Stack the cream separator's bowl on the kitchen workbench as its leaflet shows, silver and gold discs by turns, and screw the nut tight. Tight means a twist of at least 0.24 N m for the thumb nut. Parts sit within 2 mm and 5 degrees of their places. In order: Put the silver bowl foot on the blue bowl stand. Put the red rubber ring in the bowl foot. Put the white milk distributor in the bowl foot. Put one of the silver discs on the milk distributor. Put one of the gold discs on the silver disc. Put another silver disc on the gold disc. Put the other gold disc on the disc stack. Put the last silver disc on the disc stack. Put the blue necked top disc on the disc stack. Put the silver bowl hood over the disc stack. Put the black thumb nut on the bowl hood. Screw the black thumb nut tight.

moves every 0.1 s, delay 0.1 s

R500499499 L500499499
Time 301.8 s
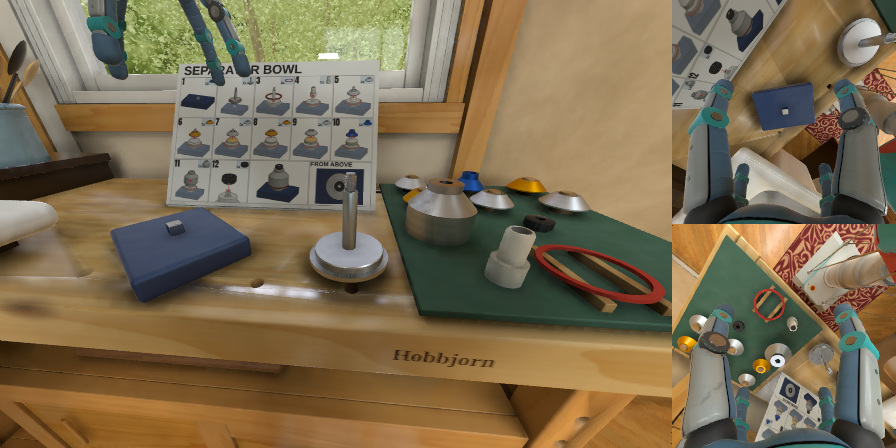C526 R557475294500600500401499513126t500427623i572500623m500572623r428500623e618438260 L458489323500600500599500487126t500573623i573500623m500427623r427500623e395463299 E507526

B499500504
L500498499 B497500513
B495500527
L498498497 B493501540
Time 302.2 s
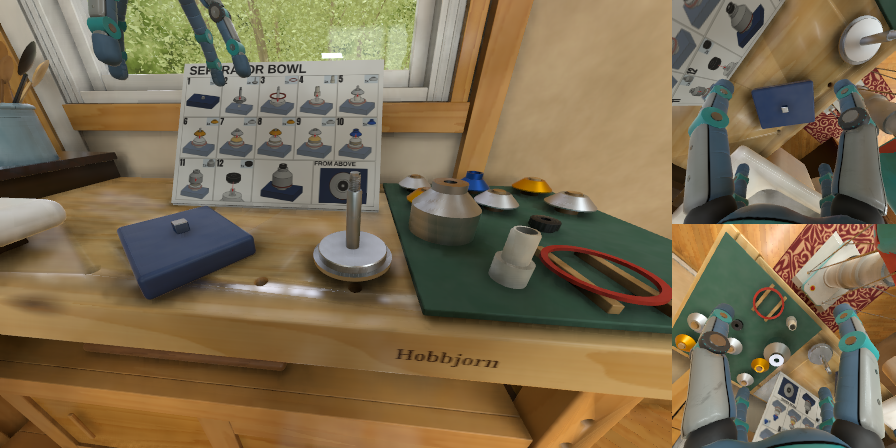C526 R557475294499600500401499513126t500427623i572500623m500572623r428500623e618438260 L458489323500600500599500487126t500573623i573500623m500427623r427500623e395463299 E507526

R498498499 B490502550
B488503560
B487504571
L499498499 B487506579
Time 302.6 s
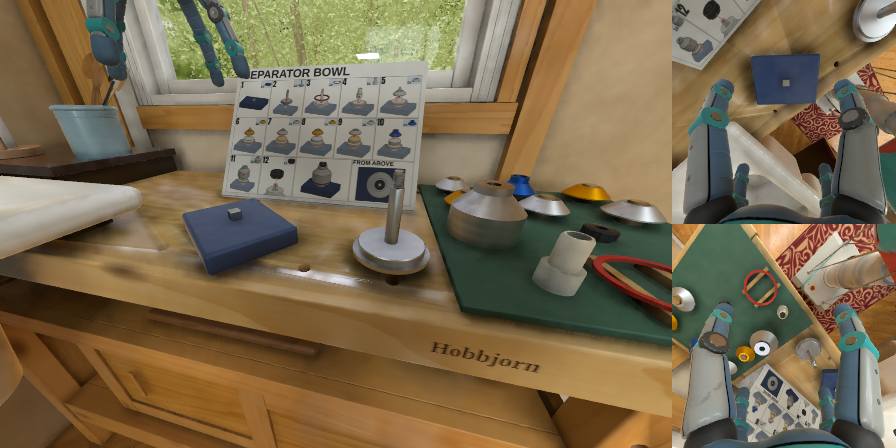C526 R557475295499600500401499513126t500427623i572500623m500572623r428500623e618438260 L458490323500600500599500487126t500573623i573500623m500427623r427500623e395463299 E507526

B486508584
R499498500 B486510587
L500498499 B486512590
B488514588
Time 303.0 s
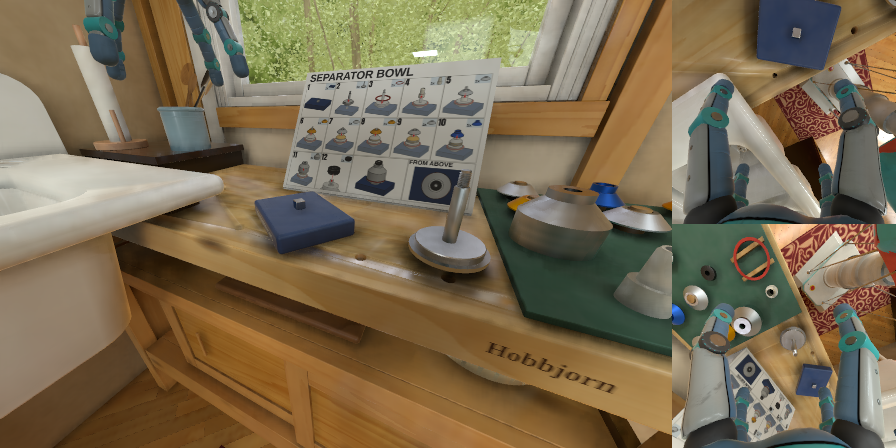C526 R556475295500600500401499513126t500427623i572500623m500572623r428500623e618438261 L457489323500600500599500487126t500573623i573500623m500427623r427500623e395463299 E507526

R500499500 B490516583
B492518574
B495520562
B498522548
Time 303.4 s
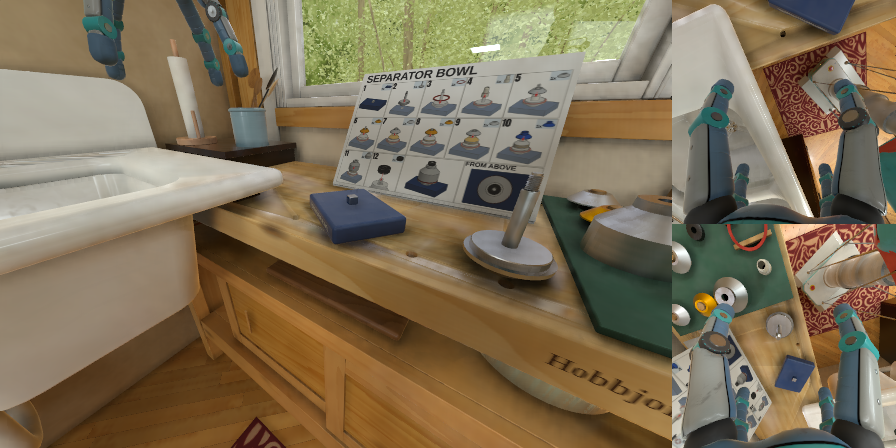C526 R556475295500600500401499513126t500427623i572500623m500572623r428500623e618438261 L457489323500600500599500487126t500573623i573500623m500427623r427500623e395463299 E507526

R500499500 L500499502 B501523528
L502499501
R501498499
R501498498
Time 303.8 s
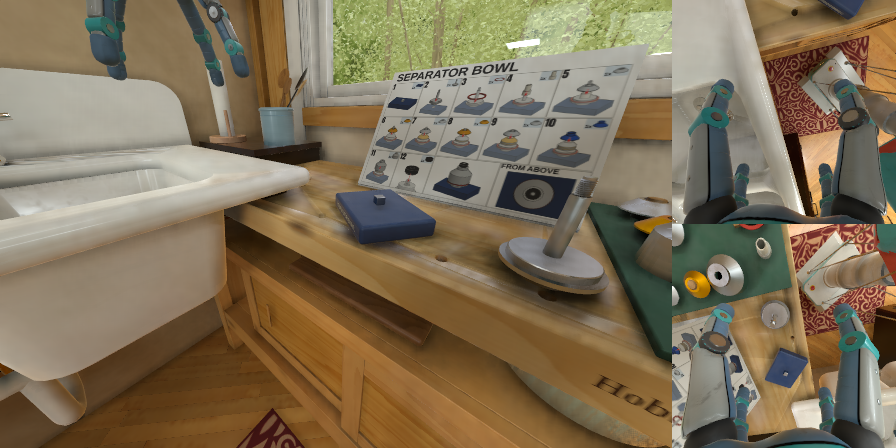C526 R557475295500600500401500513126t500427623i572500623m500572623r428500623e618438260 L458490323500600500599500487126t500573623i573500623m500427623r427500623e395463299 E507526

hold
hold
hold
hold
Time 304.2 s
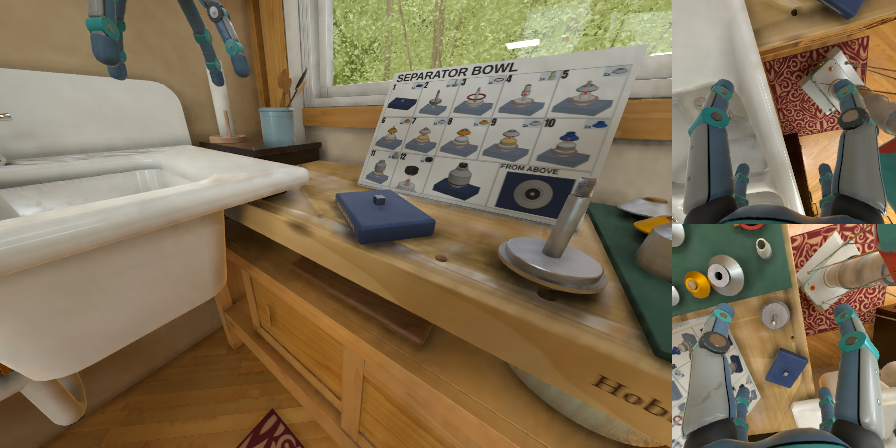C526 R557475295500600500401499513126t500427623i572500623m500572623r428500623e618438260 L458490323500600500599500487126t500573623i573500623m500427623r427500623e395463299 E507526

R500498498
hold
B500500500
E488497
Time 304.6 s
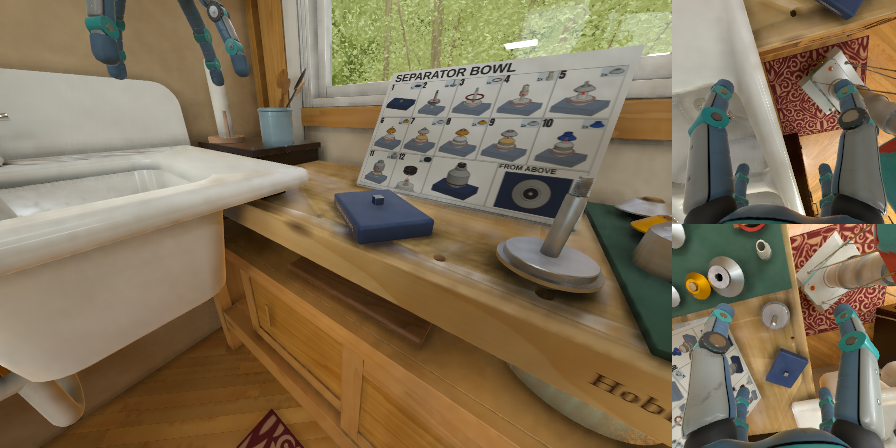C526 R557475294499600500401499513126t500427623i572500623m500572623r428500623e618438260 L458489323500600500599500487126t500573623i573500623m500427623r427500623e395463299 E507526

E462490
E429481
E405474
E398472
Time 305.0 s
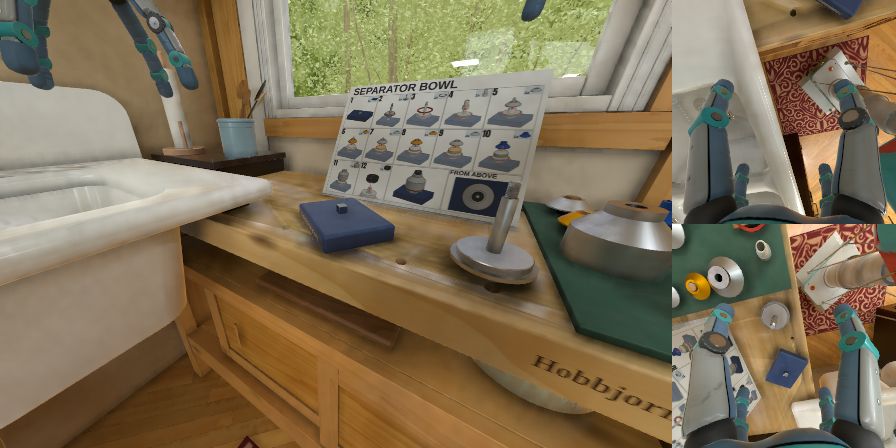C522 R539476306499600500401499488126t500427623i572500623m500572623r428500623e607440288 L436491310500600500599500511126t500573623i573500623m500427623r427500623e381465271 E493522

E411476
E442484
hold
hold
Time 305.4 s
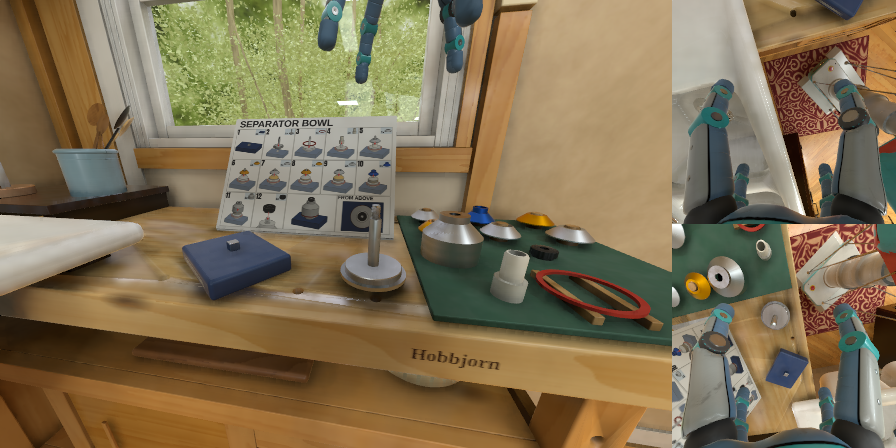C517 R513478314499600500409499459126t500427623i572500623m500572623r428500623e583442317 L414493286500600500591500541126t500573623i573500623m500427623r427500623e373467233 E476517

hold
hold
hold
hold
R500499500500498500500t500503500i498500500m500498500r502500500 L495493500e499492496
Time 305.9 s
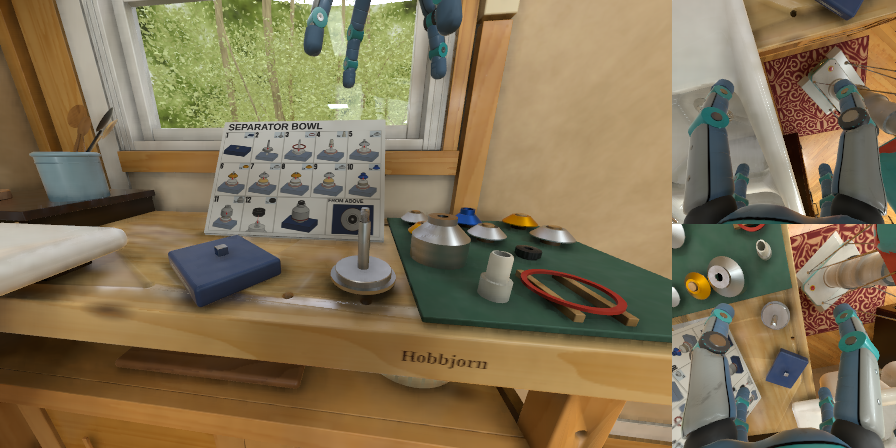C517 R512478314499600500409499458126t500427623i572500623m500572623r428500623e582442318 L413493285500600500591500542126t500573623i573500623m500427623r427500623e373467231 E475517

R500500501500495500500t500507502i490500503m500490503r510500503e501497498 L488486501e498482493
R500502503500490500500t500503500i497500500m500497500r503500500e502494497 L478475504e499472489
R499503504500486500500t500507499i493500499m500493499r507500499e502495497 L469467506e501464487
R499506506500484500500t500509499i492500498m500492498r508500498e500501500 L465463506e504463487
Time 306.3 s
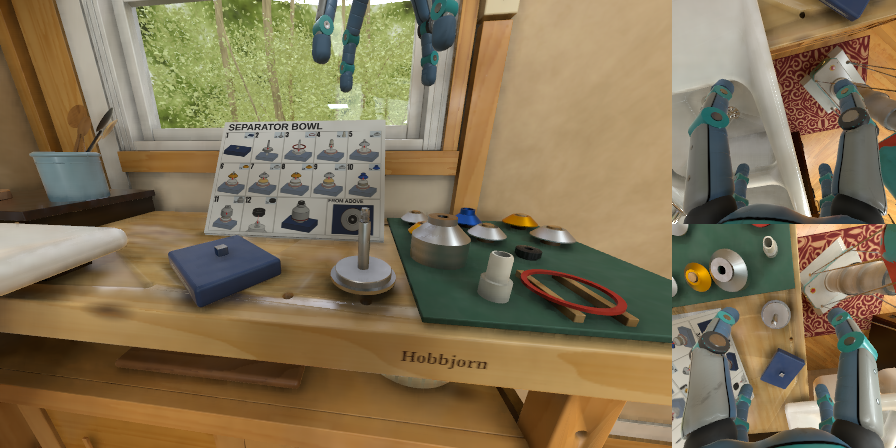C517 R512480316500600500416499445119t500433624i566500624m500566624r434500624e582440317 L404484287500600500591500542126t500573623i573500623m500427623r427500623e373455227 E475517

R499508507500483500500t500509499i491500499m500491499r509500499 L466464506e507468491
R499510506500482500500t500508500i489500500m500489500r511500500 L475472504e507476495
R498512506500482500500t500506500i488500500m500488500r512500500 L485482502e506483497
R498515506501482500500t500506500i488500500m500488500r512500500 L492491501e503491498
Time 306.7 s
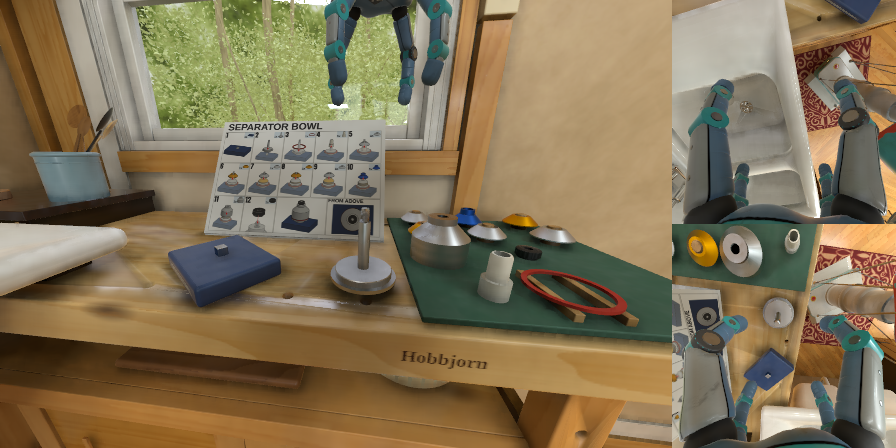C517 R511485319500600499434499425095t500445623i553500623m500553623r447500623e582444319 L392472290500600500591500542126t500573623i573500623m500427623r427500623e376444224 E475517

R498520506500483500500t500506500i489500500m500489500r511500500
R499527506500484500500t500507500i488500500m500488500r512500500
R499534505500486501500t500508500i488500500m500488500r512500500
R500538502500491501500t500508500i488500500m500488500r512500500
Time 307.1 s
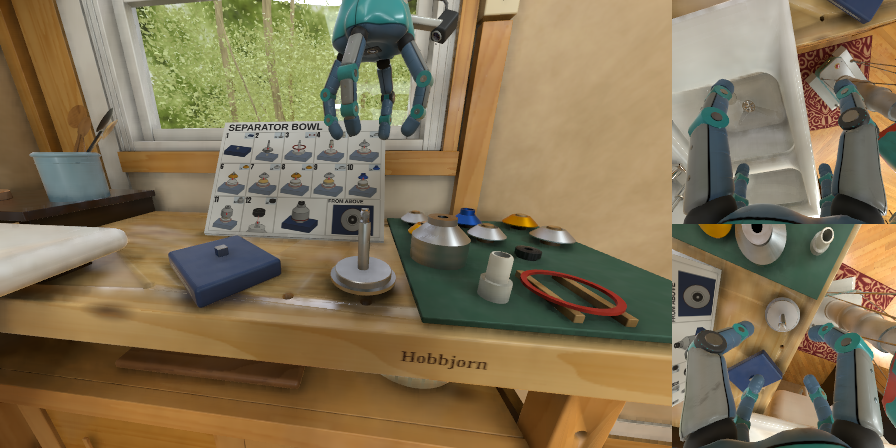C517 R510498322500600499454499411073t500453623i539500623m500539623r461500623e582451322 L391472290500600500591500542126t500573623i573500623m500427623r427500623e376444224 E475517

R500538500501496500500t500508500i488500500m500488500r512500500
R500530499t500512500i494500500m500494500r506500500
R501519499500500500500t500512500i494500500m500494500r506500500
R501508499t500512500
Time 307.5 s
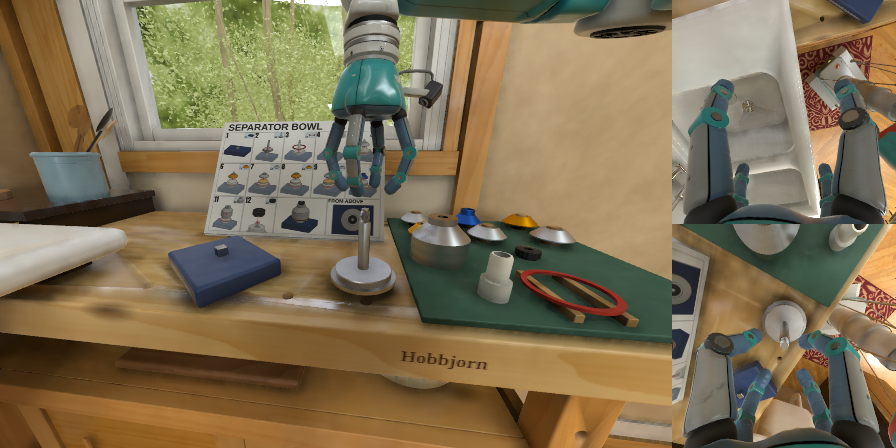C517 R510512322500600500458500409050t500466623i529500623m500529623r471500623e582457324 L391472290500600500591500542126t500573623i573500623m500427623r427500623e376444224 E475517

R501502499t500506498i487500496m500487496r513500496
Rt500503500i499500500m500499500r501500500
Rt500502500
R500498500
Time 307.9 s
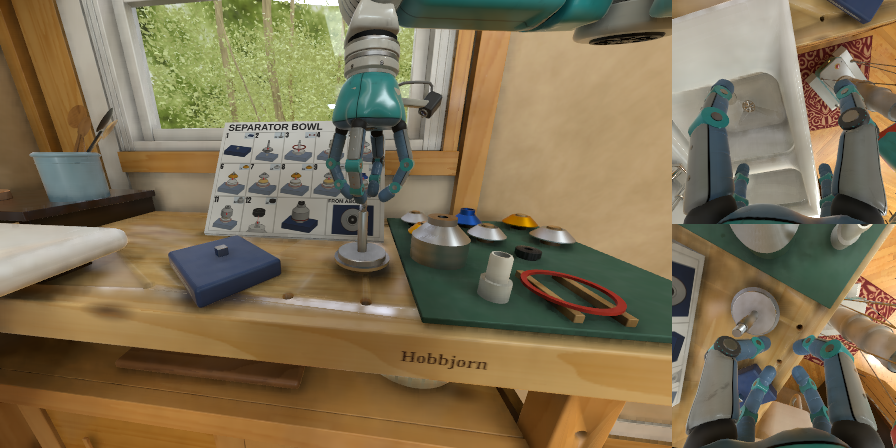C517 R510513322500600500458499409039t500472623i524500623m500524623r476500623e582458324 L391472290500600500591500542126t500573623i573500623m500427623r427500623e376444224 E475517

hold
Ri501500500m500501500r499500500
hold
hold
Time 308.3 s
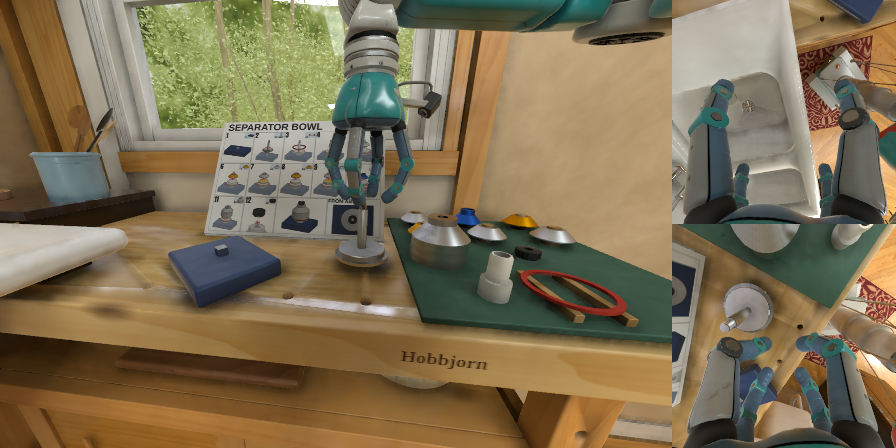C517 R510513322500600500458499409040t500473623i527500623m500527623r473500623e582458324 L391472290500600500591500542126t500573623i573500623m500427623r427500623e376444224 E475517

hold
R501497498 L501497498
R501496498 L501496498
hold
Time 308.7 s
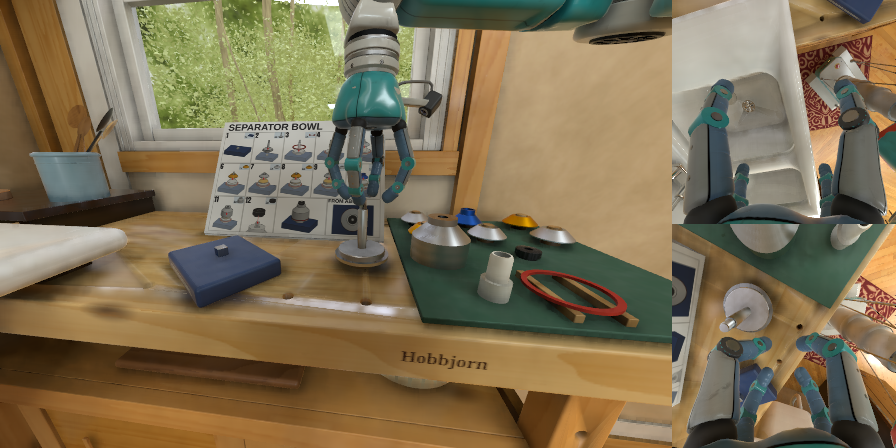C517 R510512322500600500458499409040t500473623i527500623m500527623r473500623e582458324 L392472290500600500591500542126t500573623i573500623m500427623r427500623e376444224 E475517

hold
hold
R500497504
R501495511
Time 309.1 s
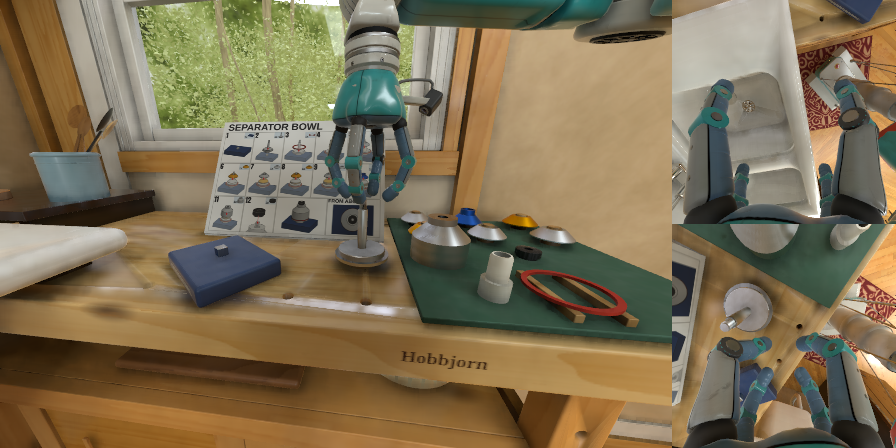C517 R510512323500600500458500409040t500473623i527500623m500527623r473500623e582458324 L392472290500600500591500542126t500573623i573500623m500427623r427500623e376443224 E475517

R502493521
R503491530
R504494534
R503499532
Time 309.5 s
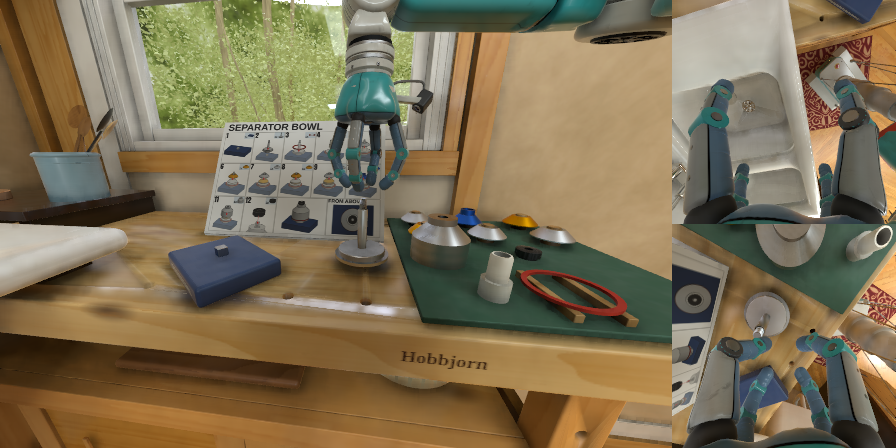C517 R511510335500600499457499409040t500473623i527500623m500527623r473500623e583458324 L392472290500600500591500542126t500573623i573500623m500427623r427500623e376443224 E475517

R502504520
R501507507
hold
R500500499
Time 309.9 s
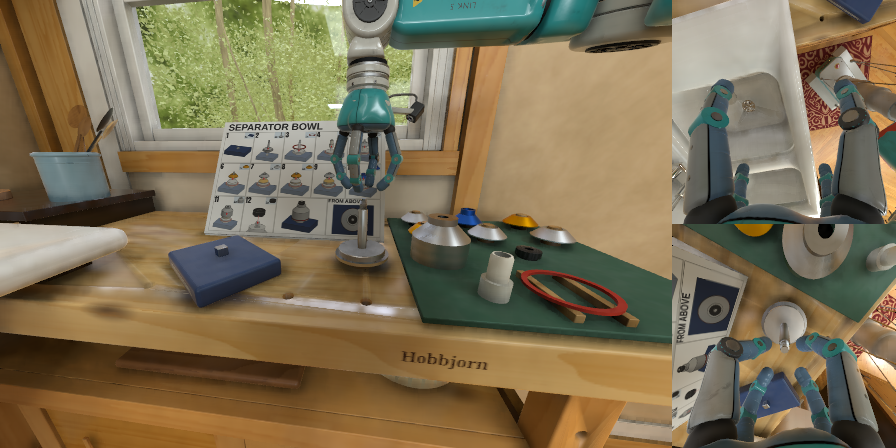C517 R512512341500600499458499409040t500473623i527500623m500527623r473500623e582460324 L392472290500600500591500542126t500573623i573500623m500427623r427500623e376443224 E475517

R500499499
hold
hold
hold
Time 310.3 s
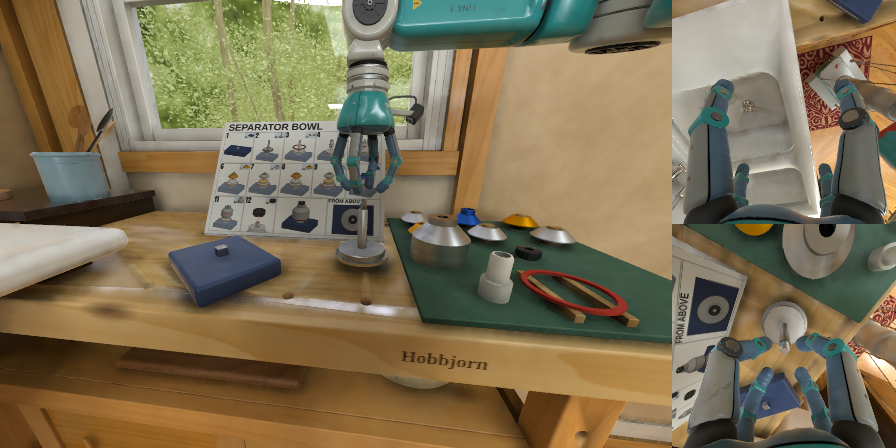C517 R512512341500600500458499409040t500473623i527500623m500527623r473500623e582460324 L392472290500600500591500542126t500573623i573500623m500427623r427500623e376443224 E475517

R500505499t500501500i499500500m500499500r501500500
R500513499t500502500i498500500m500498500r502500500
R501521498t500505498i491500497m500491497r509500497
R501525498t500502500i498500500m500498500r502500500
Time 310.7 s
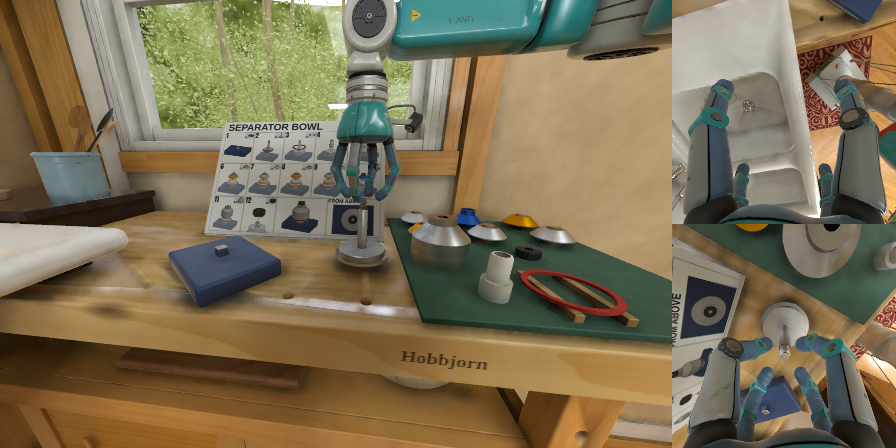C517 R512518341500600500457499409035t500475623i524500623m500524623r476500623e582463325 L392472290500600500591500542126t500573623i573500623m500427623r427500623e376443224 E475517

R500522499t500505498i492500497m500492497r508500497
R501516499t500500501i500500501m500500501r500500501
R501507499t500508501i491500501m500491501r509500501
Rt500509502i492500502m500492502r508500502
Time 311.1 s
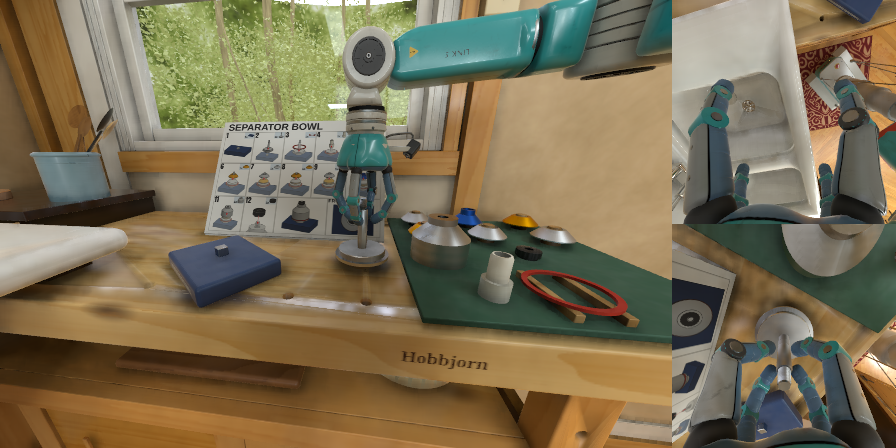C517 R512526340500600499458499409027t500479623i519500623m500519623r481500623e582467325 L392472290500600500591500542126t500573623i573500623m500427623r427500623e376443224 E475517

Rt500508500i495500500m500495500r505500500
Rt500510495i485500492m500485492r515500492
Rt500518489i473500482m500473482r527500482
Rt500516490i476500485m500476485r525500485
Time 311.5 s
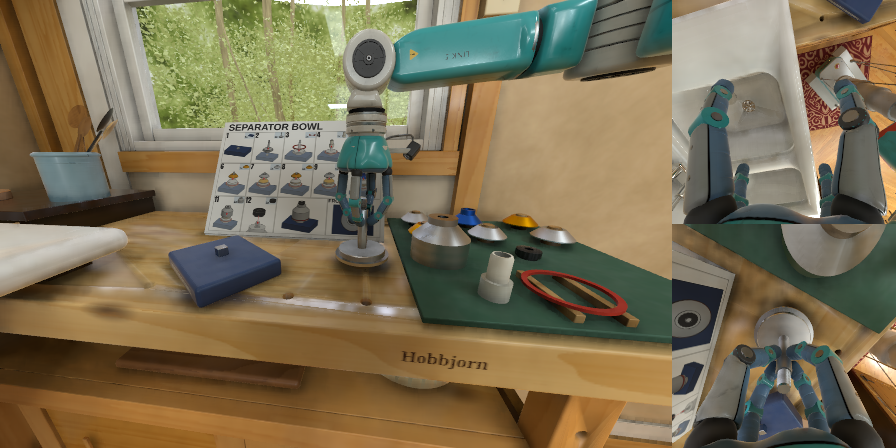C517 R512527340500600499458499409010t500488622i512500622m500512622r488500622e582467325 L392472290500600500591500542126t500573623i573500623m500427623r427500623e376443224 E475517

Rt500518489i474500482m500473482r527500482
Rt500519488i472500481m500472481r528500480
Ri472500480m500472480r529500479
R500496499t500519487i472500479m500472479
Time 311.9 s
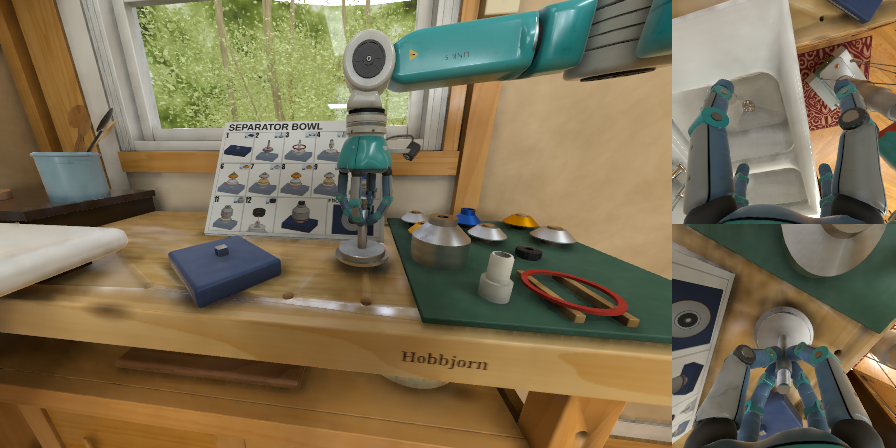C517 R512526340500600499458499409009t500488622i511500622m500511622r488500622e582467325 L392471290500600500591500542126t500573623i573500623m500427623r427500623e376443224 E475517

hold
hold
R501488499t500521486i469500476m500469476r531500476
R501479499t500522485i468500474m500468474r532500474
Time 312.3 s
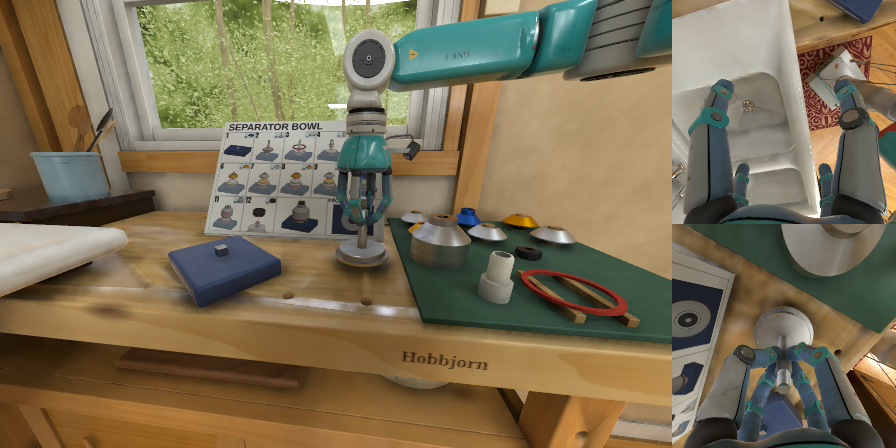C517 R512525340500600499458499409009t500488622i511500622m500511622r488500622e582466325 L392471290500600500591500542126t500573623i573500623m500427623r427500623e376443224 E475517

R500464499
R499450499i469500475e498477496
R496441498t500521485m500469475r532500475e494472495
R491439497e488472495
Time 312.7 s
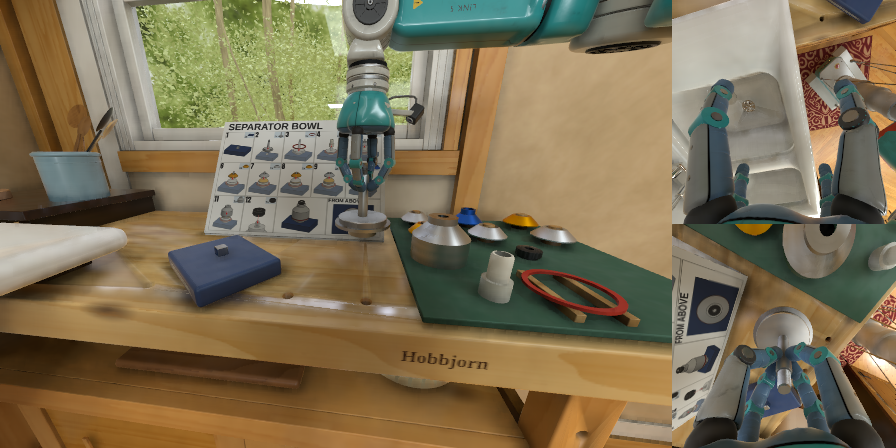C517 R511506341500600500457499410009t500488622i511500622m500511622r489500622e581457324 L392471290500600500591500542126t500573623i573500623m500427623r427500623e376443224 E475517

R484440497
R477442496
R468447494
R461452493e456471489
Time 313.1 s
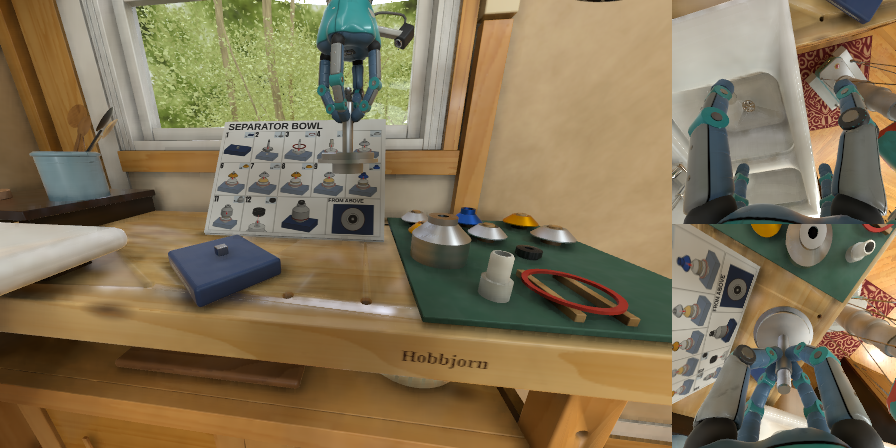C517 R501482339500600499457499409009t500488622i511500622m500511622r489500622e569446322 L392471290500600500591500542126t500573623i573500623m500427623r427500623e376443224 E475517

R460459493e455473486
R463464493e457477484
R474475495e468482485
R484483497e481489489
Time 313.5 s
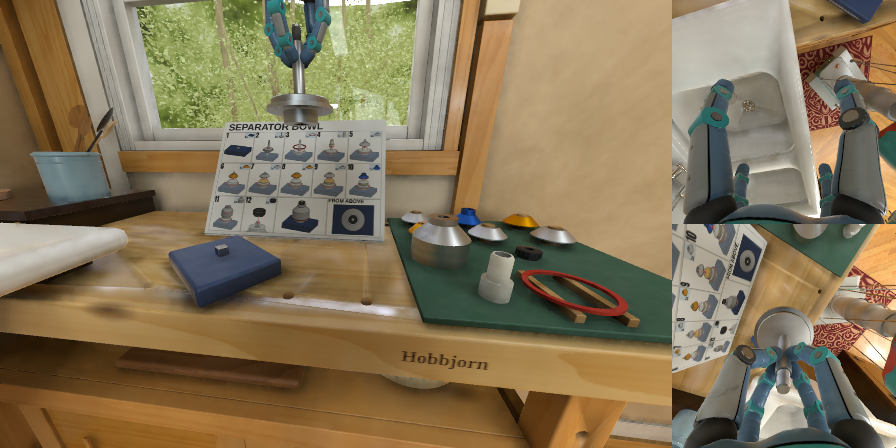C517 R485468337500600499458499409009t500488622i511500622m500511622r489500622e551436315 L392472290500600500591500542126t500573623i573500623m500427623r427500623e377443224 E475517

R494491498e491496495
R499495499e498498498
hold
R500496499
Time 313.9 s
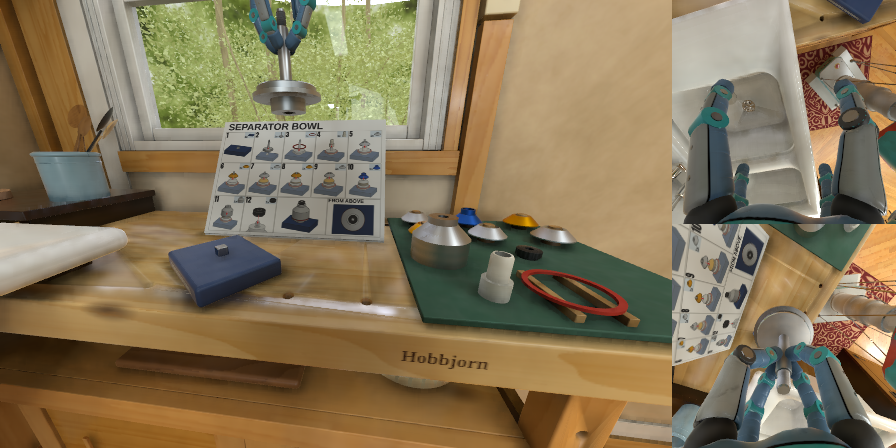C517 R483467337500600499458499409009t500488622i511500622m500511622r489500622e548434314 L392471290500600500591500542126t500573623i573500623m500427623r427500623e376443224 E475517

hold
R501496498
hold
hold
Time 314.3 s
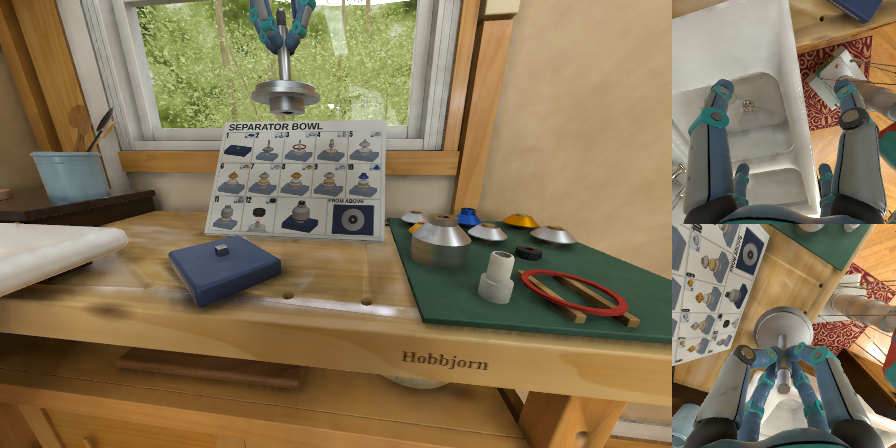C517 R483466337500600500458499409009t500488622i511500622m500511622r489500622e548434314 L392472290500600500591500542126t500573623i573500623m500427623r427500623e376443224 E475517

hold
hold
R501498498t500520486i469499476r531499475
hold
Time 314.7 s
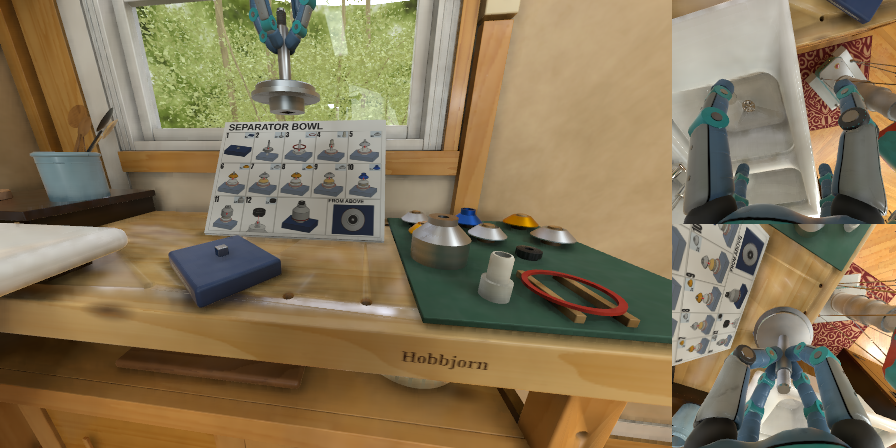C517 R483467337500600500458499409009t500488622i511500622m500511622r489500622e548434314 L392472290500600500591500542126t500573623i573500623m500427623r427500623e376443224 E475517

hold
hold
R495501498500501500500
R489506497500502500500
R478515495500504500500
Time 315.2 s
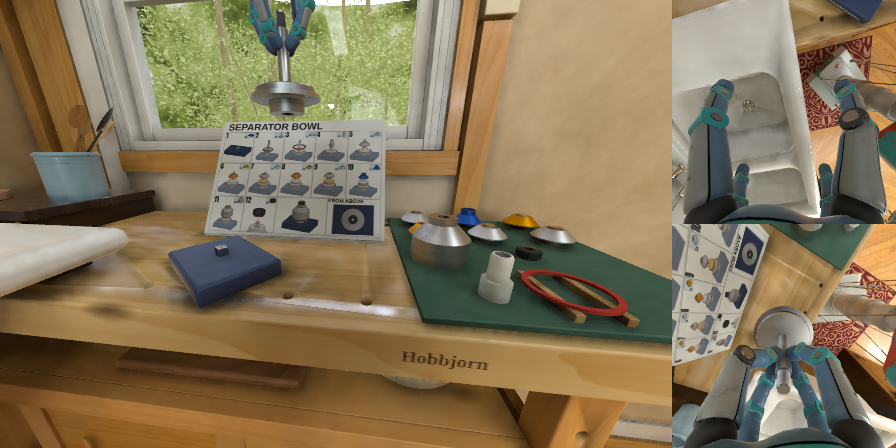C517 R482468337500600499457499410009t500488622i511500622m500511622r488500622e546435314 L392471290500600500591500542126t500573623i573500623m500427623r427500623e376443224 E475517

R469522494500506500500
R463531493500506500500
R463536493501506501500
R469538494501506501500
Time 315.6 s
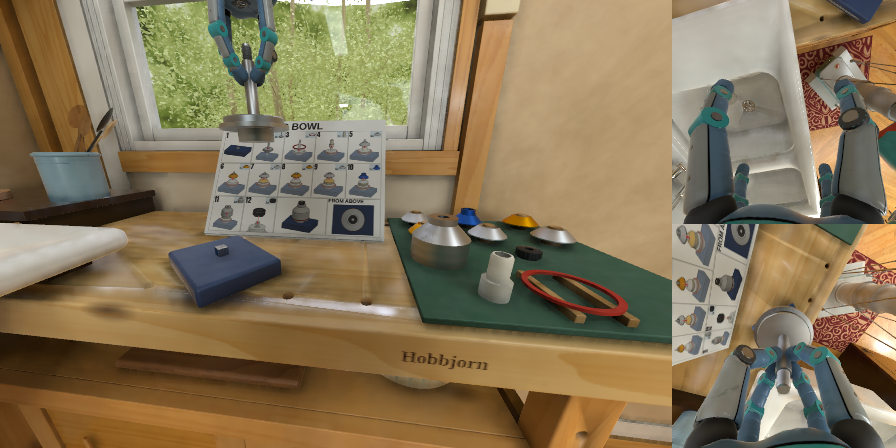C517 R468481335500600499449499414009t500488622i511500622m500511622r488500622e533442313 L392472290500600500591500542126t500573623i573500623m500427623r427500623e377443224 E475517

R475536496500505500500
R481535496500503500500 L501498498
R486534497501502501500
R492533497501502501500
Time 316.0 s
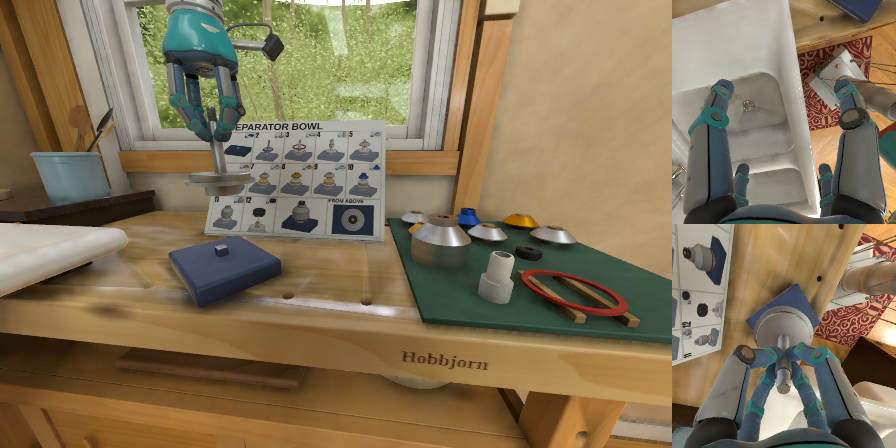C517 R457499333500600500444500417009t500488622i511500622m500511622r488500622e526451312 L392472290500600500591500542126t500573623i573500623m500427623r427500623e377443224 E475517

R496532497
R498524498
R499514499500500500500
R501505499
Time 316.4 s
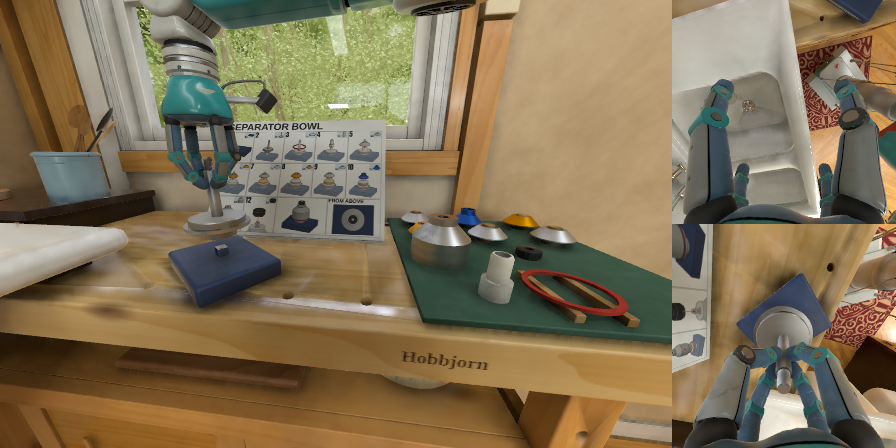C517 R455512333499600500443500418009t500488622i511500622m500511622r488500622e525457313 L392472290500600500591500542126t500573623i573500623m500427623r427500623e376443223 E475517

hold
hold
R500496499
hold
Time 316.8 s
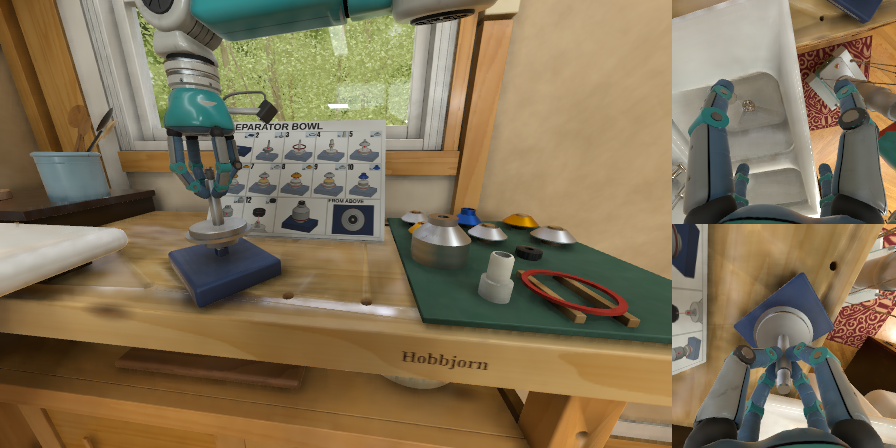C517 R455514333499600500443500418009t500488622i511500622m500511622r488500622e525458314 L392471290500600500591500542126t500573623i573500623m500427623r427500623e376443224 E475517

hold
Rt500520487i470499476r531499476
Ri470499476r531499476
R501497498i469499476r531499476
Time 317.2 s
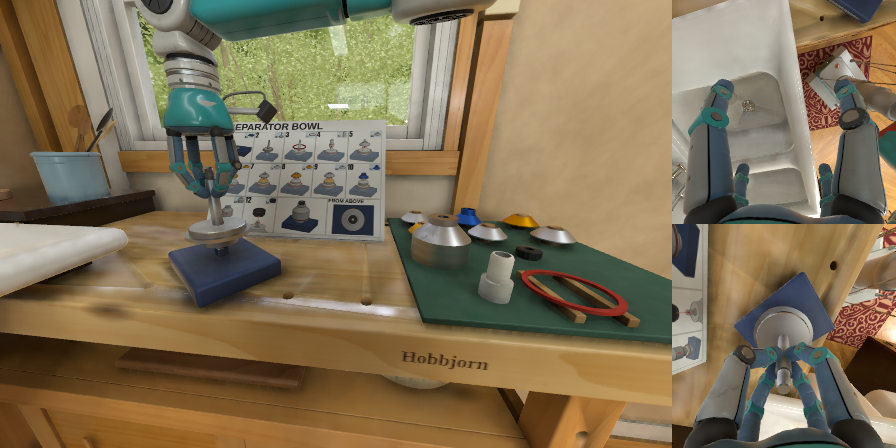C517 R455514333499600500443500418009t500488622i511500622m500511622r488500622e525458314 L392471290500600500591500542126t500573623i573500623m500427623r427500623e376443224 E475517

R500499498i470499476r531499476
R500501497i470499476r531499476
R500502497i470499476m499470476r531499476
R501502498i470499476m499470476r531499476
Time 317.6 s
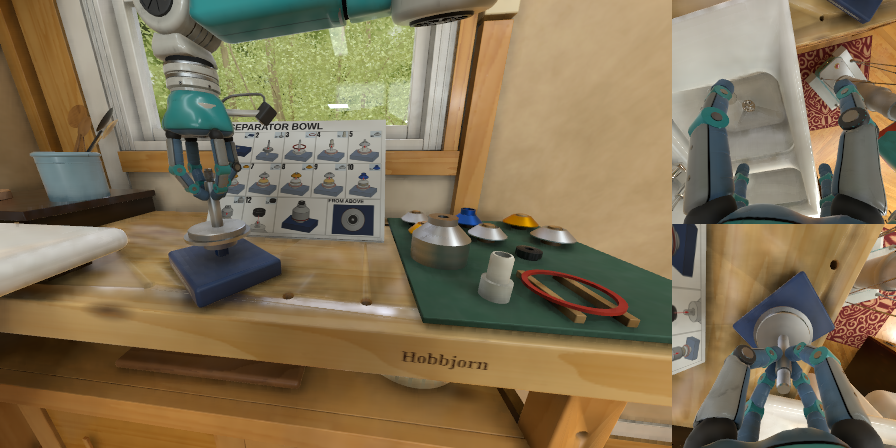C517 R455515333499600500443500418009t500488622i511500622m500511622r488500622e525458314 L392472290500600500591500542126t500573623i573500623m500427623r427500623e376443224 E475517

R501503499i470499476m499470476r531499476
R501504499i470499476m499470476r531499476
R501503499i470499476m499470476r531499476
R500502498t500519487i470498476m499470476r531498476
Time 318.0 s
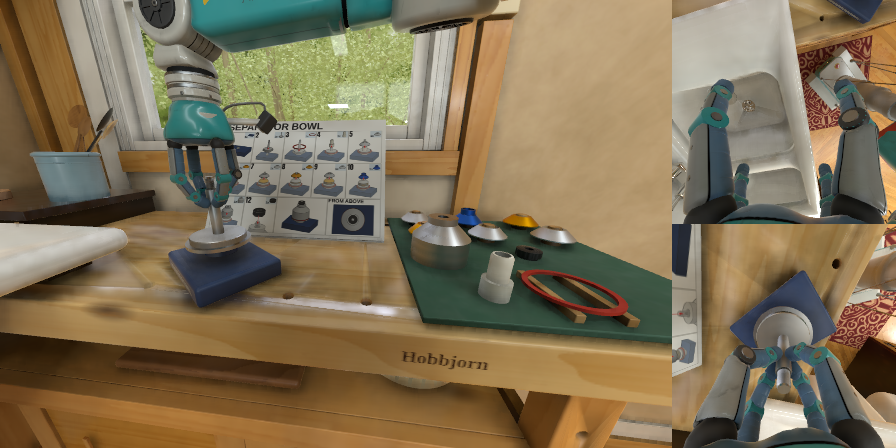C517 R455518333500600500443500418009t500488622i511500622m500511622r488500622e525460314 L392472290500600500591500542126t500573623i573500623m500427623r427500623e376443224 E475517

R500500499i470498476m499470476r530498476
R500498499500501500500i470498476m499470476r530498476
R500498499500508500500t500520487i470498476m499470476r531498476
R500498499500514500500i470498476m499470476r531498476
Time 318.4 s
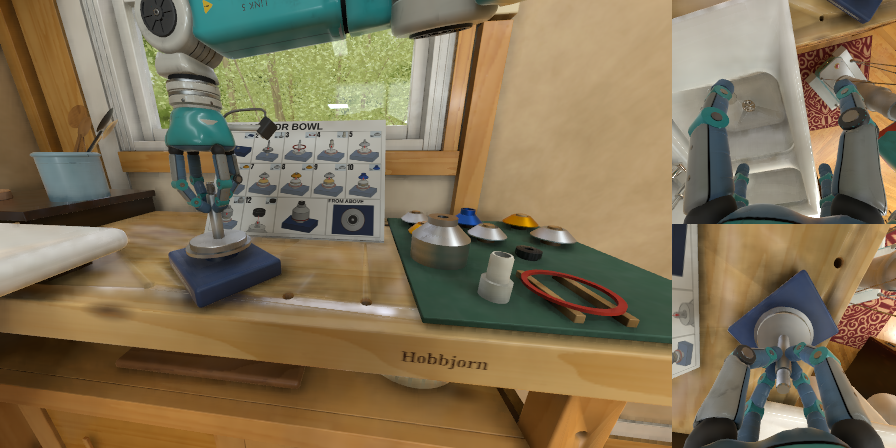C517 R455519333500600500441500419009t500488622i511500622m500511622r488500622e524460314 L392471290500600500591500542126t500573623i573500623m500427623r427500623e376443224 E475517

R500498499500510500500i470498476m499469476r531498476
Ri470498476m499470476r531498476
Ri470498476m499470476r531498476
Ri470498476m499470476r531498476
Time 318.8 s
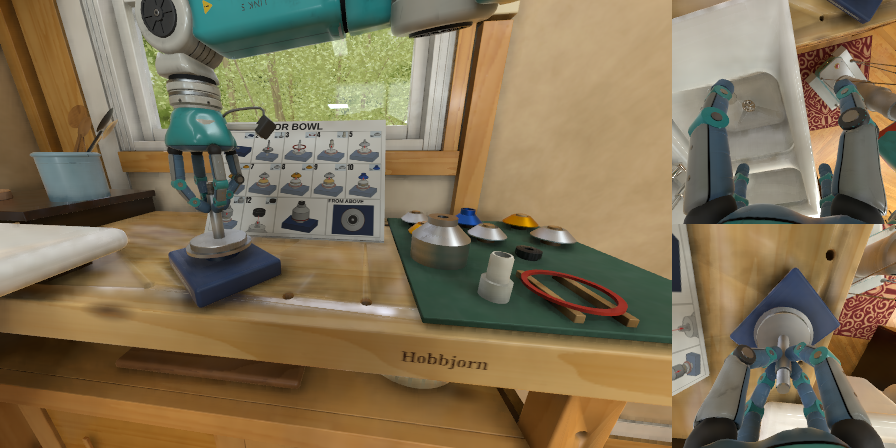C517 R455519333500600500432500427009t500488622i511500622m500511622r488500622e524460314 L392471290500600500591500542126t500573623i573500623m500427623r427500623e376443224 E475517

R500500498t500517490i473498480m499473480r528498480
Rt500505498i484498491m499484491r517498491
Rt500466507i526498508m499526508r475498508
Rt500431497i573500496m500574496r427500496
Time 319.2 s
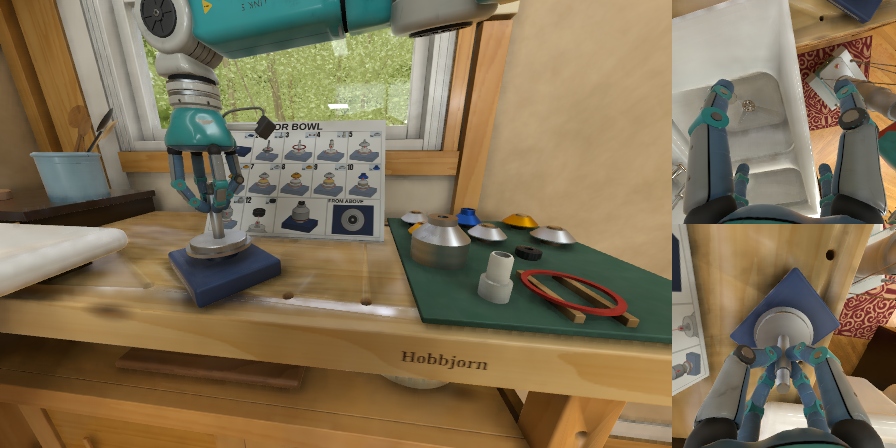C517 R455519333499600500432500427011t500486623i512500622m500511622r488500623e524460314 L392471290500600500591500542126t500573623i573500623m500427623r427500623e376443224 E475517

Rt500414476i590500478m500591478r410500477
Ri569500471
Ri534500475m500534475
Rt500491490i514500486m500514486r486500486
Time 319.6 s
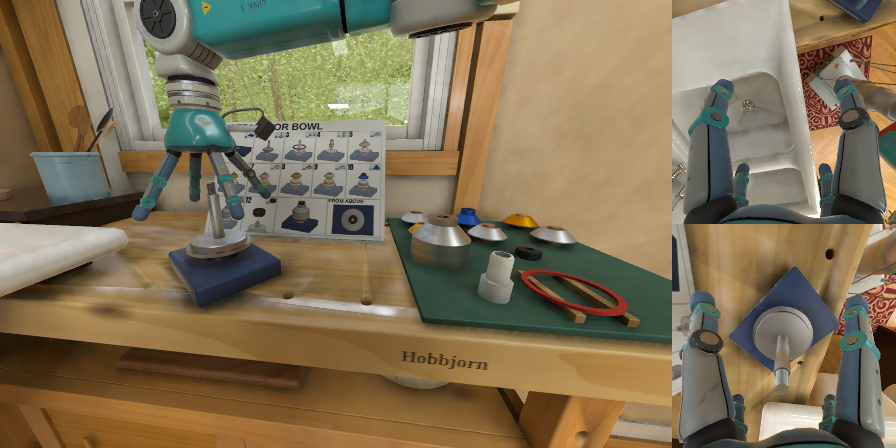C517 R455519333500600500432500427126t500401605i596500609m500595610r403500608e524460314 L392471290500600500591500542126t500573623i573500623m500427623r427500623e376443224 E475517

hold
R502499500i504500496r498500497
R509499499500498500500
R519499499500496500500t500501501i499500501m500499501r501500501
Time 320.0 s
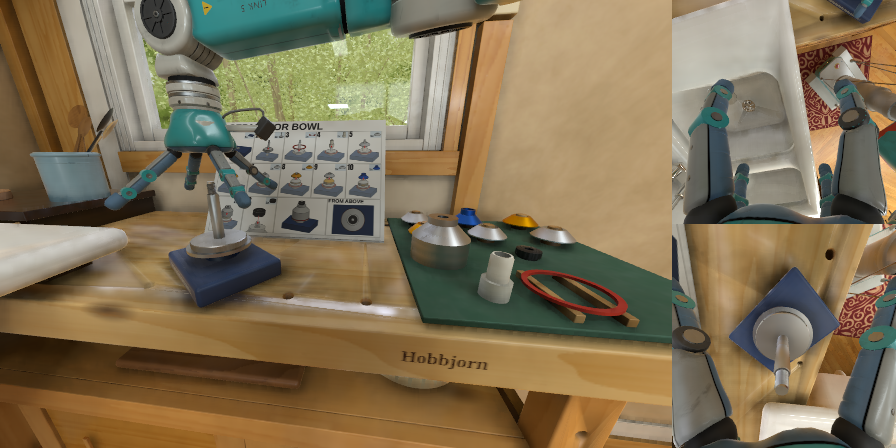C517 R455519333500600500432500426126t500396600i603500602m500604601r397500601e526460315 L392472290500600500591500542126t500573623i573500623m500427623r427500623e376443224 E475517

R535500500500493500500i497500504m500497504r502500502
R550501500500489500500t500505505i489500511m500490510r508500508
R559501500500487500500t500501501i497500503m500497503r501500500
R563500499500487500500t500503502i498500501m500497502r502500501
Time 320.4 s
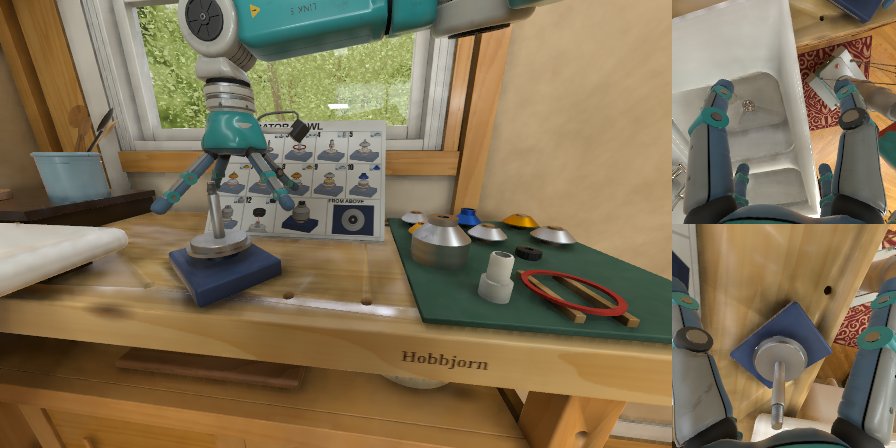C517 R473520333499600500442500418126t500401605i598500607m500598607r403500608e547457323 L392471290500600500591500542126t500573623i573500623m500427623r427500623e376443224 E475517

R563500498499486500500t500505502i502500498m500498501r496500496
R563501499499486500500t500508505i499500500m500496502r503500501
R564501500500486499500t500503501i497500501m500494503r502500500
R565501500500486499500t500503502i496500502m500495504r503500501
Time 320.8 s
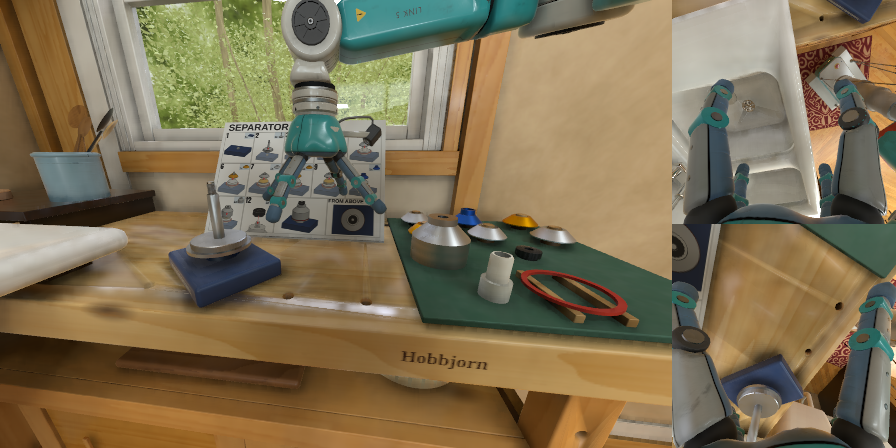C517 R500521333499600500461499408126t500406609i595500610m500593610r406500610e575455324 L392471290500600500591500542126t500573623i573500623m500427623r427500623e376443224 E475517

R564500499500486499500t500504503i499500499m500496503r499500498
R564499498499486499500t500504504i502500497m500495504r498500497e558496480
R564500497499486500500t500504504m500497502r497500496
R564500496500486500500t500504504i504500496m500495503r497500496
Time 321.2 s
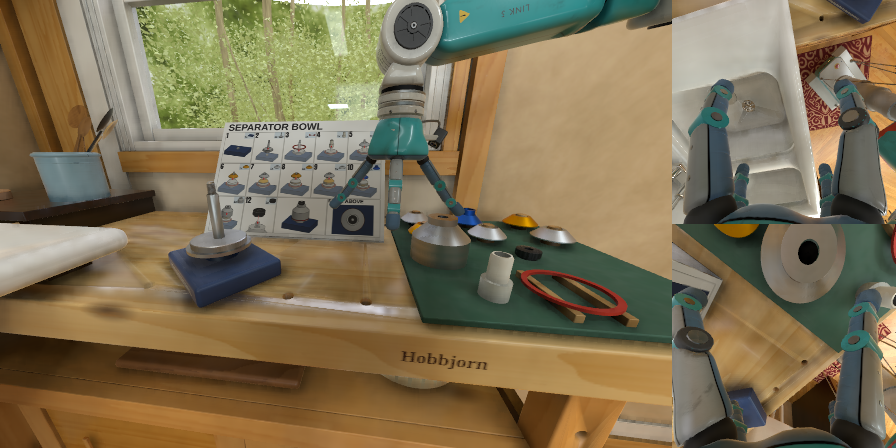C517 R529522333499600500482499402126t500410612i590500614m500588614r410500614e602454315 L392472290500600500591500542126t500573623i573500623m500427623r427500623e376443224 E475517

R564501494500486499500t500506504i506500494r492500492
R563502492500486499500t500508504i506500495m500486507r494500495
R562502489500486500500t500503501i512500488m500499501r488500488
R562503486500487500500i502500497r499500498
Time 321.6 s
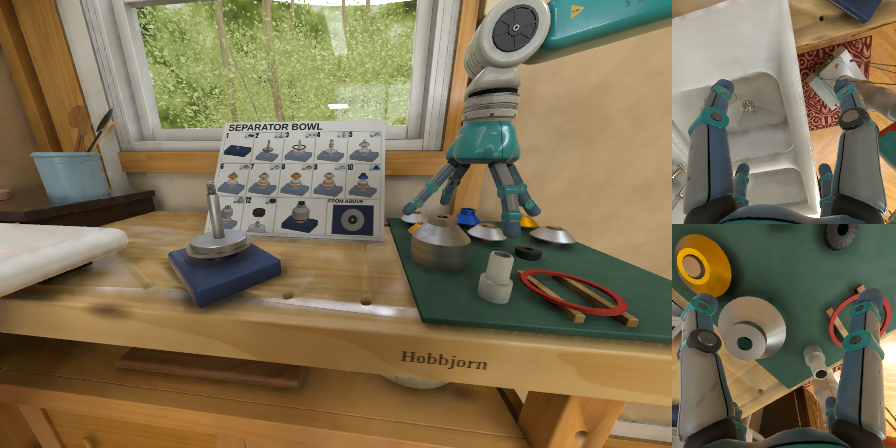C517 R557523330499600500503500400126t500418617i593500612m500580618r406500611e624454297 L392472290500600500591500542126t500573623i573500623m500427623r427500623e376443224 E475517

R556506485500488499500t500498500i498500500r503500501
R547509487500489499500t500499500i498500501r503500501
R530511492500493500500
R514511496500497500500
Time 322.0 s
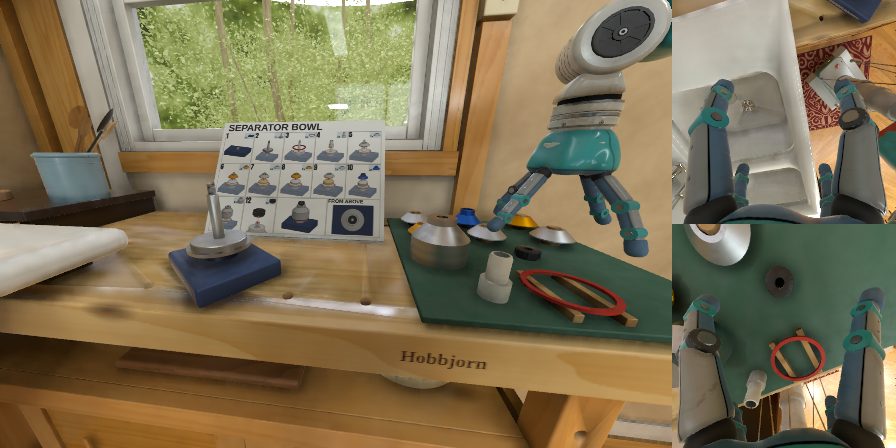C517 R580527324500600500520500402126t500416617i591500613m500583617r410500613e634453280 L392472290500600500591500542126t500573623i573500623m500427623r427500623e376443224 E475517

R504507498i503500496r497500496
Ri506500495r494500495
R500499499t500512506i502500499m500482508r498500499
Rt500501500i511500489m500500499r488500489
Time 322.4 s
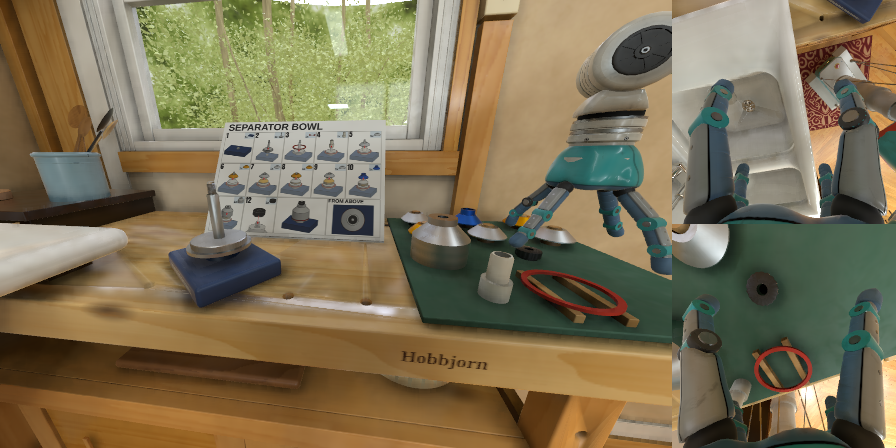C517 R582530323500600500521500402126t500417617i592500612m500583617r408500612e635453279 L392472290500600500591500542126t500573623i573500623m500427623r427500623e376443224 E475517

Rt500498499i501500498m500503498r499500498
Ri494500503r504500502
Ri489500507r505500503
Ri490500507r500500499
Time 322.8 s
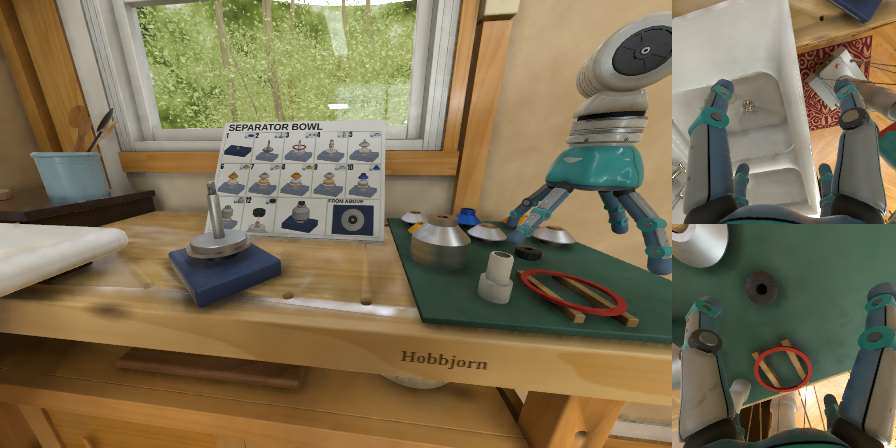C517 R582530323500600500521500402126t500417617i592500611m500583617r409500613e635453279 L392472290500600500591500542126t500573623i573500623m500427623r427500623e376443224 E475517

Ri497500502r497500496
Ri496500502r496500495
R500498500r494500494
R500498501t500512505i482500508m500483507r497500498
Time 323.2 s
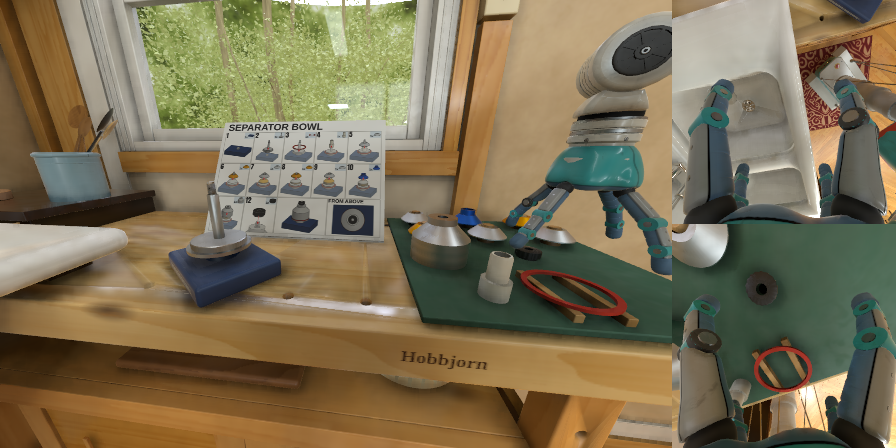C517 R582530323500600500521500402126t500416617i585500616m500583616r410500614e635453279 L392472290500600500591500542126t500573623i573500623m500427623r427500623e376443224 E475517

Rt500501500i500500501m500501500r487500488
Rt500498499m500503499r497500497
R500498499t500494497r503500500
Ri503500498m500503498r505500503
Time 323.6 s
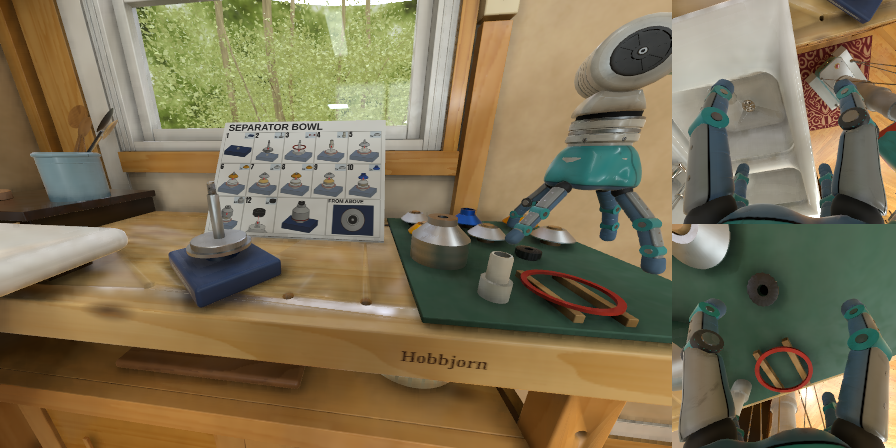C517 R581530324500600500521500402126t500418617i582500618m500582618r404500609e634453280 L392472290500600500591500542126t500573623i573500623m500427623r427500623e376443224 E475517

R500501499r504500502
R500506499t500501500i499500500m500499500r504500502
R500513499t500511505i483500507m500483507r510500506
R500519499t500499500i501500500m500501500r501500500
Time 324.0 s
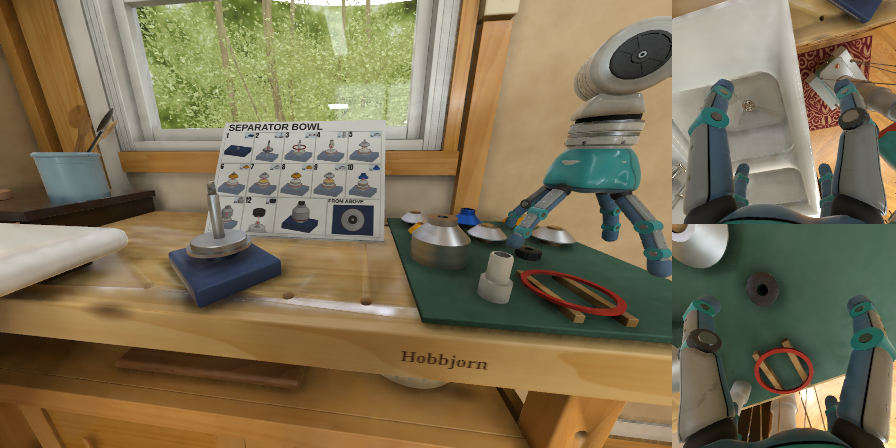C517 R581532324500600500521500402126t500418617i582500617m500582617r411500613e634454281 L392472290500600500591500542126t500573623i573500623m500427623r427500623e376443224 E475517

R500520499t500497499i504500498m500504498r504500503
R500516499i508500496
R500509499r503500502
hold
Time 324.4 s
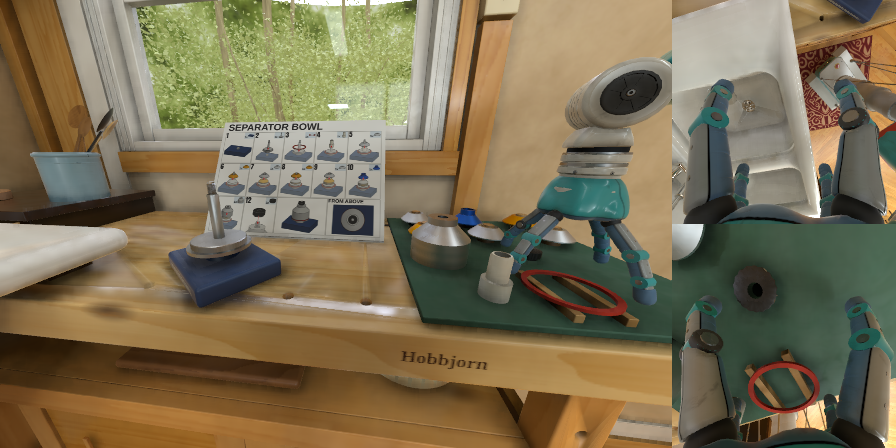C517 R581541323500600499521500402126t500417617i583500617m500583617r416500616e633455284 L392472290500600500591500542126t500573623i573500623m500427623r427500623e376443224 E475517

hold
Rt500505503i495500503m500496503r504500503
Rm500495503r505500503
Rt500505503i495500503m500495503r505500503
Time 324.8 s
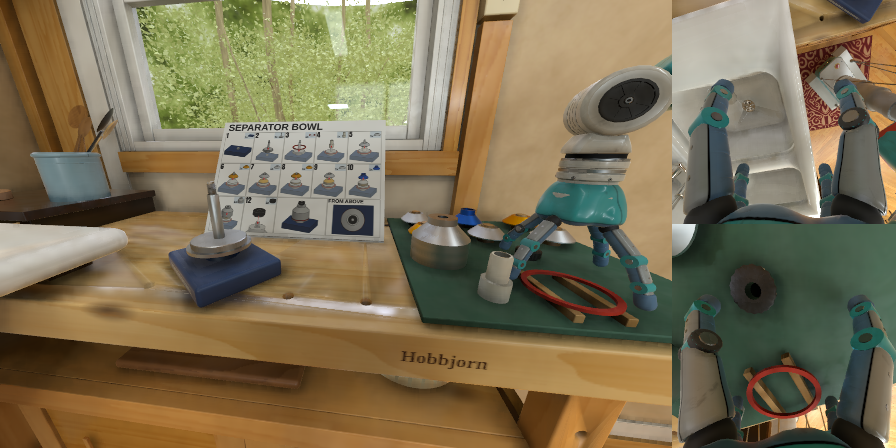C517 R581541323500600500521500402126t500419618i582500618m500582618r418500618e633455284 L392472290500600500591500542126t500573623i573500623m500427623r427500623e376443224 E475517

Rt500504502i495500503m500494503r506500503
Rt500503502i495500503m500495503r505500503
hold
Rt500502502i497500502m500497502
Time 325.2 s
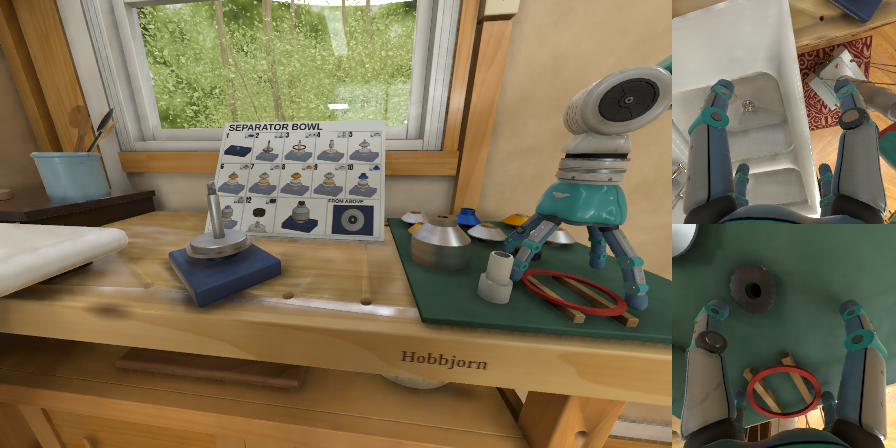C517 R581541323500600500521500402126t500424621i576500621m500576621r424500621e633455284 L392472290500600500591500542126t500573623i573500623m500427623r427500623e376443224 E475517

Rt500501500i496500501m500497501r503500501
Rt500504501i492500503m500492503r508500503
hold
Rt500500501i502500499m500501500r500500501
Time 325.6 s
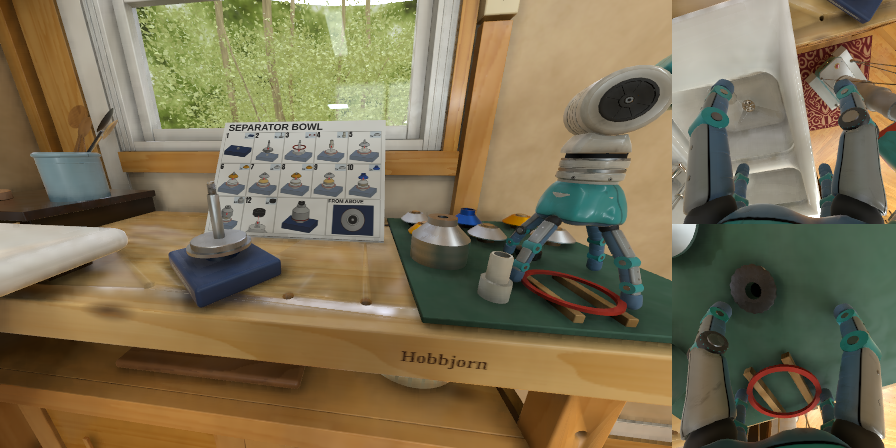C517 R581541323500600500521500402126t500427622i570500624m500573623r427500623e633455284 L392472290500600500591500542126t500573623i573500623m500427623r427500623e376443224 E475517

Rt500499500m500501500r499500500
Ri505500498m500501500
R500499499
hold
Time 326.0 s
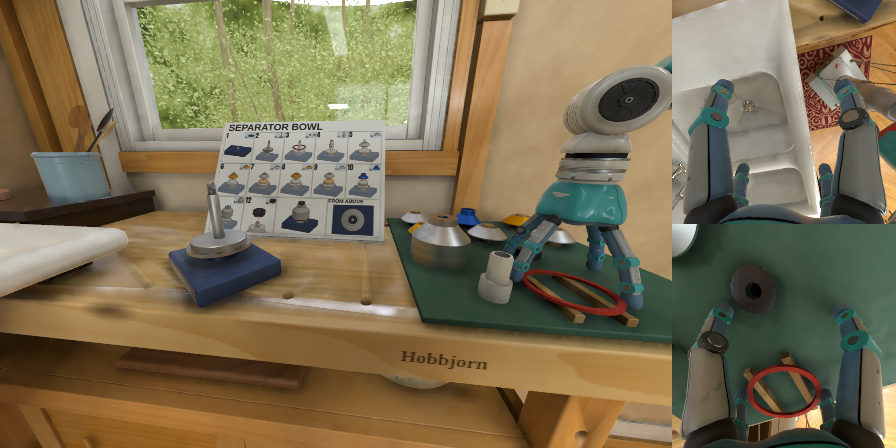C517 R581541323500600500521500402126t500427623i573500623m500575622r426500623e633455284 L392472290500600500591500542126t500573623i573500623m500427623r427500623e376443224 E475517

R500497499
R500490499m500499500r501500500
R499480500
R492465501m500498500
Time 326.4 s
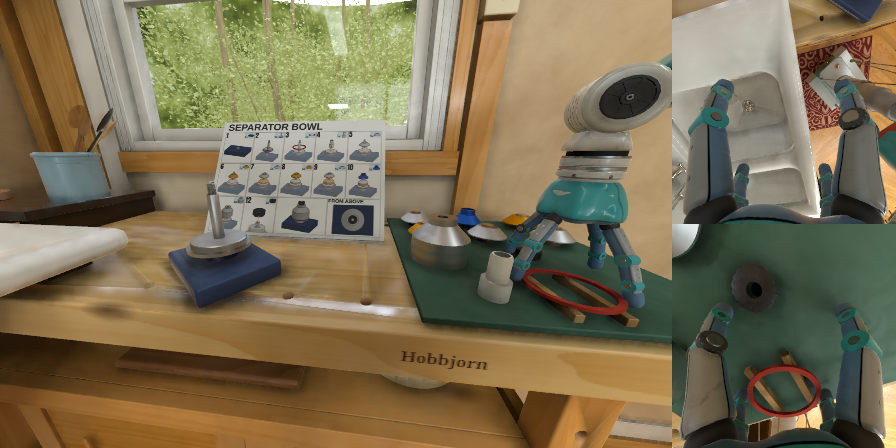C517 R581539323500600500521500402126t500426622i573500622m500574622r426500622e634454282 L392472290500600500591500542126t500573623i573500623m500427623r427500623e376443224 E475517

R481453503
R466455506m500499501
R451463508m500499501
R442474510r501500501e466497547
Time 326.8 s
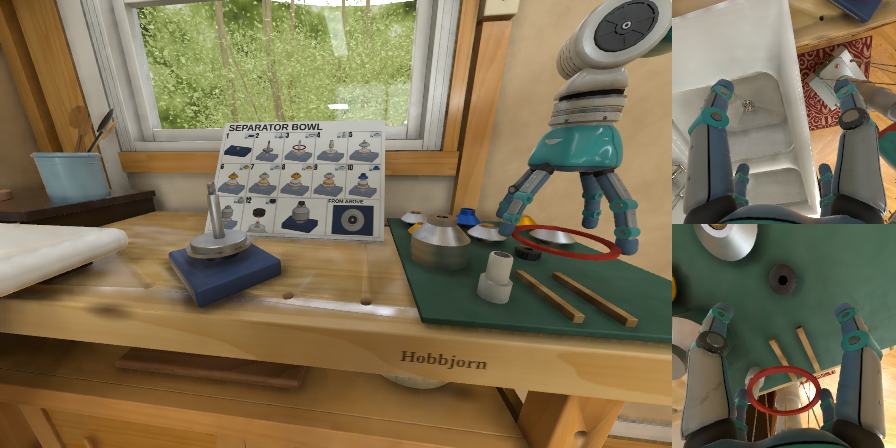C517 R570521326500600500521500402126t500426622i573500622m500574622r426500622e628454291 L392471290500600500591500542126t500573623i573500623m500427623r427500623e376443224 E475517

R438482510e456494549
R437485510
R438487510r502500501
R438488511
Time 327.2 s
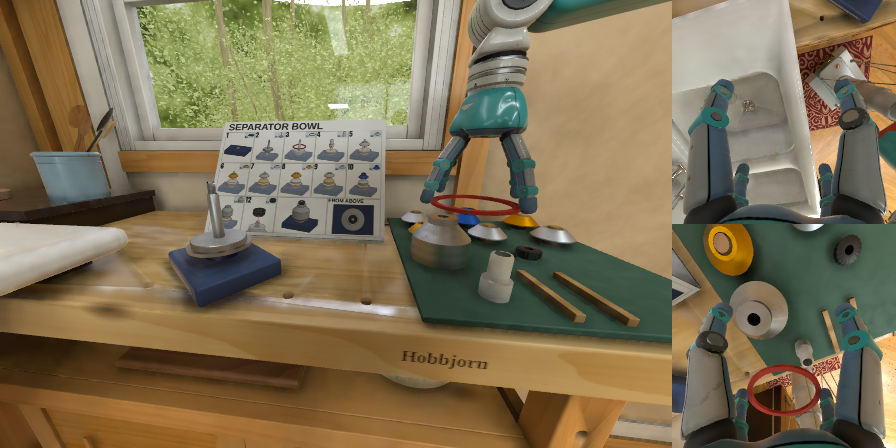C517 R542513330500600500521499402126t500426622i573500622m500574623r426500623e608451311 L392471290500600500591500542126t500573623i573500623m500427623r427500623e376443224 E475517

R437488511
R436488510e440495523
R436487510
R438487510r502500500
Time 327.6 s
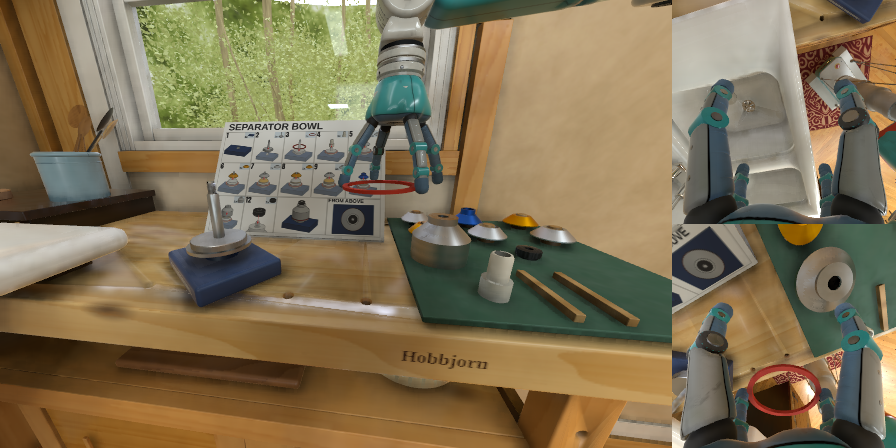C517 R514508336500600499521499402126t500426622i573500622m500574623r426500623e581450322 L392471290500600500591500542126t500573623i573500623m500427623r427500623e376443224 E475517

R439488509
R438489509
R437491509
R440498509
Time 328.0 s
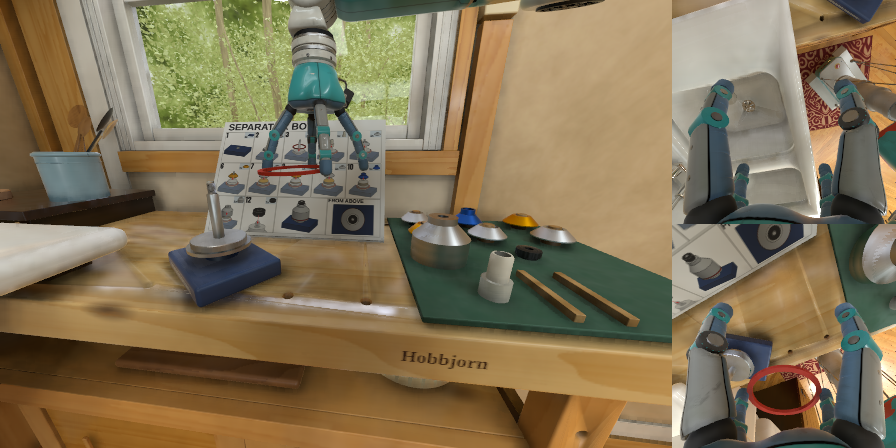C517 R487504340500600499521499402126t500426622i573500622m500574623r427500622e553451323 L392471290500600500591500542126t500573623i573500623m500427623r427500623e376443224 E475517

R446509509
R459522508
R472532506
R486538503r501500501
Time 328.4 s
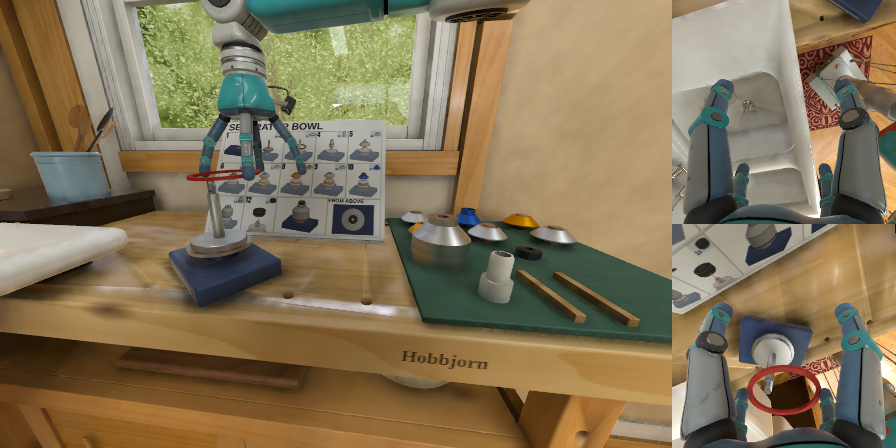C517 R465511344500600499521499402126t500426622i573500622m500574623r427500622e531459318 L392471290500600500591500542126t500573623i573500623m500427623r427500623e377443224 E475517

R495539501
R499532500r501500501
R500521500
R500510499
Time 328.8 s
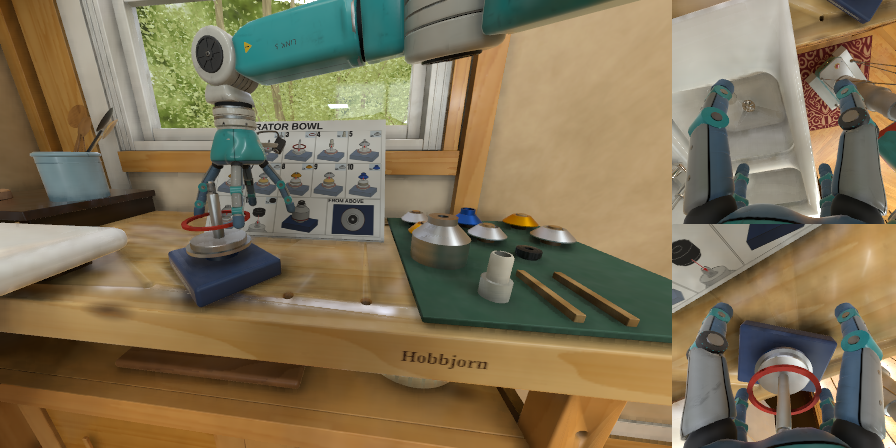C517 R462526345500600499521499402126t500426622i573500622m500574623r426500623e529467318 L392471290500600500591500542126t500573623i573500623m500427623r427500623e376443224 E475517

R501503499
hold
hold
hold
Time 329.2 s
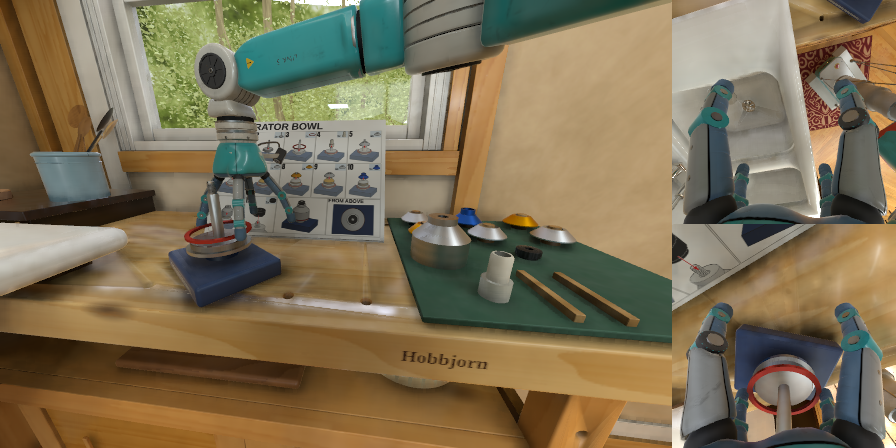C517 R462528345500600500521500402126t500426622i573500622m500574623r426500623e529467318 L392471290500600500591500542126t500573623i573500623m500427623r427500623e376443224 E475517

R500500498
R500503498m500498500
R500504499
R501503499r501500500
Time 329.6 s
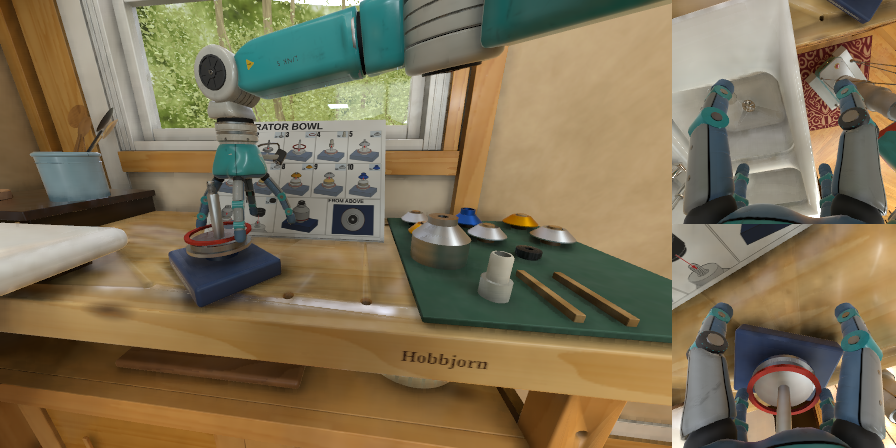C517 R462530344500600500521500402126t500426622i573500622m500573623r426500623e529468318 L392471290500600500591500542126t500573623i573500623m500427623r427500623e376443224 E475517

R501504499
R501504499m500499501
R500503499
R500502499t500497499i503500499m500502500r499500499
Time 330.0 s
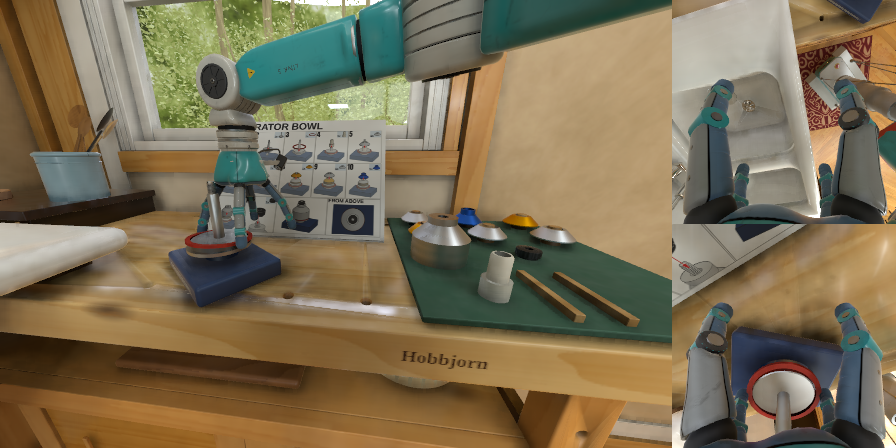C517 R462532344500600500521500402126t500426622i573500622m500574622r426500622e529469318 L392471290500600500591500542126t500573623i573500623m500427623r427500623e376443224 E475517

Rt500490494i510500494m500510494r491500494
Rm500511493r489500493
Rt500494496m500508495r492500495
Ri503500498m500503498r497500498
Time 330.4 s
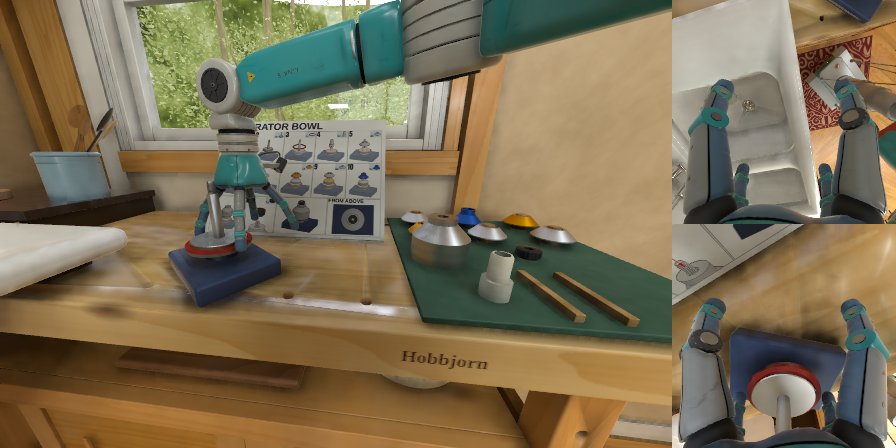C517 R462533344500600500521500402126t500418617i581500618m500582618r418500617e529469318 L392471290500600500591500542126t500573623i573500623m500427623r427500623e376443224 E475517

hold
hold
hold
hold
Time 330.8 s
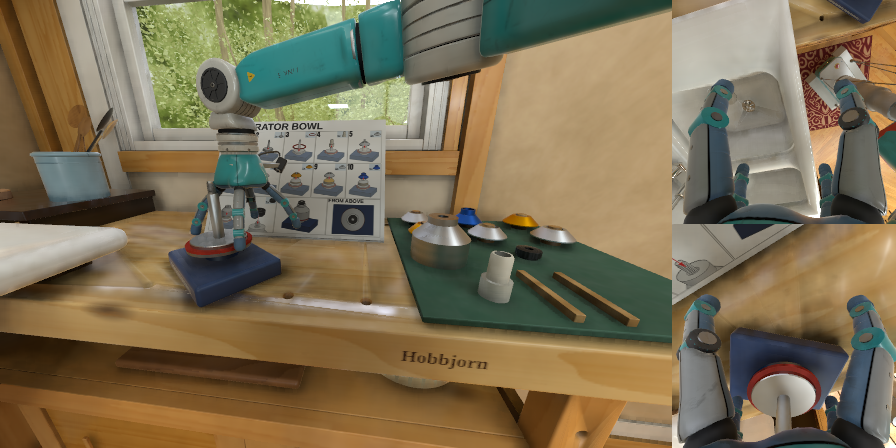C517 R462533344500600500521500402126t500417617i583500617m500583617r417500616e529469318 L392471290500600500591500542126t500573623i573500623m500427623r427500623e376443224 E475517

hold
R500490499
R502480499t500505503i497500502m500495503r502500502
R508465500t500506504i496500503r503500503
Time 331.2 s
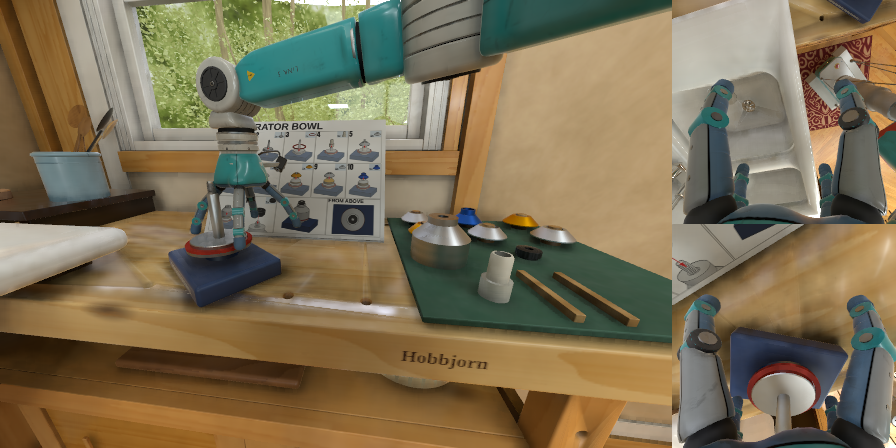C517 R462530344500600500521500402126t500417617i583500617m500583617r417500616e530467318 L392471290500600500591500542126t500573623i573500623m500427623r427500623e376443224 E475517

R517455502t500509505i492500505m500491505r507500505
R534459505t500511504i488500505m500488505r513500506
R550473506i488500503m500489503r514500504
R559488502t500506501i489500502m500490502r513500502
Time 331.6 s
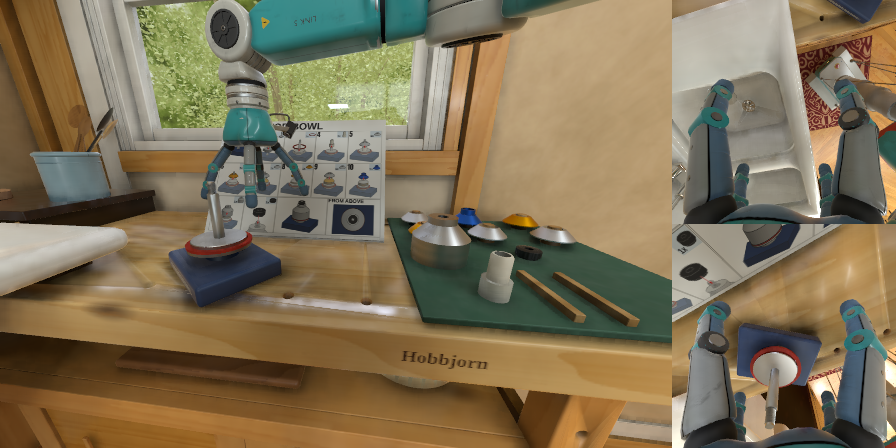C517 R473514346500600500521500402126t500428623i573500622m500573622r426500622e545457323 L392471290500600500591500542126t500573623i573500623m500427623r427500623e377443224 E475517

R561499495t500503500i487500500m500487500r512500500e562491509
R561503487t500502500i487500500m500488500r512500500e563492503
R561504479t500505500i488500500m500488500r512500500e563493497
R559504474t500510500i487500500m500488500r512500500
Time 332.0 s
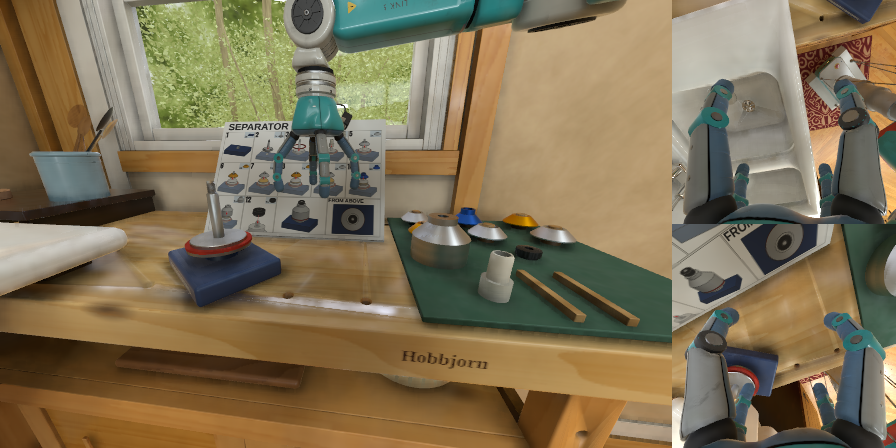C517 R500513343499600500521500402111t500433623i558500623m500558623r442500623e573453324 L392471290500600500591500542126t500573623i573500623m500427623r427500623e377443224 E475517

R556504471t500510500i487500500m500488500r512500500
R554504468t500510500i488500500m500488500r512500500
R554504466t500509500i488500500m500488500r512500500
R554503466t500509500i488500500m500488500r512500500
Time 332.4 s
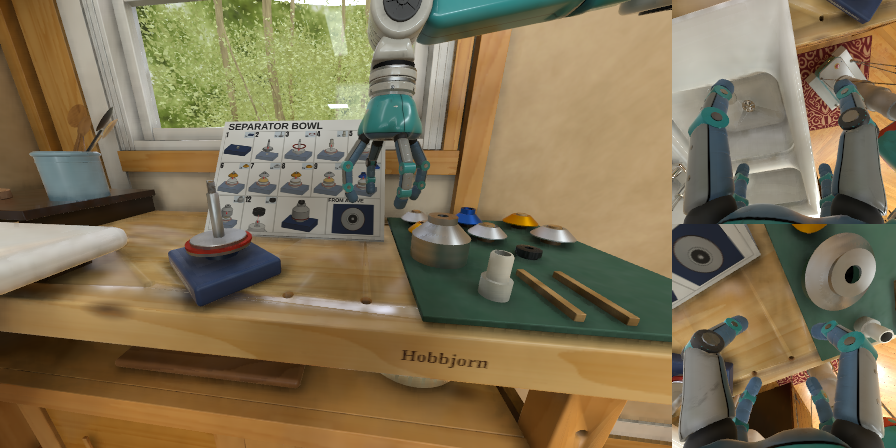C517 R525516330499600500521500402085t500446623i543500623m500544623r456500623e599452316 L392471290500600500591500542126t500573623i573500623m500427623r427500623e376443224 E475517

R553505467t500510500i493500500m500489500r511500500
R547508471t500510500i495500500m500495500r505500500
R539510475t500510500i496500500m500496500r504500500
R526512483t500512500i497500500
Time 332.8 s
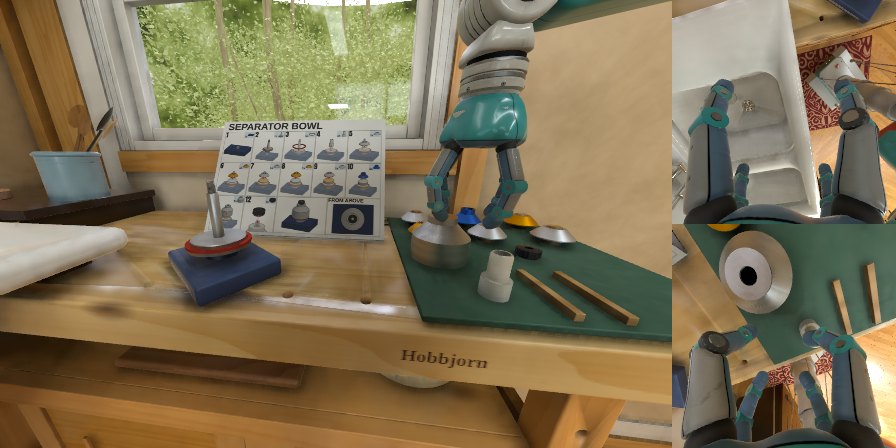C517 R546519317499600500521500402062t500458623i534500623m500534623r466500623e618453303 L392471290500600500591500542126t500573623i573500623m500427623r427500623e376443224 E475517

R512512492t500507499i488500497m500487497r513500497
R504507497t500503500i499500500m500499500r501500500
Rt500507498i492500498m500492498r508500498
Rt500502500i505500501m500505501r495500501
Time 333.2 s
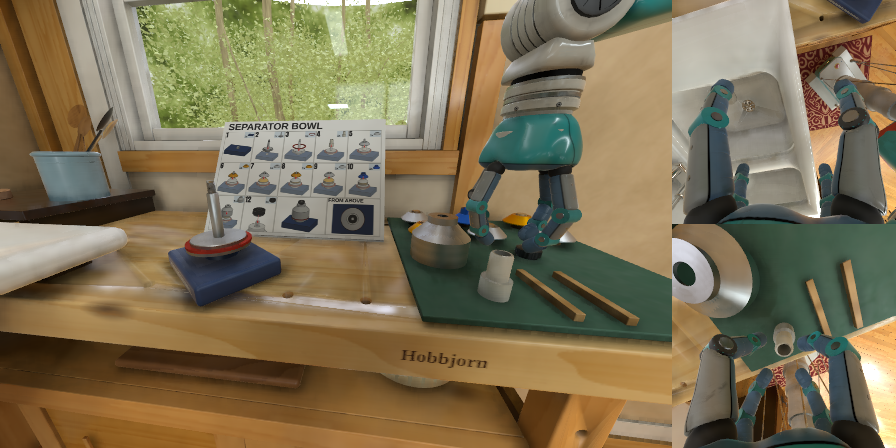C517 R551524313500600500521500402048t500466623i528500622m500528622r472500622e621454300 L392471290500600500591500542126t500573623i573500623m500427623r427500623e376443224 E475517

Ri504500501
Rt500498501
hold
hold
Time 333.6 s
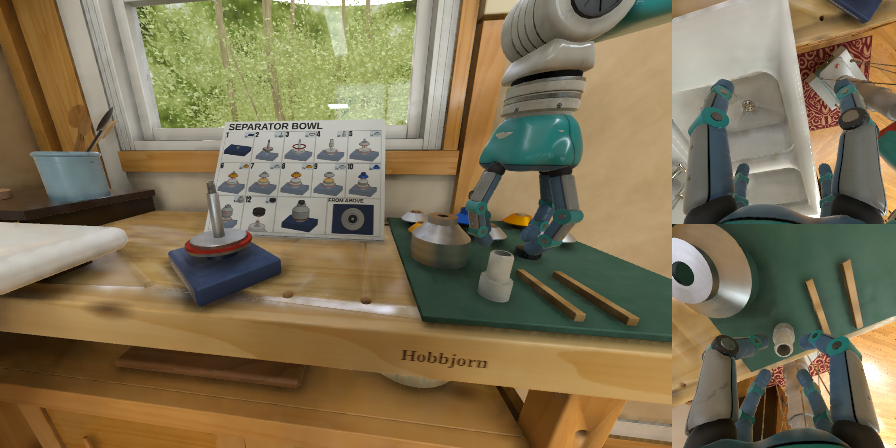C517 R551524313500600500521500402049t500468623i531500623m500531623r469500623e621454301 L392471290500600500591500542126t500573623i573500623m500427623r427500623e376443224 E475517

R500506500t500503499i496500499m500496499r503500499
R501514500t500510497i486500496m500486496r514500496
R501518500t500505500i496500500m500496500r504500500e497503505
R501516499t500505499i493500498m500493498r507500498
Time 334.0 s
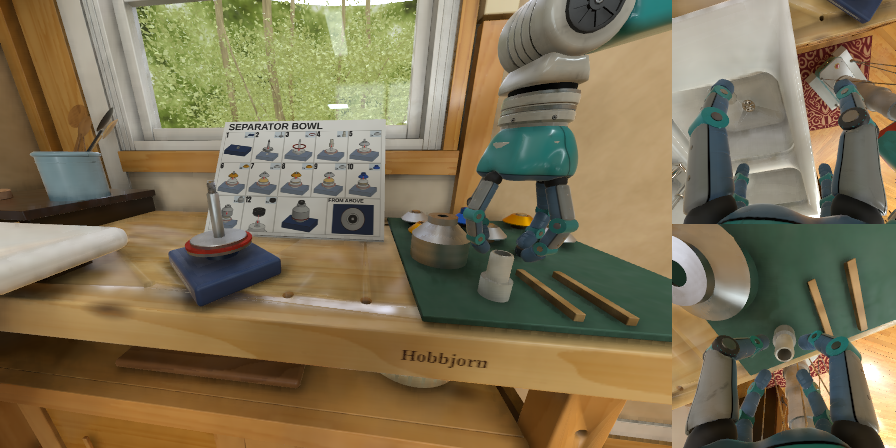C517 R551528313500600500521500402037t500474622i524500621m500524621r475500621e620455302 L392471290500600500591500542126t500573623i573500623m500427623r427500623e376443224 E475517

R500508499t500514495i480500492m500481492r519500492
R500502499t500498501i503500502m500503502r497500502
hold
Rt500498502i501500502m500502502r499500502
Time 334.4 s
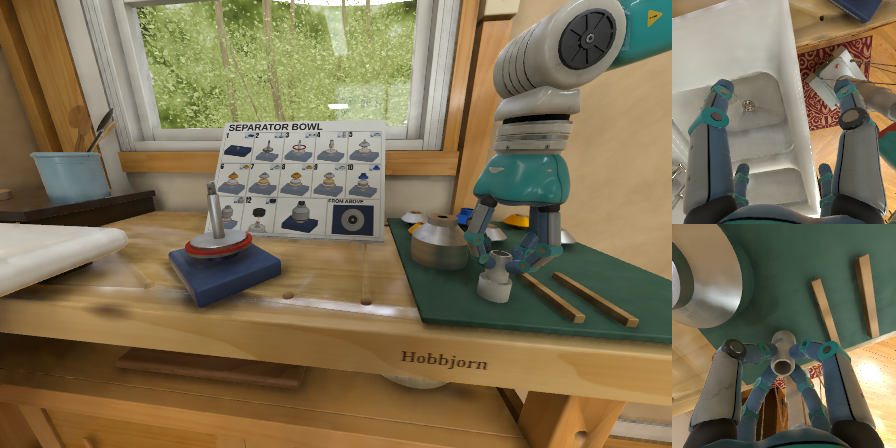C517 R551533313500600500521500402027t500479621i519500621m500519621r480500621e619456303 L392472290500600500591500542126t500573623i573500623m500427623r427500623e376443224 E475517

Rt500515494i480500490m500480490r520500490
Rt500526486i465500477m500465478r535500478
Rt500501502i502500503m500500503r497500503
Rt500505498i494500498m500496499r507500498
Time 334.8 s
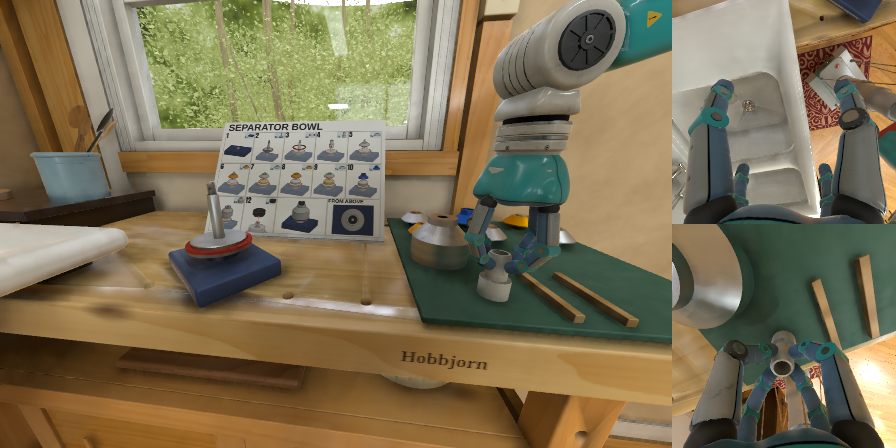C517 R551533313500600500521500402018t500482621i514500619m500513619r484500620e619456303 L392472290500600500591500542126t500573623i573500623m500427623r427500623e376443224 E475517

Rt500516491i480500488m500482489r523500486
Rt500525483i467500474m500469475r534500473
Rt500524484i469500476m500471477
Ri472500479m500474480
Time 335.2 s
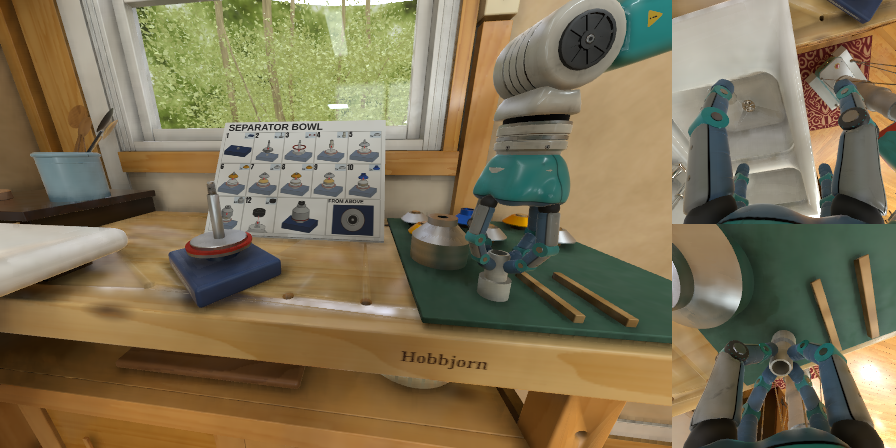C517 R551533313500600500521500402016t500482621i513500619m500512619r484500621e619456303 L392472290500600500591500542126t500573623i573500623m500427623r427500623e376443224 E475517

Rt500519488i479499485m500480487r527499481
Rt500516490i482499489m499484490r524499485
R499498500i482499489m499484490r524499485
R494495501i482499489m499484490r524499484
R485492502
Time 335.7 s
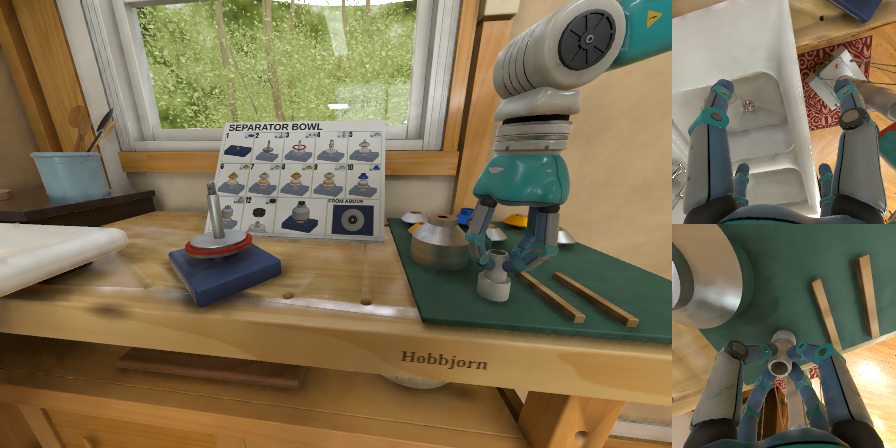C517 R551532314500600500521500402017t500482621i513500620m500512619r483500621e618456304 L392472290500600500591500542126t500573623i573500623m500427623r427500623e376443224 E475517

R471486505i482499489m499484490r524499484
R459480507i482498489m499484490r524499484
R451476509i482498489m499484490r525498484
R447474510i482498489m498484490r525498484e450491525
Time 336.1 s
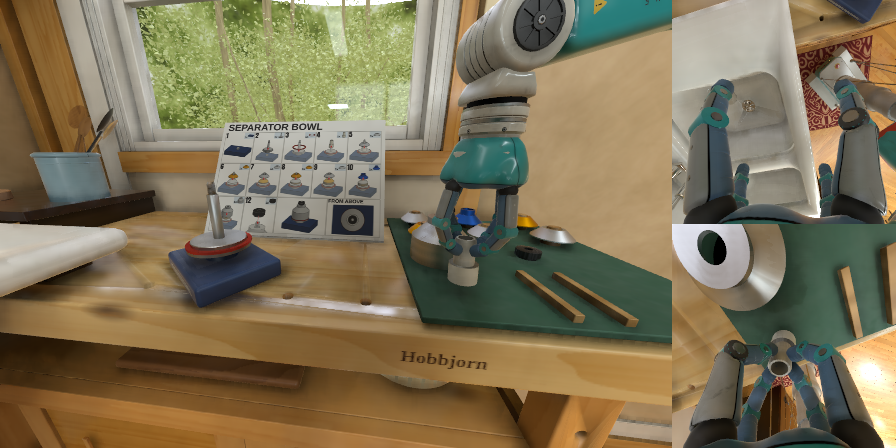C517 R537526316500600500521500402017t500482621i513500620m500512619r483500621e604455314 L392472290500600500591500542126t500573623i573500623m500427623r427500623e376443224 E475517

R446474510i482498489m498484491r525498484e448489520
R446474510i482498489m498484491r525498484e448491516
R446474510i482498490m498484491r525498484e449492512
R446474510i482497489m498484490r525498483e449491507
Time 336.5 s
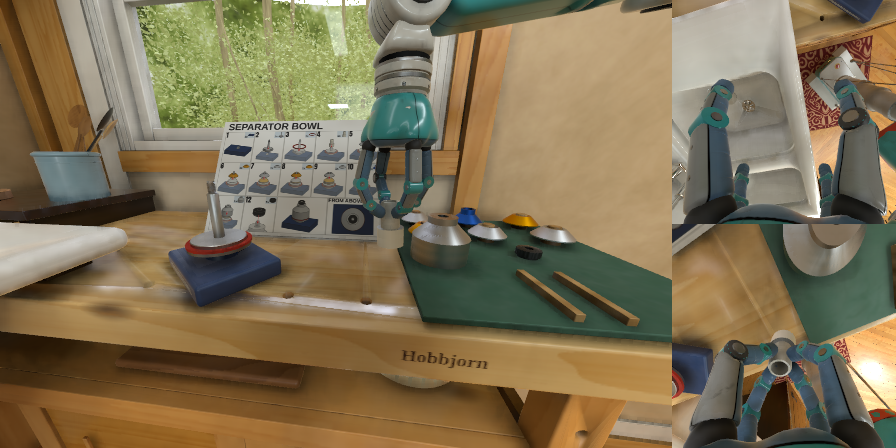C517 R512515321500600499521499402017t500482621i513500620m500512619r483500621e581451322 L392471290500600500591500542126t500573623i573500623m500427623r427500623e376443224 E475517

R447474510i482497489m498484490r525497483
R447475510i482497489m498484490r525497483
R447475510i482497489m497484491r525497484
R447475510t500518489i480497487m497482489r526497482
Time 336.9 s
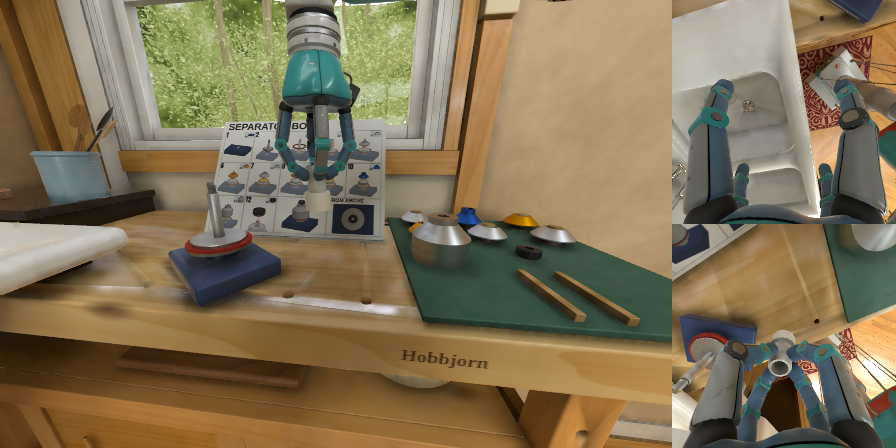C517 R489505326500600499521499402017t500482621i513500620m500512619r484500621e557447322 L392471290500600500591500542126t500573623i573500623m500427623r427500623e376443224 E475517

R446475510t500520488i479497486m497481488r528497480
R447477510t500522486i476497483m497478485r531497477
R451483510t500525484i473497480m497475482r534497473
R457490508t499525483i474497480m497475482r534497472
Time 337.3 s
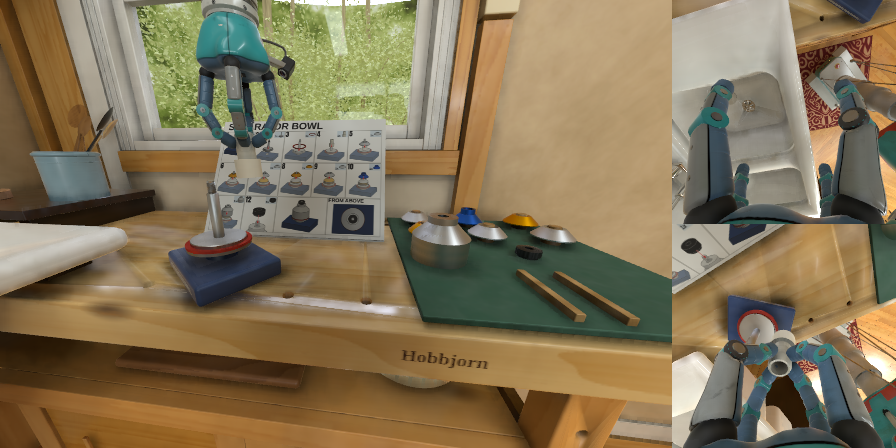C517 R465495331500600499522499402016t500482621i513500620m500512619r484500621e532447314 L392471290500600500591500542126t500573623i573500623m500427623r427500623e377443224 E475517

R474501505i474497480m497476482r534497472
R491508502i474497481m497476483r534497472
R499507502t499523485i477496484m497479486r532497475
Rt499518490i484496491m497487493r526496483
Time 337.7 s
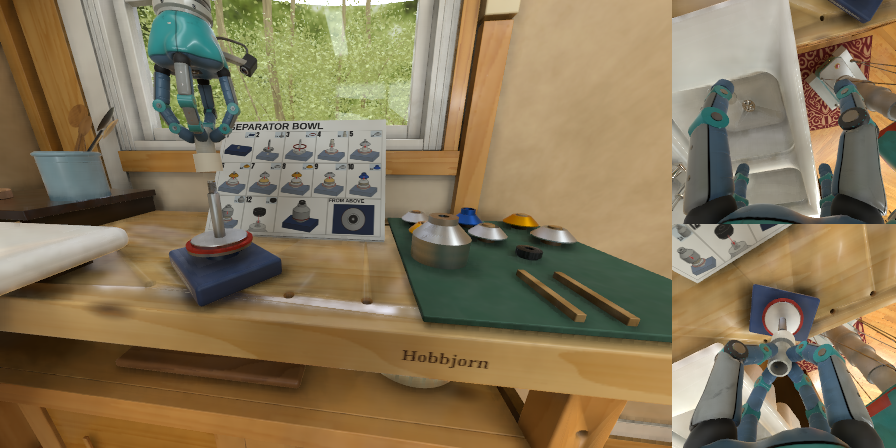C517 R455496333500600499521499402016t500482621i512500620m500512619r484500621e523450310 L392471290500600500591500542126t500573623i573500623m500427623r427500623e376443224 E475517

Ri484496490m496487492r526496482
Ri484496491m496486492r526496482
Ri484496491m496486492r526496482
Rt499518489i484496491m496486492r526496482
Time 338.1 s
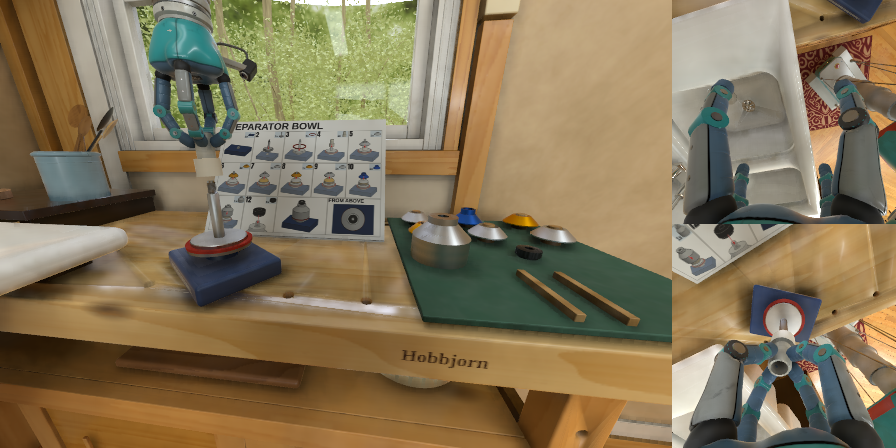C517 R455497333500600500521500402017t500482621i513500620m500512620r484500621e523450310 L392471290500600500591500542126t500573623i573500623m500427623r427500623e376443224 E475517

Ri484495490m496486492r526496481
Rt499519489i484495490m496487492r526496481
R501500499t499519489i484495491m496487493r526496482
R501505498t499519489i484495491m496487493r526496482
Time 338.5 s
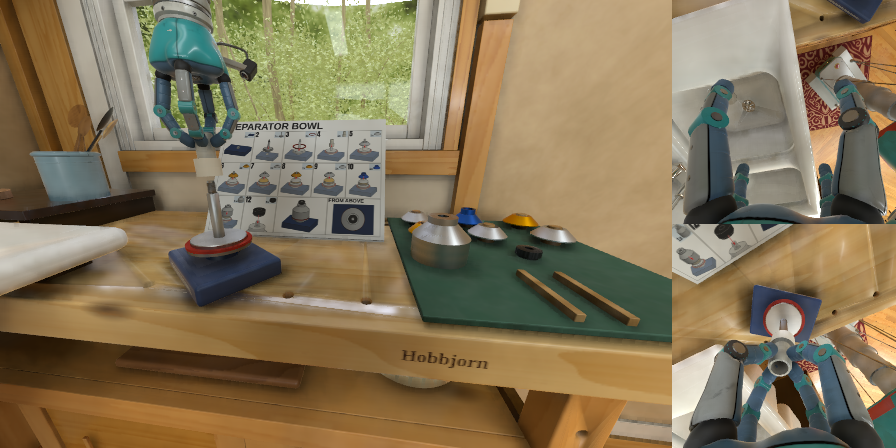C517 R455497333500600500521500402017t500482621i513500620m500512620r484500620e523450311 L392471290500600500591500542126t500573623i573500623m500427623r427500623e376443224 E475517

R500510498t499519488i484495490m496486492r527496481
R500515499t499520488i483495489m496485491r528496480
R500520499t499520487i482495489m496485491r528496479
R500525498t499521487i482495489m496484490r529496478
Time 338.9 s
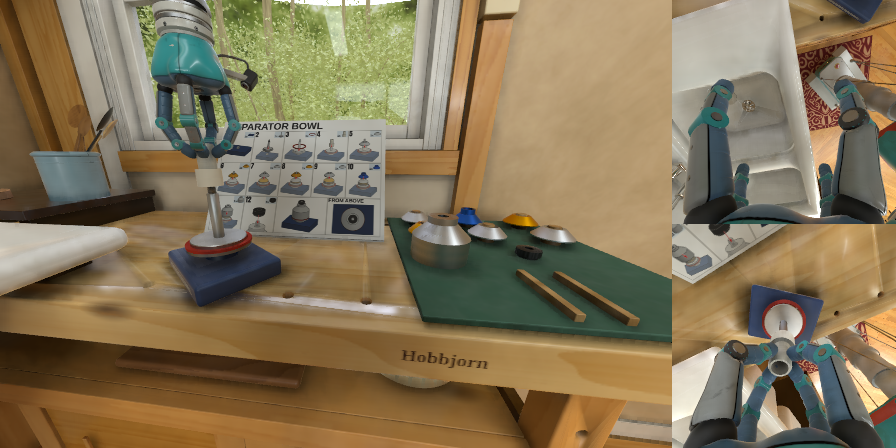C517 R455503333500600500521500402017t500482621i513500620m500512620r484500620e524454312 L392471290500600500591500542126t500573623i573500623m500427623r427500623e376443224 E475517

R501529498t499521486i481495488m496484490r530496477
R501527499t499522486i481495488m496483490r530496477
R500524499t499522486i481495488m496483490r530496477
R500517500t499523484i479495486m496482488r532496474
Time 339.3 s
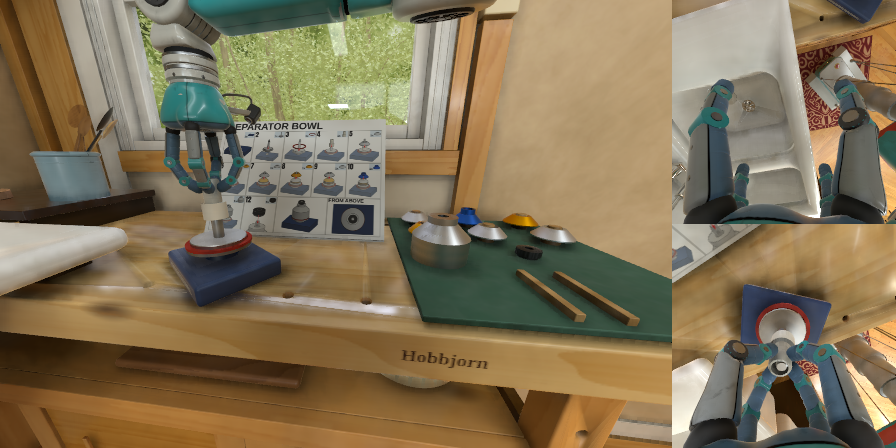C517 R455515333500600500521500402017t500482621i513500620m500512620r484500620e525459314 L392471290500600500591500542126t500573623i573500623m500427623r427500623e376443224 E475517

R500511500t499525482i476495483m496478485r534496471
R500504500t499526481i475495482m496477484r535496469
Rt499525482i475495482m496477484r534496470
Rt499524484i476495482m496478484r533496472
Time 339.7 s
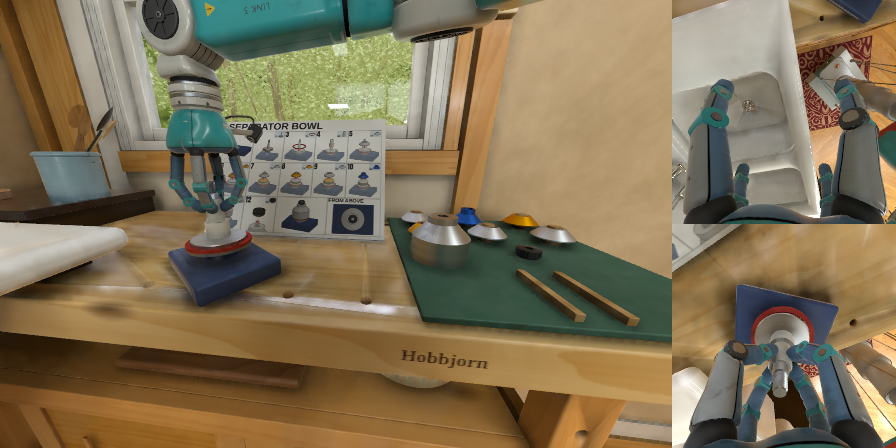C517 R455520333500600500521500402016t500482620i513500620m500512619r484500620e525461315 L392471290500600500591500542126t500573623i573500623m500427623r427500623e376443224 E475517

Rt499524484i476495483m496478485r533496473
Rt499520487i479496486m496481487r530496477
Rt499514493i485496492m498487494r522497487
Rt500493505i511497506m497513507r499497503
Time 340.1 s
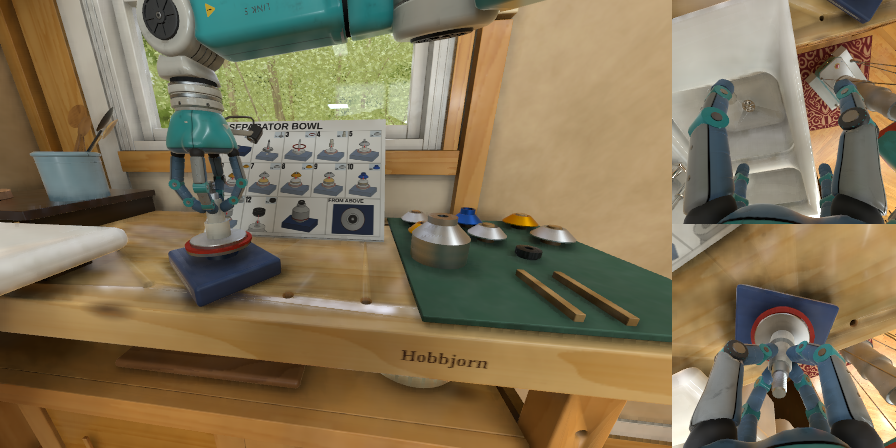C517 R455520333500600500521500402016t500482621i513500620m500512619r484500620e525461315 L392471290500600500591500542126t500573623i573500623m500427623r427500623e376443224 E475517

Rt500463507i542499508m499537509r466498508
R500499500t500450503i550500505m500552504r449500503
Rt500458498i546500498m500548498r451500499
Rt500477495i529500494m500531494r469500494
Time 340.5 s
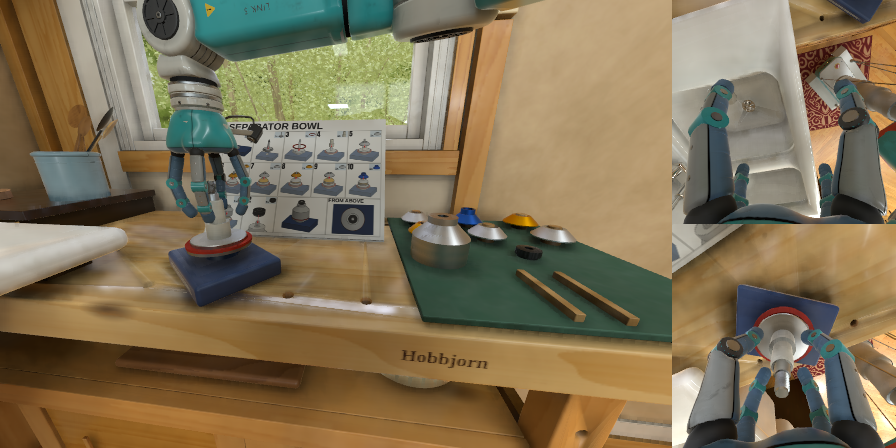C517 R455520333500600500521500402094t500442628i552500629m500550628r449500628e525461315 L392471290500600500591500542126t500573623i573500623m500427623r427500623e376443224 E475517

Rr486500496
Rt500496498
Rt500498499
R500497499
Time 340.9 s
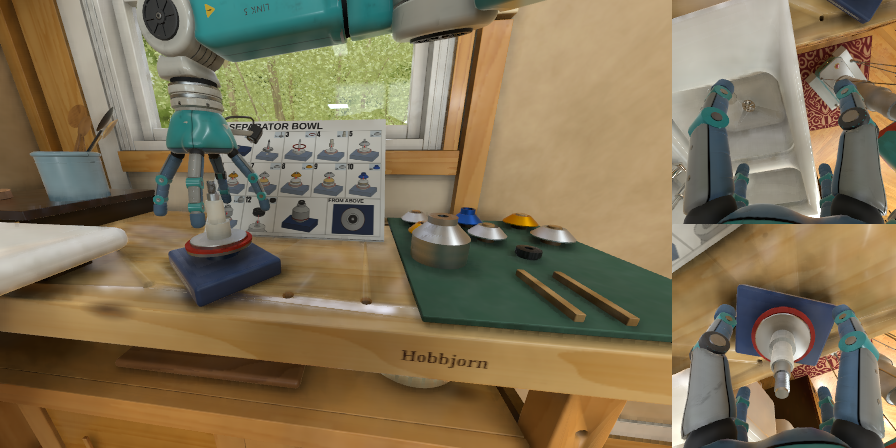C517 R455520333500600500521500402126t500428623i572500623m500572623r428500623e525461315 L392471290500600500591500542126t500573623i573500623m500427623r427500623e376443224 E475517

R500490499
R502481499t500502501i499500501m500498501r501500501
R511467502500499500500t500506502i492500503m500492503r507500503
R522458504500498500500t500504500i496500500m500496500r503500500
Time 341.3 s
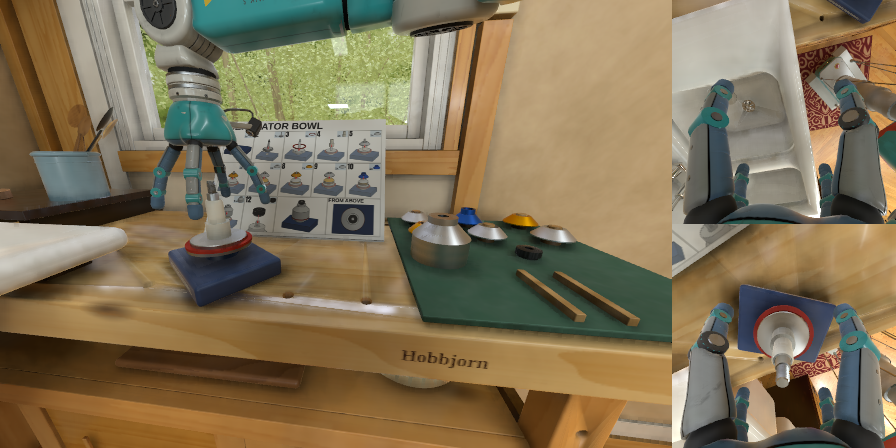C517 R456514333500600500522500402126t500428623i572500623m500571623r428500624e527457315 L392471290500600500591500542126t500573623i573500623m500427623r427500623e377443224 E475517

R540467508500496500500t500503499i497500499m500497499r503500499
R555483512500495500500t500506499i496500498m500499498r505500498
R562498514499495500500t500503500i498500499m500497499r502500499
R563508514499495500500t500507500i496500500m500495500r506500500
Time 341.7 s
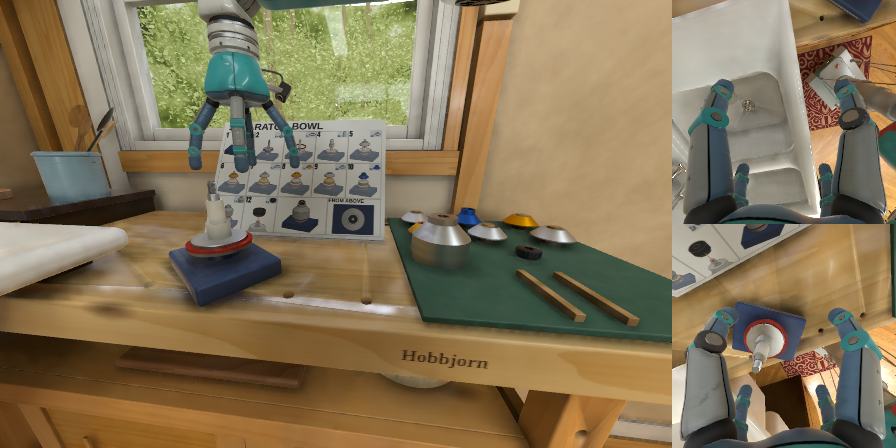C517 R475503338499600500527500404118t500435623i565500623m500566623r435500624e549451322 L392471290500600500591500542126t500573623i573500623m500427623r427500623e376443224 E475517

R562511514500495500500t500502500i495500500m500495500r504500500
R561511514500495499500t500506500i491500500m500495500r508500500
R561511514500495499500t500507500i496500500m500495500r504500500e554502498
R561511514500495500500t500509500i496500500m500495500r504500500
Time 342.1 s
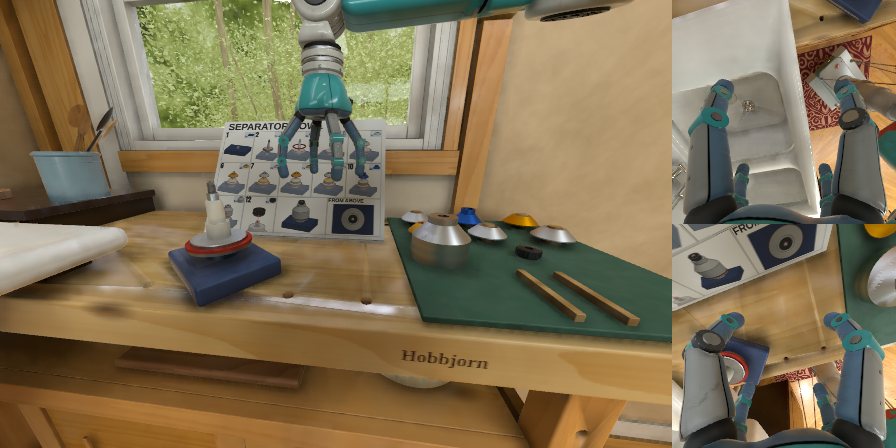C517 R502508344500600500535500406106t500440624i558500623m500560623r441500624e575452324 L392471290500600500591500542126t500573623i573500623m500427623r427500623e376443224 E475517

R560511514500496500500i495500500m500495500r504500500
R560511514499496499500t500502500m500495500
R561511514500495499500t500499500i495500500m500495500r504500500
R561511514500495500500t500499500m500496500r504500500
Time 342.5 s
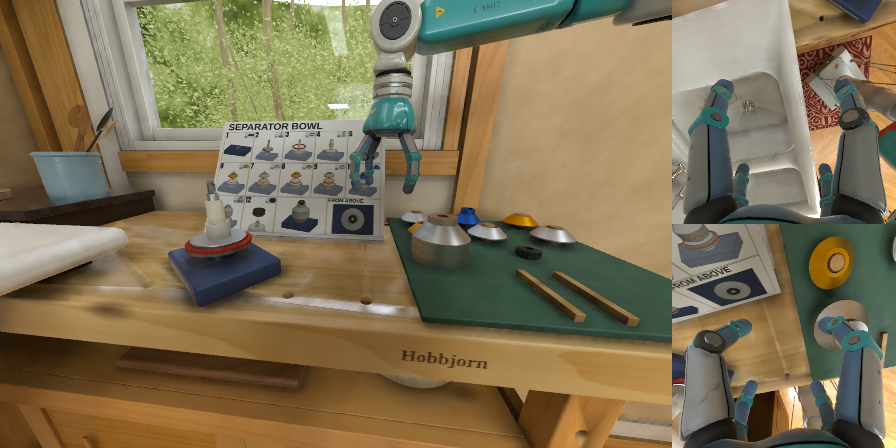C517 R529514351500600499541499409093t500447624i554500623m500554623r445500624e597455318 L392471290500600500591500542126t500573623i573500623m500427623r427500623e376443224 E475517

R562510513500495500500t500501500
R563510513500495500500t500500499i498500500m500497500r501500500
R562511513500495500500t500509499i485500499m500485499r513500499e531502479
R560512513500495500500t500502500i499500500m500499500r501500500e526501480
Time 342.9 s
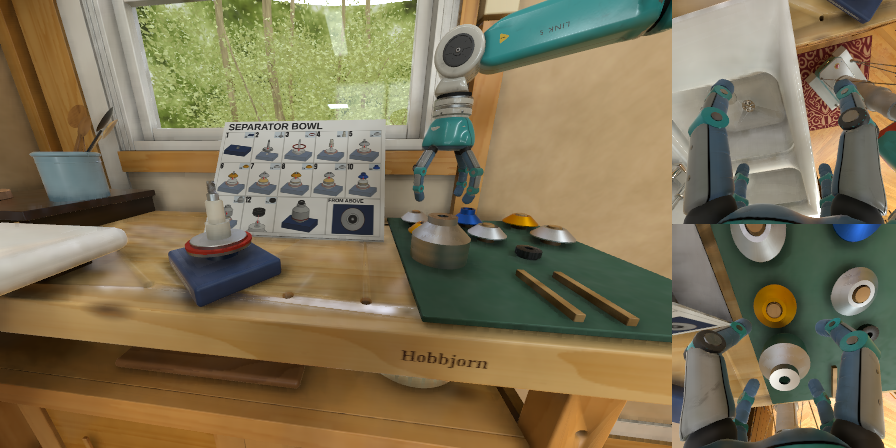C517 R557520357499600499548500412089t500448623i551500623m500550623r448500623e613457309 L392471290500600500591500542126t500573623i573500623m500427623r427500623e376443224 E475517

R553514512500496500500m500503500e519501484
R544516509500497499500r495500500e513503489
R528515506501498499500
R513514503501499500500
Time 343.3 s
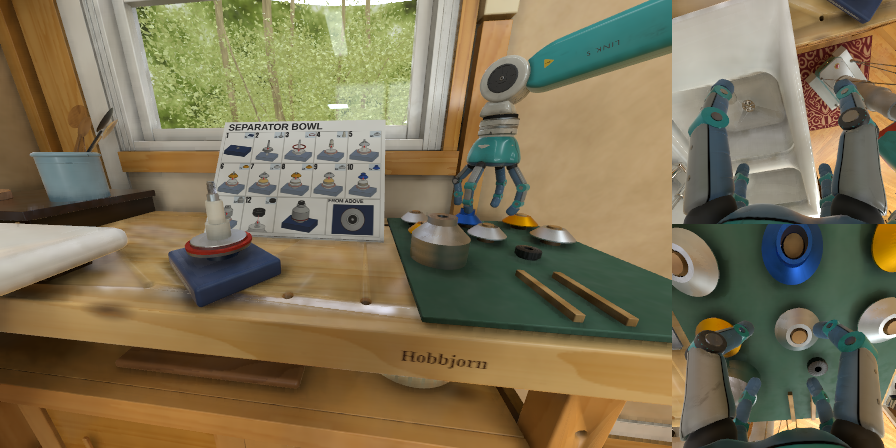C517 R578527361500600499553499415087t500450623i550500623m500550623r450500623e620459304 L392471290500600500591500542126t500573623i573500623m500427623r427500623e376443224 E475517

R505508501500499500500i501500500
hold
hold
hold
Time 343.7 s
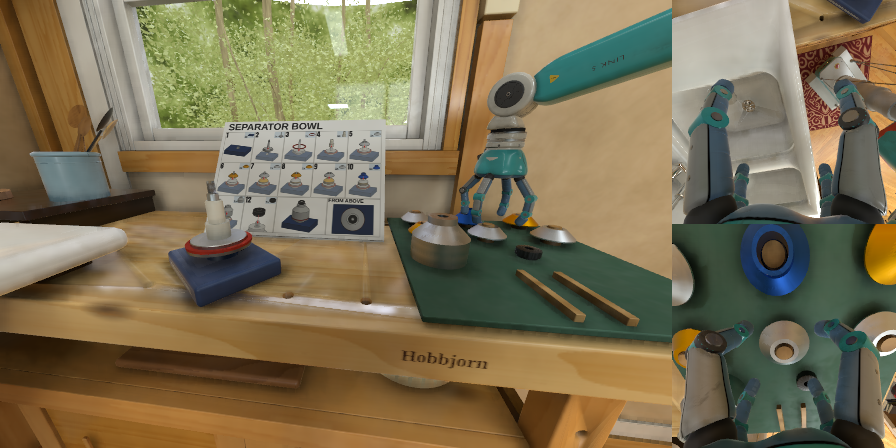C517 R580530362500600499554499416088t500450623i550500623m500551623r449500623e620459304 L392471290500600500591500542126t500573623i573500623m500427623r427500623e376443224 E475517

R500502498m500499500r501500500
R500507498
R501514499t500505500i493500500m500492500r507500500
R501518499t500502500i498500500m500498500r502500500
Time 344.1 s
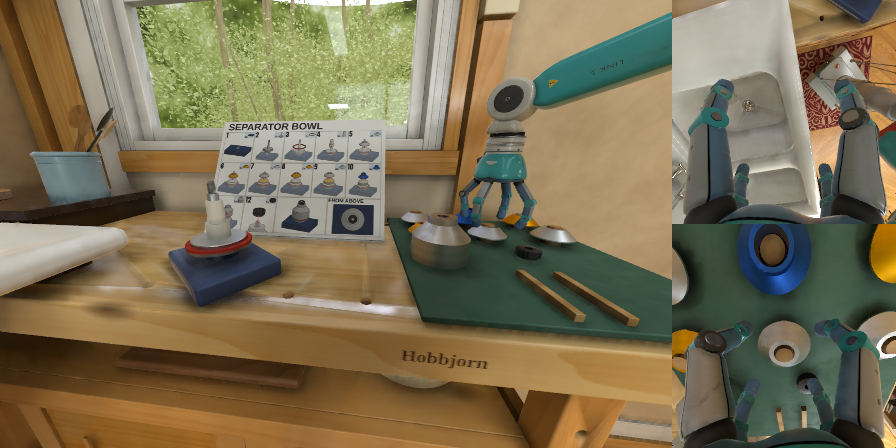C517 R580534362500600499554499416085t500450623i549500623m500549623r451500623e620460304 L392471290500600500591500542126t500573623i573500623m500427623r427500623e376443224 E475517

R500515499t500506500i491500500m500491500r509500500
R500510498t500499500i502500500m500502500r498500500
hold
R500500499
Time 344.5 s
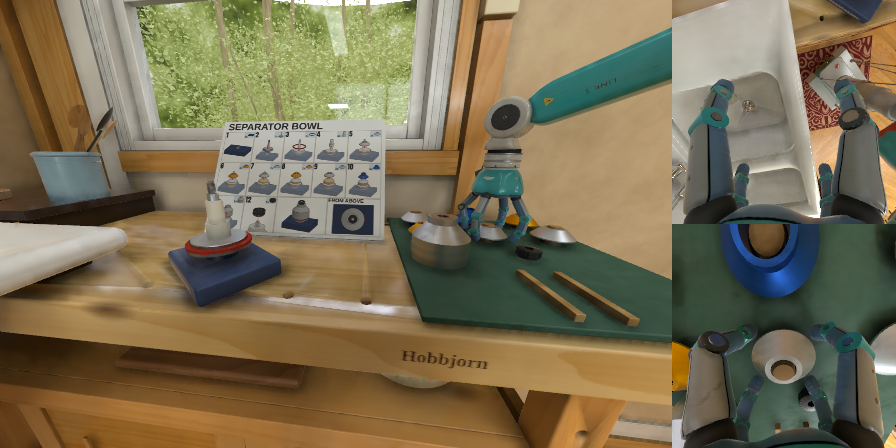C517 R580540362500600499554499416080t500452623i547500623m500546623r453500623e619462305 L392471290500600500591500542126t500573623i573500623m500427623r427500623e376443224 E475517

hold
hold
R501498499
hold
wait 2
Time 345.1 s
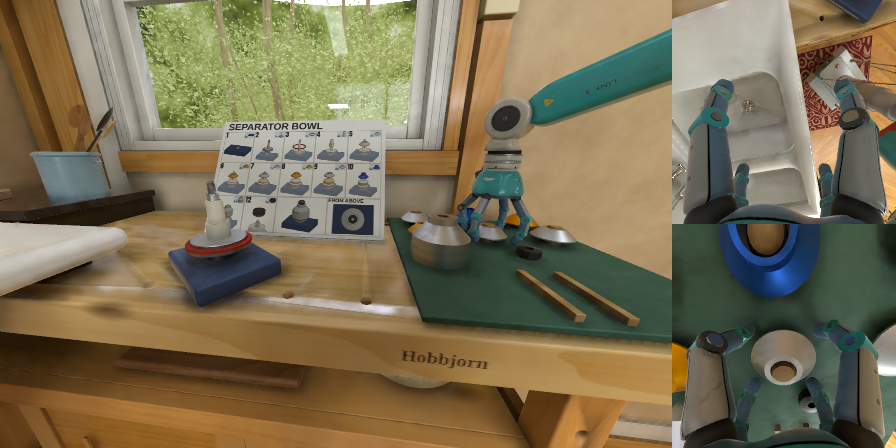C517 R580540362500600499554499416083t500452623i549500623m500548623r451500623e619462305 L392471290500600500591500542126t500573623i573500623m500427623r427500623e376443224 E475517

R501498500t500502500i498500500m500497500r502500500
hold
Rt500507500i493500500m500492500r507500500
R500498500t500511500i489500500m500495500r511500500
Rt500505500i494500500m500495500r505500500
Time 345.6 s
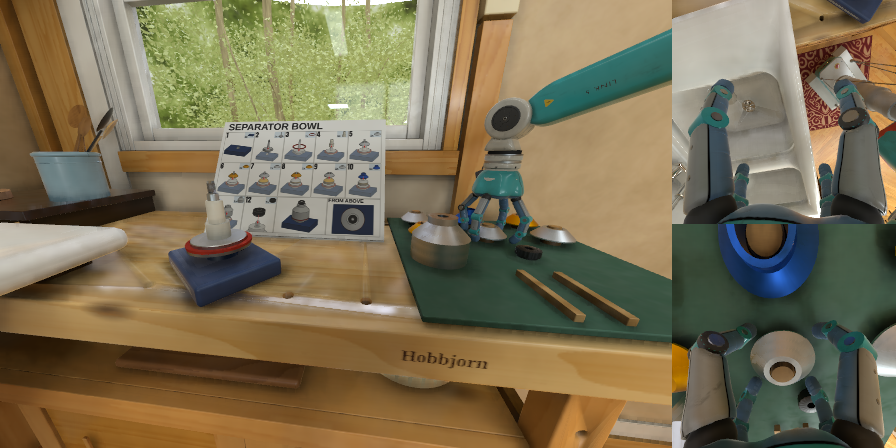C517 R580540362500600499554499416074t500456623i545500623m500543623r455500623e619462305 L392471290500600500591500542126t500573623i573500623m500427623r427500623e376443224 E475517

Rt500505500i495500500m500495500r505500500
Rt500501500i499500500m500498500r501500500
Rt500502499i497500499m500499500r503500499
hold
hold
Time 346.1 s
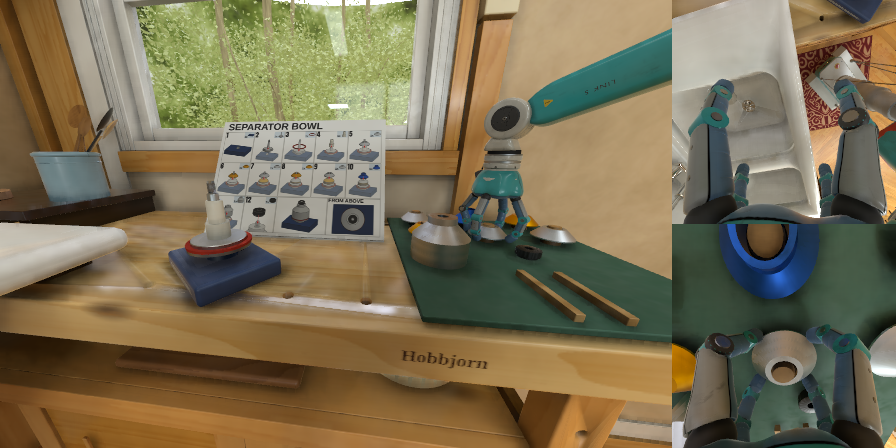C517 R580540362500600499554499416065t500461623i540500623m500540623r460500623e619462305 L392471290500600500591500542126t500573623i573500623m500427623r427500623e376443224 E475517

R501489499i498500500m500499500r502500500
R499479499
R488466497
R476458494t500501500
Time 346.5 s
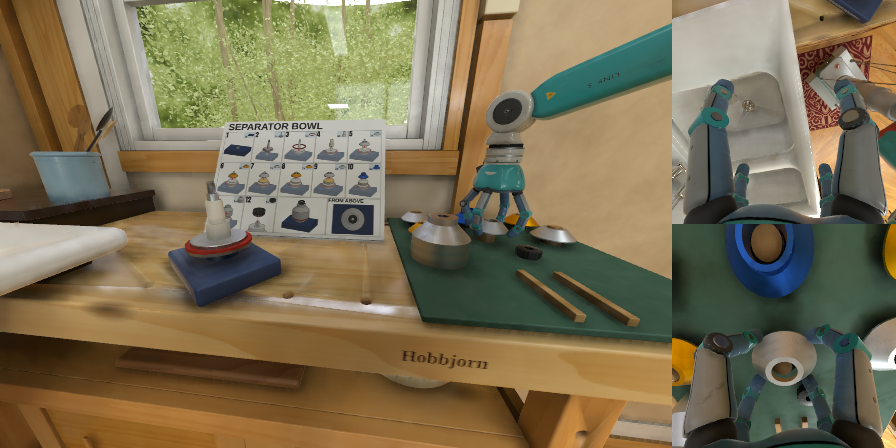C517 R580534362500600499554499416065t500461623i540500623m500540623r460500623e619460304 L392471290500600500591500542126t500573623i573500623m500427623r427500623e376443224 E475517

R461461490
R449469487
R443478486e475493518
R440484486e469493521
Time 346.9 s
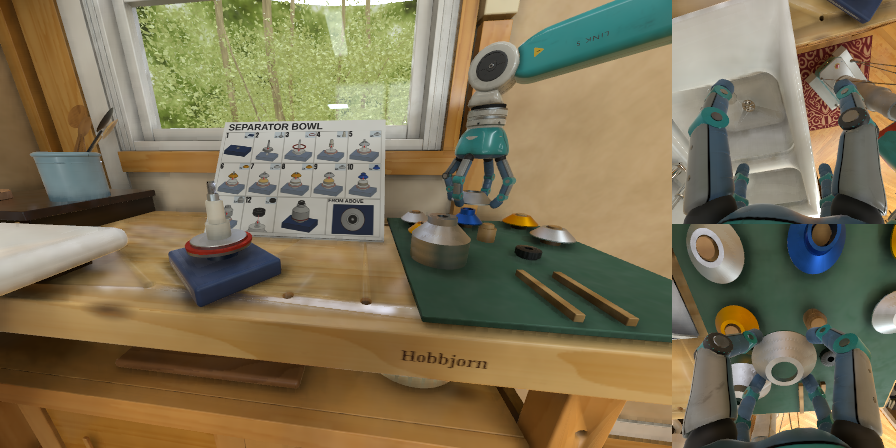C517 R561519357500600499554500416065t500461623i540500623m500540623r460500623e612456310 L392471290500600500591500542126t500573623i573500623m500427623r427500623e376443224 E475517

R439487485
R438488485
R438488485
R439487486
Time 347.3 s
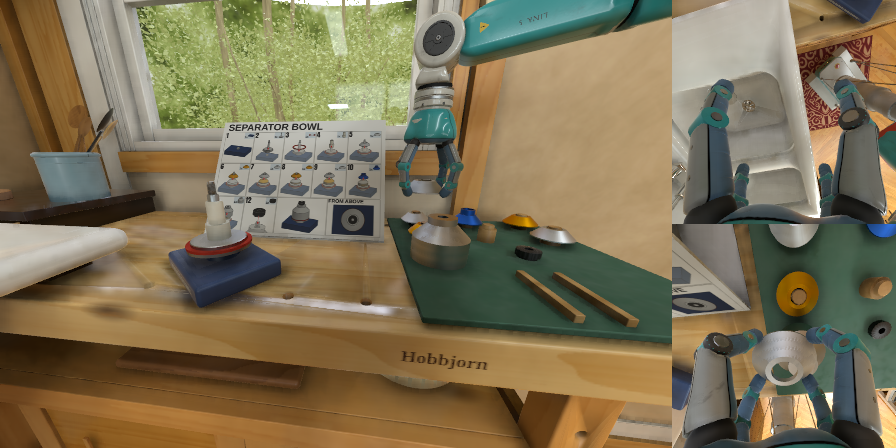C517 R534514351500600499554499416065t500461623i540500623m500540623r460500623e595455319 L392472290500600500591500542126t500573623i573500623m500427623r427500623e376443224 E475517

R440487486
R440487486e449493510
R440488485
R440488484
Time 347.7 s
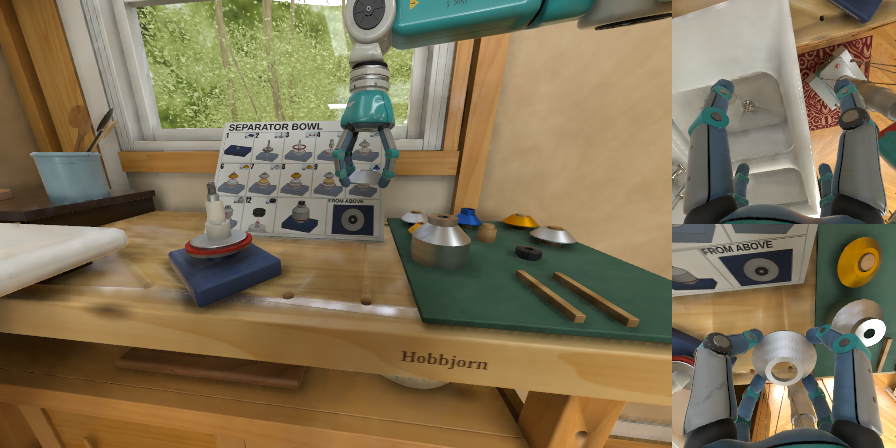C517 R507510346500600499554499416065t500461623i540500623m500540623r460500623e572453324 L392472290500600500591500542126t500573623i573500623m500427623r427500623e376443224 E475517

R439488484
R439488484
R438489484
R439491485
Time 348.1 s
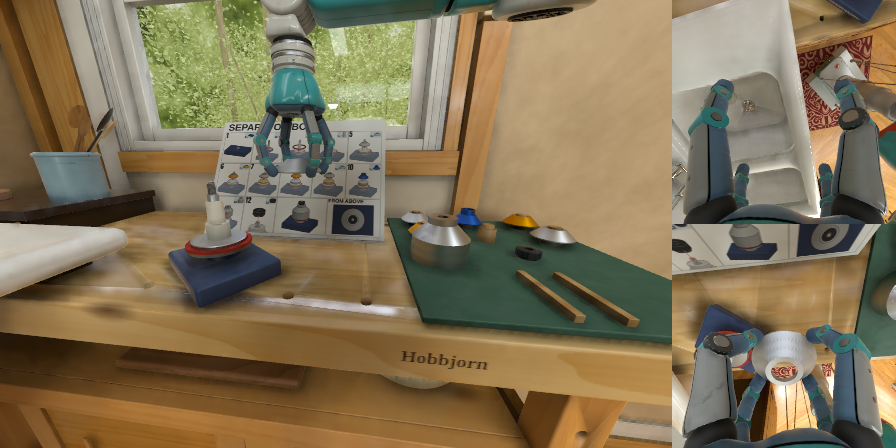C517 R479505339500600499554499416065t500461623i540500623m500540623r460500623e546452321 L392471290500600500591500542126t500573623i573500623m500427623r427500623e376443224 E475517

R445495486
R455501488
R472508492
R488512496
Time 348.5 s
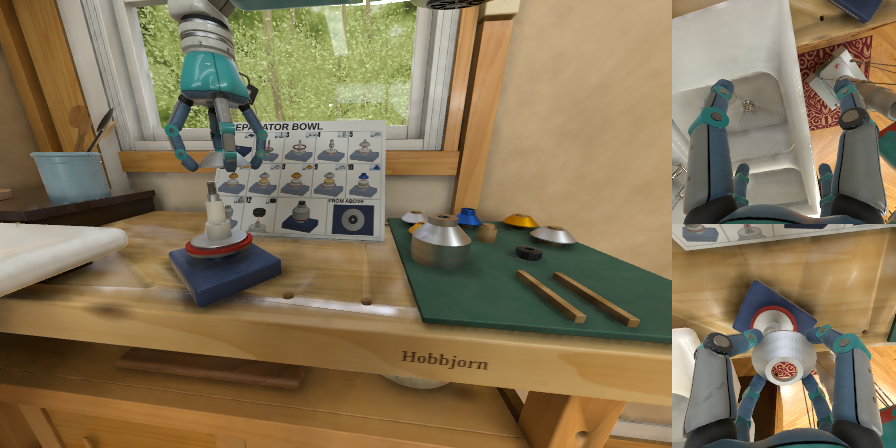C517 R457505334501600499554499416065t500461623i540500623m500540623r460500623e525455313 L392471290500600500591500542126t500573623i573500623m500427623r427500623e377443224 E475517

R498508499
hold
hold
R500498499
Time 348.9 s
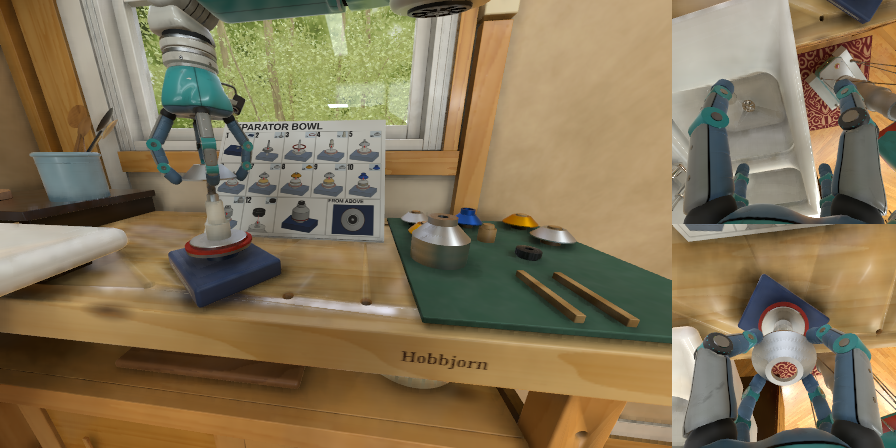C517 R455508333500600499554499416065t500461623i540500623m500540623r460500623e525456313 L392471290500600500591500542126t500573623i573500623m500427623r427500623e376443224 E475517

hold
R500499499
R500503499
R500509500
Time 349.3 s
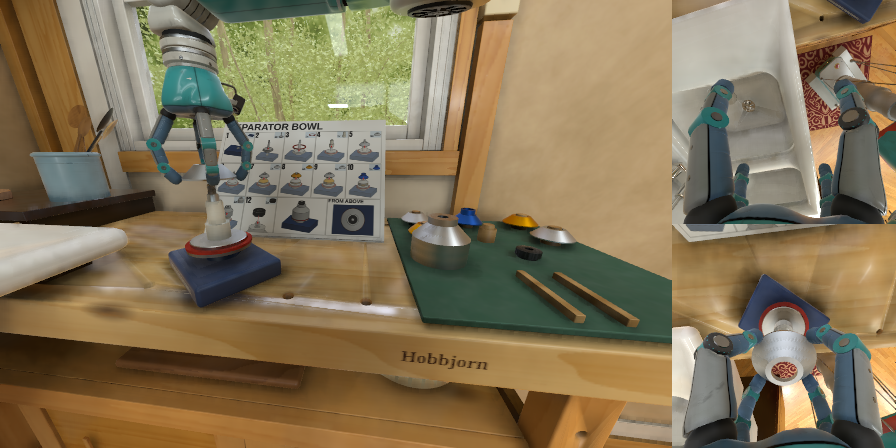C517 R455508333500600499554499416065t500461623i540500623m500540623r460500623e524457313 L392471290500600500591500542126t500573623i573500623m500427623r427500623e376443224 E475517

R501517500
R501521499
R500518499
R500512499
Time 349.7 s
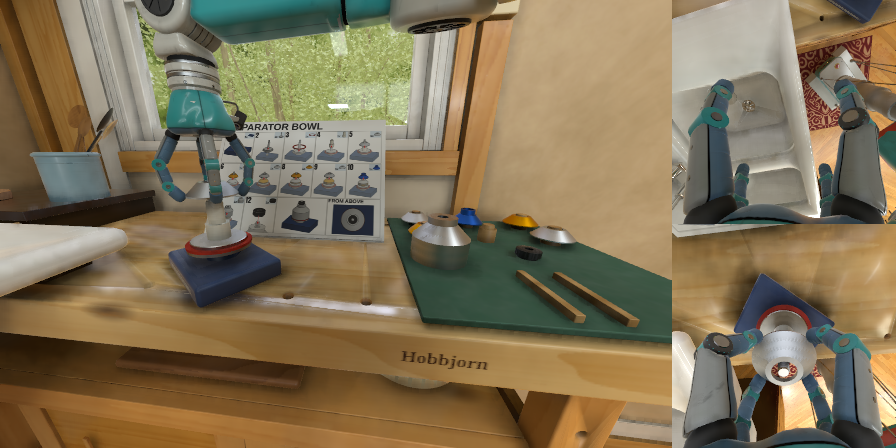C517 R455516333500600499554499416065t500461623i540500623m500540623r460500623e525461314 L392471290500600500591500542126t500573623i573500623m500427623r427500623e376443224 E475517

hold
R501500499
Ri498501500
Ri498501500
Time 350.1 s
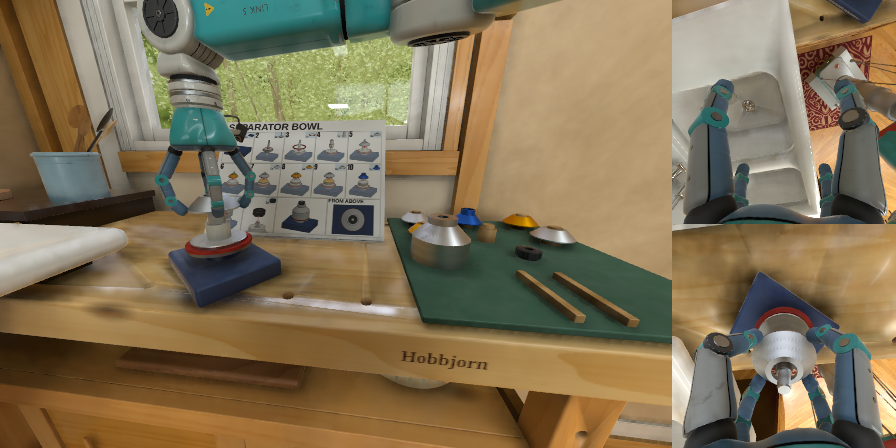C517 R455519333500600499554499416065t500461623i540500623m500540623r460500623e525462315 L392471290500600500591500542126t500573623i573500623m500427623r427500623e376443224 E475517

Ri498501500
Ri498501500
Ri498501500
Ri498501500r502501500
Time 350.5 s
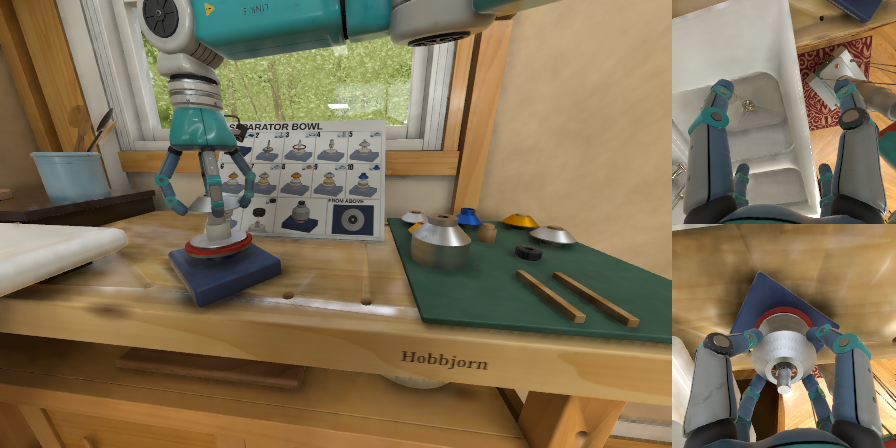C517 R455519333500600499554499416065t500461623i540500623m500540623r460500623e525462315 L392471290500600500591500542126t500573623i573500623m500427623r427500623e376443224 E475517

Ri498501500r502501500
R500500499r502501500
R500501499r502501500
R500503499i498501499
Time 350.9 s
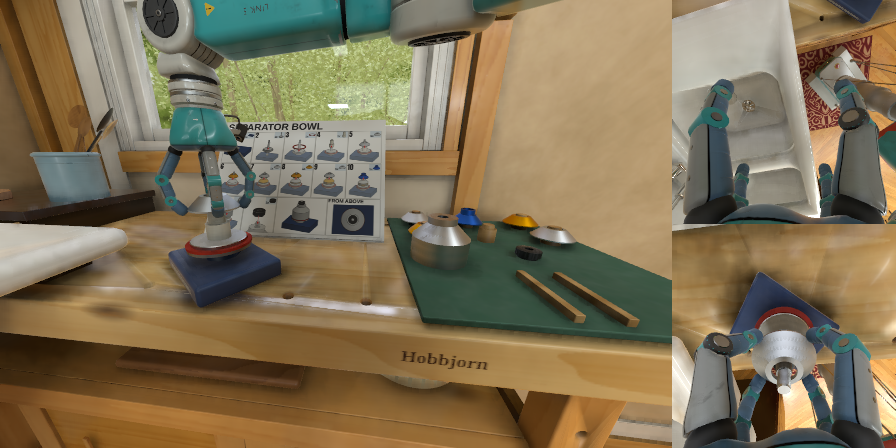C517 R455519333500600499554499416065t500461623i540500623m500540623r460500623e525462315 L392471290500600500591500542126t500573623i573500623m500427623r427500623e376443224 E475517

R500505499i498501499
R501509499i498501500r503501500
R501513499i498501500r503501500
R500513500i498501500r502501500
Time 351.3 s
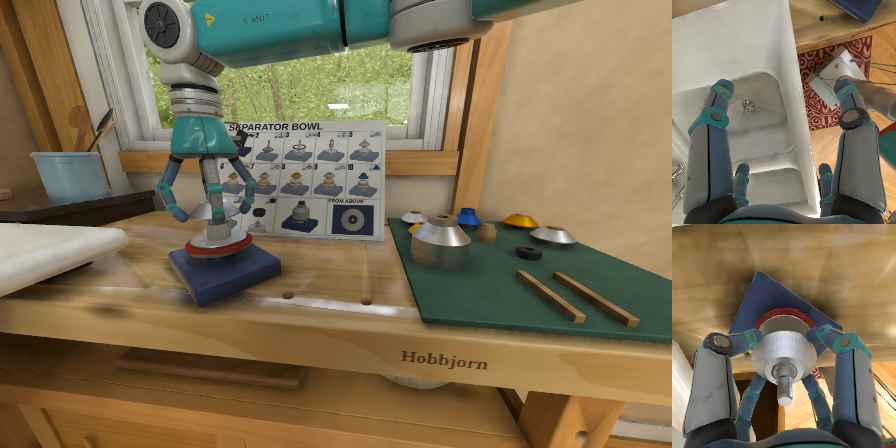C517 R455523333500600499554499416065t500461623i540500623m500540623r460500623e525465315 L392471290500600500591500542126t500573623i573500623m500427623r427500623e376443224 E475517

R500511499i498501500r502501500
R500507499r502501499
R500504499r502501500
Rt500501500i499500500r501500500
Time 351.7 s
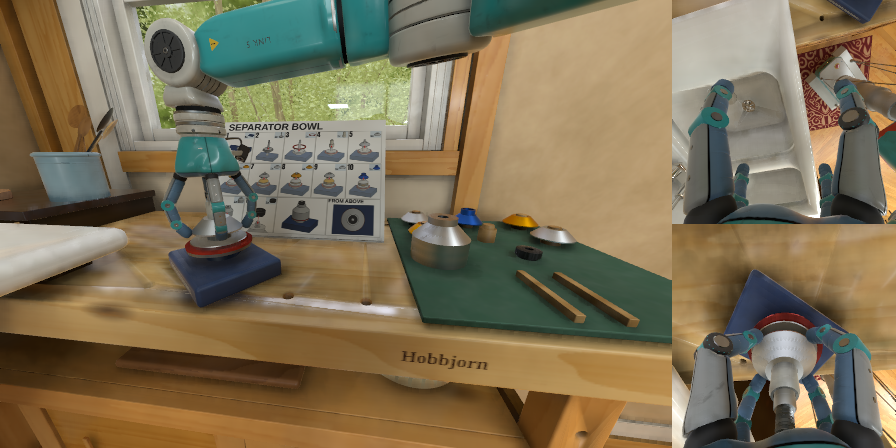C517 R455528334500600499554499416065t500461623i540500623m500540623r460500623e524467315 L392471290500600500591500542126t500573623i573500623m500427623r427500623e376443224 E475517

Rt500499500i501500500m500501500r499500500
R501499499t500498500i502500500m500503500r498500500
Rt500496500i504500500m500504500r496500500
Rt500495500i505500500m500505500r495500500
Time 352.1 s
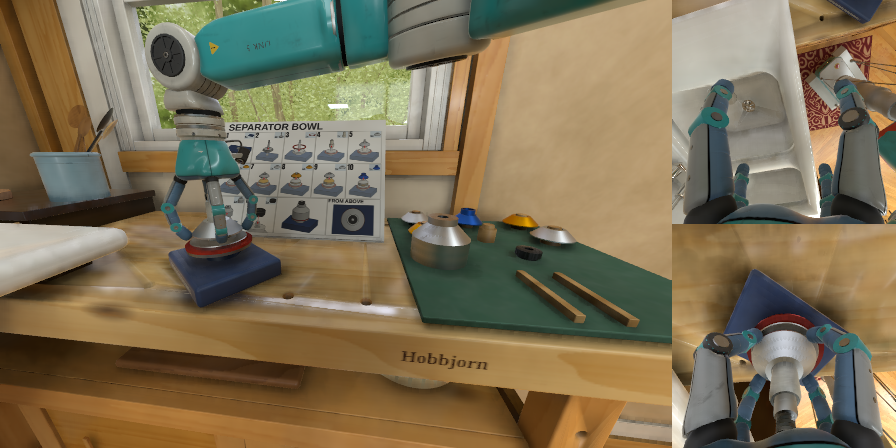C517 R455528334500600499554499416068t500460623i541500623m500541623r459500623e524467315 L392471290500600500591500542126t500573623i573500623m500427623r427500623e376443224 E475517

Rt500493500i506500500m500506500r494500500
hold
hold
R500493499
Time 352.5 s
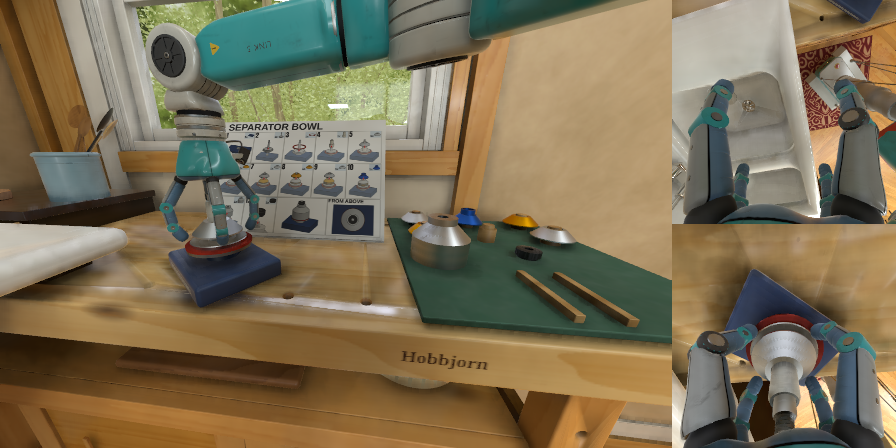C517 R455528334500600499554499416080t500453623i547500623m500547623r453500623e525467315 L392471290500600500591500542126t500573623i573500623m500427623r427500623e376443224 E475517

R501486499
R507474498t500499500i501500500
R515462497
R530464495t500498500i502500500m500502500r498500500
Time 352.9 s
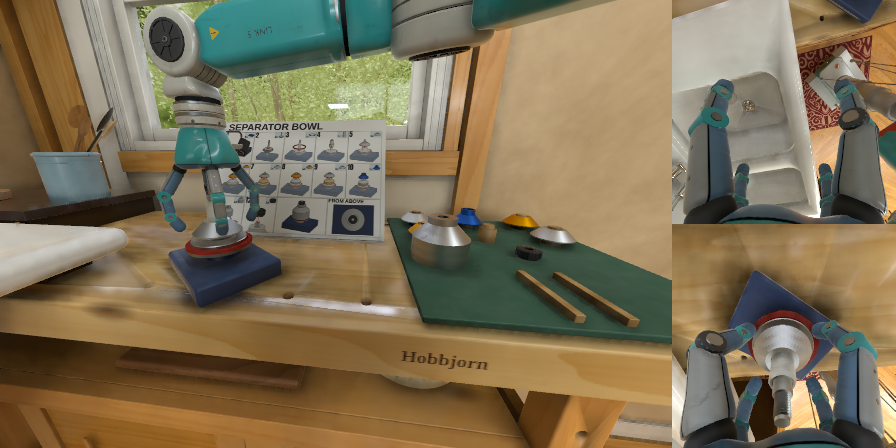C517 R457520333500600499554499416082t500452623i547500623m500548623r452500623e528461317 L392471290500600500591500542126t500573623i573500623m500427623r427500623e377443224 E475517

R547477493500499500500t500499500i501500500m500501500r499500500
R558489496t500498500i502500500m500502500r498500500
R561498501t500499500i501500500m500501500r499500500e560490513
R560502507499499499500t500499500i502500500m500502500r498500500
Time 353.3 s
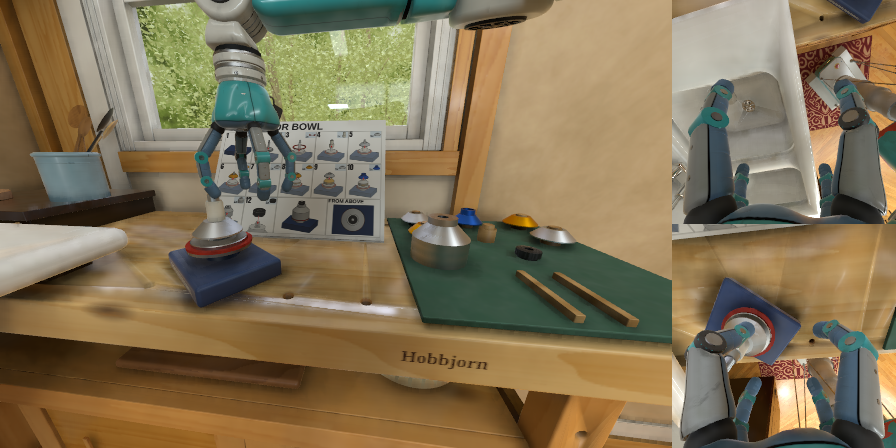C517 R477512332499600500555500416085t500450623i549500623m500549623r451500623e553454323 L392471290500600500591500542126t500573623i573500623m500427623r427500623e376443224 E475517

R558502514
R557502521500499500500
R556503525500499500500
R554503527
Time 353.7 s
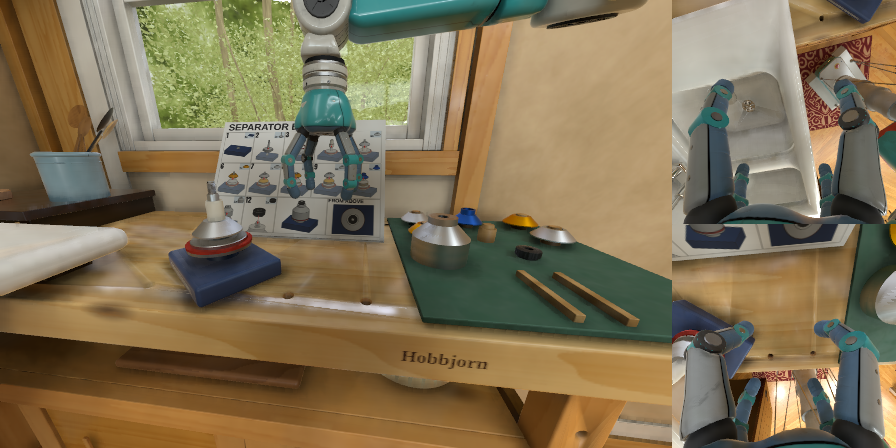C517 R503513339499600500556500417087t500450623i550500623m500550623r450500623e577454324 L392471290500600500591500542126t500573623i573500623m500427623r427500623e376443224 E475517

R553502529500499499500
R553502530
R552503531500499500500
R550506530e528503490
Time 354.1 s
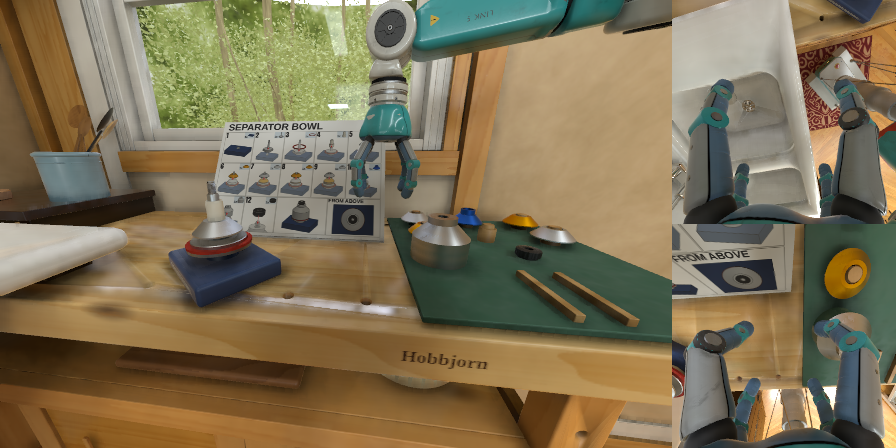C517 R527515352500600499557499418087t500450623i550500623m500550623r450500623e593457320 L392471290500600500591500542126t500573623i573500623m500427623r427500623e376443224 E475517

R548510529500499500500e523504491
R540517524e517508494
R530524517
R519524510
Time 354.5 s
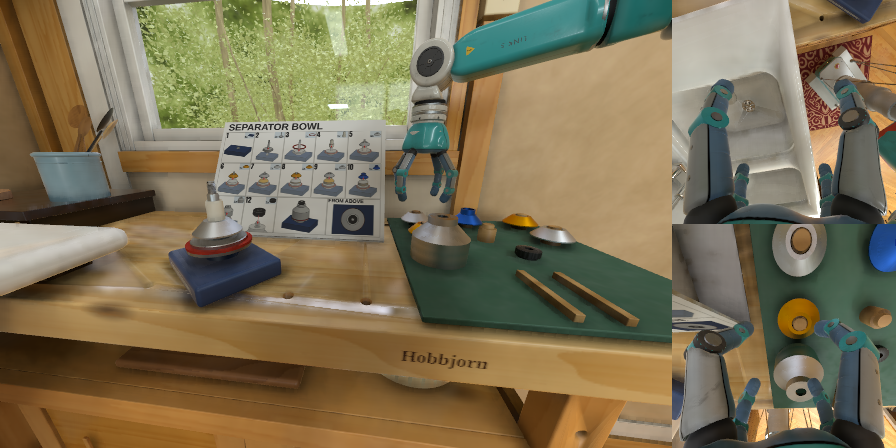C517 R546522364499600499558499419087t500450623i550500623m500550623r450500623e601460317 L392471290500600500591500542126t500573623i573500623m500427623r427500623e376443224 E475517

R509520504
R502512500
hold
hold
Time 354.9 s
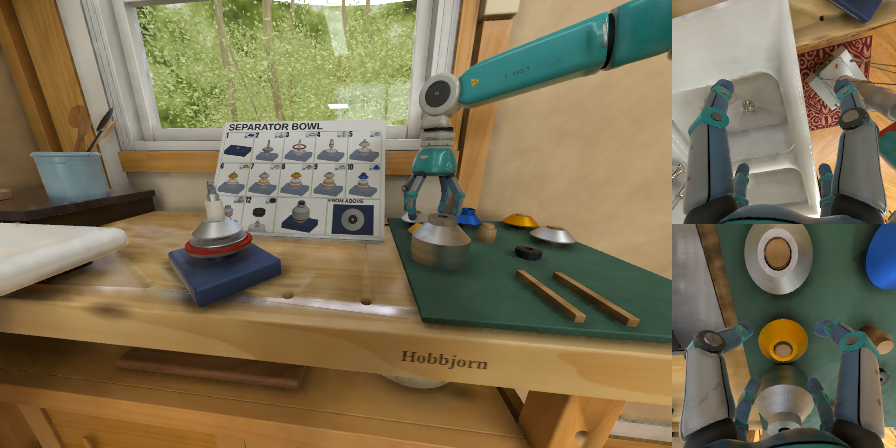C517 R549530366500600499558499419087t500450623i550500623m500550623r450500623e602463318 L392471290500600500591500542126t500573623i573500623m500427623r427500623e376443224 E475517

hold
hold
R500502499
R500508499t500501500i499500500m500499500r501500500
R501514499
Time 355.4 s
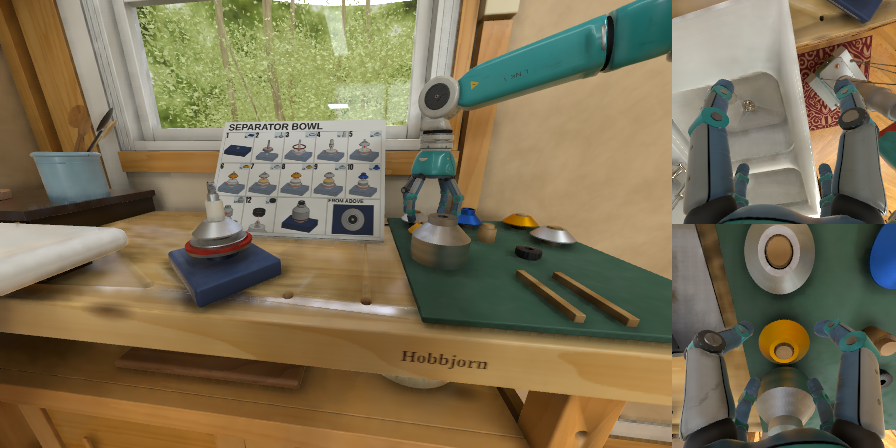C517 R549532366500600499558500419087t500450623i550500623m500550623r450500623e602463318 L392471290500600500591500542126t500573623i573500623m500427623r427500623e376443224 E475517

R501518499r500500499
R500515499t500505500i494500500m500493500r506500500
R500510499t500500501i499500500m500499500r501500500
R500504499t500499500
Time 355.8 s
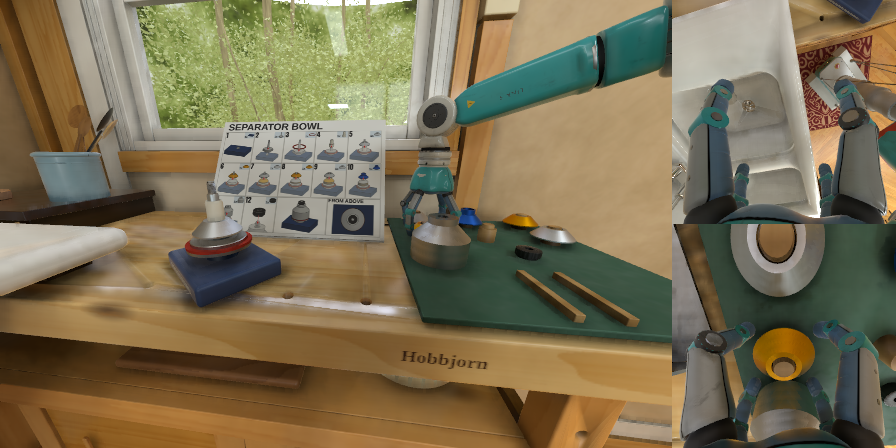C517 R549539366500600499558499419080t500453623i547500623m500547623r453500623e601466319 L392471290500600500591500542126t500573623i573500623m500427623r427500623e376443224 E475517

Rt500498500
hold
R501498499
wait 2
Ri499500500m500499500r501500500
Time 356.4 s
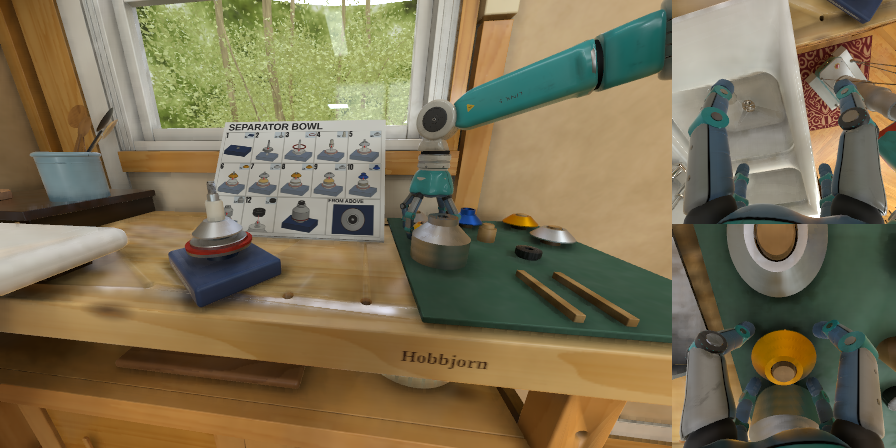C517 R549540366500600499558499419084t500451623i548500623m500548623r452500623e601467319 L392471290500600500591500542126t500573623i573500623m500427623r427500623e376443224 E475517

Rt500502500i498500500m500497500r503500500
R501498500t500503500m500498500r502500500
Rt500502500i498500500m500498500r502500500
Rt500501500i499500500
Rt500504500i496500500m500496500r504500500
Rt500510500i495500500m500495500r505500500
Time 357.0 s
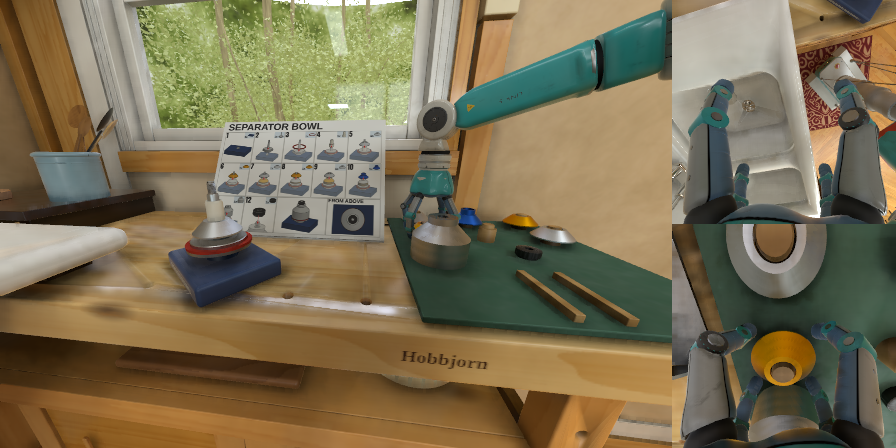C517 R549540366500600499558499419078t500454623i546500623m500546623r455500623e601467319 L392471290500600500591500542126t500573623i573500623m500427623r427500623e376443224 E475517

Rt500505500i495500500m500495500r505500500
Rt500505500i495500500m500495500r505500500
Rt500503500i495500500m500495500r505500500
Rt500501500i498500500m500498500r502500500
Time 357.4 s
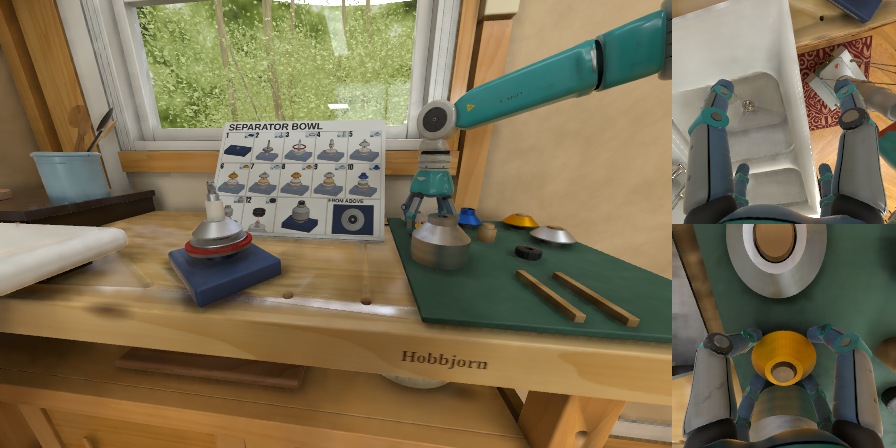C517 R549540366500600499558499419065t500461623i540500623m500540623r460500623e601467319 L392471290500600500591500542126t500573623i573500623m500427623r427500623e376443224 E475517

Rt500502500i498500500m500498500r502500500
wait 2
R500490499
R499479499
R492464496
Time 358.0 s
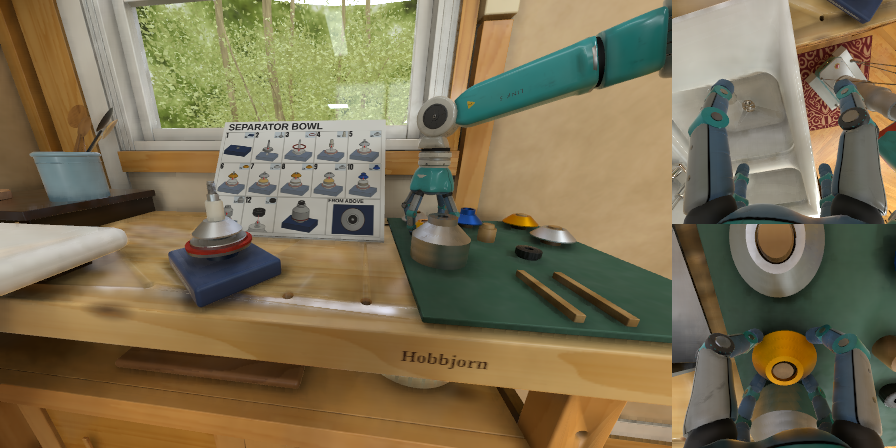C517 R549536366500600499558499419065t500462624i540500623m500540623r460500623e601465318 L392471290500600500591500542126t500573623i573500623m500427623r427500623e376443224 E475517

R482453493
R467454488
R454462483e473483508
R445472481
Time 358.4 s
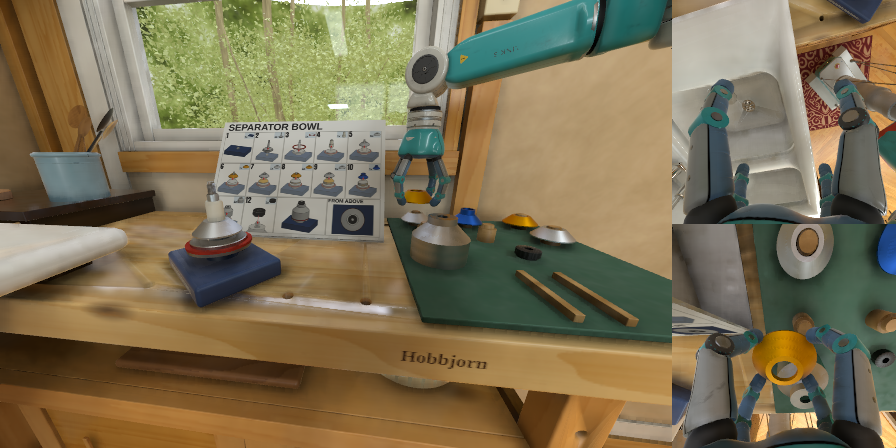C517 R535518361500600499558500419065t500462624i540500623m500540623r460500623e595458320 L392471290500600500591500542126t500573623i573500623m500427623r427500623e376443224 E475517

R441480479
R440485478
R440486478
R440486478
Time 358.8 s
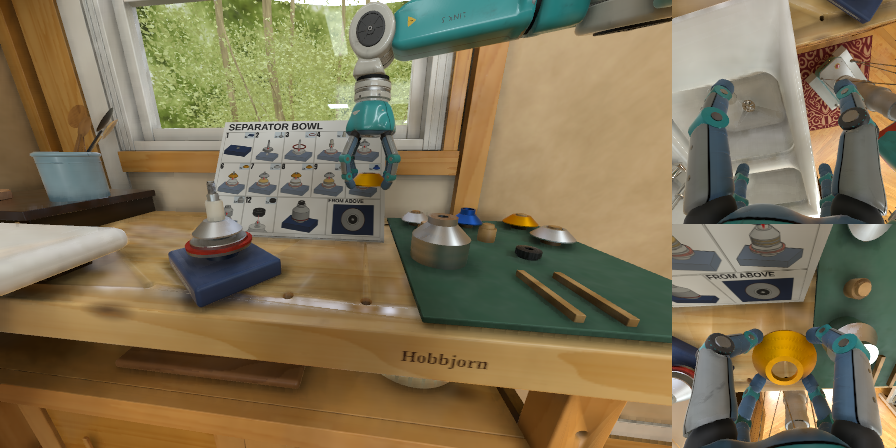C517 R509511352500600499558499419065t500462624i540500623m500540623r460500623e576455324 L392471290500600500591500542126t500573623i573500623m500427623r427500623e376443224 E475517

R440486478
R440487478
R441488478e443494492
R441489479
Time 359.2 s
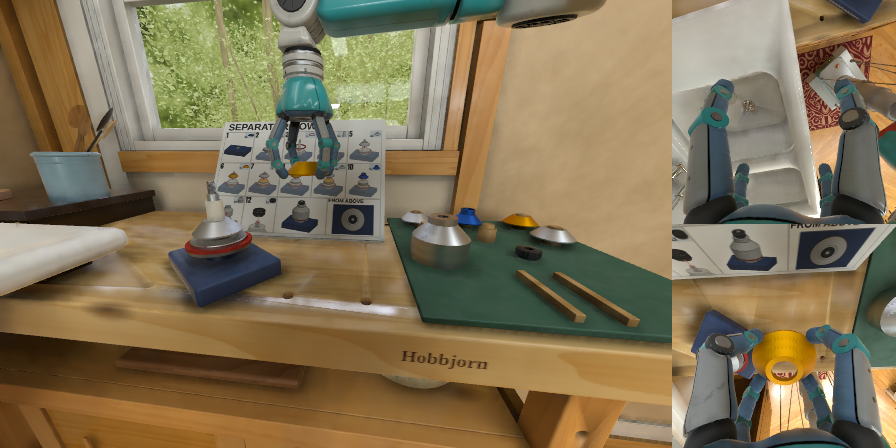C517 R482506343500600499558499419065t500462624i540500623m500540623r460500623e552453323 L392471290500600500591500542126t500573623i573500623m500427623r427500623e376443224 E475517

R442490479
R447494480
R455499483
R471507489
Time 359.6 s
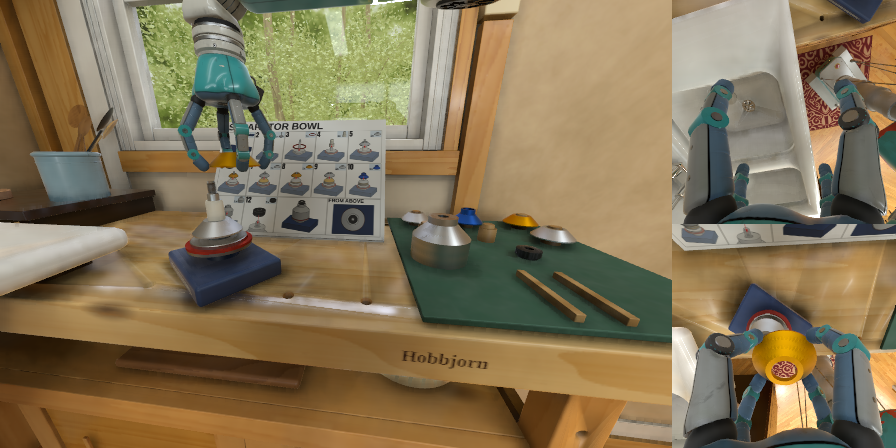C517 R459504335500600499558499419065t500462624i540500623m500540623r460500623e528454315 L392471290500600500591500542126t500573623i573500623m500427623r427500623e377443224 E475517

R487512495
R497509498
hold
hold
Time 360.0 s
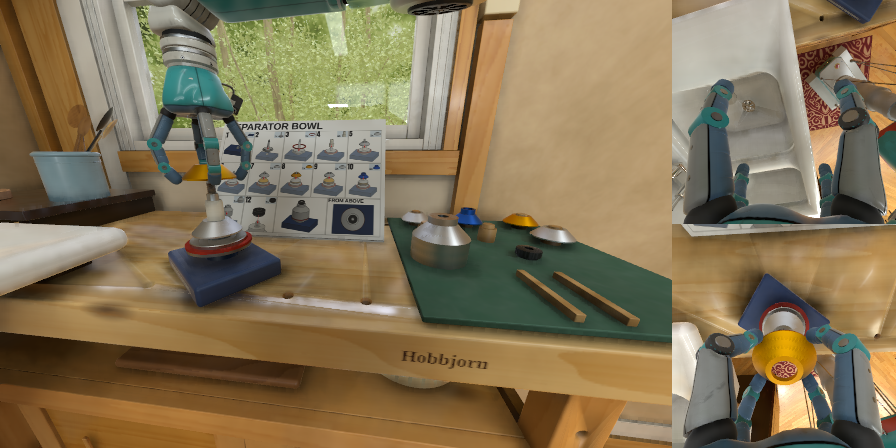C517 R455508333500600499558499419065t500462624i540500623m500540623r460500623e524456313 L392471290500600500591500542126t500573623i573500623m500427623r427500623e376443224 E475517

hold
R501503499
R500509499
R500516499
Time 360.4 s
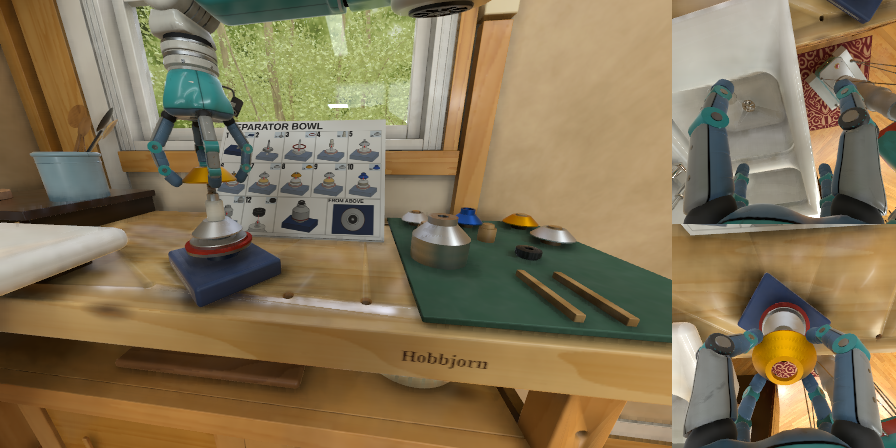C517 R455510333500600499558499419065t500462624i540500623m500540623r460500623e525457314 L392471290500600500591500542126t500573623i573500623m500427623r427500623e376443224 E475517

R500520499
R500518499
R500512499
R500505499
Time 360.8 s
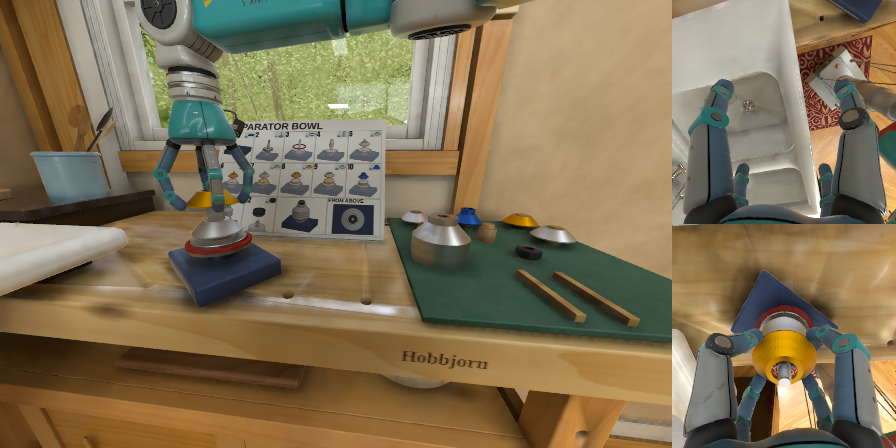C517 R455518333500600499558499419065t500462624i540500623m500540623r460500623e525461314 L392471290500600500591500542126t500573623i573500623m500427623r427500623e376443224 E475517

hold
hold
hold
hold
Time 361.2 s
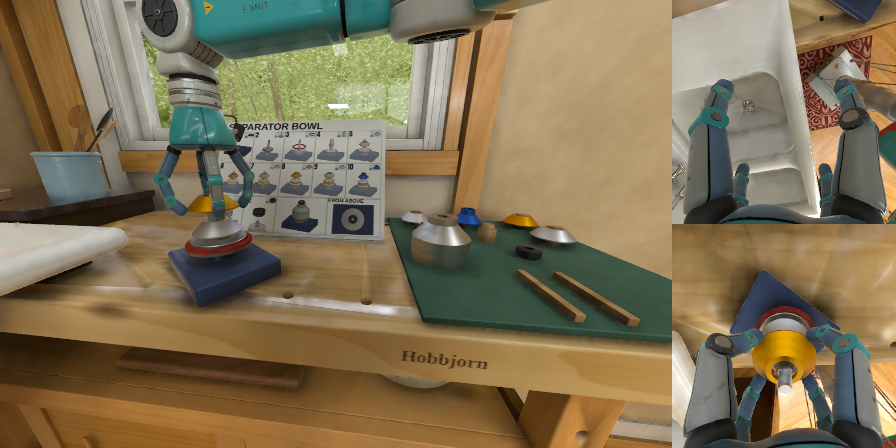C517 R455519333500600499558499419065t500462624i540500623m500540623r460500623e525461315 L392471290500600500591500542126t500573623i573500623m500427623r427500623e376443224 E475517

R501499500
R502501500
R502503500
R501505499
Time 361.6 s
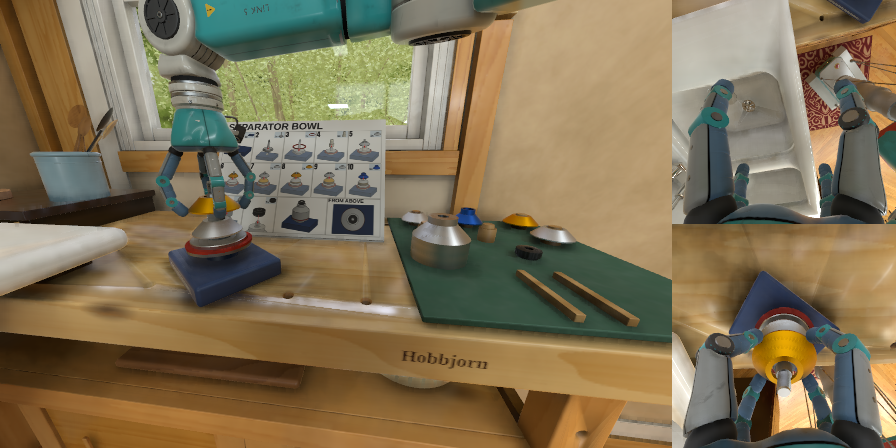C517 R455520334500600499558499419065t500462624i540500623m500540623r460500623e525462315 L392471290500600500591500542126t500573623i573500623m500427623r427500623e376443224 E475517

R500510499
R500515499
R500513499
R501508499t500501500i499500500
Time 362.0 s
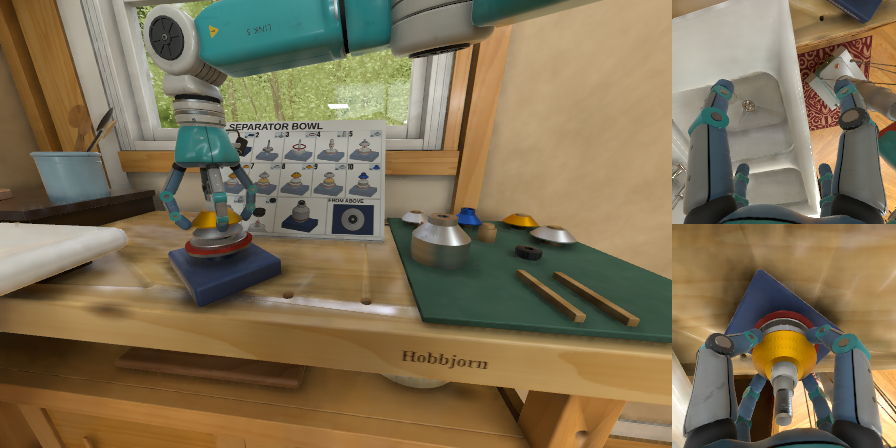C517 R455526334500600499558499419065t500462624i540500623m500540623r460500623e525465315 L392471290500600500591500542126t500573623i573500623m500427623r427500623e376443224 E475517

R501503499i499500500m500499500r501500500
Rt500499500i501500500m500501500r499500500
Rt500498500i502500500m500503500r497500500
Rt500496500i504500500m500504500r496500500
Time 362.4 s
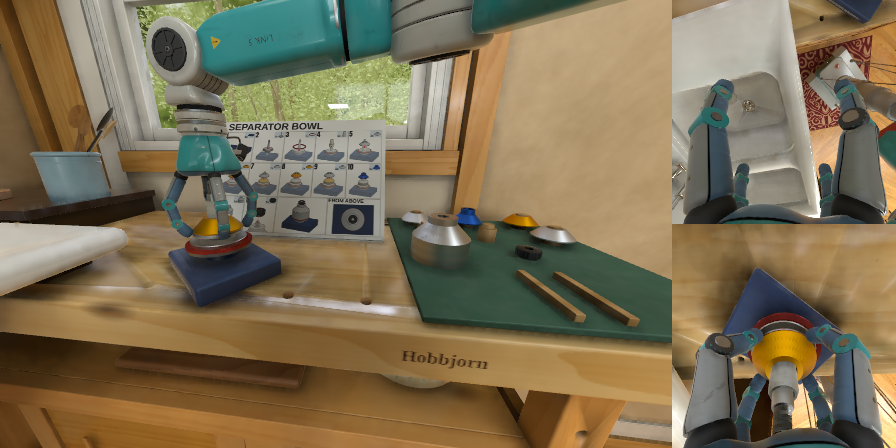C517 R455527334500600499558499419067t500460624i541500623m500541623r459500623e525466316 L392471290500600500591500542126t500573623i573500623m500427623r427500623e376443224 E475517

Rt500494500i505500500m500505500r495500500
Rt500493500i506500500m500506500r494500500
hold
hold
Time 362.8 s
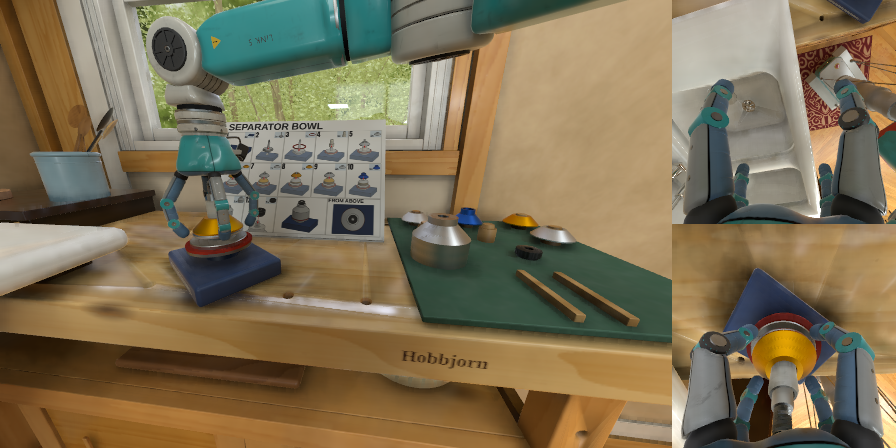C517 R455527334500600499558499419080t500453624i546500624m500547623r453500623e525466316 L392471290500600500591500542126t500573623i573500623m500427623r427500623e376443224 E475517

R500493499
R500485499i501500500
R509473498
R523463496t500499500i502500500m500501500r499500500
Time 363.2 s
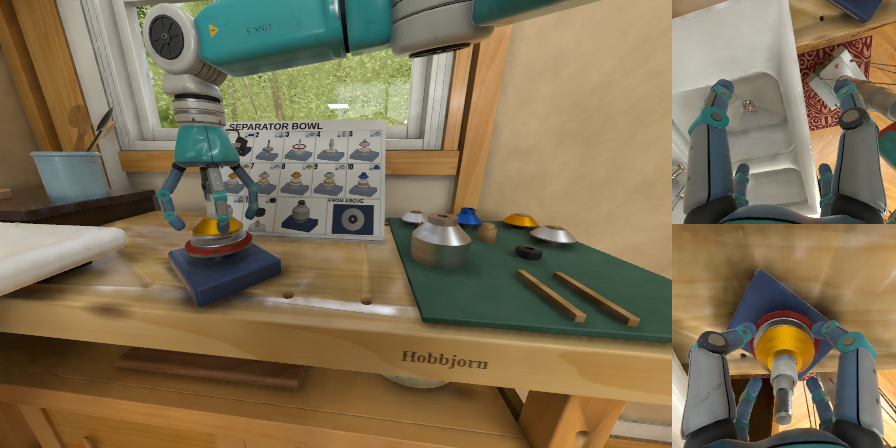C517 R457521333500600499558499419081t500453624i547500624m500548623r452500623e527462316 L392471290500600500591500542126t500573623i573500623m500427623r427500623e377443224 E475517

R540466493t500498500
R555478491m500501500
R563491492i502500500m500502500r498500500
R565499492
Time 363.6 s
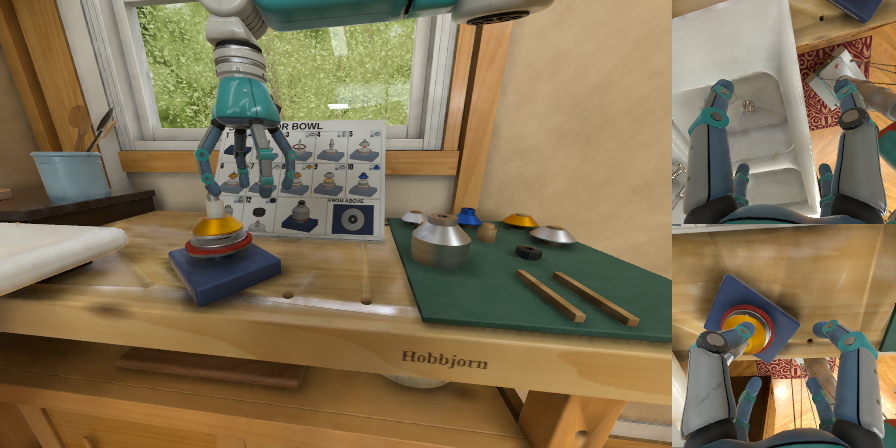C517 R478511330499600500558500419084t500451624i549500624m500549623r451500623e550453323 L392471290500600500591500542126t500573623i573500623m500427623r427500623e376443224 E475517

R565503495t500499500
R566504499m500501500e563496499
R565504503m500501500r499500500
R564504506
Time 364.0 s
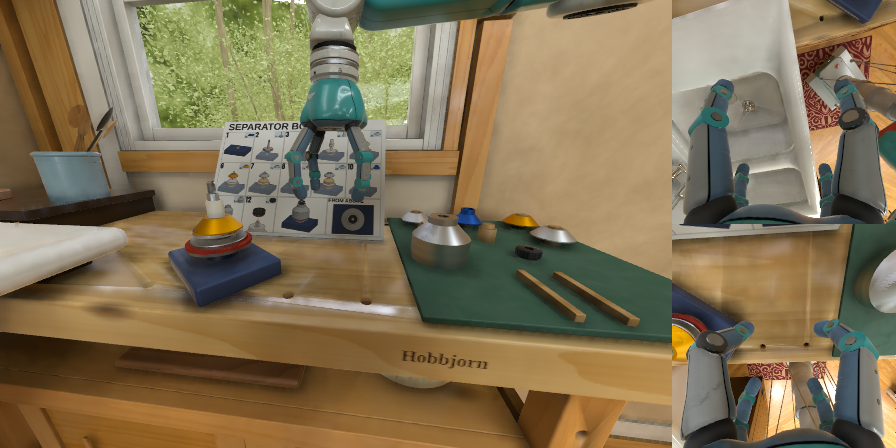C517 R507513330499600500558500419086t500450624i550500624m500550623r450500623e579452323 L392471290500600500591500542126t500573623i573500623m500427623r427500623e376443224 E475517

R564504510
R564503512500500499500
R563503514
R562503516
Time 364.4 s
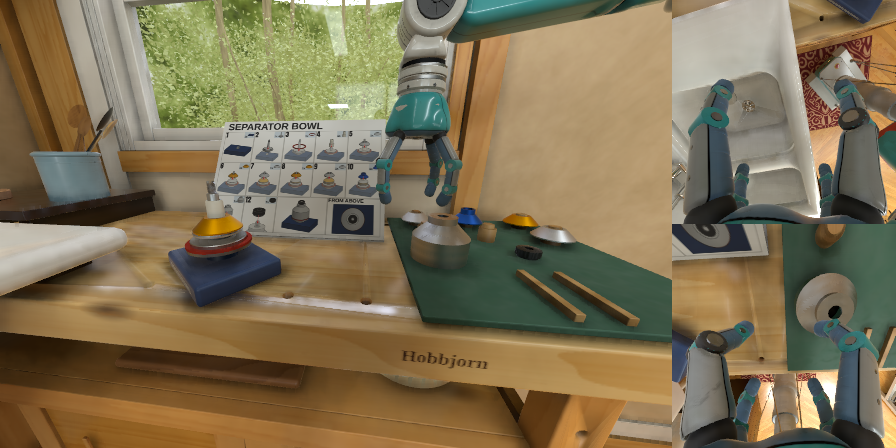C517 R535515335500600500558500419087t500450624i550500624m500550623r450500623e604453314 L392471290500600500591500542126t500573623i573500623m500427623r427500623e376443224 E475517

R562503518e541500471
R562503519e536498470
R561502518
R562502517
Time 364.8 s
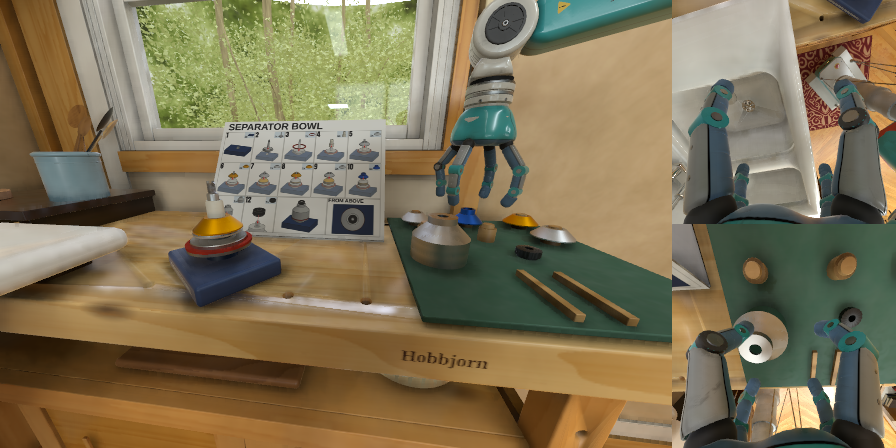C517 R562517343500600499558500419087t500450624i550500624m500550623r450500623e620454301 L392471290500600500591500542126t500573623i573500623m500427623r427500623e376443224 E475517

R562503518
R561504518
R561505518
R561506517
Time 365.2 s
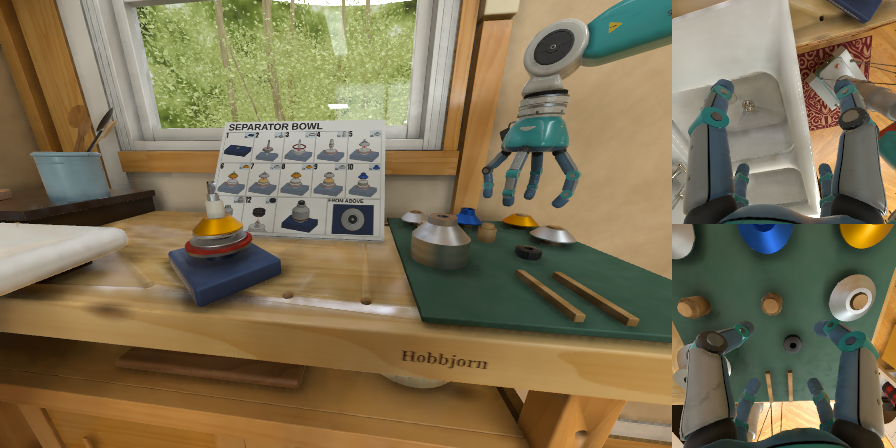C517 R590520351500600499558500419087t500450624i550500624m500550623r450500623e629455291 L392471290500600500591500542126t500573623i573500623m500427623r427500623e376443224 E475517

R555511516
R546516513
R531519509
R516518504
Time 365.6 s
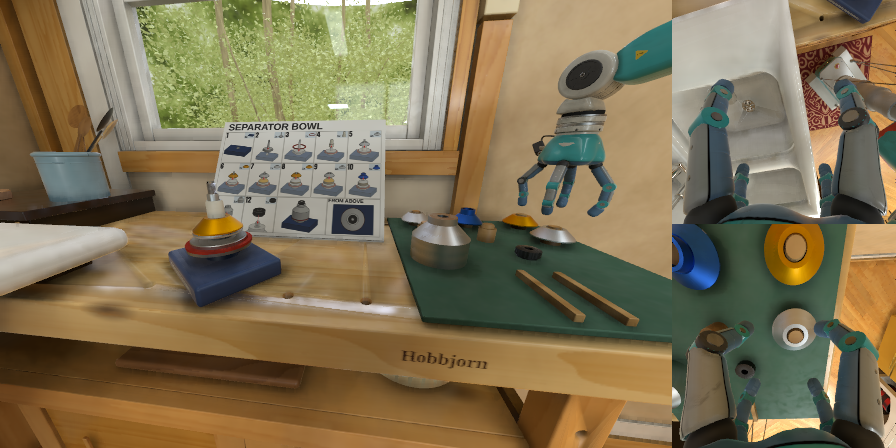C517 R610527357500600499558499419087t500450624i550500624m500550623r450500623e630456290 L392471290500600500591500542126t500573623i573500623m500427623r427500623e376443224 E475517

R506512501
hold
R500499499
hold
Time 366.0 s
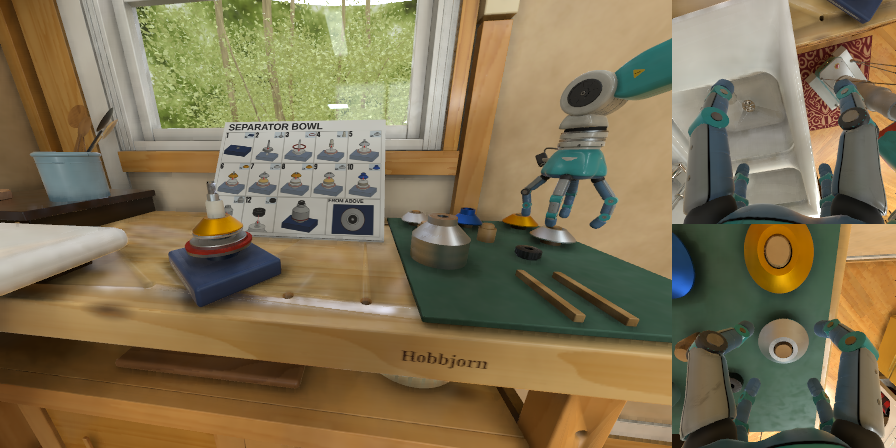C517 R611530358500600499558499419087t500450624i550500624m500550623r450500623e630457290 L392471290500600500591500542126t500573623i573500623m500427623r427500623e376443224 E475517

hold
R500501500
R500505499m500499500
R501511499t500503500i496500500m500496500r504500500
R501517499t500508499i488500499m500488499r512500499
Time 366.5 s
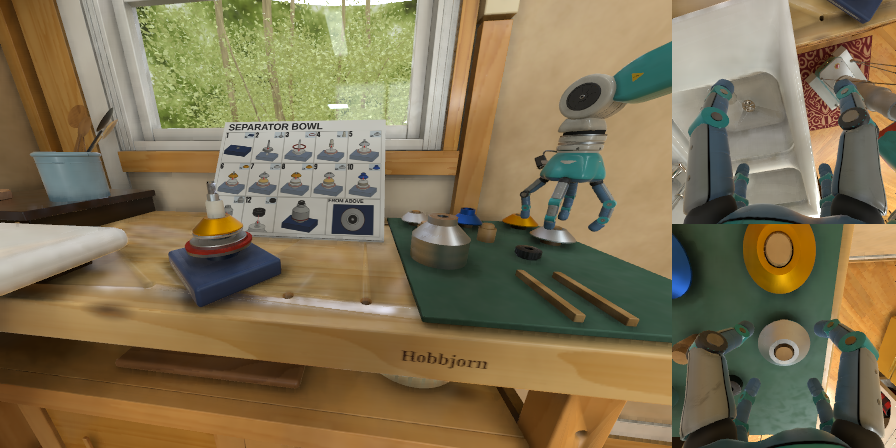C517 R611533358500600499558499419085t500450624i549500624m500549623r450500623e630458291 L392471290500600500591500542126t500573623i573500623m500427623r427500623e376443224 E475517

R500517500t500503500i495500500m500495500r505500500
R500512500t500498500i503500500m500503500r498500500
R500506500t500496500i506500500m500506500r494500500
hold
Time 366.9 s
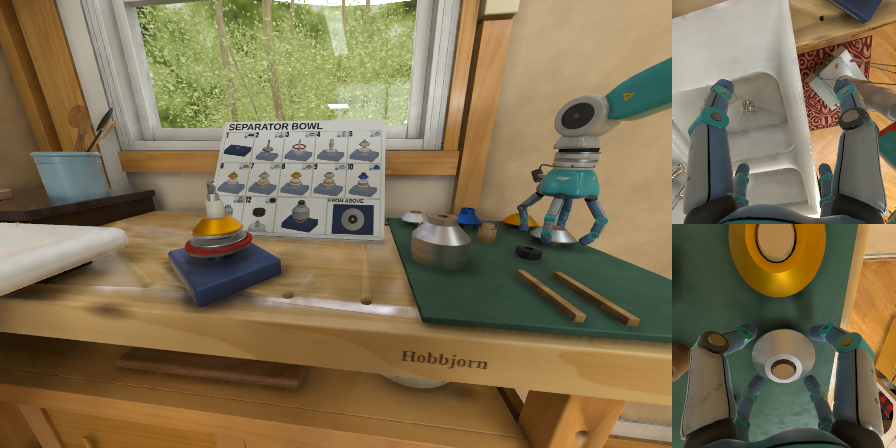C517 R611540358500600499558500419081t500452623i547500623m500547623r453500623e629459293 L392471290500600500591500542126t500573623i573500623m500427623r427500623e376443224 E475517

hold
hold
hold
Rt500501500i499500500m500499500r501500500
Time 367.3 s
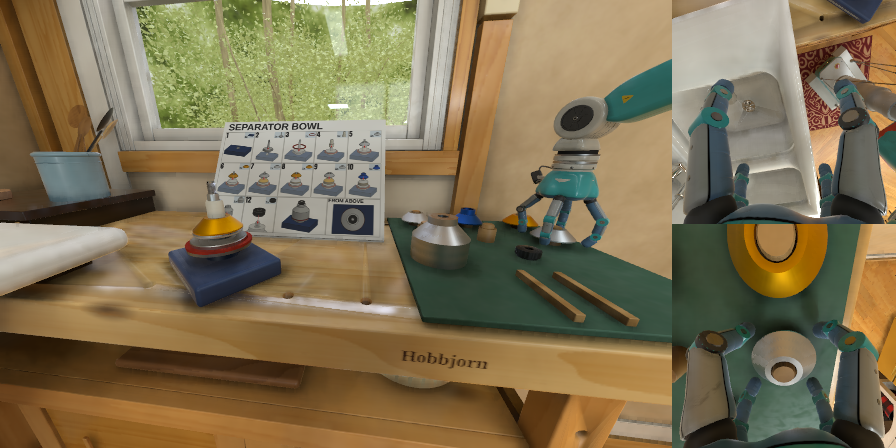C517 R611540358500600499558500419083t500451623i548500623m500548623r452500623e629459293 L392471290500600500591500542126t500573623i573500623m500427623r427500623e376443224 E475517

Rt500502500i497500500m500497500r503500500
Rt500501500i499500500m500499500r501500500
Rt500502500i498500500m500497500r503500500
Rt500504500i496500500m500496500r504500500
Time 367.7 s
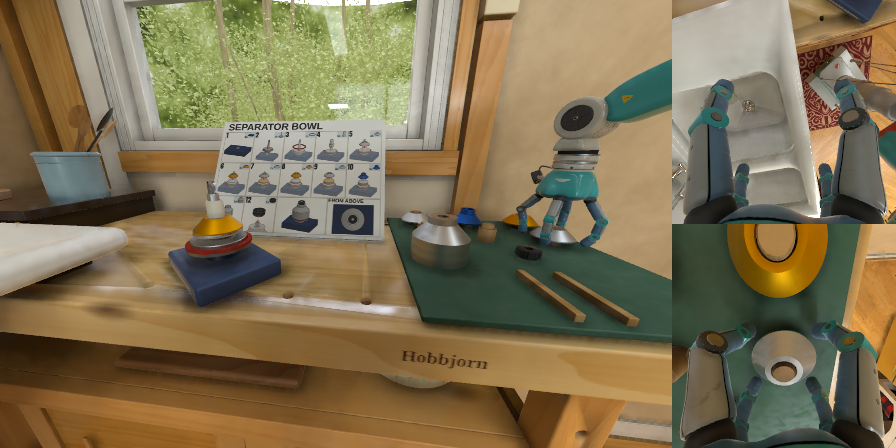C517 R611540358500600499558500419080t500453623i547500623m500547623r453500623e629459293 L392471290500600500591500542126t500573623i573500623m500427623r427500623e376443224 E475517

Rt500510500i490500500m500495500r506500500
Rt500505500i495500500m500495500r505500500
Rt500505500i495500500m500495500r505500500
Rt500503500i496500500m500495500r505500500
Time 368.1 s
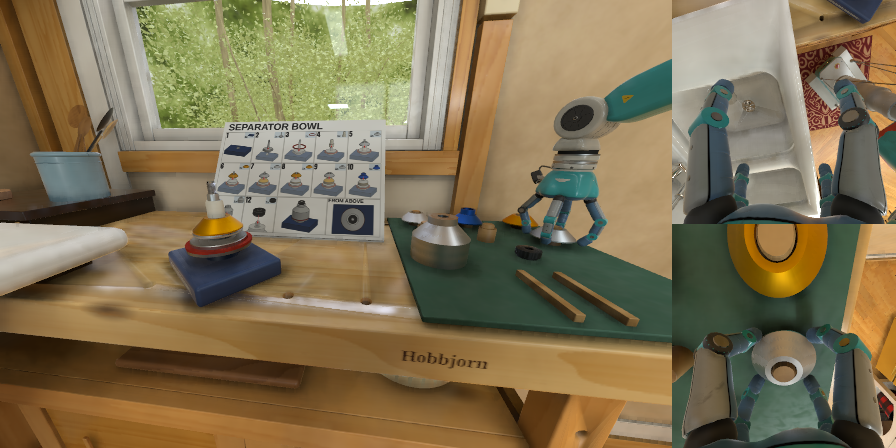C517 R611540358500600499558500419068t500460623i540500623m500541623r459500623e629459293 L392471290500600500591500542126t500573623i573500623m500427623r427500623e376443224 E475517

Rt500501500i498500500m500499500r502500500
Rt500501500i498500500m500499500r502500500
hold
hold
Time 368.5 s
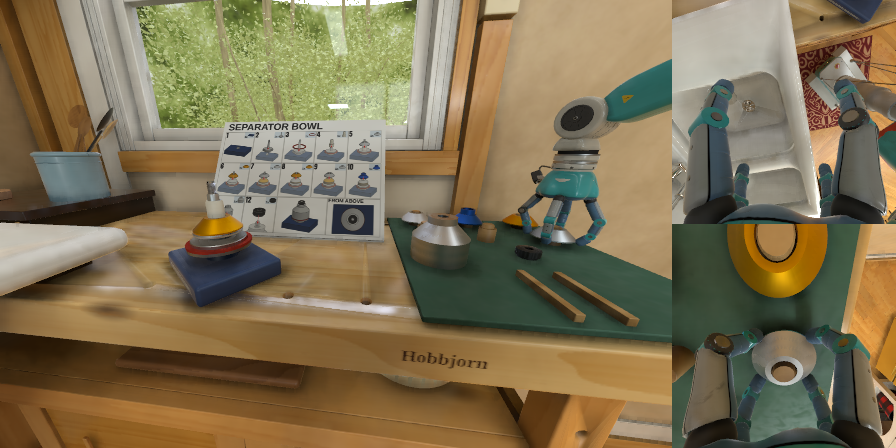C517 R611540358500600499558500419066t500461623i539500623m500540623r460500623e629459293 L392471290500600500591500542126t500573623i573500623m500427623r427500623e376443224 E475517

hold
R500490499
R497481499
R484470497
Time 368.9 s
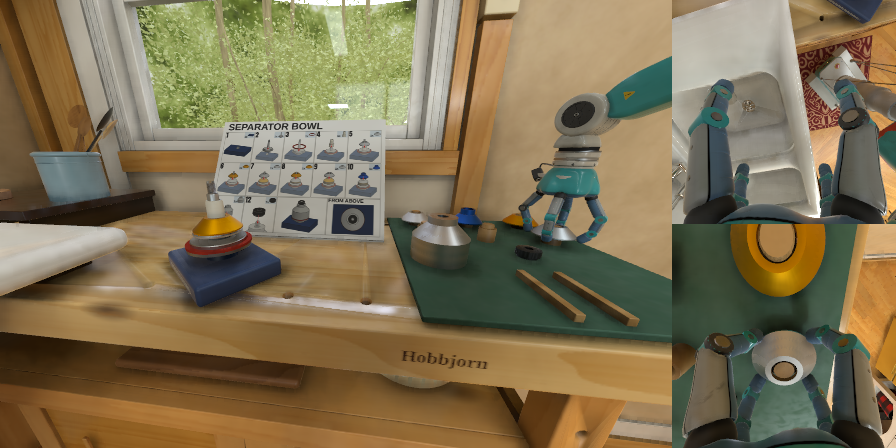C517 R611536358500600499558499419065t500461623i539500623m500540623r460500623e629458292 L392471290500600500591500542126t500573623i573500623m500427623r427500623e376443224 E475517

R470464495
R456468492
R446476490e491494510
R440482490
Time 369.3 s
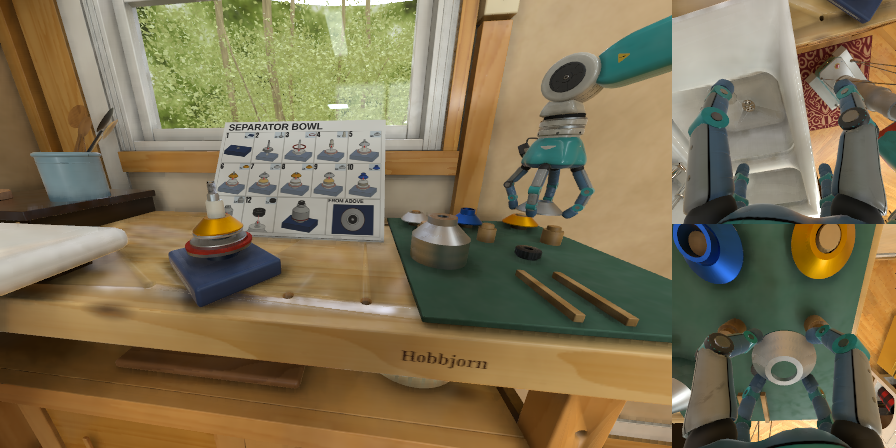C517 R592524355500600500558500419065t500461623i539500623m500540623r460500623e628456293 L392471290500600500591500542126t500573623i573500623m500427623r427500623e376443224 E475517

R439485490
R439488489
R439489489
R438488489
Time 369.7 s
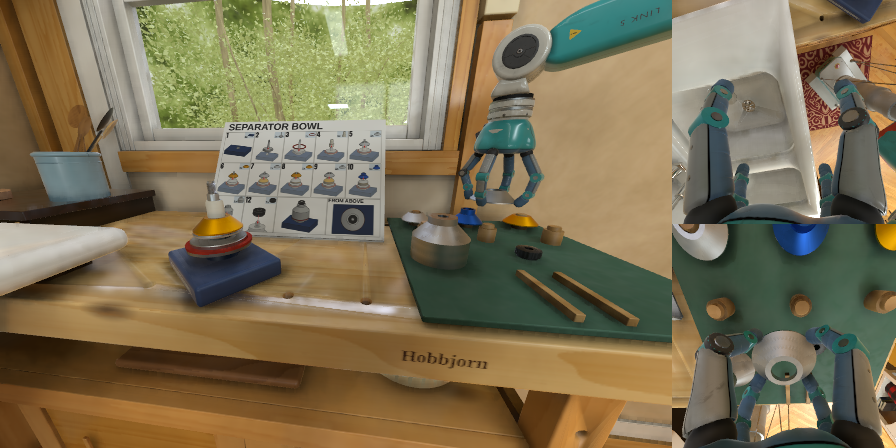C517 R565518351500600500558499419065t500461623i539500623m500540623r460500623e619455303 L392471290500600500591500542126t500573623i573500623m500427623r427500623e376443224 E475517

R438488489e466495527
R438489489e461495527
R438489489e458495525
R438488489
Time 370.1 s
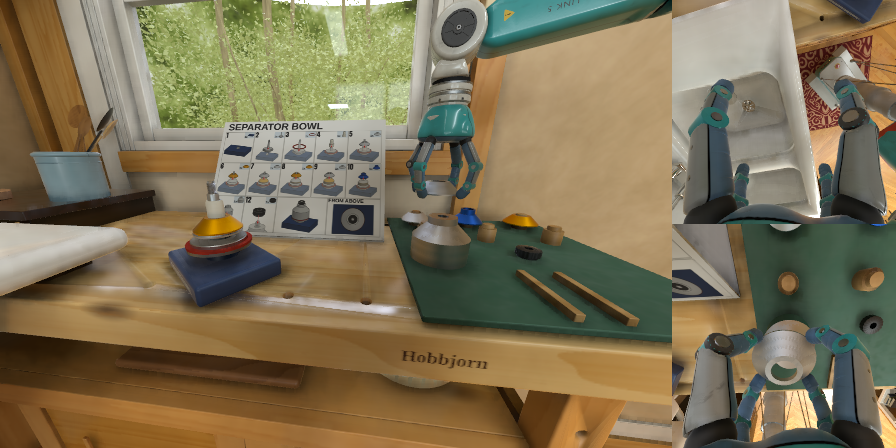C517 R537514346500600499558499419065t500461623i539500623m500540623r460500623e602453315 L392471290500600500591500542126t500573623i573500623m500427623r427500623e376443224 E475517

R438488489
R438488489
R439487490
R438487490
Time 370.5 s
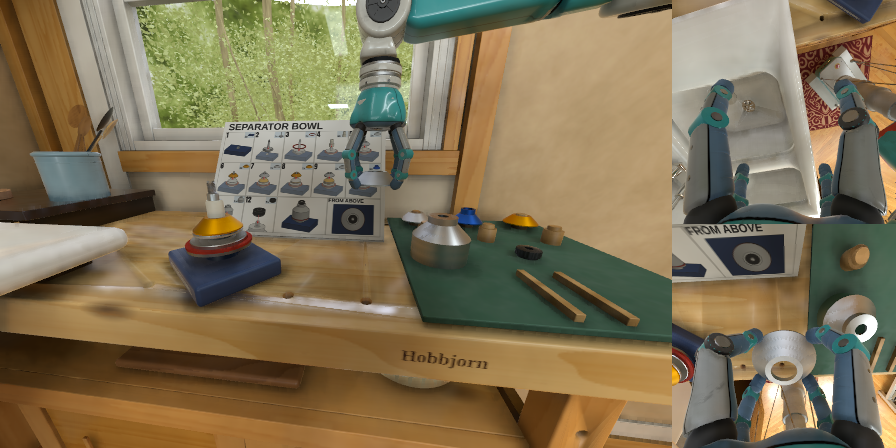C517 R510509342500600499558499419065t500461623i539500623m500540623r460500623e579452323 L392471290500600500591500542126t500573623i573500623m500427623r427500623e376443224 E475517

R438489489
R439489489e441495498
R439488489
R439489489
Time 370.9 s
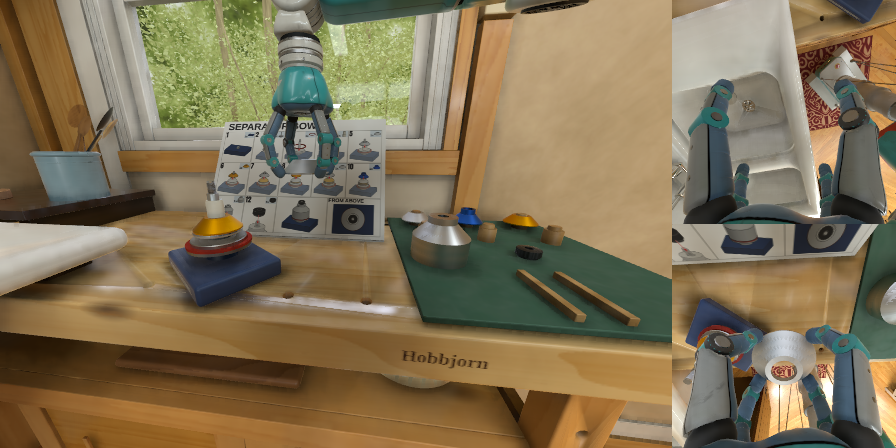C517 R482505338500600499558499419065t500461623i539500623m500540623r460500623e553450322 L392471290500600500591500542126t500573623i573500623m500427623r427500623e376443224 E475517

R441492489
R446496490
R455502491
R472508495
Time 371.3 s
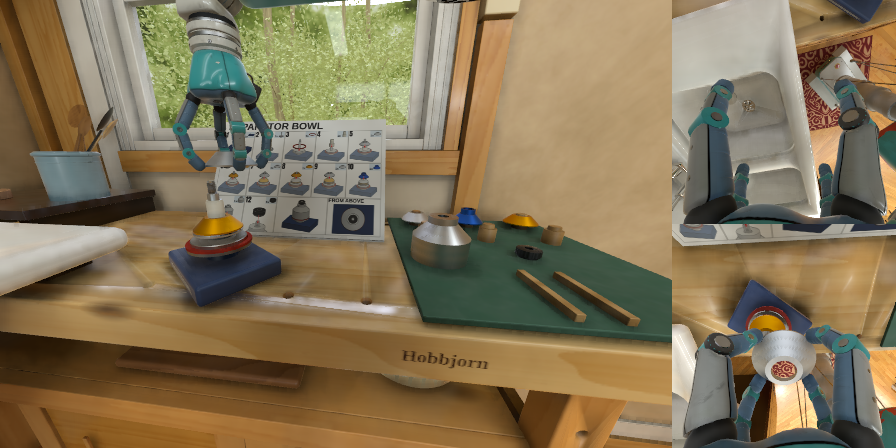C517 R458504334501600499558499419065t500461623i539500623m500540623r460500623e528453314 L392471290500600500591500542126t500573623i573500623m500427623r427500623e377443224 E475517

R489511498
R498508500
hold
hold
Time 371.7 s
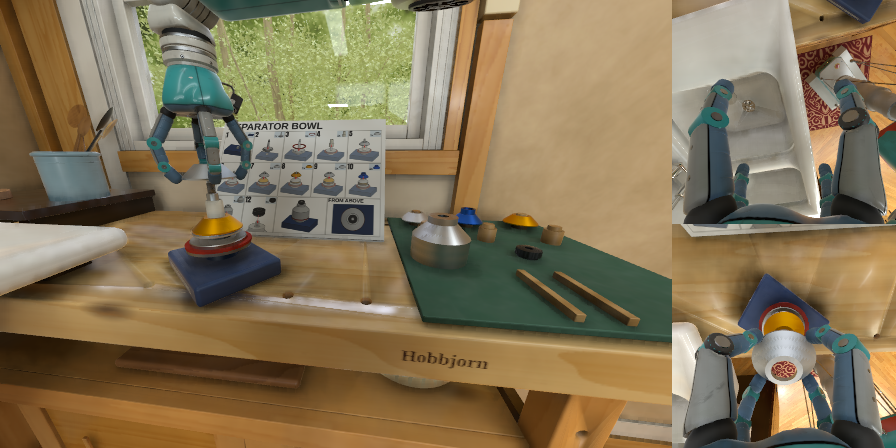C517 R455508333500600499558499419065t500461623i539500623m500540623r460500623e524456313 L392471290500600500591500542126t500573623i573500623m500427623r427500623e376443224 E475517

hold
hold
hold
R500503499
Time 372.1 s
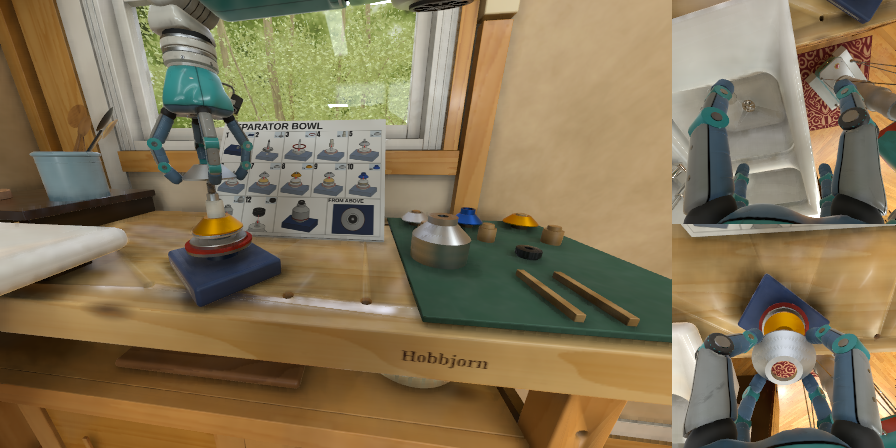C517 R455508334500600499558500419065t500461623i539500623m500540623r460500623e524455313 L392471290500600500591500542126t500573623i573500623m500427623r427500623e376443224 E475517

R501509498
R501517498
R501521500
R501517499
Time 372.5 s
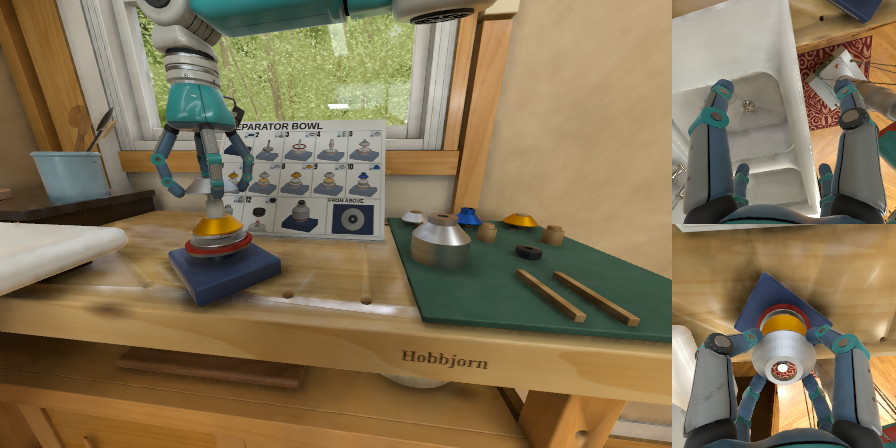C517 R455515334500600500558499419065t500461623i539500623m500540623r460500623e525459314 L392471290500600500591500542126t500573623i573500623m500427623r427500623e376443224 E475517

R500511499
R500505499
hold
hold
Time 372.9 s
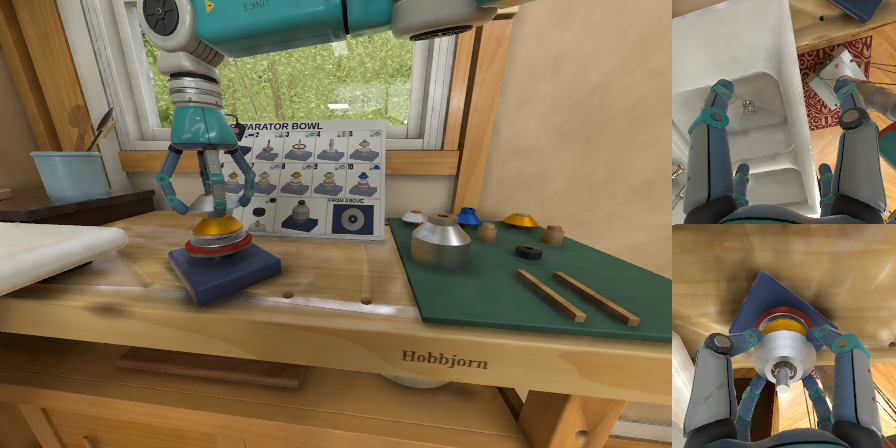C517 R455518333500600499558499419065t500461623i539500623m500540623r460500623e525461315 L392471290500600500591500542126t500573623i573500623m500427623r427500623e376443224 E475517

hold
hold
R500499499
R500501499
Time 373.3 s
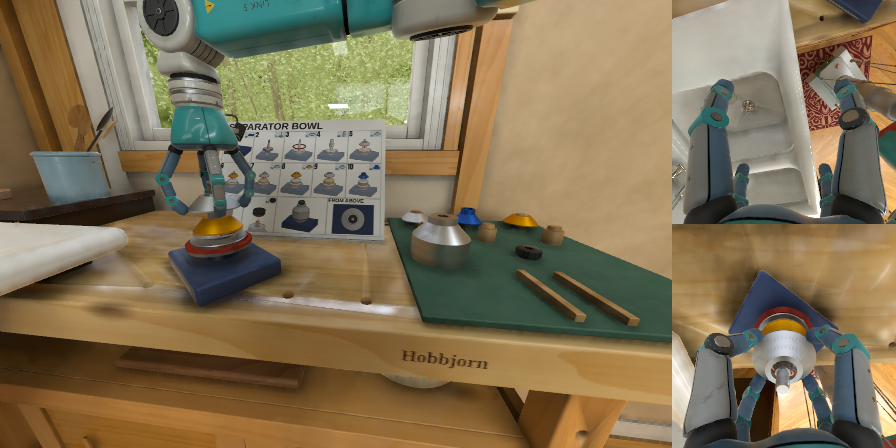C517 R455519333500600499558500419065t500461623i539500623m500540623r460500623e525461315 L392471290500600500591500542126t500573623i573500623m500427623r427500623e376443224 E475517

R500503499
R500505499
R501509499
R501512500
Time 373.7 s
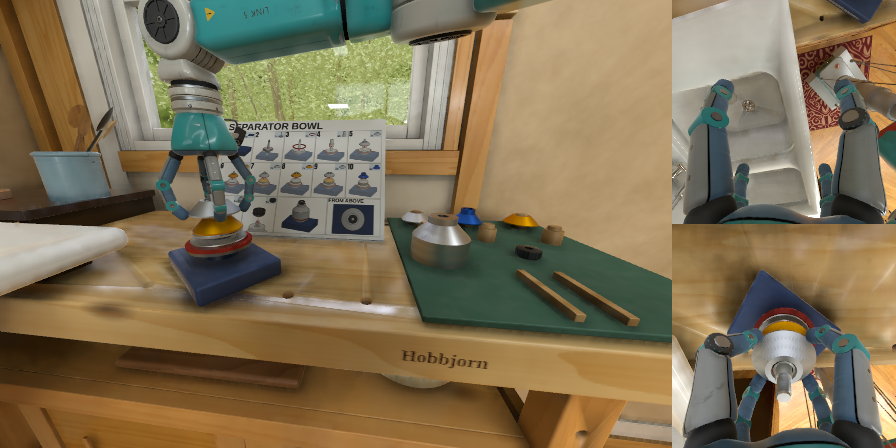C517 R455522333500600499558500419065t500461623i539500623m500540623r460500623e525462315 L392471290500600500591500542126t500573623i573500623m500427623r427500623e376443224 E475517

R501510500
R500506499r501500500
R500502499i499500500
R500500499t500499500i501500500m500501500r499500500
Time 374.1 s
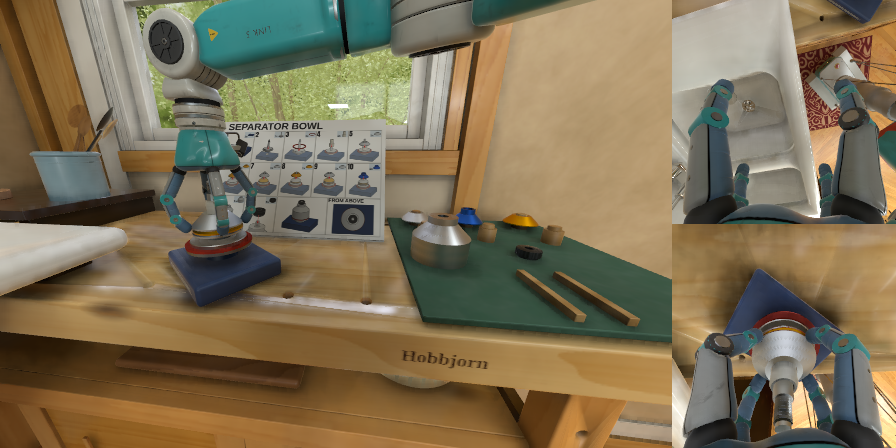C517 R455525333500600499558499419065t500461623i539500623m500540623r460500623e525464315 L392471290500600500591500542126t500573623i573500623m500427623r427500623e376443224 E475517

Rt500497500i502500500m500503500r498500500
Rt500496500i504500500m500504500r496500500
Rt500495500i505500500m500505500r495500500
Rt500493500i507500500m500506500r494500500
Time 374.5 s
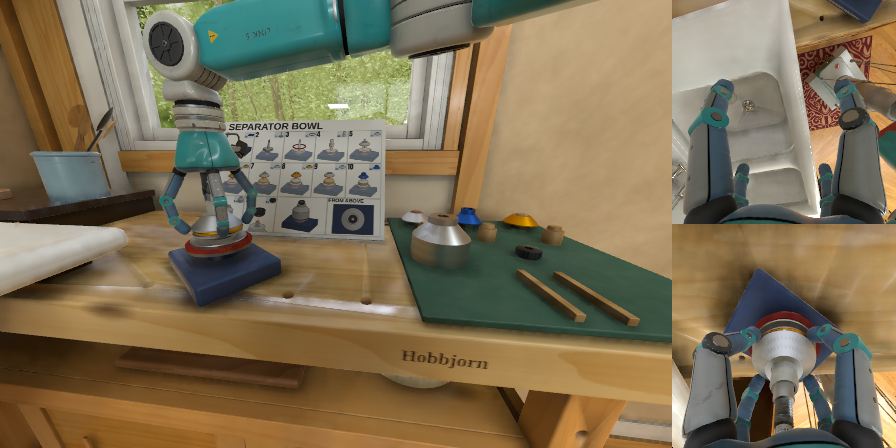C517 R455526333500600499558500419073t500457623i543500623m500543623r457500623e525464315 L392471290500600500591500542126t500573623i573500623m500427623r427500623e376443224 E475517

Rt500495500
hold
Rm500501500
R501492499
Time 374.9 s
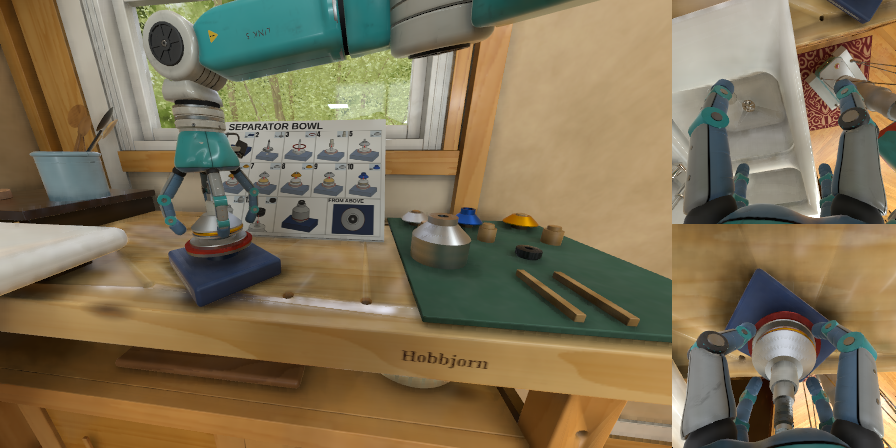C517 R455526333500600499558500419082t500452623i548500623m500548623r453500623e525464315 L392471290500600500591500542126t500573623i573500623m500427623r427500623e376443224 E475517

R501483500
R501467500
R504452499m500501500
R517448503500502500500
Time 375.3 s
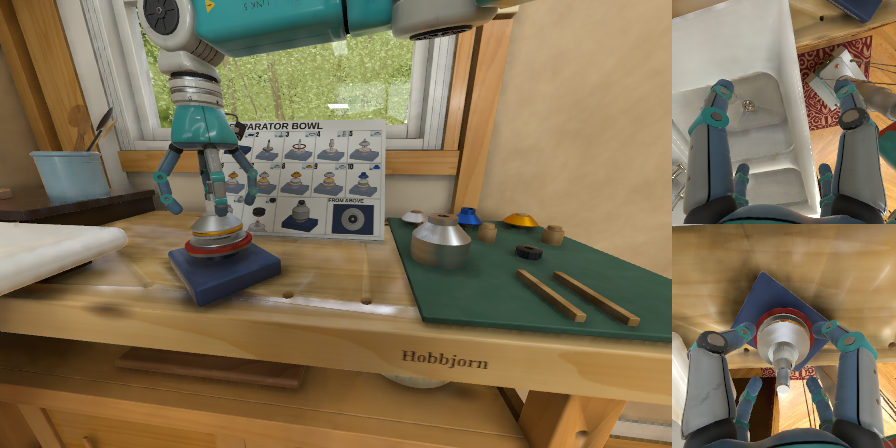C517 R456512334500600500558500418082t500452623i548500623m500548623r452500623e526458314 L392471290500600500591500542126t500573623i573500623m500427623r427500623e377443224 E475517

R534454509500505500500t500499500i501500500r499500500
R550471515500508500500
R558489518500510500500t500499500m500501500
R561501519499510500500r499500500
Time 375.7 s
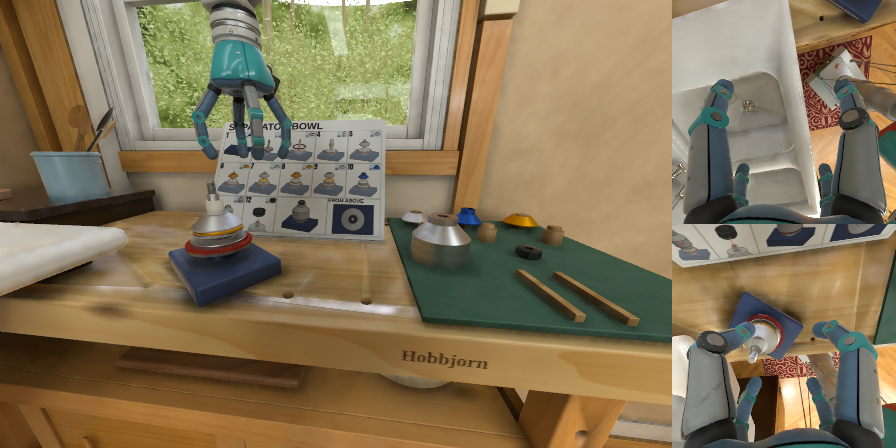C517 R475500340500600500548500413083t500452623i548500623m500548623r452500623e545449320 L392471290500600500591500542126t500573623i573500623m500427623r427500623e376443224 E475517

R562506518499510500500t500499500i501500500m500501500r498500500
R563509518500510499500m500501500
R563510518500510499500t500499500i502500500m500501500e554501501
R562510518500510500500m500501500e552501497
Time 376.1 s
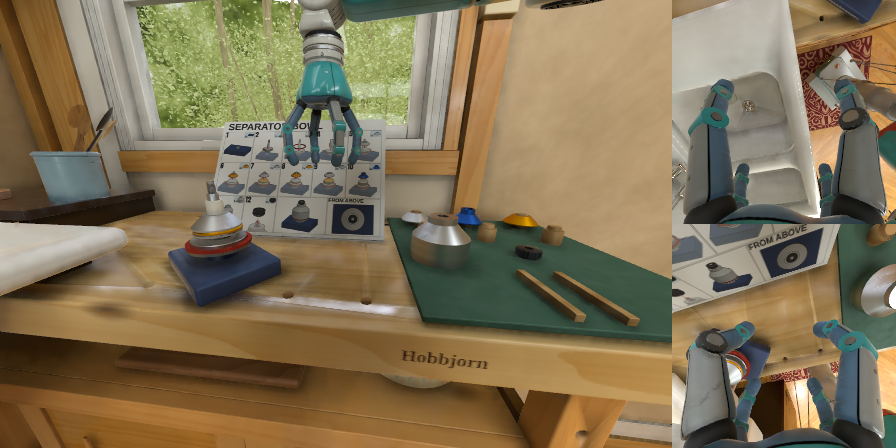C517 R503504348500600500534500406085t500451623i549500623m500549623r450500623e571450323 L392471290500600500591500542126t500573623i573500623m500427623r427500623e376443224 E475517

R562510519500510500500t500499500m500501500
R562510519500510499500m500501500
R561510519500510499500
R561510518500510500500
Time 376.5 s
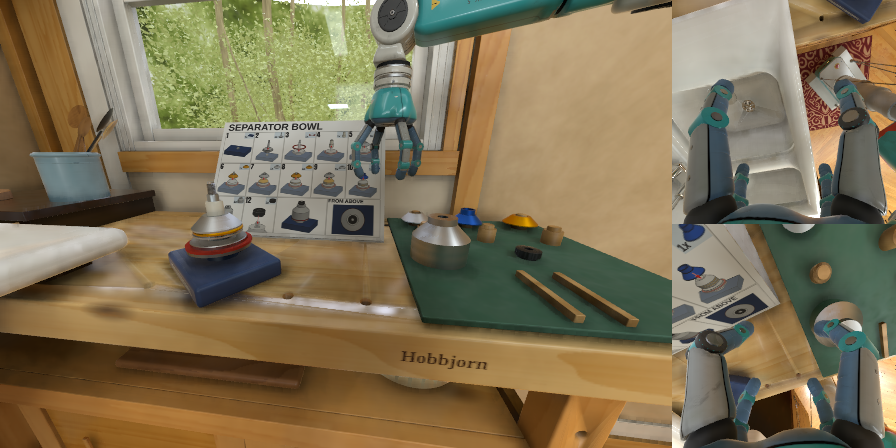C517 R530509357500600500519500402086t500450623i550500623m500550623r450500623e592452319 L392472290500600500591500542126t500573623i573500623m500427623r427500623e376443224 E475517

R562510518500510500500
R563510518500510500500
R562509518500510500500m500501500r499500500
R562508519500510500500e524503485
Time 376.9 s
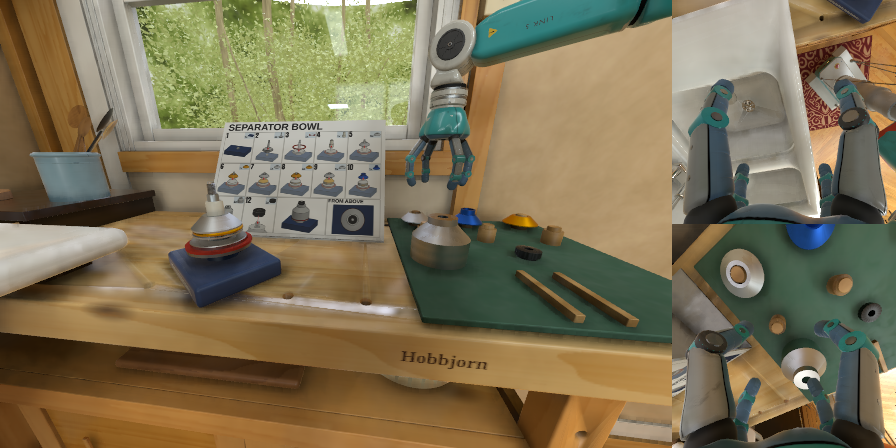C517 R558514365499600500504500400087t500450623i550500623m500550623r450500623e608455312 L392472290500600500591500542126t500573623i573500623m500427623r427500623e376443224 E475517

R562508519500509500500e519502487
R561508519500509500500
R561509519500510499500
R561510519500511499500
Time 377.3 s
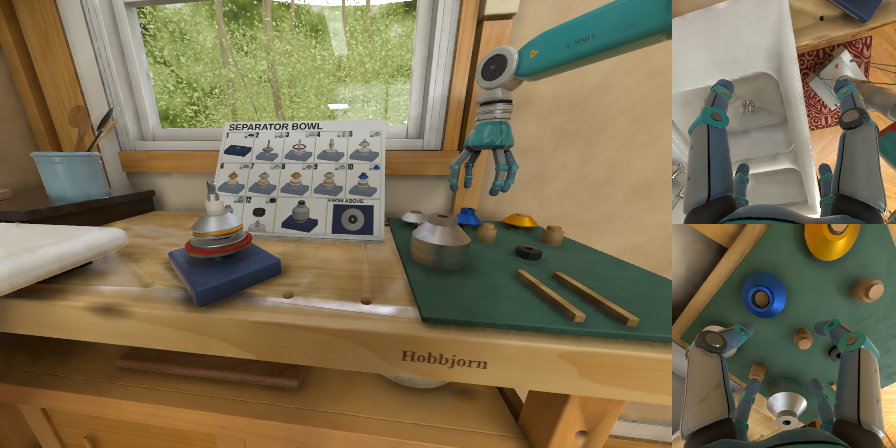C517 R585519373499600499489499401087t500450623i550500623m500551623r450500623e614457308 L392471290500600500591500542126t500573623i573500623m500427623r427500623e376443224 E475517

R560511519500510500500
R555513517501509500500
R549515514501508499500
R535516510500505499500
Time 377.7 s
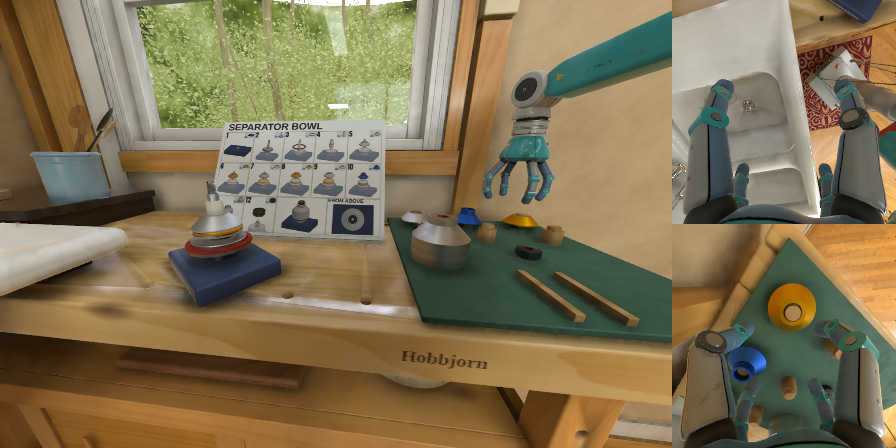C517 R609525381499600499475499403087t500450623i550500623m500551623r450500623e614463309 L392471290500600500591500542126t500573623i573500623m500427623r427500623e376443224 E475517

R518515505500503500500
R507510502
hold
R500498499501500499500
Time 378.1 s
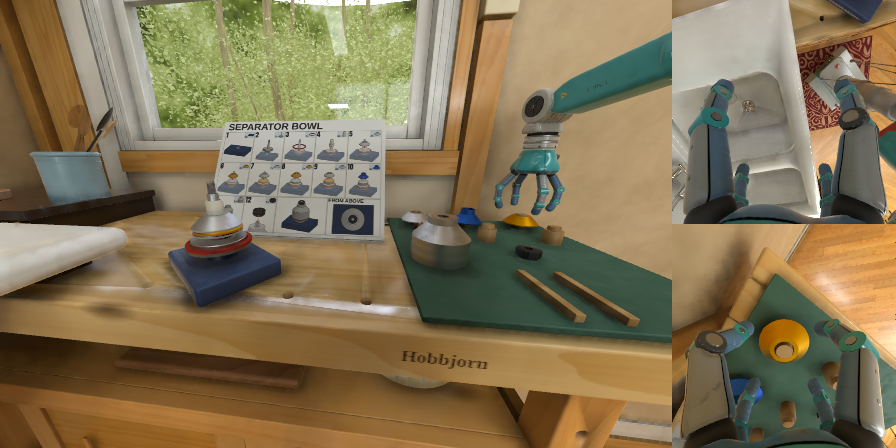C517 R614531383499600499473499404087t500450623i550500623m500551623r450500623e613466311 L392471290500600500591500542126t500573623i573500623m500427623r427500623e376443224 E475517

hold
hold
R500503500
R500508499i499500500m500499500r501500500
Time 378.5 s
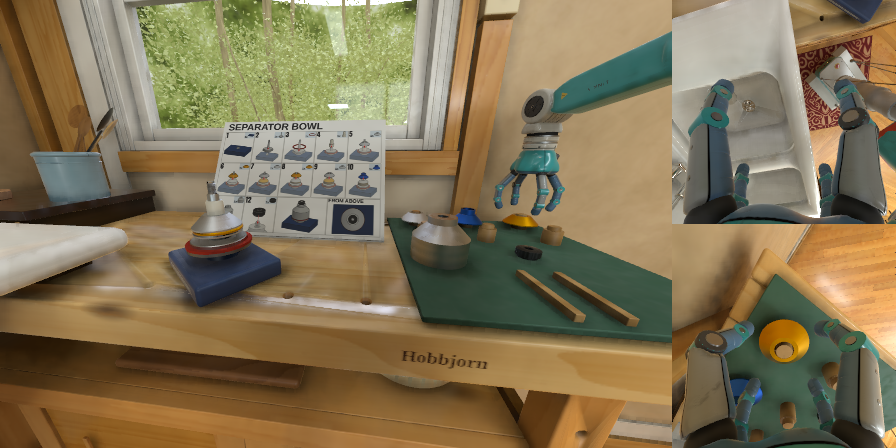C517 R614531383500600500473500404087t500450623i550500623m500551623r450500623e613466311 L392471290500600500591500542126t500573623i573500623m500427623r427500623e376443224 E475517

R500514499t500505500i493500500m500492500r507500500
R501517498t500501500i499500500m500498500r502500500
R500515499t500506500i492500500m500491500r509500500
R500510499t500499500i502500500m500502500r498500500
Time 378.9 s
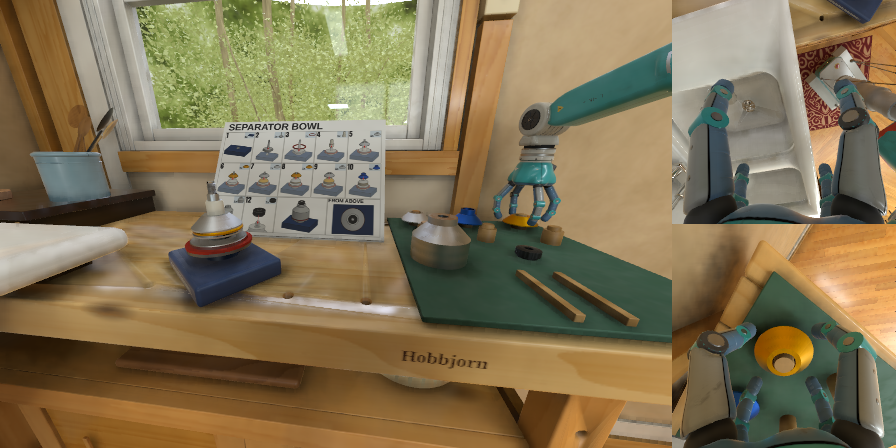C517 R614538382500600500473500404080t500453624i546500624m500546623r454500623e613469311 L392471290500600500591500542126t500573623i573500623m500427623r427500623e376443224 E475517

hold
hold
hold
R501499499
hold
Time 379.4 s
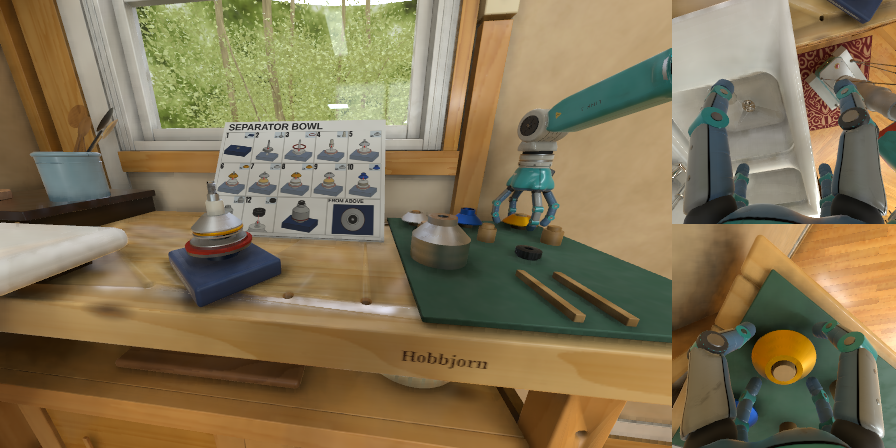C517 R614540382500600500473500404083t500452624i548500623m500548623r452500623e613470312 L392471290500600500591500542126t500573623i573500623m500427623r427500623e376443224 E475517

hold
hold
Rt500501500i498500500m500497500r502500500
hold
Rt500507500i493500500m500493500r507500500
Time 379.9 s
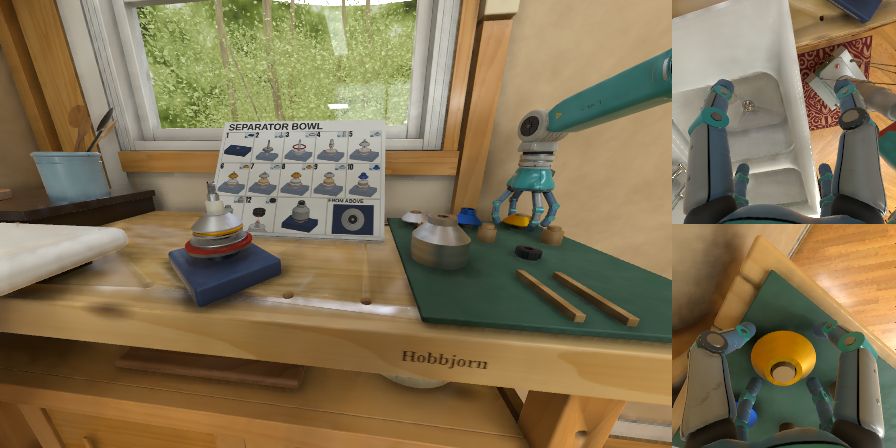C517 R614540382500600500473500404081t500452624i547500623m500546623r453500623e613470312 L392471290500600500591500542126t500573623i573500623m500427623r427500623e376443224 E475517

Rt500502500i499500500m500498500r501500500
Rt500501500i498500500m500498500r502500500
Rt500503500i497500500m500497500r503500500
Rt500505500i495500500m500495500r505500500
Ri495500500m500495500r505500500
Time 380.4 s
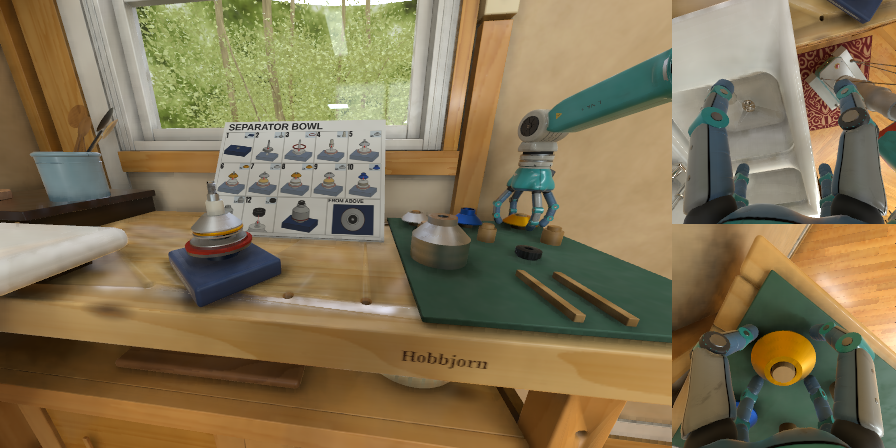C517 R614540382500600500473500404072t500457624i543500624m500542623r457500623e613470312 L392471290500600500591500542126t500573623i573500623m500427623r427500623e376443224 E475517

Rt500505500i495500500m500495500r505500500
Rt500502499i497500499m500497499r503500499
hold
hold
Ri499500500m500498500
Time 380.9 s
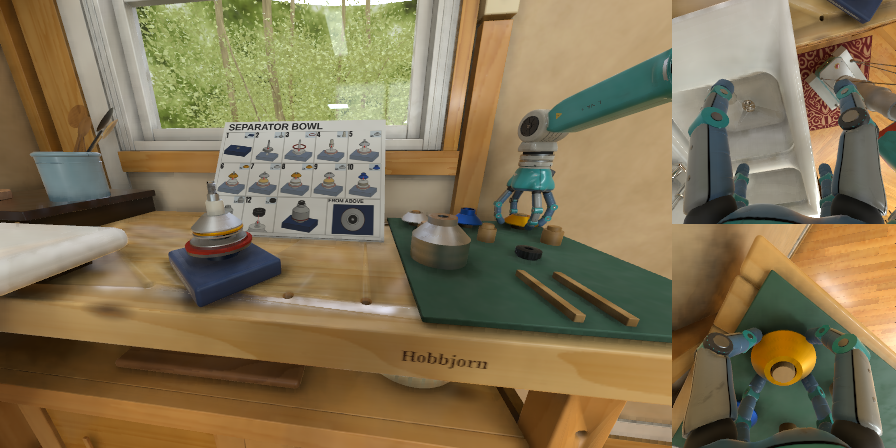C517 R614540382500600500473500404065t500460623i539500623m500539623r460500623e613470312 L392471290500600500591500542126t500573623i573500623m500427623r427500623e376443224 E475517

hold
hold
R500491500
R498481499
R487470495
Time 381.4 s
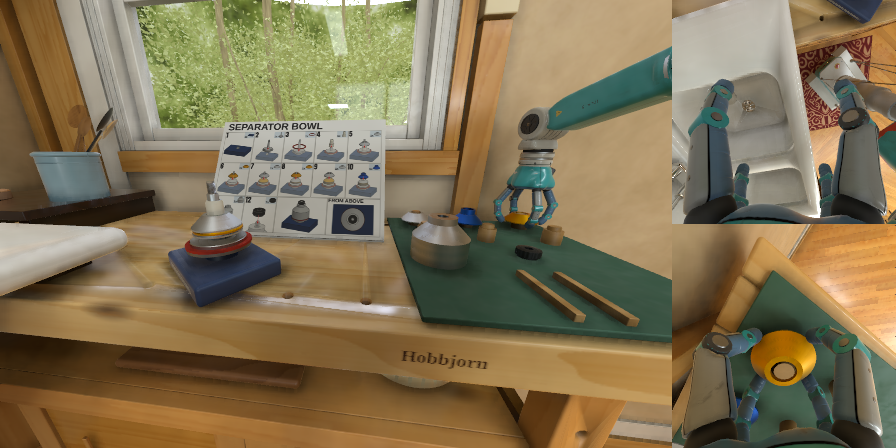C517 R614537382500600500472500404065t500460623i539500623m500539623r460500623e613468311 L392471290500600500591500542126t500573623i573500623m500427623r427500623e376443224 E475517

R474464491e505477491
R459468486
R448476483
R443483482r501500500
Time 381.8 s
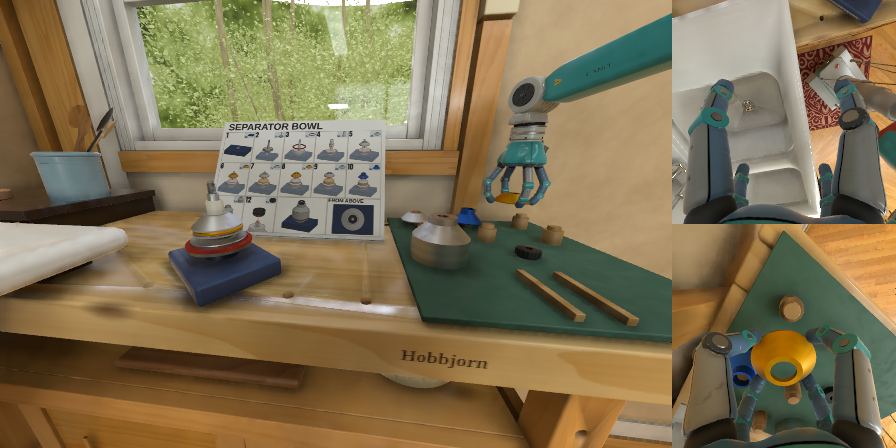C517 R597524377500600500473500404065t500460623i539500623m500539623r460500623e616459308 L392471290500600500591500542126t500573623i573500623m500427623r427500623e376443224 E475517

R442487482
R442488482
R442488481
R441489481e482493511
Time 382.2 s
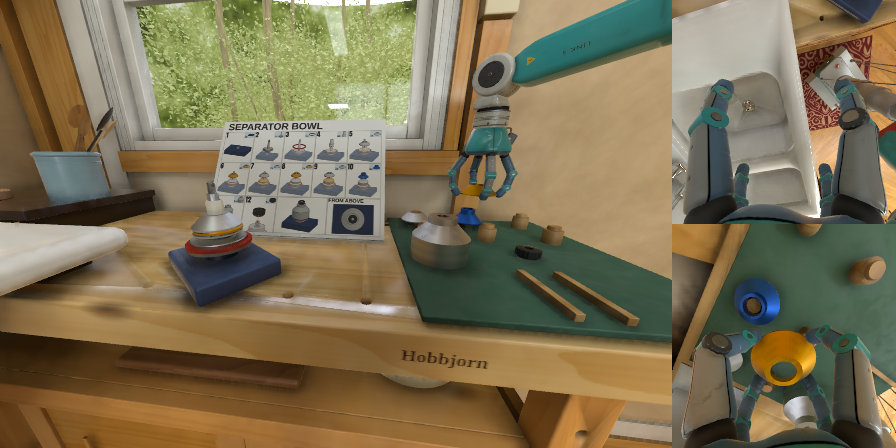C517 R571519369500600500472500404065t500460623i539500623m500539623r460500623e612457310 L392471290500600500591500542126t500573623i573500623m500427623r427500623e376443224 E475517

R441489481e478492513
R442489481e475494514
R443489480e472494514
R443490480
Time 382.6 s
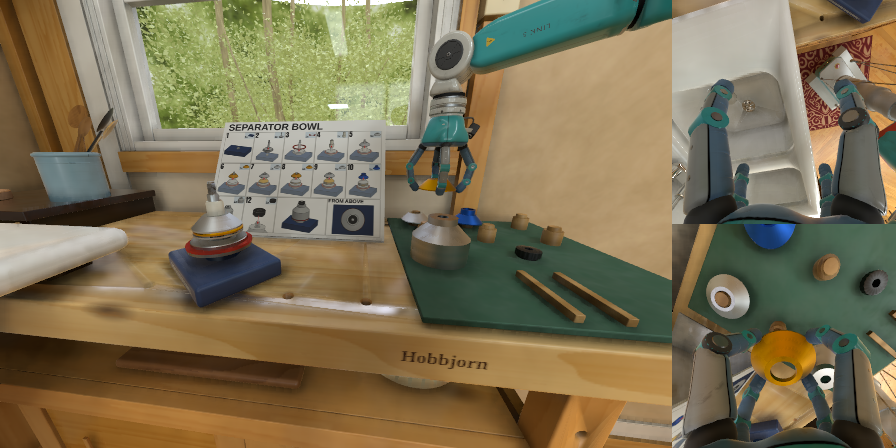C517 R545515361500600500472500404065t500460623i539500623m500539623r460500623e601454316 L392471290500600500591500542126t500573623i573500623m500427623r427500623e376443224 E475517

R443489481
R443489481r502500500
R443489481
R443488481500500501500
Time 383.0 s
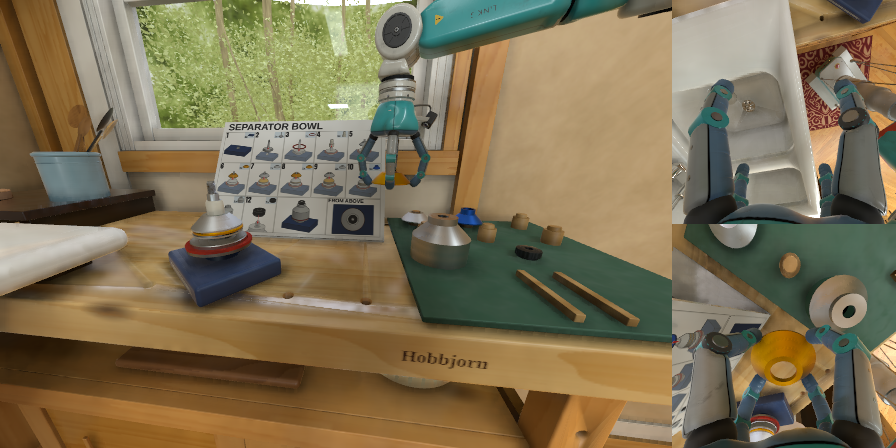C517 R520511353500600500472500404065t500460623i539500623m500539623r460500623e584452322 L392471290500600500591500542126t500573623i573500623m500427623r427500623e376443224 E475517

R442488481e453493506
R442489481
R442489481
R442489481
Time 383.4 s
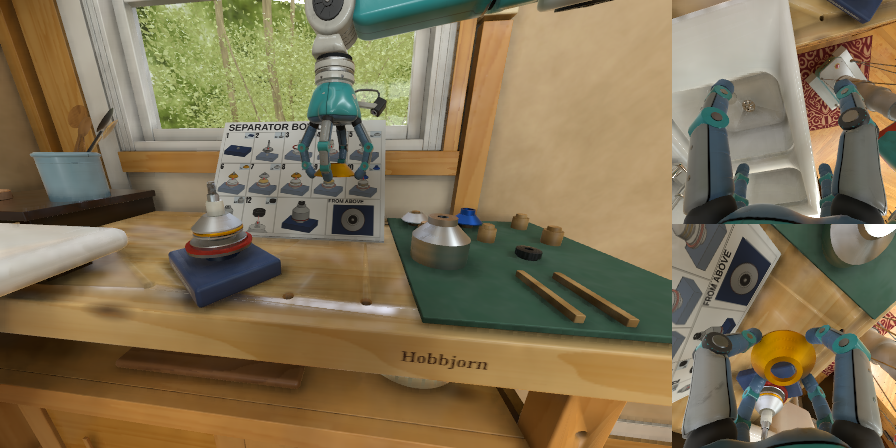C517 R494507345500600500472499404065t500460623i539500623m500539623r460500623e562450323 L392471290500600500591500542126t500573623i573500623m500427623r427500623e376443224 E475517

R442489481
R442491481
R443492481
R449497483
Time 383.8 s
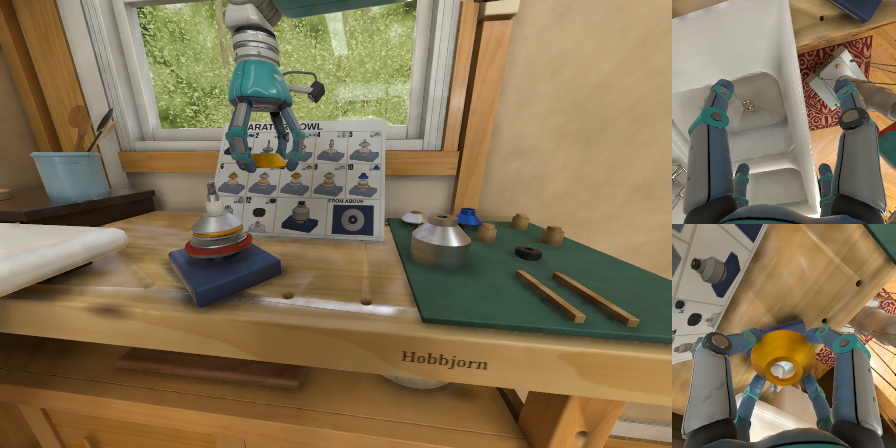C517 R468504337500600499472499404065t500460623i539500623m500539623r460500623e537450318 L392471290500600500591500542126t500573623i573500623m500427623r427500623e376443224 E475517

R458502485
R475509491
R490512496
R498508499
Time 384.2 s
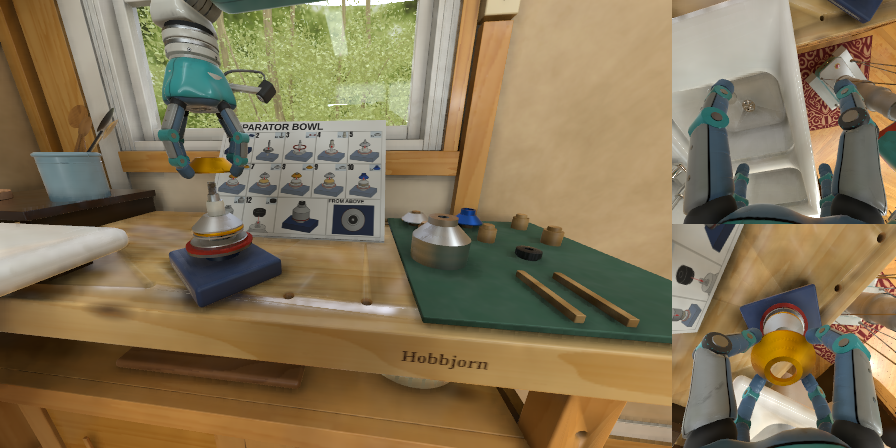C517 R455507334500600500473499404065t500460623i539500623m500539623r460500623e525454313 L392471290500600500591500542126t500573623i573500623m500427623r427500623e377443224 E475517

hold
hold
hold
R501503499
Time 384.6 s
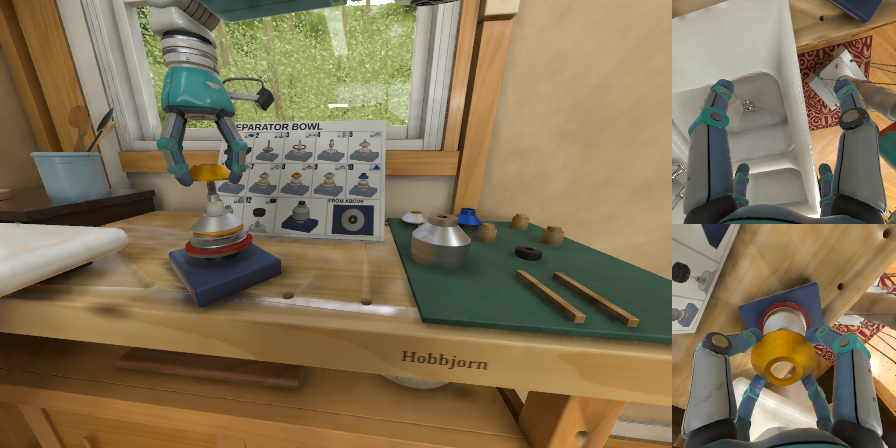C517 R455508334499600500473500404065t500460623i539500623m500539623r460500623e524455313 L392471290500600500591500542126t500573623i573500623m500427623r427500623e376443224 E475517

R501509498
R501517498
R501521498
R500518499
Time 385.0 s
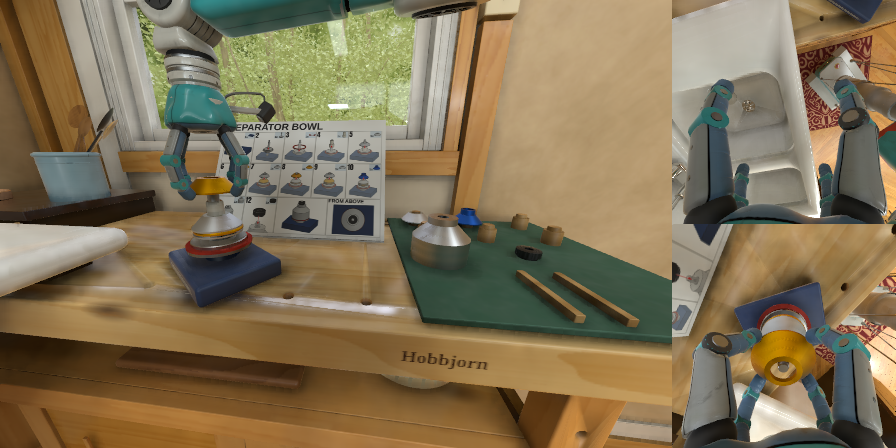C517 R455515333499600500472500404065t500460623i539500623m500539623r460500623e525458314 L392471290500600500591500542126t500573623i573500623m500427623r427500623e376443224 E475517

R500512499
R500506499
hold
hold
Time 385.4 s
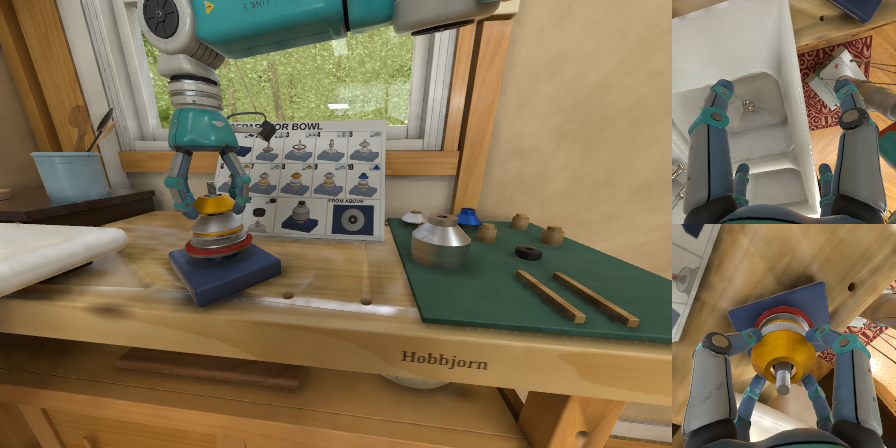C517 R455519333499600500473499404065t500460623i539500623m500539623r460500623e525460314 L392471290500600500591500542126t500573623i573500623m500427623r427500623e376443224 E475517

hold
hold
hold
R501499499
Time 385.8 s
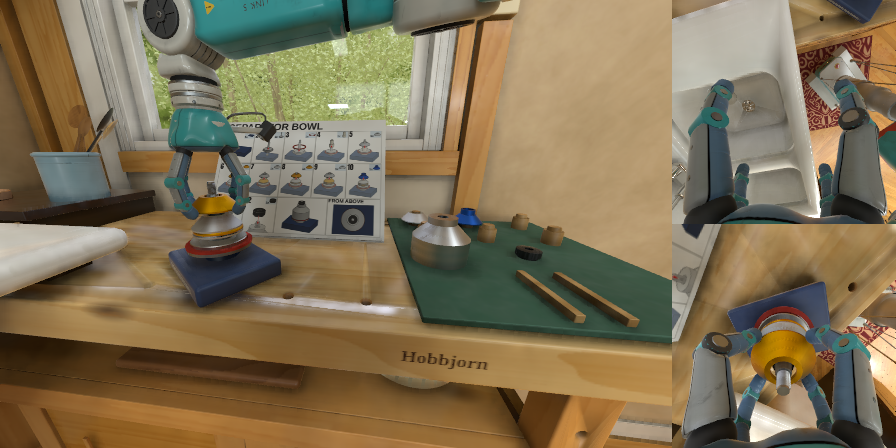C517 R455519333499600500473499404065t500460623i539500623m500539623r460500623e525460314 L392471290500600500591500542126t500573623i573500623m500427623r427500623e376443224 E475517

R501501499
R501504499
R500508499
R500510499
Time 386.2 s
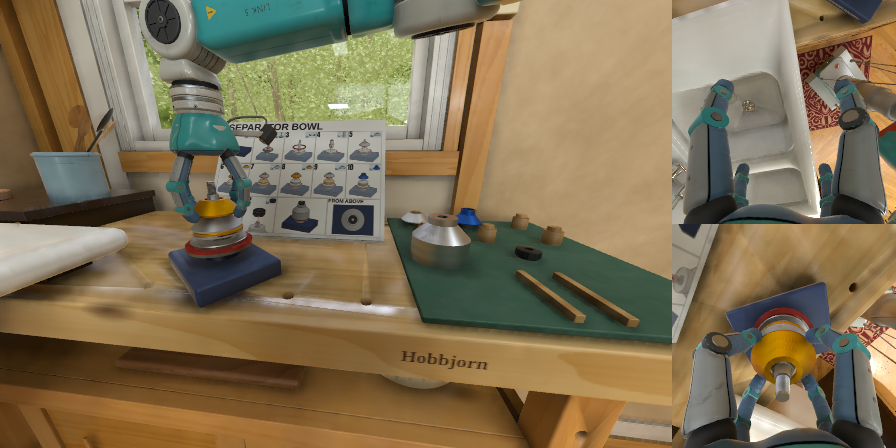C517 R455522333499600500473500404065t500460623i539500623m500539623r460500623e525461315 L392471290500600500591500542126t500573623i573500623m500427623r427500623e376443224 E475517

R500508499
R501505499t500501500m500499500r501500500
Ri499500500
R500499499t500499500i501500500m500501500r499500500
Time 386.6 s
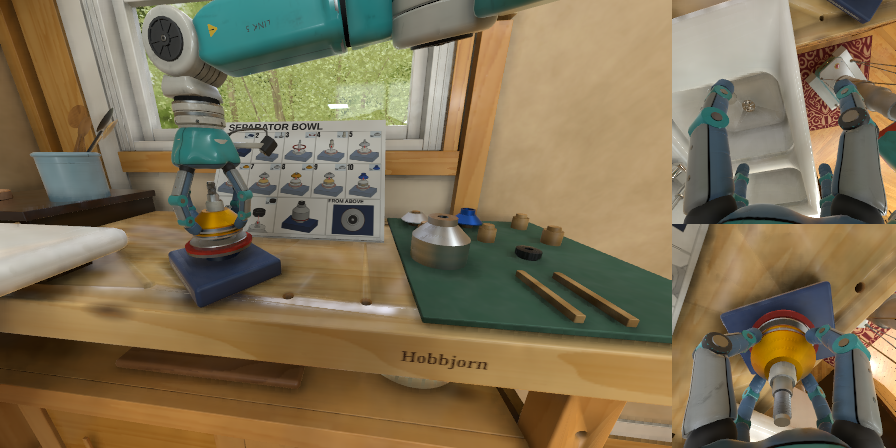C517 R455525333499600500472500404066t500460623i539500623m500539623r460500623e525463315 L392471290500600500591500542126t500573623i573500623m500427623r427500623e376443224 E475517

Rt500498500i503500500m500502500r498500500
Rt500496500i504500500m500504500r496500500
Rt500495500i506500500m500506500r495500500
Rt500495500i506500500m500507500r494500500
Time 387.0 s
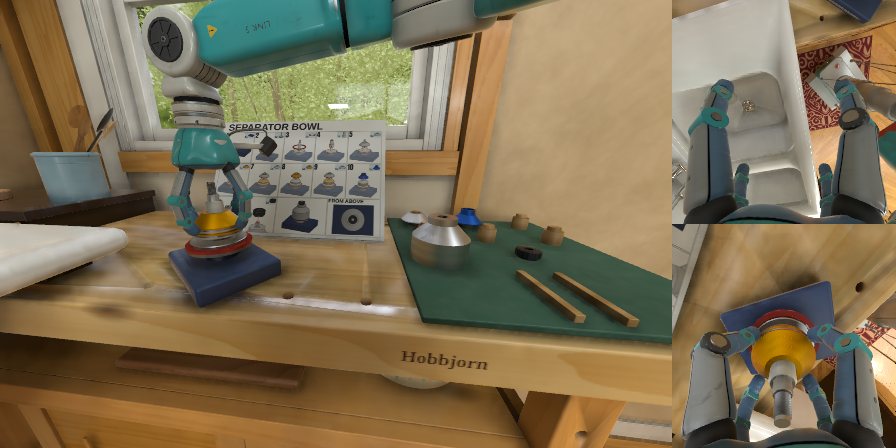C517 R455525333499600500473500404073t500456623i543500623m500542623r457500623e525463315 L392471290500600500591500542126t500573623i573500623m500427623r427500623e376443224 E475517

Rt500496500i505500500
hold
R501493499
R501485500
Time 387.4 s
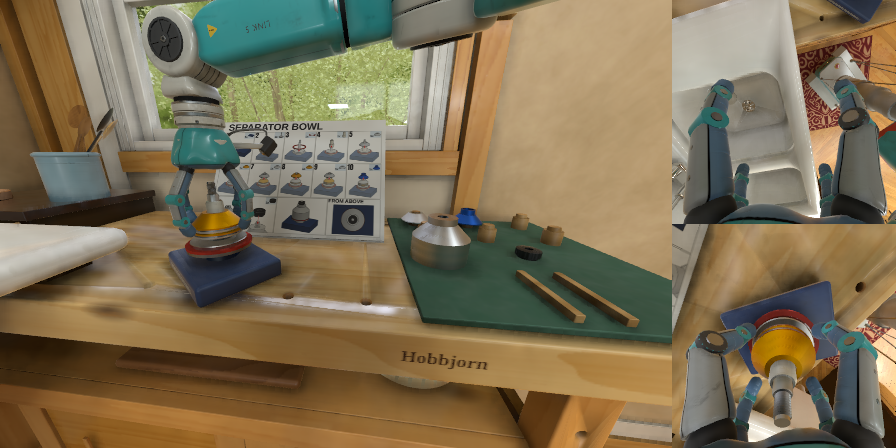C517 R455524333499600500473500404081t500453623i547500623m500547623r453500623e525462315 L392471290500600500591500542126t500573623i573500623m500427623r427500623e376443224 E475517

R504471500500501500500
R509456501500502500500
R522452504500504500500t500499500i501500500m500501500
R538457508500507500500
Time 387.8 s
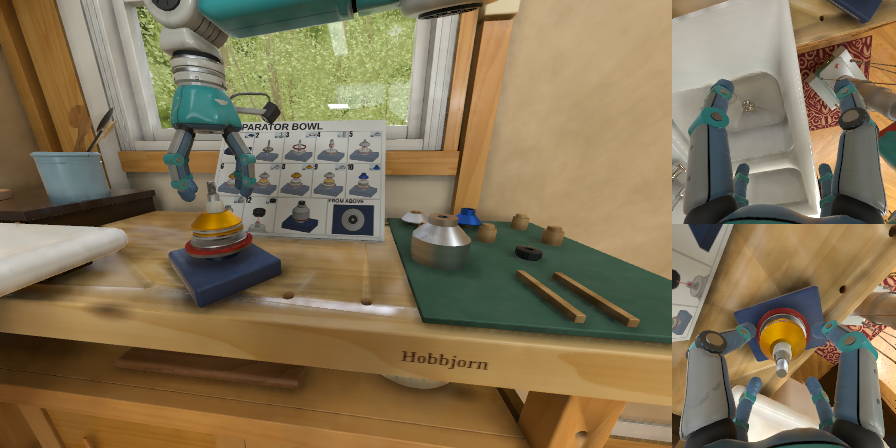C517 R460508334499600500469500405081t500452623i548500623m500547623r452500623e530453316 L392471290500600500591500542126t500573623i573500623m500427623r427500623e377443224 E475517

R551469511500510500500r499500500
R558482512499512499500
R561491513499512499500t500499500i501500500m500501500r498500500
R562496513500512500500r499500500e558490505
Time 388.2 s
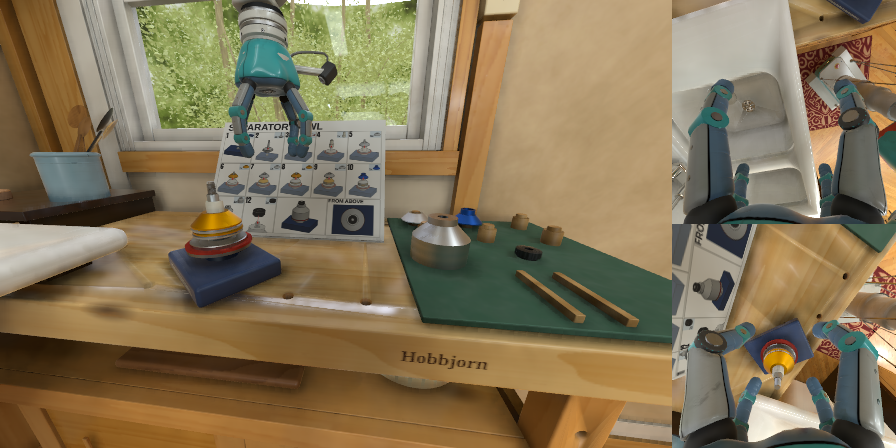C517 R484499340499600500454499411083t500452623i548500623m500548623r452500623e554446321 L392471290500600500591500542126t500573623i573500623m500427623r427500623e376443224 E475517

R562498514500513500500t500499500i502500500m500502500r499500500e557493501
R562497514500513499500i501500500m500501500
R561498518500512499500t500499500i501500500m500502500r499500500
R559499522499513500500m500501500
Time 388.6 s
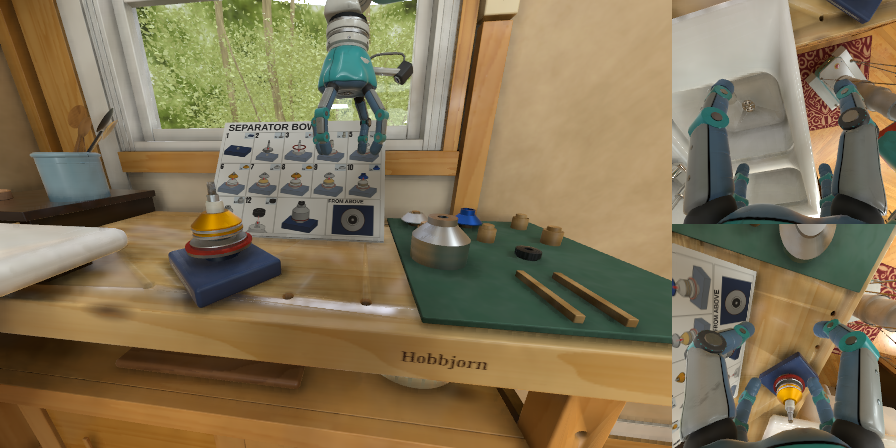C517 R511498347499600500438500422085t500451623i549500623m500549623r451500623e579444320 L392472290500600500591500542126t500573623i573500623m500427623r427500623e376443224 E475517

R558498526499513500500t500499500i501500500m500501500r498500500
R556497530500513499500r499500500
R550497537501512499500i501500500r499500500
R543497545500512500500
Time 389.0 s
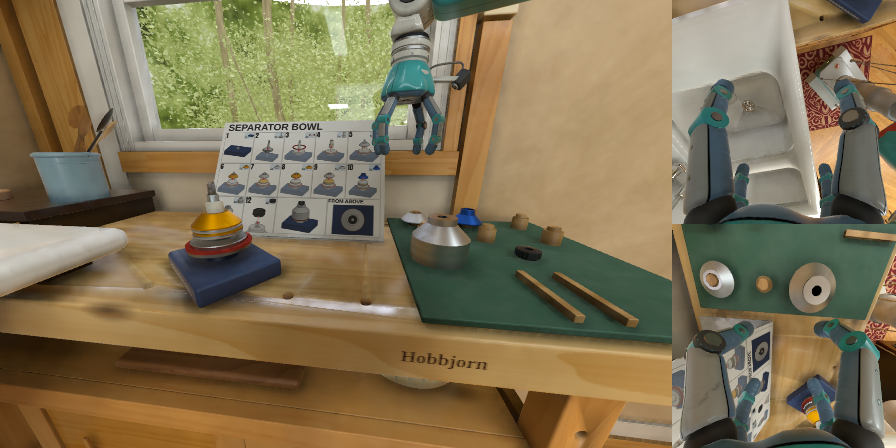C517 R535498361499600500423499436086t500450623i550500623m500550623r450500623e593447317 L392472290500600500591500542126t500573623i573500623m500427623r427500623e376444224 E475517

R535500551500512500500
R528505554501511500500
R522514548501509499500
R516524536500506499500
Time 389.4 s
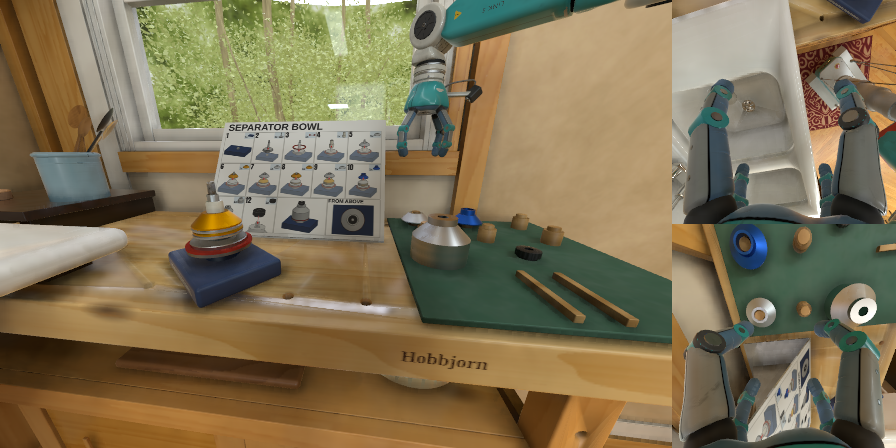C517 R549502383499600499414499449087t500450623i550500623m500550623r450500623e586452321 L392472290500600500591500542126t500573623i573500623m500427623r427500623e376443224 E475517

R510532523501504500500
R506538513501502500500
R503541506501501500500
R500541502
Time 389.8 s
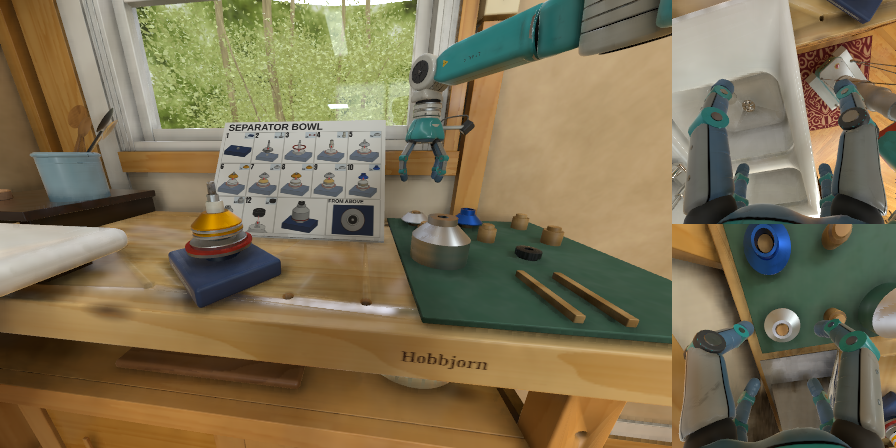C517 R552518390499600499412499453087t500450623i550500623m500550623r450500623e582462325 L392471290500600500591500542126t500573623i573500623m500427623r427500623e376443224 E475517

R499535499
R500525498
R500513499
R500504499
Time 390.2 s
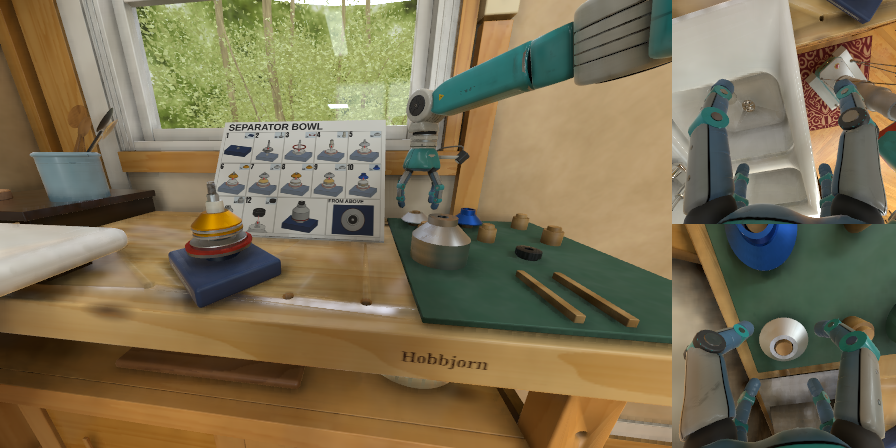C517 R552530390499600500412499453087t500450623i550500623m500550623r450500623e583467325 L392471290500600500591500542126t500573623i573500623m500427623r427500623e376443224 E475517

hold
hold
R501502499
R501508500t500501500i498500500m500498500r502500500
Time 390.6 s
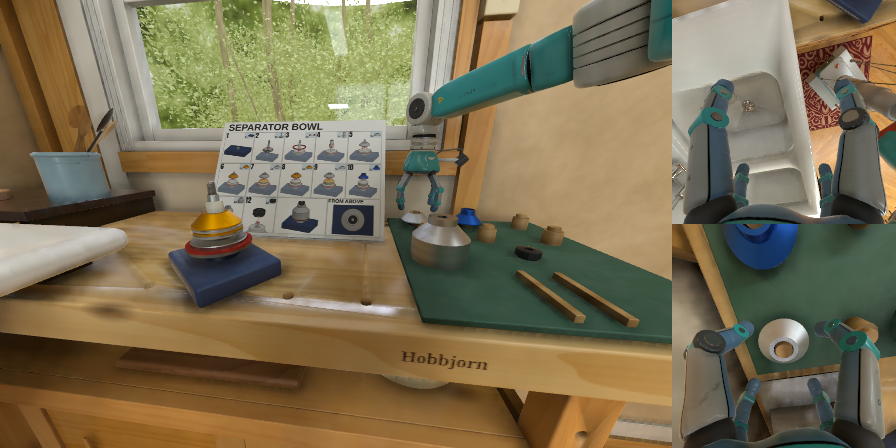C517 R552531390499600500412499453087t500450623i550500623m500550623r450500623e583467325 L392471290500600500591500542126t500573623i573500623m500427623r427500623e376443224 E475517

R501514500i499500500m500499500r501500500
R501517499e498506501
R500515499t500501500r501500500
R500509499
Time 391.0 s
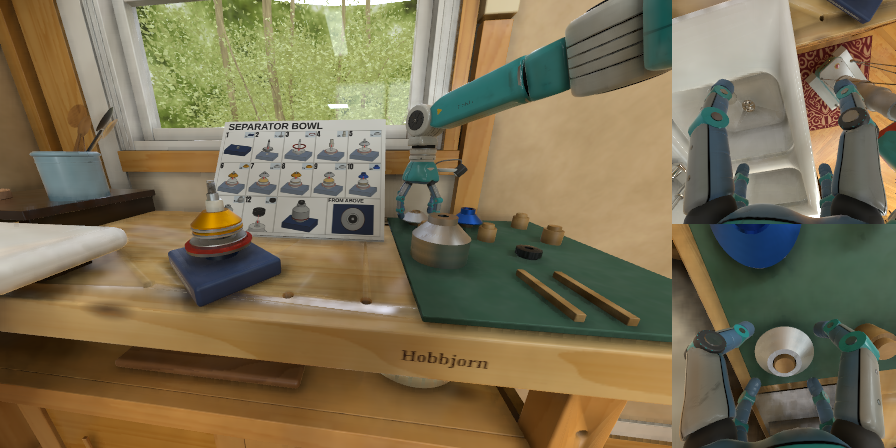C517 R552538390499600500412499453085t500451623i549500623m500549623r451500623e582469326 L392471290500600500591500542126t500573623i573500623m500427623r427500623e377443224 E475517

R500504499
hold
hold
R501498500
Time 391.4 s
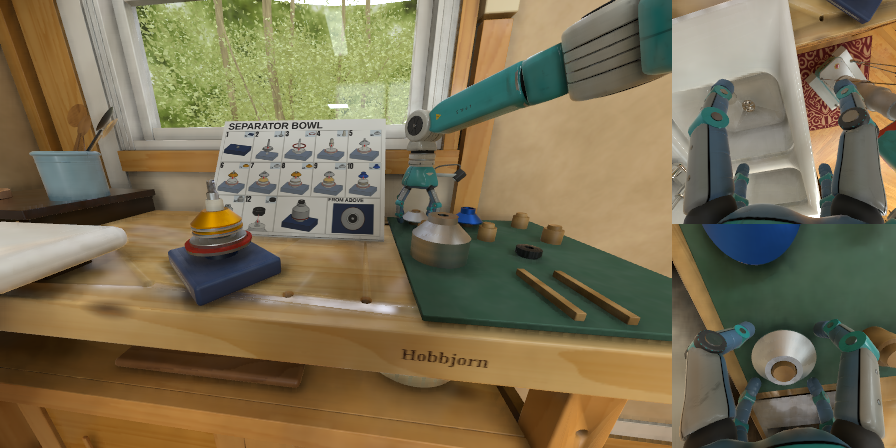C517 R552539390499600500412499453084t500451623i549500623m500549623r451500623e582470326 L392471290500600500591500542126t500573623i573500623m500427623r427500623e377443224 E475517

hold
hold
hold
Rt500501500i497500500m500497500r503500500
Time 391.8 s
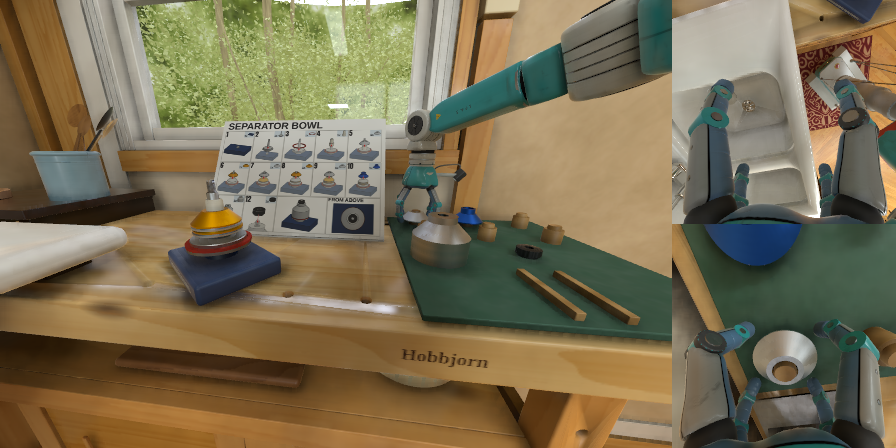C517 R552539390499600500412499453084t500451623i549500623m500549623r451500623e582470326 L392471290500600500591500542126t500573623i573500623m500427623r427500623e377443224 E475517

R501499498
hold
Rt500502500i498500500m500498500r502500500
Ri497500500m500497500r503500500
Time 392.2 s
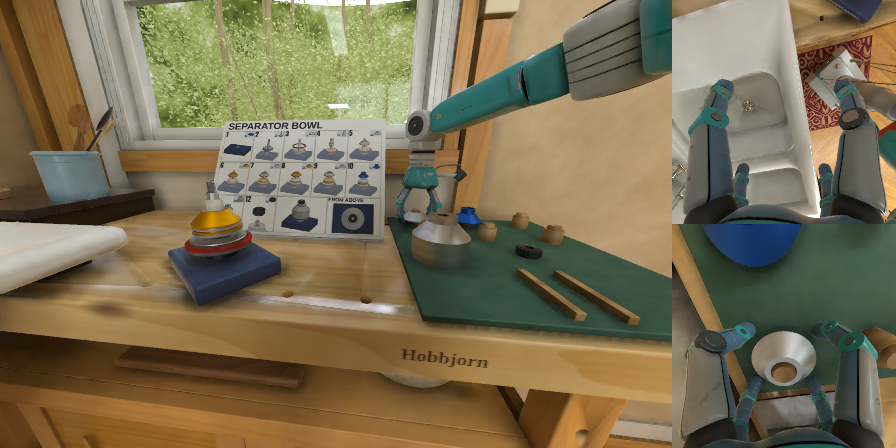C517 R552539390499600500412499453079t500453623i546500623m500546623r455500623e582470326 L392471290500600500591500542126t500573623i573500623m500427623r427500623e377443224 E475517

hold
Rt500507500i495500500m500495500r505500500
Rt500505500i495500500m500495500r505500500
Rt500505500i495500500m500495500r505500500
Rt500505500i495500500m500495500r505500500
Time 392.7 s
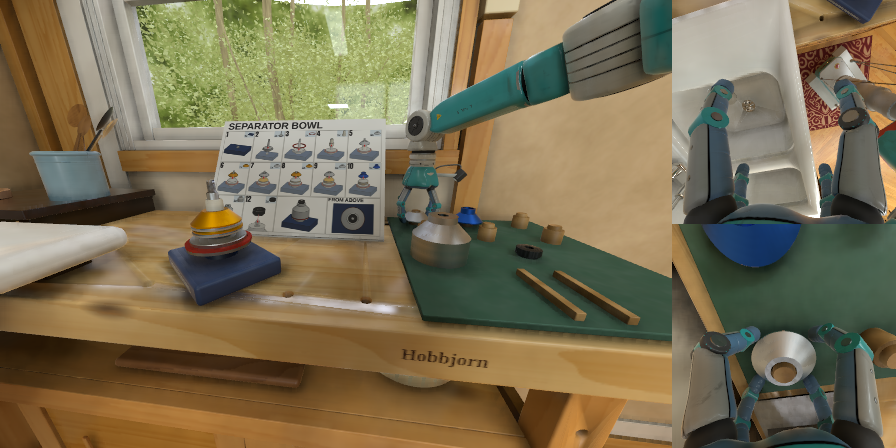C517 R552539390499600500412499453069t500458623i541500623m500541623r459500623e582470326 L392471290500600500591500542126t500573623i573500623m500427623r427500623e377443224 E475517

Rt500502500i499500500m500499500r501500500
Rt500501500i499500500m500498500r502500500
hold
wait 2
R500491499
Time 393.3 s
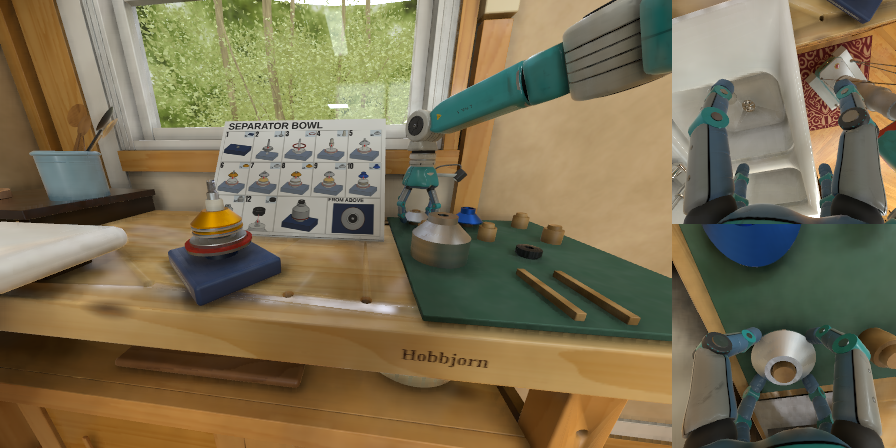C517 R552539390499600500412499453068t500459623i539500623m500540623r460500623e582470326 L392471290500600500591500542126t500573623i573500623m500427623r427500623e377443224 E475517

R500481498
R497467491
R492458481
R486461467
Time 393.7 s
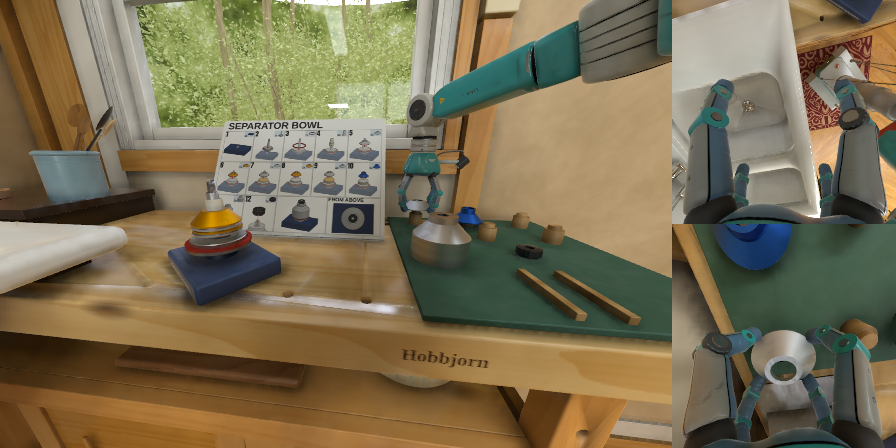C517 R551527386499600500412500453068t500459623i539500623m500540623r460500623e586463324 L392471290500600500591500542126t500573623i573500623m500427623r427500623e377443224 E475517

R481469455
R476478448
R472485447
R465489451
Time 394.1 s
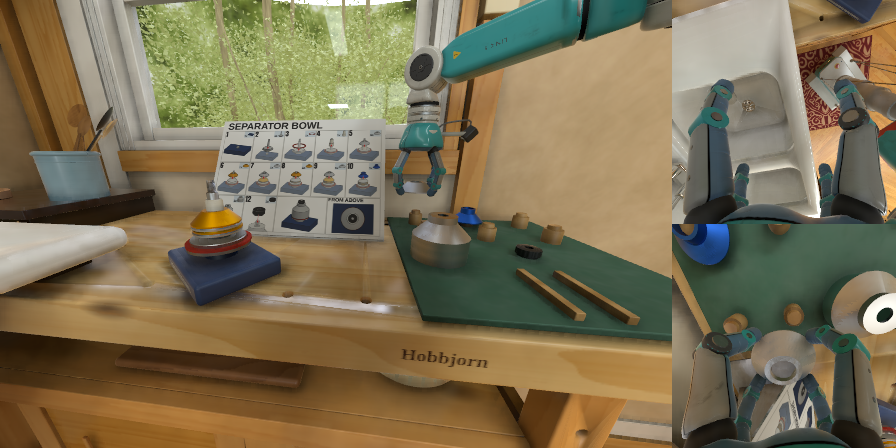C517 R540517365499600501412500453068t500459623i539500623m500540623r460500623e595453319 L392471290500600500591500542126t500573623i573500623m500427623r427500623e376443224 E475517

R457489458
R451487465e473488506
R447487471
R445486475
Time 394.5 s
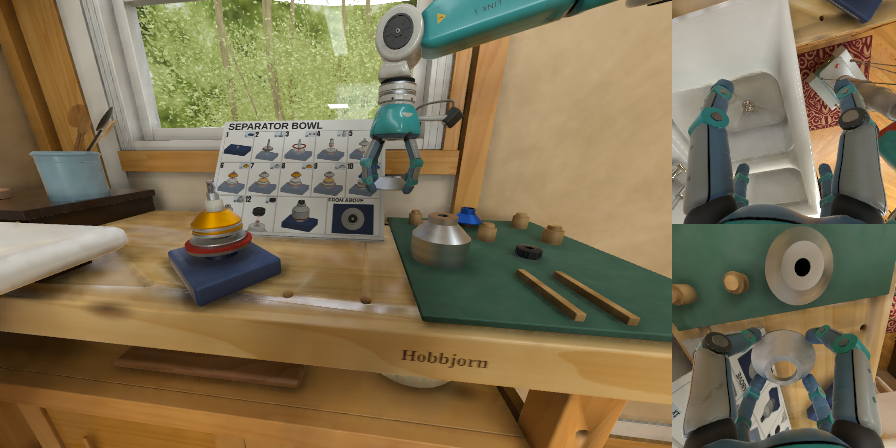C517 R519513350500600501412500453068t500459623i539500623m500540623r460500623e585449321 L392471290500600500591500542126t500573623i573500623m500427623r427500623e376443224 E475517

R443486479
R442486483
R442487484
R442487484
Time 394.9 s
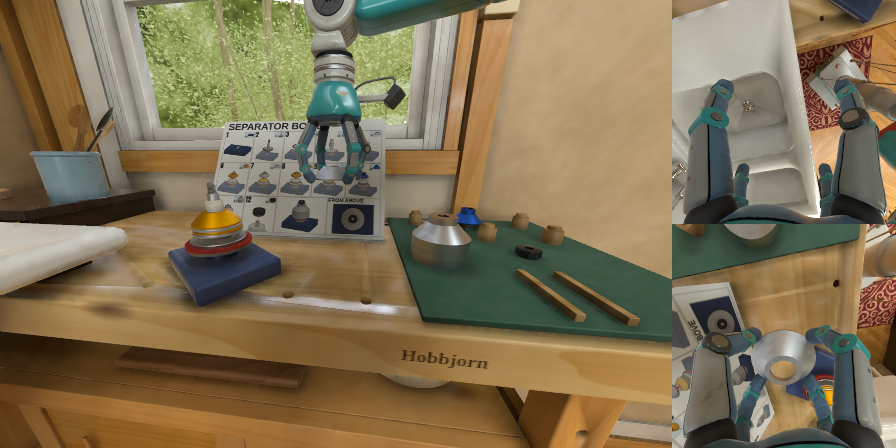C517 R493508342500600500412500453068t500459623i539500623m500540623r460500623e563447322 L392471290500600500591500542126t500573623i573500623m500427623r427500623e376443224 E475517

R442488485
R442489486
R443491486
R449496487
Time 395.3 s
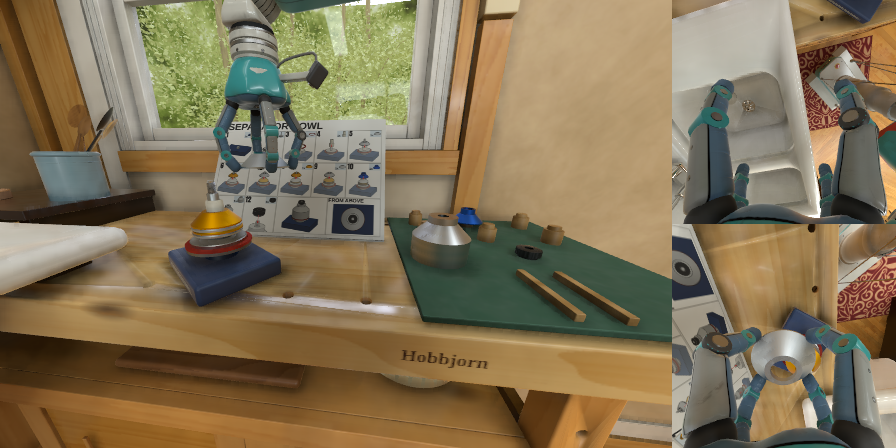C517 R468503336500600500412500453068t500459623i539500623m500540623r460500623e537448317 L392471290500600500591500542126t500573623i573500623m500427623r427500623e377443224 E475517

R457501489
R475508494
R490512497
R499508499
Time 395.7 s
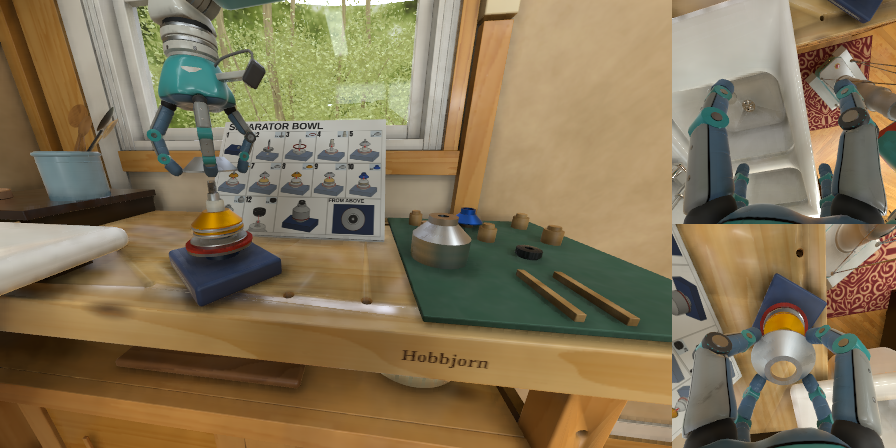C517 R455507333500600500412500453068t500459623i539500623m500540623r460500623e524452312 L392471290500600500591500542126t500573623i573500623m500427623r427500623e377443224 E475517

hold
hold
R500503499
R500509500
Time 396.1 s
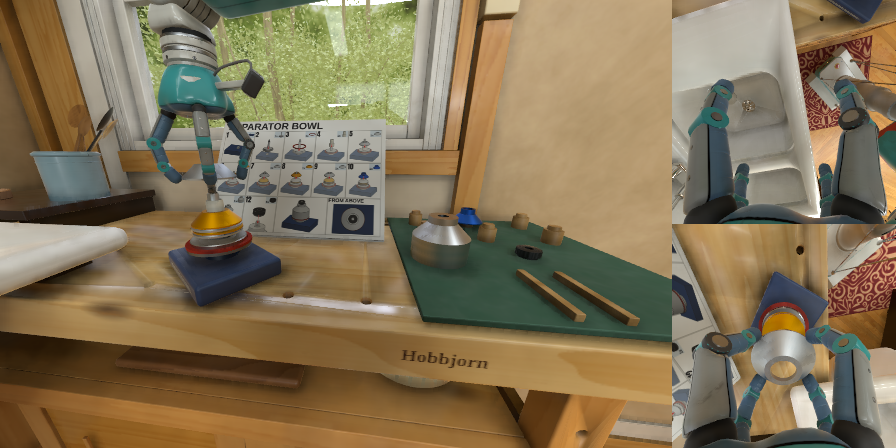C517 R455508333499600500412499453068t500459623i539500623m500540623r460500623e524453312 L392471290500600500591500542126t500573623i573500623m500427623r427500623e377443224 E475517

R500517499
R500521498r501501500
R500518498r501501500
R501511499r501501500
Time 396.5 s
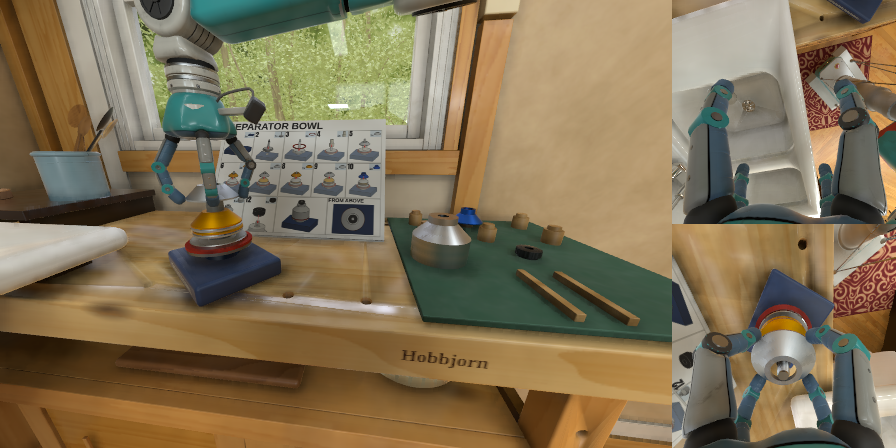C517 R455517333499600500412499453068t500459623i539500623m500540623r460500623e524457313 L392471290500600500591500542126t500573623i573500623m500427623r427500623e376443224 E475517

R501505499
hold
hold
hold
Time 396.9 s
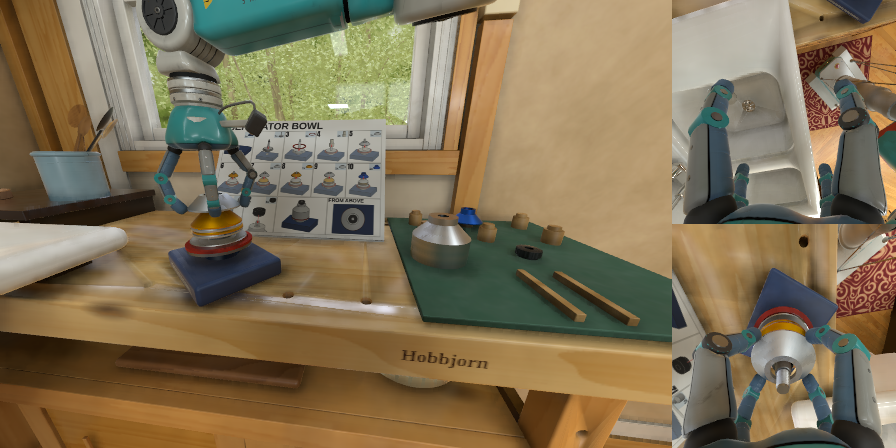C517 R455518333499600500412499453068t500459623i539500623m500540623r460500623e525458314 L392471290500600500591500542126t500573623i573500623m500427623r427500623e376443224 E475517

Rr502501500
Rr502501500
Rr502501500
hold
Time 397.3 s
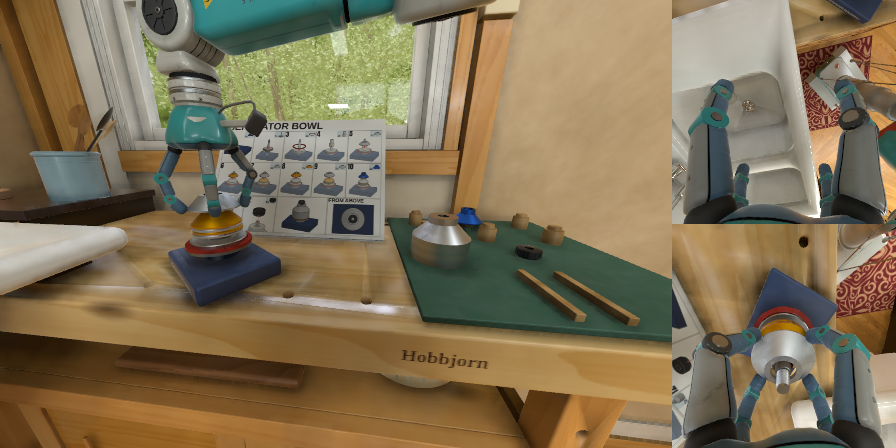C517 R455518333499600500412499453068t500459623i539500623m500540623r460500623e525458314 L392471290500600500591500542126t500573623i573500623m500427623r427500623e376443224 E475517

hold
R500499500
R500500500
R500503500
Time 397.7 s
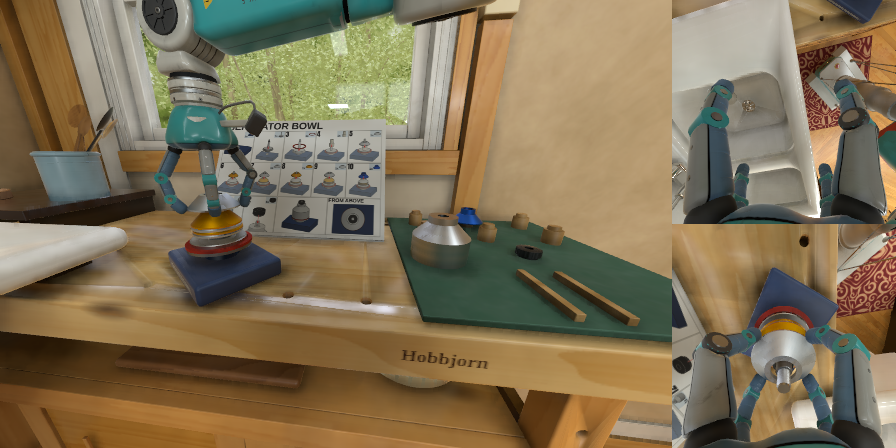C517 R455519333499600500412499453068t500459623i539500623m500540623r460500623e524458314 L392471290500600500591500542126t500573623i573500623m500427623r427500623e376443224 E475517

R500505499
R500508499
R500509499r501501500
R501506500t500501500m500499500
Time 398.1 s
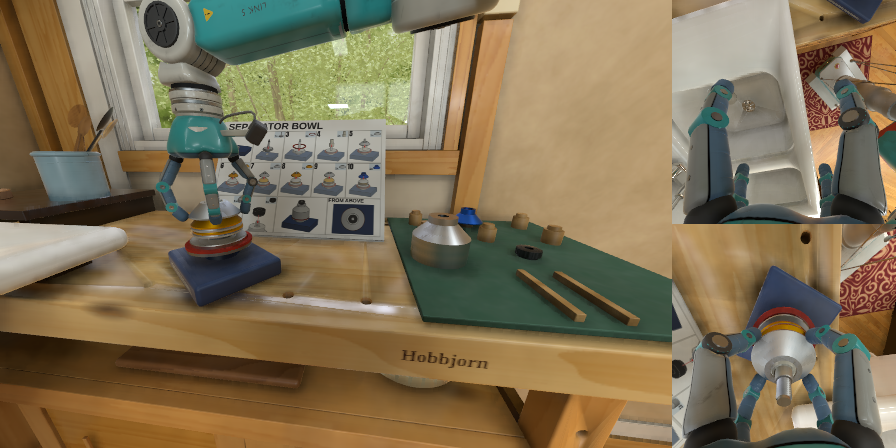C517 R455522333499600500412499453068t500459623i539500623m500540623r461500623e524460314 L392471290500600500591500542126t500573623i573500623m500427623r427500623e376443224 E475517

R501501500t500499500i501500500m500501500r499500500
Rt500498500i503500500m500503500r497500500
Rt500496500i504500500m500504500r496500500
Rt500494500i507500500m500506500r493500500
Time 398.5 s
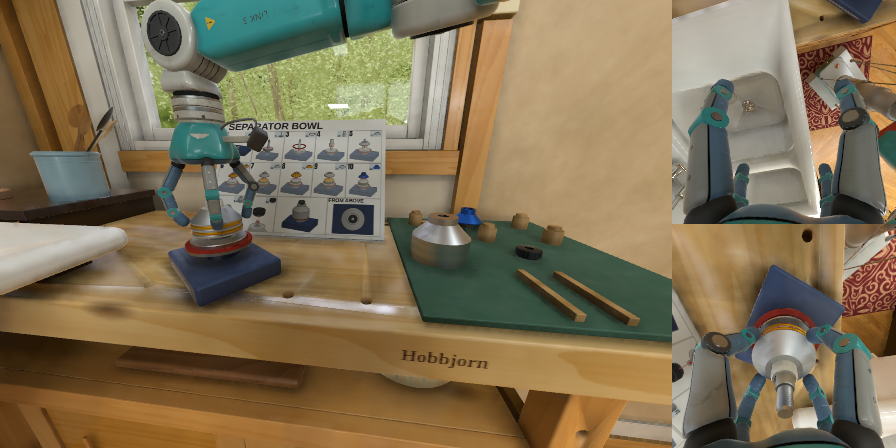C517 R455523333499600500412499453072t500457623i541500623m500542623r458500623e524460314 L392471290500600500591500542126t500573623i573500623m500427623r427500623e376443224 E475517

Ri506500500m500505500r494500500
Ri505500500
R500497499
R500490499
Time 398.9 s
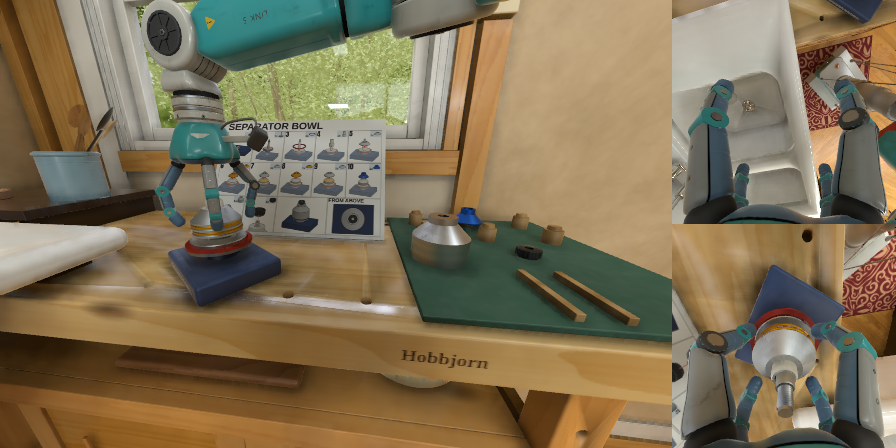C517 R455523333499600500412499453081t500453623i547500623m500547623r453500624e524460314 L392471290500600500591500542126t500573623i573500623m500427623r427500623e376443224 E475517

R502480499i500500499
R507465502i499500500
R514454505t500503500i497500500m500498500r502500500
R530458511t500507500i490500500m500490499r510500499
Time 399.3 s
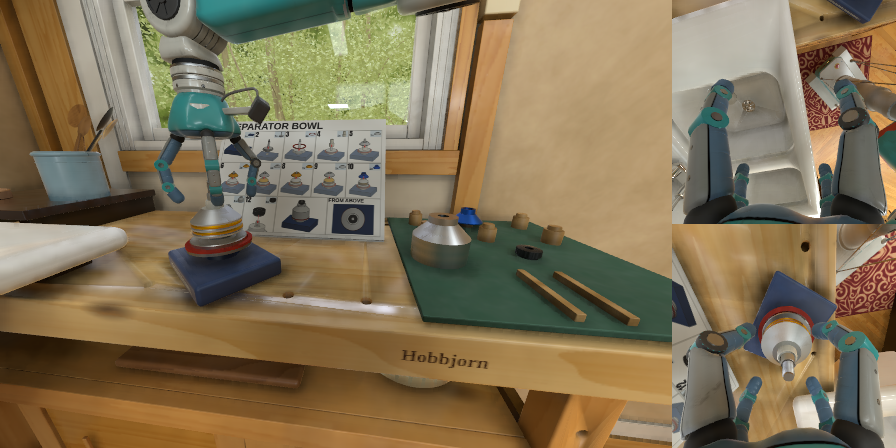C517 R458509335499600500412499453080t500453623i546500623m500547623r453500623e527453314 L392471290500600500591500542126t500573623i573500623m500427623r427500623e377443224 E475517

R546470518t500503500i497500500m500497500r503500500
R555486523t500505499i493500499m500493499r507500499
R558499523t500514497i481500496m500482496r518500496
R558505522t500504500i494500500m500494500r506500500
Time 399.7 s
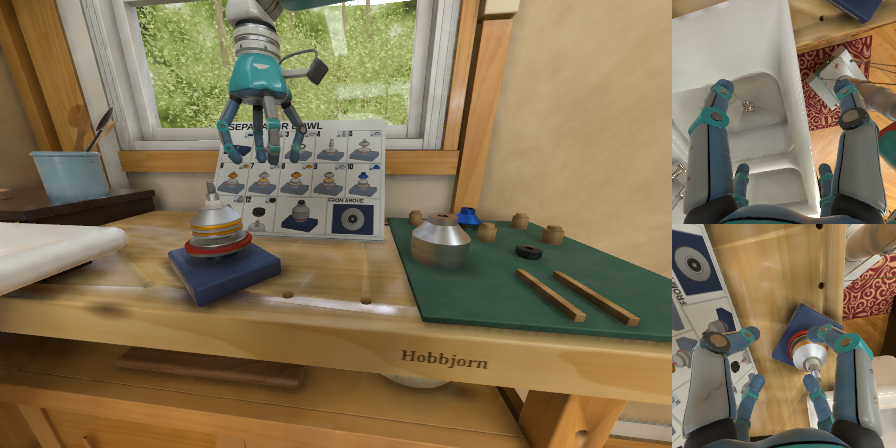C517 R480502344499600500412499453062t500462622i536500622m500537622r463500622e549447321 L392471290500600500591500542126t500573623i573500623m500427623r427500623e376443224 E475517

R558507523t500512498i484500496m500483496r517500496
R558508523t500497502i507500502m500506502r494500502e547501504
R558509523t500498501i506500501m500505501r495500501
R558509523i508500502m500508502r492500502
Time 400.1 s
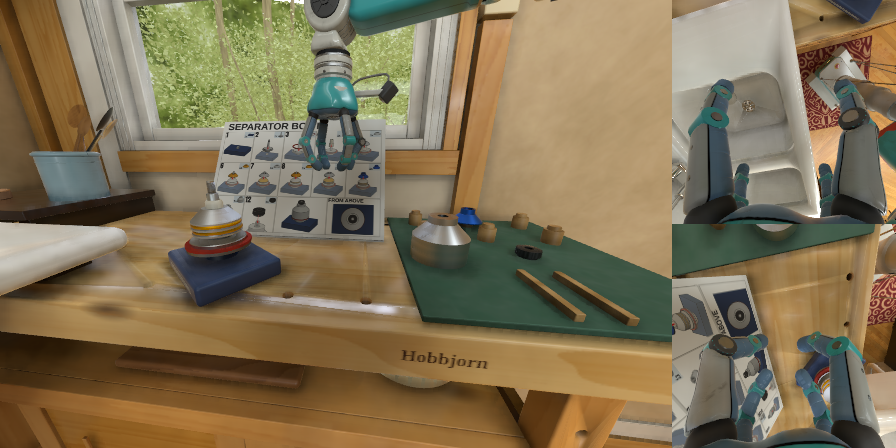C517 R506506354499600500412499453053t500465623i533500622m500532622r468500622e571448323 L392471290500600500591500542126t500573623i573500623m500427623r427500623e376443224 E475517

R559509523t500500501i502500501m500502501r498500501
R559509523t500501500
R558508523r501500500
R558508523i499500500
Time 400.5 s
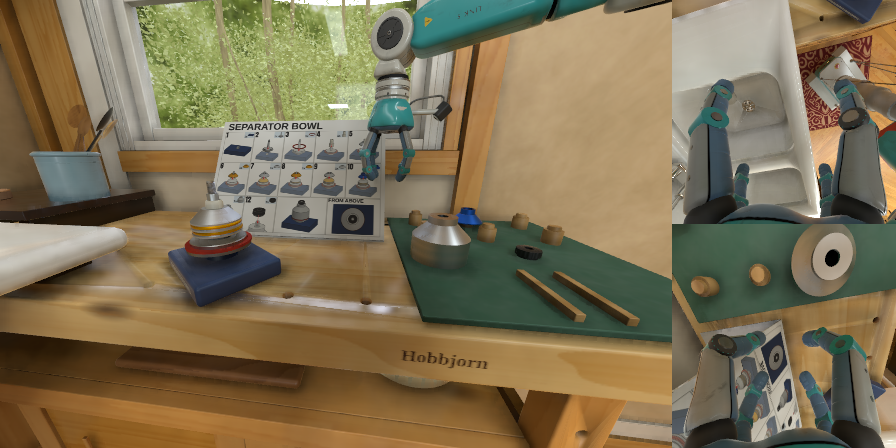C517 R532511365499600500412499453056t500465623i535500623m500535623r465500623e589452320 L392471290500600500591500542126t500573623i573500623m500427623r427500623e376443224 E475517

R558508523
R559508524
R559508524e518505494
R558509524
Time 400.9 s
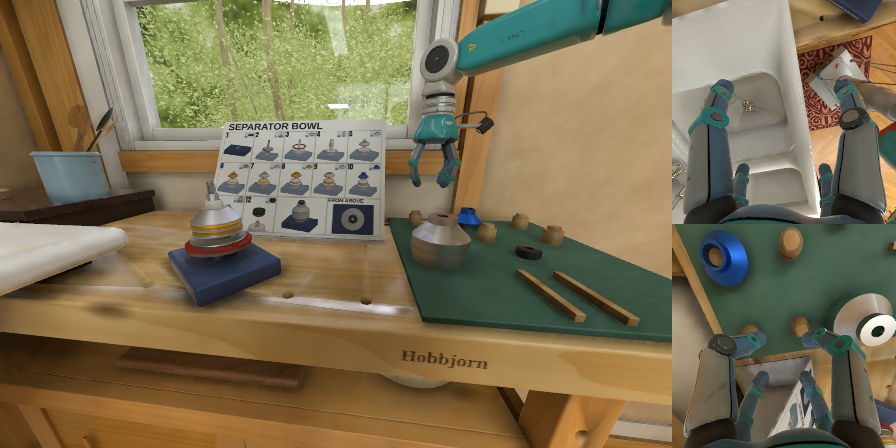C517 R558516375499600500412499453055t500465623i534500623m500534623r466500623e600455317 L392471290500600500591500542126t500573623i573500623m500427623r427500623e376443224 E475517

R556510523
R551512520
R542514516
R526515510
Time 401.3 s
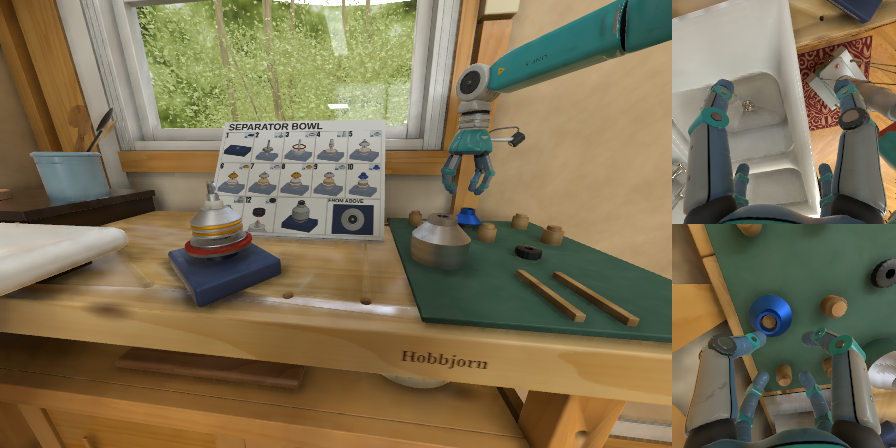C517 R580522385499600500412499453055t500465623i534500623m500534623r466500623e603460316 L392471290500600500591500542126t500573623i573500623m500427623r427500623e376443224 E475517

R512513505
R504507501
R502501500
hold
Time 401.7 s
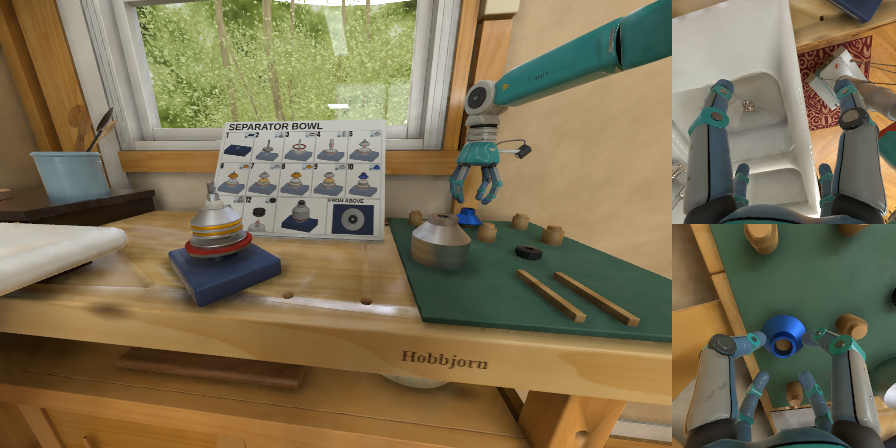C517 R583526386499600500412499453055t500465623i534500623m500534623r466500623e603462317 L392471290500600500591500542126t500573623i573500623m500427623r427500623e376443224 E475517

R500498499
hold
hold
R500505499
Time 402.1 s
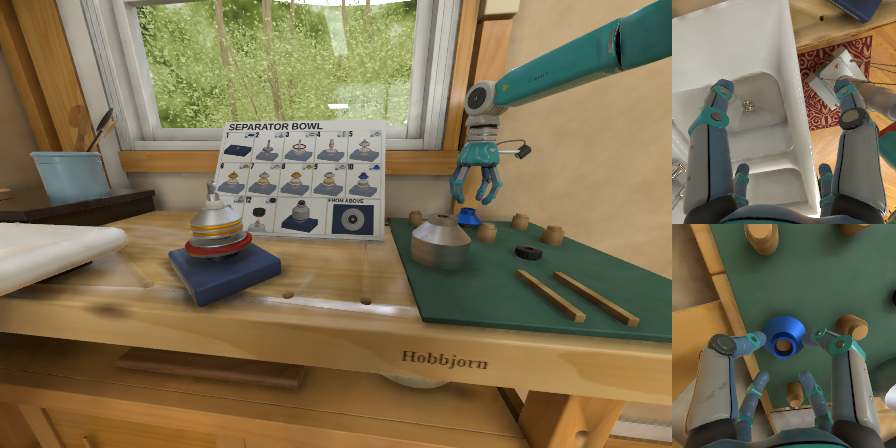C517 R583526386499600500412499453055t500465623i534500623m500534623r466500623e603462317 L392471290500600500591500542126t500573623i573500623m500427623r427500623e376443224 E475517

R500512499t500506499i491500498m500491498r509500498
R500515499t500503500i497500500m500497500r503500500
R501514499t500507499i490500498m500490498r509500498
R501508499t500516495i479500492m500479492r521500492
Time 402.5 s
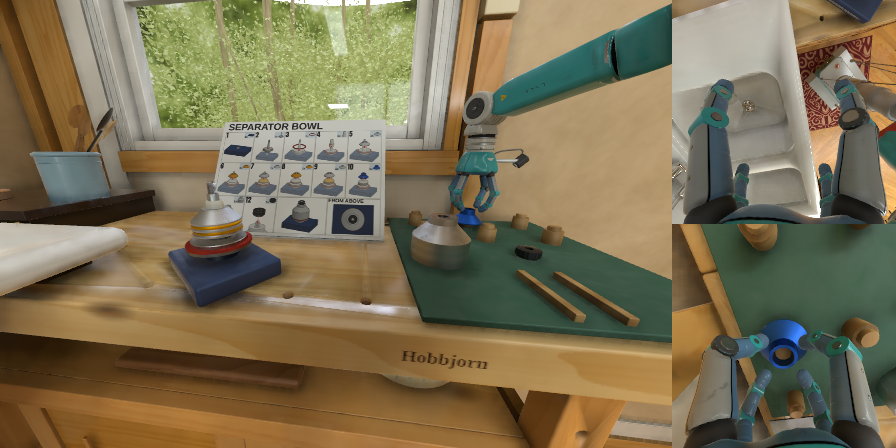C517 R583533386499600500412499453046t500470623i529500622m500529622r471500622e603465318 L392471290500600500591500542126t500573623i573500623m500427623r427500623e376443224 E475517

Rt500506501i495500501m500495501r505500501
Rt500501502i500500503m500500503
R500498499t500501500i496500500m500497500r504500500
Rt500517492i476500488m500476488r524500488
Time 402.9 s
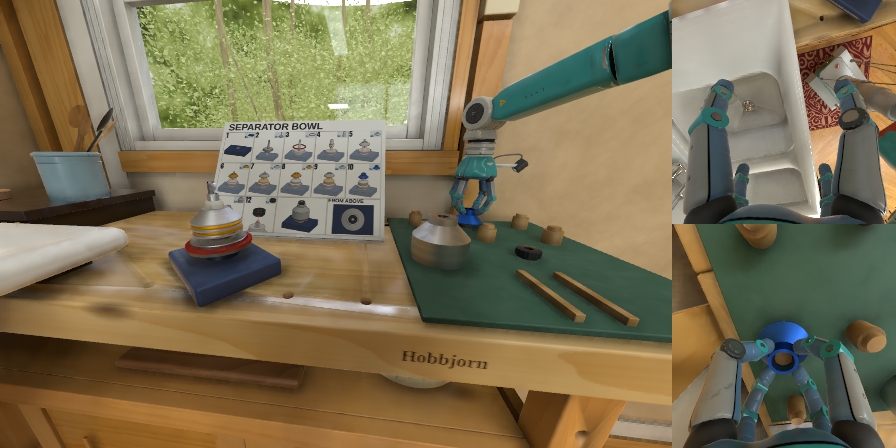C517 R583534386499600500412499453032t500477623i522500623m500522623r478500622e603465318 L392471290500600500591500542126t500573623i573500623m500427623r427500623e376443224 E475517

Rt500527484i464500475m500464475r536500475
R500497499t500526484i465500474m500466475r535500474
R500490499r534500475
R498481499t500524485i466500475m500468476r534500476
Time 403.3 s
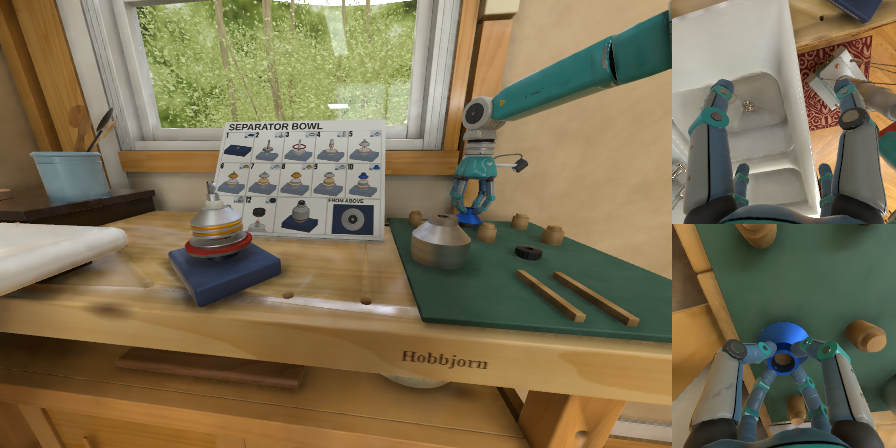C517 R583532386499600500412499453024t500480621i518500621m500518621r481500621e603465317 L392471290500600500591500542126t500573623i573500623m500427623r427500623e376443224 E475517

R488471495i467500476m500468477r533500476
R474463489
R460466483
R451474479
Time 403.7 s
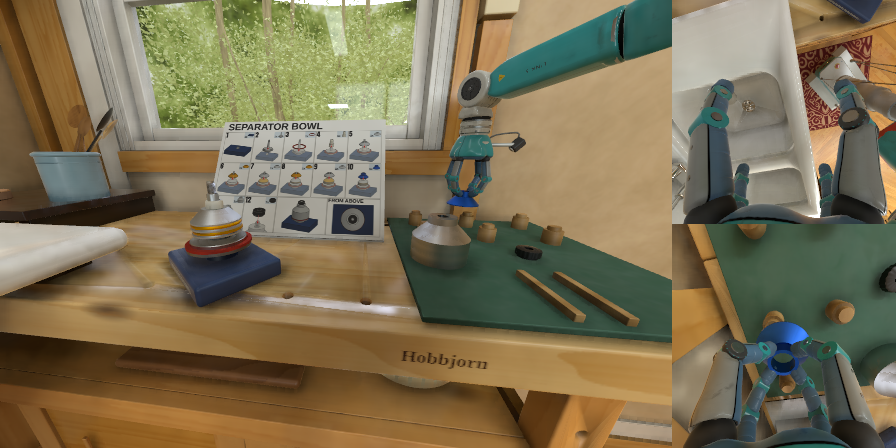C517 R572519382499600500412500453024t500480621i518500621m500518621r481500621e603458316 L392471290500600500591500542126t500573623i573500623m500427623r427500623e376443224 E475517

R446481477e488485502
R444485476
R444487475
R445488474
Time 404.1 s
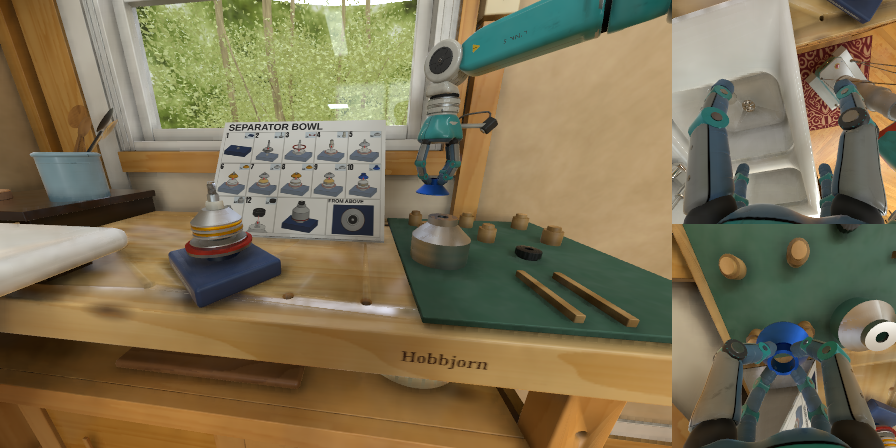C517 R548513372500600500412500453024t500480621i518500621m500518621r481500621e596453318 L392472290500600500591500542126t500573623i573500623m500427623r427500623e376443224 E475517

R445487475
R445487475
R445487475
R445487476
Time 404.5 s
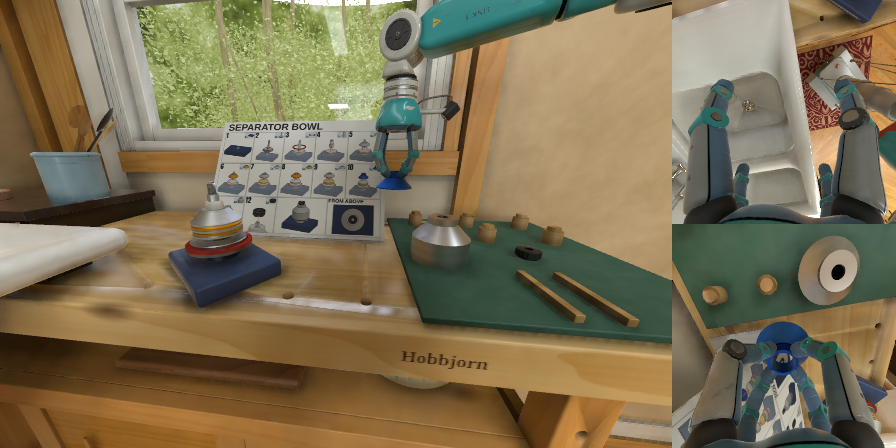C517 R523508361500600500412500453024t500480621i518500621m500518621r481500621e584450321 L392472290500600500591500542126t500573623i573500623m500427623r427500623e376443224 E475517

R445487476e458490504
R444486476
R443486475
R444487475
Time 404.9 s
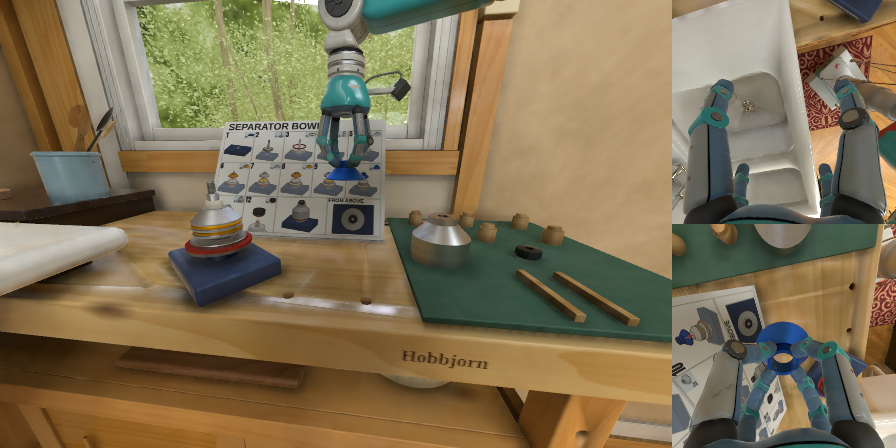C517 R498503351500600500412500453024t500480621i518500621m500518621r481500621e565446322 L392471290500600500591500542126t500573623i573500623m500427623r427500623e376443224 E475517

R444488476
R444487476
R444488475
R446490475
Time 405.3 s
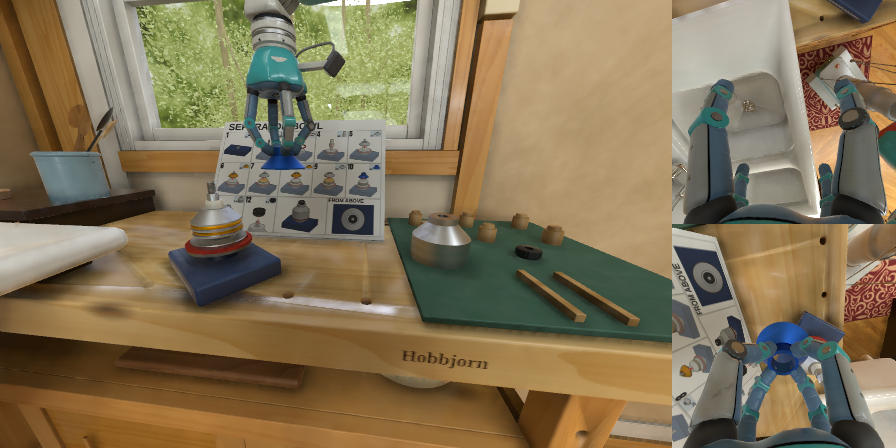C517 R473498340500600500412500453024t500480621i518500621m500518621r481500621e542445318 L392471290500600500591500542126t500573623i573500623m500427623r427500623e376443224 E475517

R451495478
R460501483
R476508489
R490512495
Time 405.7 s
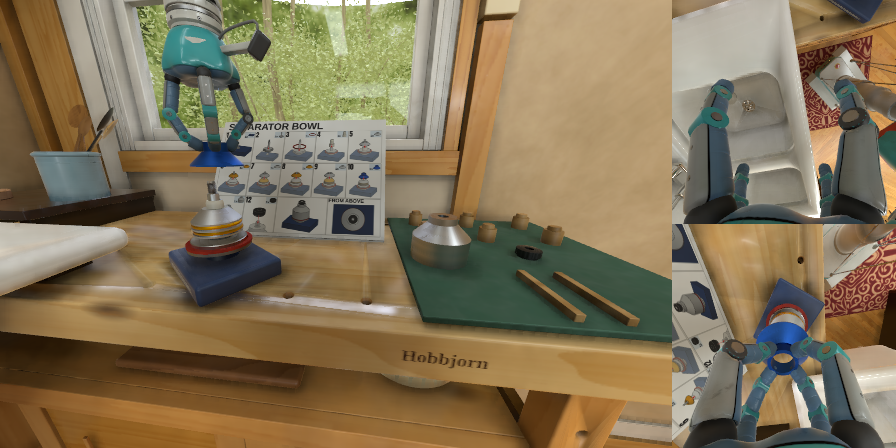C517 R456499333500600500412500453024t500480621i518500621m500518621r481500621e524449310 L392471290500600500591500542126t500573623i573500623m500427623r427500623e377443224 E475517

R498508499
hold
Rt500523486m500469478r533500477
hold
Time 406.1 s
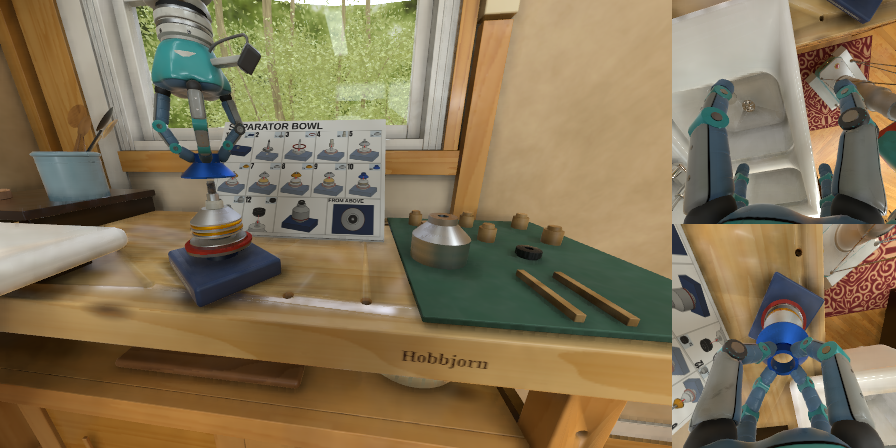C517 R455501333499600500412499453024t500480621i518500621m500518621r481500621e524450311 L392471290500600500591500542126t500573623i573500623m500427623r427500623e377443224 E475517

hold
hold
R501504499
R501510499
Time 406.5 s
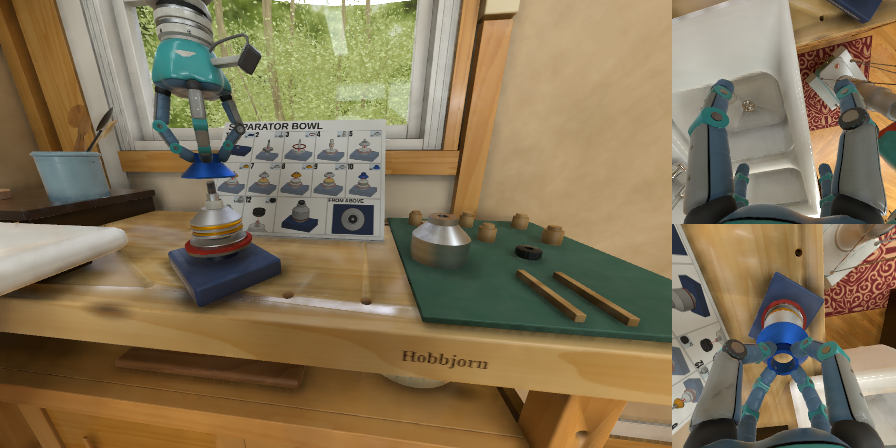C517 R455502333499600500412499453024t500480621i518500621m500518621r481500621e524450311 L392471290500600500591500542126t500573623i573500623m500427623r427500623e377443224 E475517

R501517500
R500521499
R500519499
R500512499
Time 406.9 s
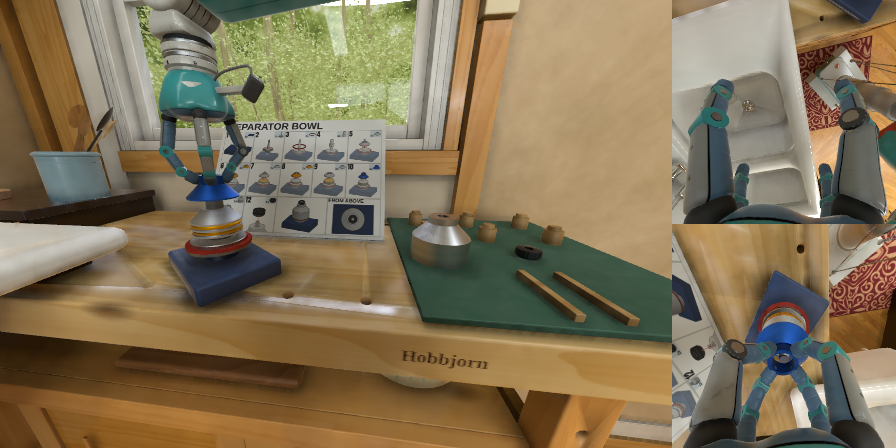C517 R455511333499600500412499453024t500480621i518500621m500518621r481500621e524454312 L392471290500600500591500542126t500573623i573500623m500427623r427500623e376443224 E475517

R501505499
hold
hold
hold
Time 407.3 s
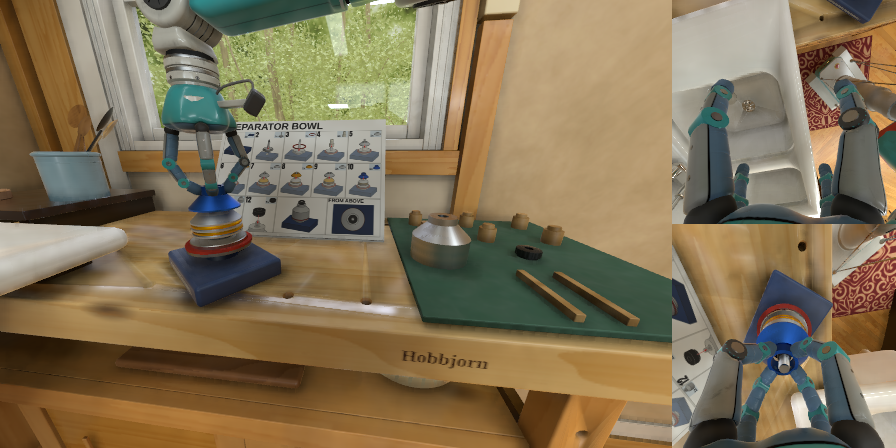C517 R455513333499600500412499453024t500480621i518500621m500518621r481500621e524455313 L392471290500600500591500542126t500573623i573500623m500427623r427500623e376443224 E475517

hold
R500499499
R500500499
R500502499
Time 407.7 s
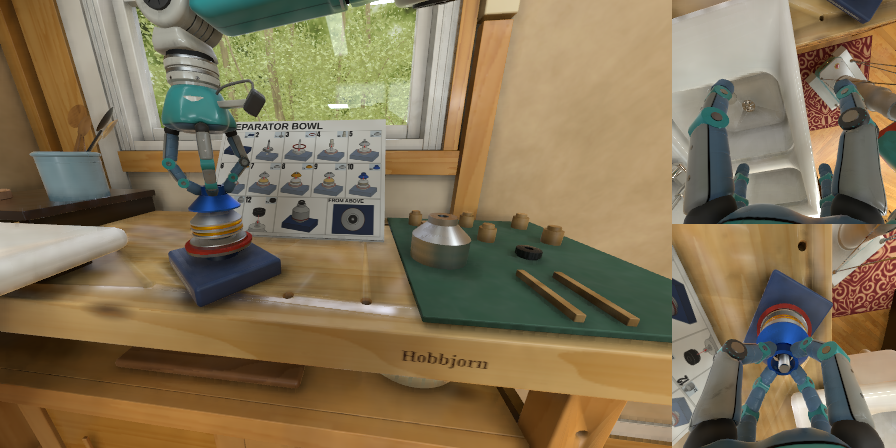C517 R455513333499600500412499453024t500480621i518500621m500518621r481500621e524455313 L392471290500600500591500542126t500573623i573500623m500427623r427500623e376443224 E475517

R500504499
R500506499
R500506499t500518490i474500484m500475485r526500484
R500503499t500506497i490500496m500491496r510500496
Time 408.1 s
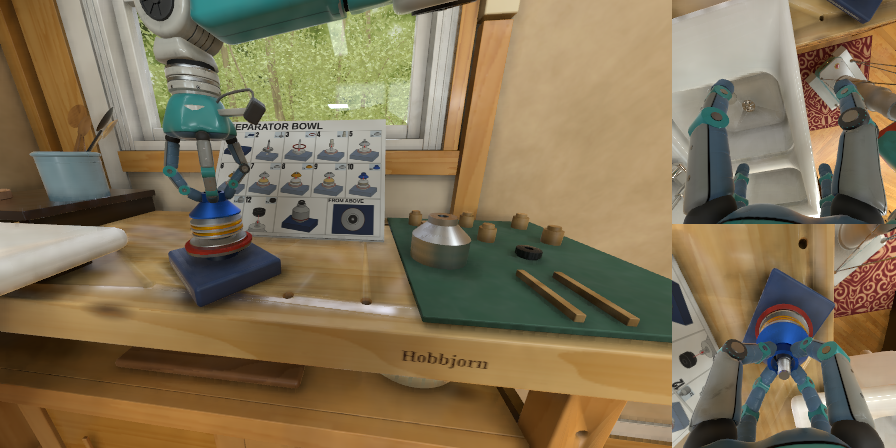C517 R455516333499600500412499453024t500480621i518500621m500518621r481500621e524456313 L392471290500600500591500542126t500573623i573500623m500427623r427500623e376443224 E475517

Rt500499500i501500500m500501500r499500500
Rt500498500i502500500m500502500r498500500
Rt500497500i503500500m500502500r498500500
Rt500496500i503500500m500503500r497500500
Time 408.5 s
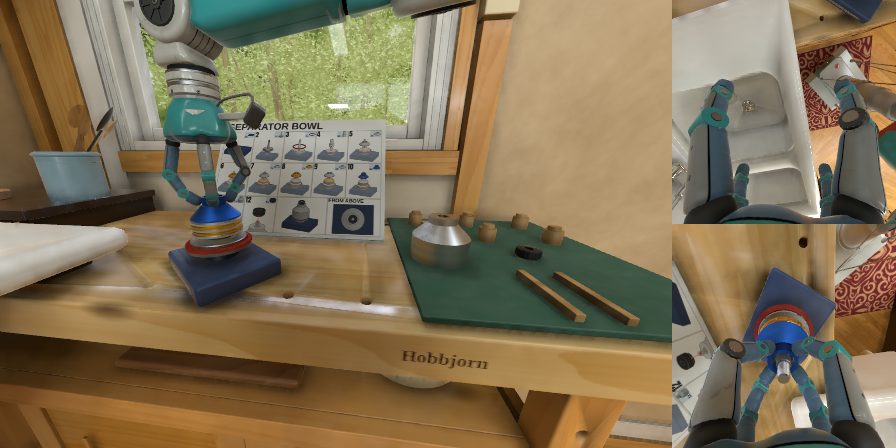C517 R455516333499600500412499453030t500477622i521500622m500521621r478500622e524457313 L392471290500600500591500542126t500573623i573500623m500427623r427500623e376443224 E475517

Rt500492501i509500501m500509501r492500501
Ri509500501m500509501r492500501
Rm500508501r493500501
Rt500498501
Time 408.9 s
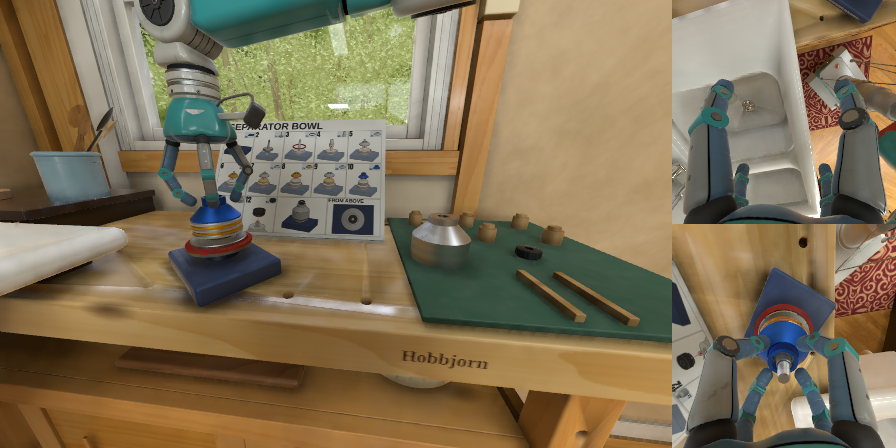C517 R455516333499600500412499453045t500470623i529500623m500529622r471500623e524457313 L392471290500600500591500542126t500573623i573500623m500427623r427500623e376443224 E475517

R501492499
R501484499t500498500i503500500m500503500r498500500
R511472500t500498500r498500500
R525463501
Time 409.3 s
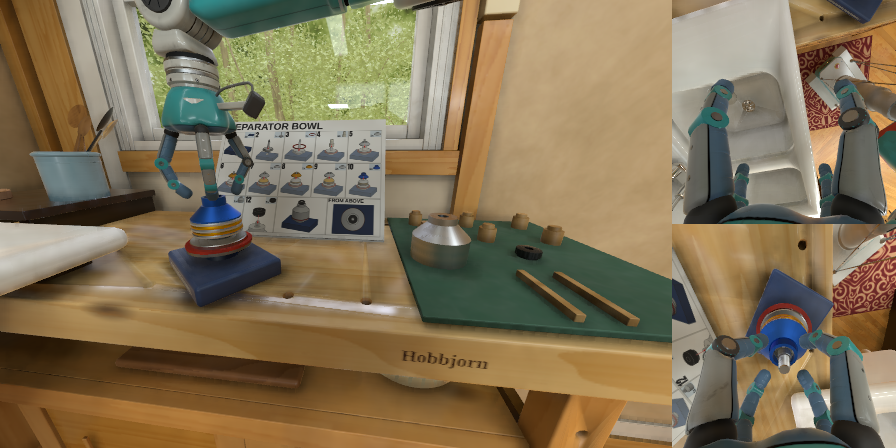C517 R456510333499600500412499453051t500468623i532500623m500532623r468500623e526453313 L392471290500600500591500542126t500573623i573500623m500427623r427500623e377443224 E475517

R541469503t500496500i504500500m500504500r495500500
R555484505t500498500i502500500m500502500r498500500
R563497505t500494500i506500500m500506500r494500500
R566505505t500498500i502500500m500502500r498500500
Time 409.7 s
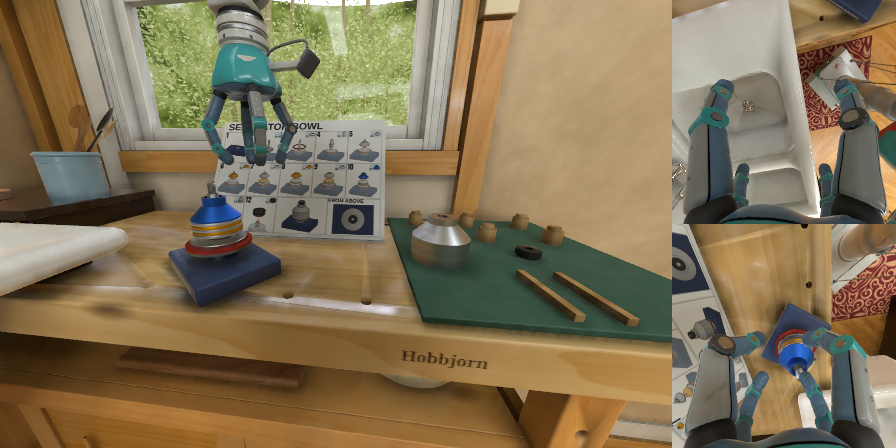C517 R479502335499600501412499453057t500464623i535500623m500535623r465500623e550445320 L392471290500600500591500542126t500573623i573500623m500427623r427500623e376443224 E475517

R565507505t500495500i506500500m500506500r495500500
R565507505t500498500i502500500m500502500r498500500
R565507505t500496500i504500500m500504500r496500500
R565508505e558500490
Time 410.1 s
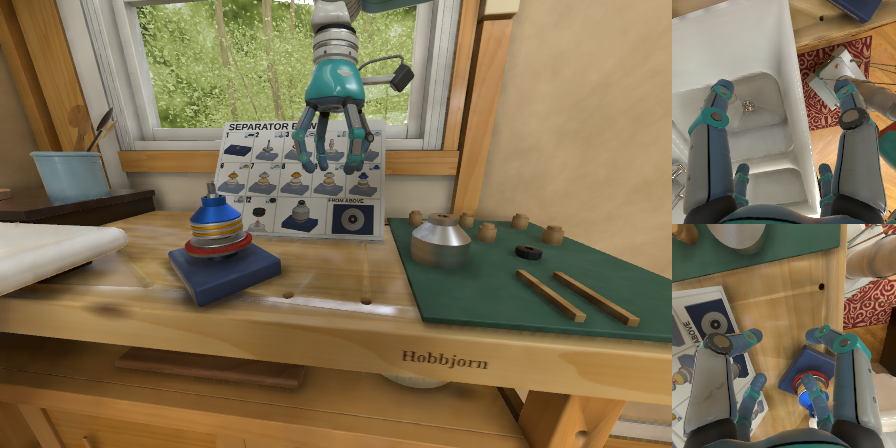C517 R507506338499600500412499453065t500460623i539500623m500539623r461500623e578445321 L392471290500600500591500542126t500573623i573500623m500427623r427500623e376443224 E475517

R565508505e556502486
R564508505
R559511505
R552514504
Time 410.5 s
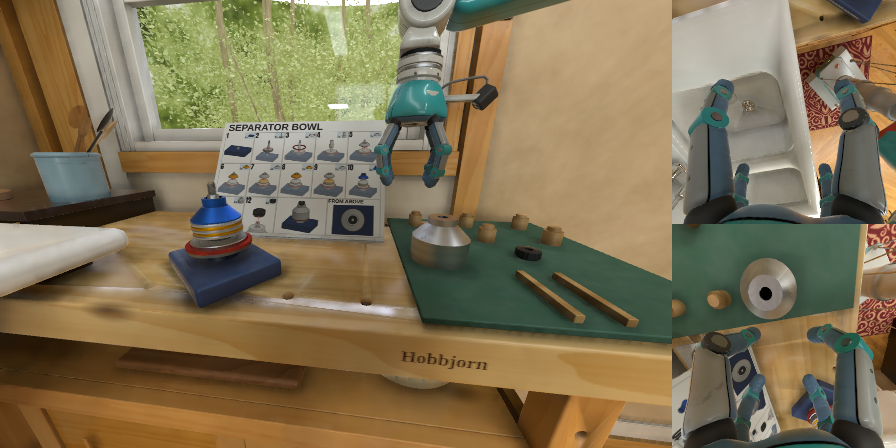C517 R535511340499600500412499453069t500458623i541500623m500541623r459500623e602448313 L392472290500600500591500542126t500573623i573500623m500427623r427500623e376444224 E475517

R536515503
R518514501
R507509501
hold
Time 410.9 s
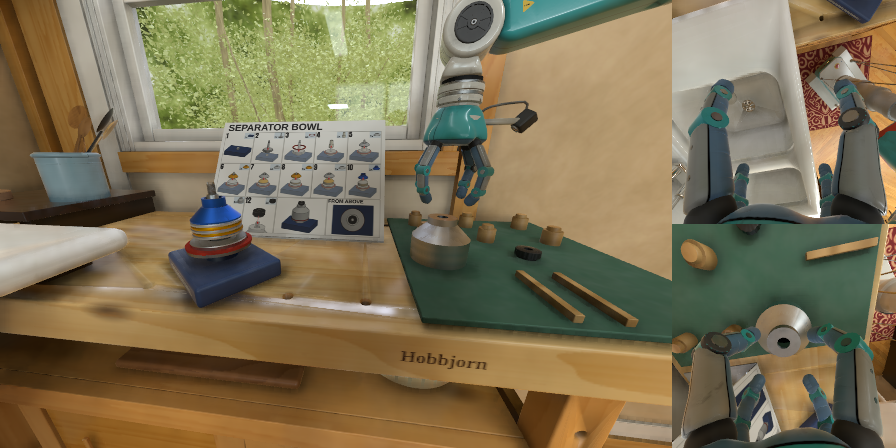C517 R545517341499600500412499453069t500458623i541500623m500541623r459500623e609451309 L392472290500600500591500542126t500573623i573500623m500427623r427500623e376443224 E475517

hold
R500498499
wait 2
R500507499t500502500i498500500m500498500r502500500
R500515498t500506499i491500499m500491499r509500499
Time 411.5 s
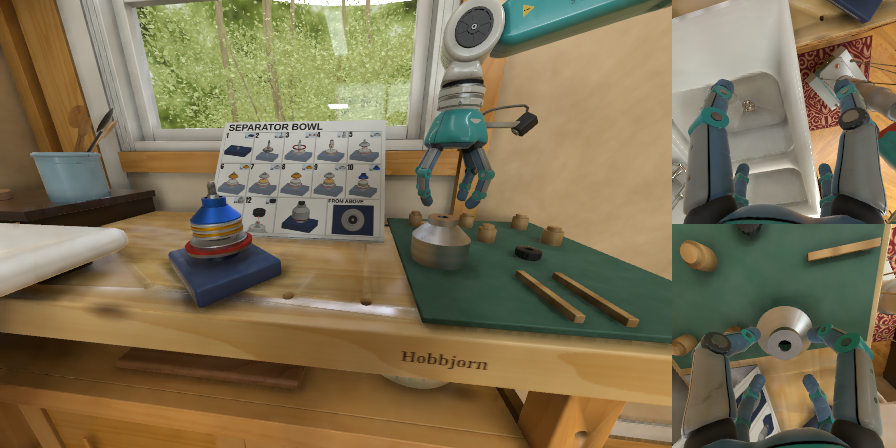C517 R545518341499600500412499453069t500458623i541500623m500541623r459500623e609451310 L392472290500600500591500542126t500573623i573500623m500427623r427500623e376443224 E475517

R500518498t500504500i495500500m500495500r506500500
R500516498t500512497i483500496m500483496r517500496
R500509498t500506501i495500501m500495501r504500501
Rt500508501i497500501r503500501
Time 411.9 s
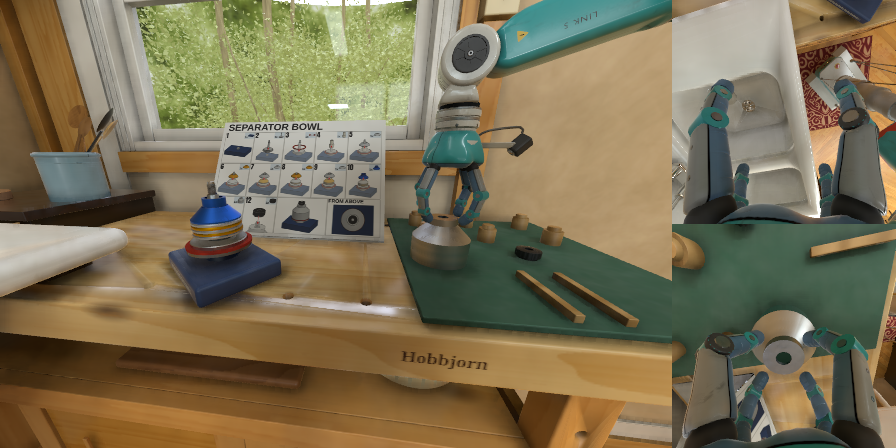C517 R545526341499600500412499453049t500468622i530500621m500530621r470500621e609453311 L392472290500600500591500542126t500573623i573500623m500427623r427500623e376443224 E475517

Rt500502502i499500502m500499502r496500502
Rt500502500i498500500m500498500r501500500
Rt500511495i484500494m500484494r517500494
Rt500521490i471500486m500471486r531500485
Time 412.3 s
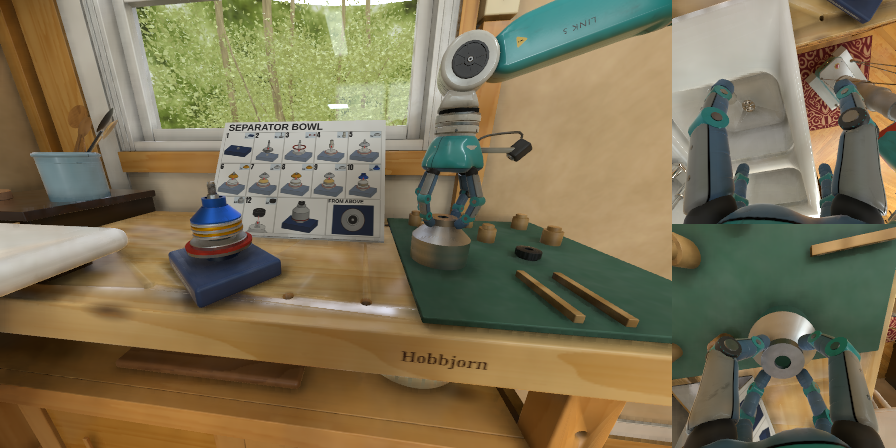C517 R545526341499600500412499453043t500471623i528500623m500528623r470500623e609453311 L392472290500600500591500542126t500573623i573500623m500427623r427500623e376443224 E475517

Rt500522489i471500484m500470484r531500484
R500491499i472500485m500472485
R496483499r529500485
R482474498t500520491m500473486r528500486
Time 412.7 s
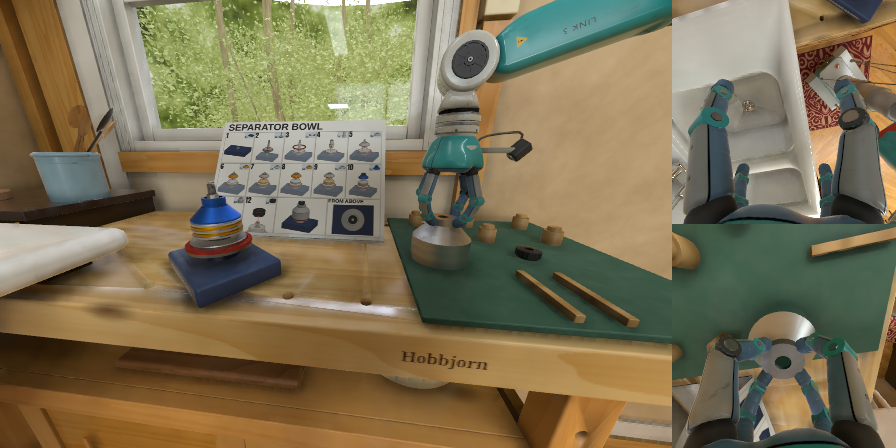C517 R545525341499600500412499453038t500473622i525500621m500525621r474500622e608453311 L392472290500600500591500542126t500573623i573500623m500427623r427500623e376443224 E475517

R466470496i473500486e474486510
R454468495
R448469495
R446471494
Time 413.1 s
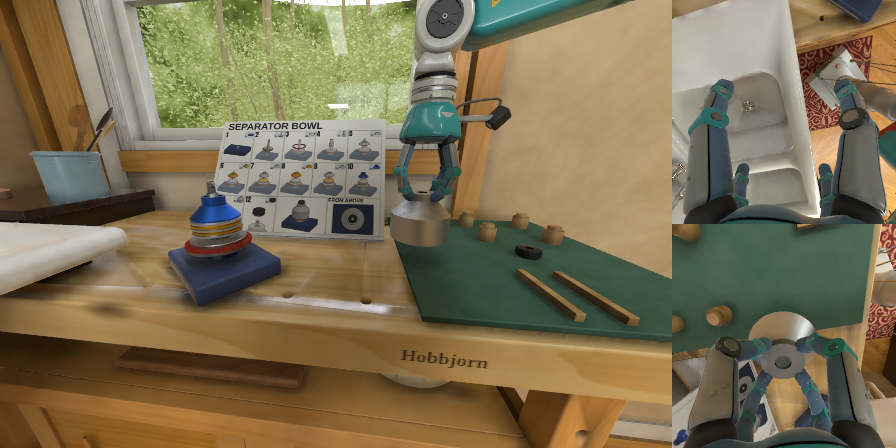C517 R529512340499600500412499453038t500474622i525500621m500525622r474500622e594447316 L392471290500600500591500542126t500573623i573500623m500427623r427500623e377443224 E475517

R446473494
R446473494
R445473494
R446473494t500519492i474500487m500474487r527500487
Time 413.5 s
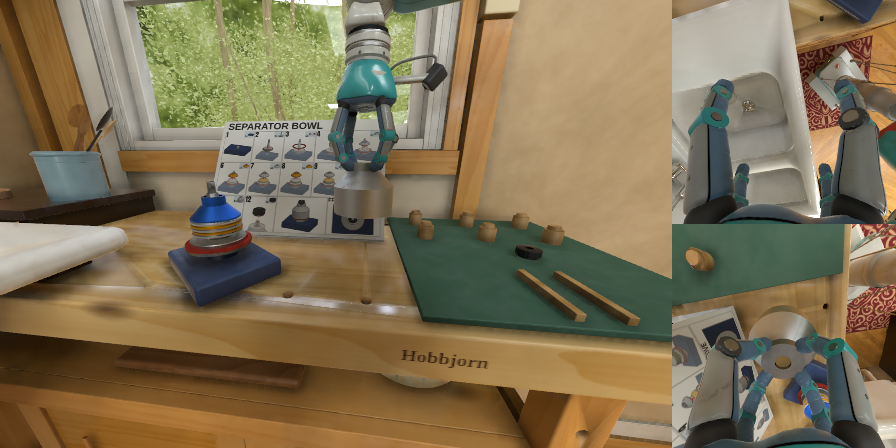C517 R505502338500600500412500453038t500474622i525500621m500525622r474500622e572443320 L392471290500600500591500542126t500573623i573500623m500427623r427500623e377443224 E475517

R447474494
R447474494
R445474493
R446476493t500517492i476500488m501476488r526500488
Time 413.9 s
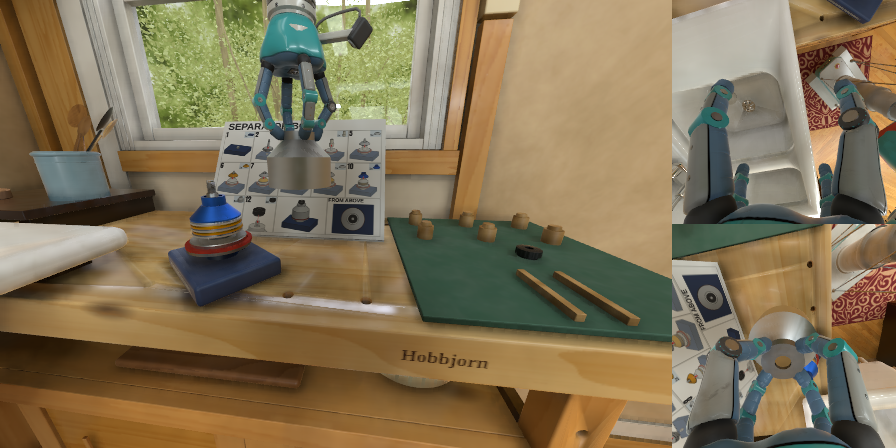C517 R481491336500600500412500453038t500474622i525500622m500525622r474500622e547440317 L392471290500600500591500542126t500573623i573500623m500427623r427500623e376443224 E475517

R448480494r525500488
R454489495t500516493i477500489m501477489
R463500495m501477489r524500489
R479508497
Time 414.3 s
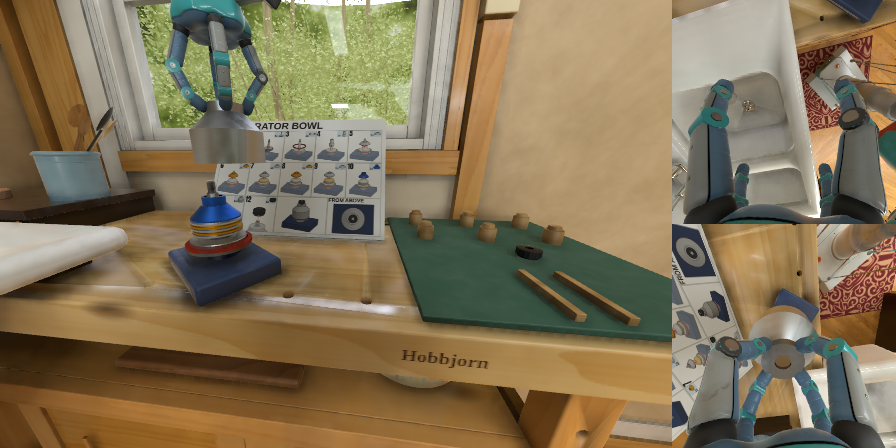C517 R459486333500600499412500453038t500473622i525500622m500525622r473500622e524443308 L392471290500600500591500542126t500573623i573500623m500427623r427500623e377443224 E475517

R493511499
R500506500
hold
R501498499
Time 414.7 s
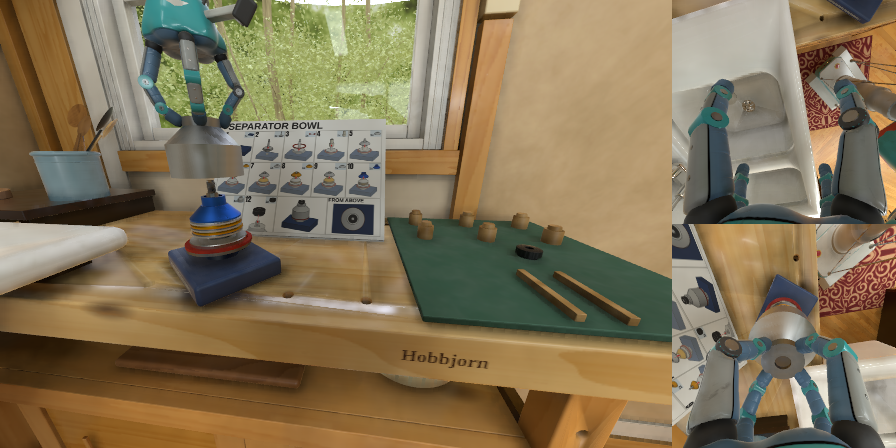C517 R455490333499600500412499453038t500473622i525500622m500525622r473500622e522445307 L392471290500600500591500542126t500573623i573500623m500427623r427500623e376443224 E475517

hold
hold
R501503499
R501510499
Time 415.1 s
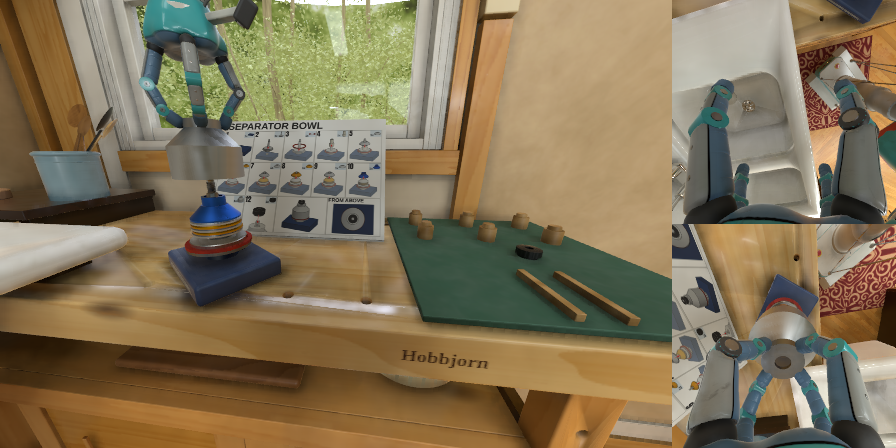C517 R455491333499600500412499453038t500473622i525500622m500525622r473500622e523446308 L392471290500600500591500542126t500573623i573500623m500427623r427500623e377443224 E475517

R501519499i478499490m501478490
R500526499
R500531499
R501529499i478499489m501478489
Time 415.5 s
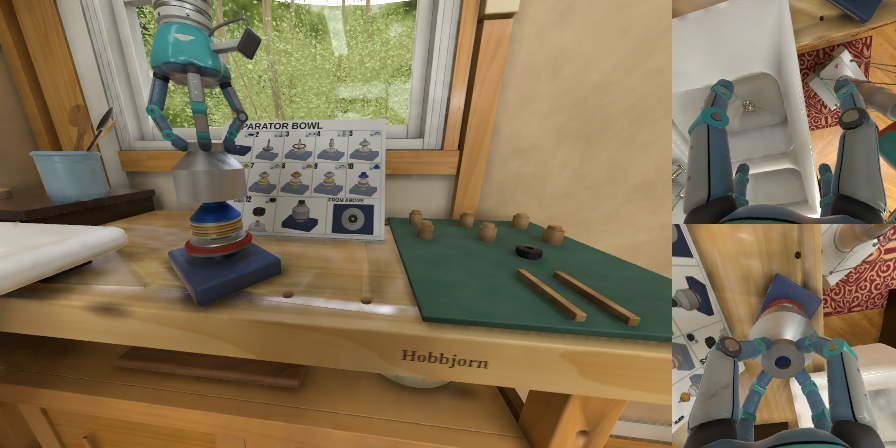C517 R455501333499600500412499453038t500473622i525500622m500525622r473500622e524451311 L392471290500600500591500542126t500573623i573500623m500427623r427500623e377443224 E475517

R501522499
R501514499
R500505498
Ri478499490m501478490r524499489
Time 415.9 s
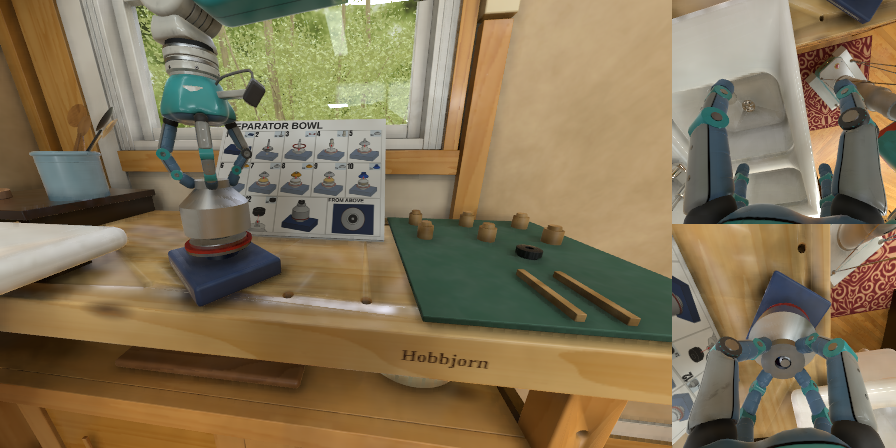C517 R455511333499600500412499453038t500473622i525500622m500525622r473500622e525454313 L392471290500600500591500542126t500573623i573500623m500427623r427500623e377443224 E475517

R500497499i478499490m501478490r524499489
Ri478499490m501478490r524499489
Ri478499490m501478490r524499489
R501497498i478499490m501478490r524499489
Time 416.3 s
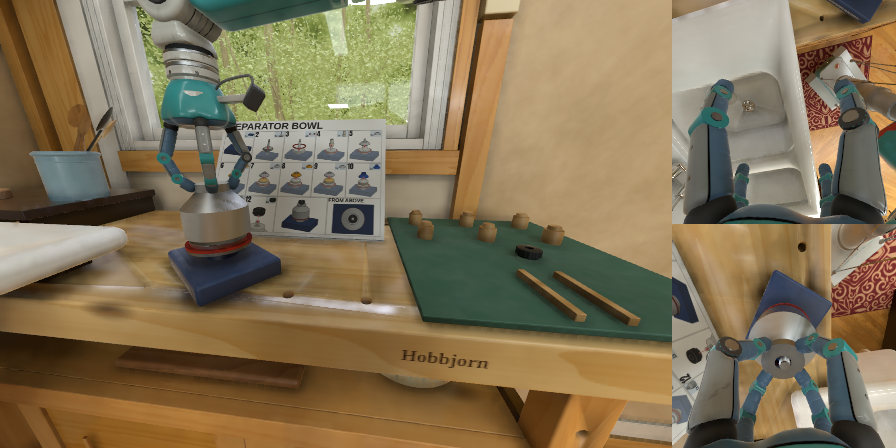C517 R455511333499600500412499453038t500473622i525500622m500525622r473500622e525454313 L392471290500600500591500542126t500573623i573500623m500427623r427500623e377443224 E475517

Ri478499490m501478490r524499489
R501497499i478499490m501478490r524499489
Ri478499490m501478490r523499489
R501499499t500515494i478499490m502478490r523499489
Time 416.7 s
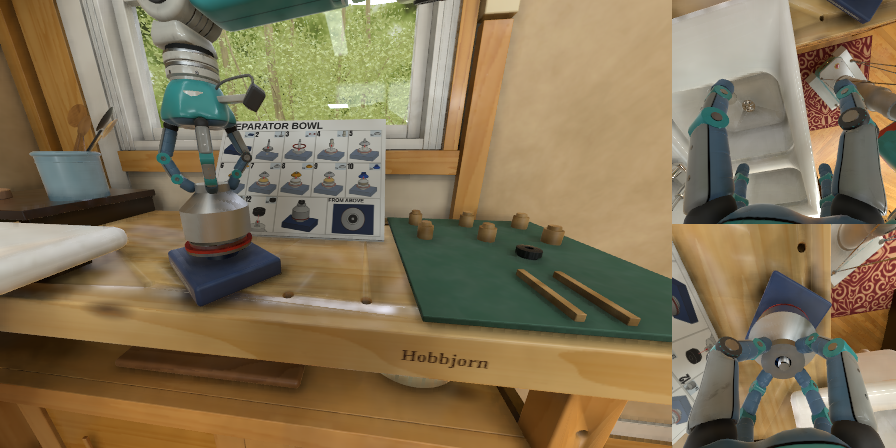C517 R455511333499600500412499453038t500473622i525500622m500525622r473500622e525454313 L392471290500600500591500542126t500573623i573500623m500427623r427500623e377443224 E475517

R500501498i478499490m502478490r523499489
R500502498i478499490m502478490r523499489
R501502498i478499490m502478490r523499489
R501501498i479499490m502478490r523499489
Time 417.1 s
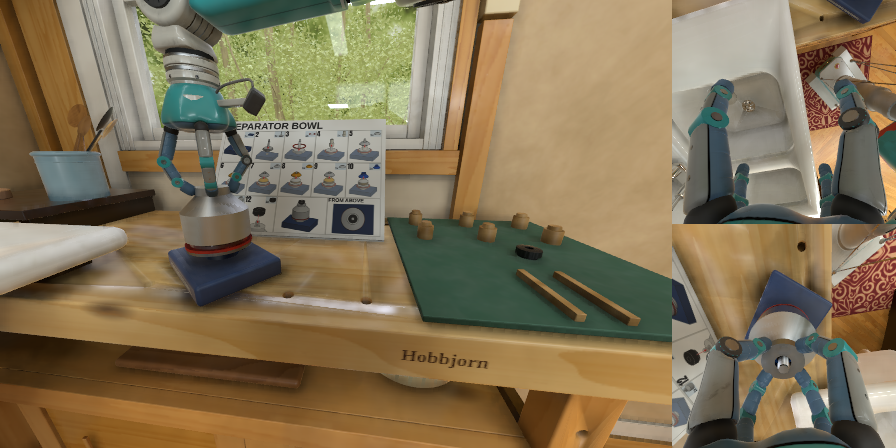C517 R455513333499600500412499453038t500473622i525500622m500525622r473500622e525455313 L392471290500600500591500542126t500573623i573500623m500427623r427500623e377443224 E475517

R501501499t500512495i484499493m501483493r518499493
Rt500504499i494500498m500494498r506500498
Rt500499500i501500500m500501500r499500500
R501498499t500498500i502500500m500502500r498500500
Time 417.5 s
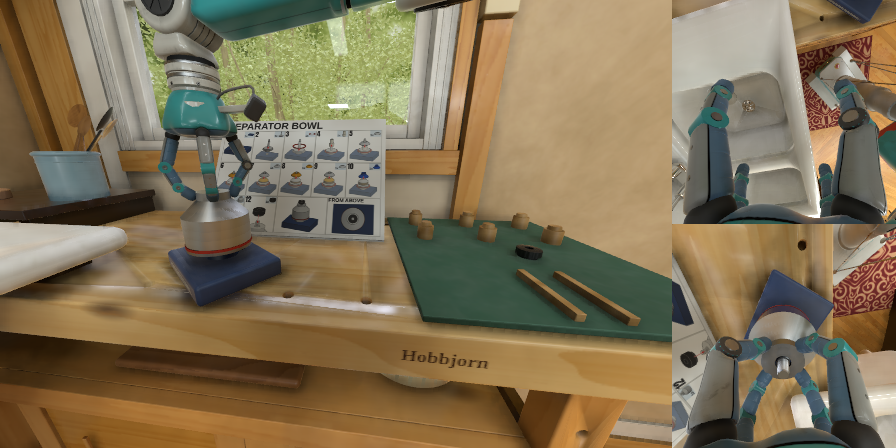C517 R455514333499600500412499453040t500473623i526500622m500526622r472500622e525455313 L392471290500600500591500542126t500573623i573500623m500427623r427500623e377443224 E475517

Rt500497500i503500500m500503500r498500500
Rt500496500i504500500m500503500r497500500
Rt500492500i509500500m500510500r491500500
Rt500492501i509500501m500509501
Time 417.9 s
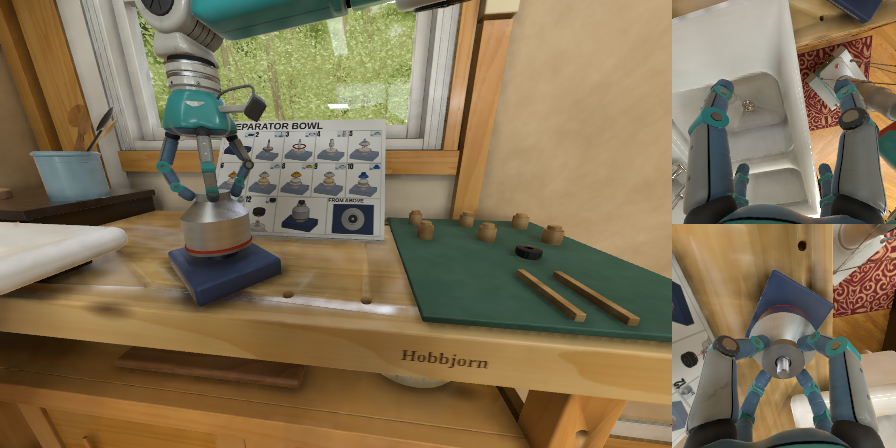C517 R455514333499600500412499453048t500469623i530500622m500530622r469500623e525455313 L392471290500600500591500542126t500573623i573500623m500427623r427500623e377443224 E475517

Ri507500501
Ri504500501
R500494498
R500486498m500501500r499500501
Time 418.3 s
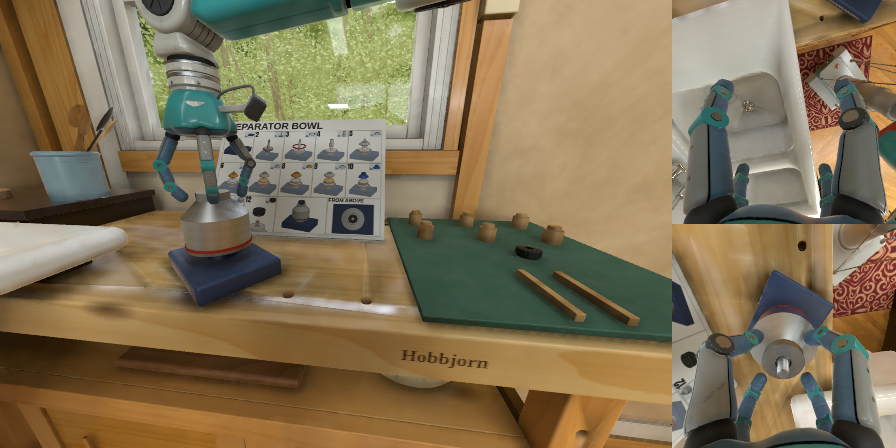C517 R455514333499600500412499453062t500462624i537500623m500538623r462500623e525455313 L392471290500600500591500542126t500573623i573500623m500427623r427500623e377443224 E475517

R511478500500494500500r500500501
R530474502500483500500
R547479503500474500500r501500500
R558491503500467500500
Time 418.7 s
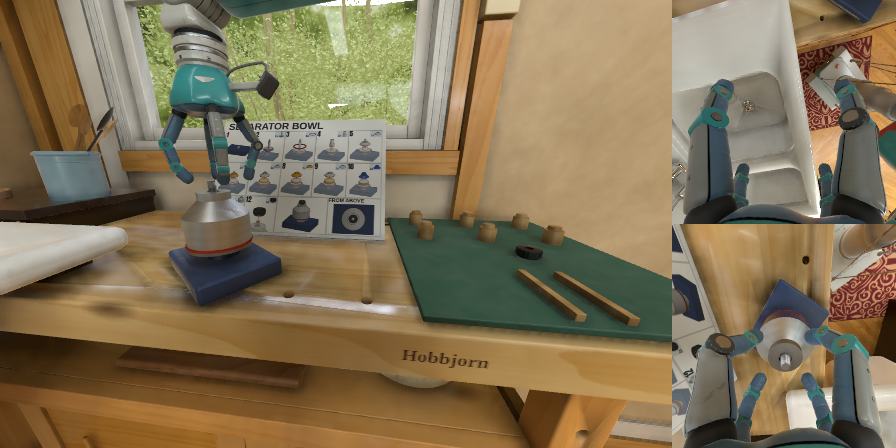C517 R464505333499600500421499439063t500462624i538500623m500538623r461500623e538448317 L392471290500600500591500542126t500573623i573500623m500427623r427500623e377443224 E475517

R563502503500464500500t500501500m500499500e564494517
R564507504500463499500r501500500
R564508504499463499500i499500500
R563509503499463500500
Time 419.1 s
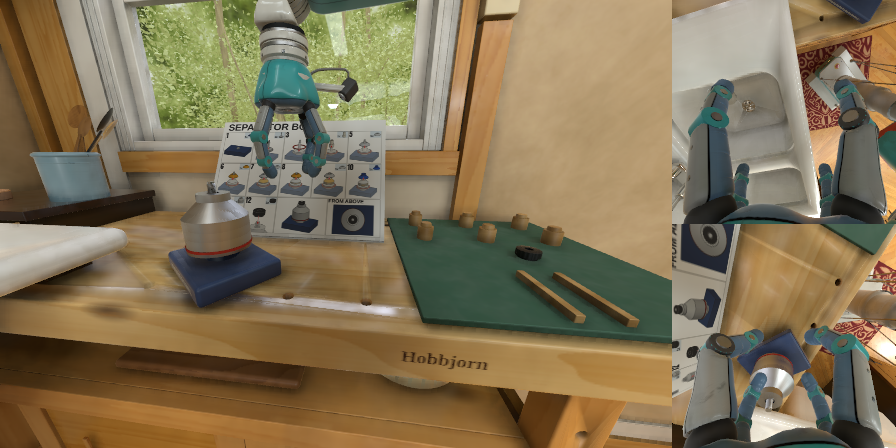C517 R491507335499600500465500406062t500462624i538500623m500538623r462500623e566448323 L392472290500600500591500542126t500573623i573500623m500427623r427500623e376443224 E475517

R562509503500463500500
R563509503500463499500
R564509503500463499500m500499500r501500500
R564510504500463500500
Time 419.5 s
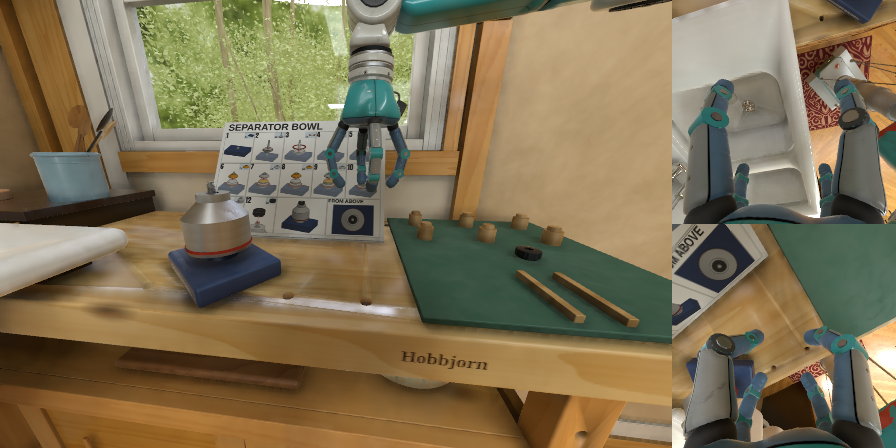C517 R519512337500600500520500402062t500463624i537500623m500538623r462500623e593452319 L392472290500600500591500542126t500573623i573500623m500427623r427500623e376443224 E475517

R563510504500463500500
R562509504500463500500
R562509504500463499500
R563509503500463499500
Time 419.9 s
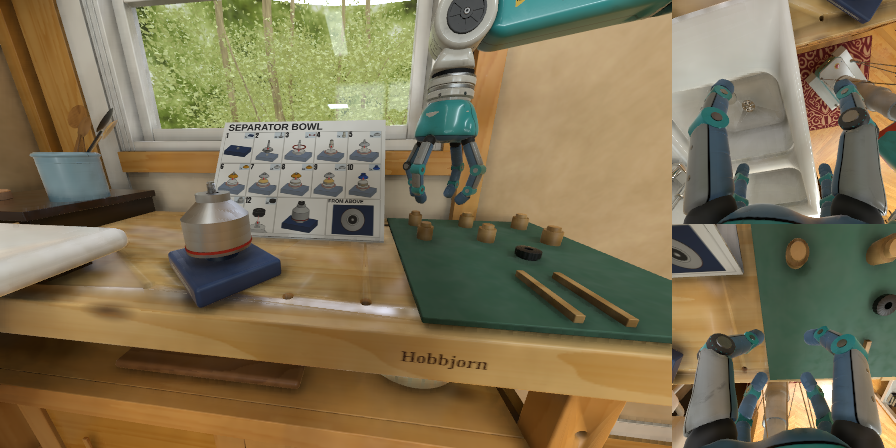C517 R547517339500600500569500428061t500463624i537500623m500537623r463500623e615455307 L392472290500600500591500542126t500573623i573500623m500427623r427500623e376443224 E475517

R563510503500463500500
R562512503500463500500
R556516503500467500500
R546520503500472500500
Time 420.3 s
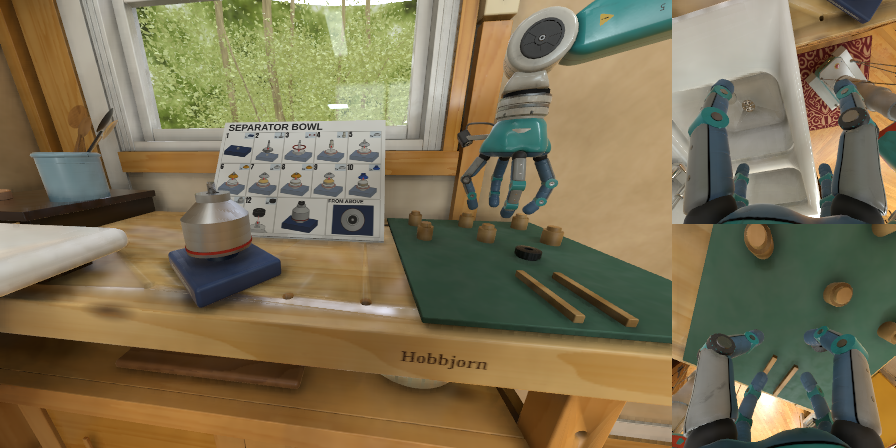C517 R574523341500600500597500475061t500463624i537500623m500537623r463500623e629455292 L392472290500600500591500542126t500573623i573500623m500427623r427500623e376443224 E475517

R532521502500480499500
R516519500500490499500
R505513500
R501504500500499500500
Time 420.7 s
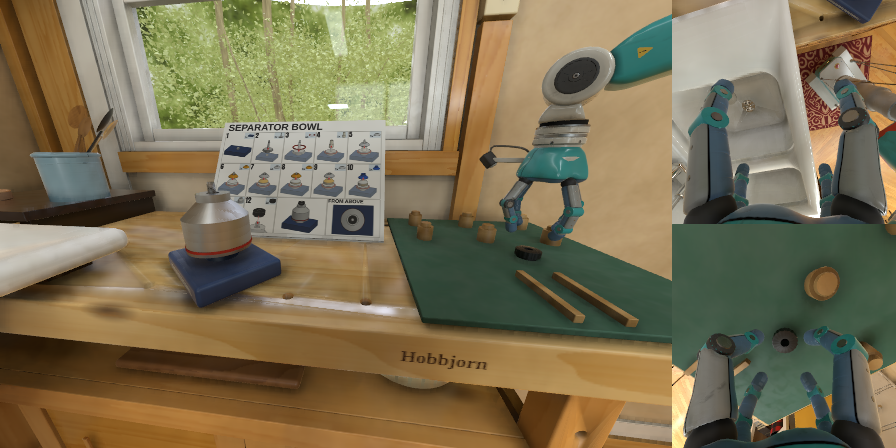C517 R586532341501600499600499498061t500463624i537500623m500537623r463500623e631456289 L392472290500600500591500542126t500573623i573500623m500427623r427500623e376443224 E475517

hold
R500498499
hold
hold
R499507499t500504499i496500499m500496499r504500499
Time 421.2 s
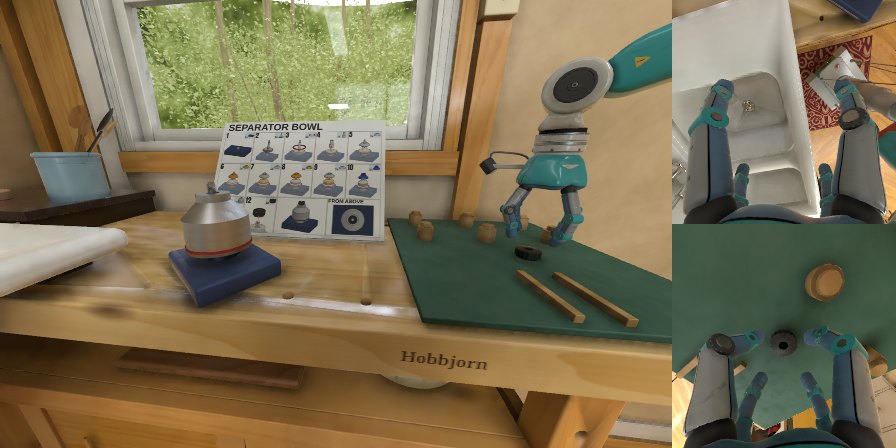C517 R586533341501600499600499499061t500463624i537500623m500537623r463500623e631456289 L392472290500600500591500542126t500573623i573500623m500427623r427500623e376443224 E475517

R499515499t500511498i486500497m500486497r514500497
R500518500t500503500i497500500m500497500r503500500
R500517500t500509498i487500497m500487497r513500497
R500510499t500501500i500500501m500500501r500500501
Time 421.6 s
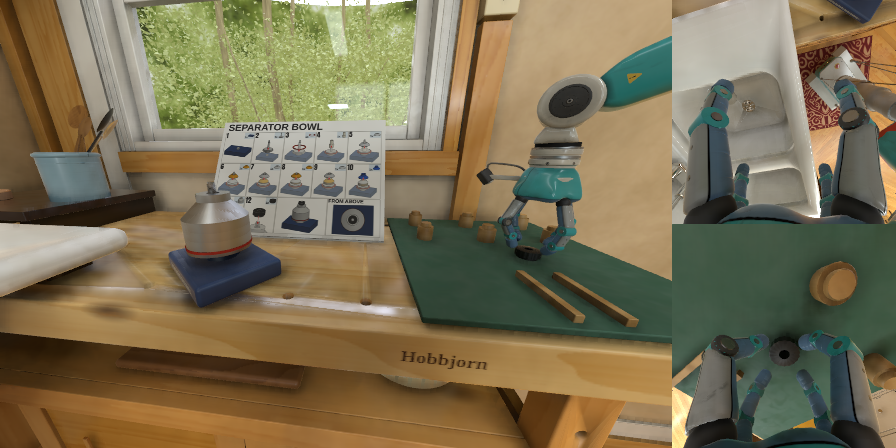C517 R586540341501600499600499499047t500469623i530500622m500530622r471500622e630458291 L392472290500600500591500542126t500573623i573500623m500427623r427500623e376443224 E475517

Rt500504500i498500501m500498501r503500501
Rt500502501i499500502m500499502r501500502
R500498499t500503501i497500501m500497501r503500501
Rt500503500i496500500m500496500r505500500
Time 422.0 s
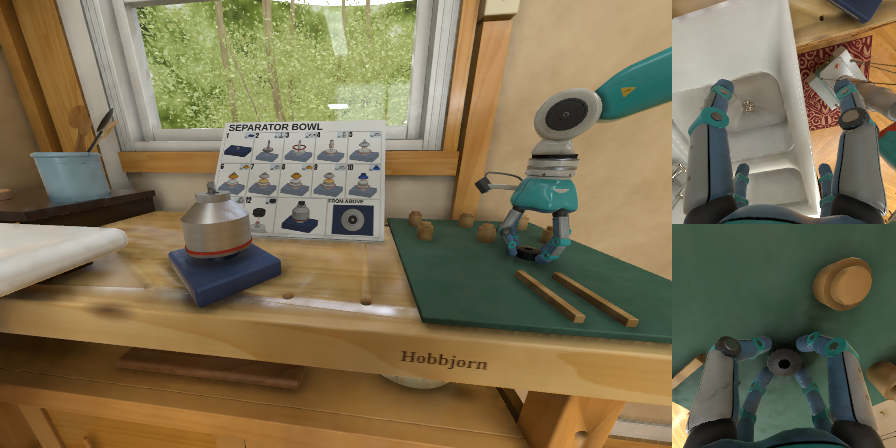C517 R585541341501600499600499499039t500474623i526500623m500526623r474500623e630459292 L392472290500600500591500542126t500573623i573500623m500427623r427500623e376443224 E475517

Rt500504500i496500500m500496500
Rt500511496i484500493m500484493r516500493
R499498499t500520490i471500483m500471483r529500483
R493496499500496500500t500523486i467500478m500467478r533500478
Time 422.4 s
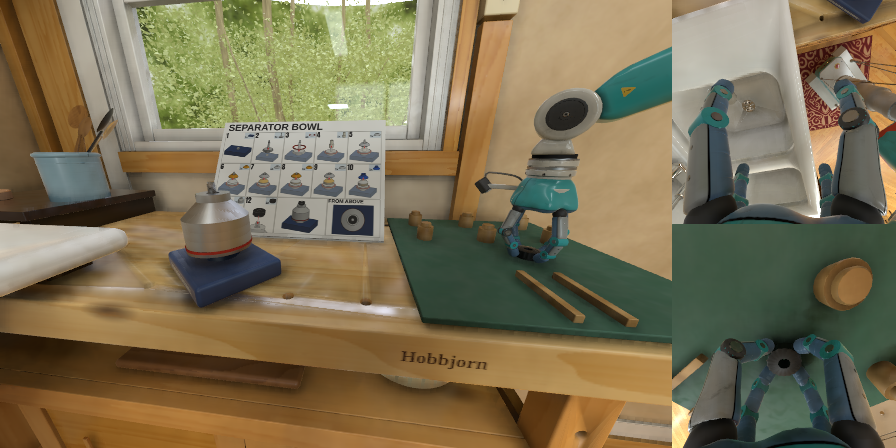C517 R585541341501600499600499499031t500478623i522500622m500522622r479500622e630459292 L392472290500600500591500542126t500573623i573500623m500427623r427500623e376443224 E475517

R484493499500491500500t500521488i470500482m500471482r529500482
R469488499500482500500t500520490m500472484r527500484e489498514
R455483497500474500500t500519490i471500483
R446480496500469500500t500514494i477500489m500479490r520500490
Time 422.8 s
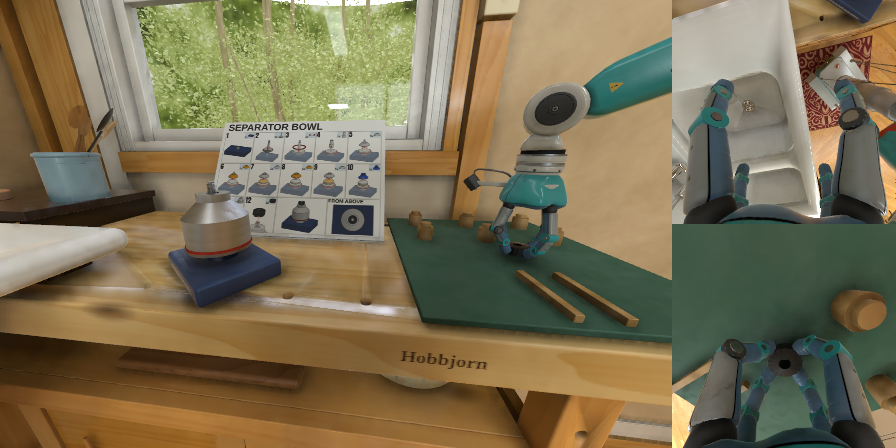C517 R575538341501600500598499520029t500479622i522500622m500521622r481500622e625458298 L392471290500600500591500542126t500573623i573500623m500427623r427500623e376443224 E475517

R443480495500467501500t500513494i478500489m500480490r518500491
R442479495500466501500
R442479495500465500500i478500489m500480491
R441480495500466500500e459497529
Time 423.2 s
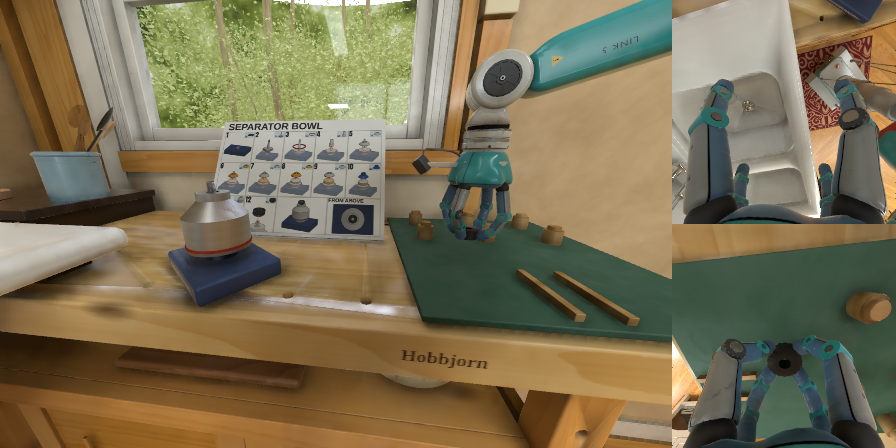C517 R550529339501600500576500565030t500478622i522500622m500521622r480500622e611459311 L392471290500600500591500542126t500573623i573500623m500427623r427500623e376443224 E475517

R441480496500466501500
R441479496501466501500
R442479495500466500500t500513494i479500489r517500491
R442478494500466500500i479500490m501481491r517500492
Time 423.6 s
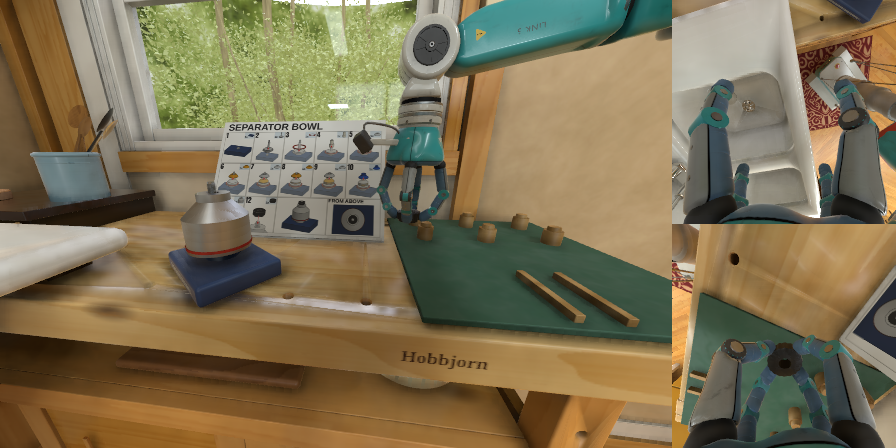C517 R523522338500600500533500594030t500478622i522500622m500521622r480500622e590458322 L392472290500600500591500542126t500573623i573500623m500427623r427500623e376443224 E475517

R442478495501466500500
R443479495500466501500e446494507
R443479495500466501500
R443479495501465500500t500512494i480500490m501481491
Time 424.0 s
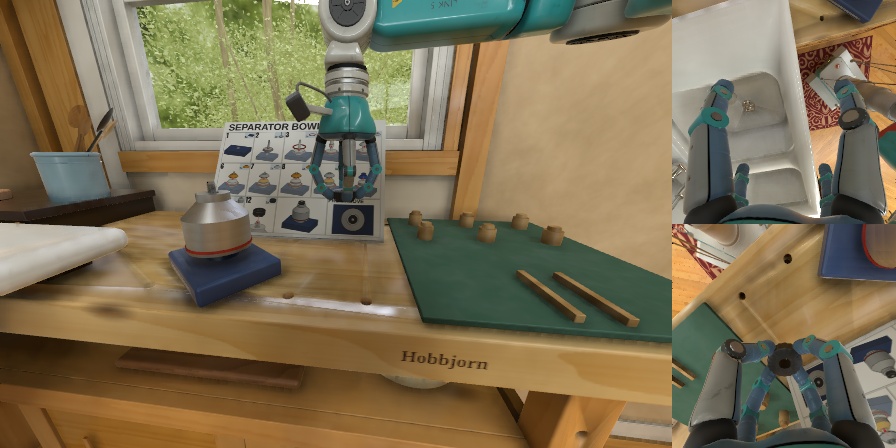C517 R498513336500600500481500598030t500478622i522500622m500522622r480500622e566456325 L392471290500600500591500542126t500573623i573500623m500427623r427500623e376443224 E475517

R441479494501465500500m501482491r516500492
R441480495500466501500m501482491
R442481495500466501500t500513494i478500489m501480490r518500491
R448487496501469500500t500514493i477500488m502478489r519500490
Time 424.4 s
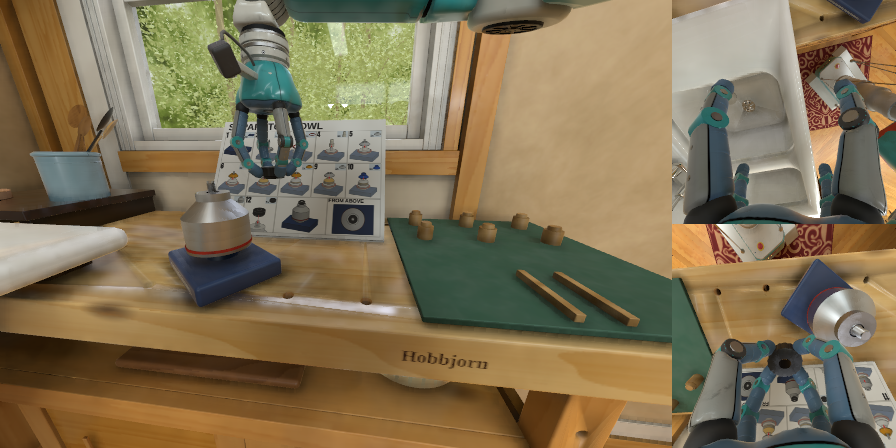C517 R471504334500600500434500575030t500478622i522500622m500522622r480500622e539456320 L392471290500600500591500542126t500573623i573500623m500427623r427500623e377443224 E475517

R456494496501473500500t500516492i474500485m502476487r522500488
R473504497501483501500t500518491i471500483m502473485r525500486
R489510499501493501500m502473485r524500486
R498508501m502473485
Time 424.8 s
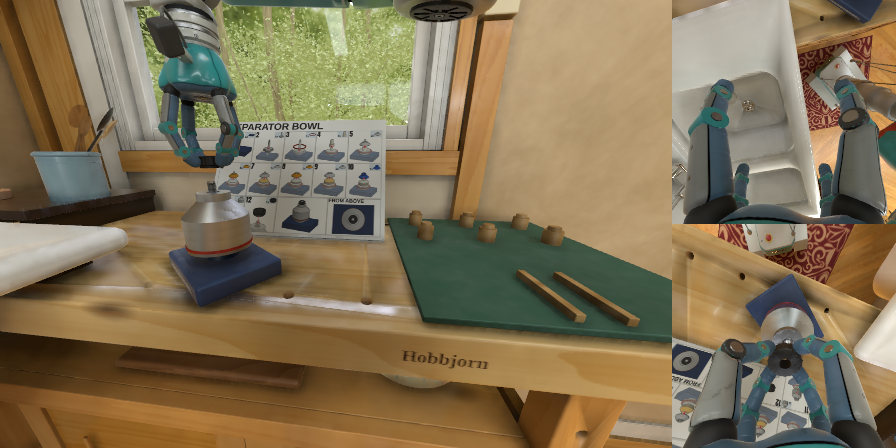C517 R455504333500600501413499550029t500479622i522500622m500521622r481500622e525458314 L392471290500600500591500542126t500573623i573500623m500427623r427500623e377443224 E475517

Ri472500484m502474485r523500487
R500499499500500500500m502474485
Rt500517491m502474485
Rm502474485
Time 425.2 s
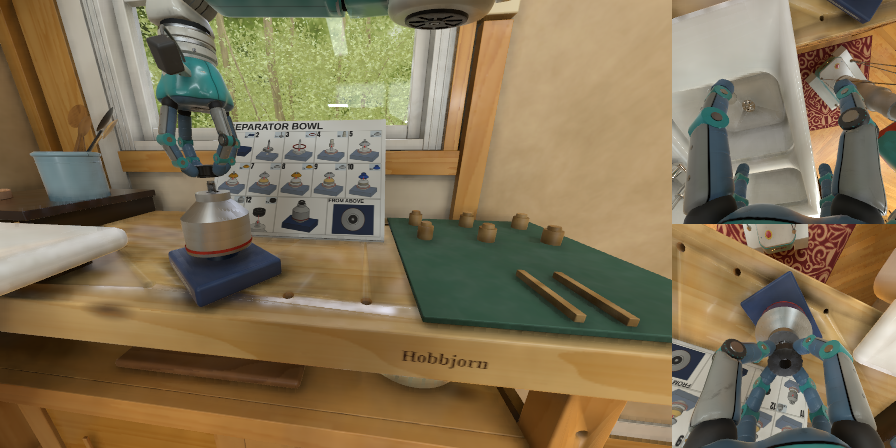C517 R455506333500600501413499549029t500479622i522500622m500521622r481500622e525458314 L392471290500600500591500542126t500573623i573500623m500427623r427500623e376443224 E475517

Rm502474485
Rm502474485
Rm502474485
Rm503474485
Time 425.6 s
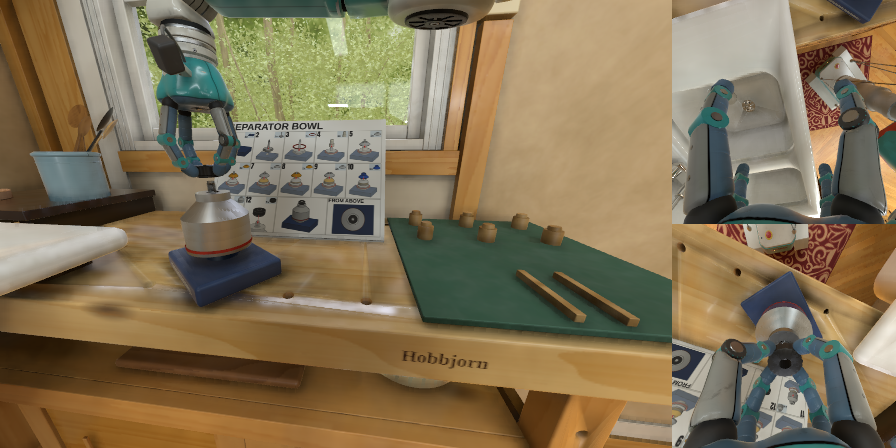C517 R455506333500600500413499549029t500479622i522500622m500521622r481500622e525458314 L392471290500600500591500542126t500573623i573500623m500427623r427500623e376443224 E475517

R501500501m503474485
R501502501m503474485
R500503501i472500483m503474485
R500503500m503474485
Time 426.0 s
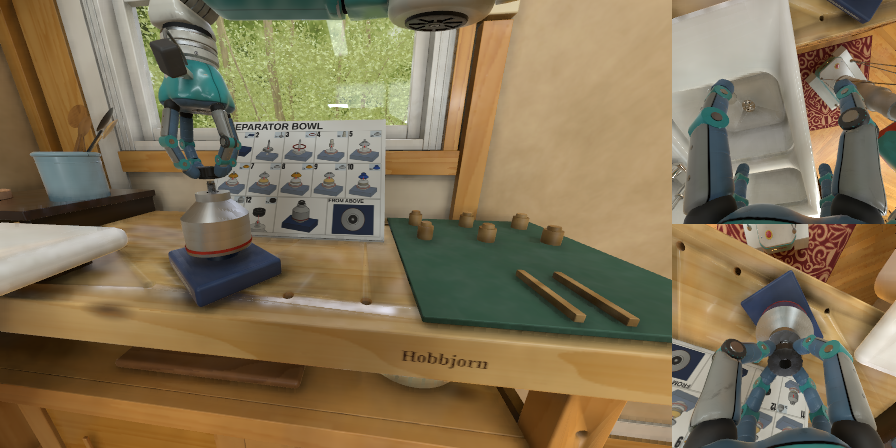C517 R455507334500600500413499549029t500479622i522500622m500521622r481500622e525459314 L392471290500600500591500542126t500573623i573500623m500427623r427500623e376443224 E475517

R501504499m503474485
R501505499m503474485
R501504499m503474485
Rm503474485
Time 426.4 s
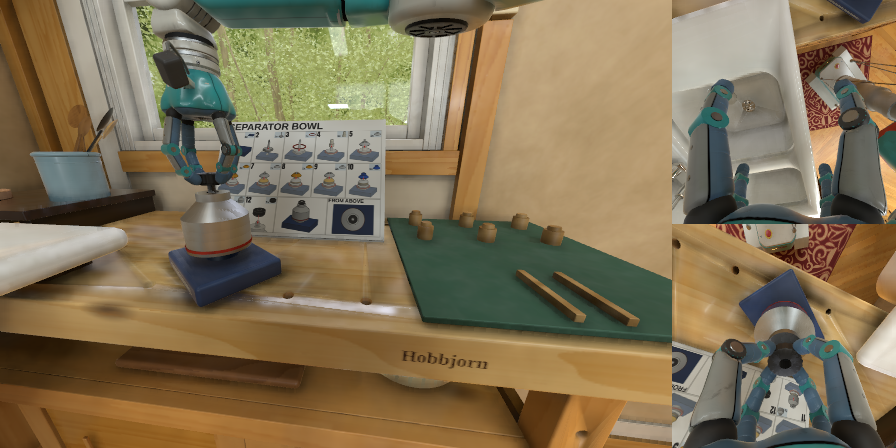C517 R455509334499600500413499549029t500479622i522500622m500521622r481500622e525460315 L392471290500600500591500542126t500573623i573500623m500427623r427500623e376443224 E475517

Rm503474485
Rm504474485
Rm504474485
Rm504474485
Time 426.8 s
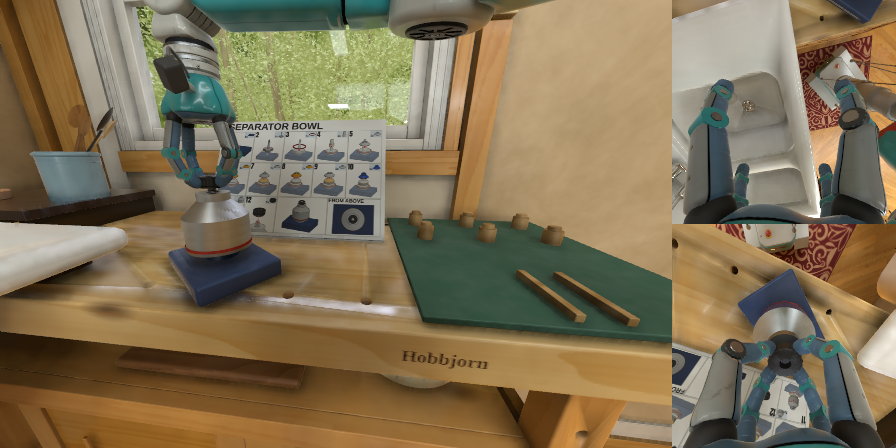C517 R455510334499600500413499549029t500479622i522500622m500521622r481500622e525460315 L392471290500600500591500542126t500573623i573500623m500427623r427500623e377443224 E475517

R501498500500503500500m504474485r523500488
R502498499500522500500m504474485
R502499499500543500500m504474485
R502499499500552500500m504474485
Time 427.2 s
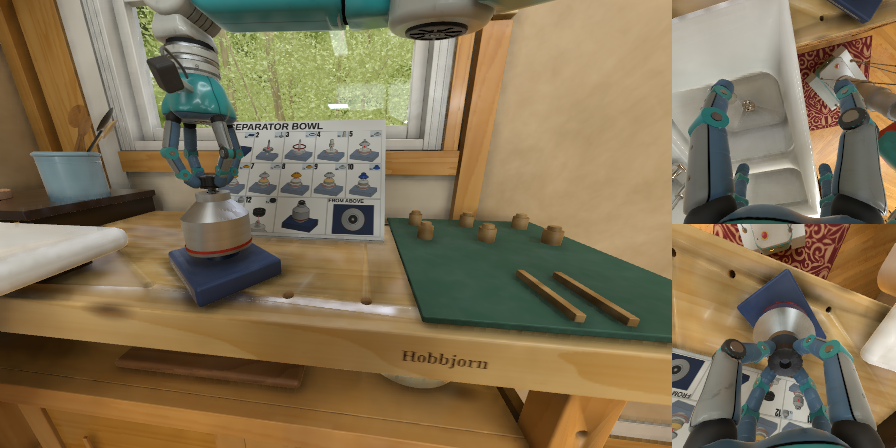C517 R455510334499600500426499568029t500479622i522500622m500521622r481500622e525460315 L392471290500600500591500542126t500573623i573500623m500427623r427500623e377443224 E475517

R502499499500554499500m504474485r522500488
R501499499500554499500m504474485
R501499498500554500500t501517492i472500484m504474486
R501499498500554500500t501517492m504474486
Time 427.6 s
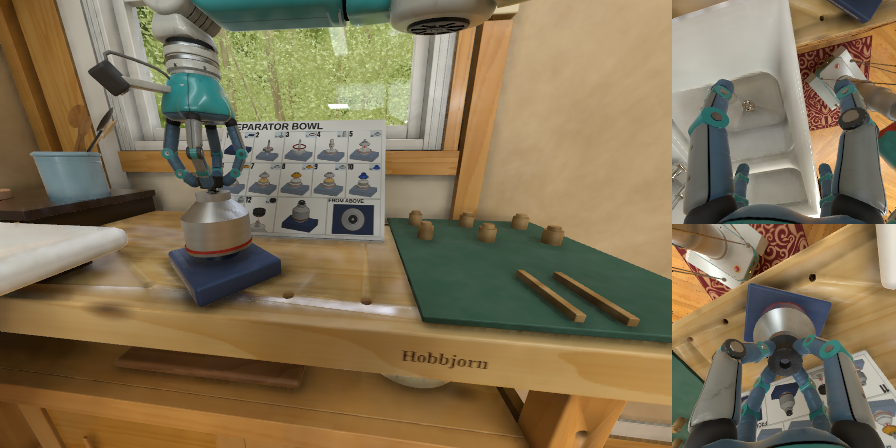C517 R455510333500600500498500600029t500479622i522500622m500521622r481500622e526459315 L392471290500600500591500542126t500573623i573500623m500427623r427500623e377443224 E475517

R501499499500553500500t501517492m504474486
R501499499500553500500m504475486r521500489e499494499
R501499499500553500500i473500484m504475486
R500499499500554500500t501516491m504475486r520500489
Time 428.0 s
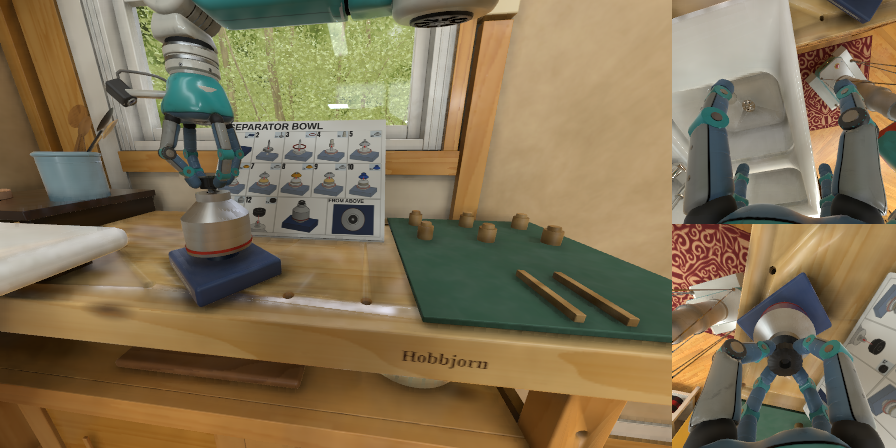C517 R455510333500600500571500571029t500478622i522500622m500521622r481500622e525457314 L392471290500600500591500542126t500573623i573500623m500427623r427500623e377443224 E475517

R500499499500554499500t501516492i473500485m504476487r520500490
R500499499500553500500t501516492i474500485m505476487
R500499499500553500500t501516492i473500484m505475486r520500489
R500499499500553500500t501516492m505475486
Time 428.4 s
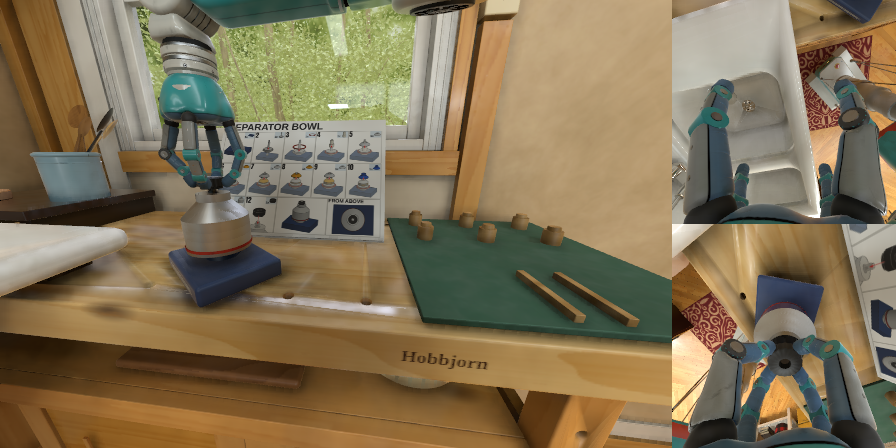C517 R455510333500600500600500497029t500479622i522500622m500521622r481500622e525456313 L392471290500600500591500542126t500573623i573500623m500427623r427500623e376443224 E475517

R500499500500553500500m505475486
R500499500500553500500m505475486
R500499500500554500500t501516492m505475486
R500499500500554500500t501516492m505475486
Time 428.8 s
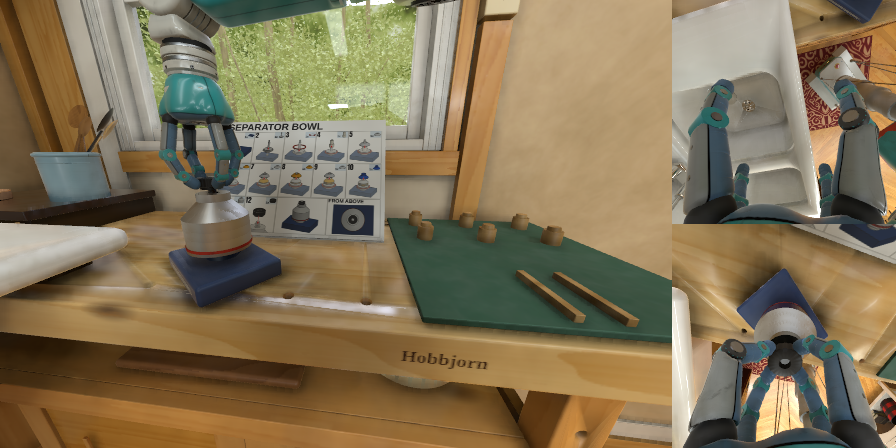C517 R455510333500600499567500426029t500479622i522500622m500521622r481500622e524454312 L392471290500600500591500542126t500573623i573500623m500427623r427500623e376443224 E475517

R501499500500553500500m505475485e498493497
R501499500500553500500m505475485
R501499501500553500500t501517491i472500483m505475485
R501499501500553500500i473500484m505475486
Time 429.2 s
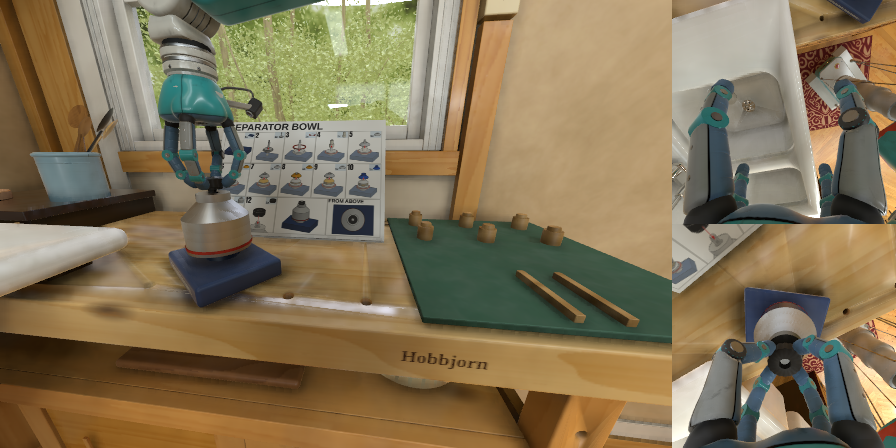C517 R455510333499600500492499400029t500479622i522500622m500521622r480500622e523452311 L392471290500600500591500542126t500573623i573500623m500427623r427500623e376443224 E475517

R501499500500554500500t501517491i472500483m505474485r521500489
R501499500500554500500t501517491m505474485
R502499500500553500500t501517491m505474485
R502499500500553500500t501517491m505474485
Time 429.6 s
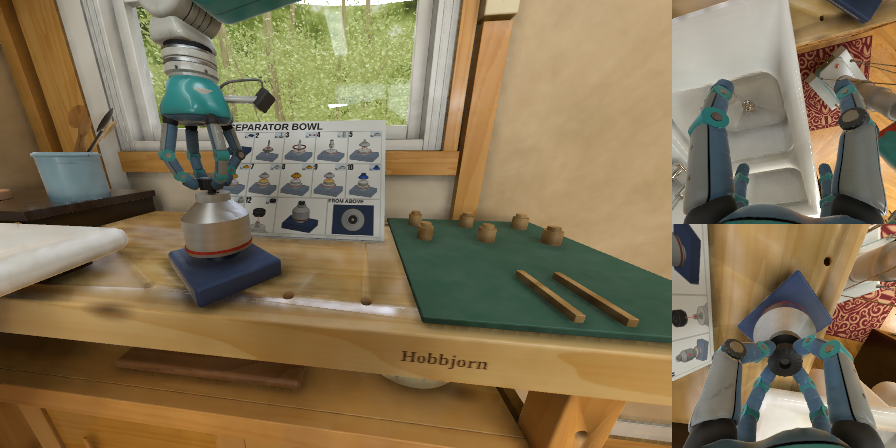C517 R455510333499600500422499437029t500479622i522500622m500521622r481500622e523449310 L392471290500600500591500542126t500573623i573500623m500427623r427500623e376443224 E475517

R502499500500550500500t501513494i478500489m502479490r516500493
R501499500500531500500t500505498i492500497m501492497r506500498
Rt500499500i501500500m500501500r499500500
Rt500498500i502500500m500502500r498500500
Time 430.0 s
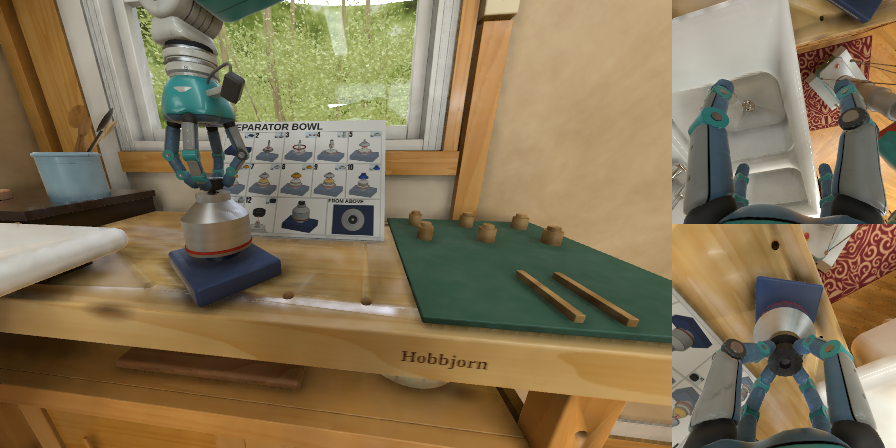C517 R455510334499600500401499489031t500478622i523500622m500522622r480500622e522448309 L392471290500600500591500542126t500573623i573500623m500427623r427500623e376443224 E475517

Rt500497500i502500500m500503500r497500500
Rt500496500i503500500m500503500r496500500
R501498499t500492500i507500500m500508500r490500500
Rt500493501i507500501
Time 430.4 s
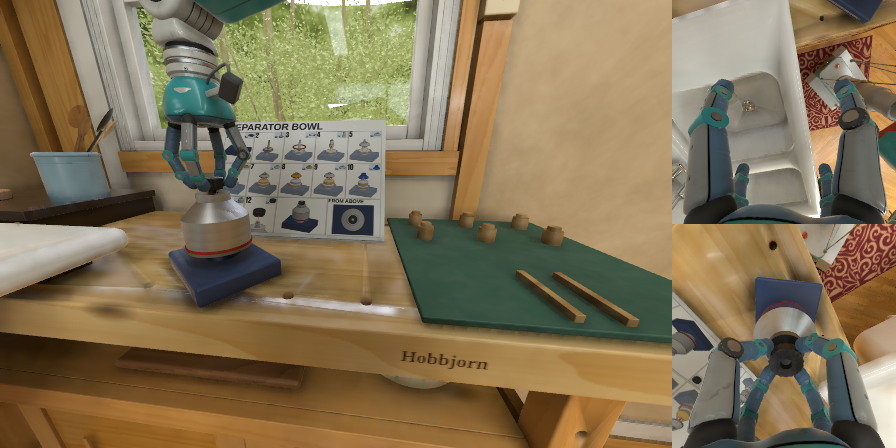C517 R455510334499600500401500489038t500474622i527500623m500526623r477500622e523448309 L392472290500600500591500542126t500573623i573500623m500427623r427500623e376443224 E475517

Rr493500501
R500498499500496500500r496500501
R500498499500478500500i501500500m500501501
R500498498500458500500t500499500
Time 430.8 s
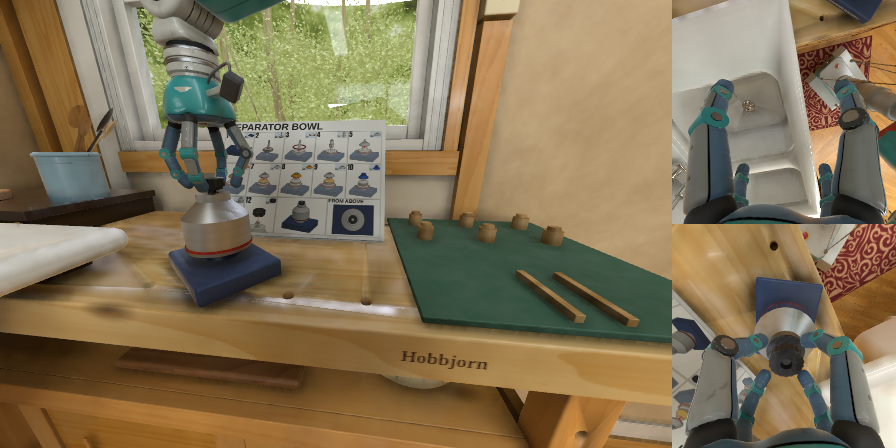C517 R455510334499600500402499482050t500468623i533500623m500532623r468500623e523448309 L392471290500600500591500542126t500573623i573500623m500427623r427500623e376443224 E475517

R501497498500449500500
R501498498500447500500
R501498498500447500500
R501497498500447500500
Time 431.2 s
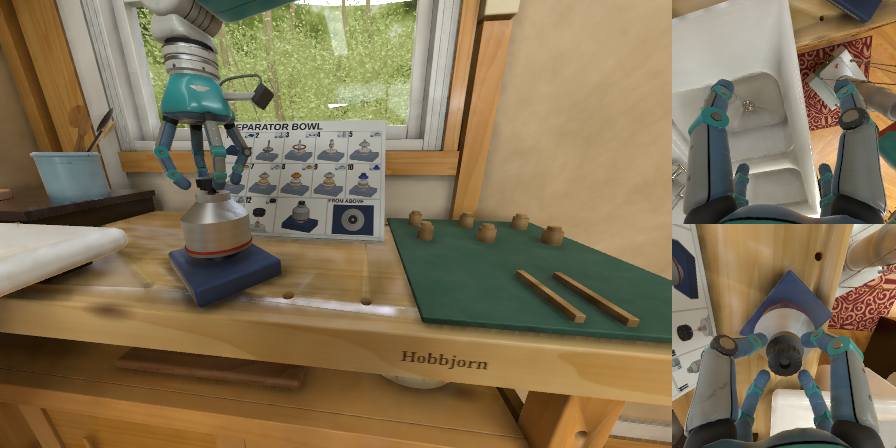C517 R455510333500600499441499419051t500467623i533500623m500532623r468500623e524451311 L392471290500600500591500542126t500573623i573500623m500427623r427500623e376443224 E475517

R501498498500447500500
R500499499500447500500
R500498499500447500500
R500498499500447500500
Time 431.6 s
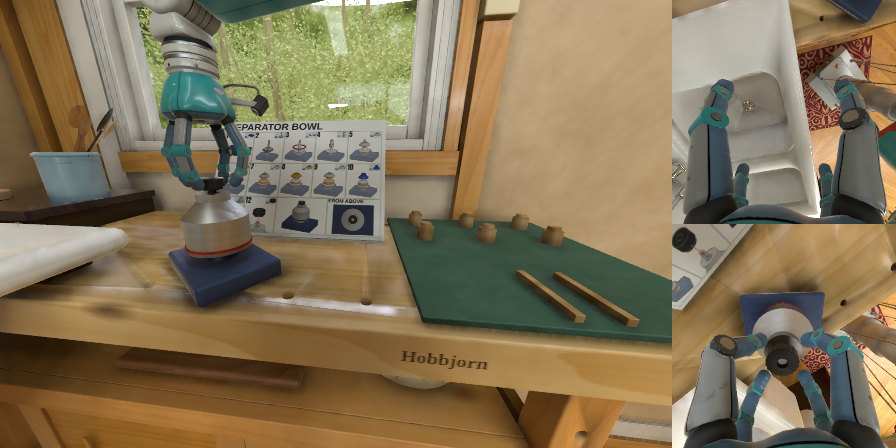C517 R455509333500600499518499402051t500467623i533500623m500532623r468500623e524453312 L392471290500600500591500542126t500573623i573500623m500427623r427500623e376443224 E475517

R501499499500447500500
R500499499500447501500
R500499499500447501500
R501499499500447500500
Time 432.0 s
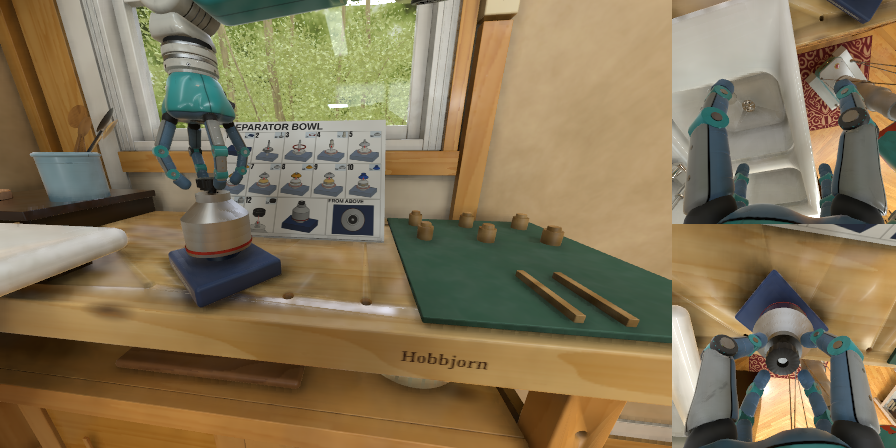C517 R455509333500600499584499445051t500467623i533500623m500532623r468500623e525455313 L392471290500600500591500542126t500573623i573500623m500427623r427500623e376443224 E475517

R501498499500447500500
R501498499500447500500
R501499499500447500500
R500499499500447500500
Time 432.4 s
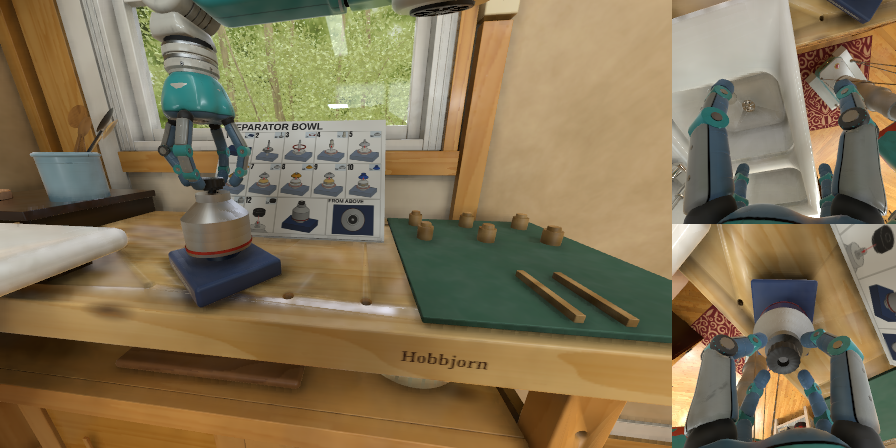C517 R455509333501600500597499522051t500467623i533500623m500532623r468500623e525457314 L392471290500600500591500542126t500573623i573500623m500427623r427500623e376443224 E475517

R500498499500447501500
R500498499500447501500
R501499499500447500500
R501499499501448500500
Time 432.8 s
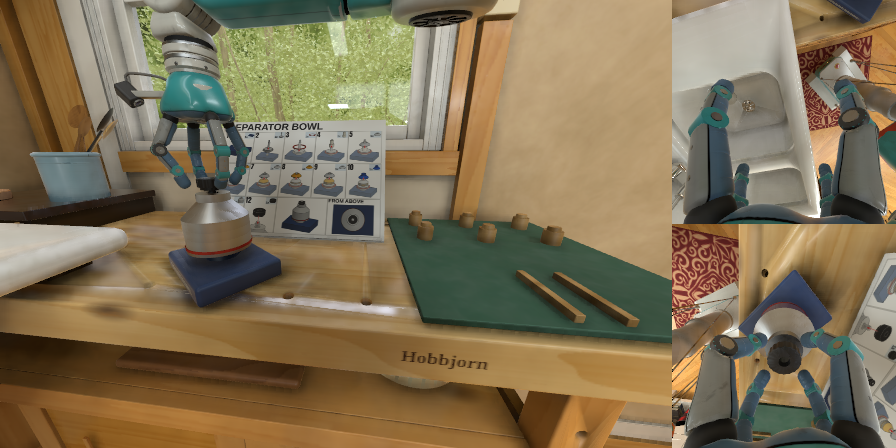C517 R455509333500600500551500586051t500467623i533500623m500532623r468500623e525459314 L392471290500600500591500542126t500573623i573500623m500427623r427500623e376443224 E475517

R500498499500447500500
R500498499500447500500
R500499499500447500500
R501499499500447500500t500504500i495500500m500495500r505500500
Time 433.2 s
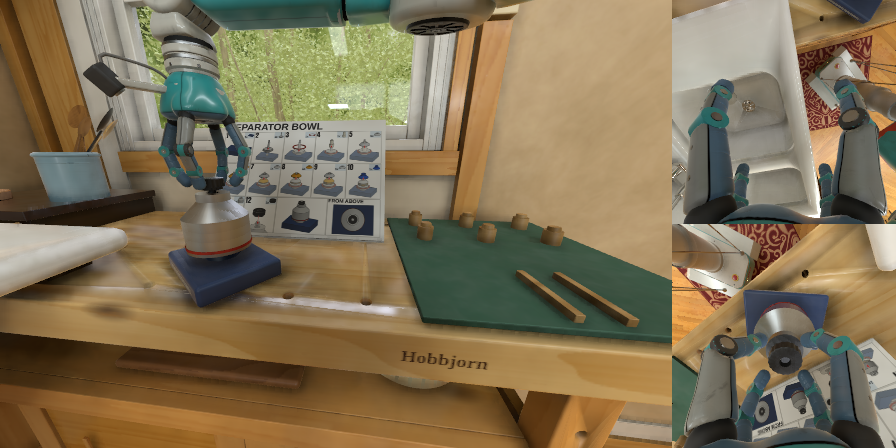C517 R455509333500600501474500596051t500467623i533500623m500532623r468500623e525460315 L392471290500600500591500542126t500573623i573500623m500427623r427500623e376443224 E475517

R501499499500447500500t500511500i489500500m500494500r510500500
R500498499500451500500i492500500m500494500r505500500
R500498499500470500500t500505500i494500500m500494500r506500500
R501499499500493500500i498500500m500496500r502500500
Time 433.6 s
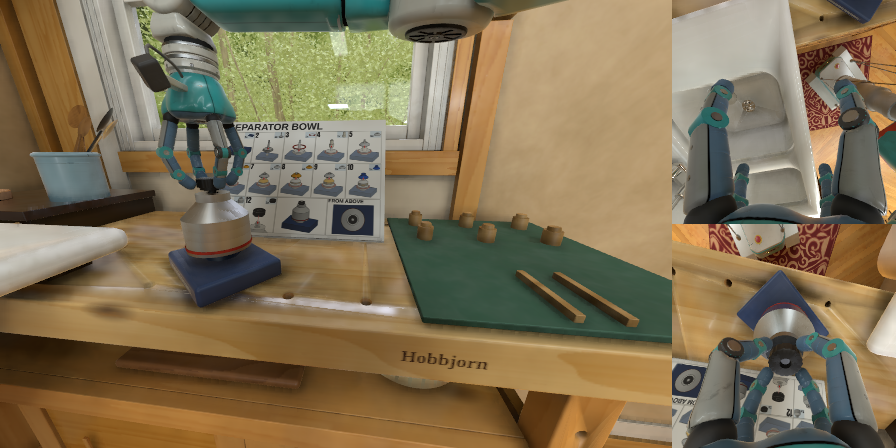C517 R455509333500600500416500554036t500477623i525500623m500527624r474500623e525461315 L392471290500600500591500542126t500573623i573500623m500427623r427500623e376443224 E475517

R501499500500521500500t500506497i490500496m500490496r511500496
R500498500500544500500t500514494i480500491m500480491r520500491e500494498
R500498499501553500500t500515493i477500489m500478489r522500489
R501498499501554500500
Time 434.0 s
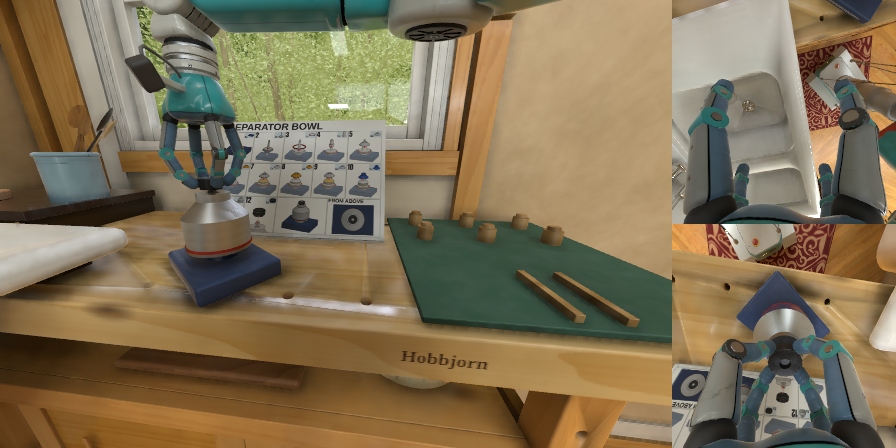C517 R455510333500600500444500583030t500479622i522500623m500523622r479500622e525459314 L392471290500600500591500542126t500573623i573500623m500427623r427500623e376443224 E475517

R501497500500554500500
R501497500500554500500t500512494i480500490m500481490r519500490
R501497500500554500500t500513494i479500489m500480490r520500490
R501497500500555500500
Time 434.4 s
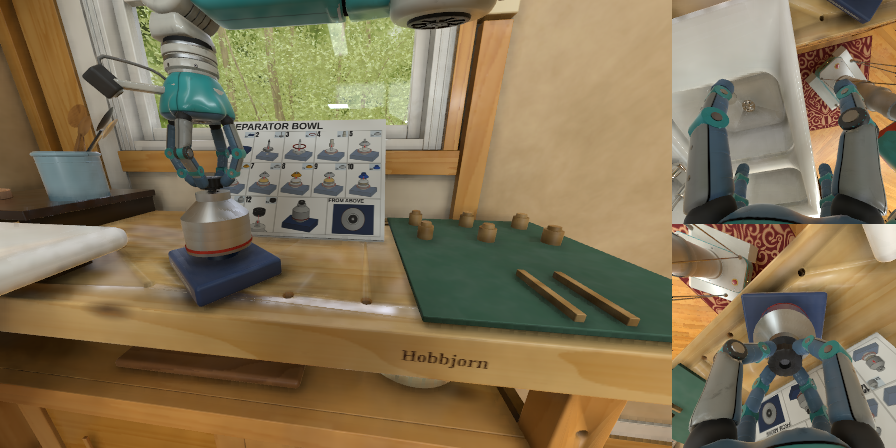C517 R455510333501600500522500598029t500480622i522500623m500522622r479500622e525458314 L392471290500600500591500542126t500573623i573500623m500427623r427500623e377443224 E475517

R501497499500555500500
R501497499501554500500t500512494i480500490m500481491r519500490
R502497500501554500500
R502497499500554500500
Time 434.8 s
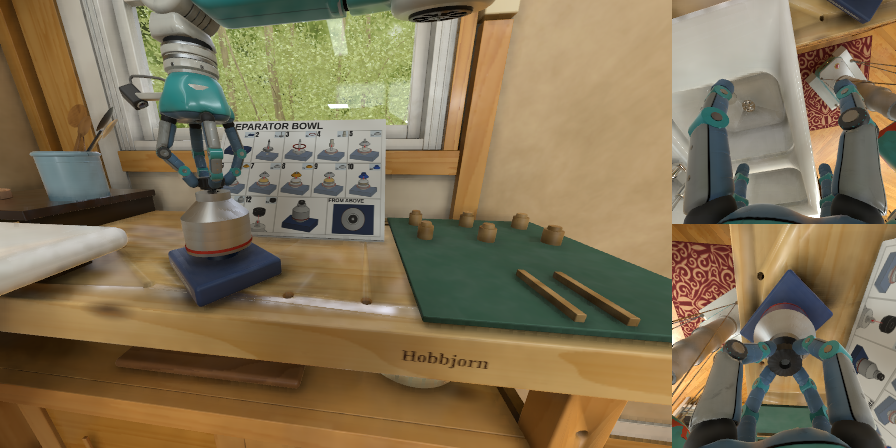C517 R455510333501600500586499550029t500480622i522500622m500522622r479500622e525457313 L392471290500600500591500542126t500573623i573500623m500427623r427500623e377443224 E475517

R502497499500554500500
R501497499500554500500
R501497499500554500500
R502497499500555500500
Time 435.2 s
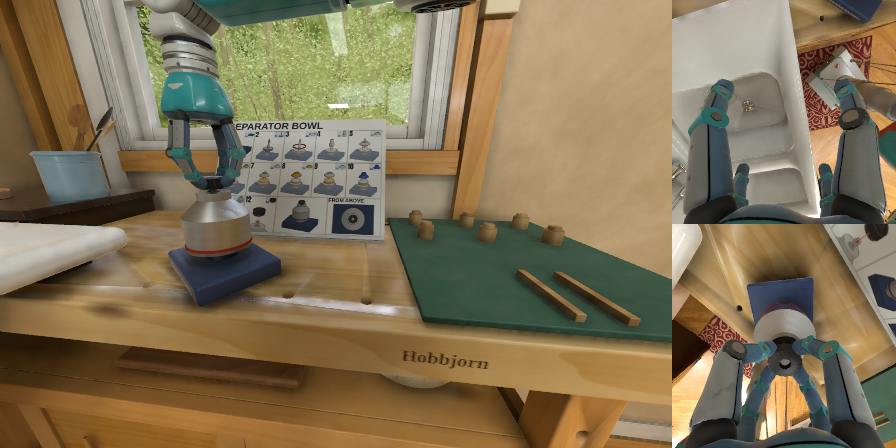C517 R455510333500600499596500471029t500480622i522500622m500522622r479500622e525455313 L392471290500600500591500542126t500573623i573500623m500427623r427500623e377443224 E475517

R502498499500554500500
R501498499500554500500
R501498499500554499500e497493495
R501498499500554499500
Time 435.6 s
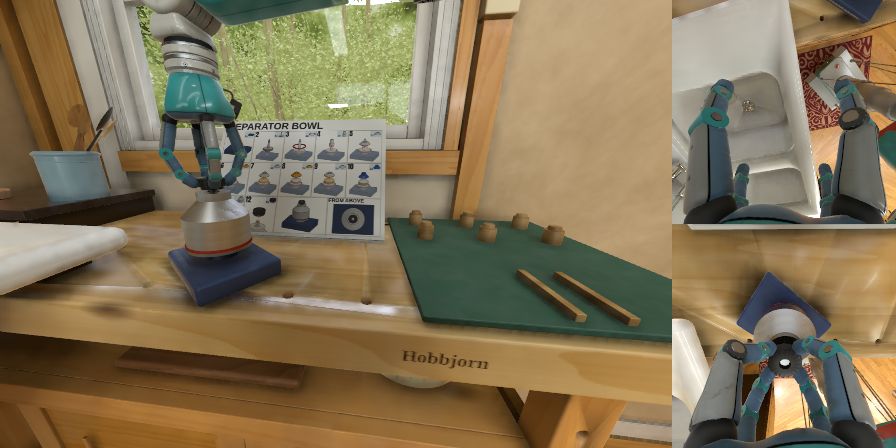C517 R455510333500600500544500410029t500480622i521500622m500522622r479500622e524453312 L392471290500600500591500542126t500573623i573500623m500427623r427500623e377443224 E475517

R501497498500554500500
R501497498500554500500t500510496i483500492m500484493r516500493
R501497499500554500500t500509496i485500493m500486494r514500493
R501497498500554500500t500510496i483500492m500484493r516500493
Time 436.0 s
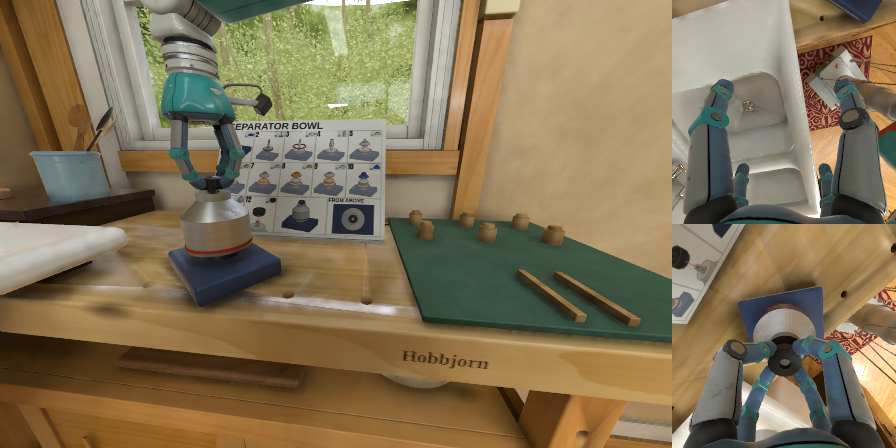C517 R455510333500600500464500407029t500480622i522500623m500523622r479500622e524450311 L392471290500600500591500542126t500573623i573500623m500427623r427500623e377443224 E475517

R501497498500554500500t500508497i486500494m500488495r513500494
R501497498500554500500
R501498498500555500500i487500494
R501498498500551500500t500506497i490500496m500491496r510500496
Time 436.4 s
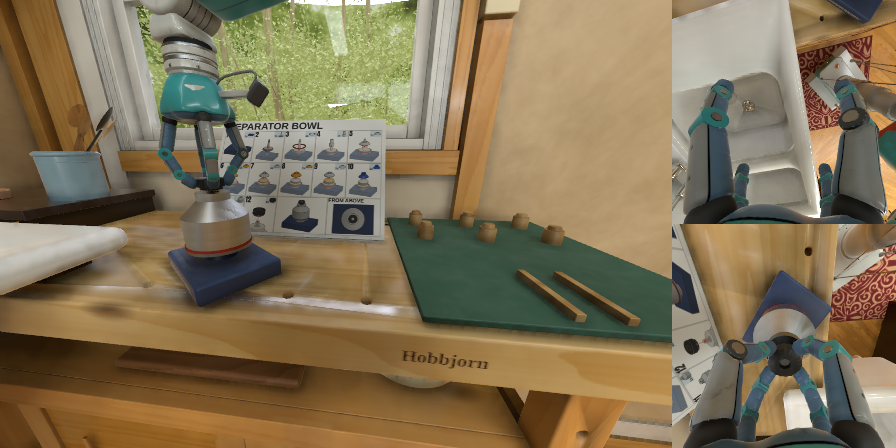C517 R455510333500600500407500463030t500479622i522500623m500523623r478500622e523448309 L392471290500600500591500542126t500573623i573500623m500427623r427500623e377443224 E475517

R501497498500531500500t500502499i497500499m500497499r503500499
R501497499500511500500t500499500i501500500m500501500r499500500
Rt500498500i502500500m500502500r498500500
Rt500497500i503500500m500503500r497500500
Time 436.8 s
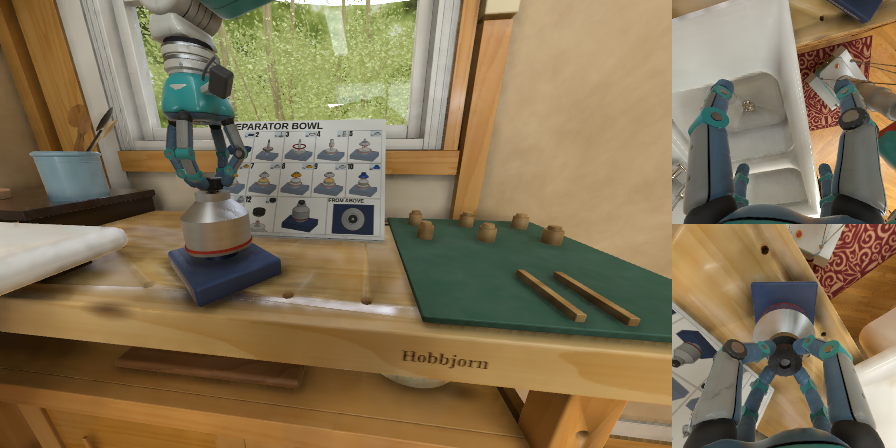C517 R455510333500600500400500501033t500478622i523500623m500525623r477500623e523447309 L392471290500600500591500542126t500573623i573500623m500427623r427500623e377443224 E475517

Rt500496500i504500500m500503500r496500500
R500499499t500491500i508500500m500507500r492500500
Rt500492501i507500500
hold
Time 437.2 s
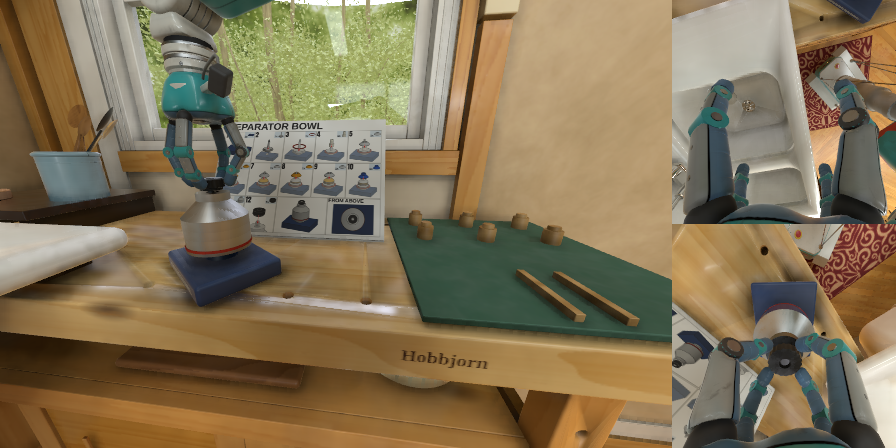C517 R455510333500600500400500501044t500471623i528500623m500529623r471500623e523447309 L392471290500600500591500542126t500573623i573500623m500427623r427500623e376443224 E475517

Ri503500500
R501498499500484500500t500499500
R501498499500461500500
R501499500500449500500
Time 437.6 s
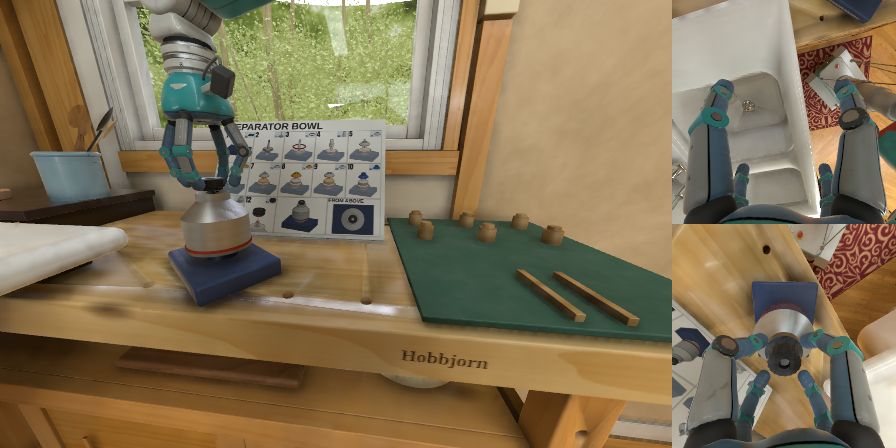C517 R455509333500600500402500483051t500468623i532500623m500533623r468500623e523448309 L392471290500600500591500542126t500573623i573500623m500427623r427500623e376443224 E475517

R501499499500447501500
R500499499500446501500
R500498499500446500500
R500498499500446500500
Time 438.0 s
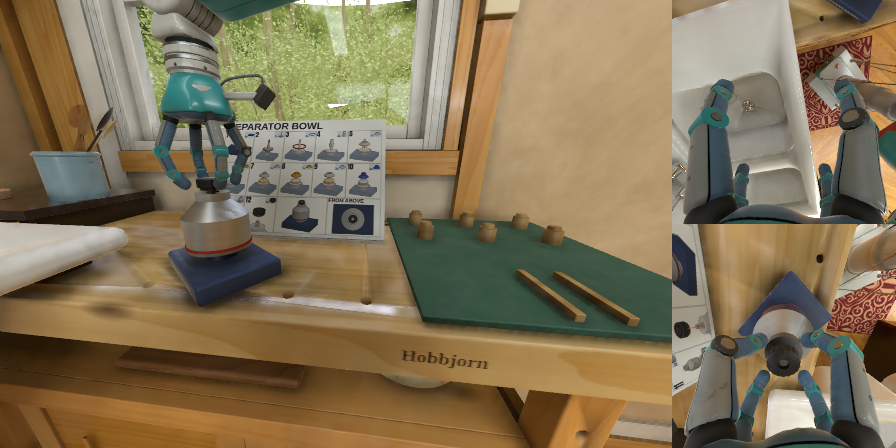C517 R455510333499600499445499416051t500468623i533500623m500533623r468500623e524451311 L392471290500600500591500542126t500573623i573500623m500427623r427500623e376443224 E475517

R500499499501446500500
R501498499501446500500
R501498499500446500500
R500499499500446500500
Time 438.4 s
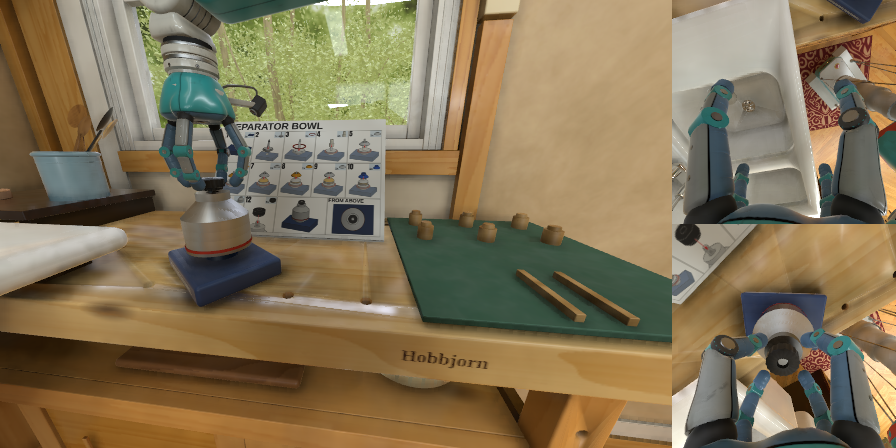C517 R455509333500600500524500403051t500468623i533500623m500533623r468500623e525453312 L392471290500600500591500542126t500573623i573500623m500427623r427500623e376443224 E475517

R500499499500446500500
R500499499500445500500
R500499499500446500500
R501498499500446500500
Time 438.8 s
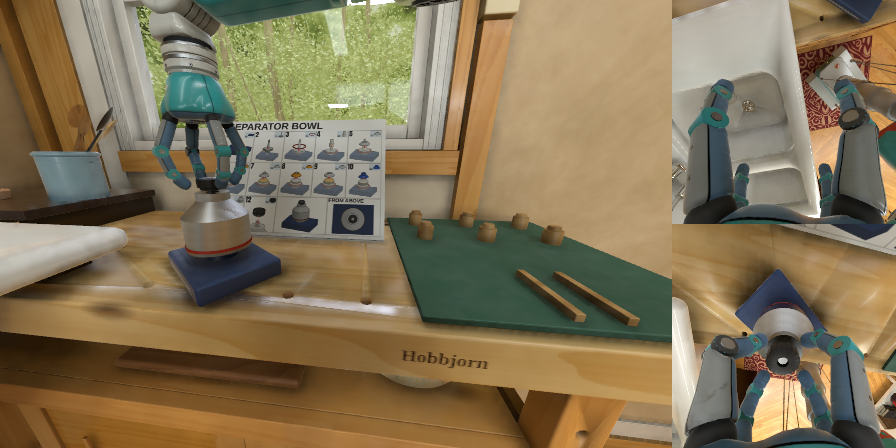C517 R455510333500600499588499452051t500468623i533500623m500533623r468500623e525455313 L392471290500600500591500542126t500573623i573500623m500427623r427500623e376443224 E475517

R501498499500446500500
R501499499500446500500e501501501
R500499499500446500500
R500498499500446501500
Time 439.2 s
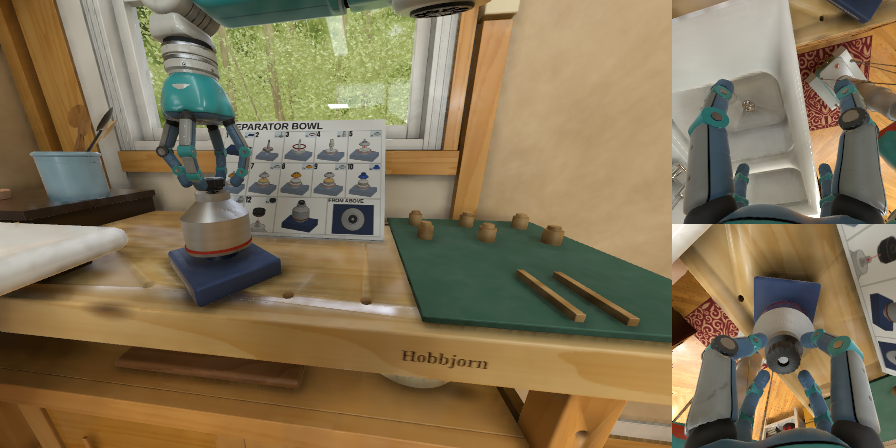C517 R455510333501600500595499531051t500468623i533500623m500533623r468500623e525457313 L392471290500600500591500542126t500573623i573500623m500427623r427500623e376443224 E475517

R501499499500446500500
R501498500500446500500
R500498499500446500500
R500499499500445500500
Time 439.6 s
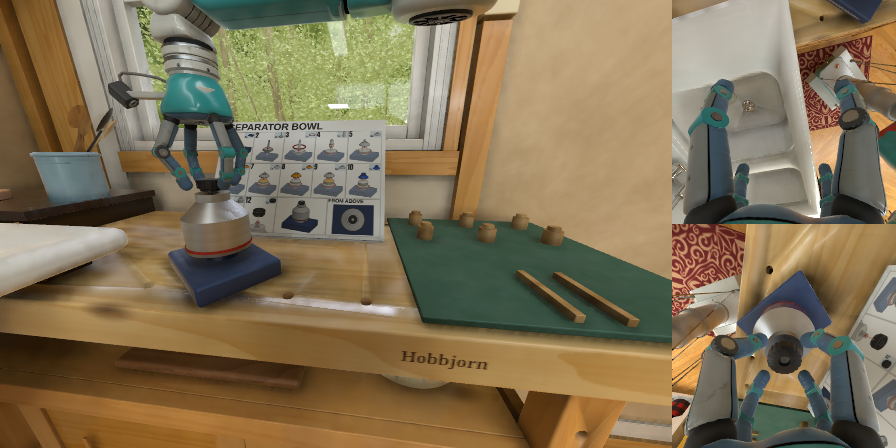C517 R455510333501600500542500591051t500468623i533500623m500533623r468500623e525458314 L392471290500600500591500542126t500573623i573500623m500427623r427500623e376443224 E475517

R500499499500445500500
R500498499500446500500
R501499499500446500500t500502500i499500500m500499500r501500500
R501499499500446500500t500510500i490500500m500490500r510500500
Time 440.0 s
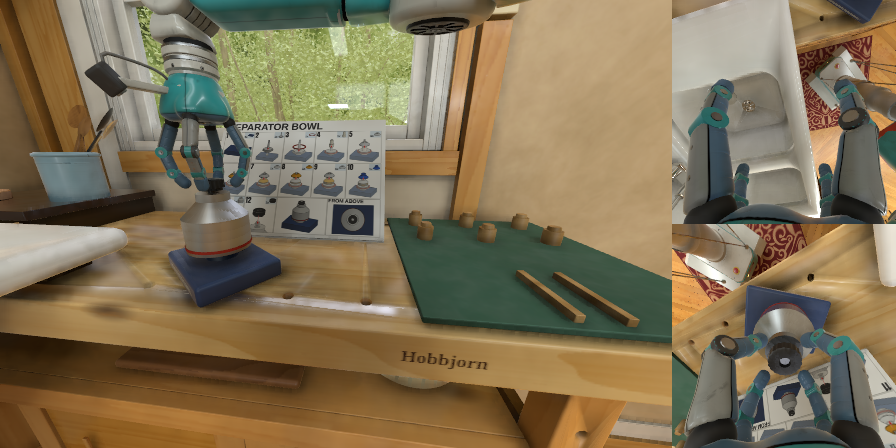C517 R455510333500600501461499592051t500468623i533500623m500533623r468500623e525460315 L392471290500600500591500542126t500573623i573500623m500427623r427500623e376443224 E475517

R500498499500447500500t500505499i493500499m500493499r507500499
R500498499500462500500t500501500i499500500m500499500r501500500
Rt500504500i495500500m500495500r505500500
R501498499500514500500t500504500i496500500m500496500r504500500
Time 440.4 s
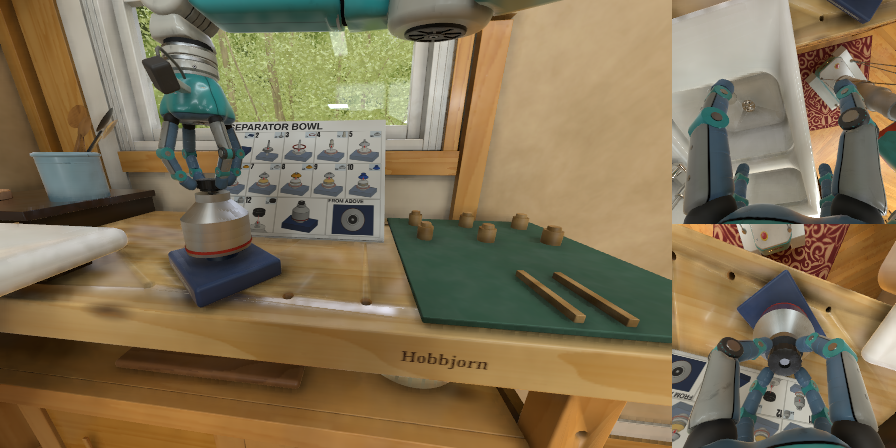C517 R455510333500600500414500550041t500473623i527500623m500527623r473500623e525461315 L392471290500600500591500542126t500573623i573500623m500427623r427500623e376443224 E475517

R501498499500539500500t500505500
R501499499500551500500t500507497i489500496m500489496r511500496
R501499499500553500500t500517492i475500487m500475487r524500487
R501498500500554500500t500515492
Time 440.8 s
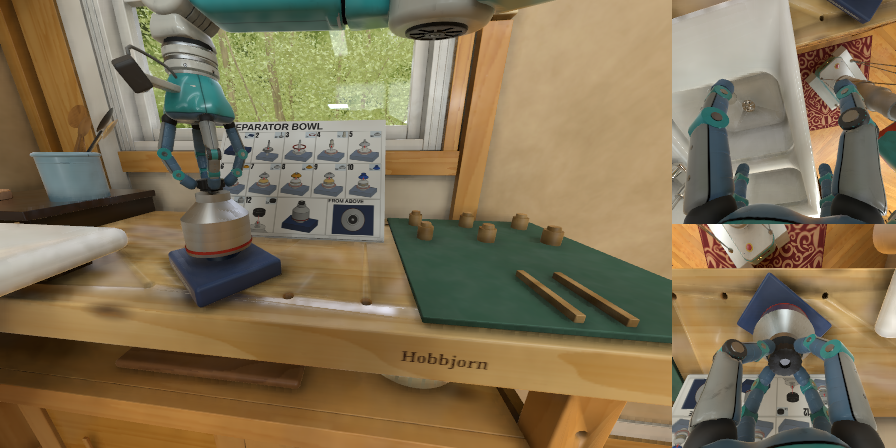C517 R455510333500600500455500590031t500479622i522500622m500523623r478500622e525460315 L392471290500600500591500542126t500573623i573500623m500427623r427500623e377443224 E475517

R501498500500554500500
R501498500501554500500r521500489
R501498500501555500500t500514492m500476487r522500488
R502498500500555500500t500515492i476500487m500475487r523500488e500494499
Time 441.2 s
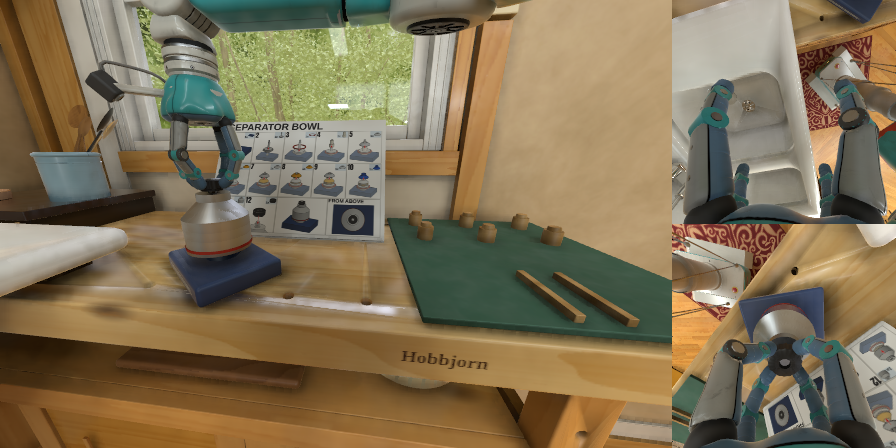C517 R455510333500600501535499594029t500480622i522500622m500522622r479500622e525459314 L392471290500600500591500542126t500573623i573500623m500427623r427500623e376443224 E475517

R502498500500554500500t500516492i475500486m500474486r524500487
R502498500500554500500t500517491i473500484m500473484r525500485
R502498499500554500500
R502498499500554500500
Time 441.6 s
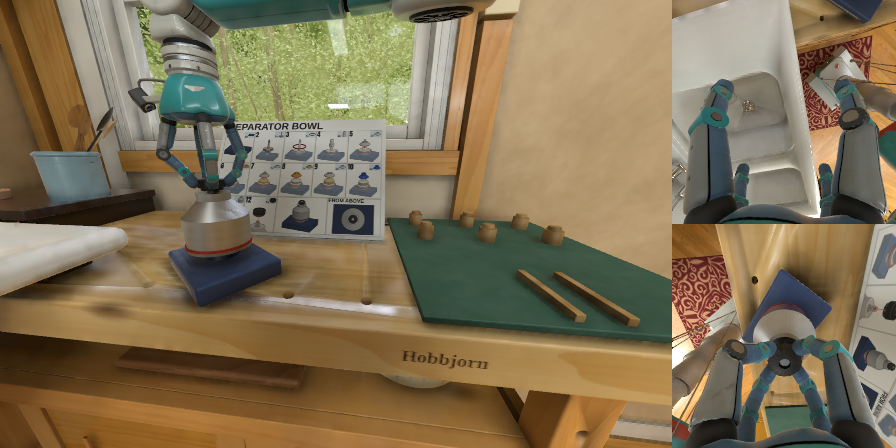C517 R455510333500600500592500538029t500480622i521500622m500522622r479500622e525457314 L392471290500600500591500542126t500573623i573500623m500427623r427500623e377443224 E475517

R502498499500554500500m500473484r526500485
R502498499500555500500
R502498499500555499500
R502498499500554499500
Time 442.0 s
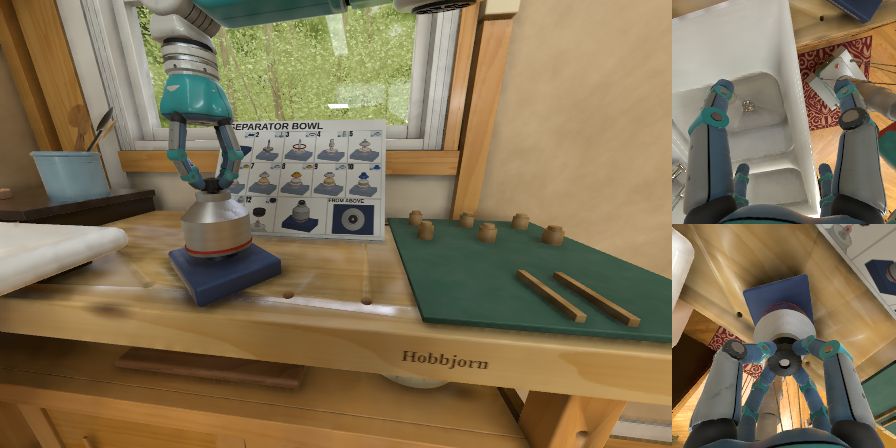C517 R455510333500600500591500458028t500480622i521500622m500522622r479500622e525455313 L392471290500600500591500542126t500573623i573500623m500427623r427500623e377443224 E475517

R501498499500554500500
R501498498500554500500e499491496
R502498498500554500500
R501498498500554500500
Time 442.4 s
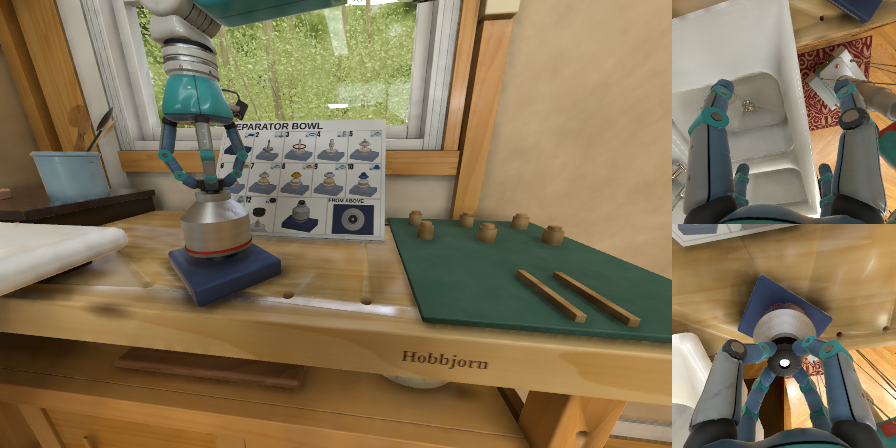C517 R455510333500600500531500405028t500480622i521500622m500522622r479500622e524452312 L392471290500600500591500542126t500573623i573500623m500427623r427500623e376443224 E475517

R501498498500554500500
R501498498500554500500
R501498498500554500500
R501498498500554500500
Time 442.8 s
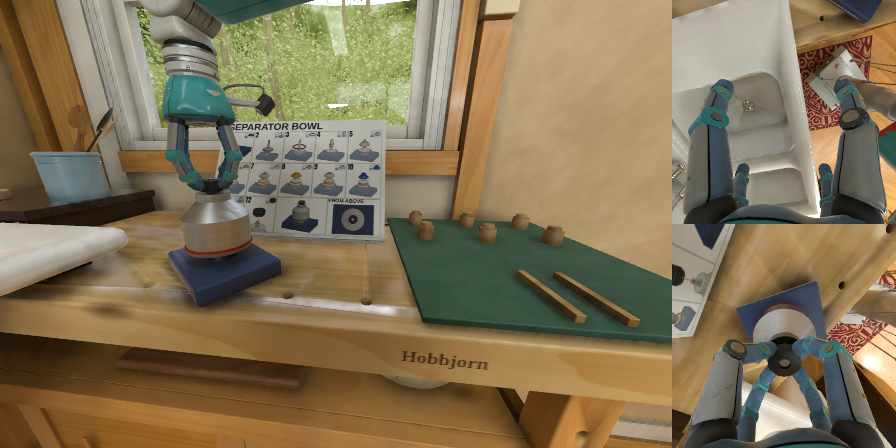C517 R455510333499600500452500413028t500480622i521500622m500522622r479500622e524450311 L392471290500600500591500542126t500573623i573500623m500427623r427500623e376443224 E475517

R501498499500554500500t500515492i476500487m500475487r523500488
R501498499500554500500t500517491i474500485m500473484r526500485
R501498498500554500500t500516492i475500486m500474486r524500487
R501498498500538500500t500507497i488500495m500488495r512500495
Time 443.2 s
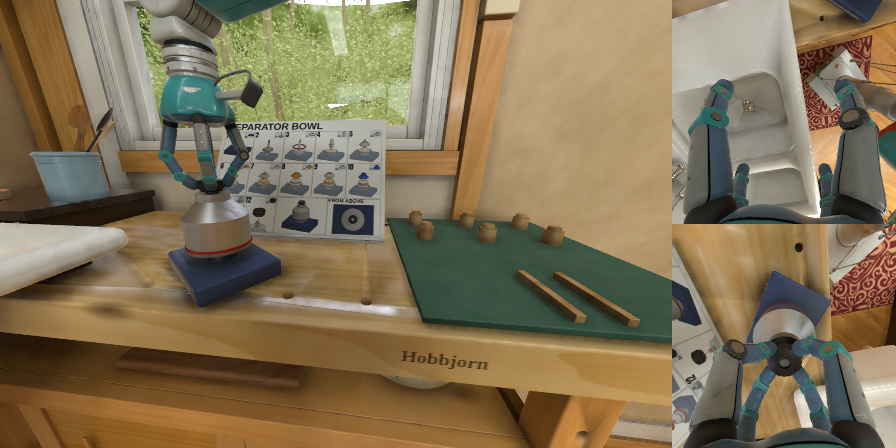C517 R455510333500600500403500476029t500480621i521500622m500522622r479500622e523448309 L392471290500600500591500542126t500573623i573500623m500427623r427500623e376443224 E475517

R501498499500515500500t500499500i501500500m500500501r500500501
Rt500498500i502500500m500502500r499500500
Rt500497500i503500500m500502500r498500500
Rt500496500i503500500m500503499r497500499
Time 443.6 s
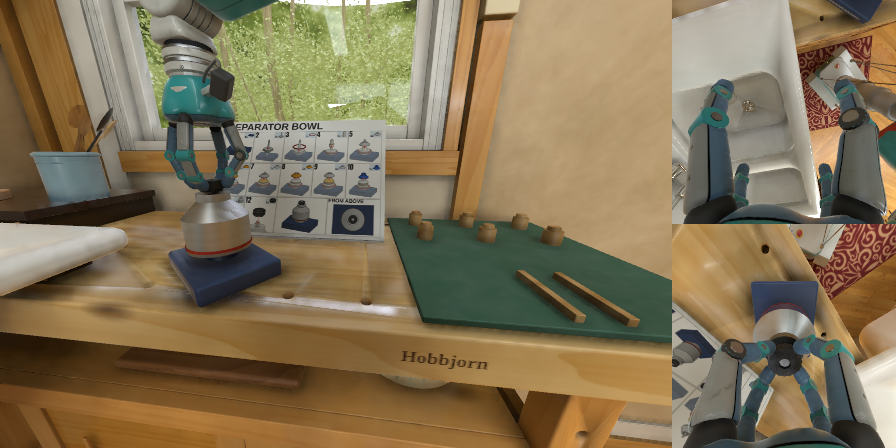C517 R455510333500600501400500499033t500478622i524500622m500525623r477500623e523447309 L392471290500600500591500542126t500573623i573500623m500427623r427500623e376443224 E475517

Rt500492501i507500501m500507500r492500500
R500498499t500492501i507500501m500507501r491500501
Ri506500501m500505501r493500501
Rm500503500
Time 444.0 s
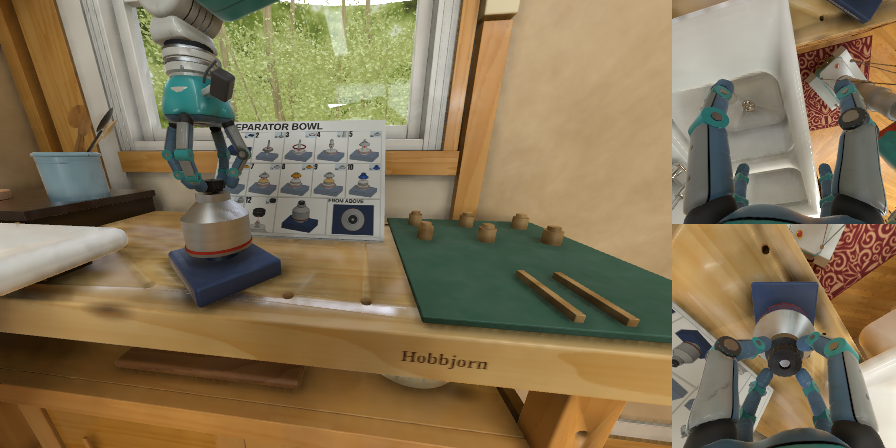C517 R455510333500600500400500499047t500470623i530500623m500531623r470500623e523447309 L392471290500600500591500542126t500573623i573500623m500427623r427500623e376443224 E475517

R501498499500492500500t500498500i502500500
R501498499500471500500m500501500
R500499499500453500500
R500499499500447500500
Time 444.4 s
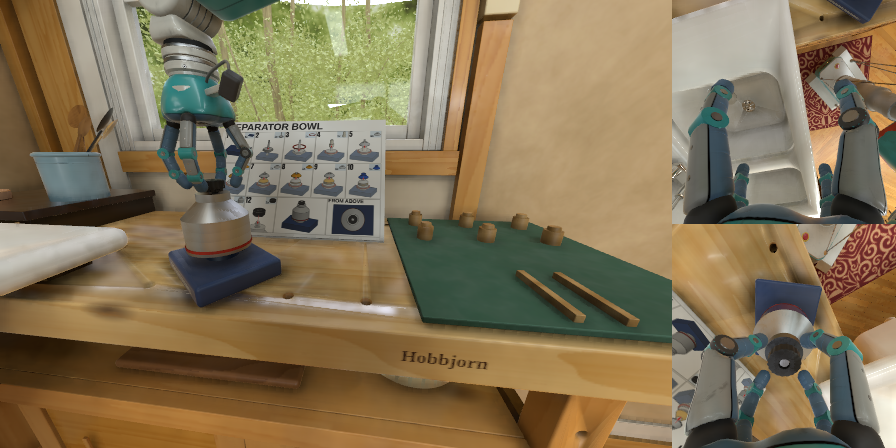C517 R455510333500600500405500470051t500468623i532500623m500533623r468500623e523449310 L392471290500600500591500542126t500573623i573500623m500427623r427500623e376443224 E475517

R501499499500446500500
R501498499500446500500
R501498499500446500500
R500499500500446500500
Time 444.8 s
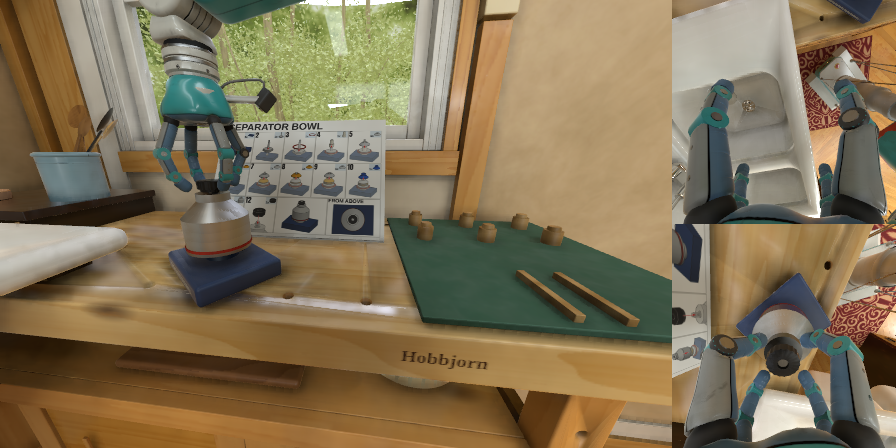C517 R455510333500600500457500410052t500467623i532500623m500533623r468500623e524451311 L392471290500600500591500542126t500573623i573500623m500427623r427500623e376443224 E475517

R500499499500446500500
R500498499500446500500
R501498499500446500500
R501499499500446500500
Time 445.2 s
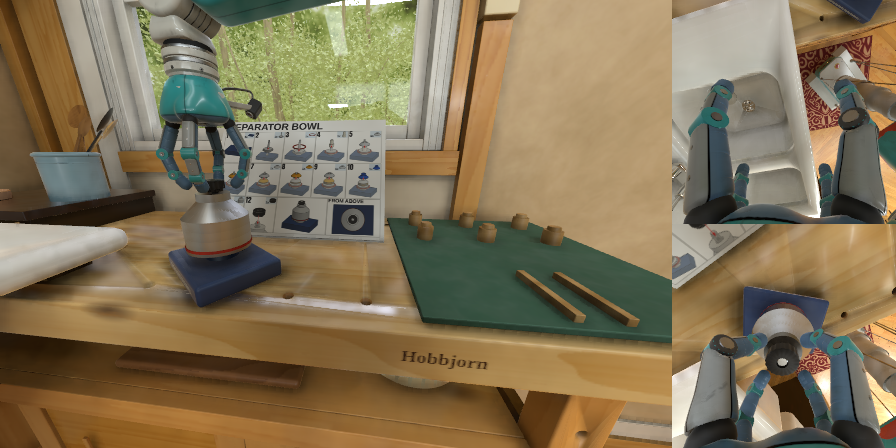C517 R455510333500600499537499407052t500467623i532500623m500533623r468500623e524454312 L392471290500600500591500542126t500573623i573500623m500427623r427500623e376443224 E475517

R501499499500446500500
R500499499500446500500
R500498499500446500500
R500498499500446500500
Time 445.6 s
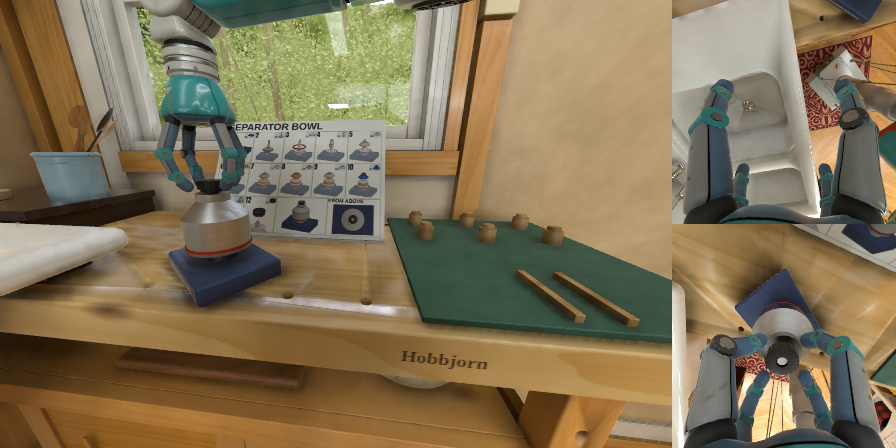C517 R455510333501600500593499464052t500467623i532500623m500533623r468500623e525456313 L392471290500600500591500542126t500573623i573500623m500427623r427500623e376443224 E475517

R501499499500446500500
R501499499500446501500
R500498499500446500500
R500498500500446500500
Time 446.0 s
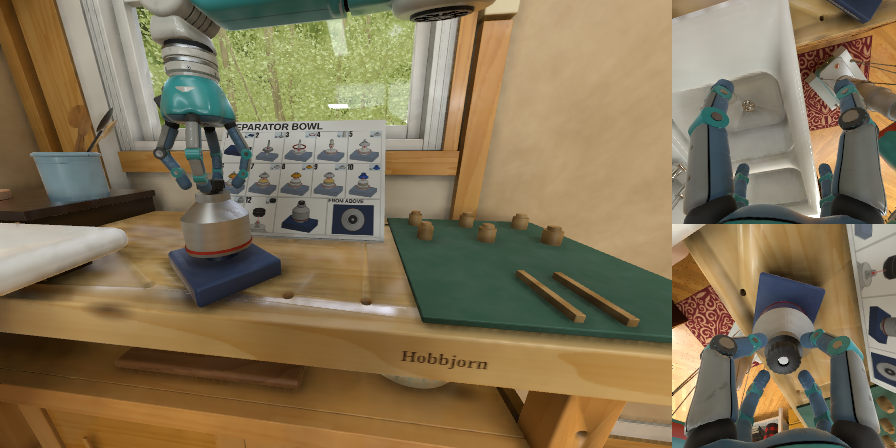C517 R455510333500600500590500544052t500467623i532500623m500533623r468500623e525458314 L392471290500600500591500542126t500573623i573500623m500427623r427500623e376443224 E475517

R500499499500446500500
R501499499500446500500
R501499499500446500500
R500498499500446500500
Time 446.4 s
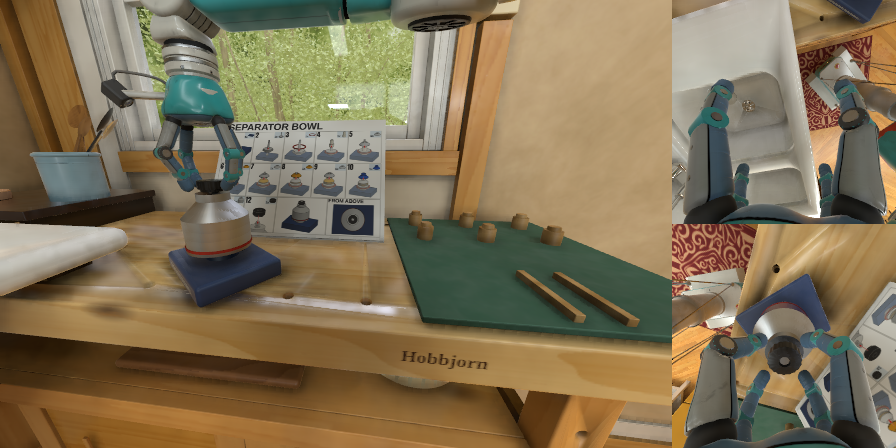C517 R455510333501600500529499596052t500467623i532500623m500533623r468500623e525459315 L392471290500600500591500542126t500573623i573500623m500427623r427500623e376443224 E475517

R500498499500446500500
R501499499500446500500
R501499499500446500500t500506500i493500500m500493500r506500500
R500499500500446500500i495500500m500495500r505500500
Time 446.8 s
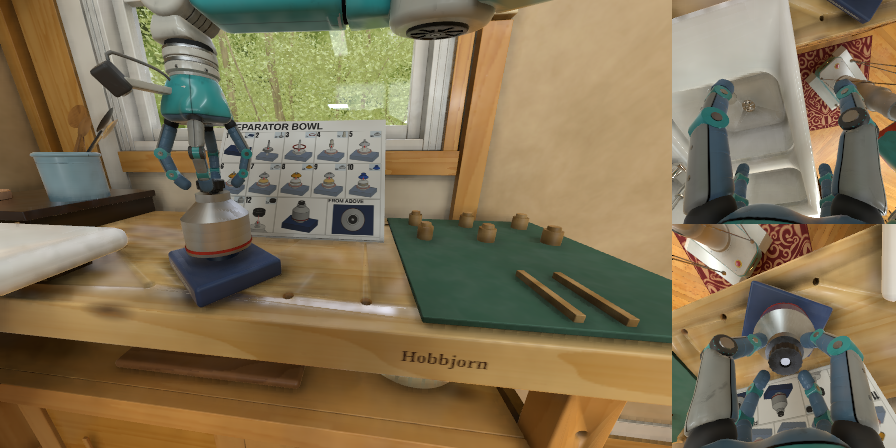C517 R455510333500600501450499586052t500467623i532500623m500533623r468500623e525461315 L392471290500600500591500542126t500573623i573500623m500427623r427500623e376443224 E475517

R500498499500455500500t500510497i485500495m500484495r515500495
R500498499500476500500t500503500i496500500m500495500r504500500
R501498499500502500500t500503501i497500501m500497501r503500501
R501498499500529500500i503500502m500504502r496500502
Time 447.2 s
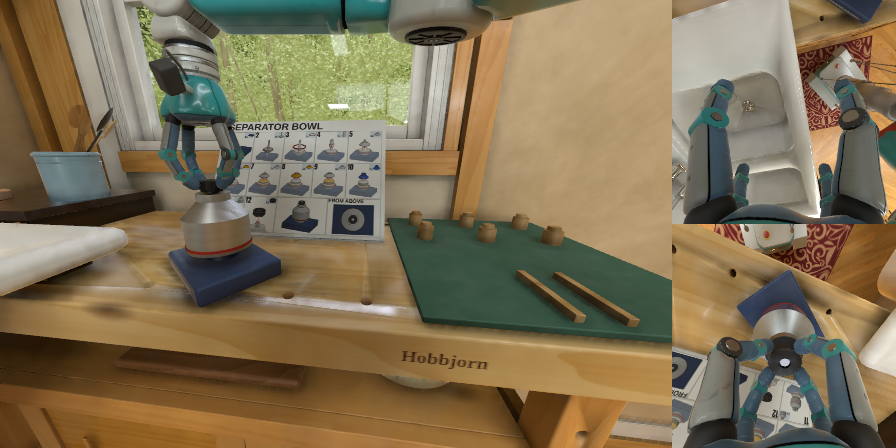C517 R455510333500600500414500551035t500476622i524500622m500524622r476500622e525461315 L392471290500600500591500542126t500573623i573500623m500427623r427500623e376443224 E475517

R501499499500547500500i499500500m500499500r500500501
R501499499500553500500t500510495i483500492m500482492r516500493
R500498499500554500500t500521489i468500482m500467481r532500482e499492498
R500498500500554500500t500522487i466500478m500465478r533500479
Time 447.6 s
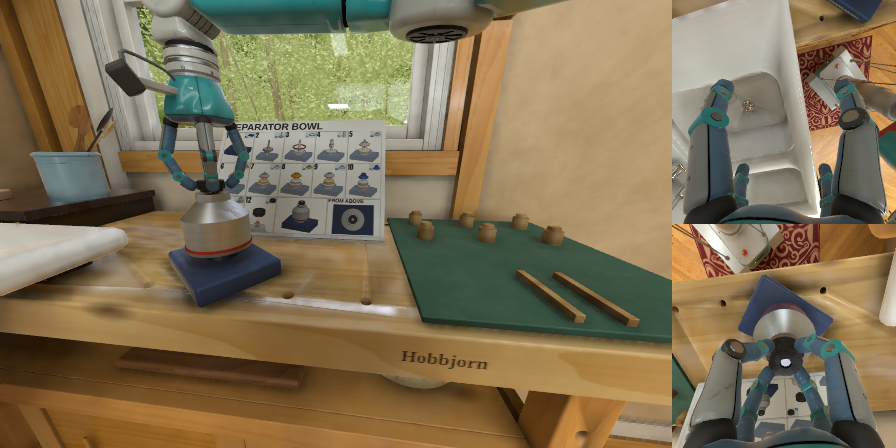C517 R455511333500600500466500594029t500480622i523500622m500523623r479500622e525460314 L392471290500600500591500542126t500573623i573500623m500427623r427500623e376443224 E475517

R501497500501554500500t500514493i473500486m500472485r525500487
R501497500501554500500t500515492i472500484m500471484r526500485
R501497500500555500500i473500485m500472484r525500486
R502497500500555500500t500514493m500472485
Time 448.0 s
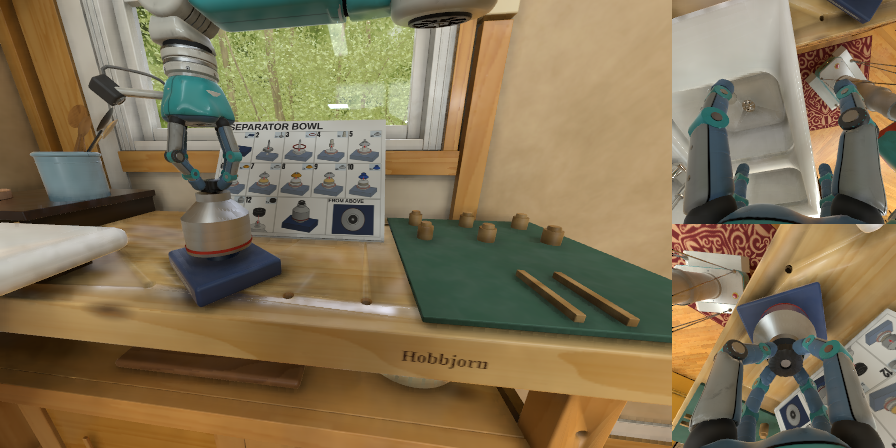C517 R455511333501600500546499589028t500481621i522500622m500523622r479500622e525458314 L392471290500600500591500542126t500573623i573500623m500427623r427500623e377443224 E475517

R502497500500554500500i474500486m500473485r524500487
R502497500500554500500
R502498500500554500500
R502498500500554500500t500513494i475501487m500473486r523501488
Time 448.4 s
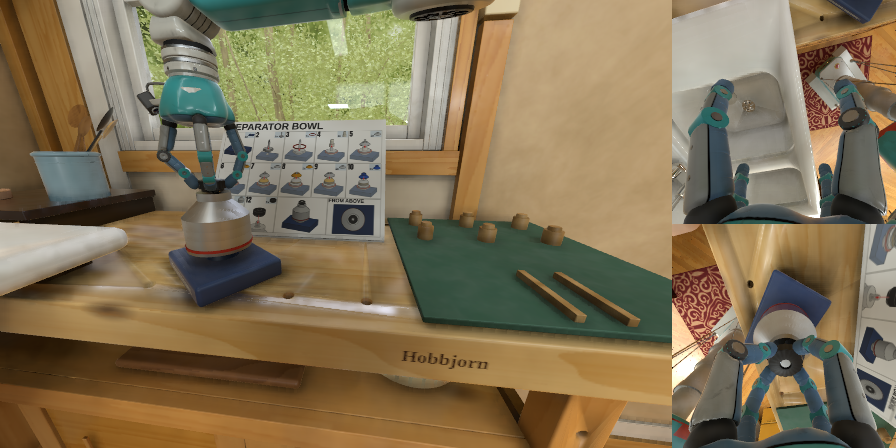C517 R455511333500600499596500527028t500481621i522500622m500523622r479500622e525456313 L392471290500600500591500542126t500573623i573500623m500427623r427500623e377443224 E475517

R502497499500554500500
R502497499500555499500i475501487m500474486r523501488
R502498499500555499500t500512494i476501488m500475487
R502498499500554500500t500511494i477501488m500476487r521501489
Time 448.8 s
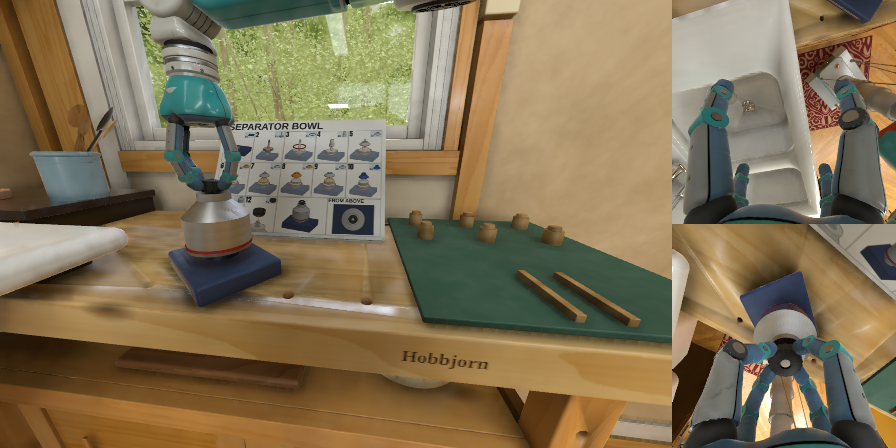C517 R455510333500600499585499447028t500481622i522500622m500522623r479500622e525455313 L392471290500600500591500542126t500573623i573500623m500427623r427500623e377443224 E475517

R502498499500554500500t500511495i478501489m500477488r520501490
R502498498500554499500t500510495i478501489r520501490
R501498498500554499500i478501489r520501490
R501498498500554500500i478501489r520501490
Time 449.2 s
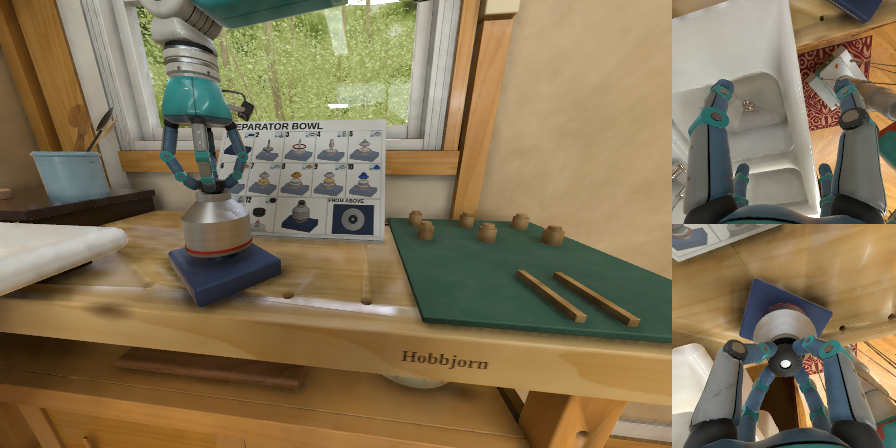C517 R455511333500600499519499402028t500481621i522500622m500523623r479500622e524453312 L392471290500600500591500542126t500573623i573500623m500427623r427500623e377443224 E475517

R501498498500554500500
R501498498500554500500
R501498498500554500500
R501497498500554500500t500509496i480501490m500479490r518501491
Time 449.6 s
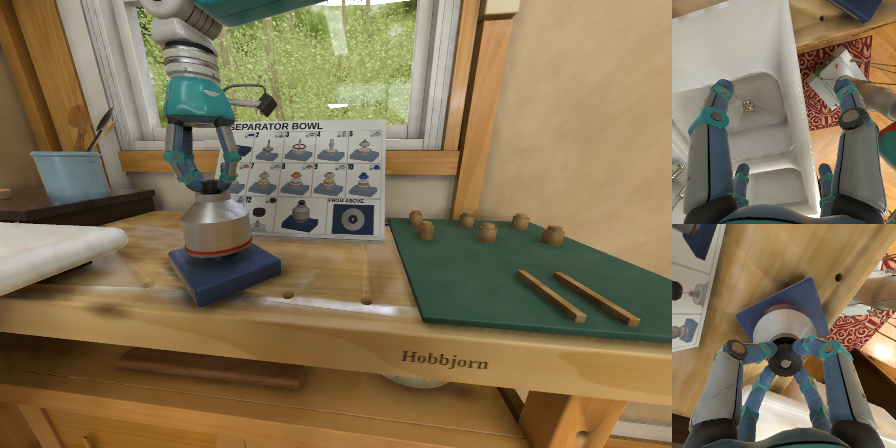C517 R455511333499600500441499419028t500480621i522500622m500523623r479500622e524451311 L392471290500600500591500542126t500573623i573500623m500427623r427500623e377443224 E475517

R500498498500554500500t500510495i478501489m500477488r520501490
R500498498500554500500t500507497i483501492m500482492r515501493
R500497498500546500500t500503499i490501497m500489496r509501497
R500498498500525500500t500501500i498500500m500498500r502500500e498495496
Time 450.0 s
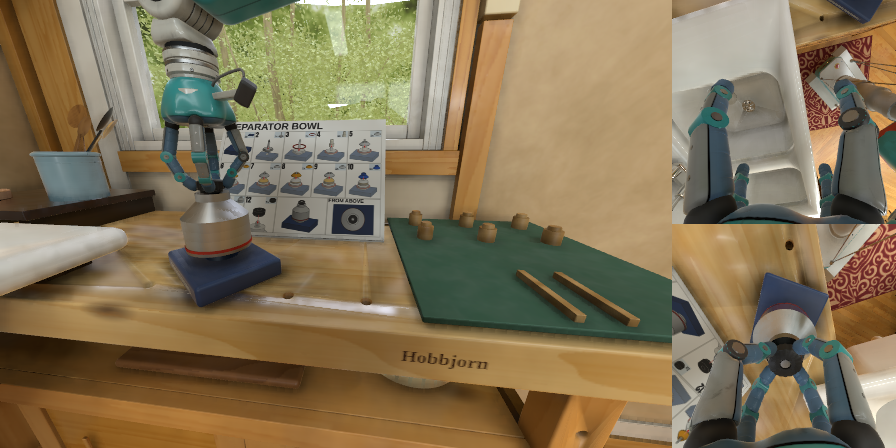C517 R455511333499600500401499487029t500480622i522500622m500523623r479500622e523449310 L392471290500600500591500542126t500573623i573500623m500427623r427500623e376443224 E475517

Rt500499500i501500500m500501500r499500500
Rt500498500i502500500m500502500r498500500
Rt500497499i503500499m500503499r497500499
R500498499500500500500t500494500i506500500m500506500r494500500
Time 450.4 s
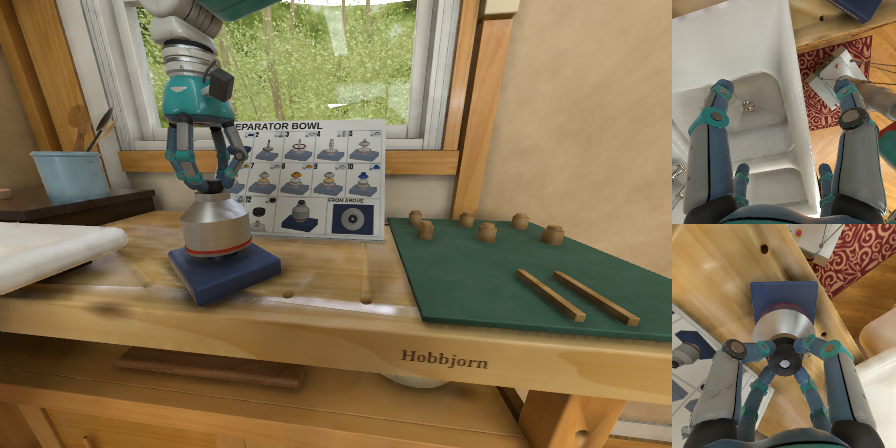C517 R455510333499600500400499500033t500478622i524500623m500525623r476500623e523447309 L392471290500600500591500542126t500573623i573500623m500427623r427500623e376443224 E475517

Rt500491501i508500500m500507500r491500500
Rm500506500
Rt500495501r496500500
R501499500500496500500
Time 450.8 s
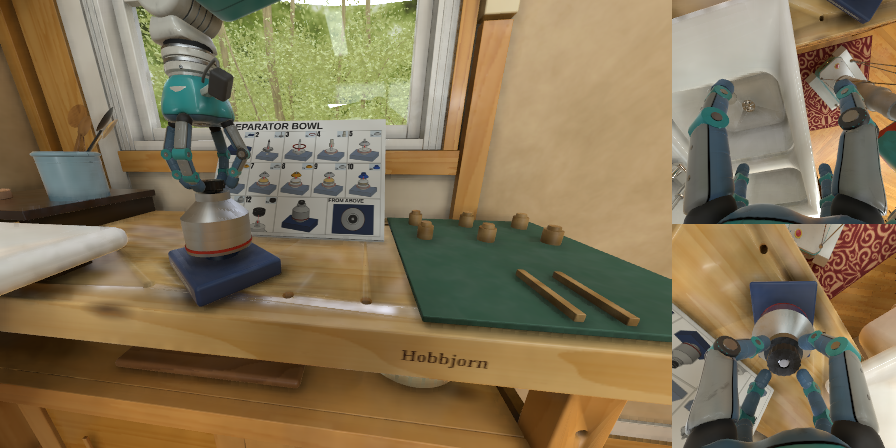C517 R455510333499600500400499500049t500469623i531500623m500531623r468500623e523448309 L392471290500600500591500542126t500573623i573500623m500427623r427500623e376443224 E475517

R501499500500478500500
R501498499500458500500t500499500
R501498499500449500500
R501499499500447500500
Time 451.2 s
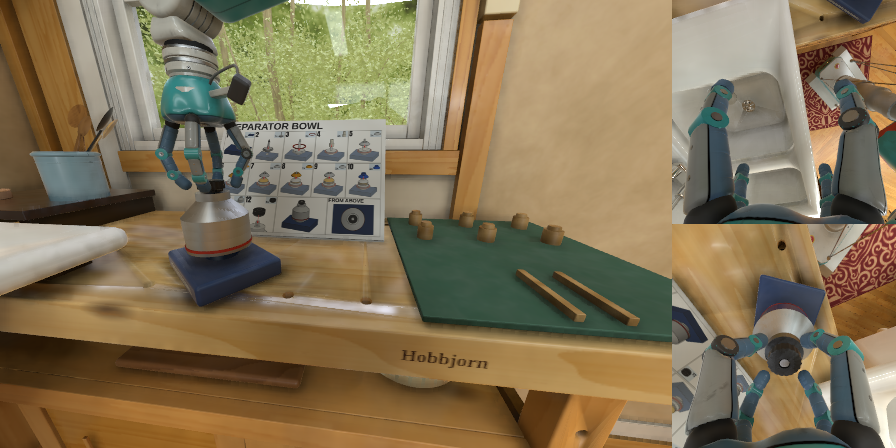C517 R455510333499600500409499458051t500468623i532500623m500533623r467500623e524449310 L392471290500600500591500542126t500573623i573500623m500427623r427500623e376443224 E475517

R500499499500447500500
R500499499500447500500
R500499499500447500500
R501498499500447500500
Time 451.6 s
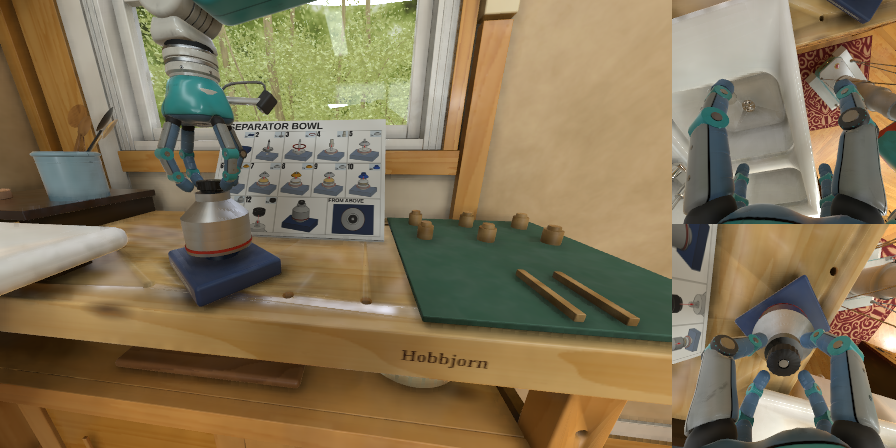C517 R455510333500600499467499405052t500467623i532500623m500533623r467500623e524452312 L392471290500600500591500542126t500573623i573500623m500427623r427500623e376443224 E475517

R501498498500446500500
R500499499500447500500
R500499499500447501500
R500498499500447501500
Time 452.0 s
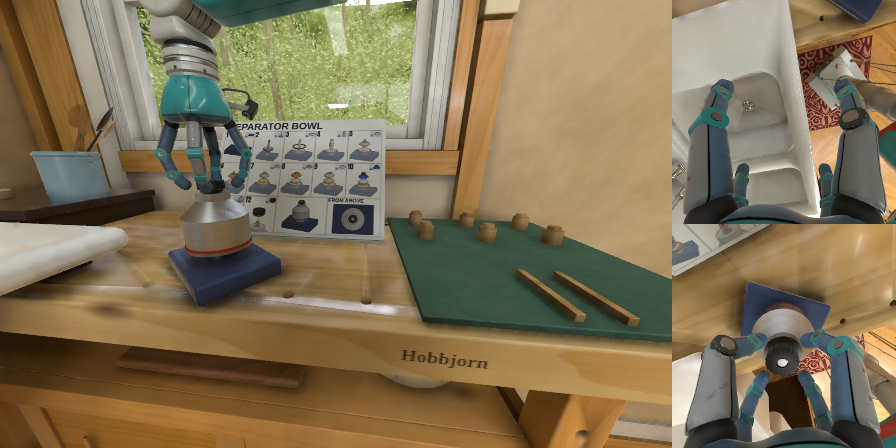C517 R455510333500600499546499411052t500467623i532500623m500533623r467500623e524454313 L392471290500600500591500542126t500573623i573500623m500427623r427500623e376443224 E475517

R501498499501447500500
R501499499501447500500
R500499499500447500500
R501498500500447500500
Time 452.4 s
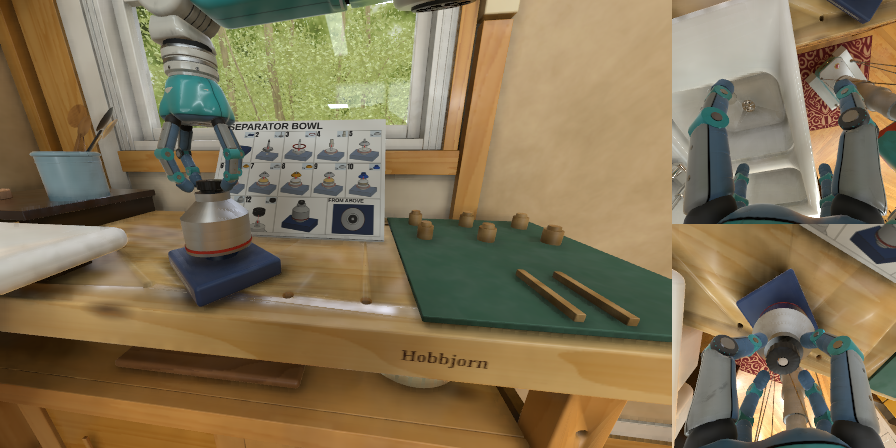C517 R455510333500600500596500472052t500467623i532500623m500533623r467500623e525456314 L392471290500600500591500542126t500573623i573500623m500427623r427500623e376443224 E475517

R501498499500447500500
R500499499500447500500
R500499499500447500500
R500499499500447500500
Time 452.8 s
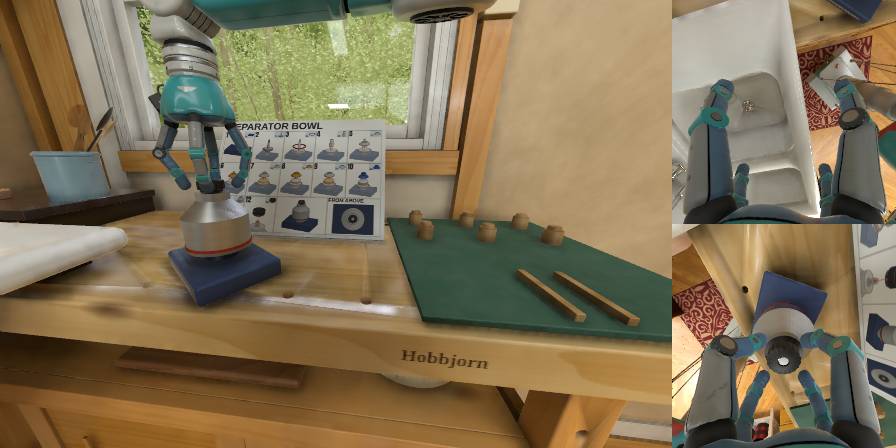C517 R455510333501600500587499550052t500467623i532500623m500533623r467500623e525458314 L392471290500600500591500542126t500573623i573500623m500427623r427500623e376443224 E475517

R501498499500447500500
R501498499500447500500t500504500i496500500m500496500r504500500
R500498499500447500500t500511500i489500500m500489500r511500500
R500499499500450500500t500508498i489500497m500489497r511500497
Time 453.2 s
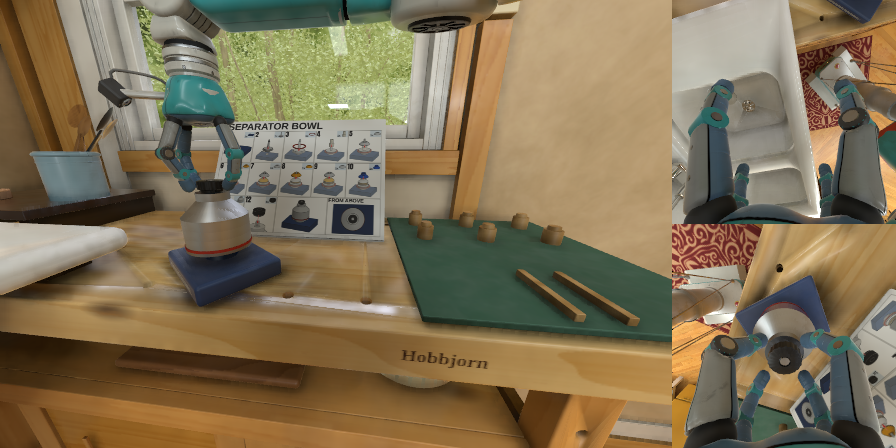C517 R455510333500600500524500597048t500470623i531500623m500531623r469500623e525460315 L392471290500600500591500542126t500573623i573500623m500427623r427500623e376443224 E475517

R501499499500469500500t500502500i498500500m500498500r502500500
R501499499500493500500t500502500i498500500m500498500r502500500
R500498499500521500500t500513495i483500493m500483493r516500494
R500498499500542500500t500524488i468500482m500468482r531500482
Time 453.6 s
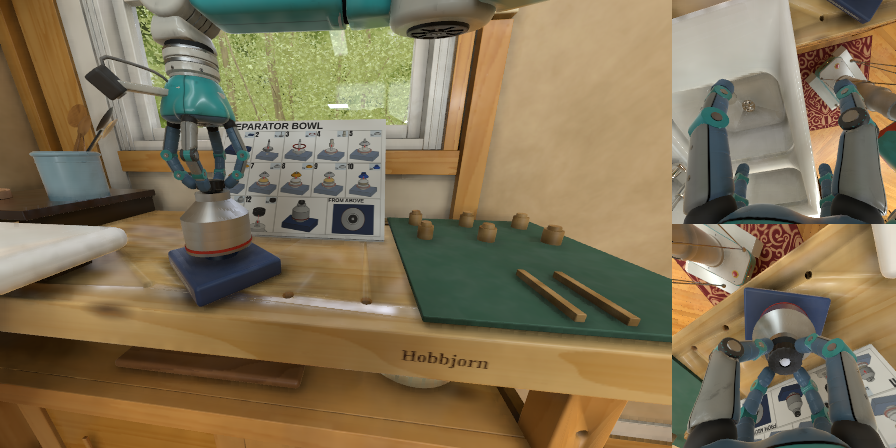C517 R455510333500600500493500600035t500476623i524500622m500524622r476500622e525460314 L392471290500600500591500542126t500573623i573500623m500427623r427500623e376443224 E475517

R501498499500550500500t500524486i466500478m500466478r532500479e501494499
R501498499500552500500t500517491i474500486m500474486r522500488
R500498500500552500500t500516492i475500487m500476487r520500490
R501498500501552500500t500515492i476500487m500477487r519500490
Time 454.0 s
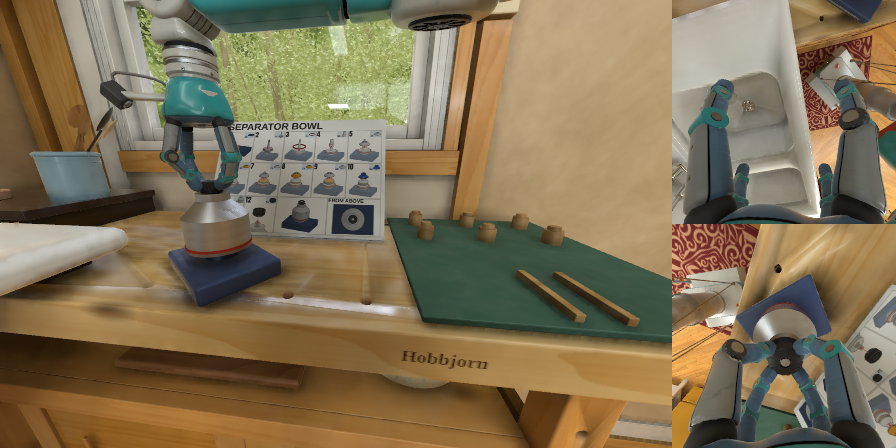C517 R455511333501600500563500578029t500479622i522500622m500522622r481500621e525458314 L392471290500600500591500542126t500573623i573500623m500427623r427500623e376443224 E475517

R501498500501552500500t500516491i475500486m500476486r521500488
R501498500500552500500t500518490i472500484m500473484r523500486
R501498500500552500500t500521488i469500481m500470481r526500483
R501498500500552500500t500522487i468500479m501469480r528500482
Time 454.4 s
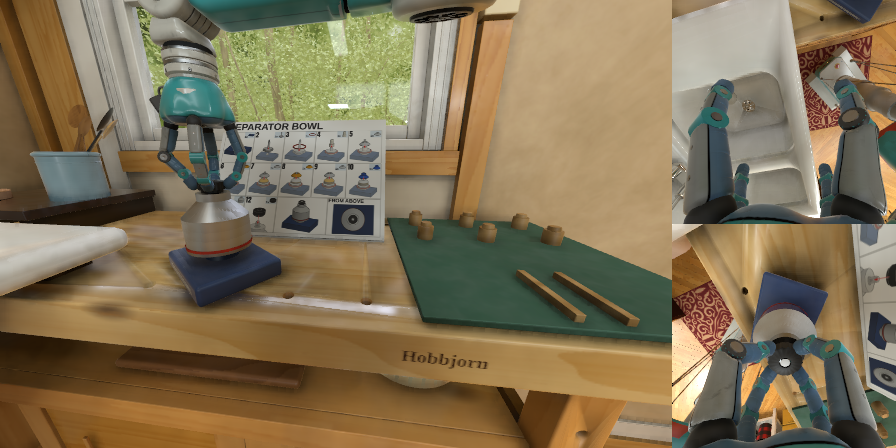C517 R455511333500600500599500510029t500479622i522500622m500522622r481500621e525457314 L392471290500600500591500542126t500573623i573500623m500427623r427500623e377443224 E475517

R502497500500552500500
R502497500500552500500
R502498500500552500500m501469480
R502497500500553500500
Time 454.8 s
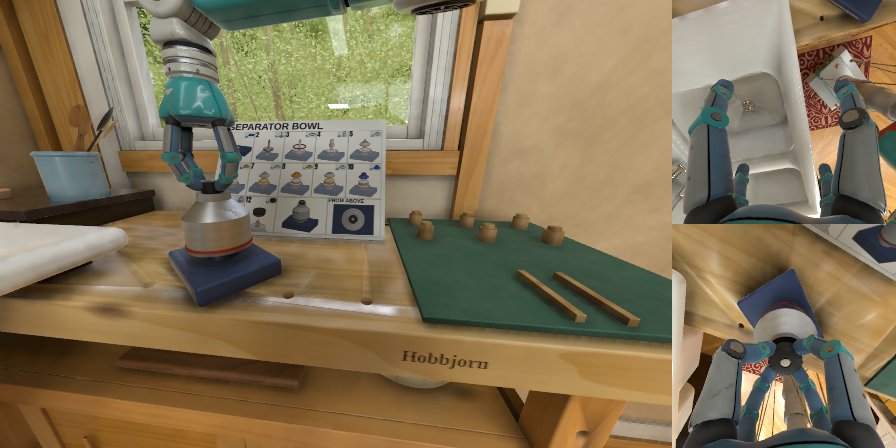C517 R455511333500600499577500437029t500479621i522500622m500522622r481500621e525455313 L392471290500600500591500542126t500573623i573500623m500427623r427500623e377443224 E475517

R502497499500553499500
R503497499500552499500e499493497
R503497499500552500500
R502497499500552500500
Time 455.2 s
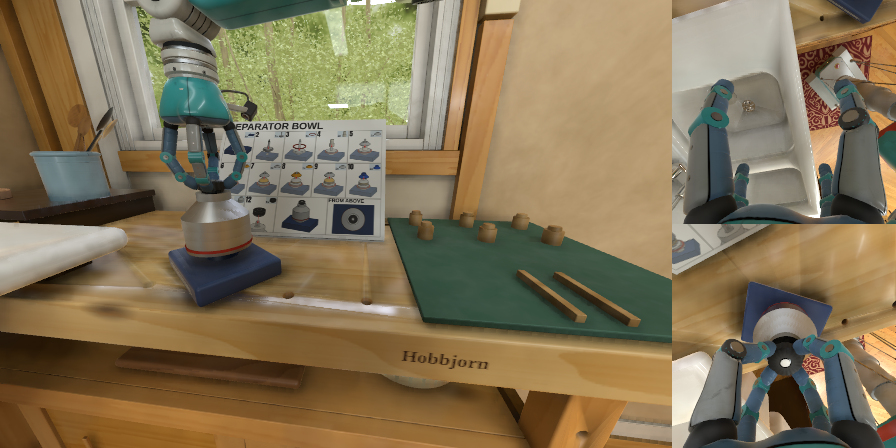C517 R455511333500600499509499400029t500479621i522500622m500522622r481500621e525453312 L392471290500600500591500542126t500573623i573500623m500427623r427500623e377443224 E475517

R502497499500552500500t500521488m501469480r527500483
R502498498500548500500m501469480
R502497498500530499500m502469480
R501497498500511499500m502469480
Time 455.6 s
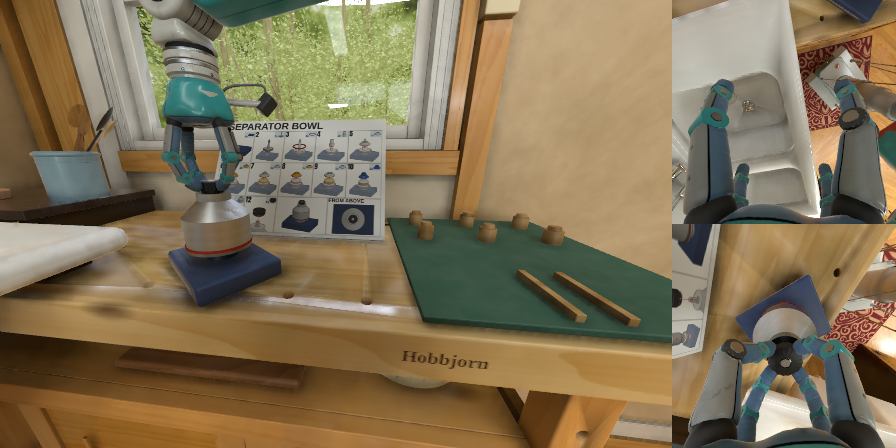C517 R455511333499600500441499419029t500479621i522500622m500522622r481500621e524451311 L392471290500600500591500542126t500573623i573500623m500427623r427500623e377443224 E475517

Rm502469480
Rm502469480
R501497498500504500500m502469480
R502497498500523500500m502469480
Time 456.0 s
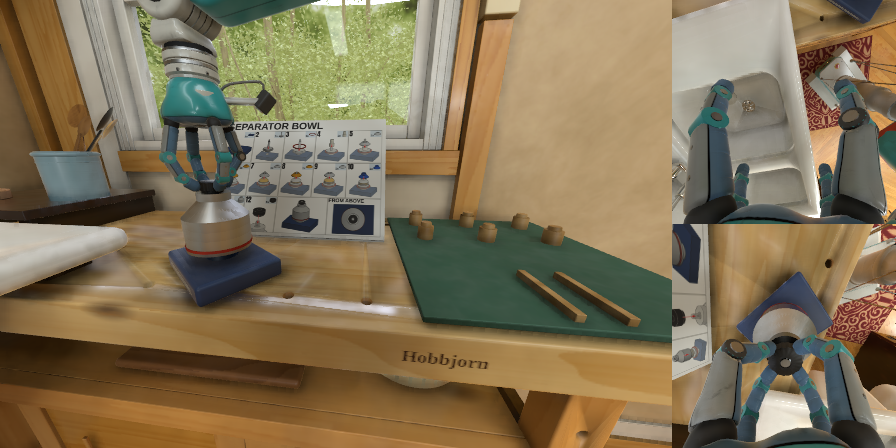C517 R455511333500600500438500422029t500479621i522500622m500522622r481500621e524451311 L392471290500600500591500542126t500573623i573500623m500427623r427500623e377443224 E475517

R502497498500543500500m502469480
R501498498500552500500m502469480
R501497498500550500500m502469480
R501497498500532500500m502469480r528500482
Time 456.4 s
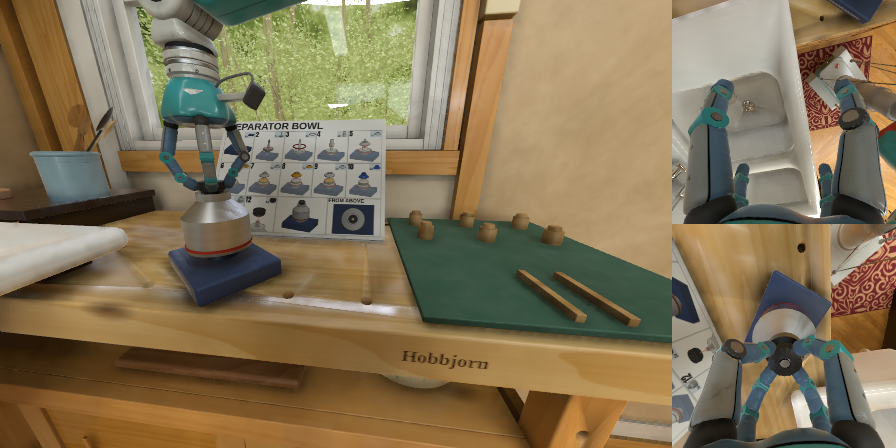C517 R455511333499600500404500471028t500479621i522500622m500521621r480500621e523449310 L392471290500600500591500542126t500573623i573500623m500427623r427500623e376443224 E475517

R501498499500513500500m502470480
Ri468500479m502470480r530500481
Rm502469480r531500480
Rt500515492i475500486m502474486r524500487
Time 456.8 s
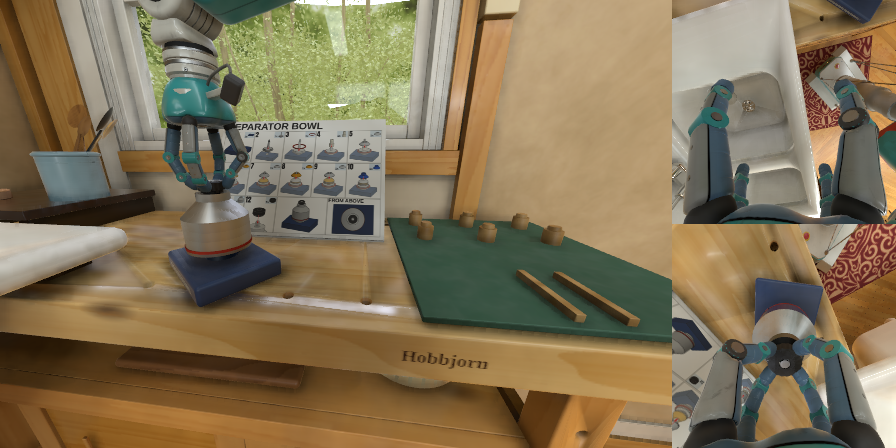C517 R455511333499600500401500487028t500481621i521500621m500522622r479500621e524449310 L392471290500600500591500542126t500573623i573500623m500427623r427500623e376443224 E475517

Rt500505498i491500497m501490497r509500497
Rt500499500i501500500m500499500r499500500
Rt500497500i502500500m500501500r498500500
Rt500496500i504500500m500502499r498500499
Rt500496500i504500500m500503499r497500499
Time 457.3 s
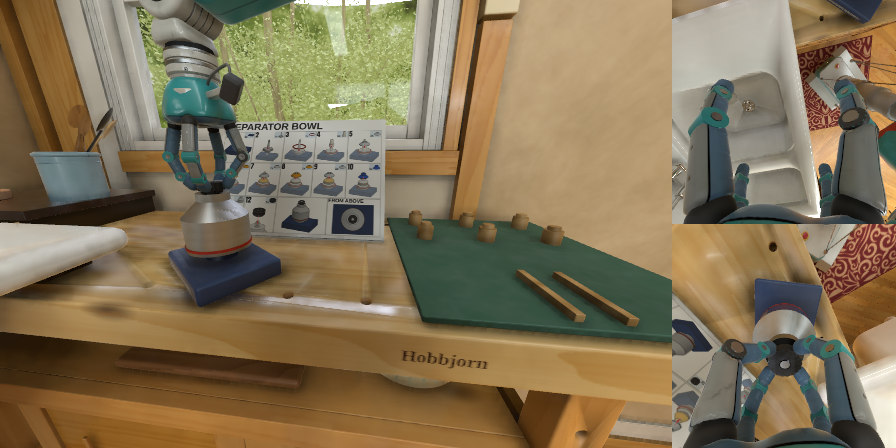C517 R455511333499600500401499489033t500478621i524500622m500524623r476500622e523449310 L392471290500600500591500542126t500573623i573500623m500427623r427500623e376443224 E475517

Rt500492501i508500501m500507500r492500501
Rt500492501
Rt500494501m500505501
R500498499t500497501m500503501
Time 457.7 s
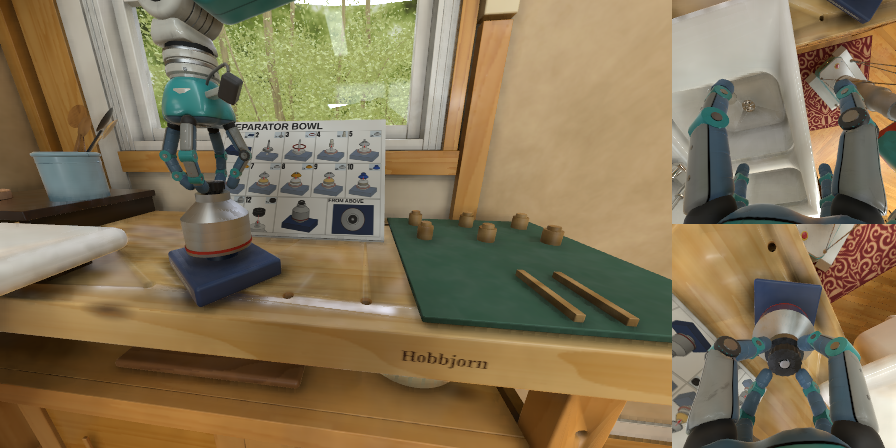C517 R455511333499600500401499490047t500470622i530500623m500530622r469500623e523449310 L392471290500600500591500542126t500573623i573500623m500427623r427500623e376443224 E475517

R500494499t500497501i503500501m500503501r497500501
R501488499i503500500r498500500
R502476498t500493500i507500500m500507500r493500500
R502463497t500499500i501500500m500501500r499500500
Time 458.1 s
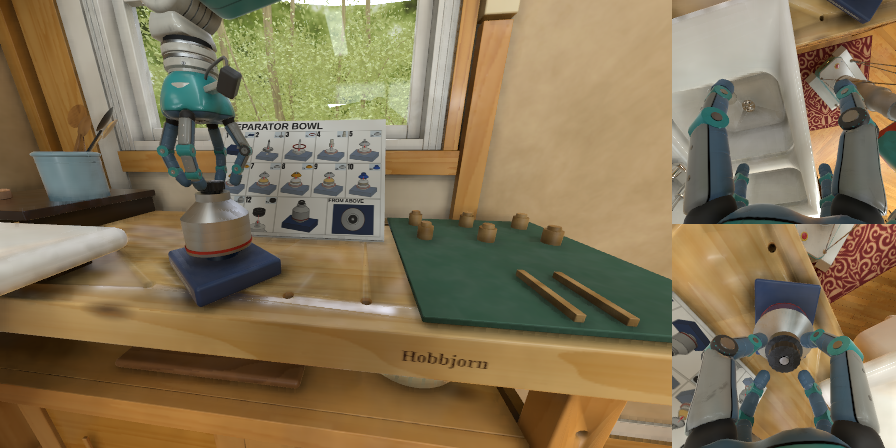C517 R455507333500600500401500490053t500467623i533500623m500533623r467500623e524447309 L392471290500600500591500542126t500573623i573500623m500427623r427500623e376443224 E475517

R508456490t500492500i508500500m500509500r491500500
R516454482t500498500i502500500m500502500r498500500e519467494
R522459477t500490500i510500500m500510500r490500500
R523468475t500497500i502500500m500502500r498500500
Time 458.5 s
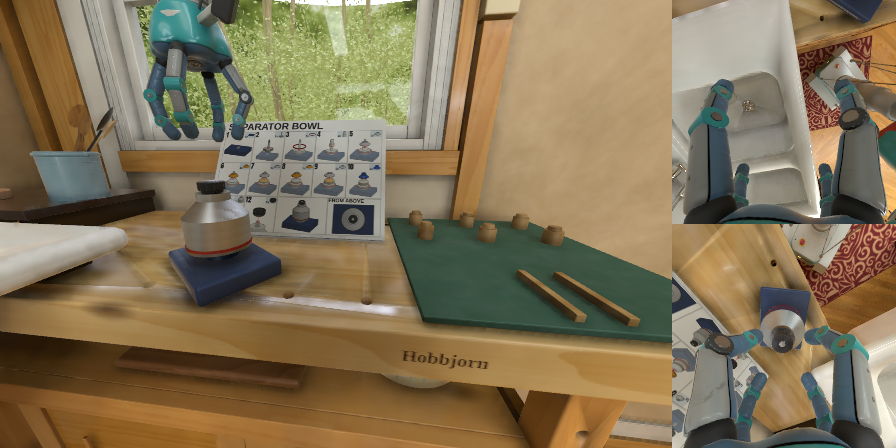C517 R460489328499600501401499490065t500461623i539500623m500539623r461500623e531434306 L392471290500600500591500542126t500573623i573500623m500427623r427500623e377443224 E475517

R519478480t500491500i509500500m500509500r491500500
R513486487t500492500i509500500m500509500r491500500
R507492493i509500500
Rt500496500
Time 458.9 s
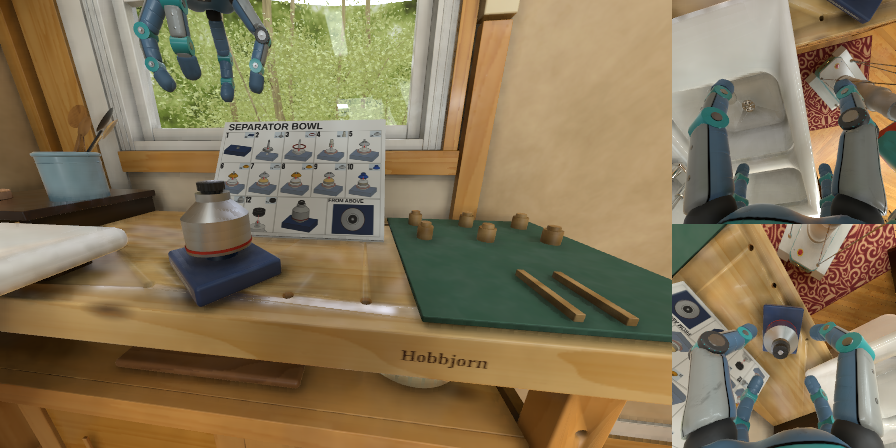C517 R467481320499600501401499490084t500451623i548500623m500548624r452500624e538427306 L392471290500600500591500542126t500573623i573500623m500427623r427500623e376443224 E475517

hold
R500498499
hold
hold
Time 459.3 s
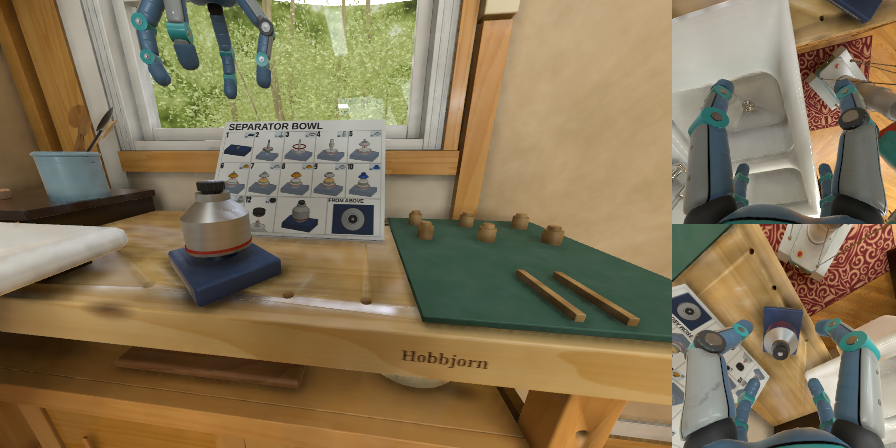C517 R467481320499600500401500490089t500448623i551500623m500551623r449500623e538427306 L392471290500600500591500542126t500573623i573500623m500427623r427500623e376443224 E475517

hold
hold
hold
hold
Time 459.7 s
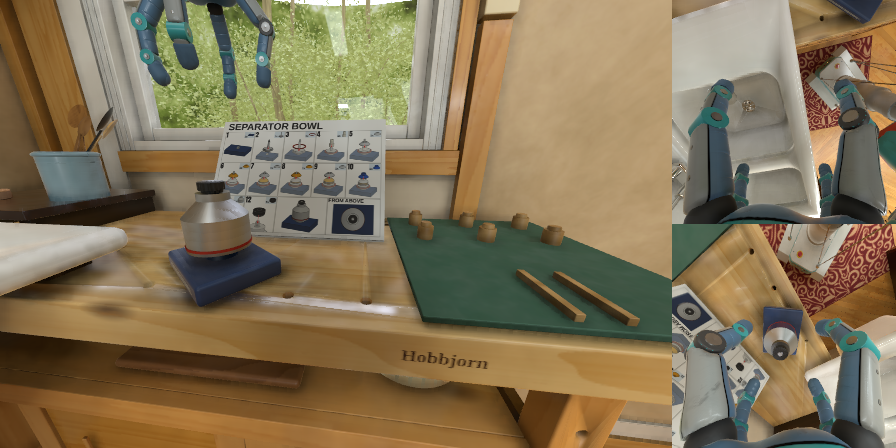C517 R467481320500600500401500490089t500448623i552500623m500551623r449500623e538427306 L392471290500600500591500542126t500573623i573500623m500427623r427500623e376443224 E475517

done
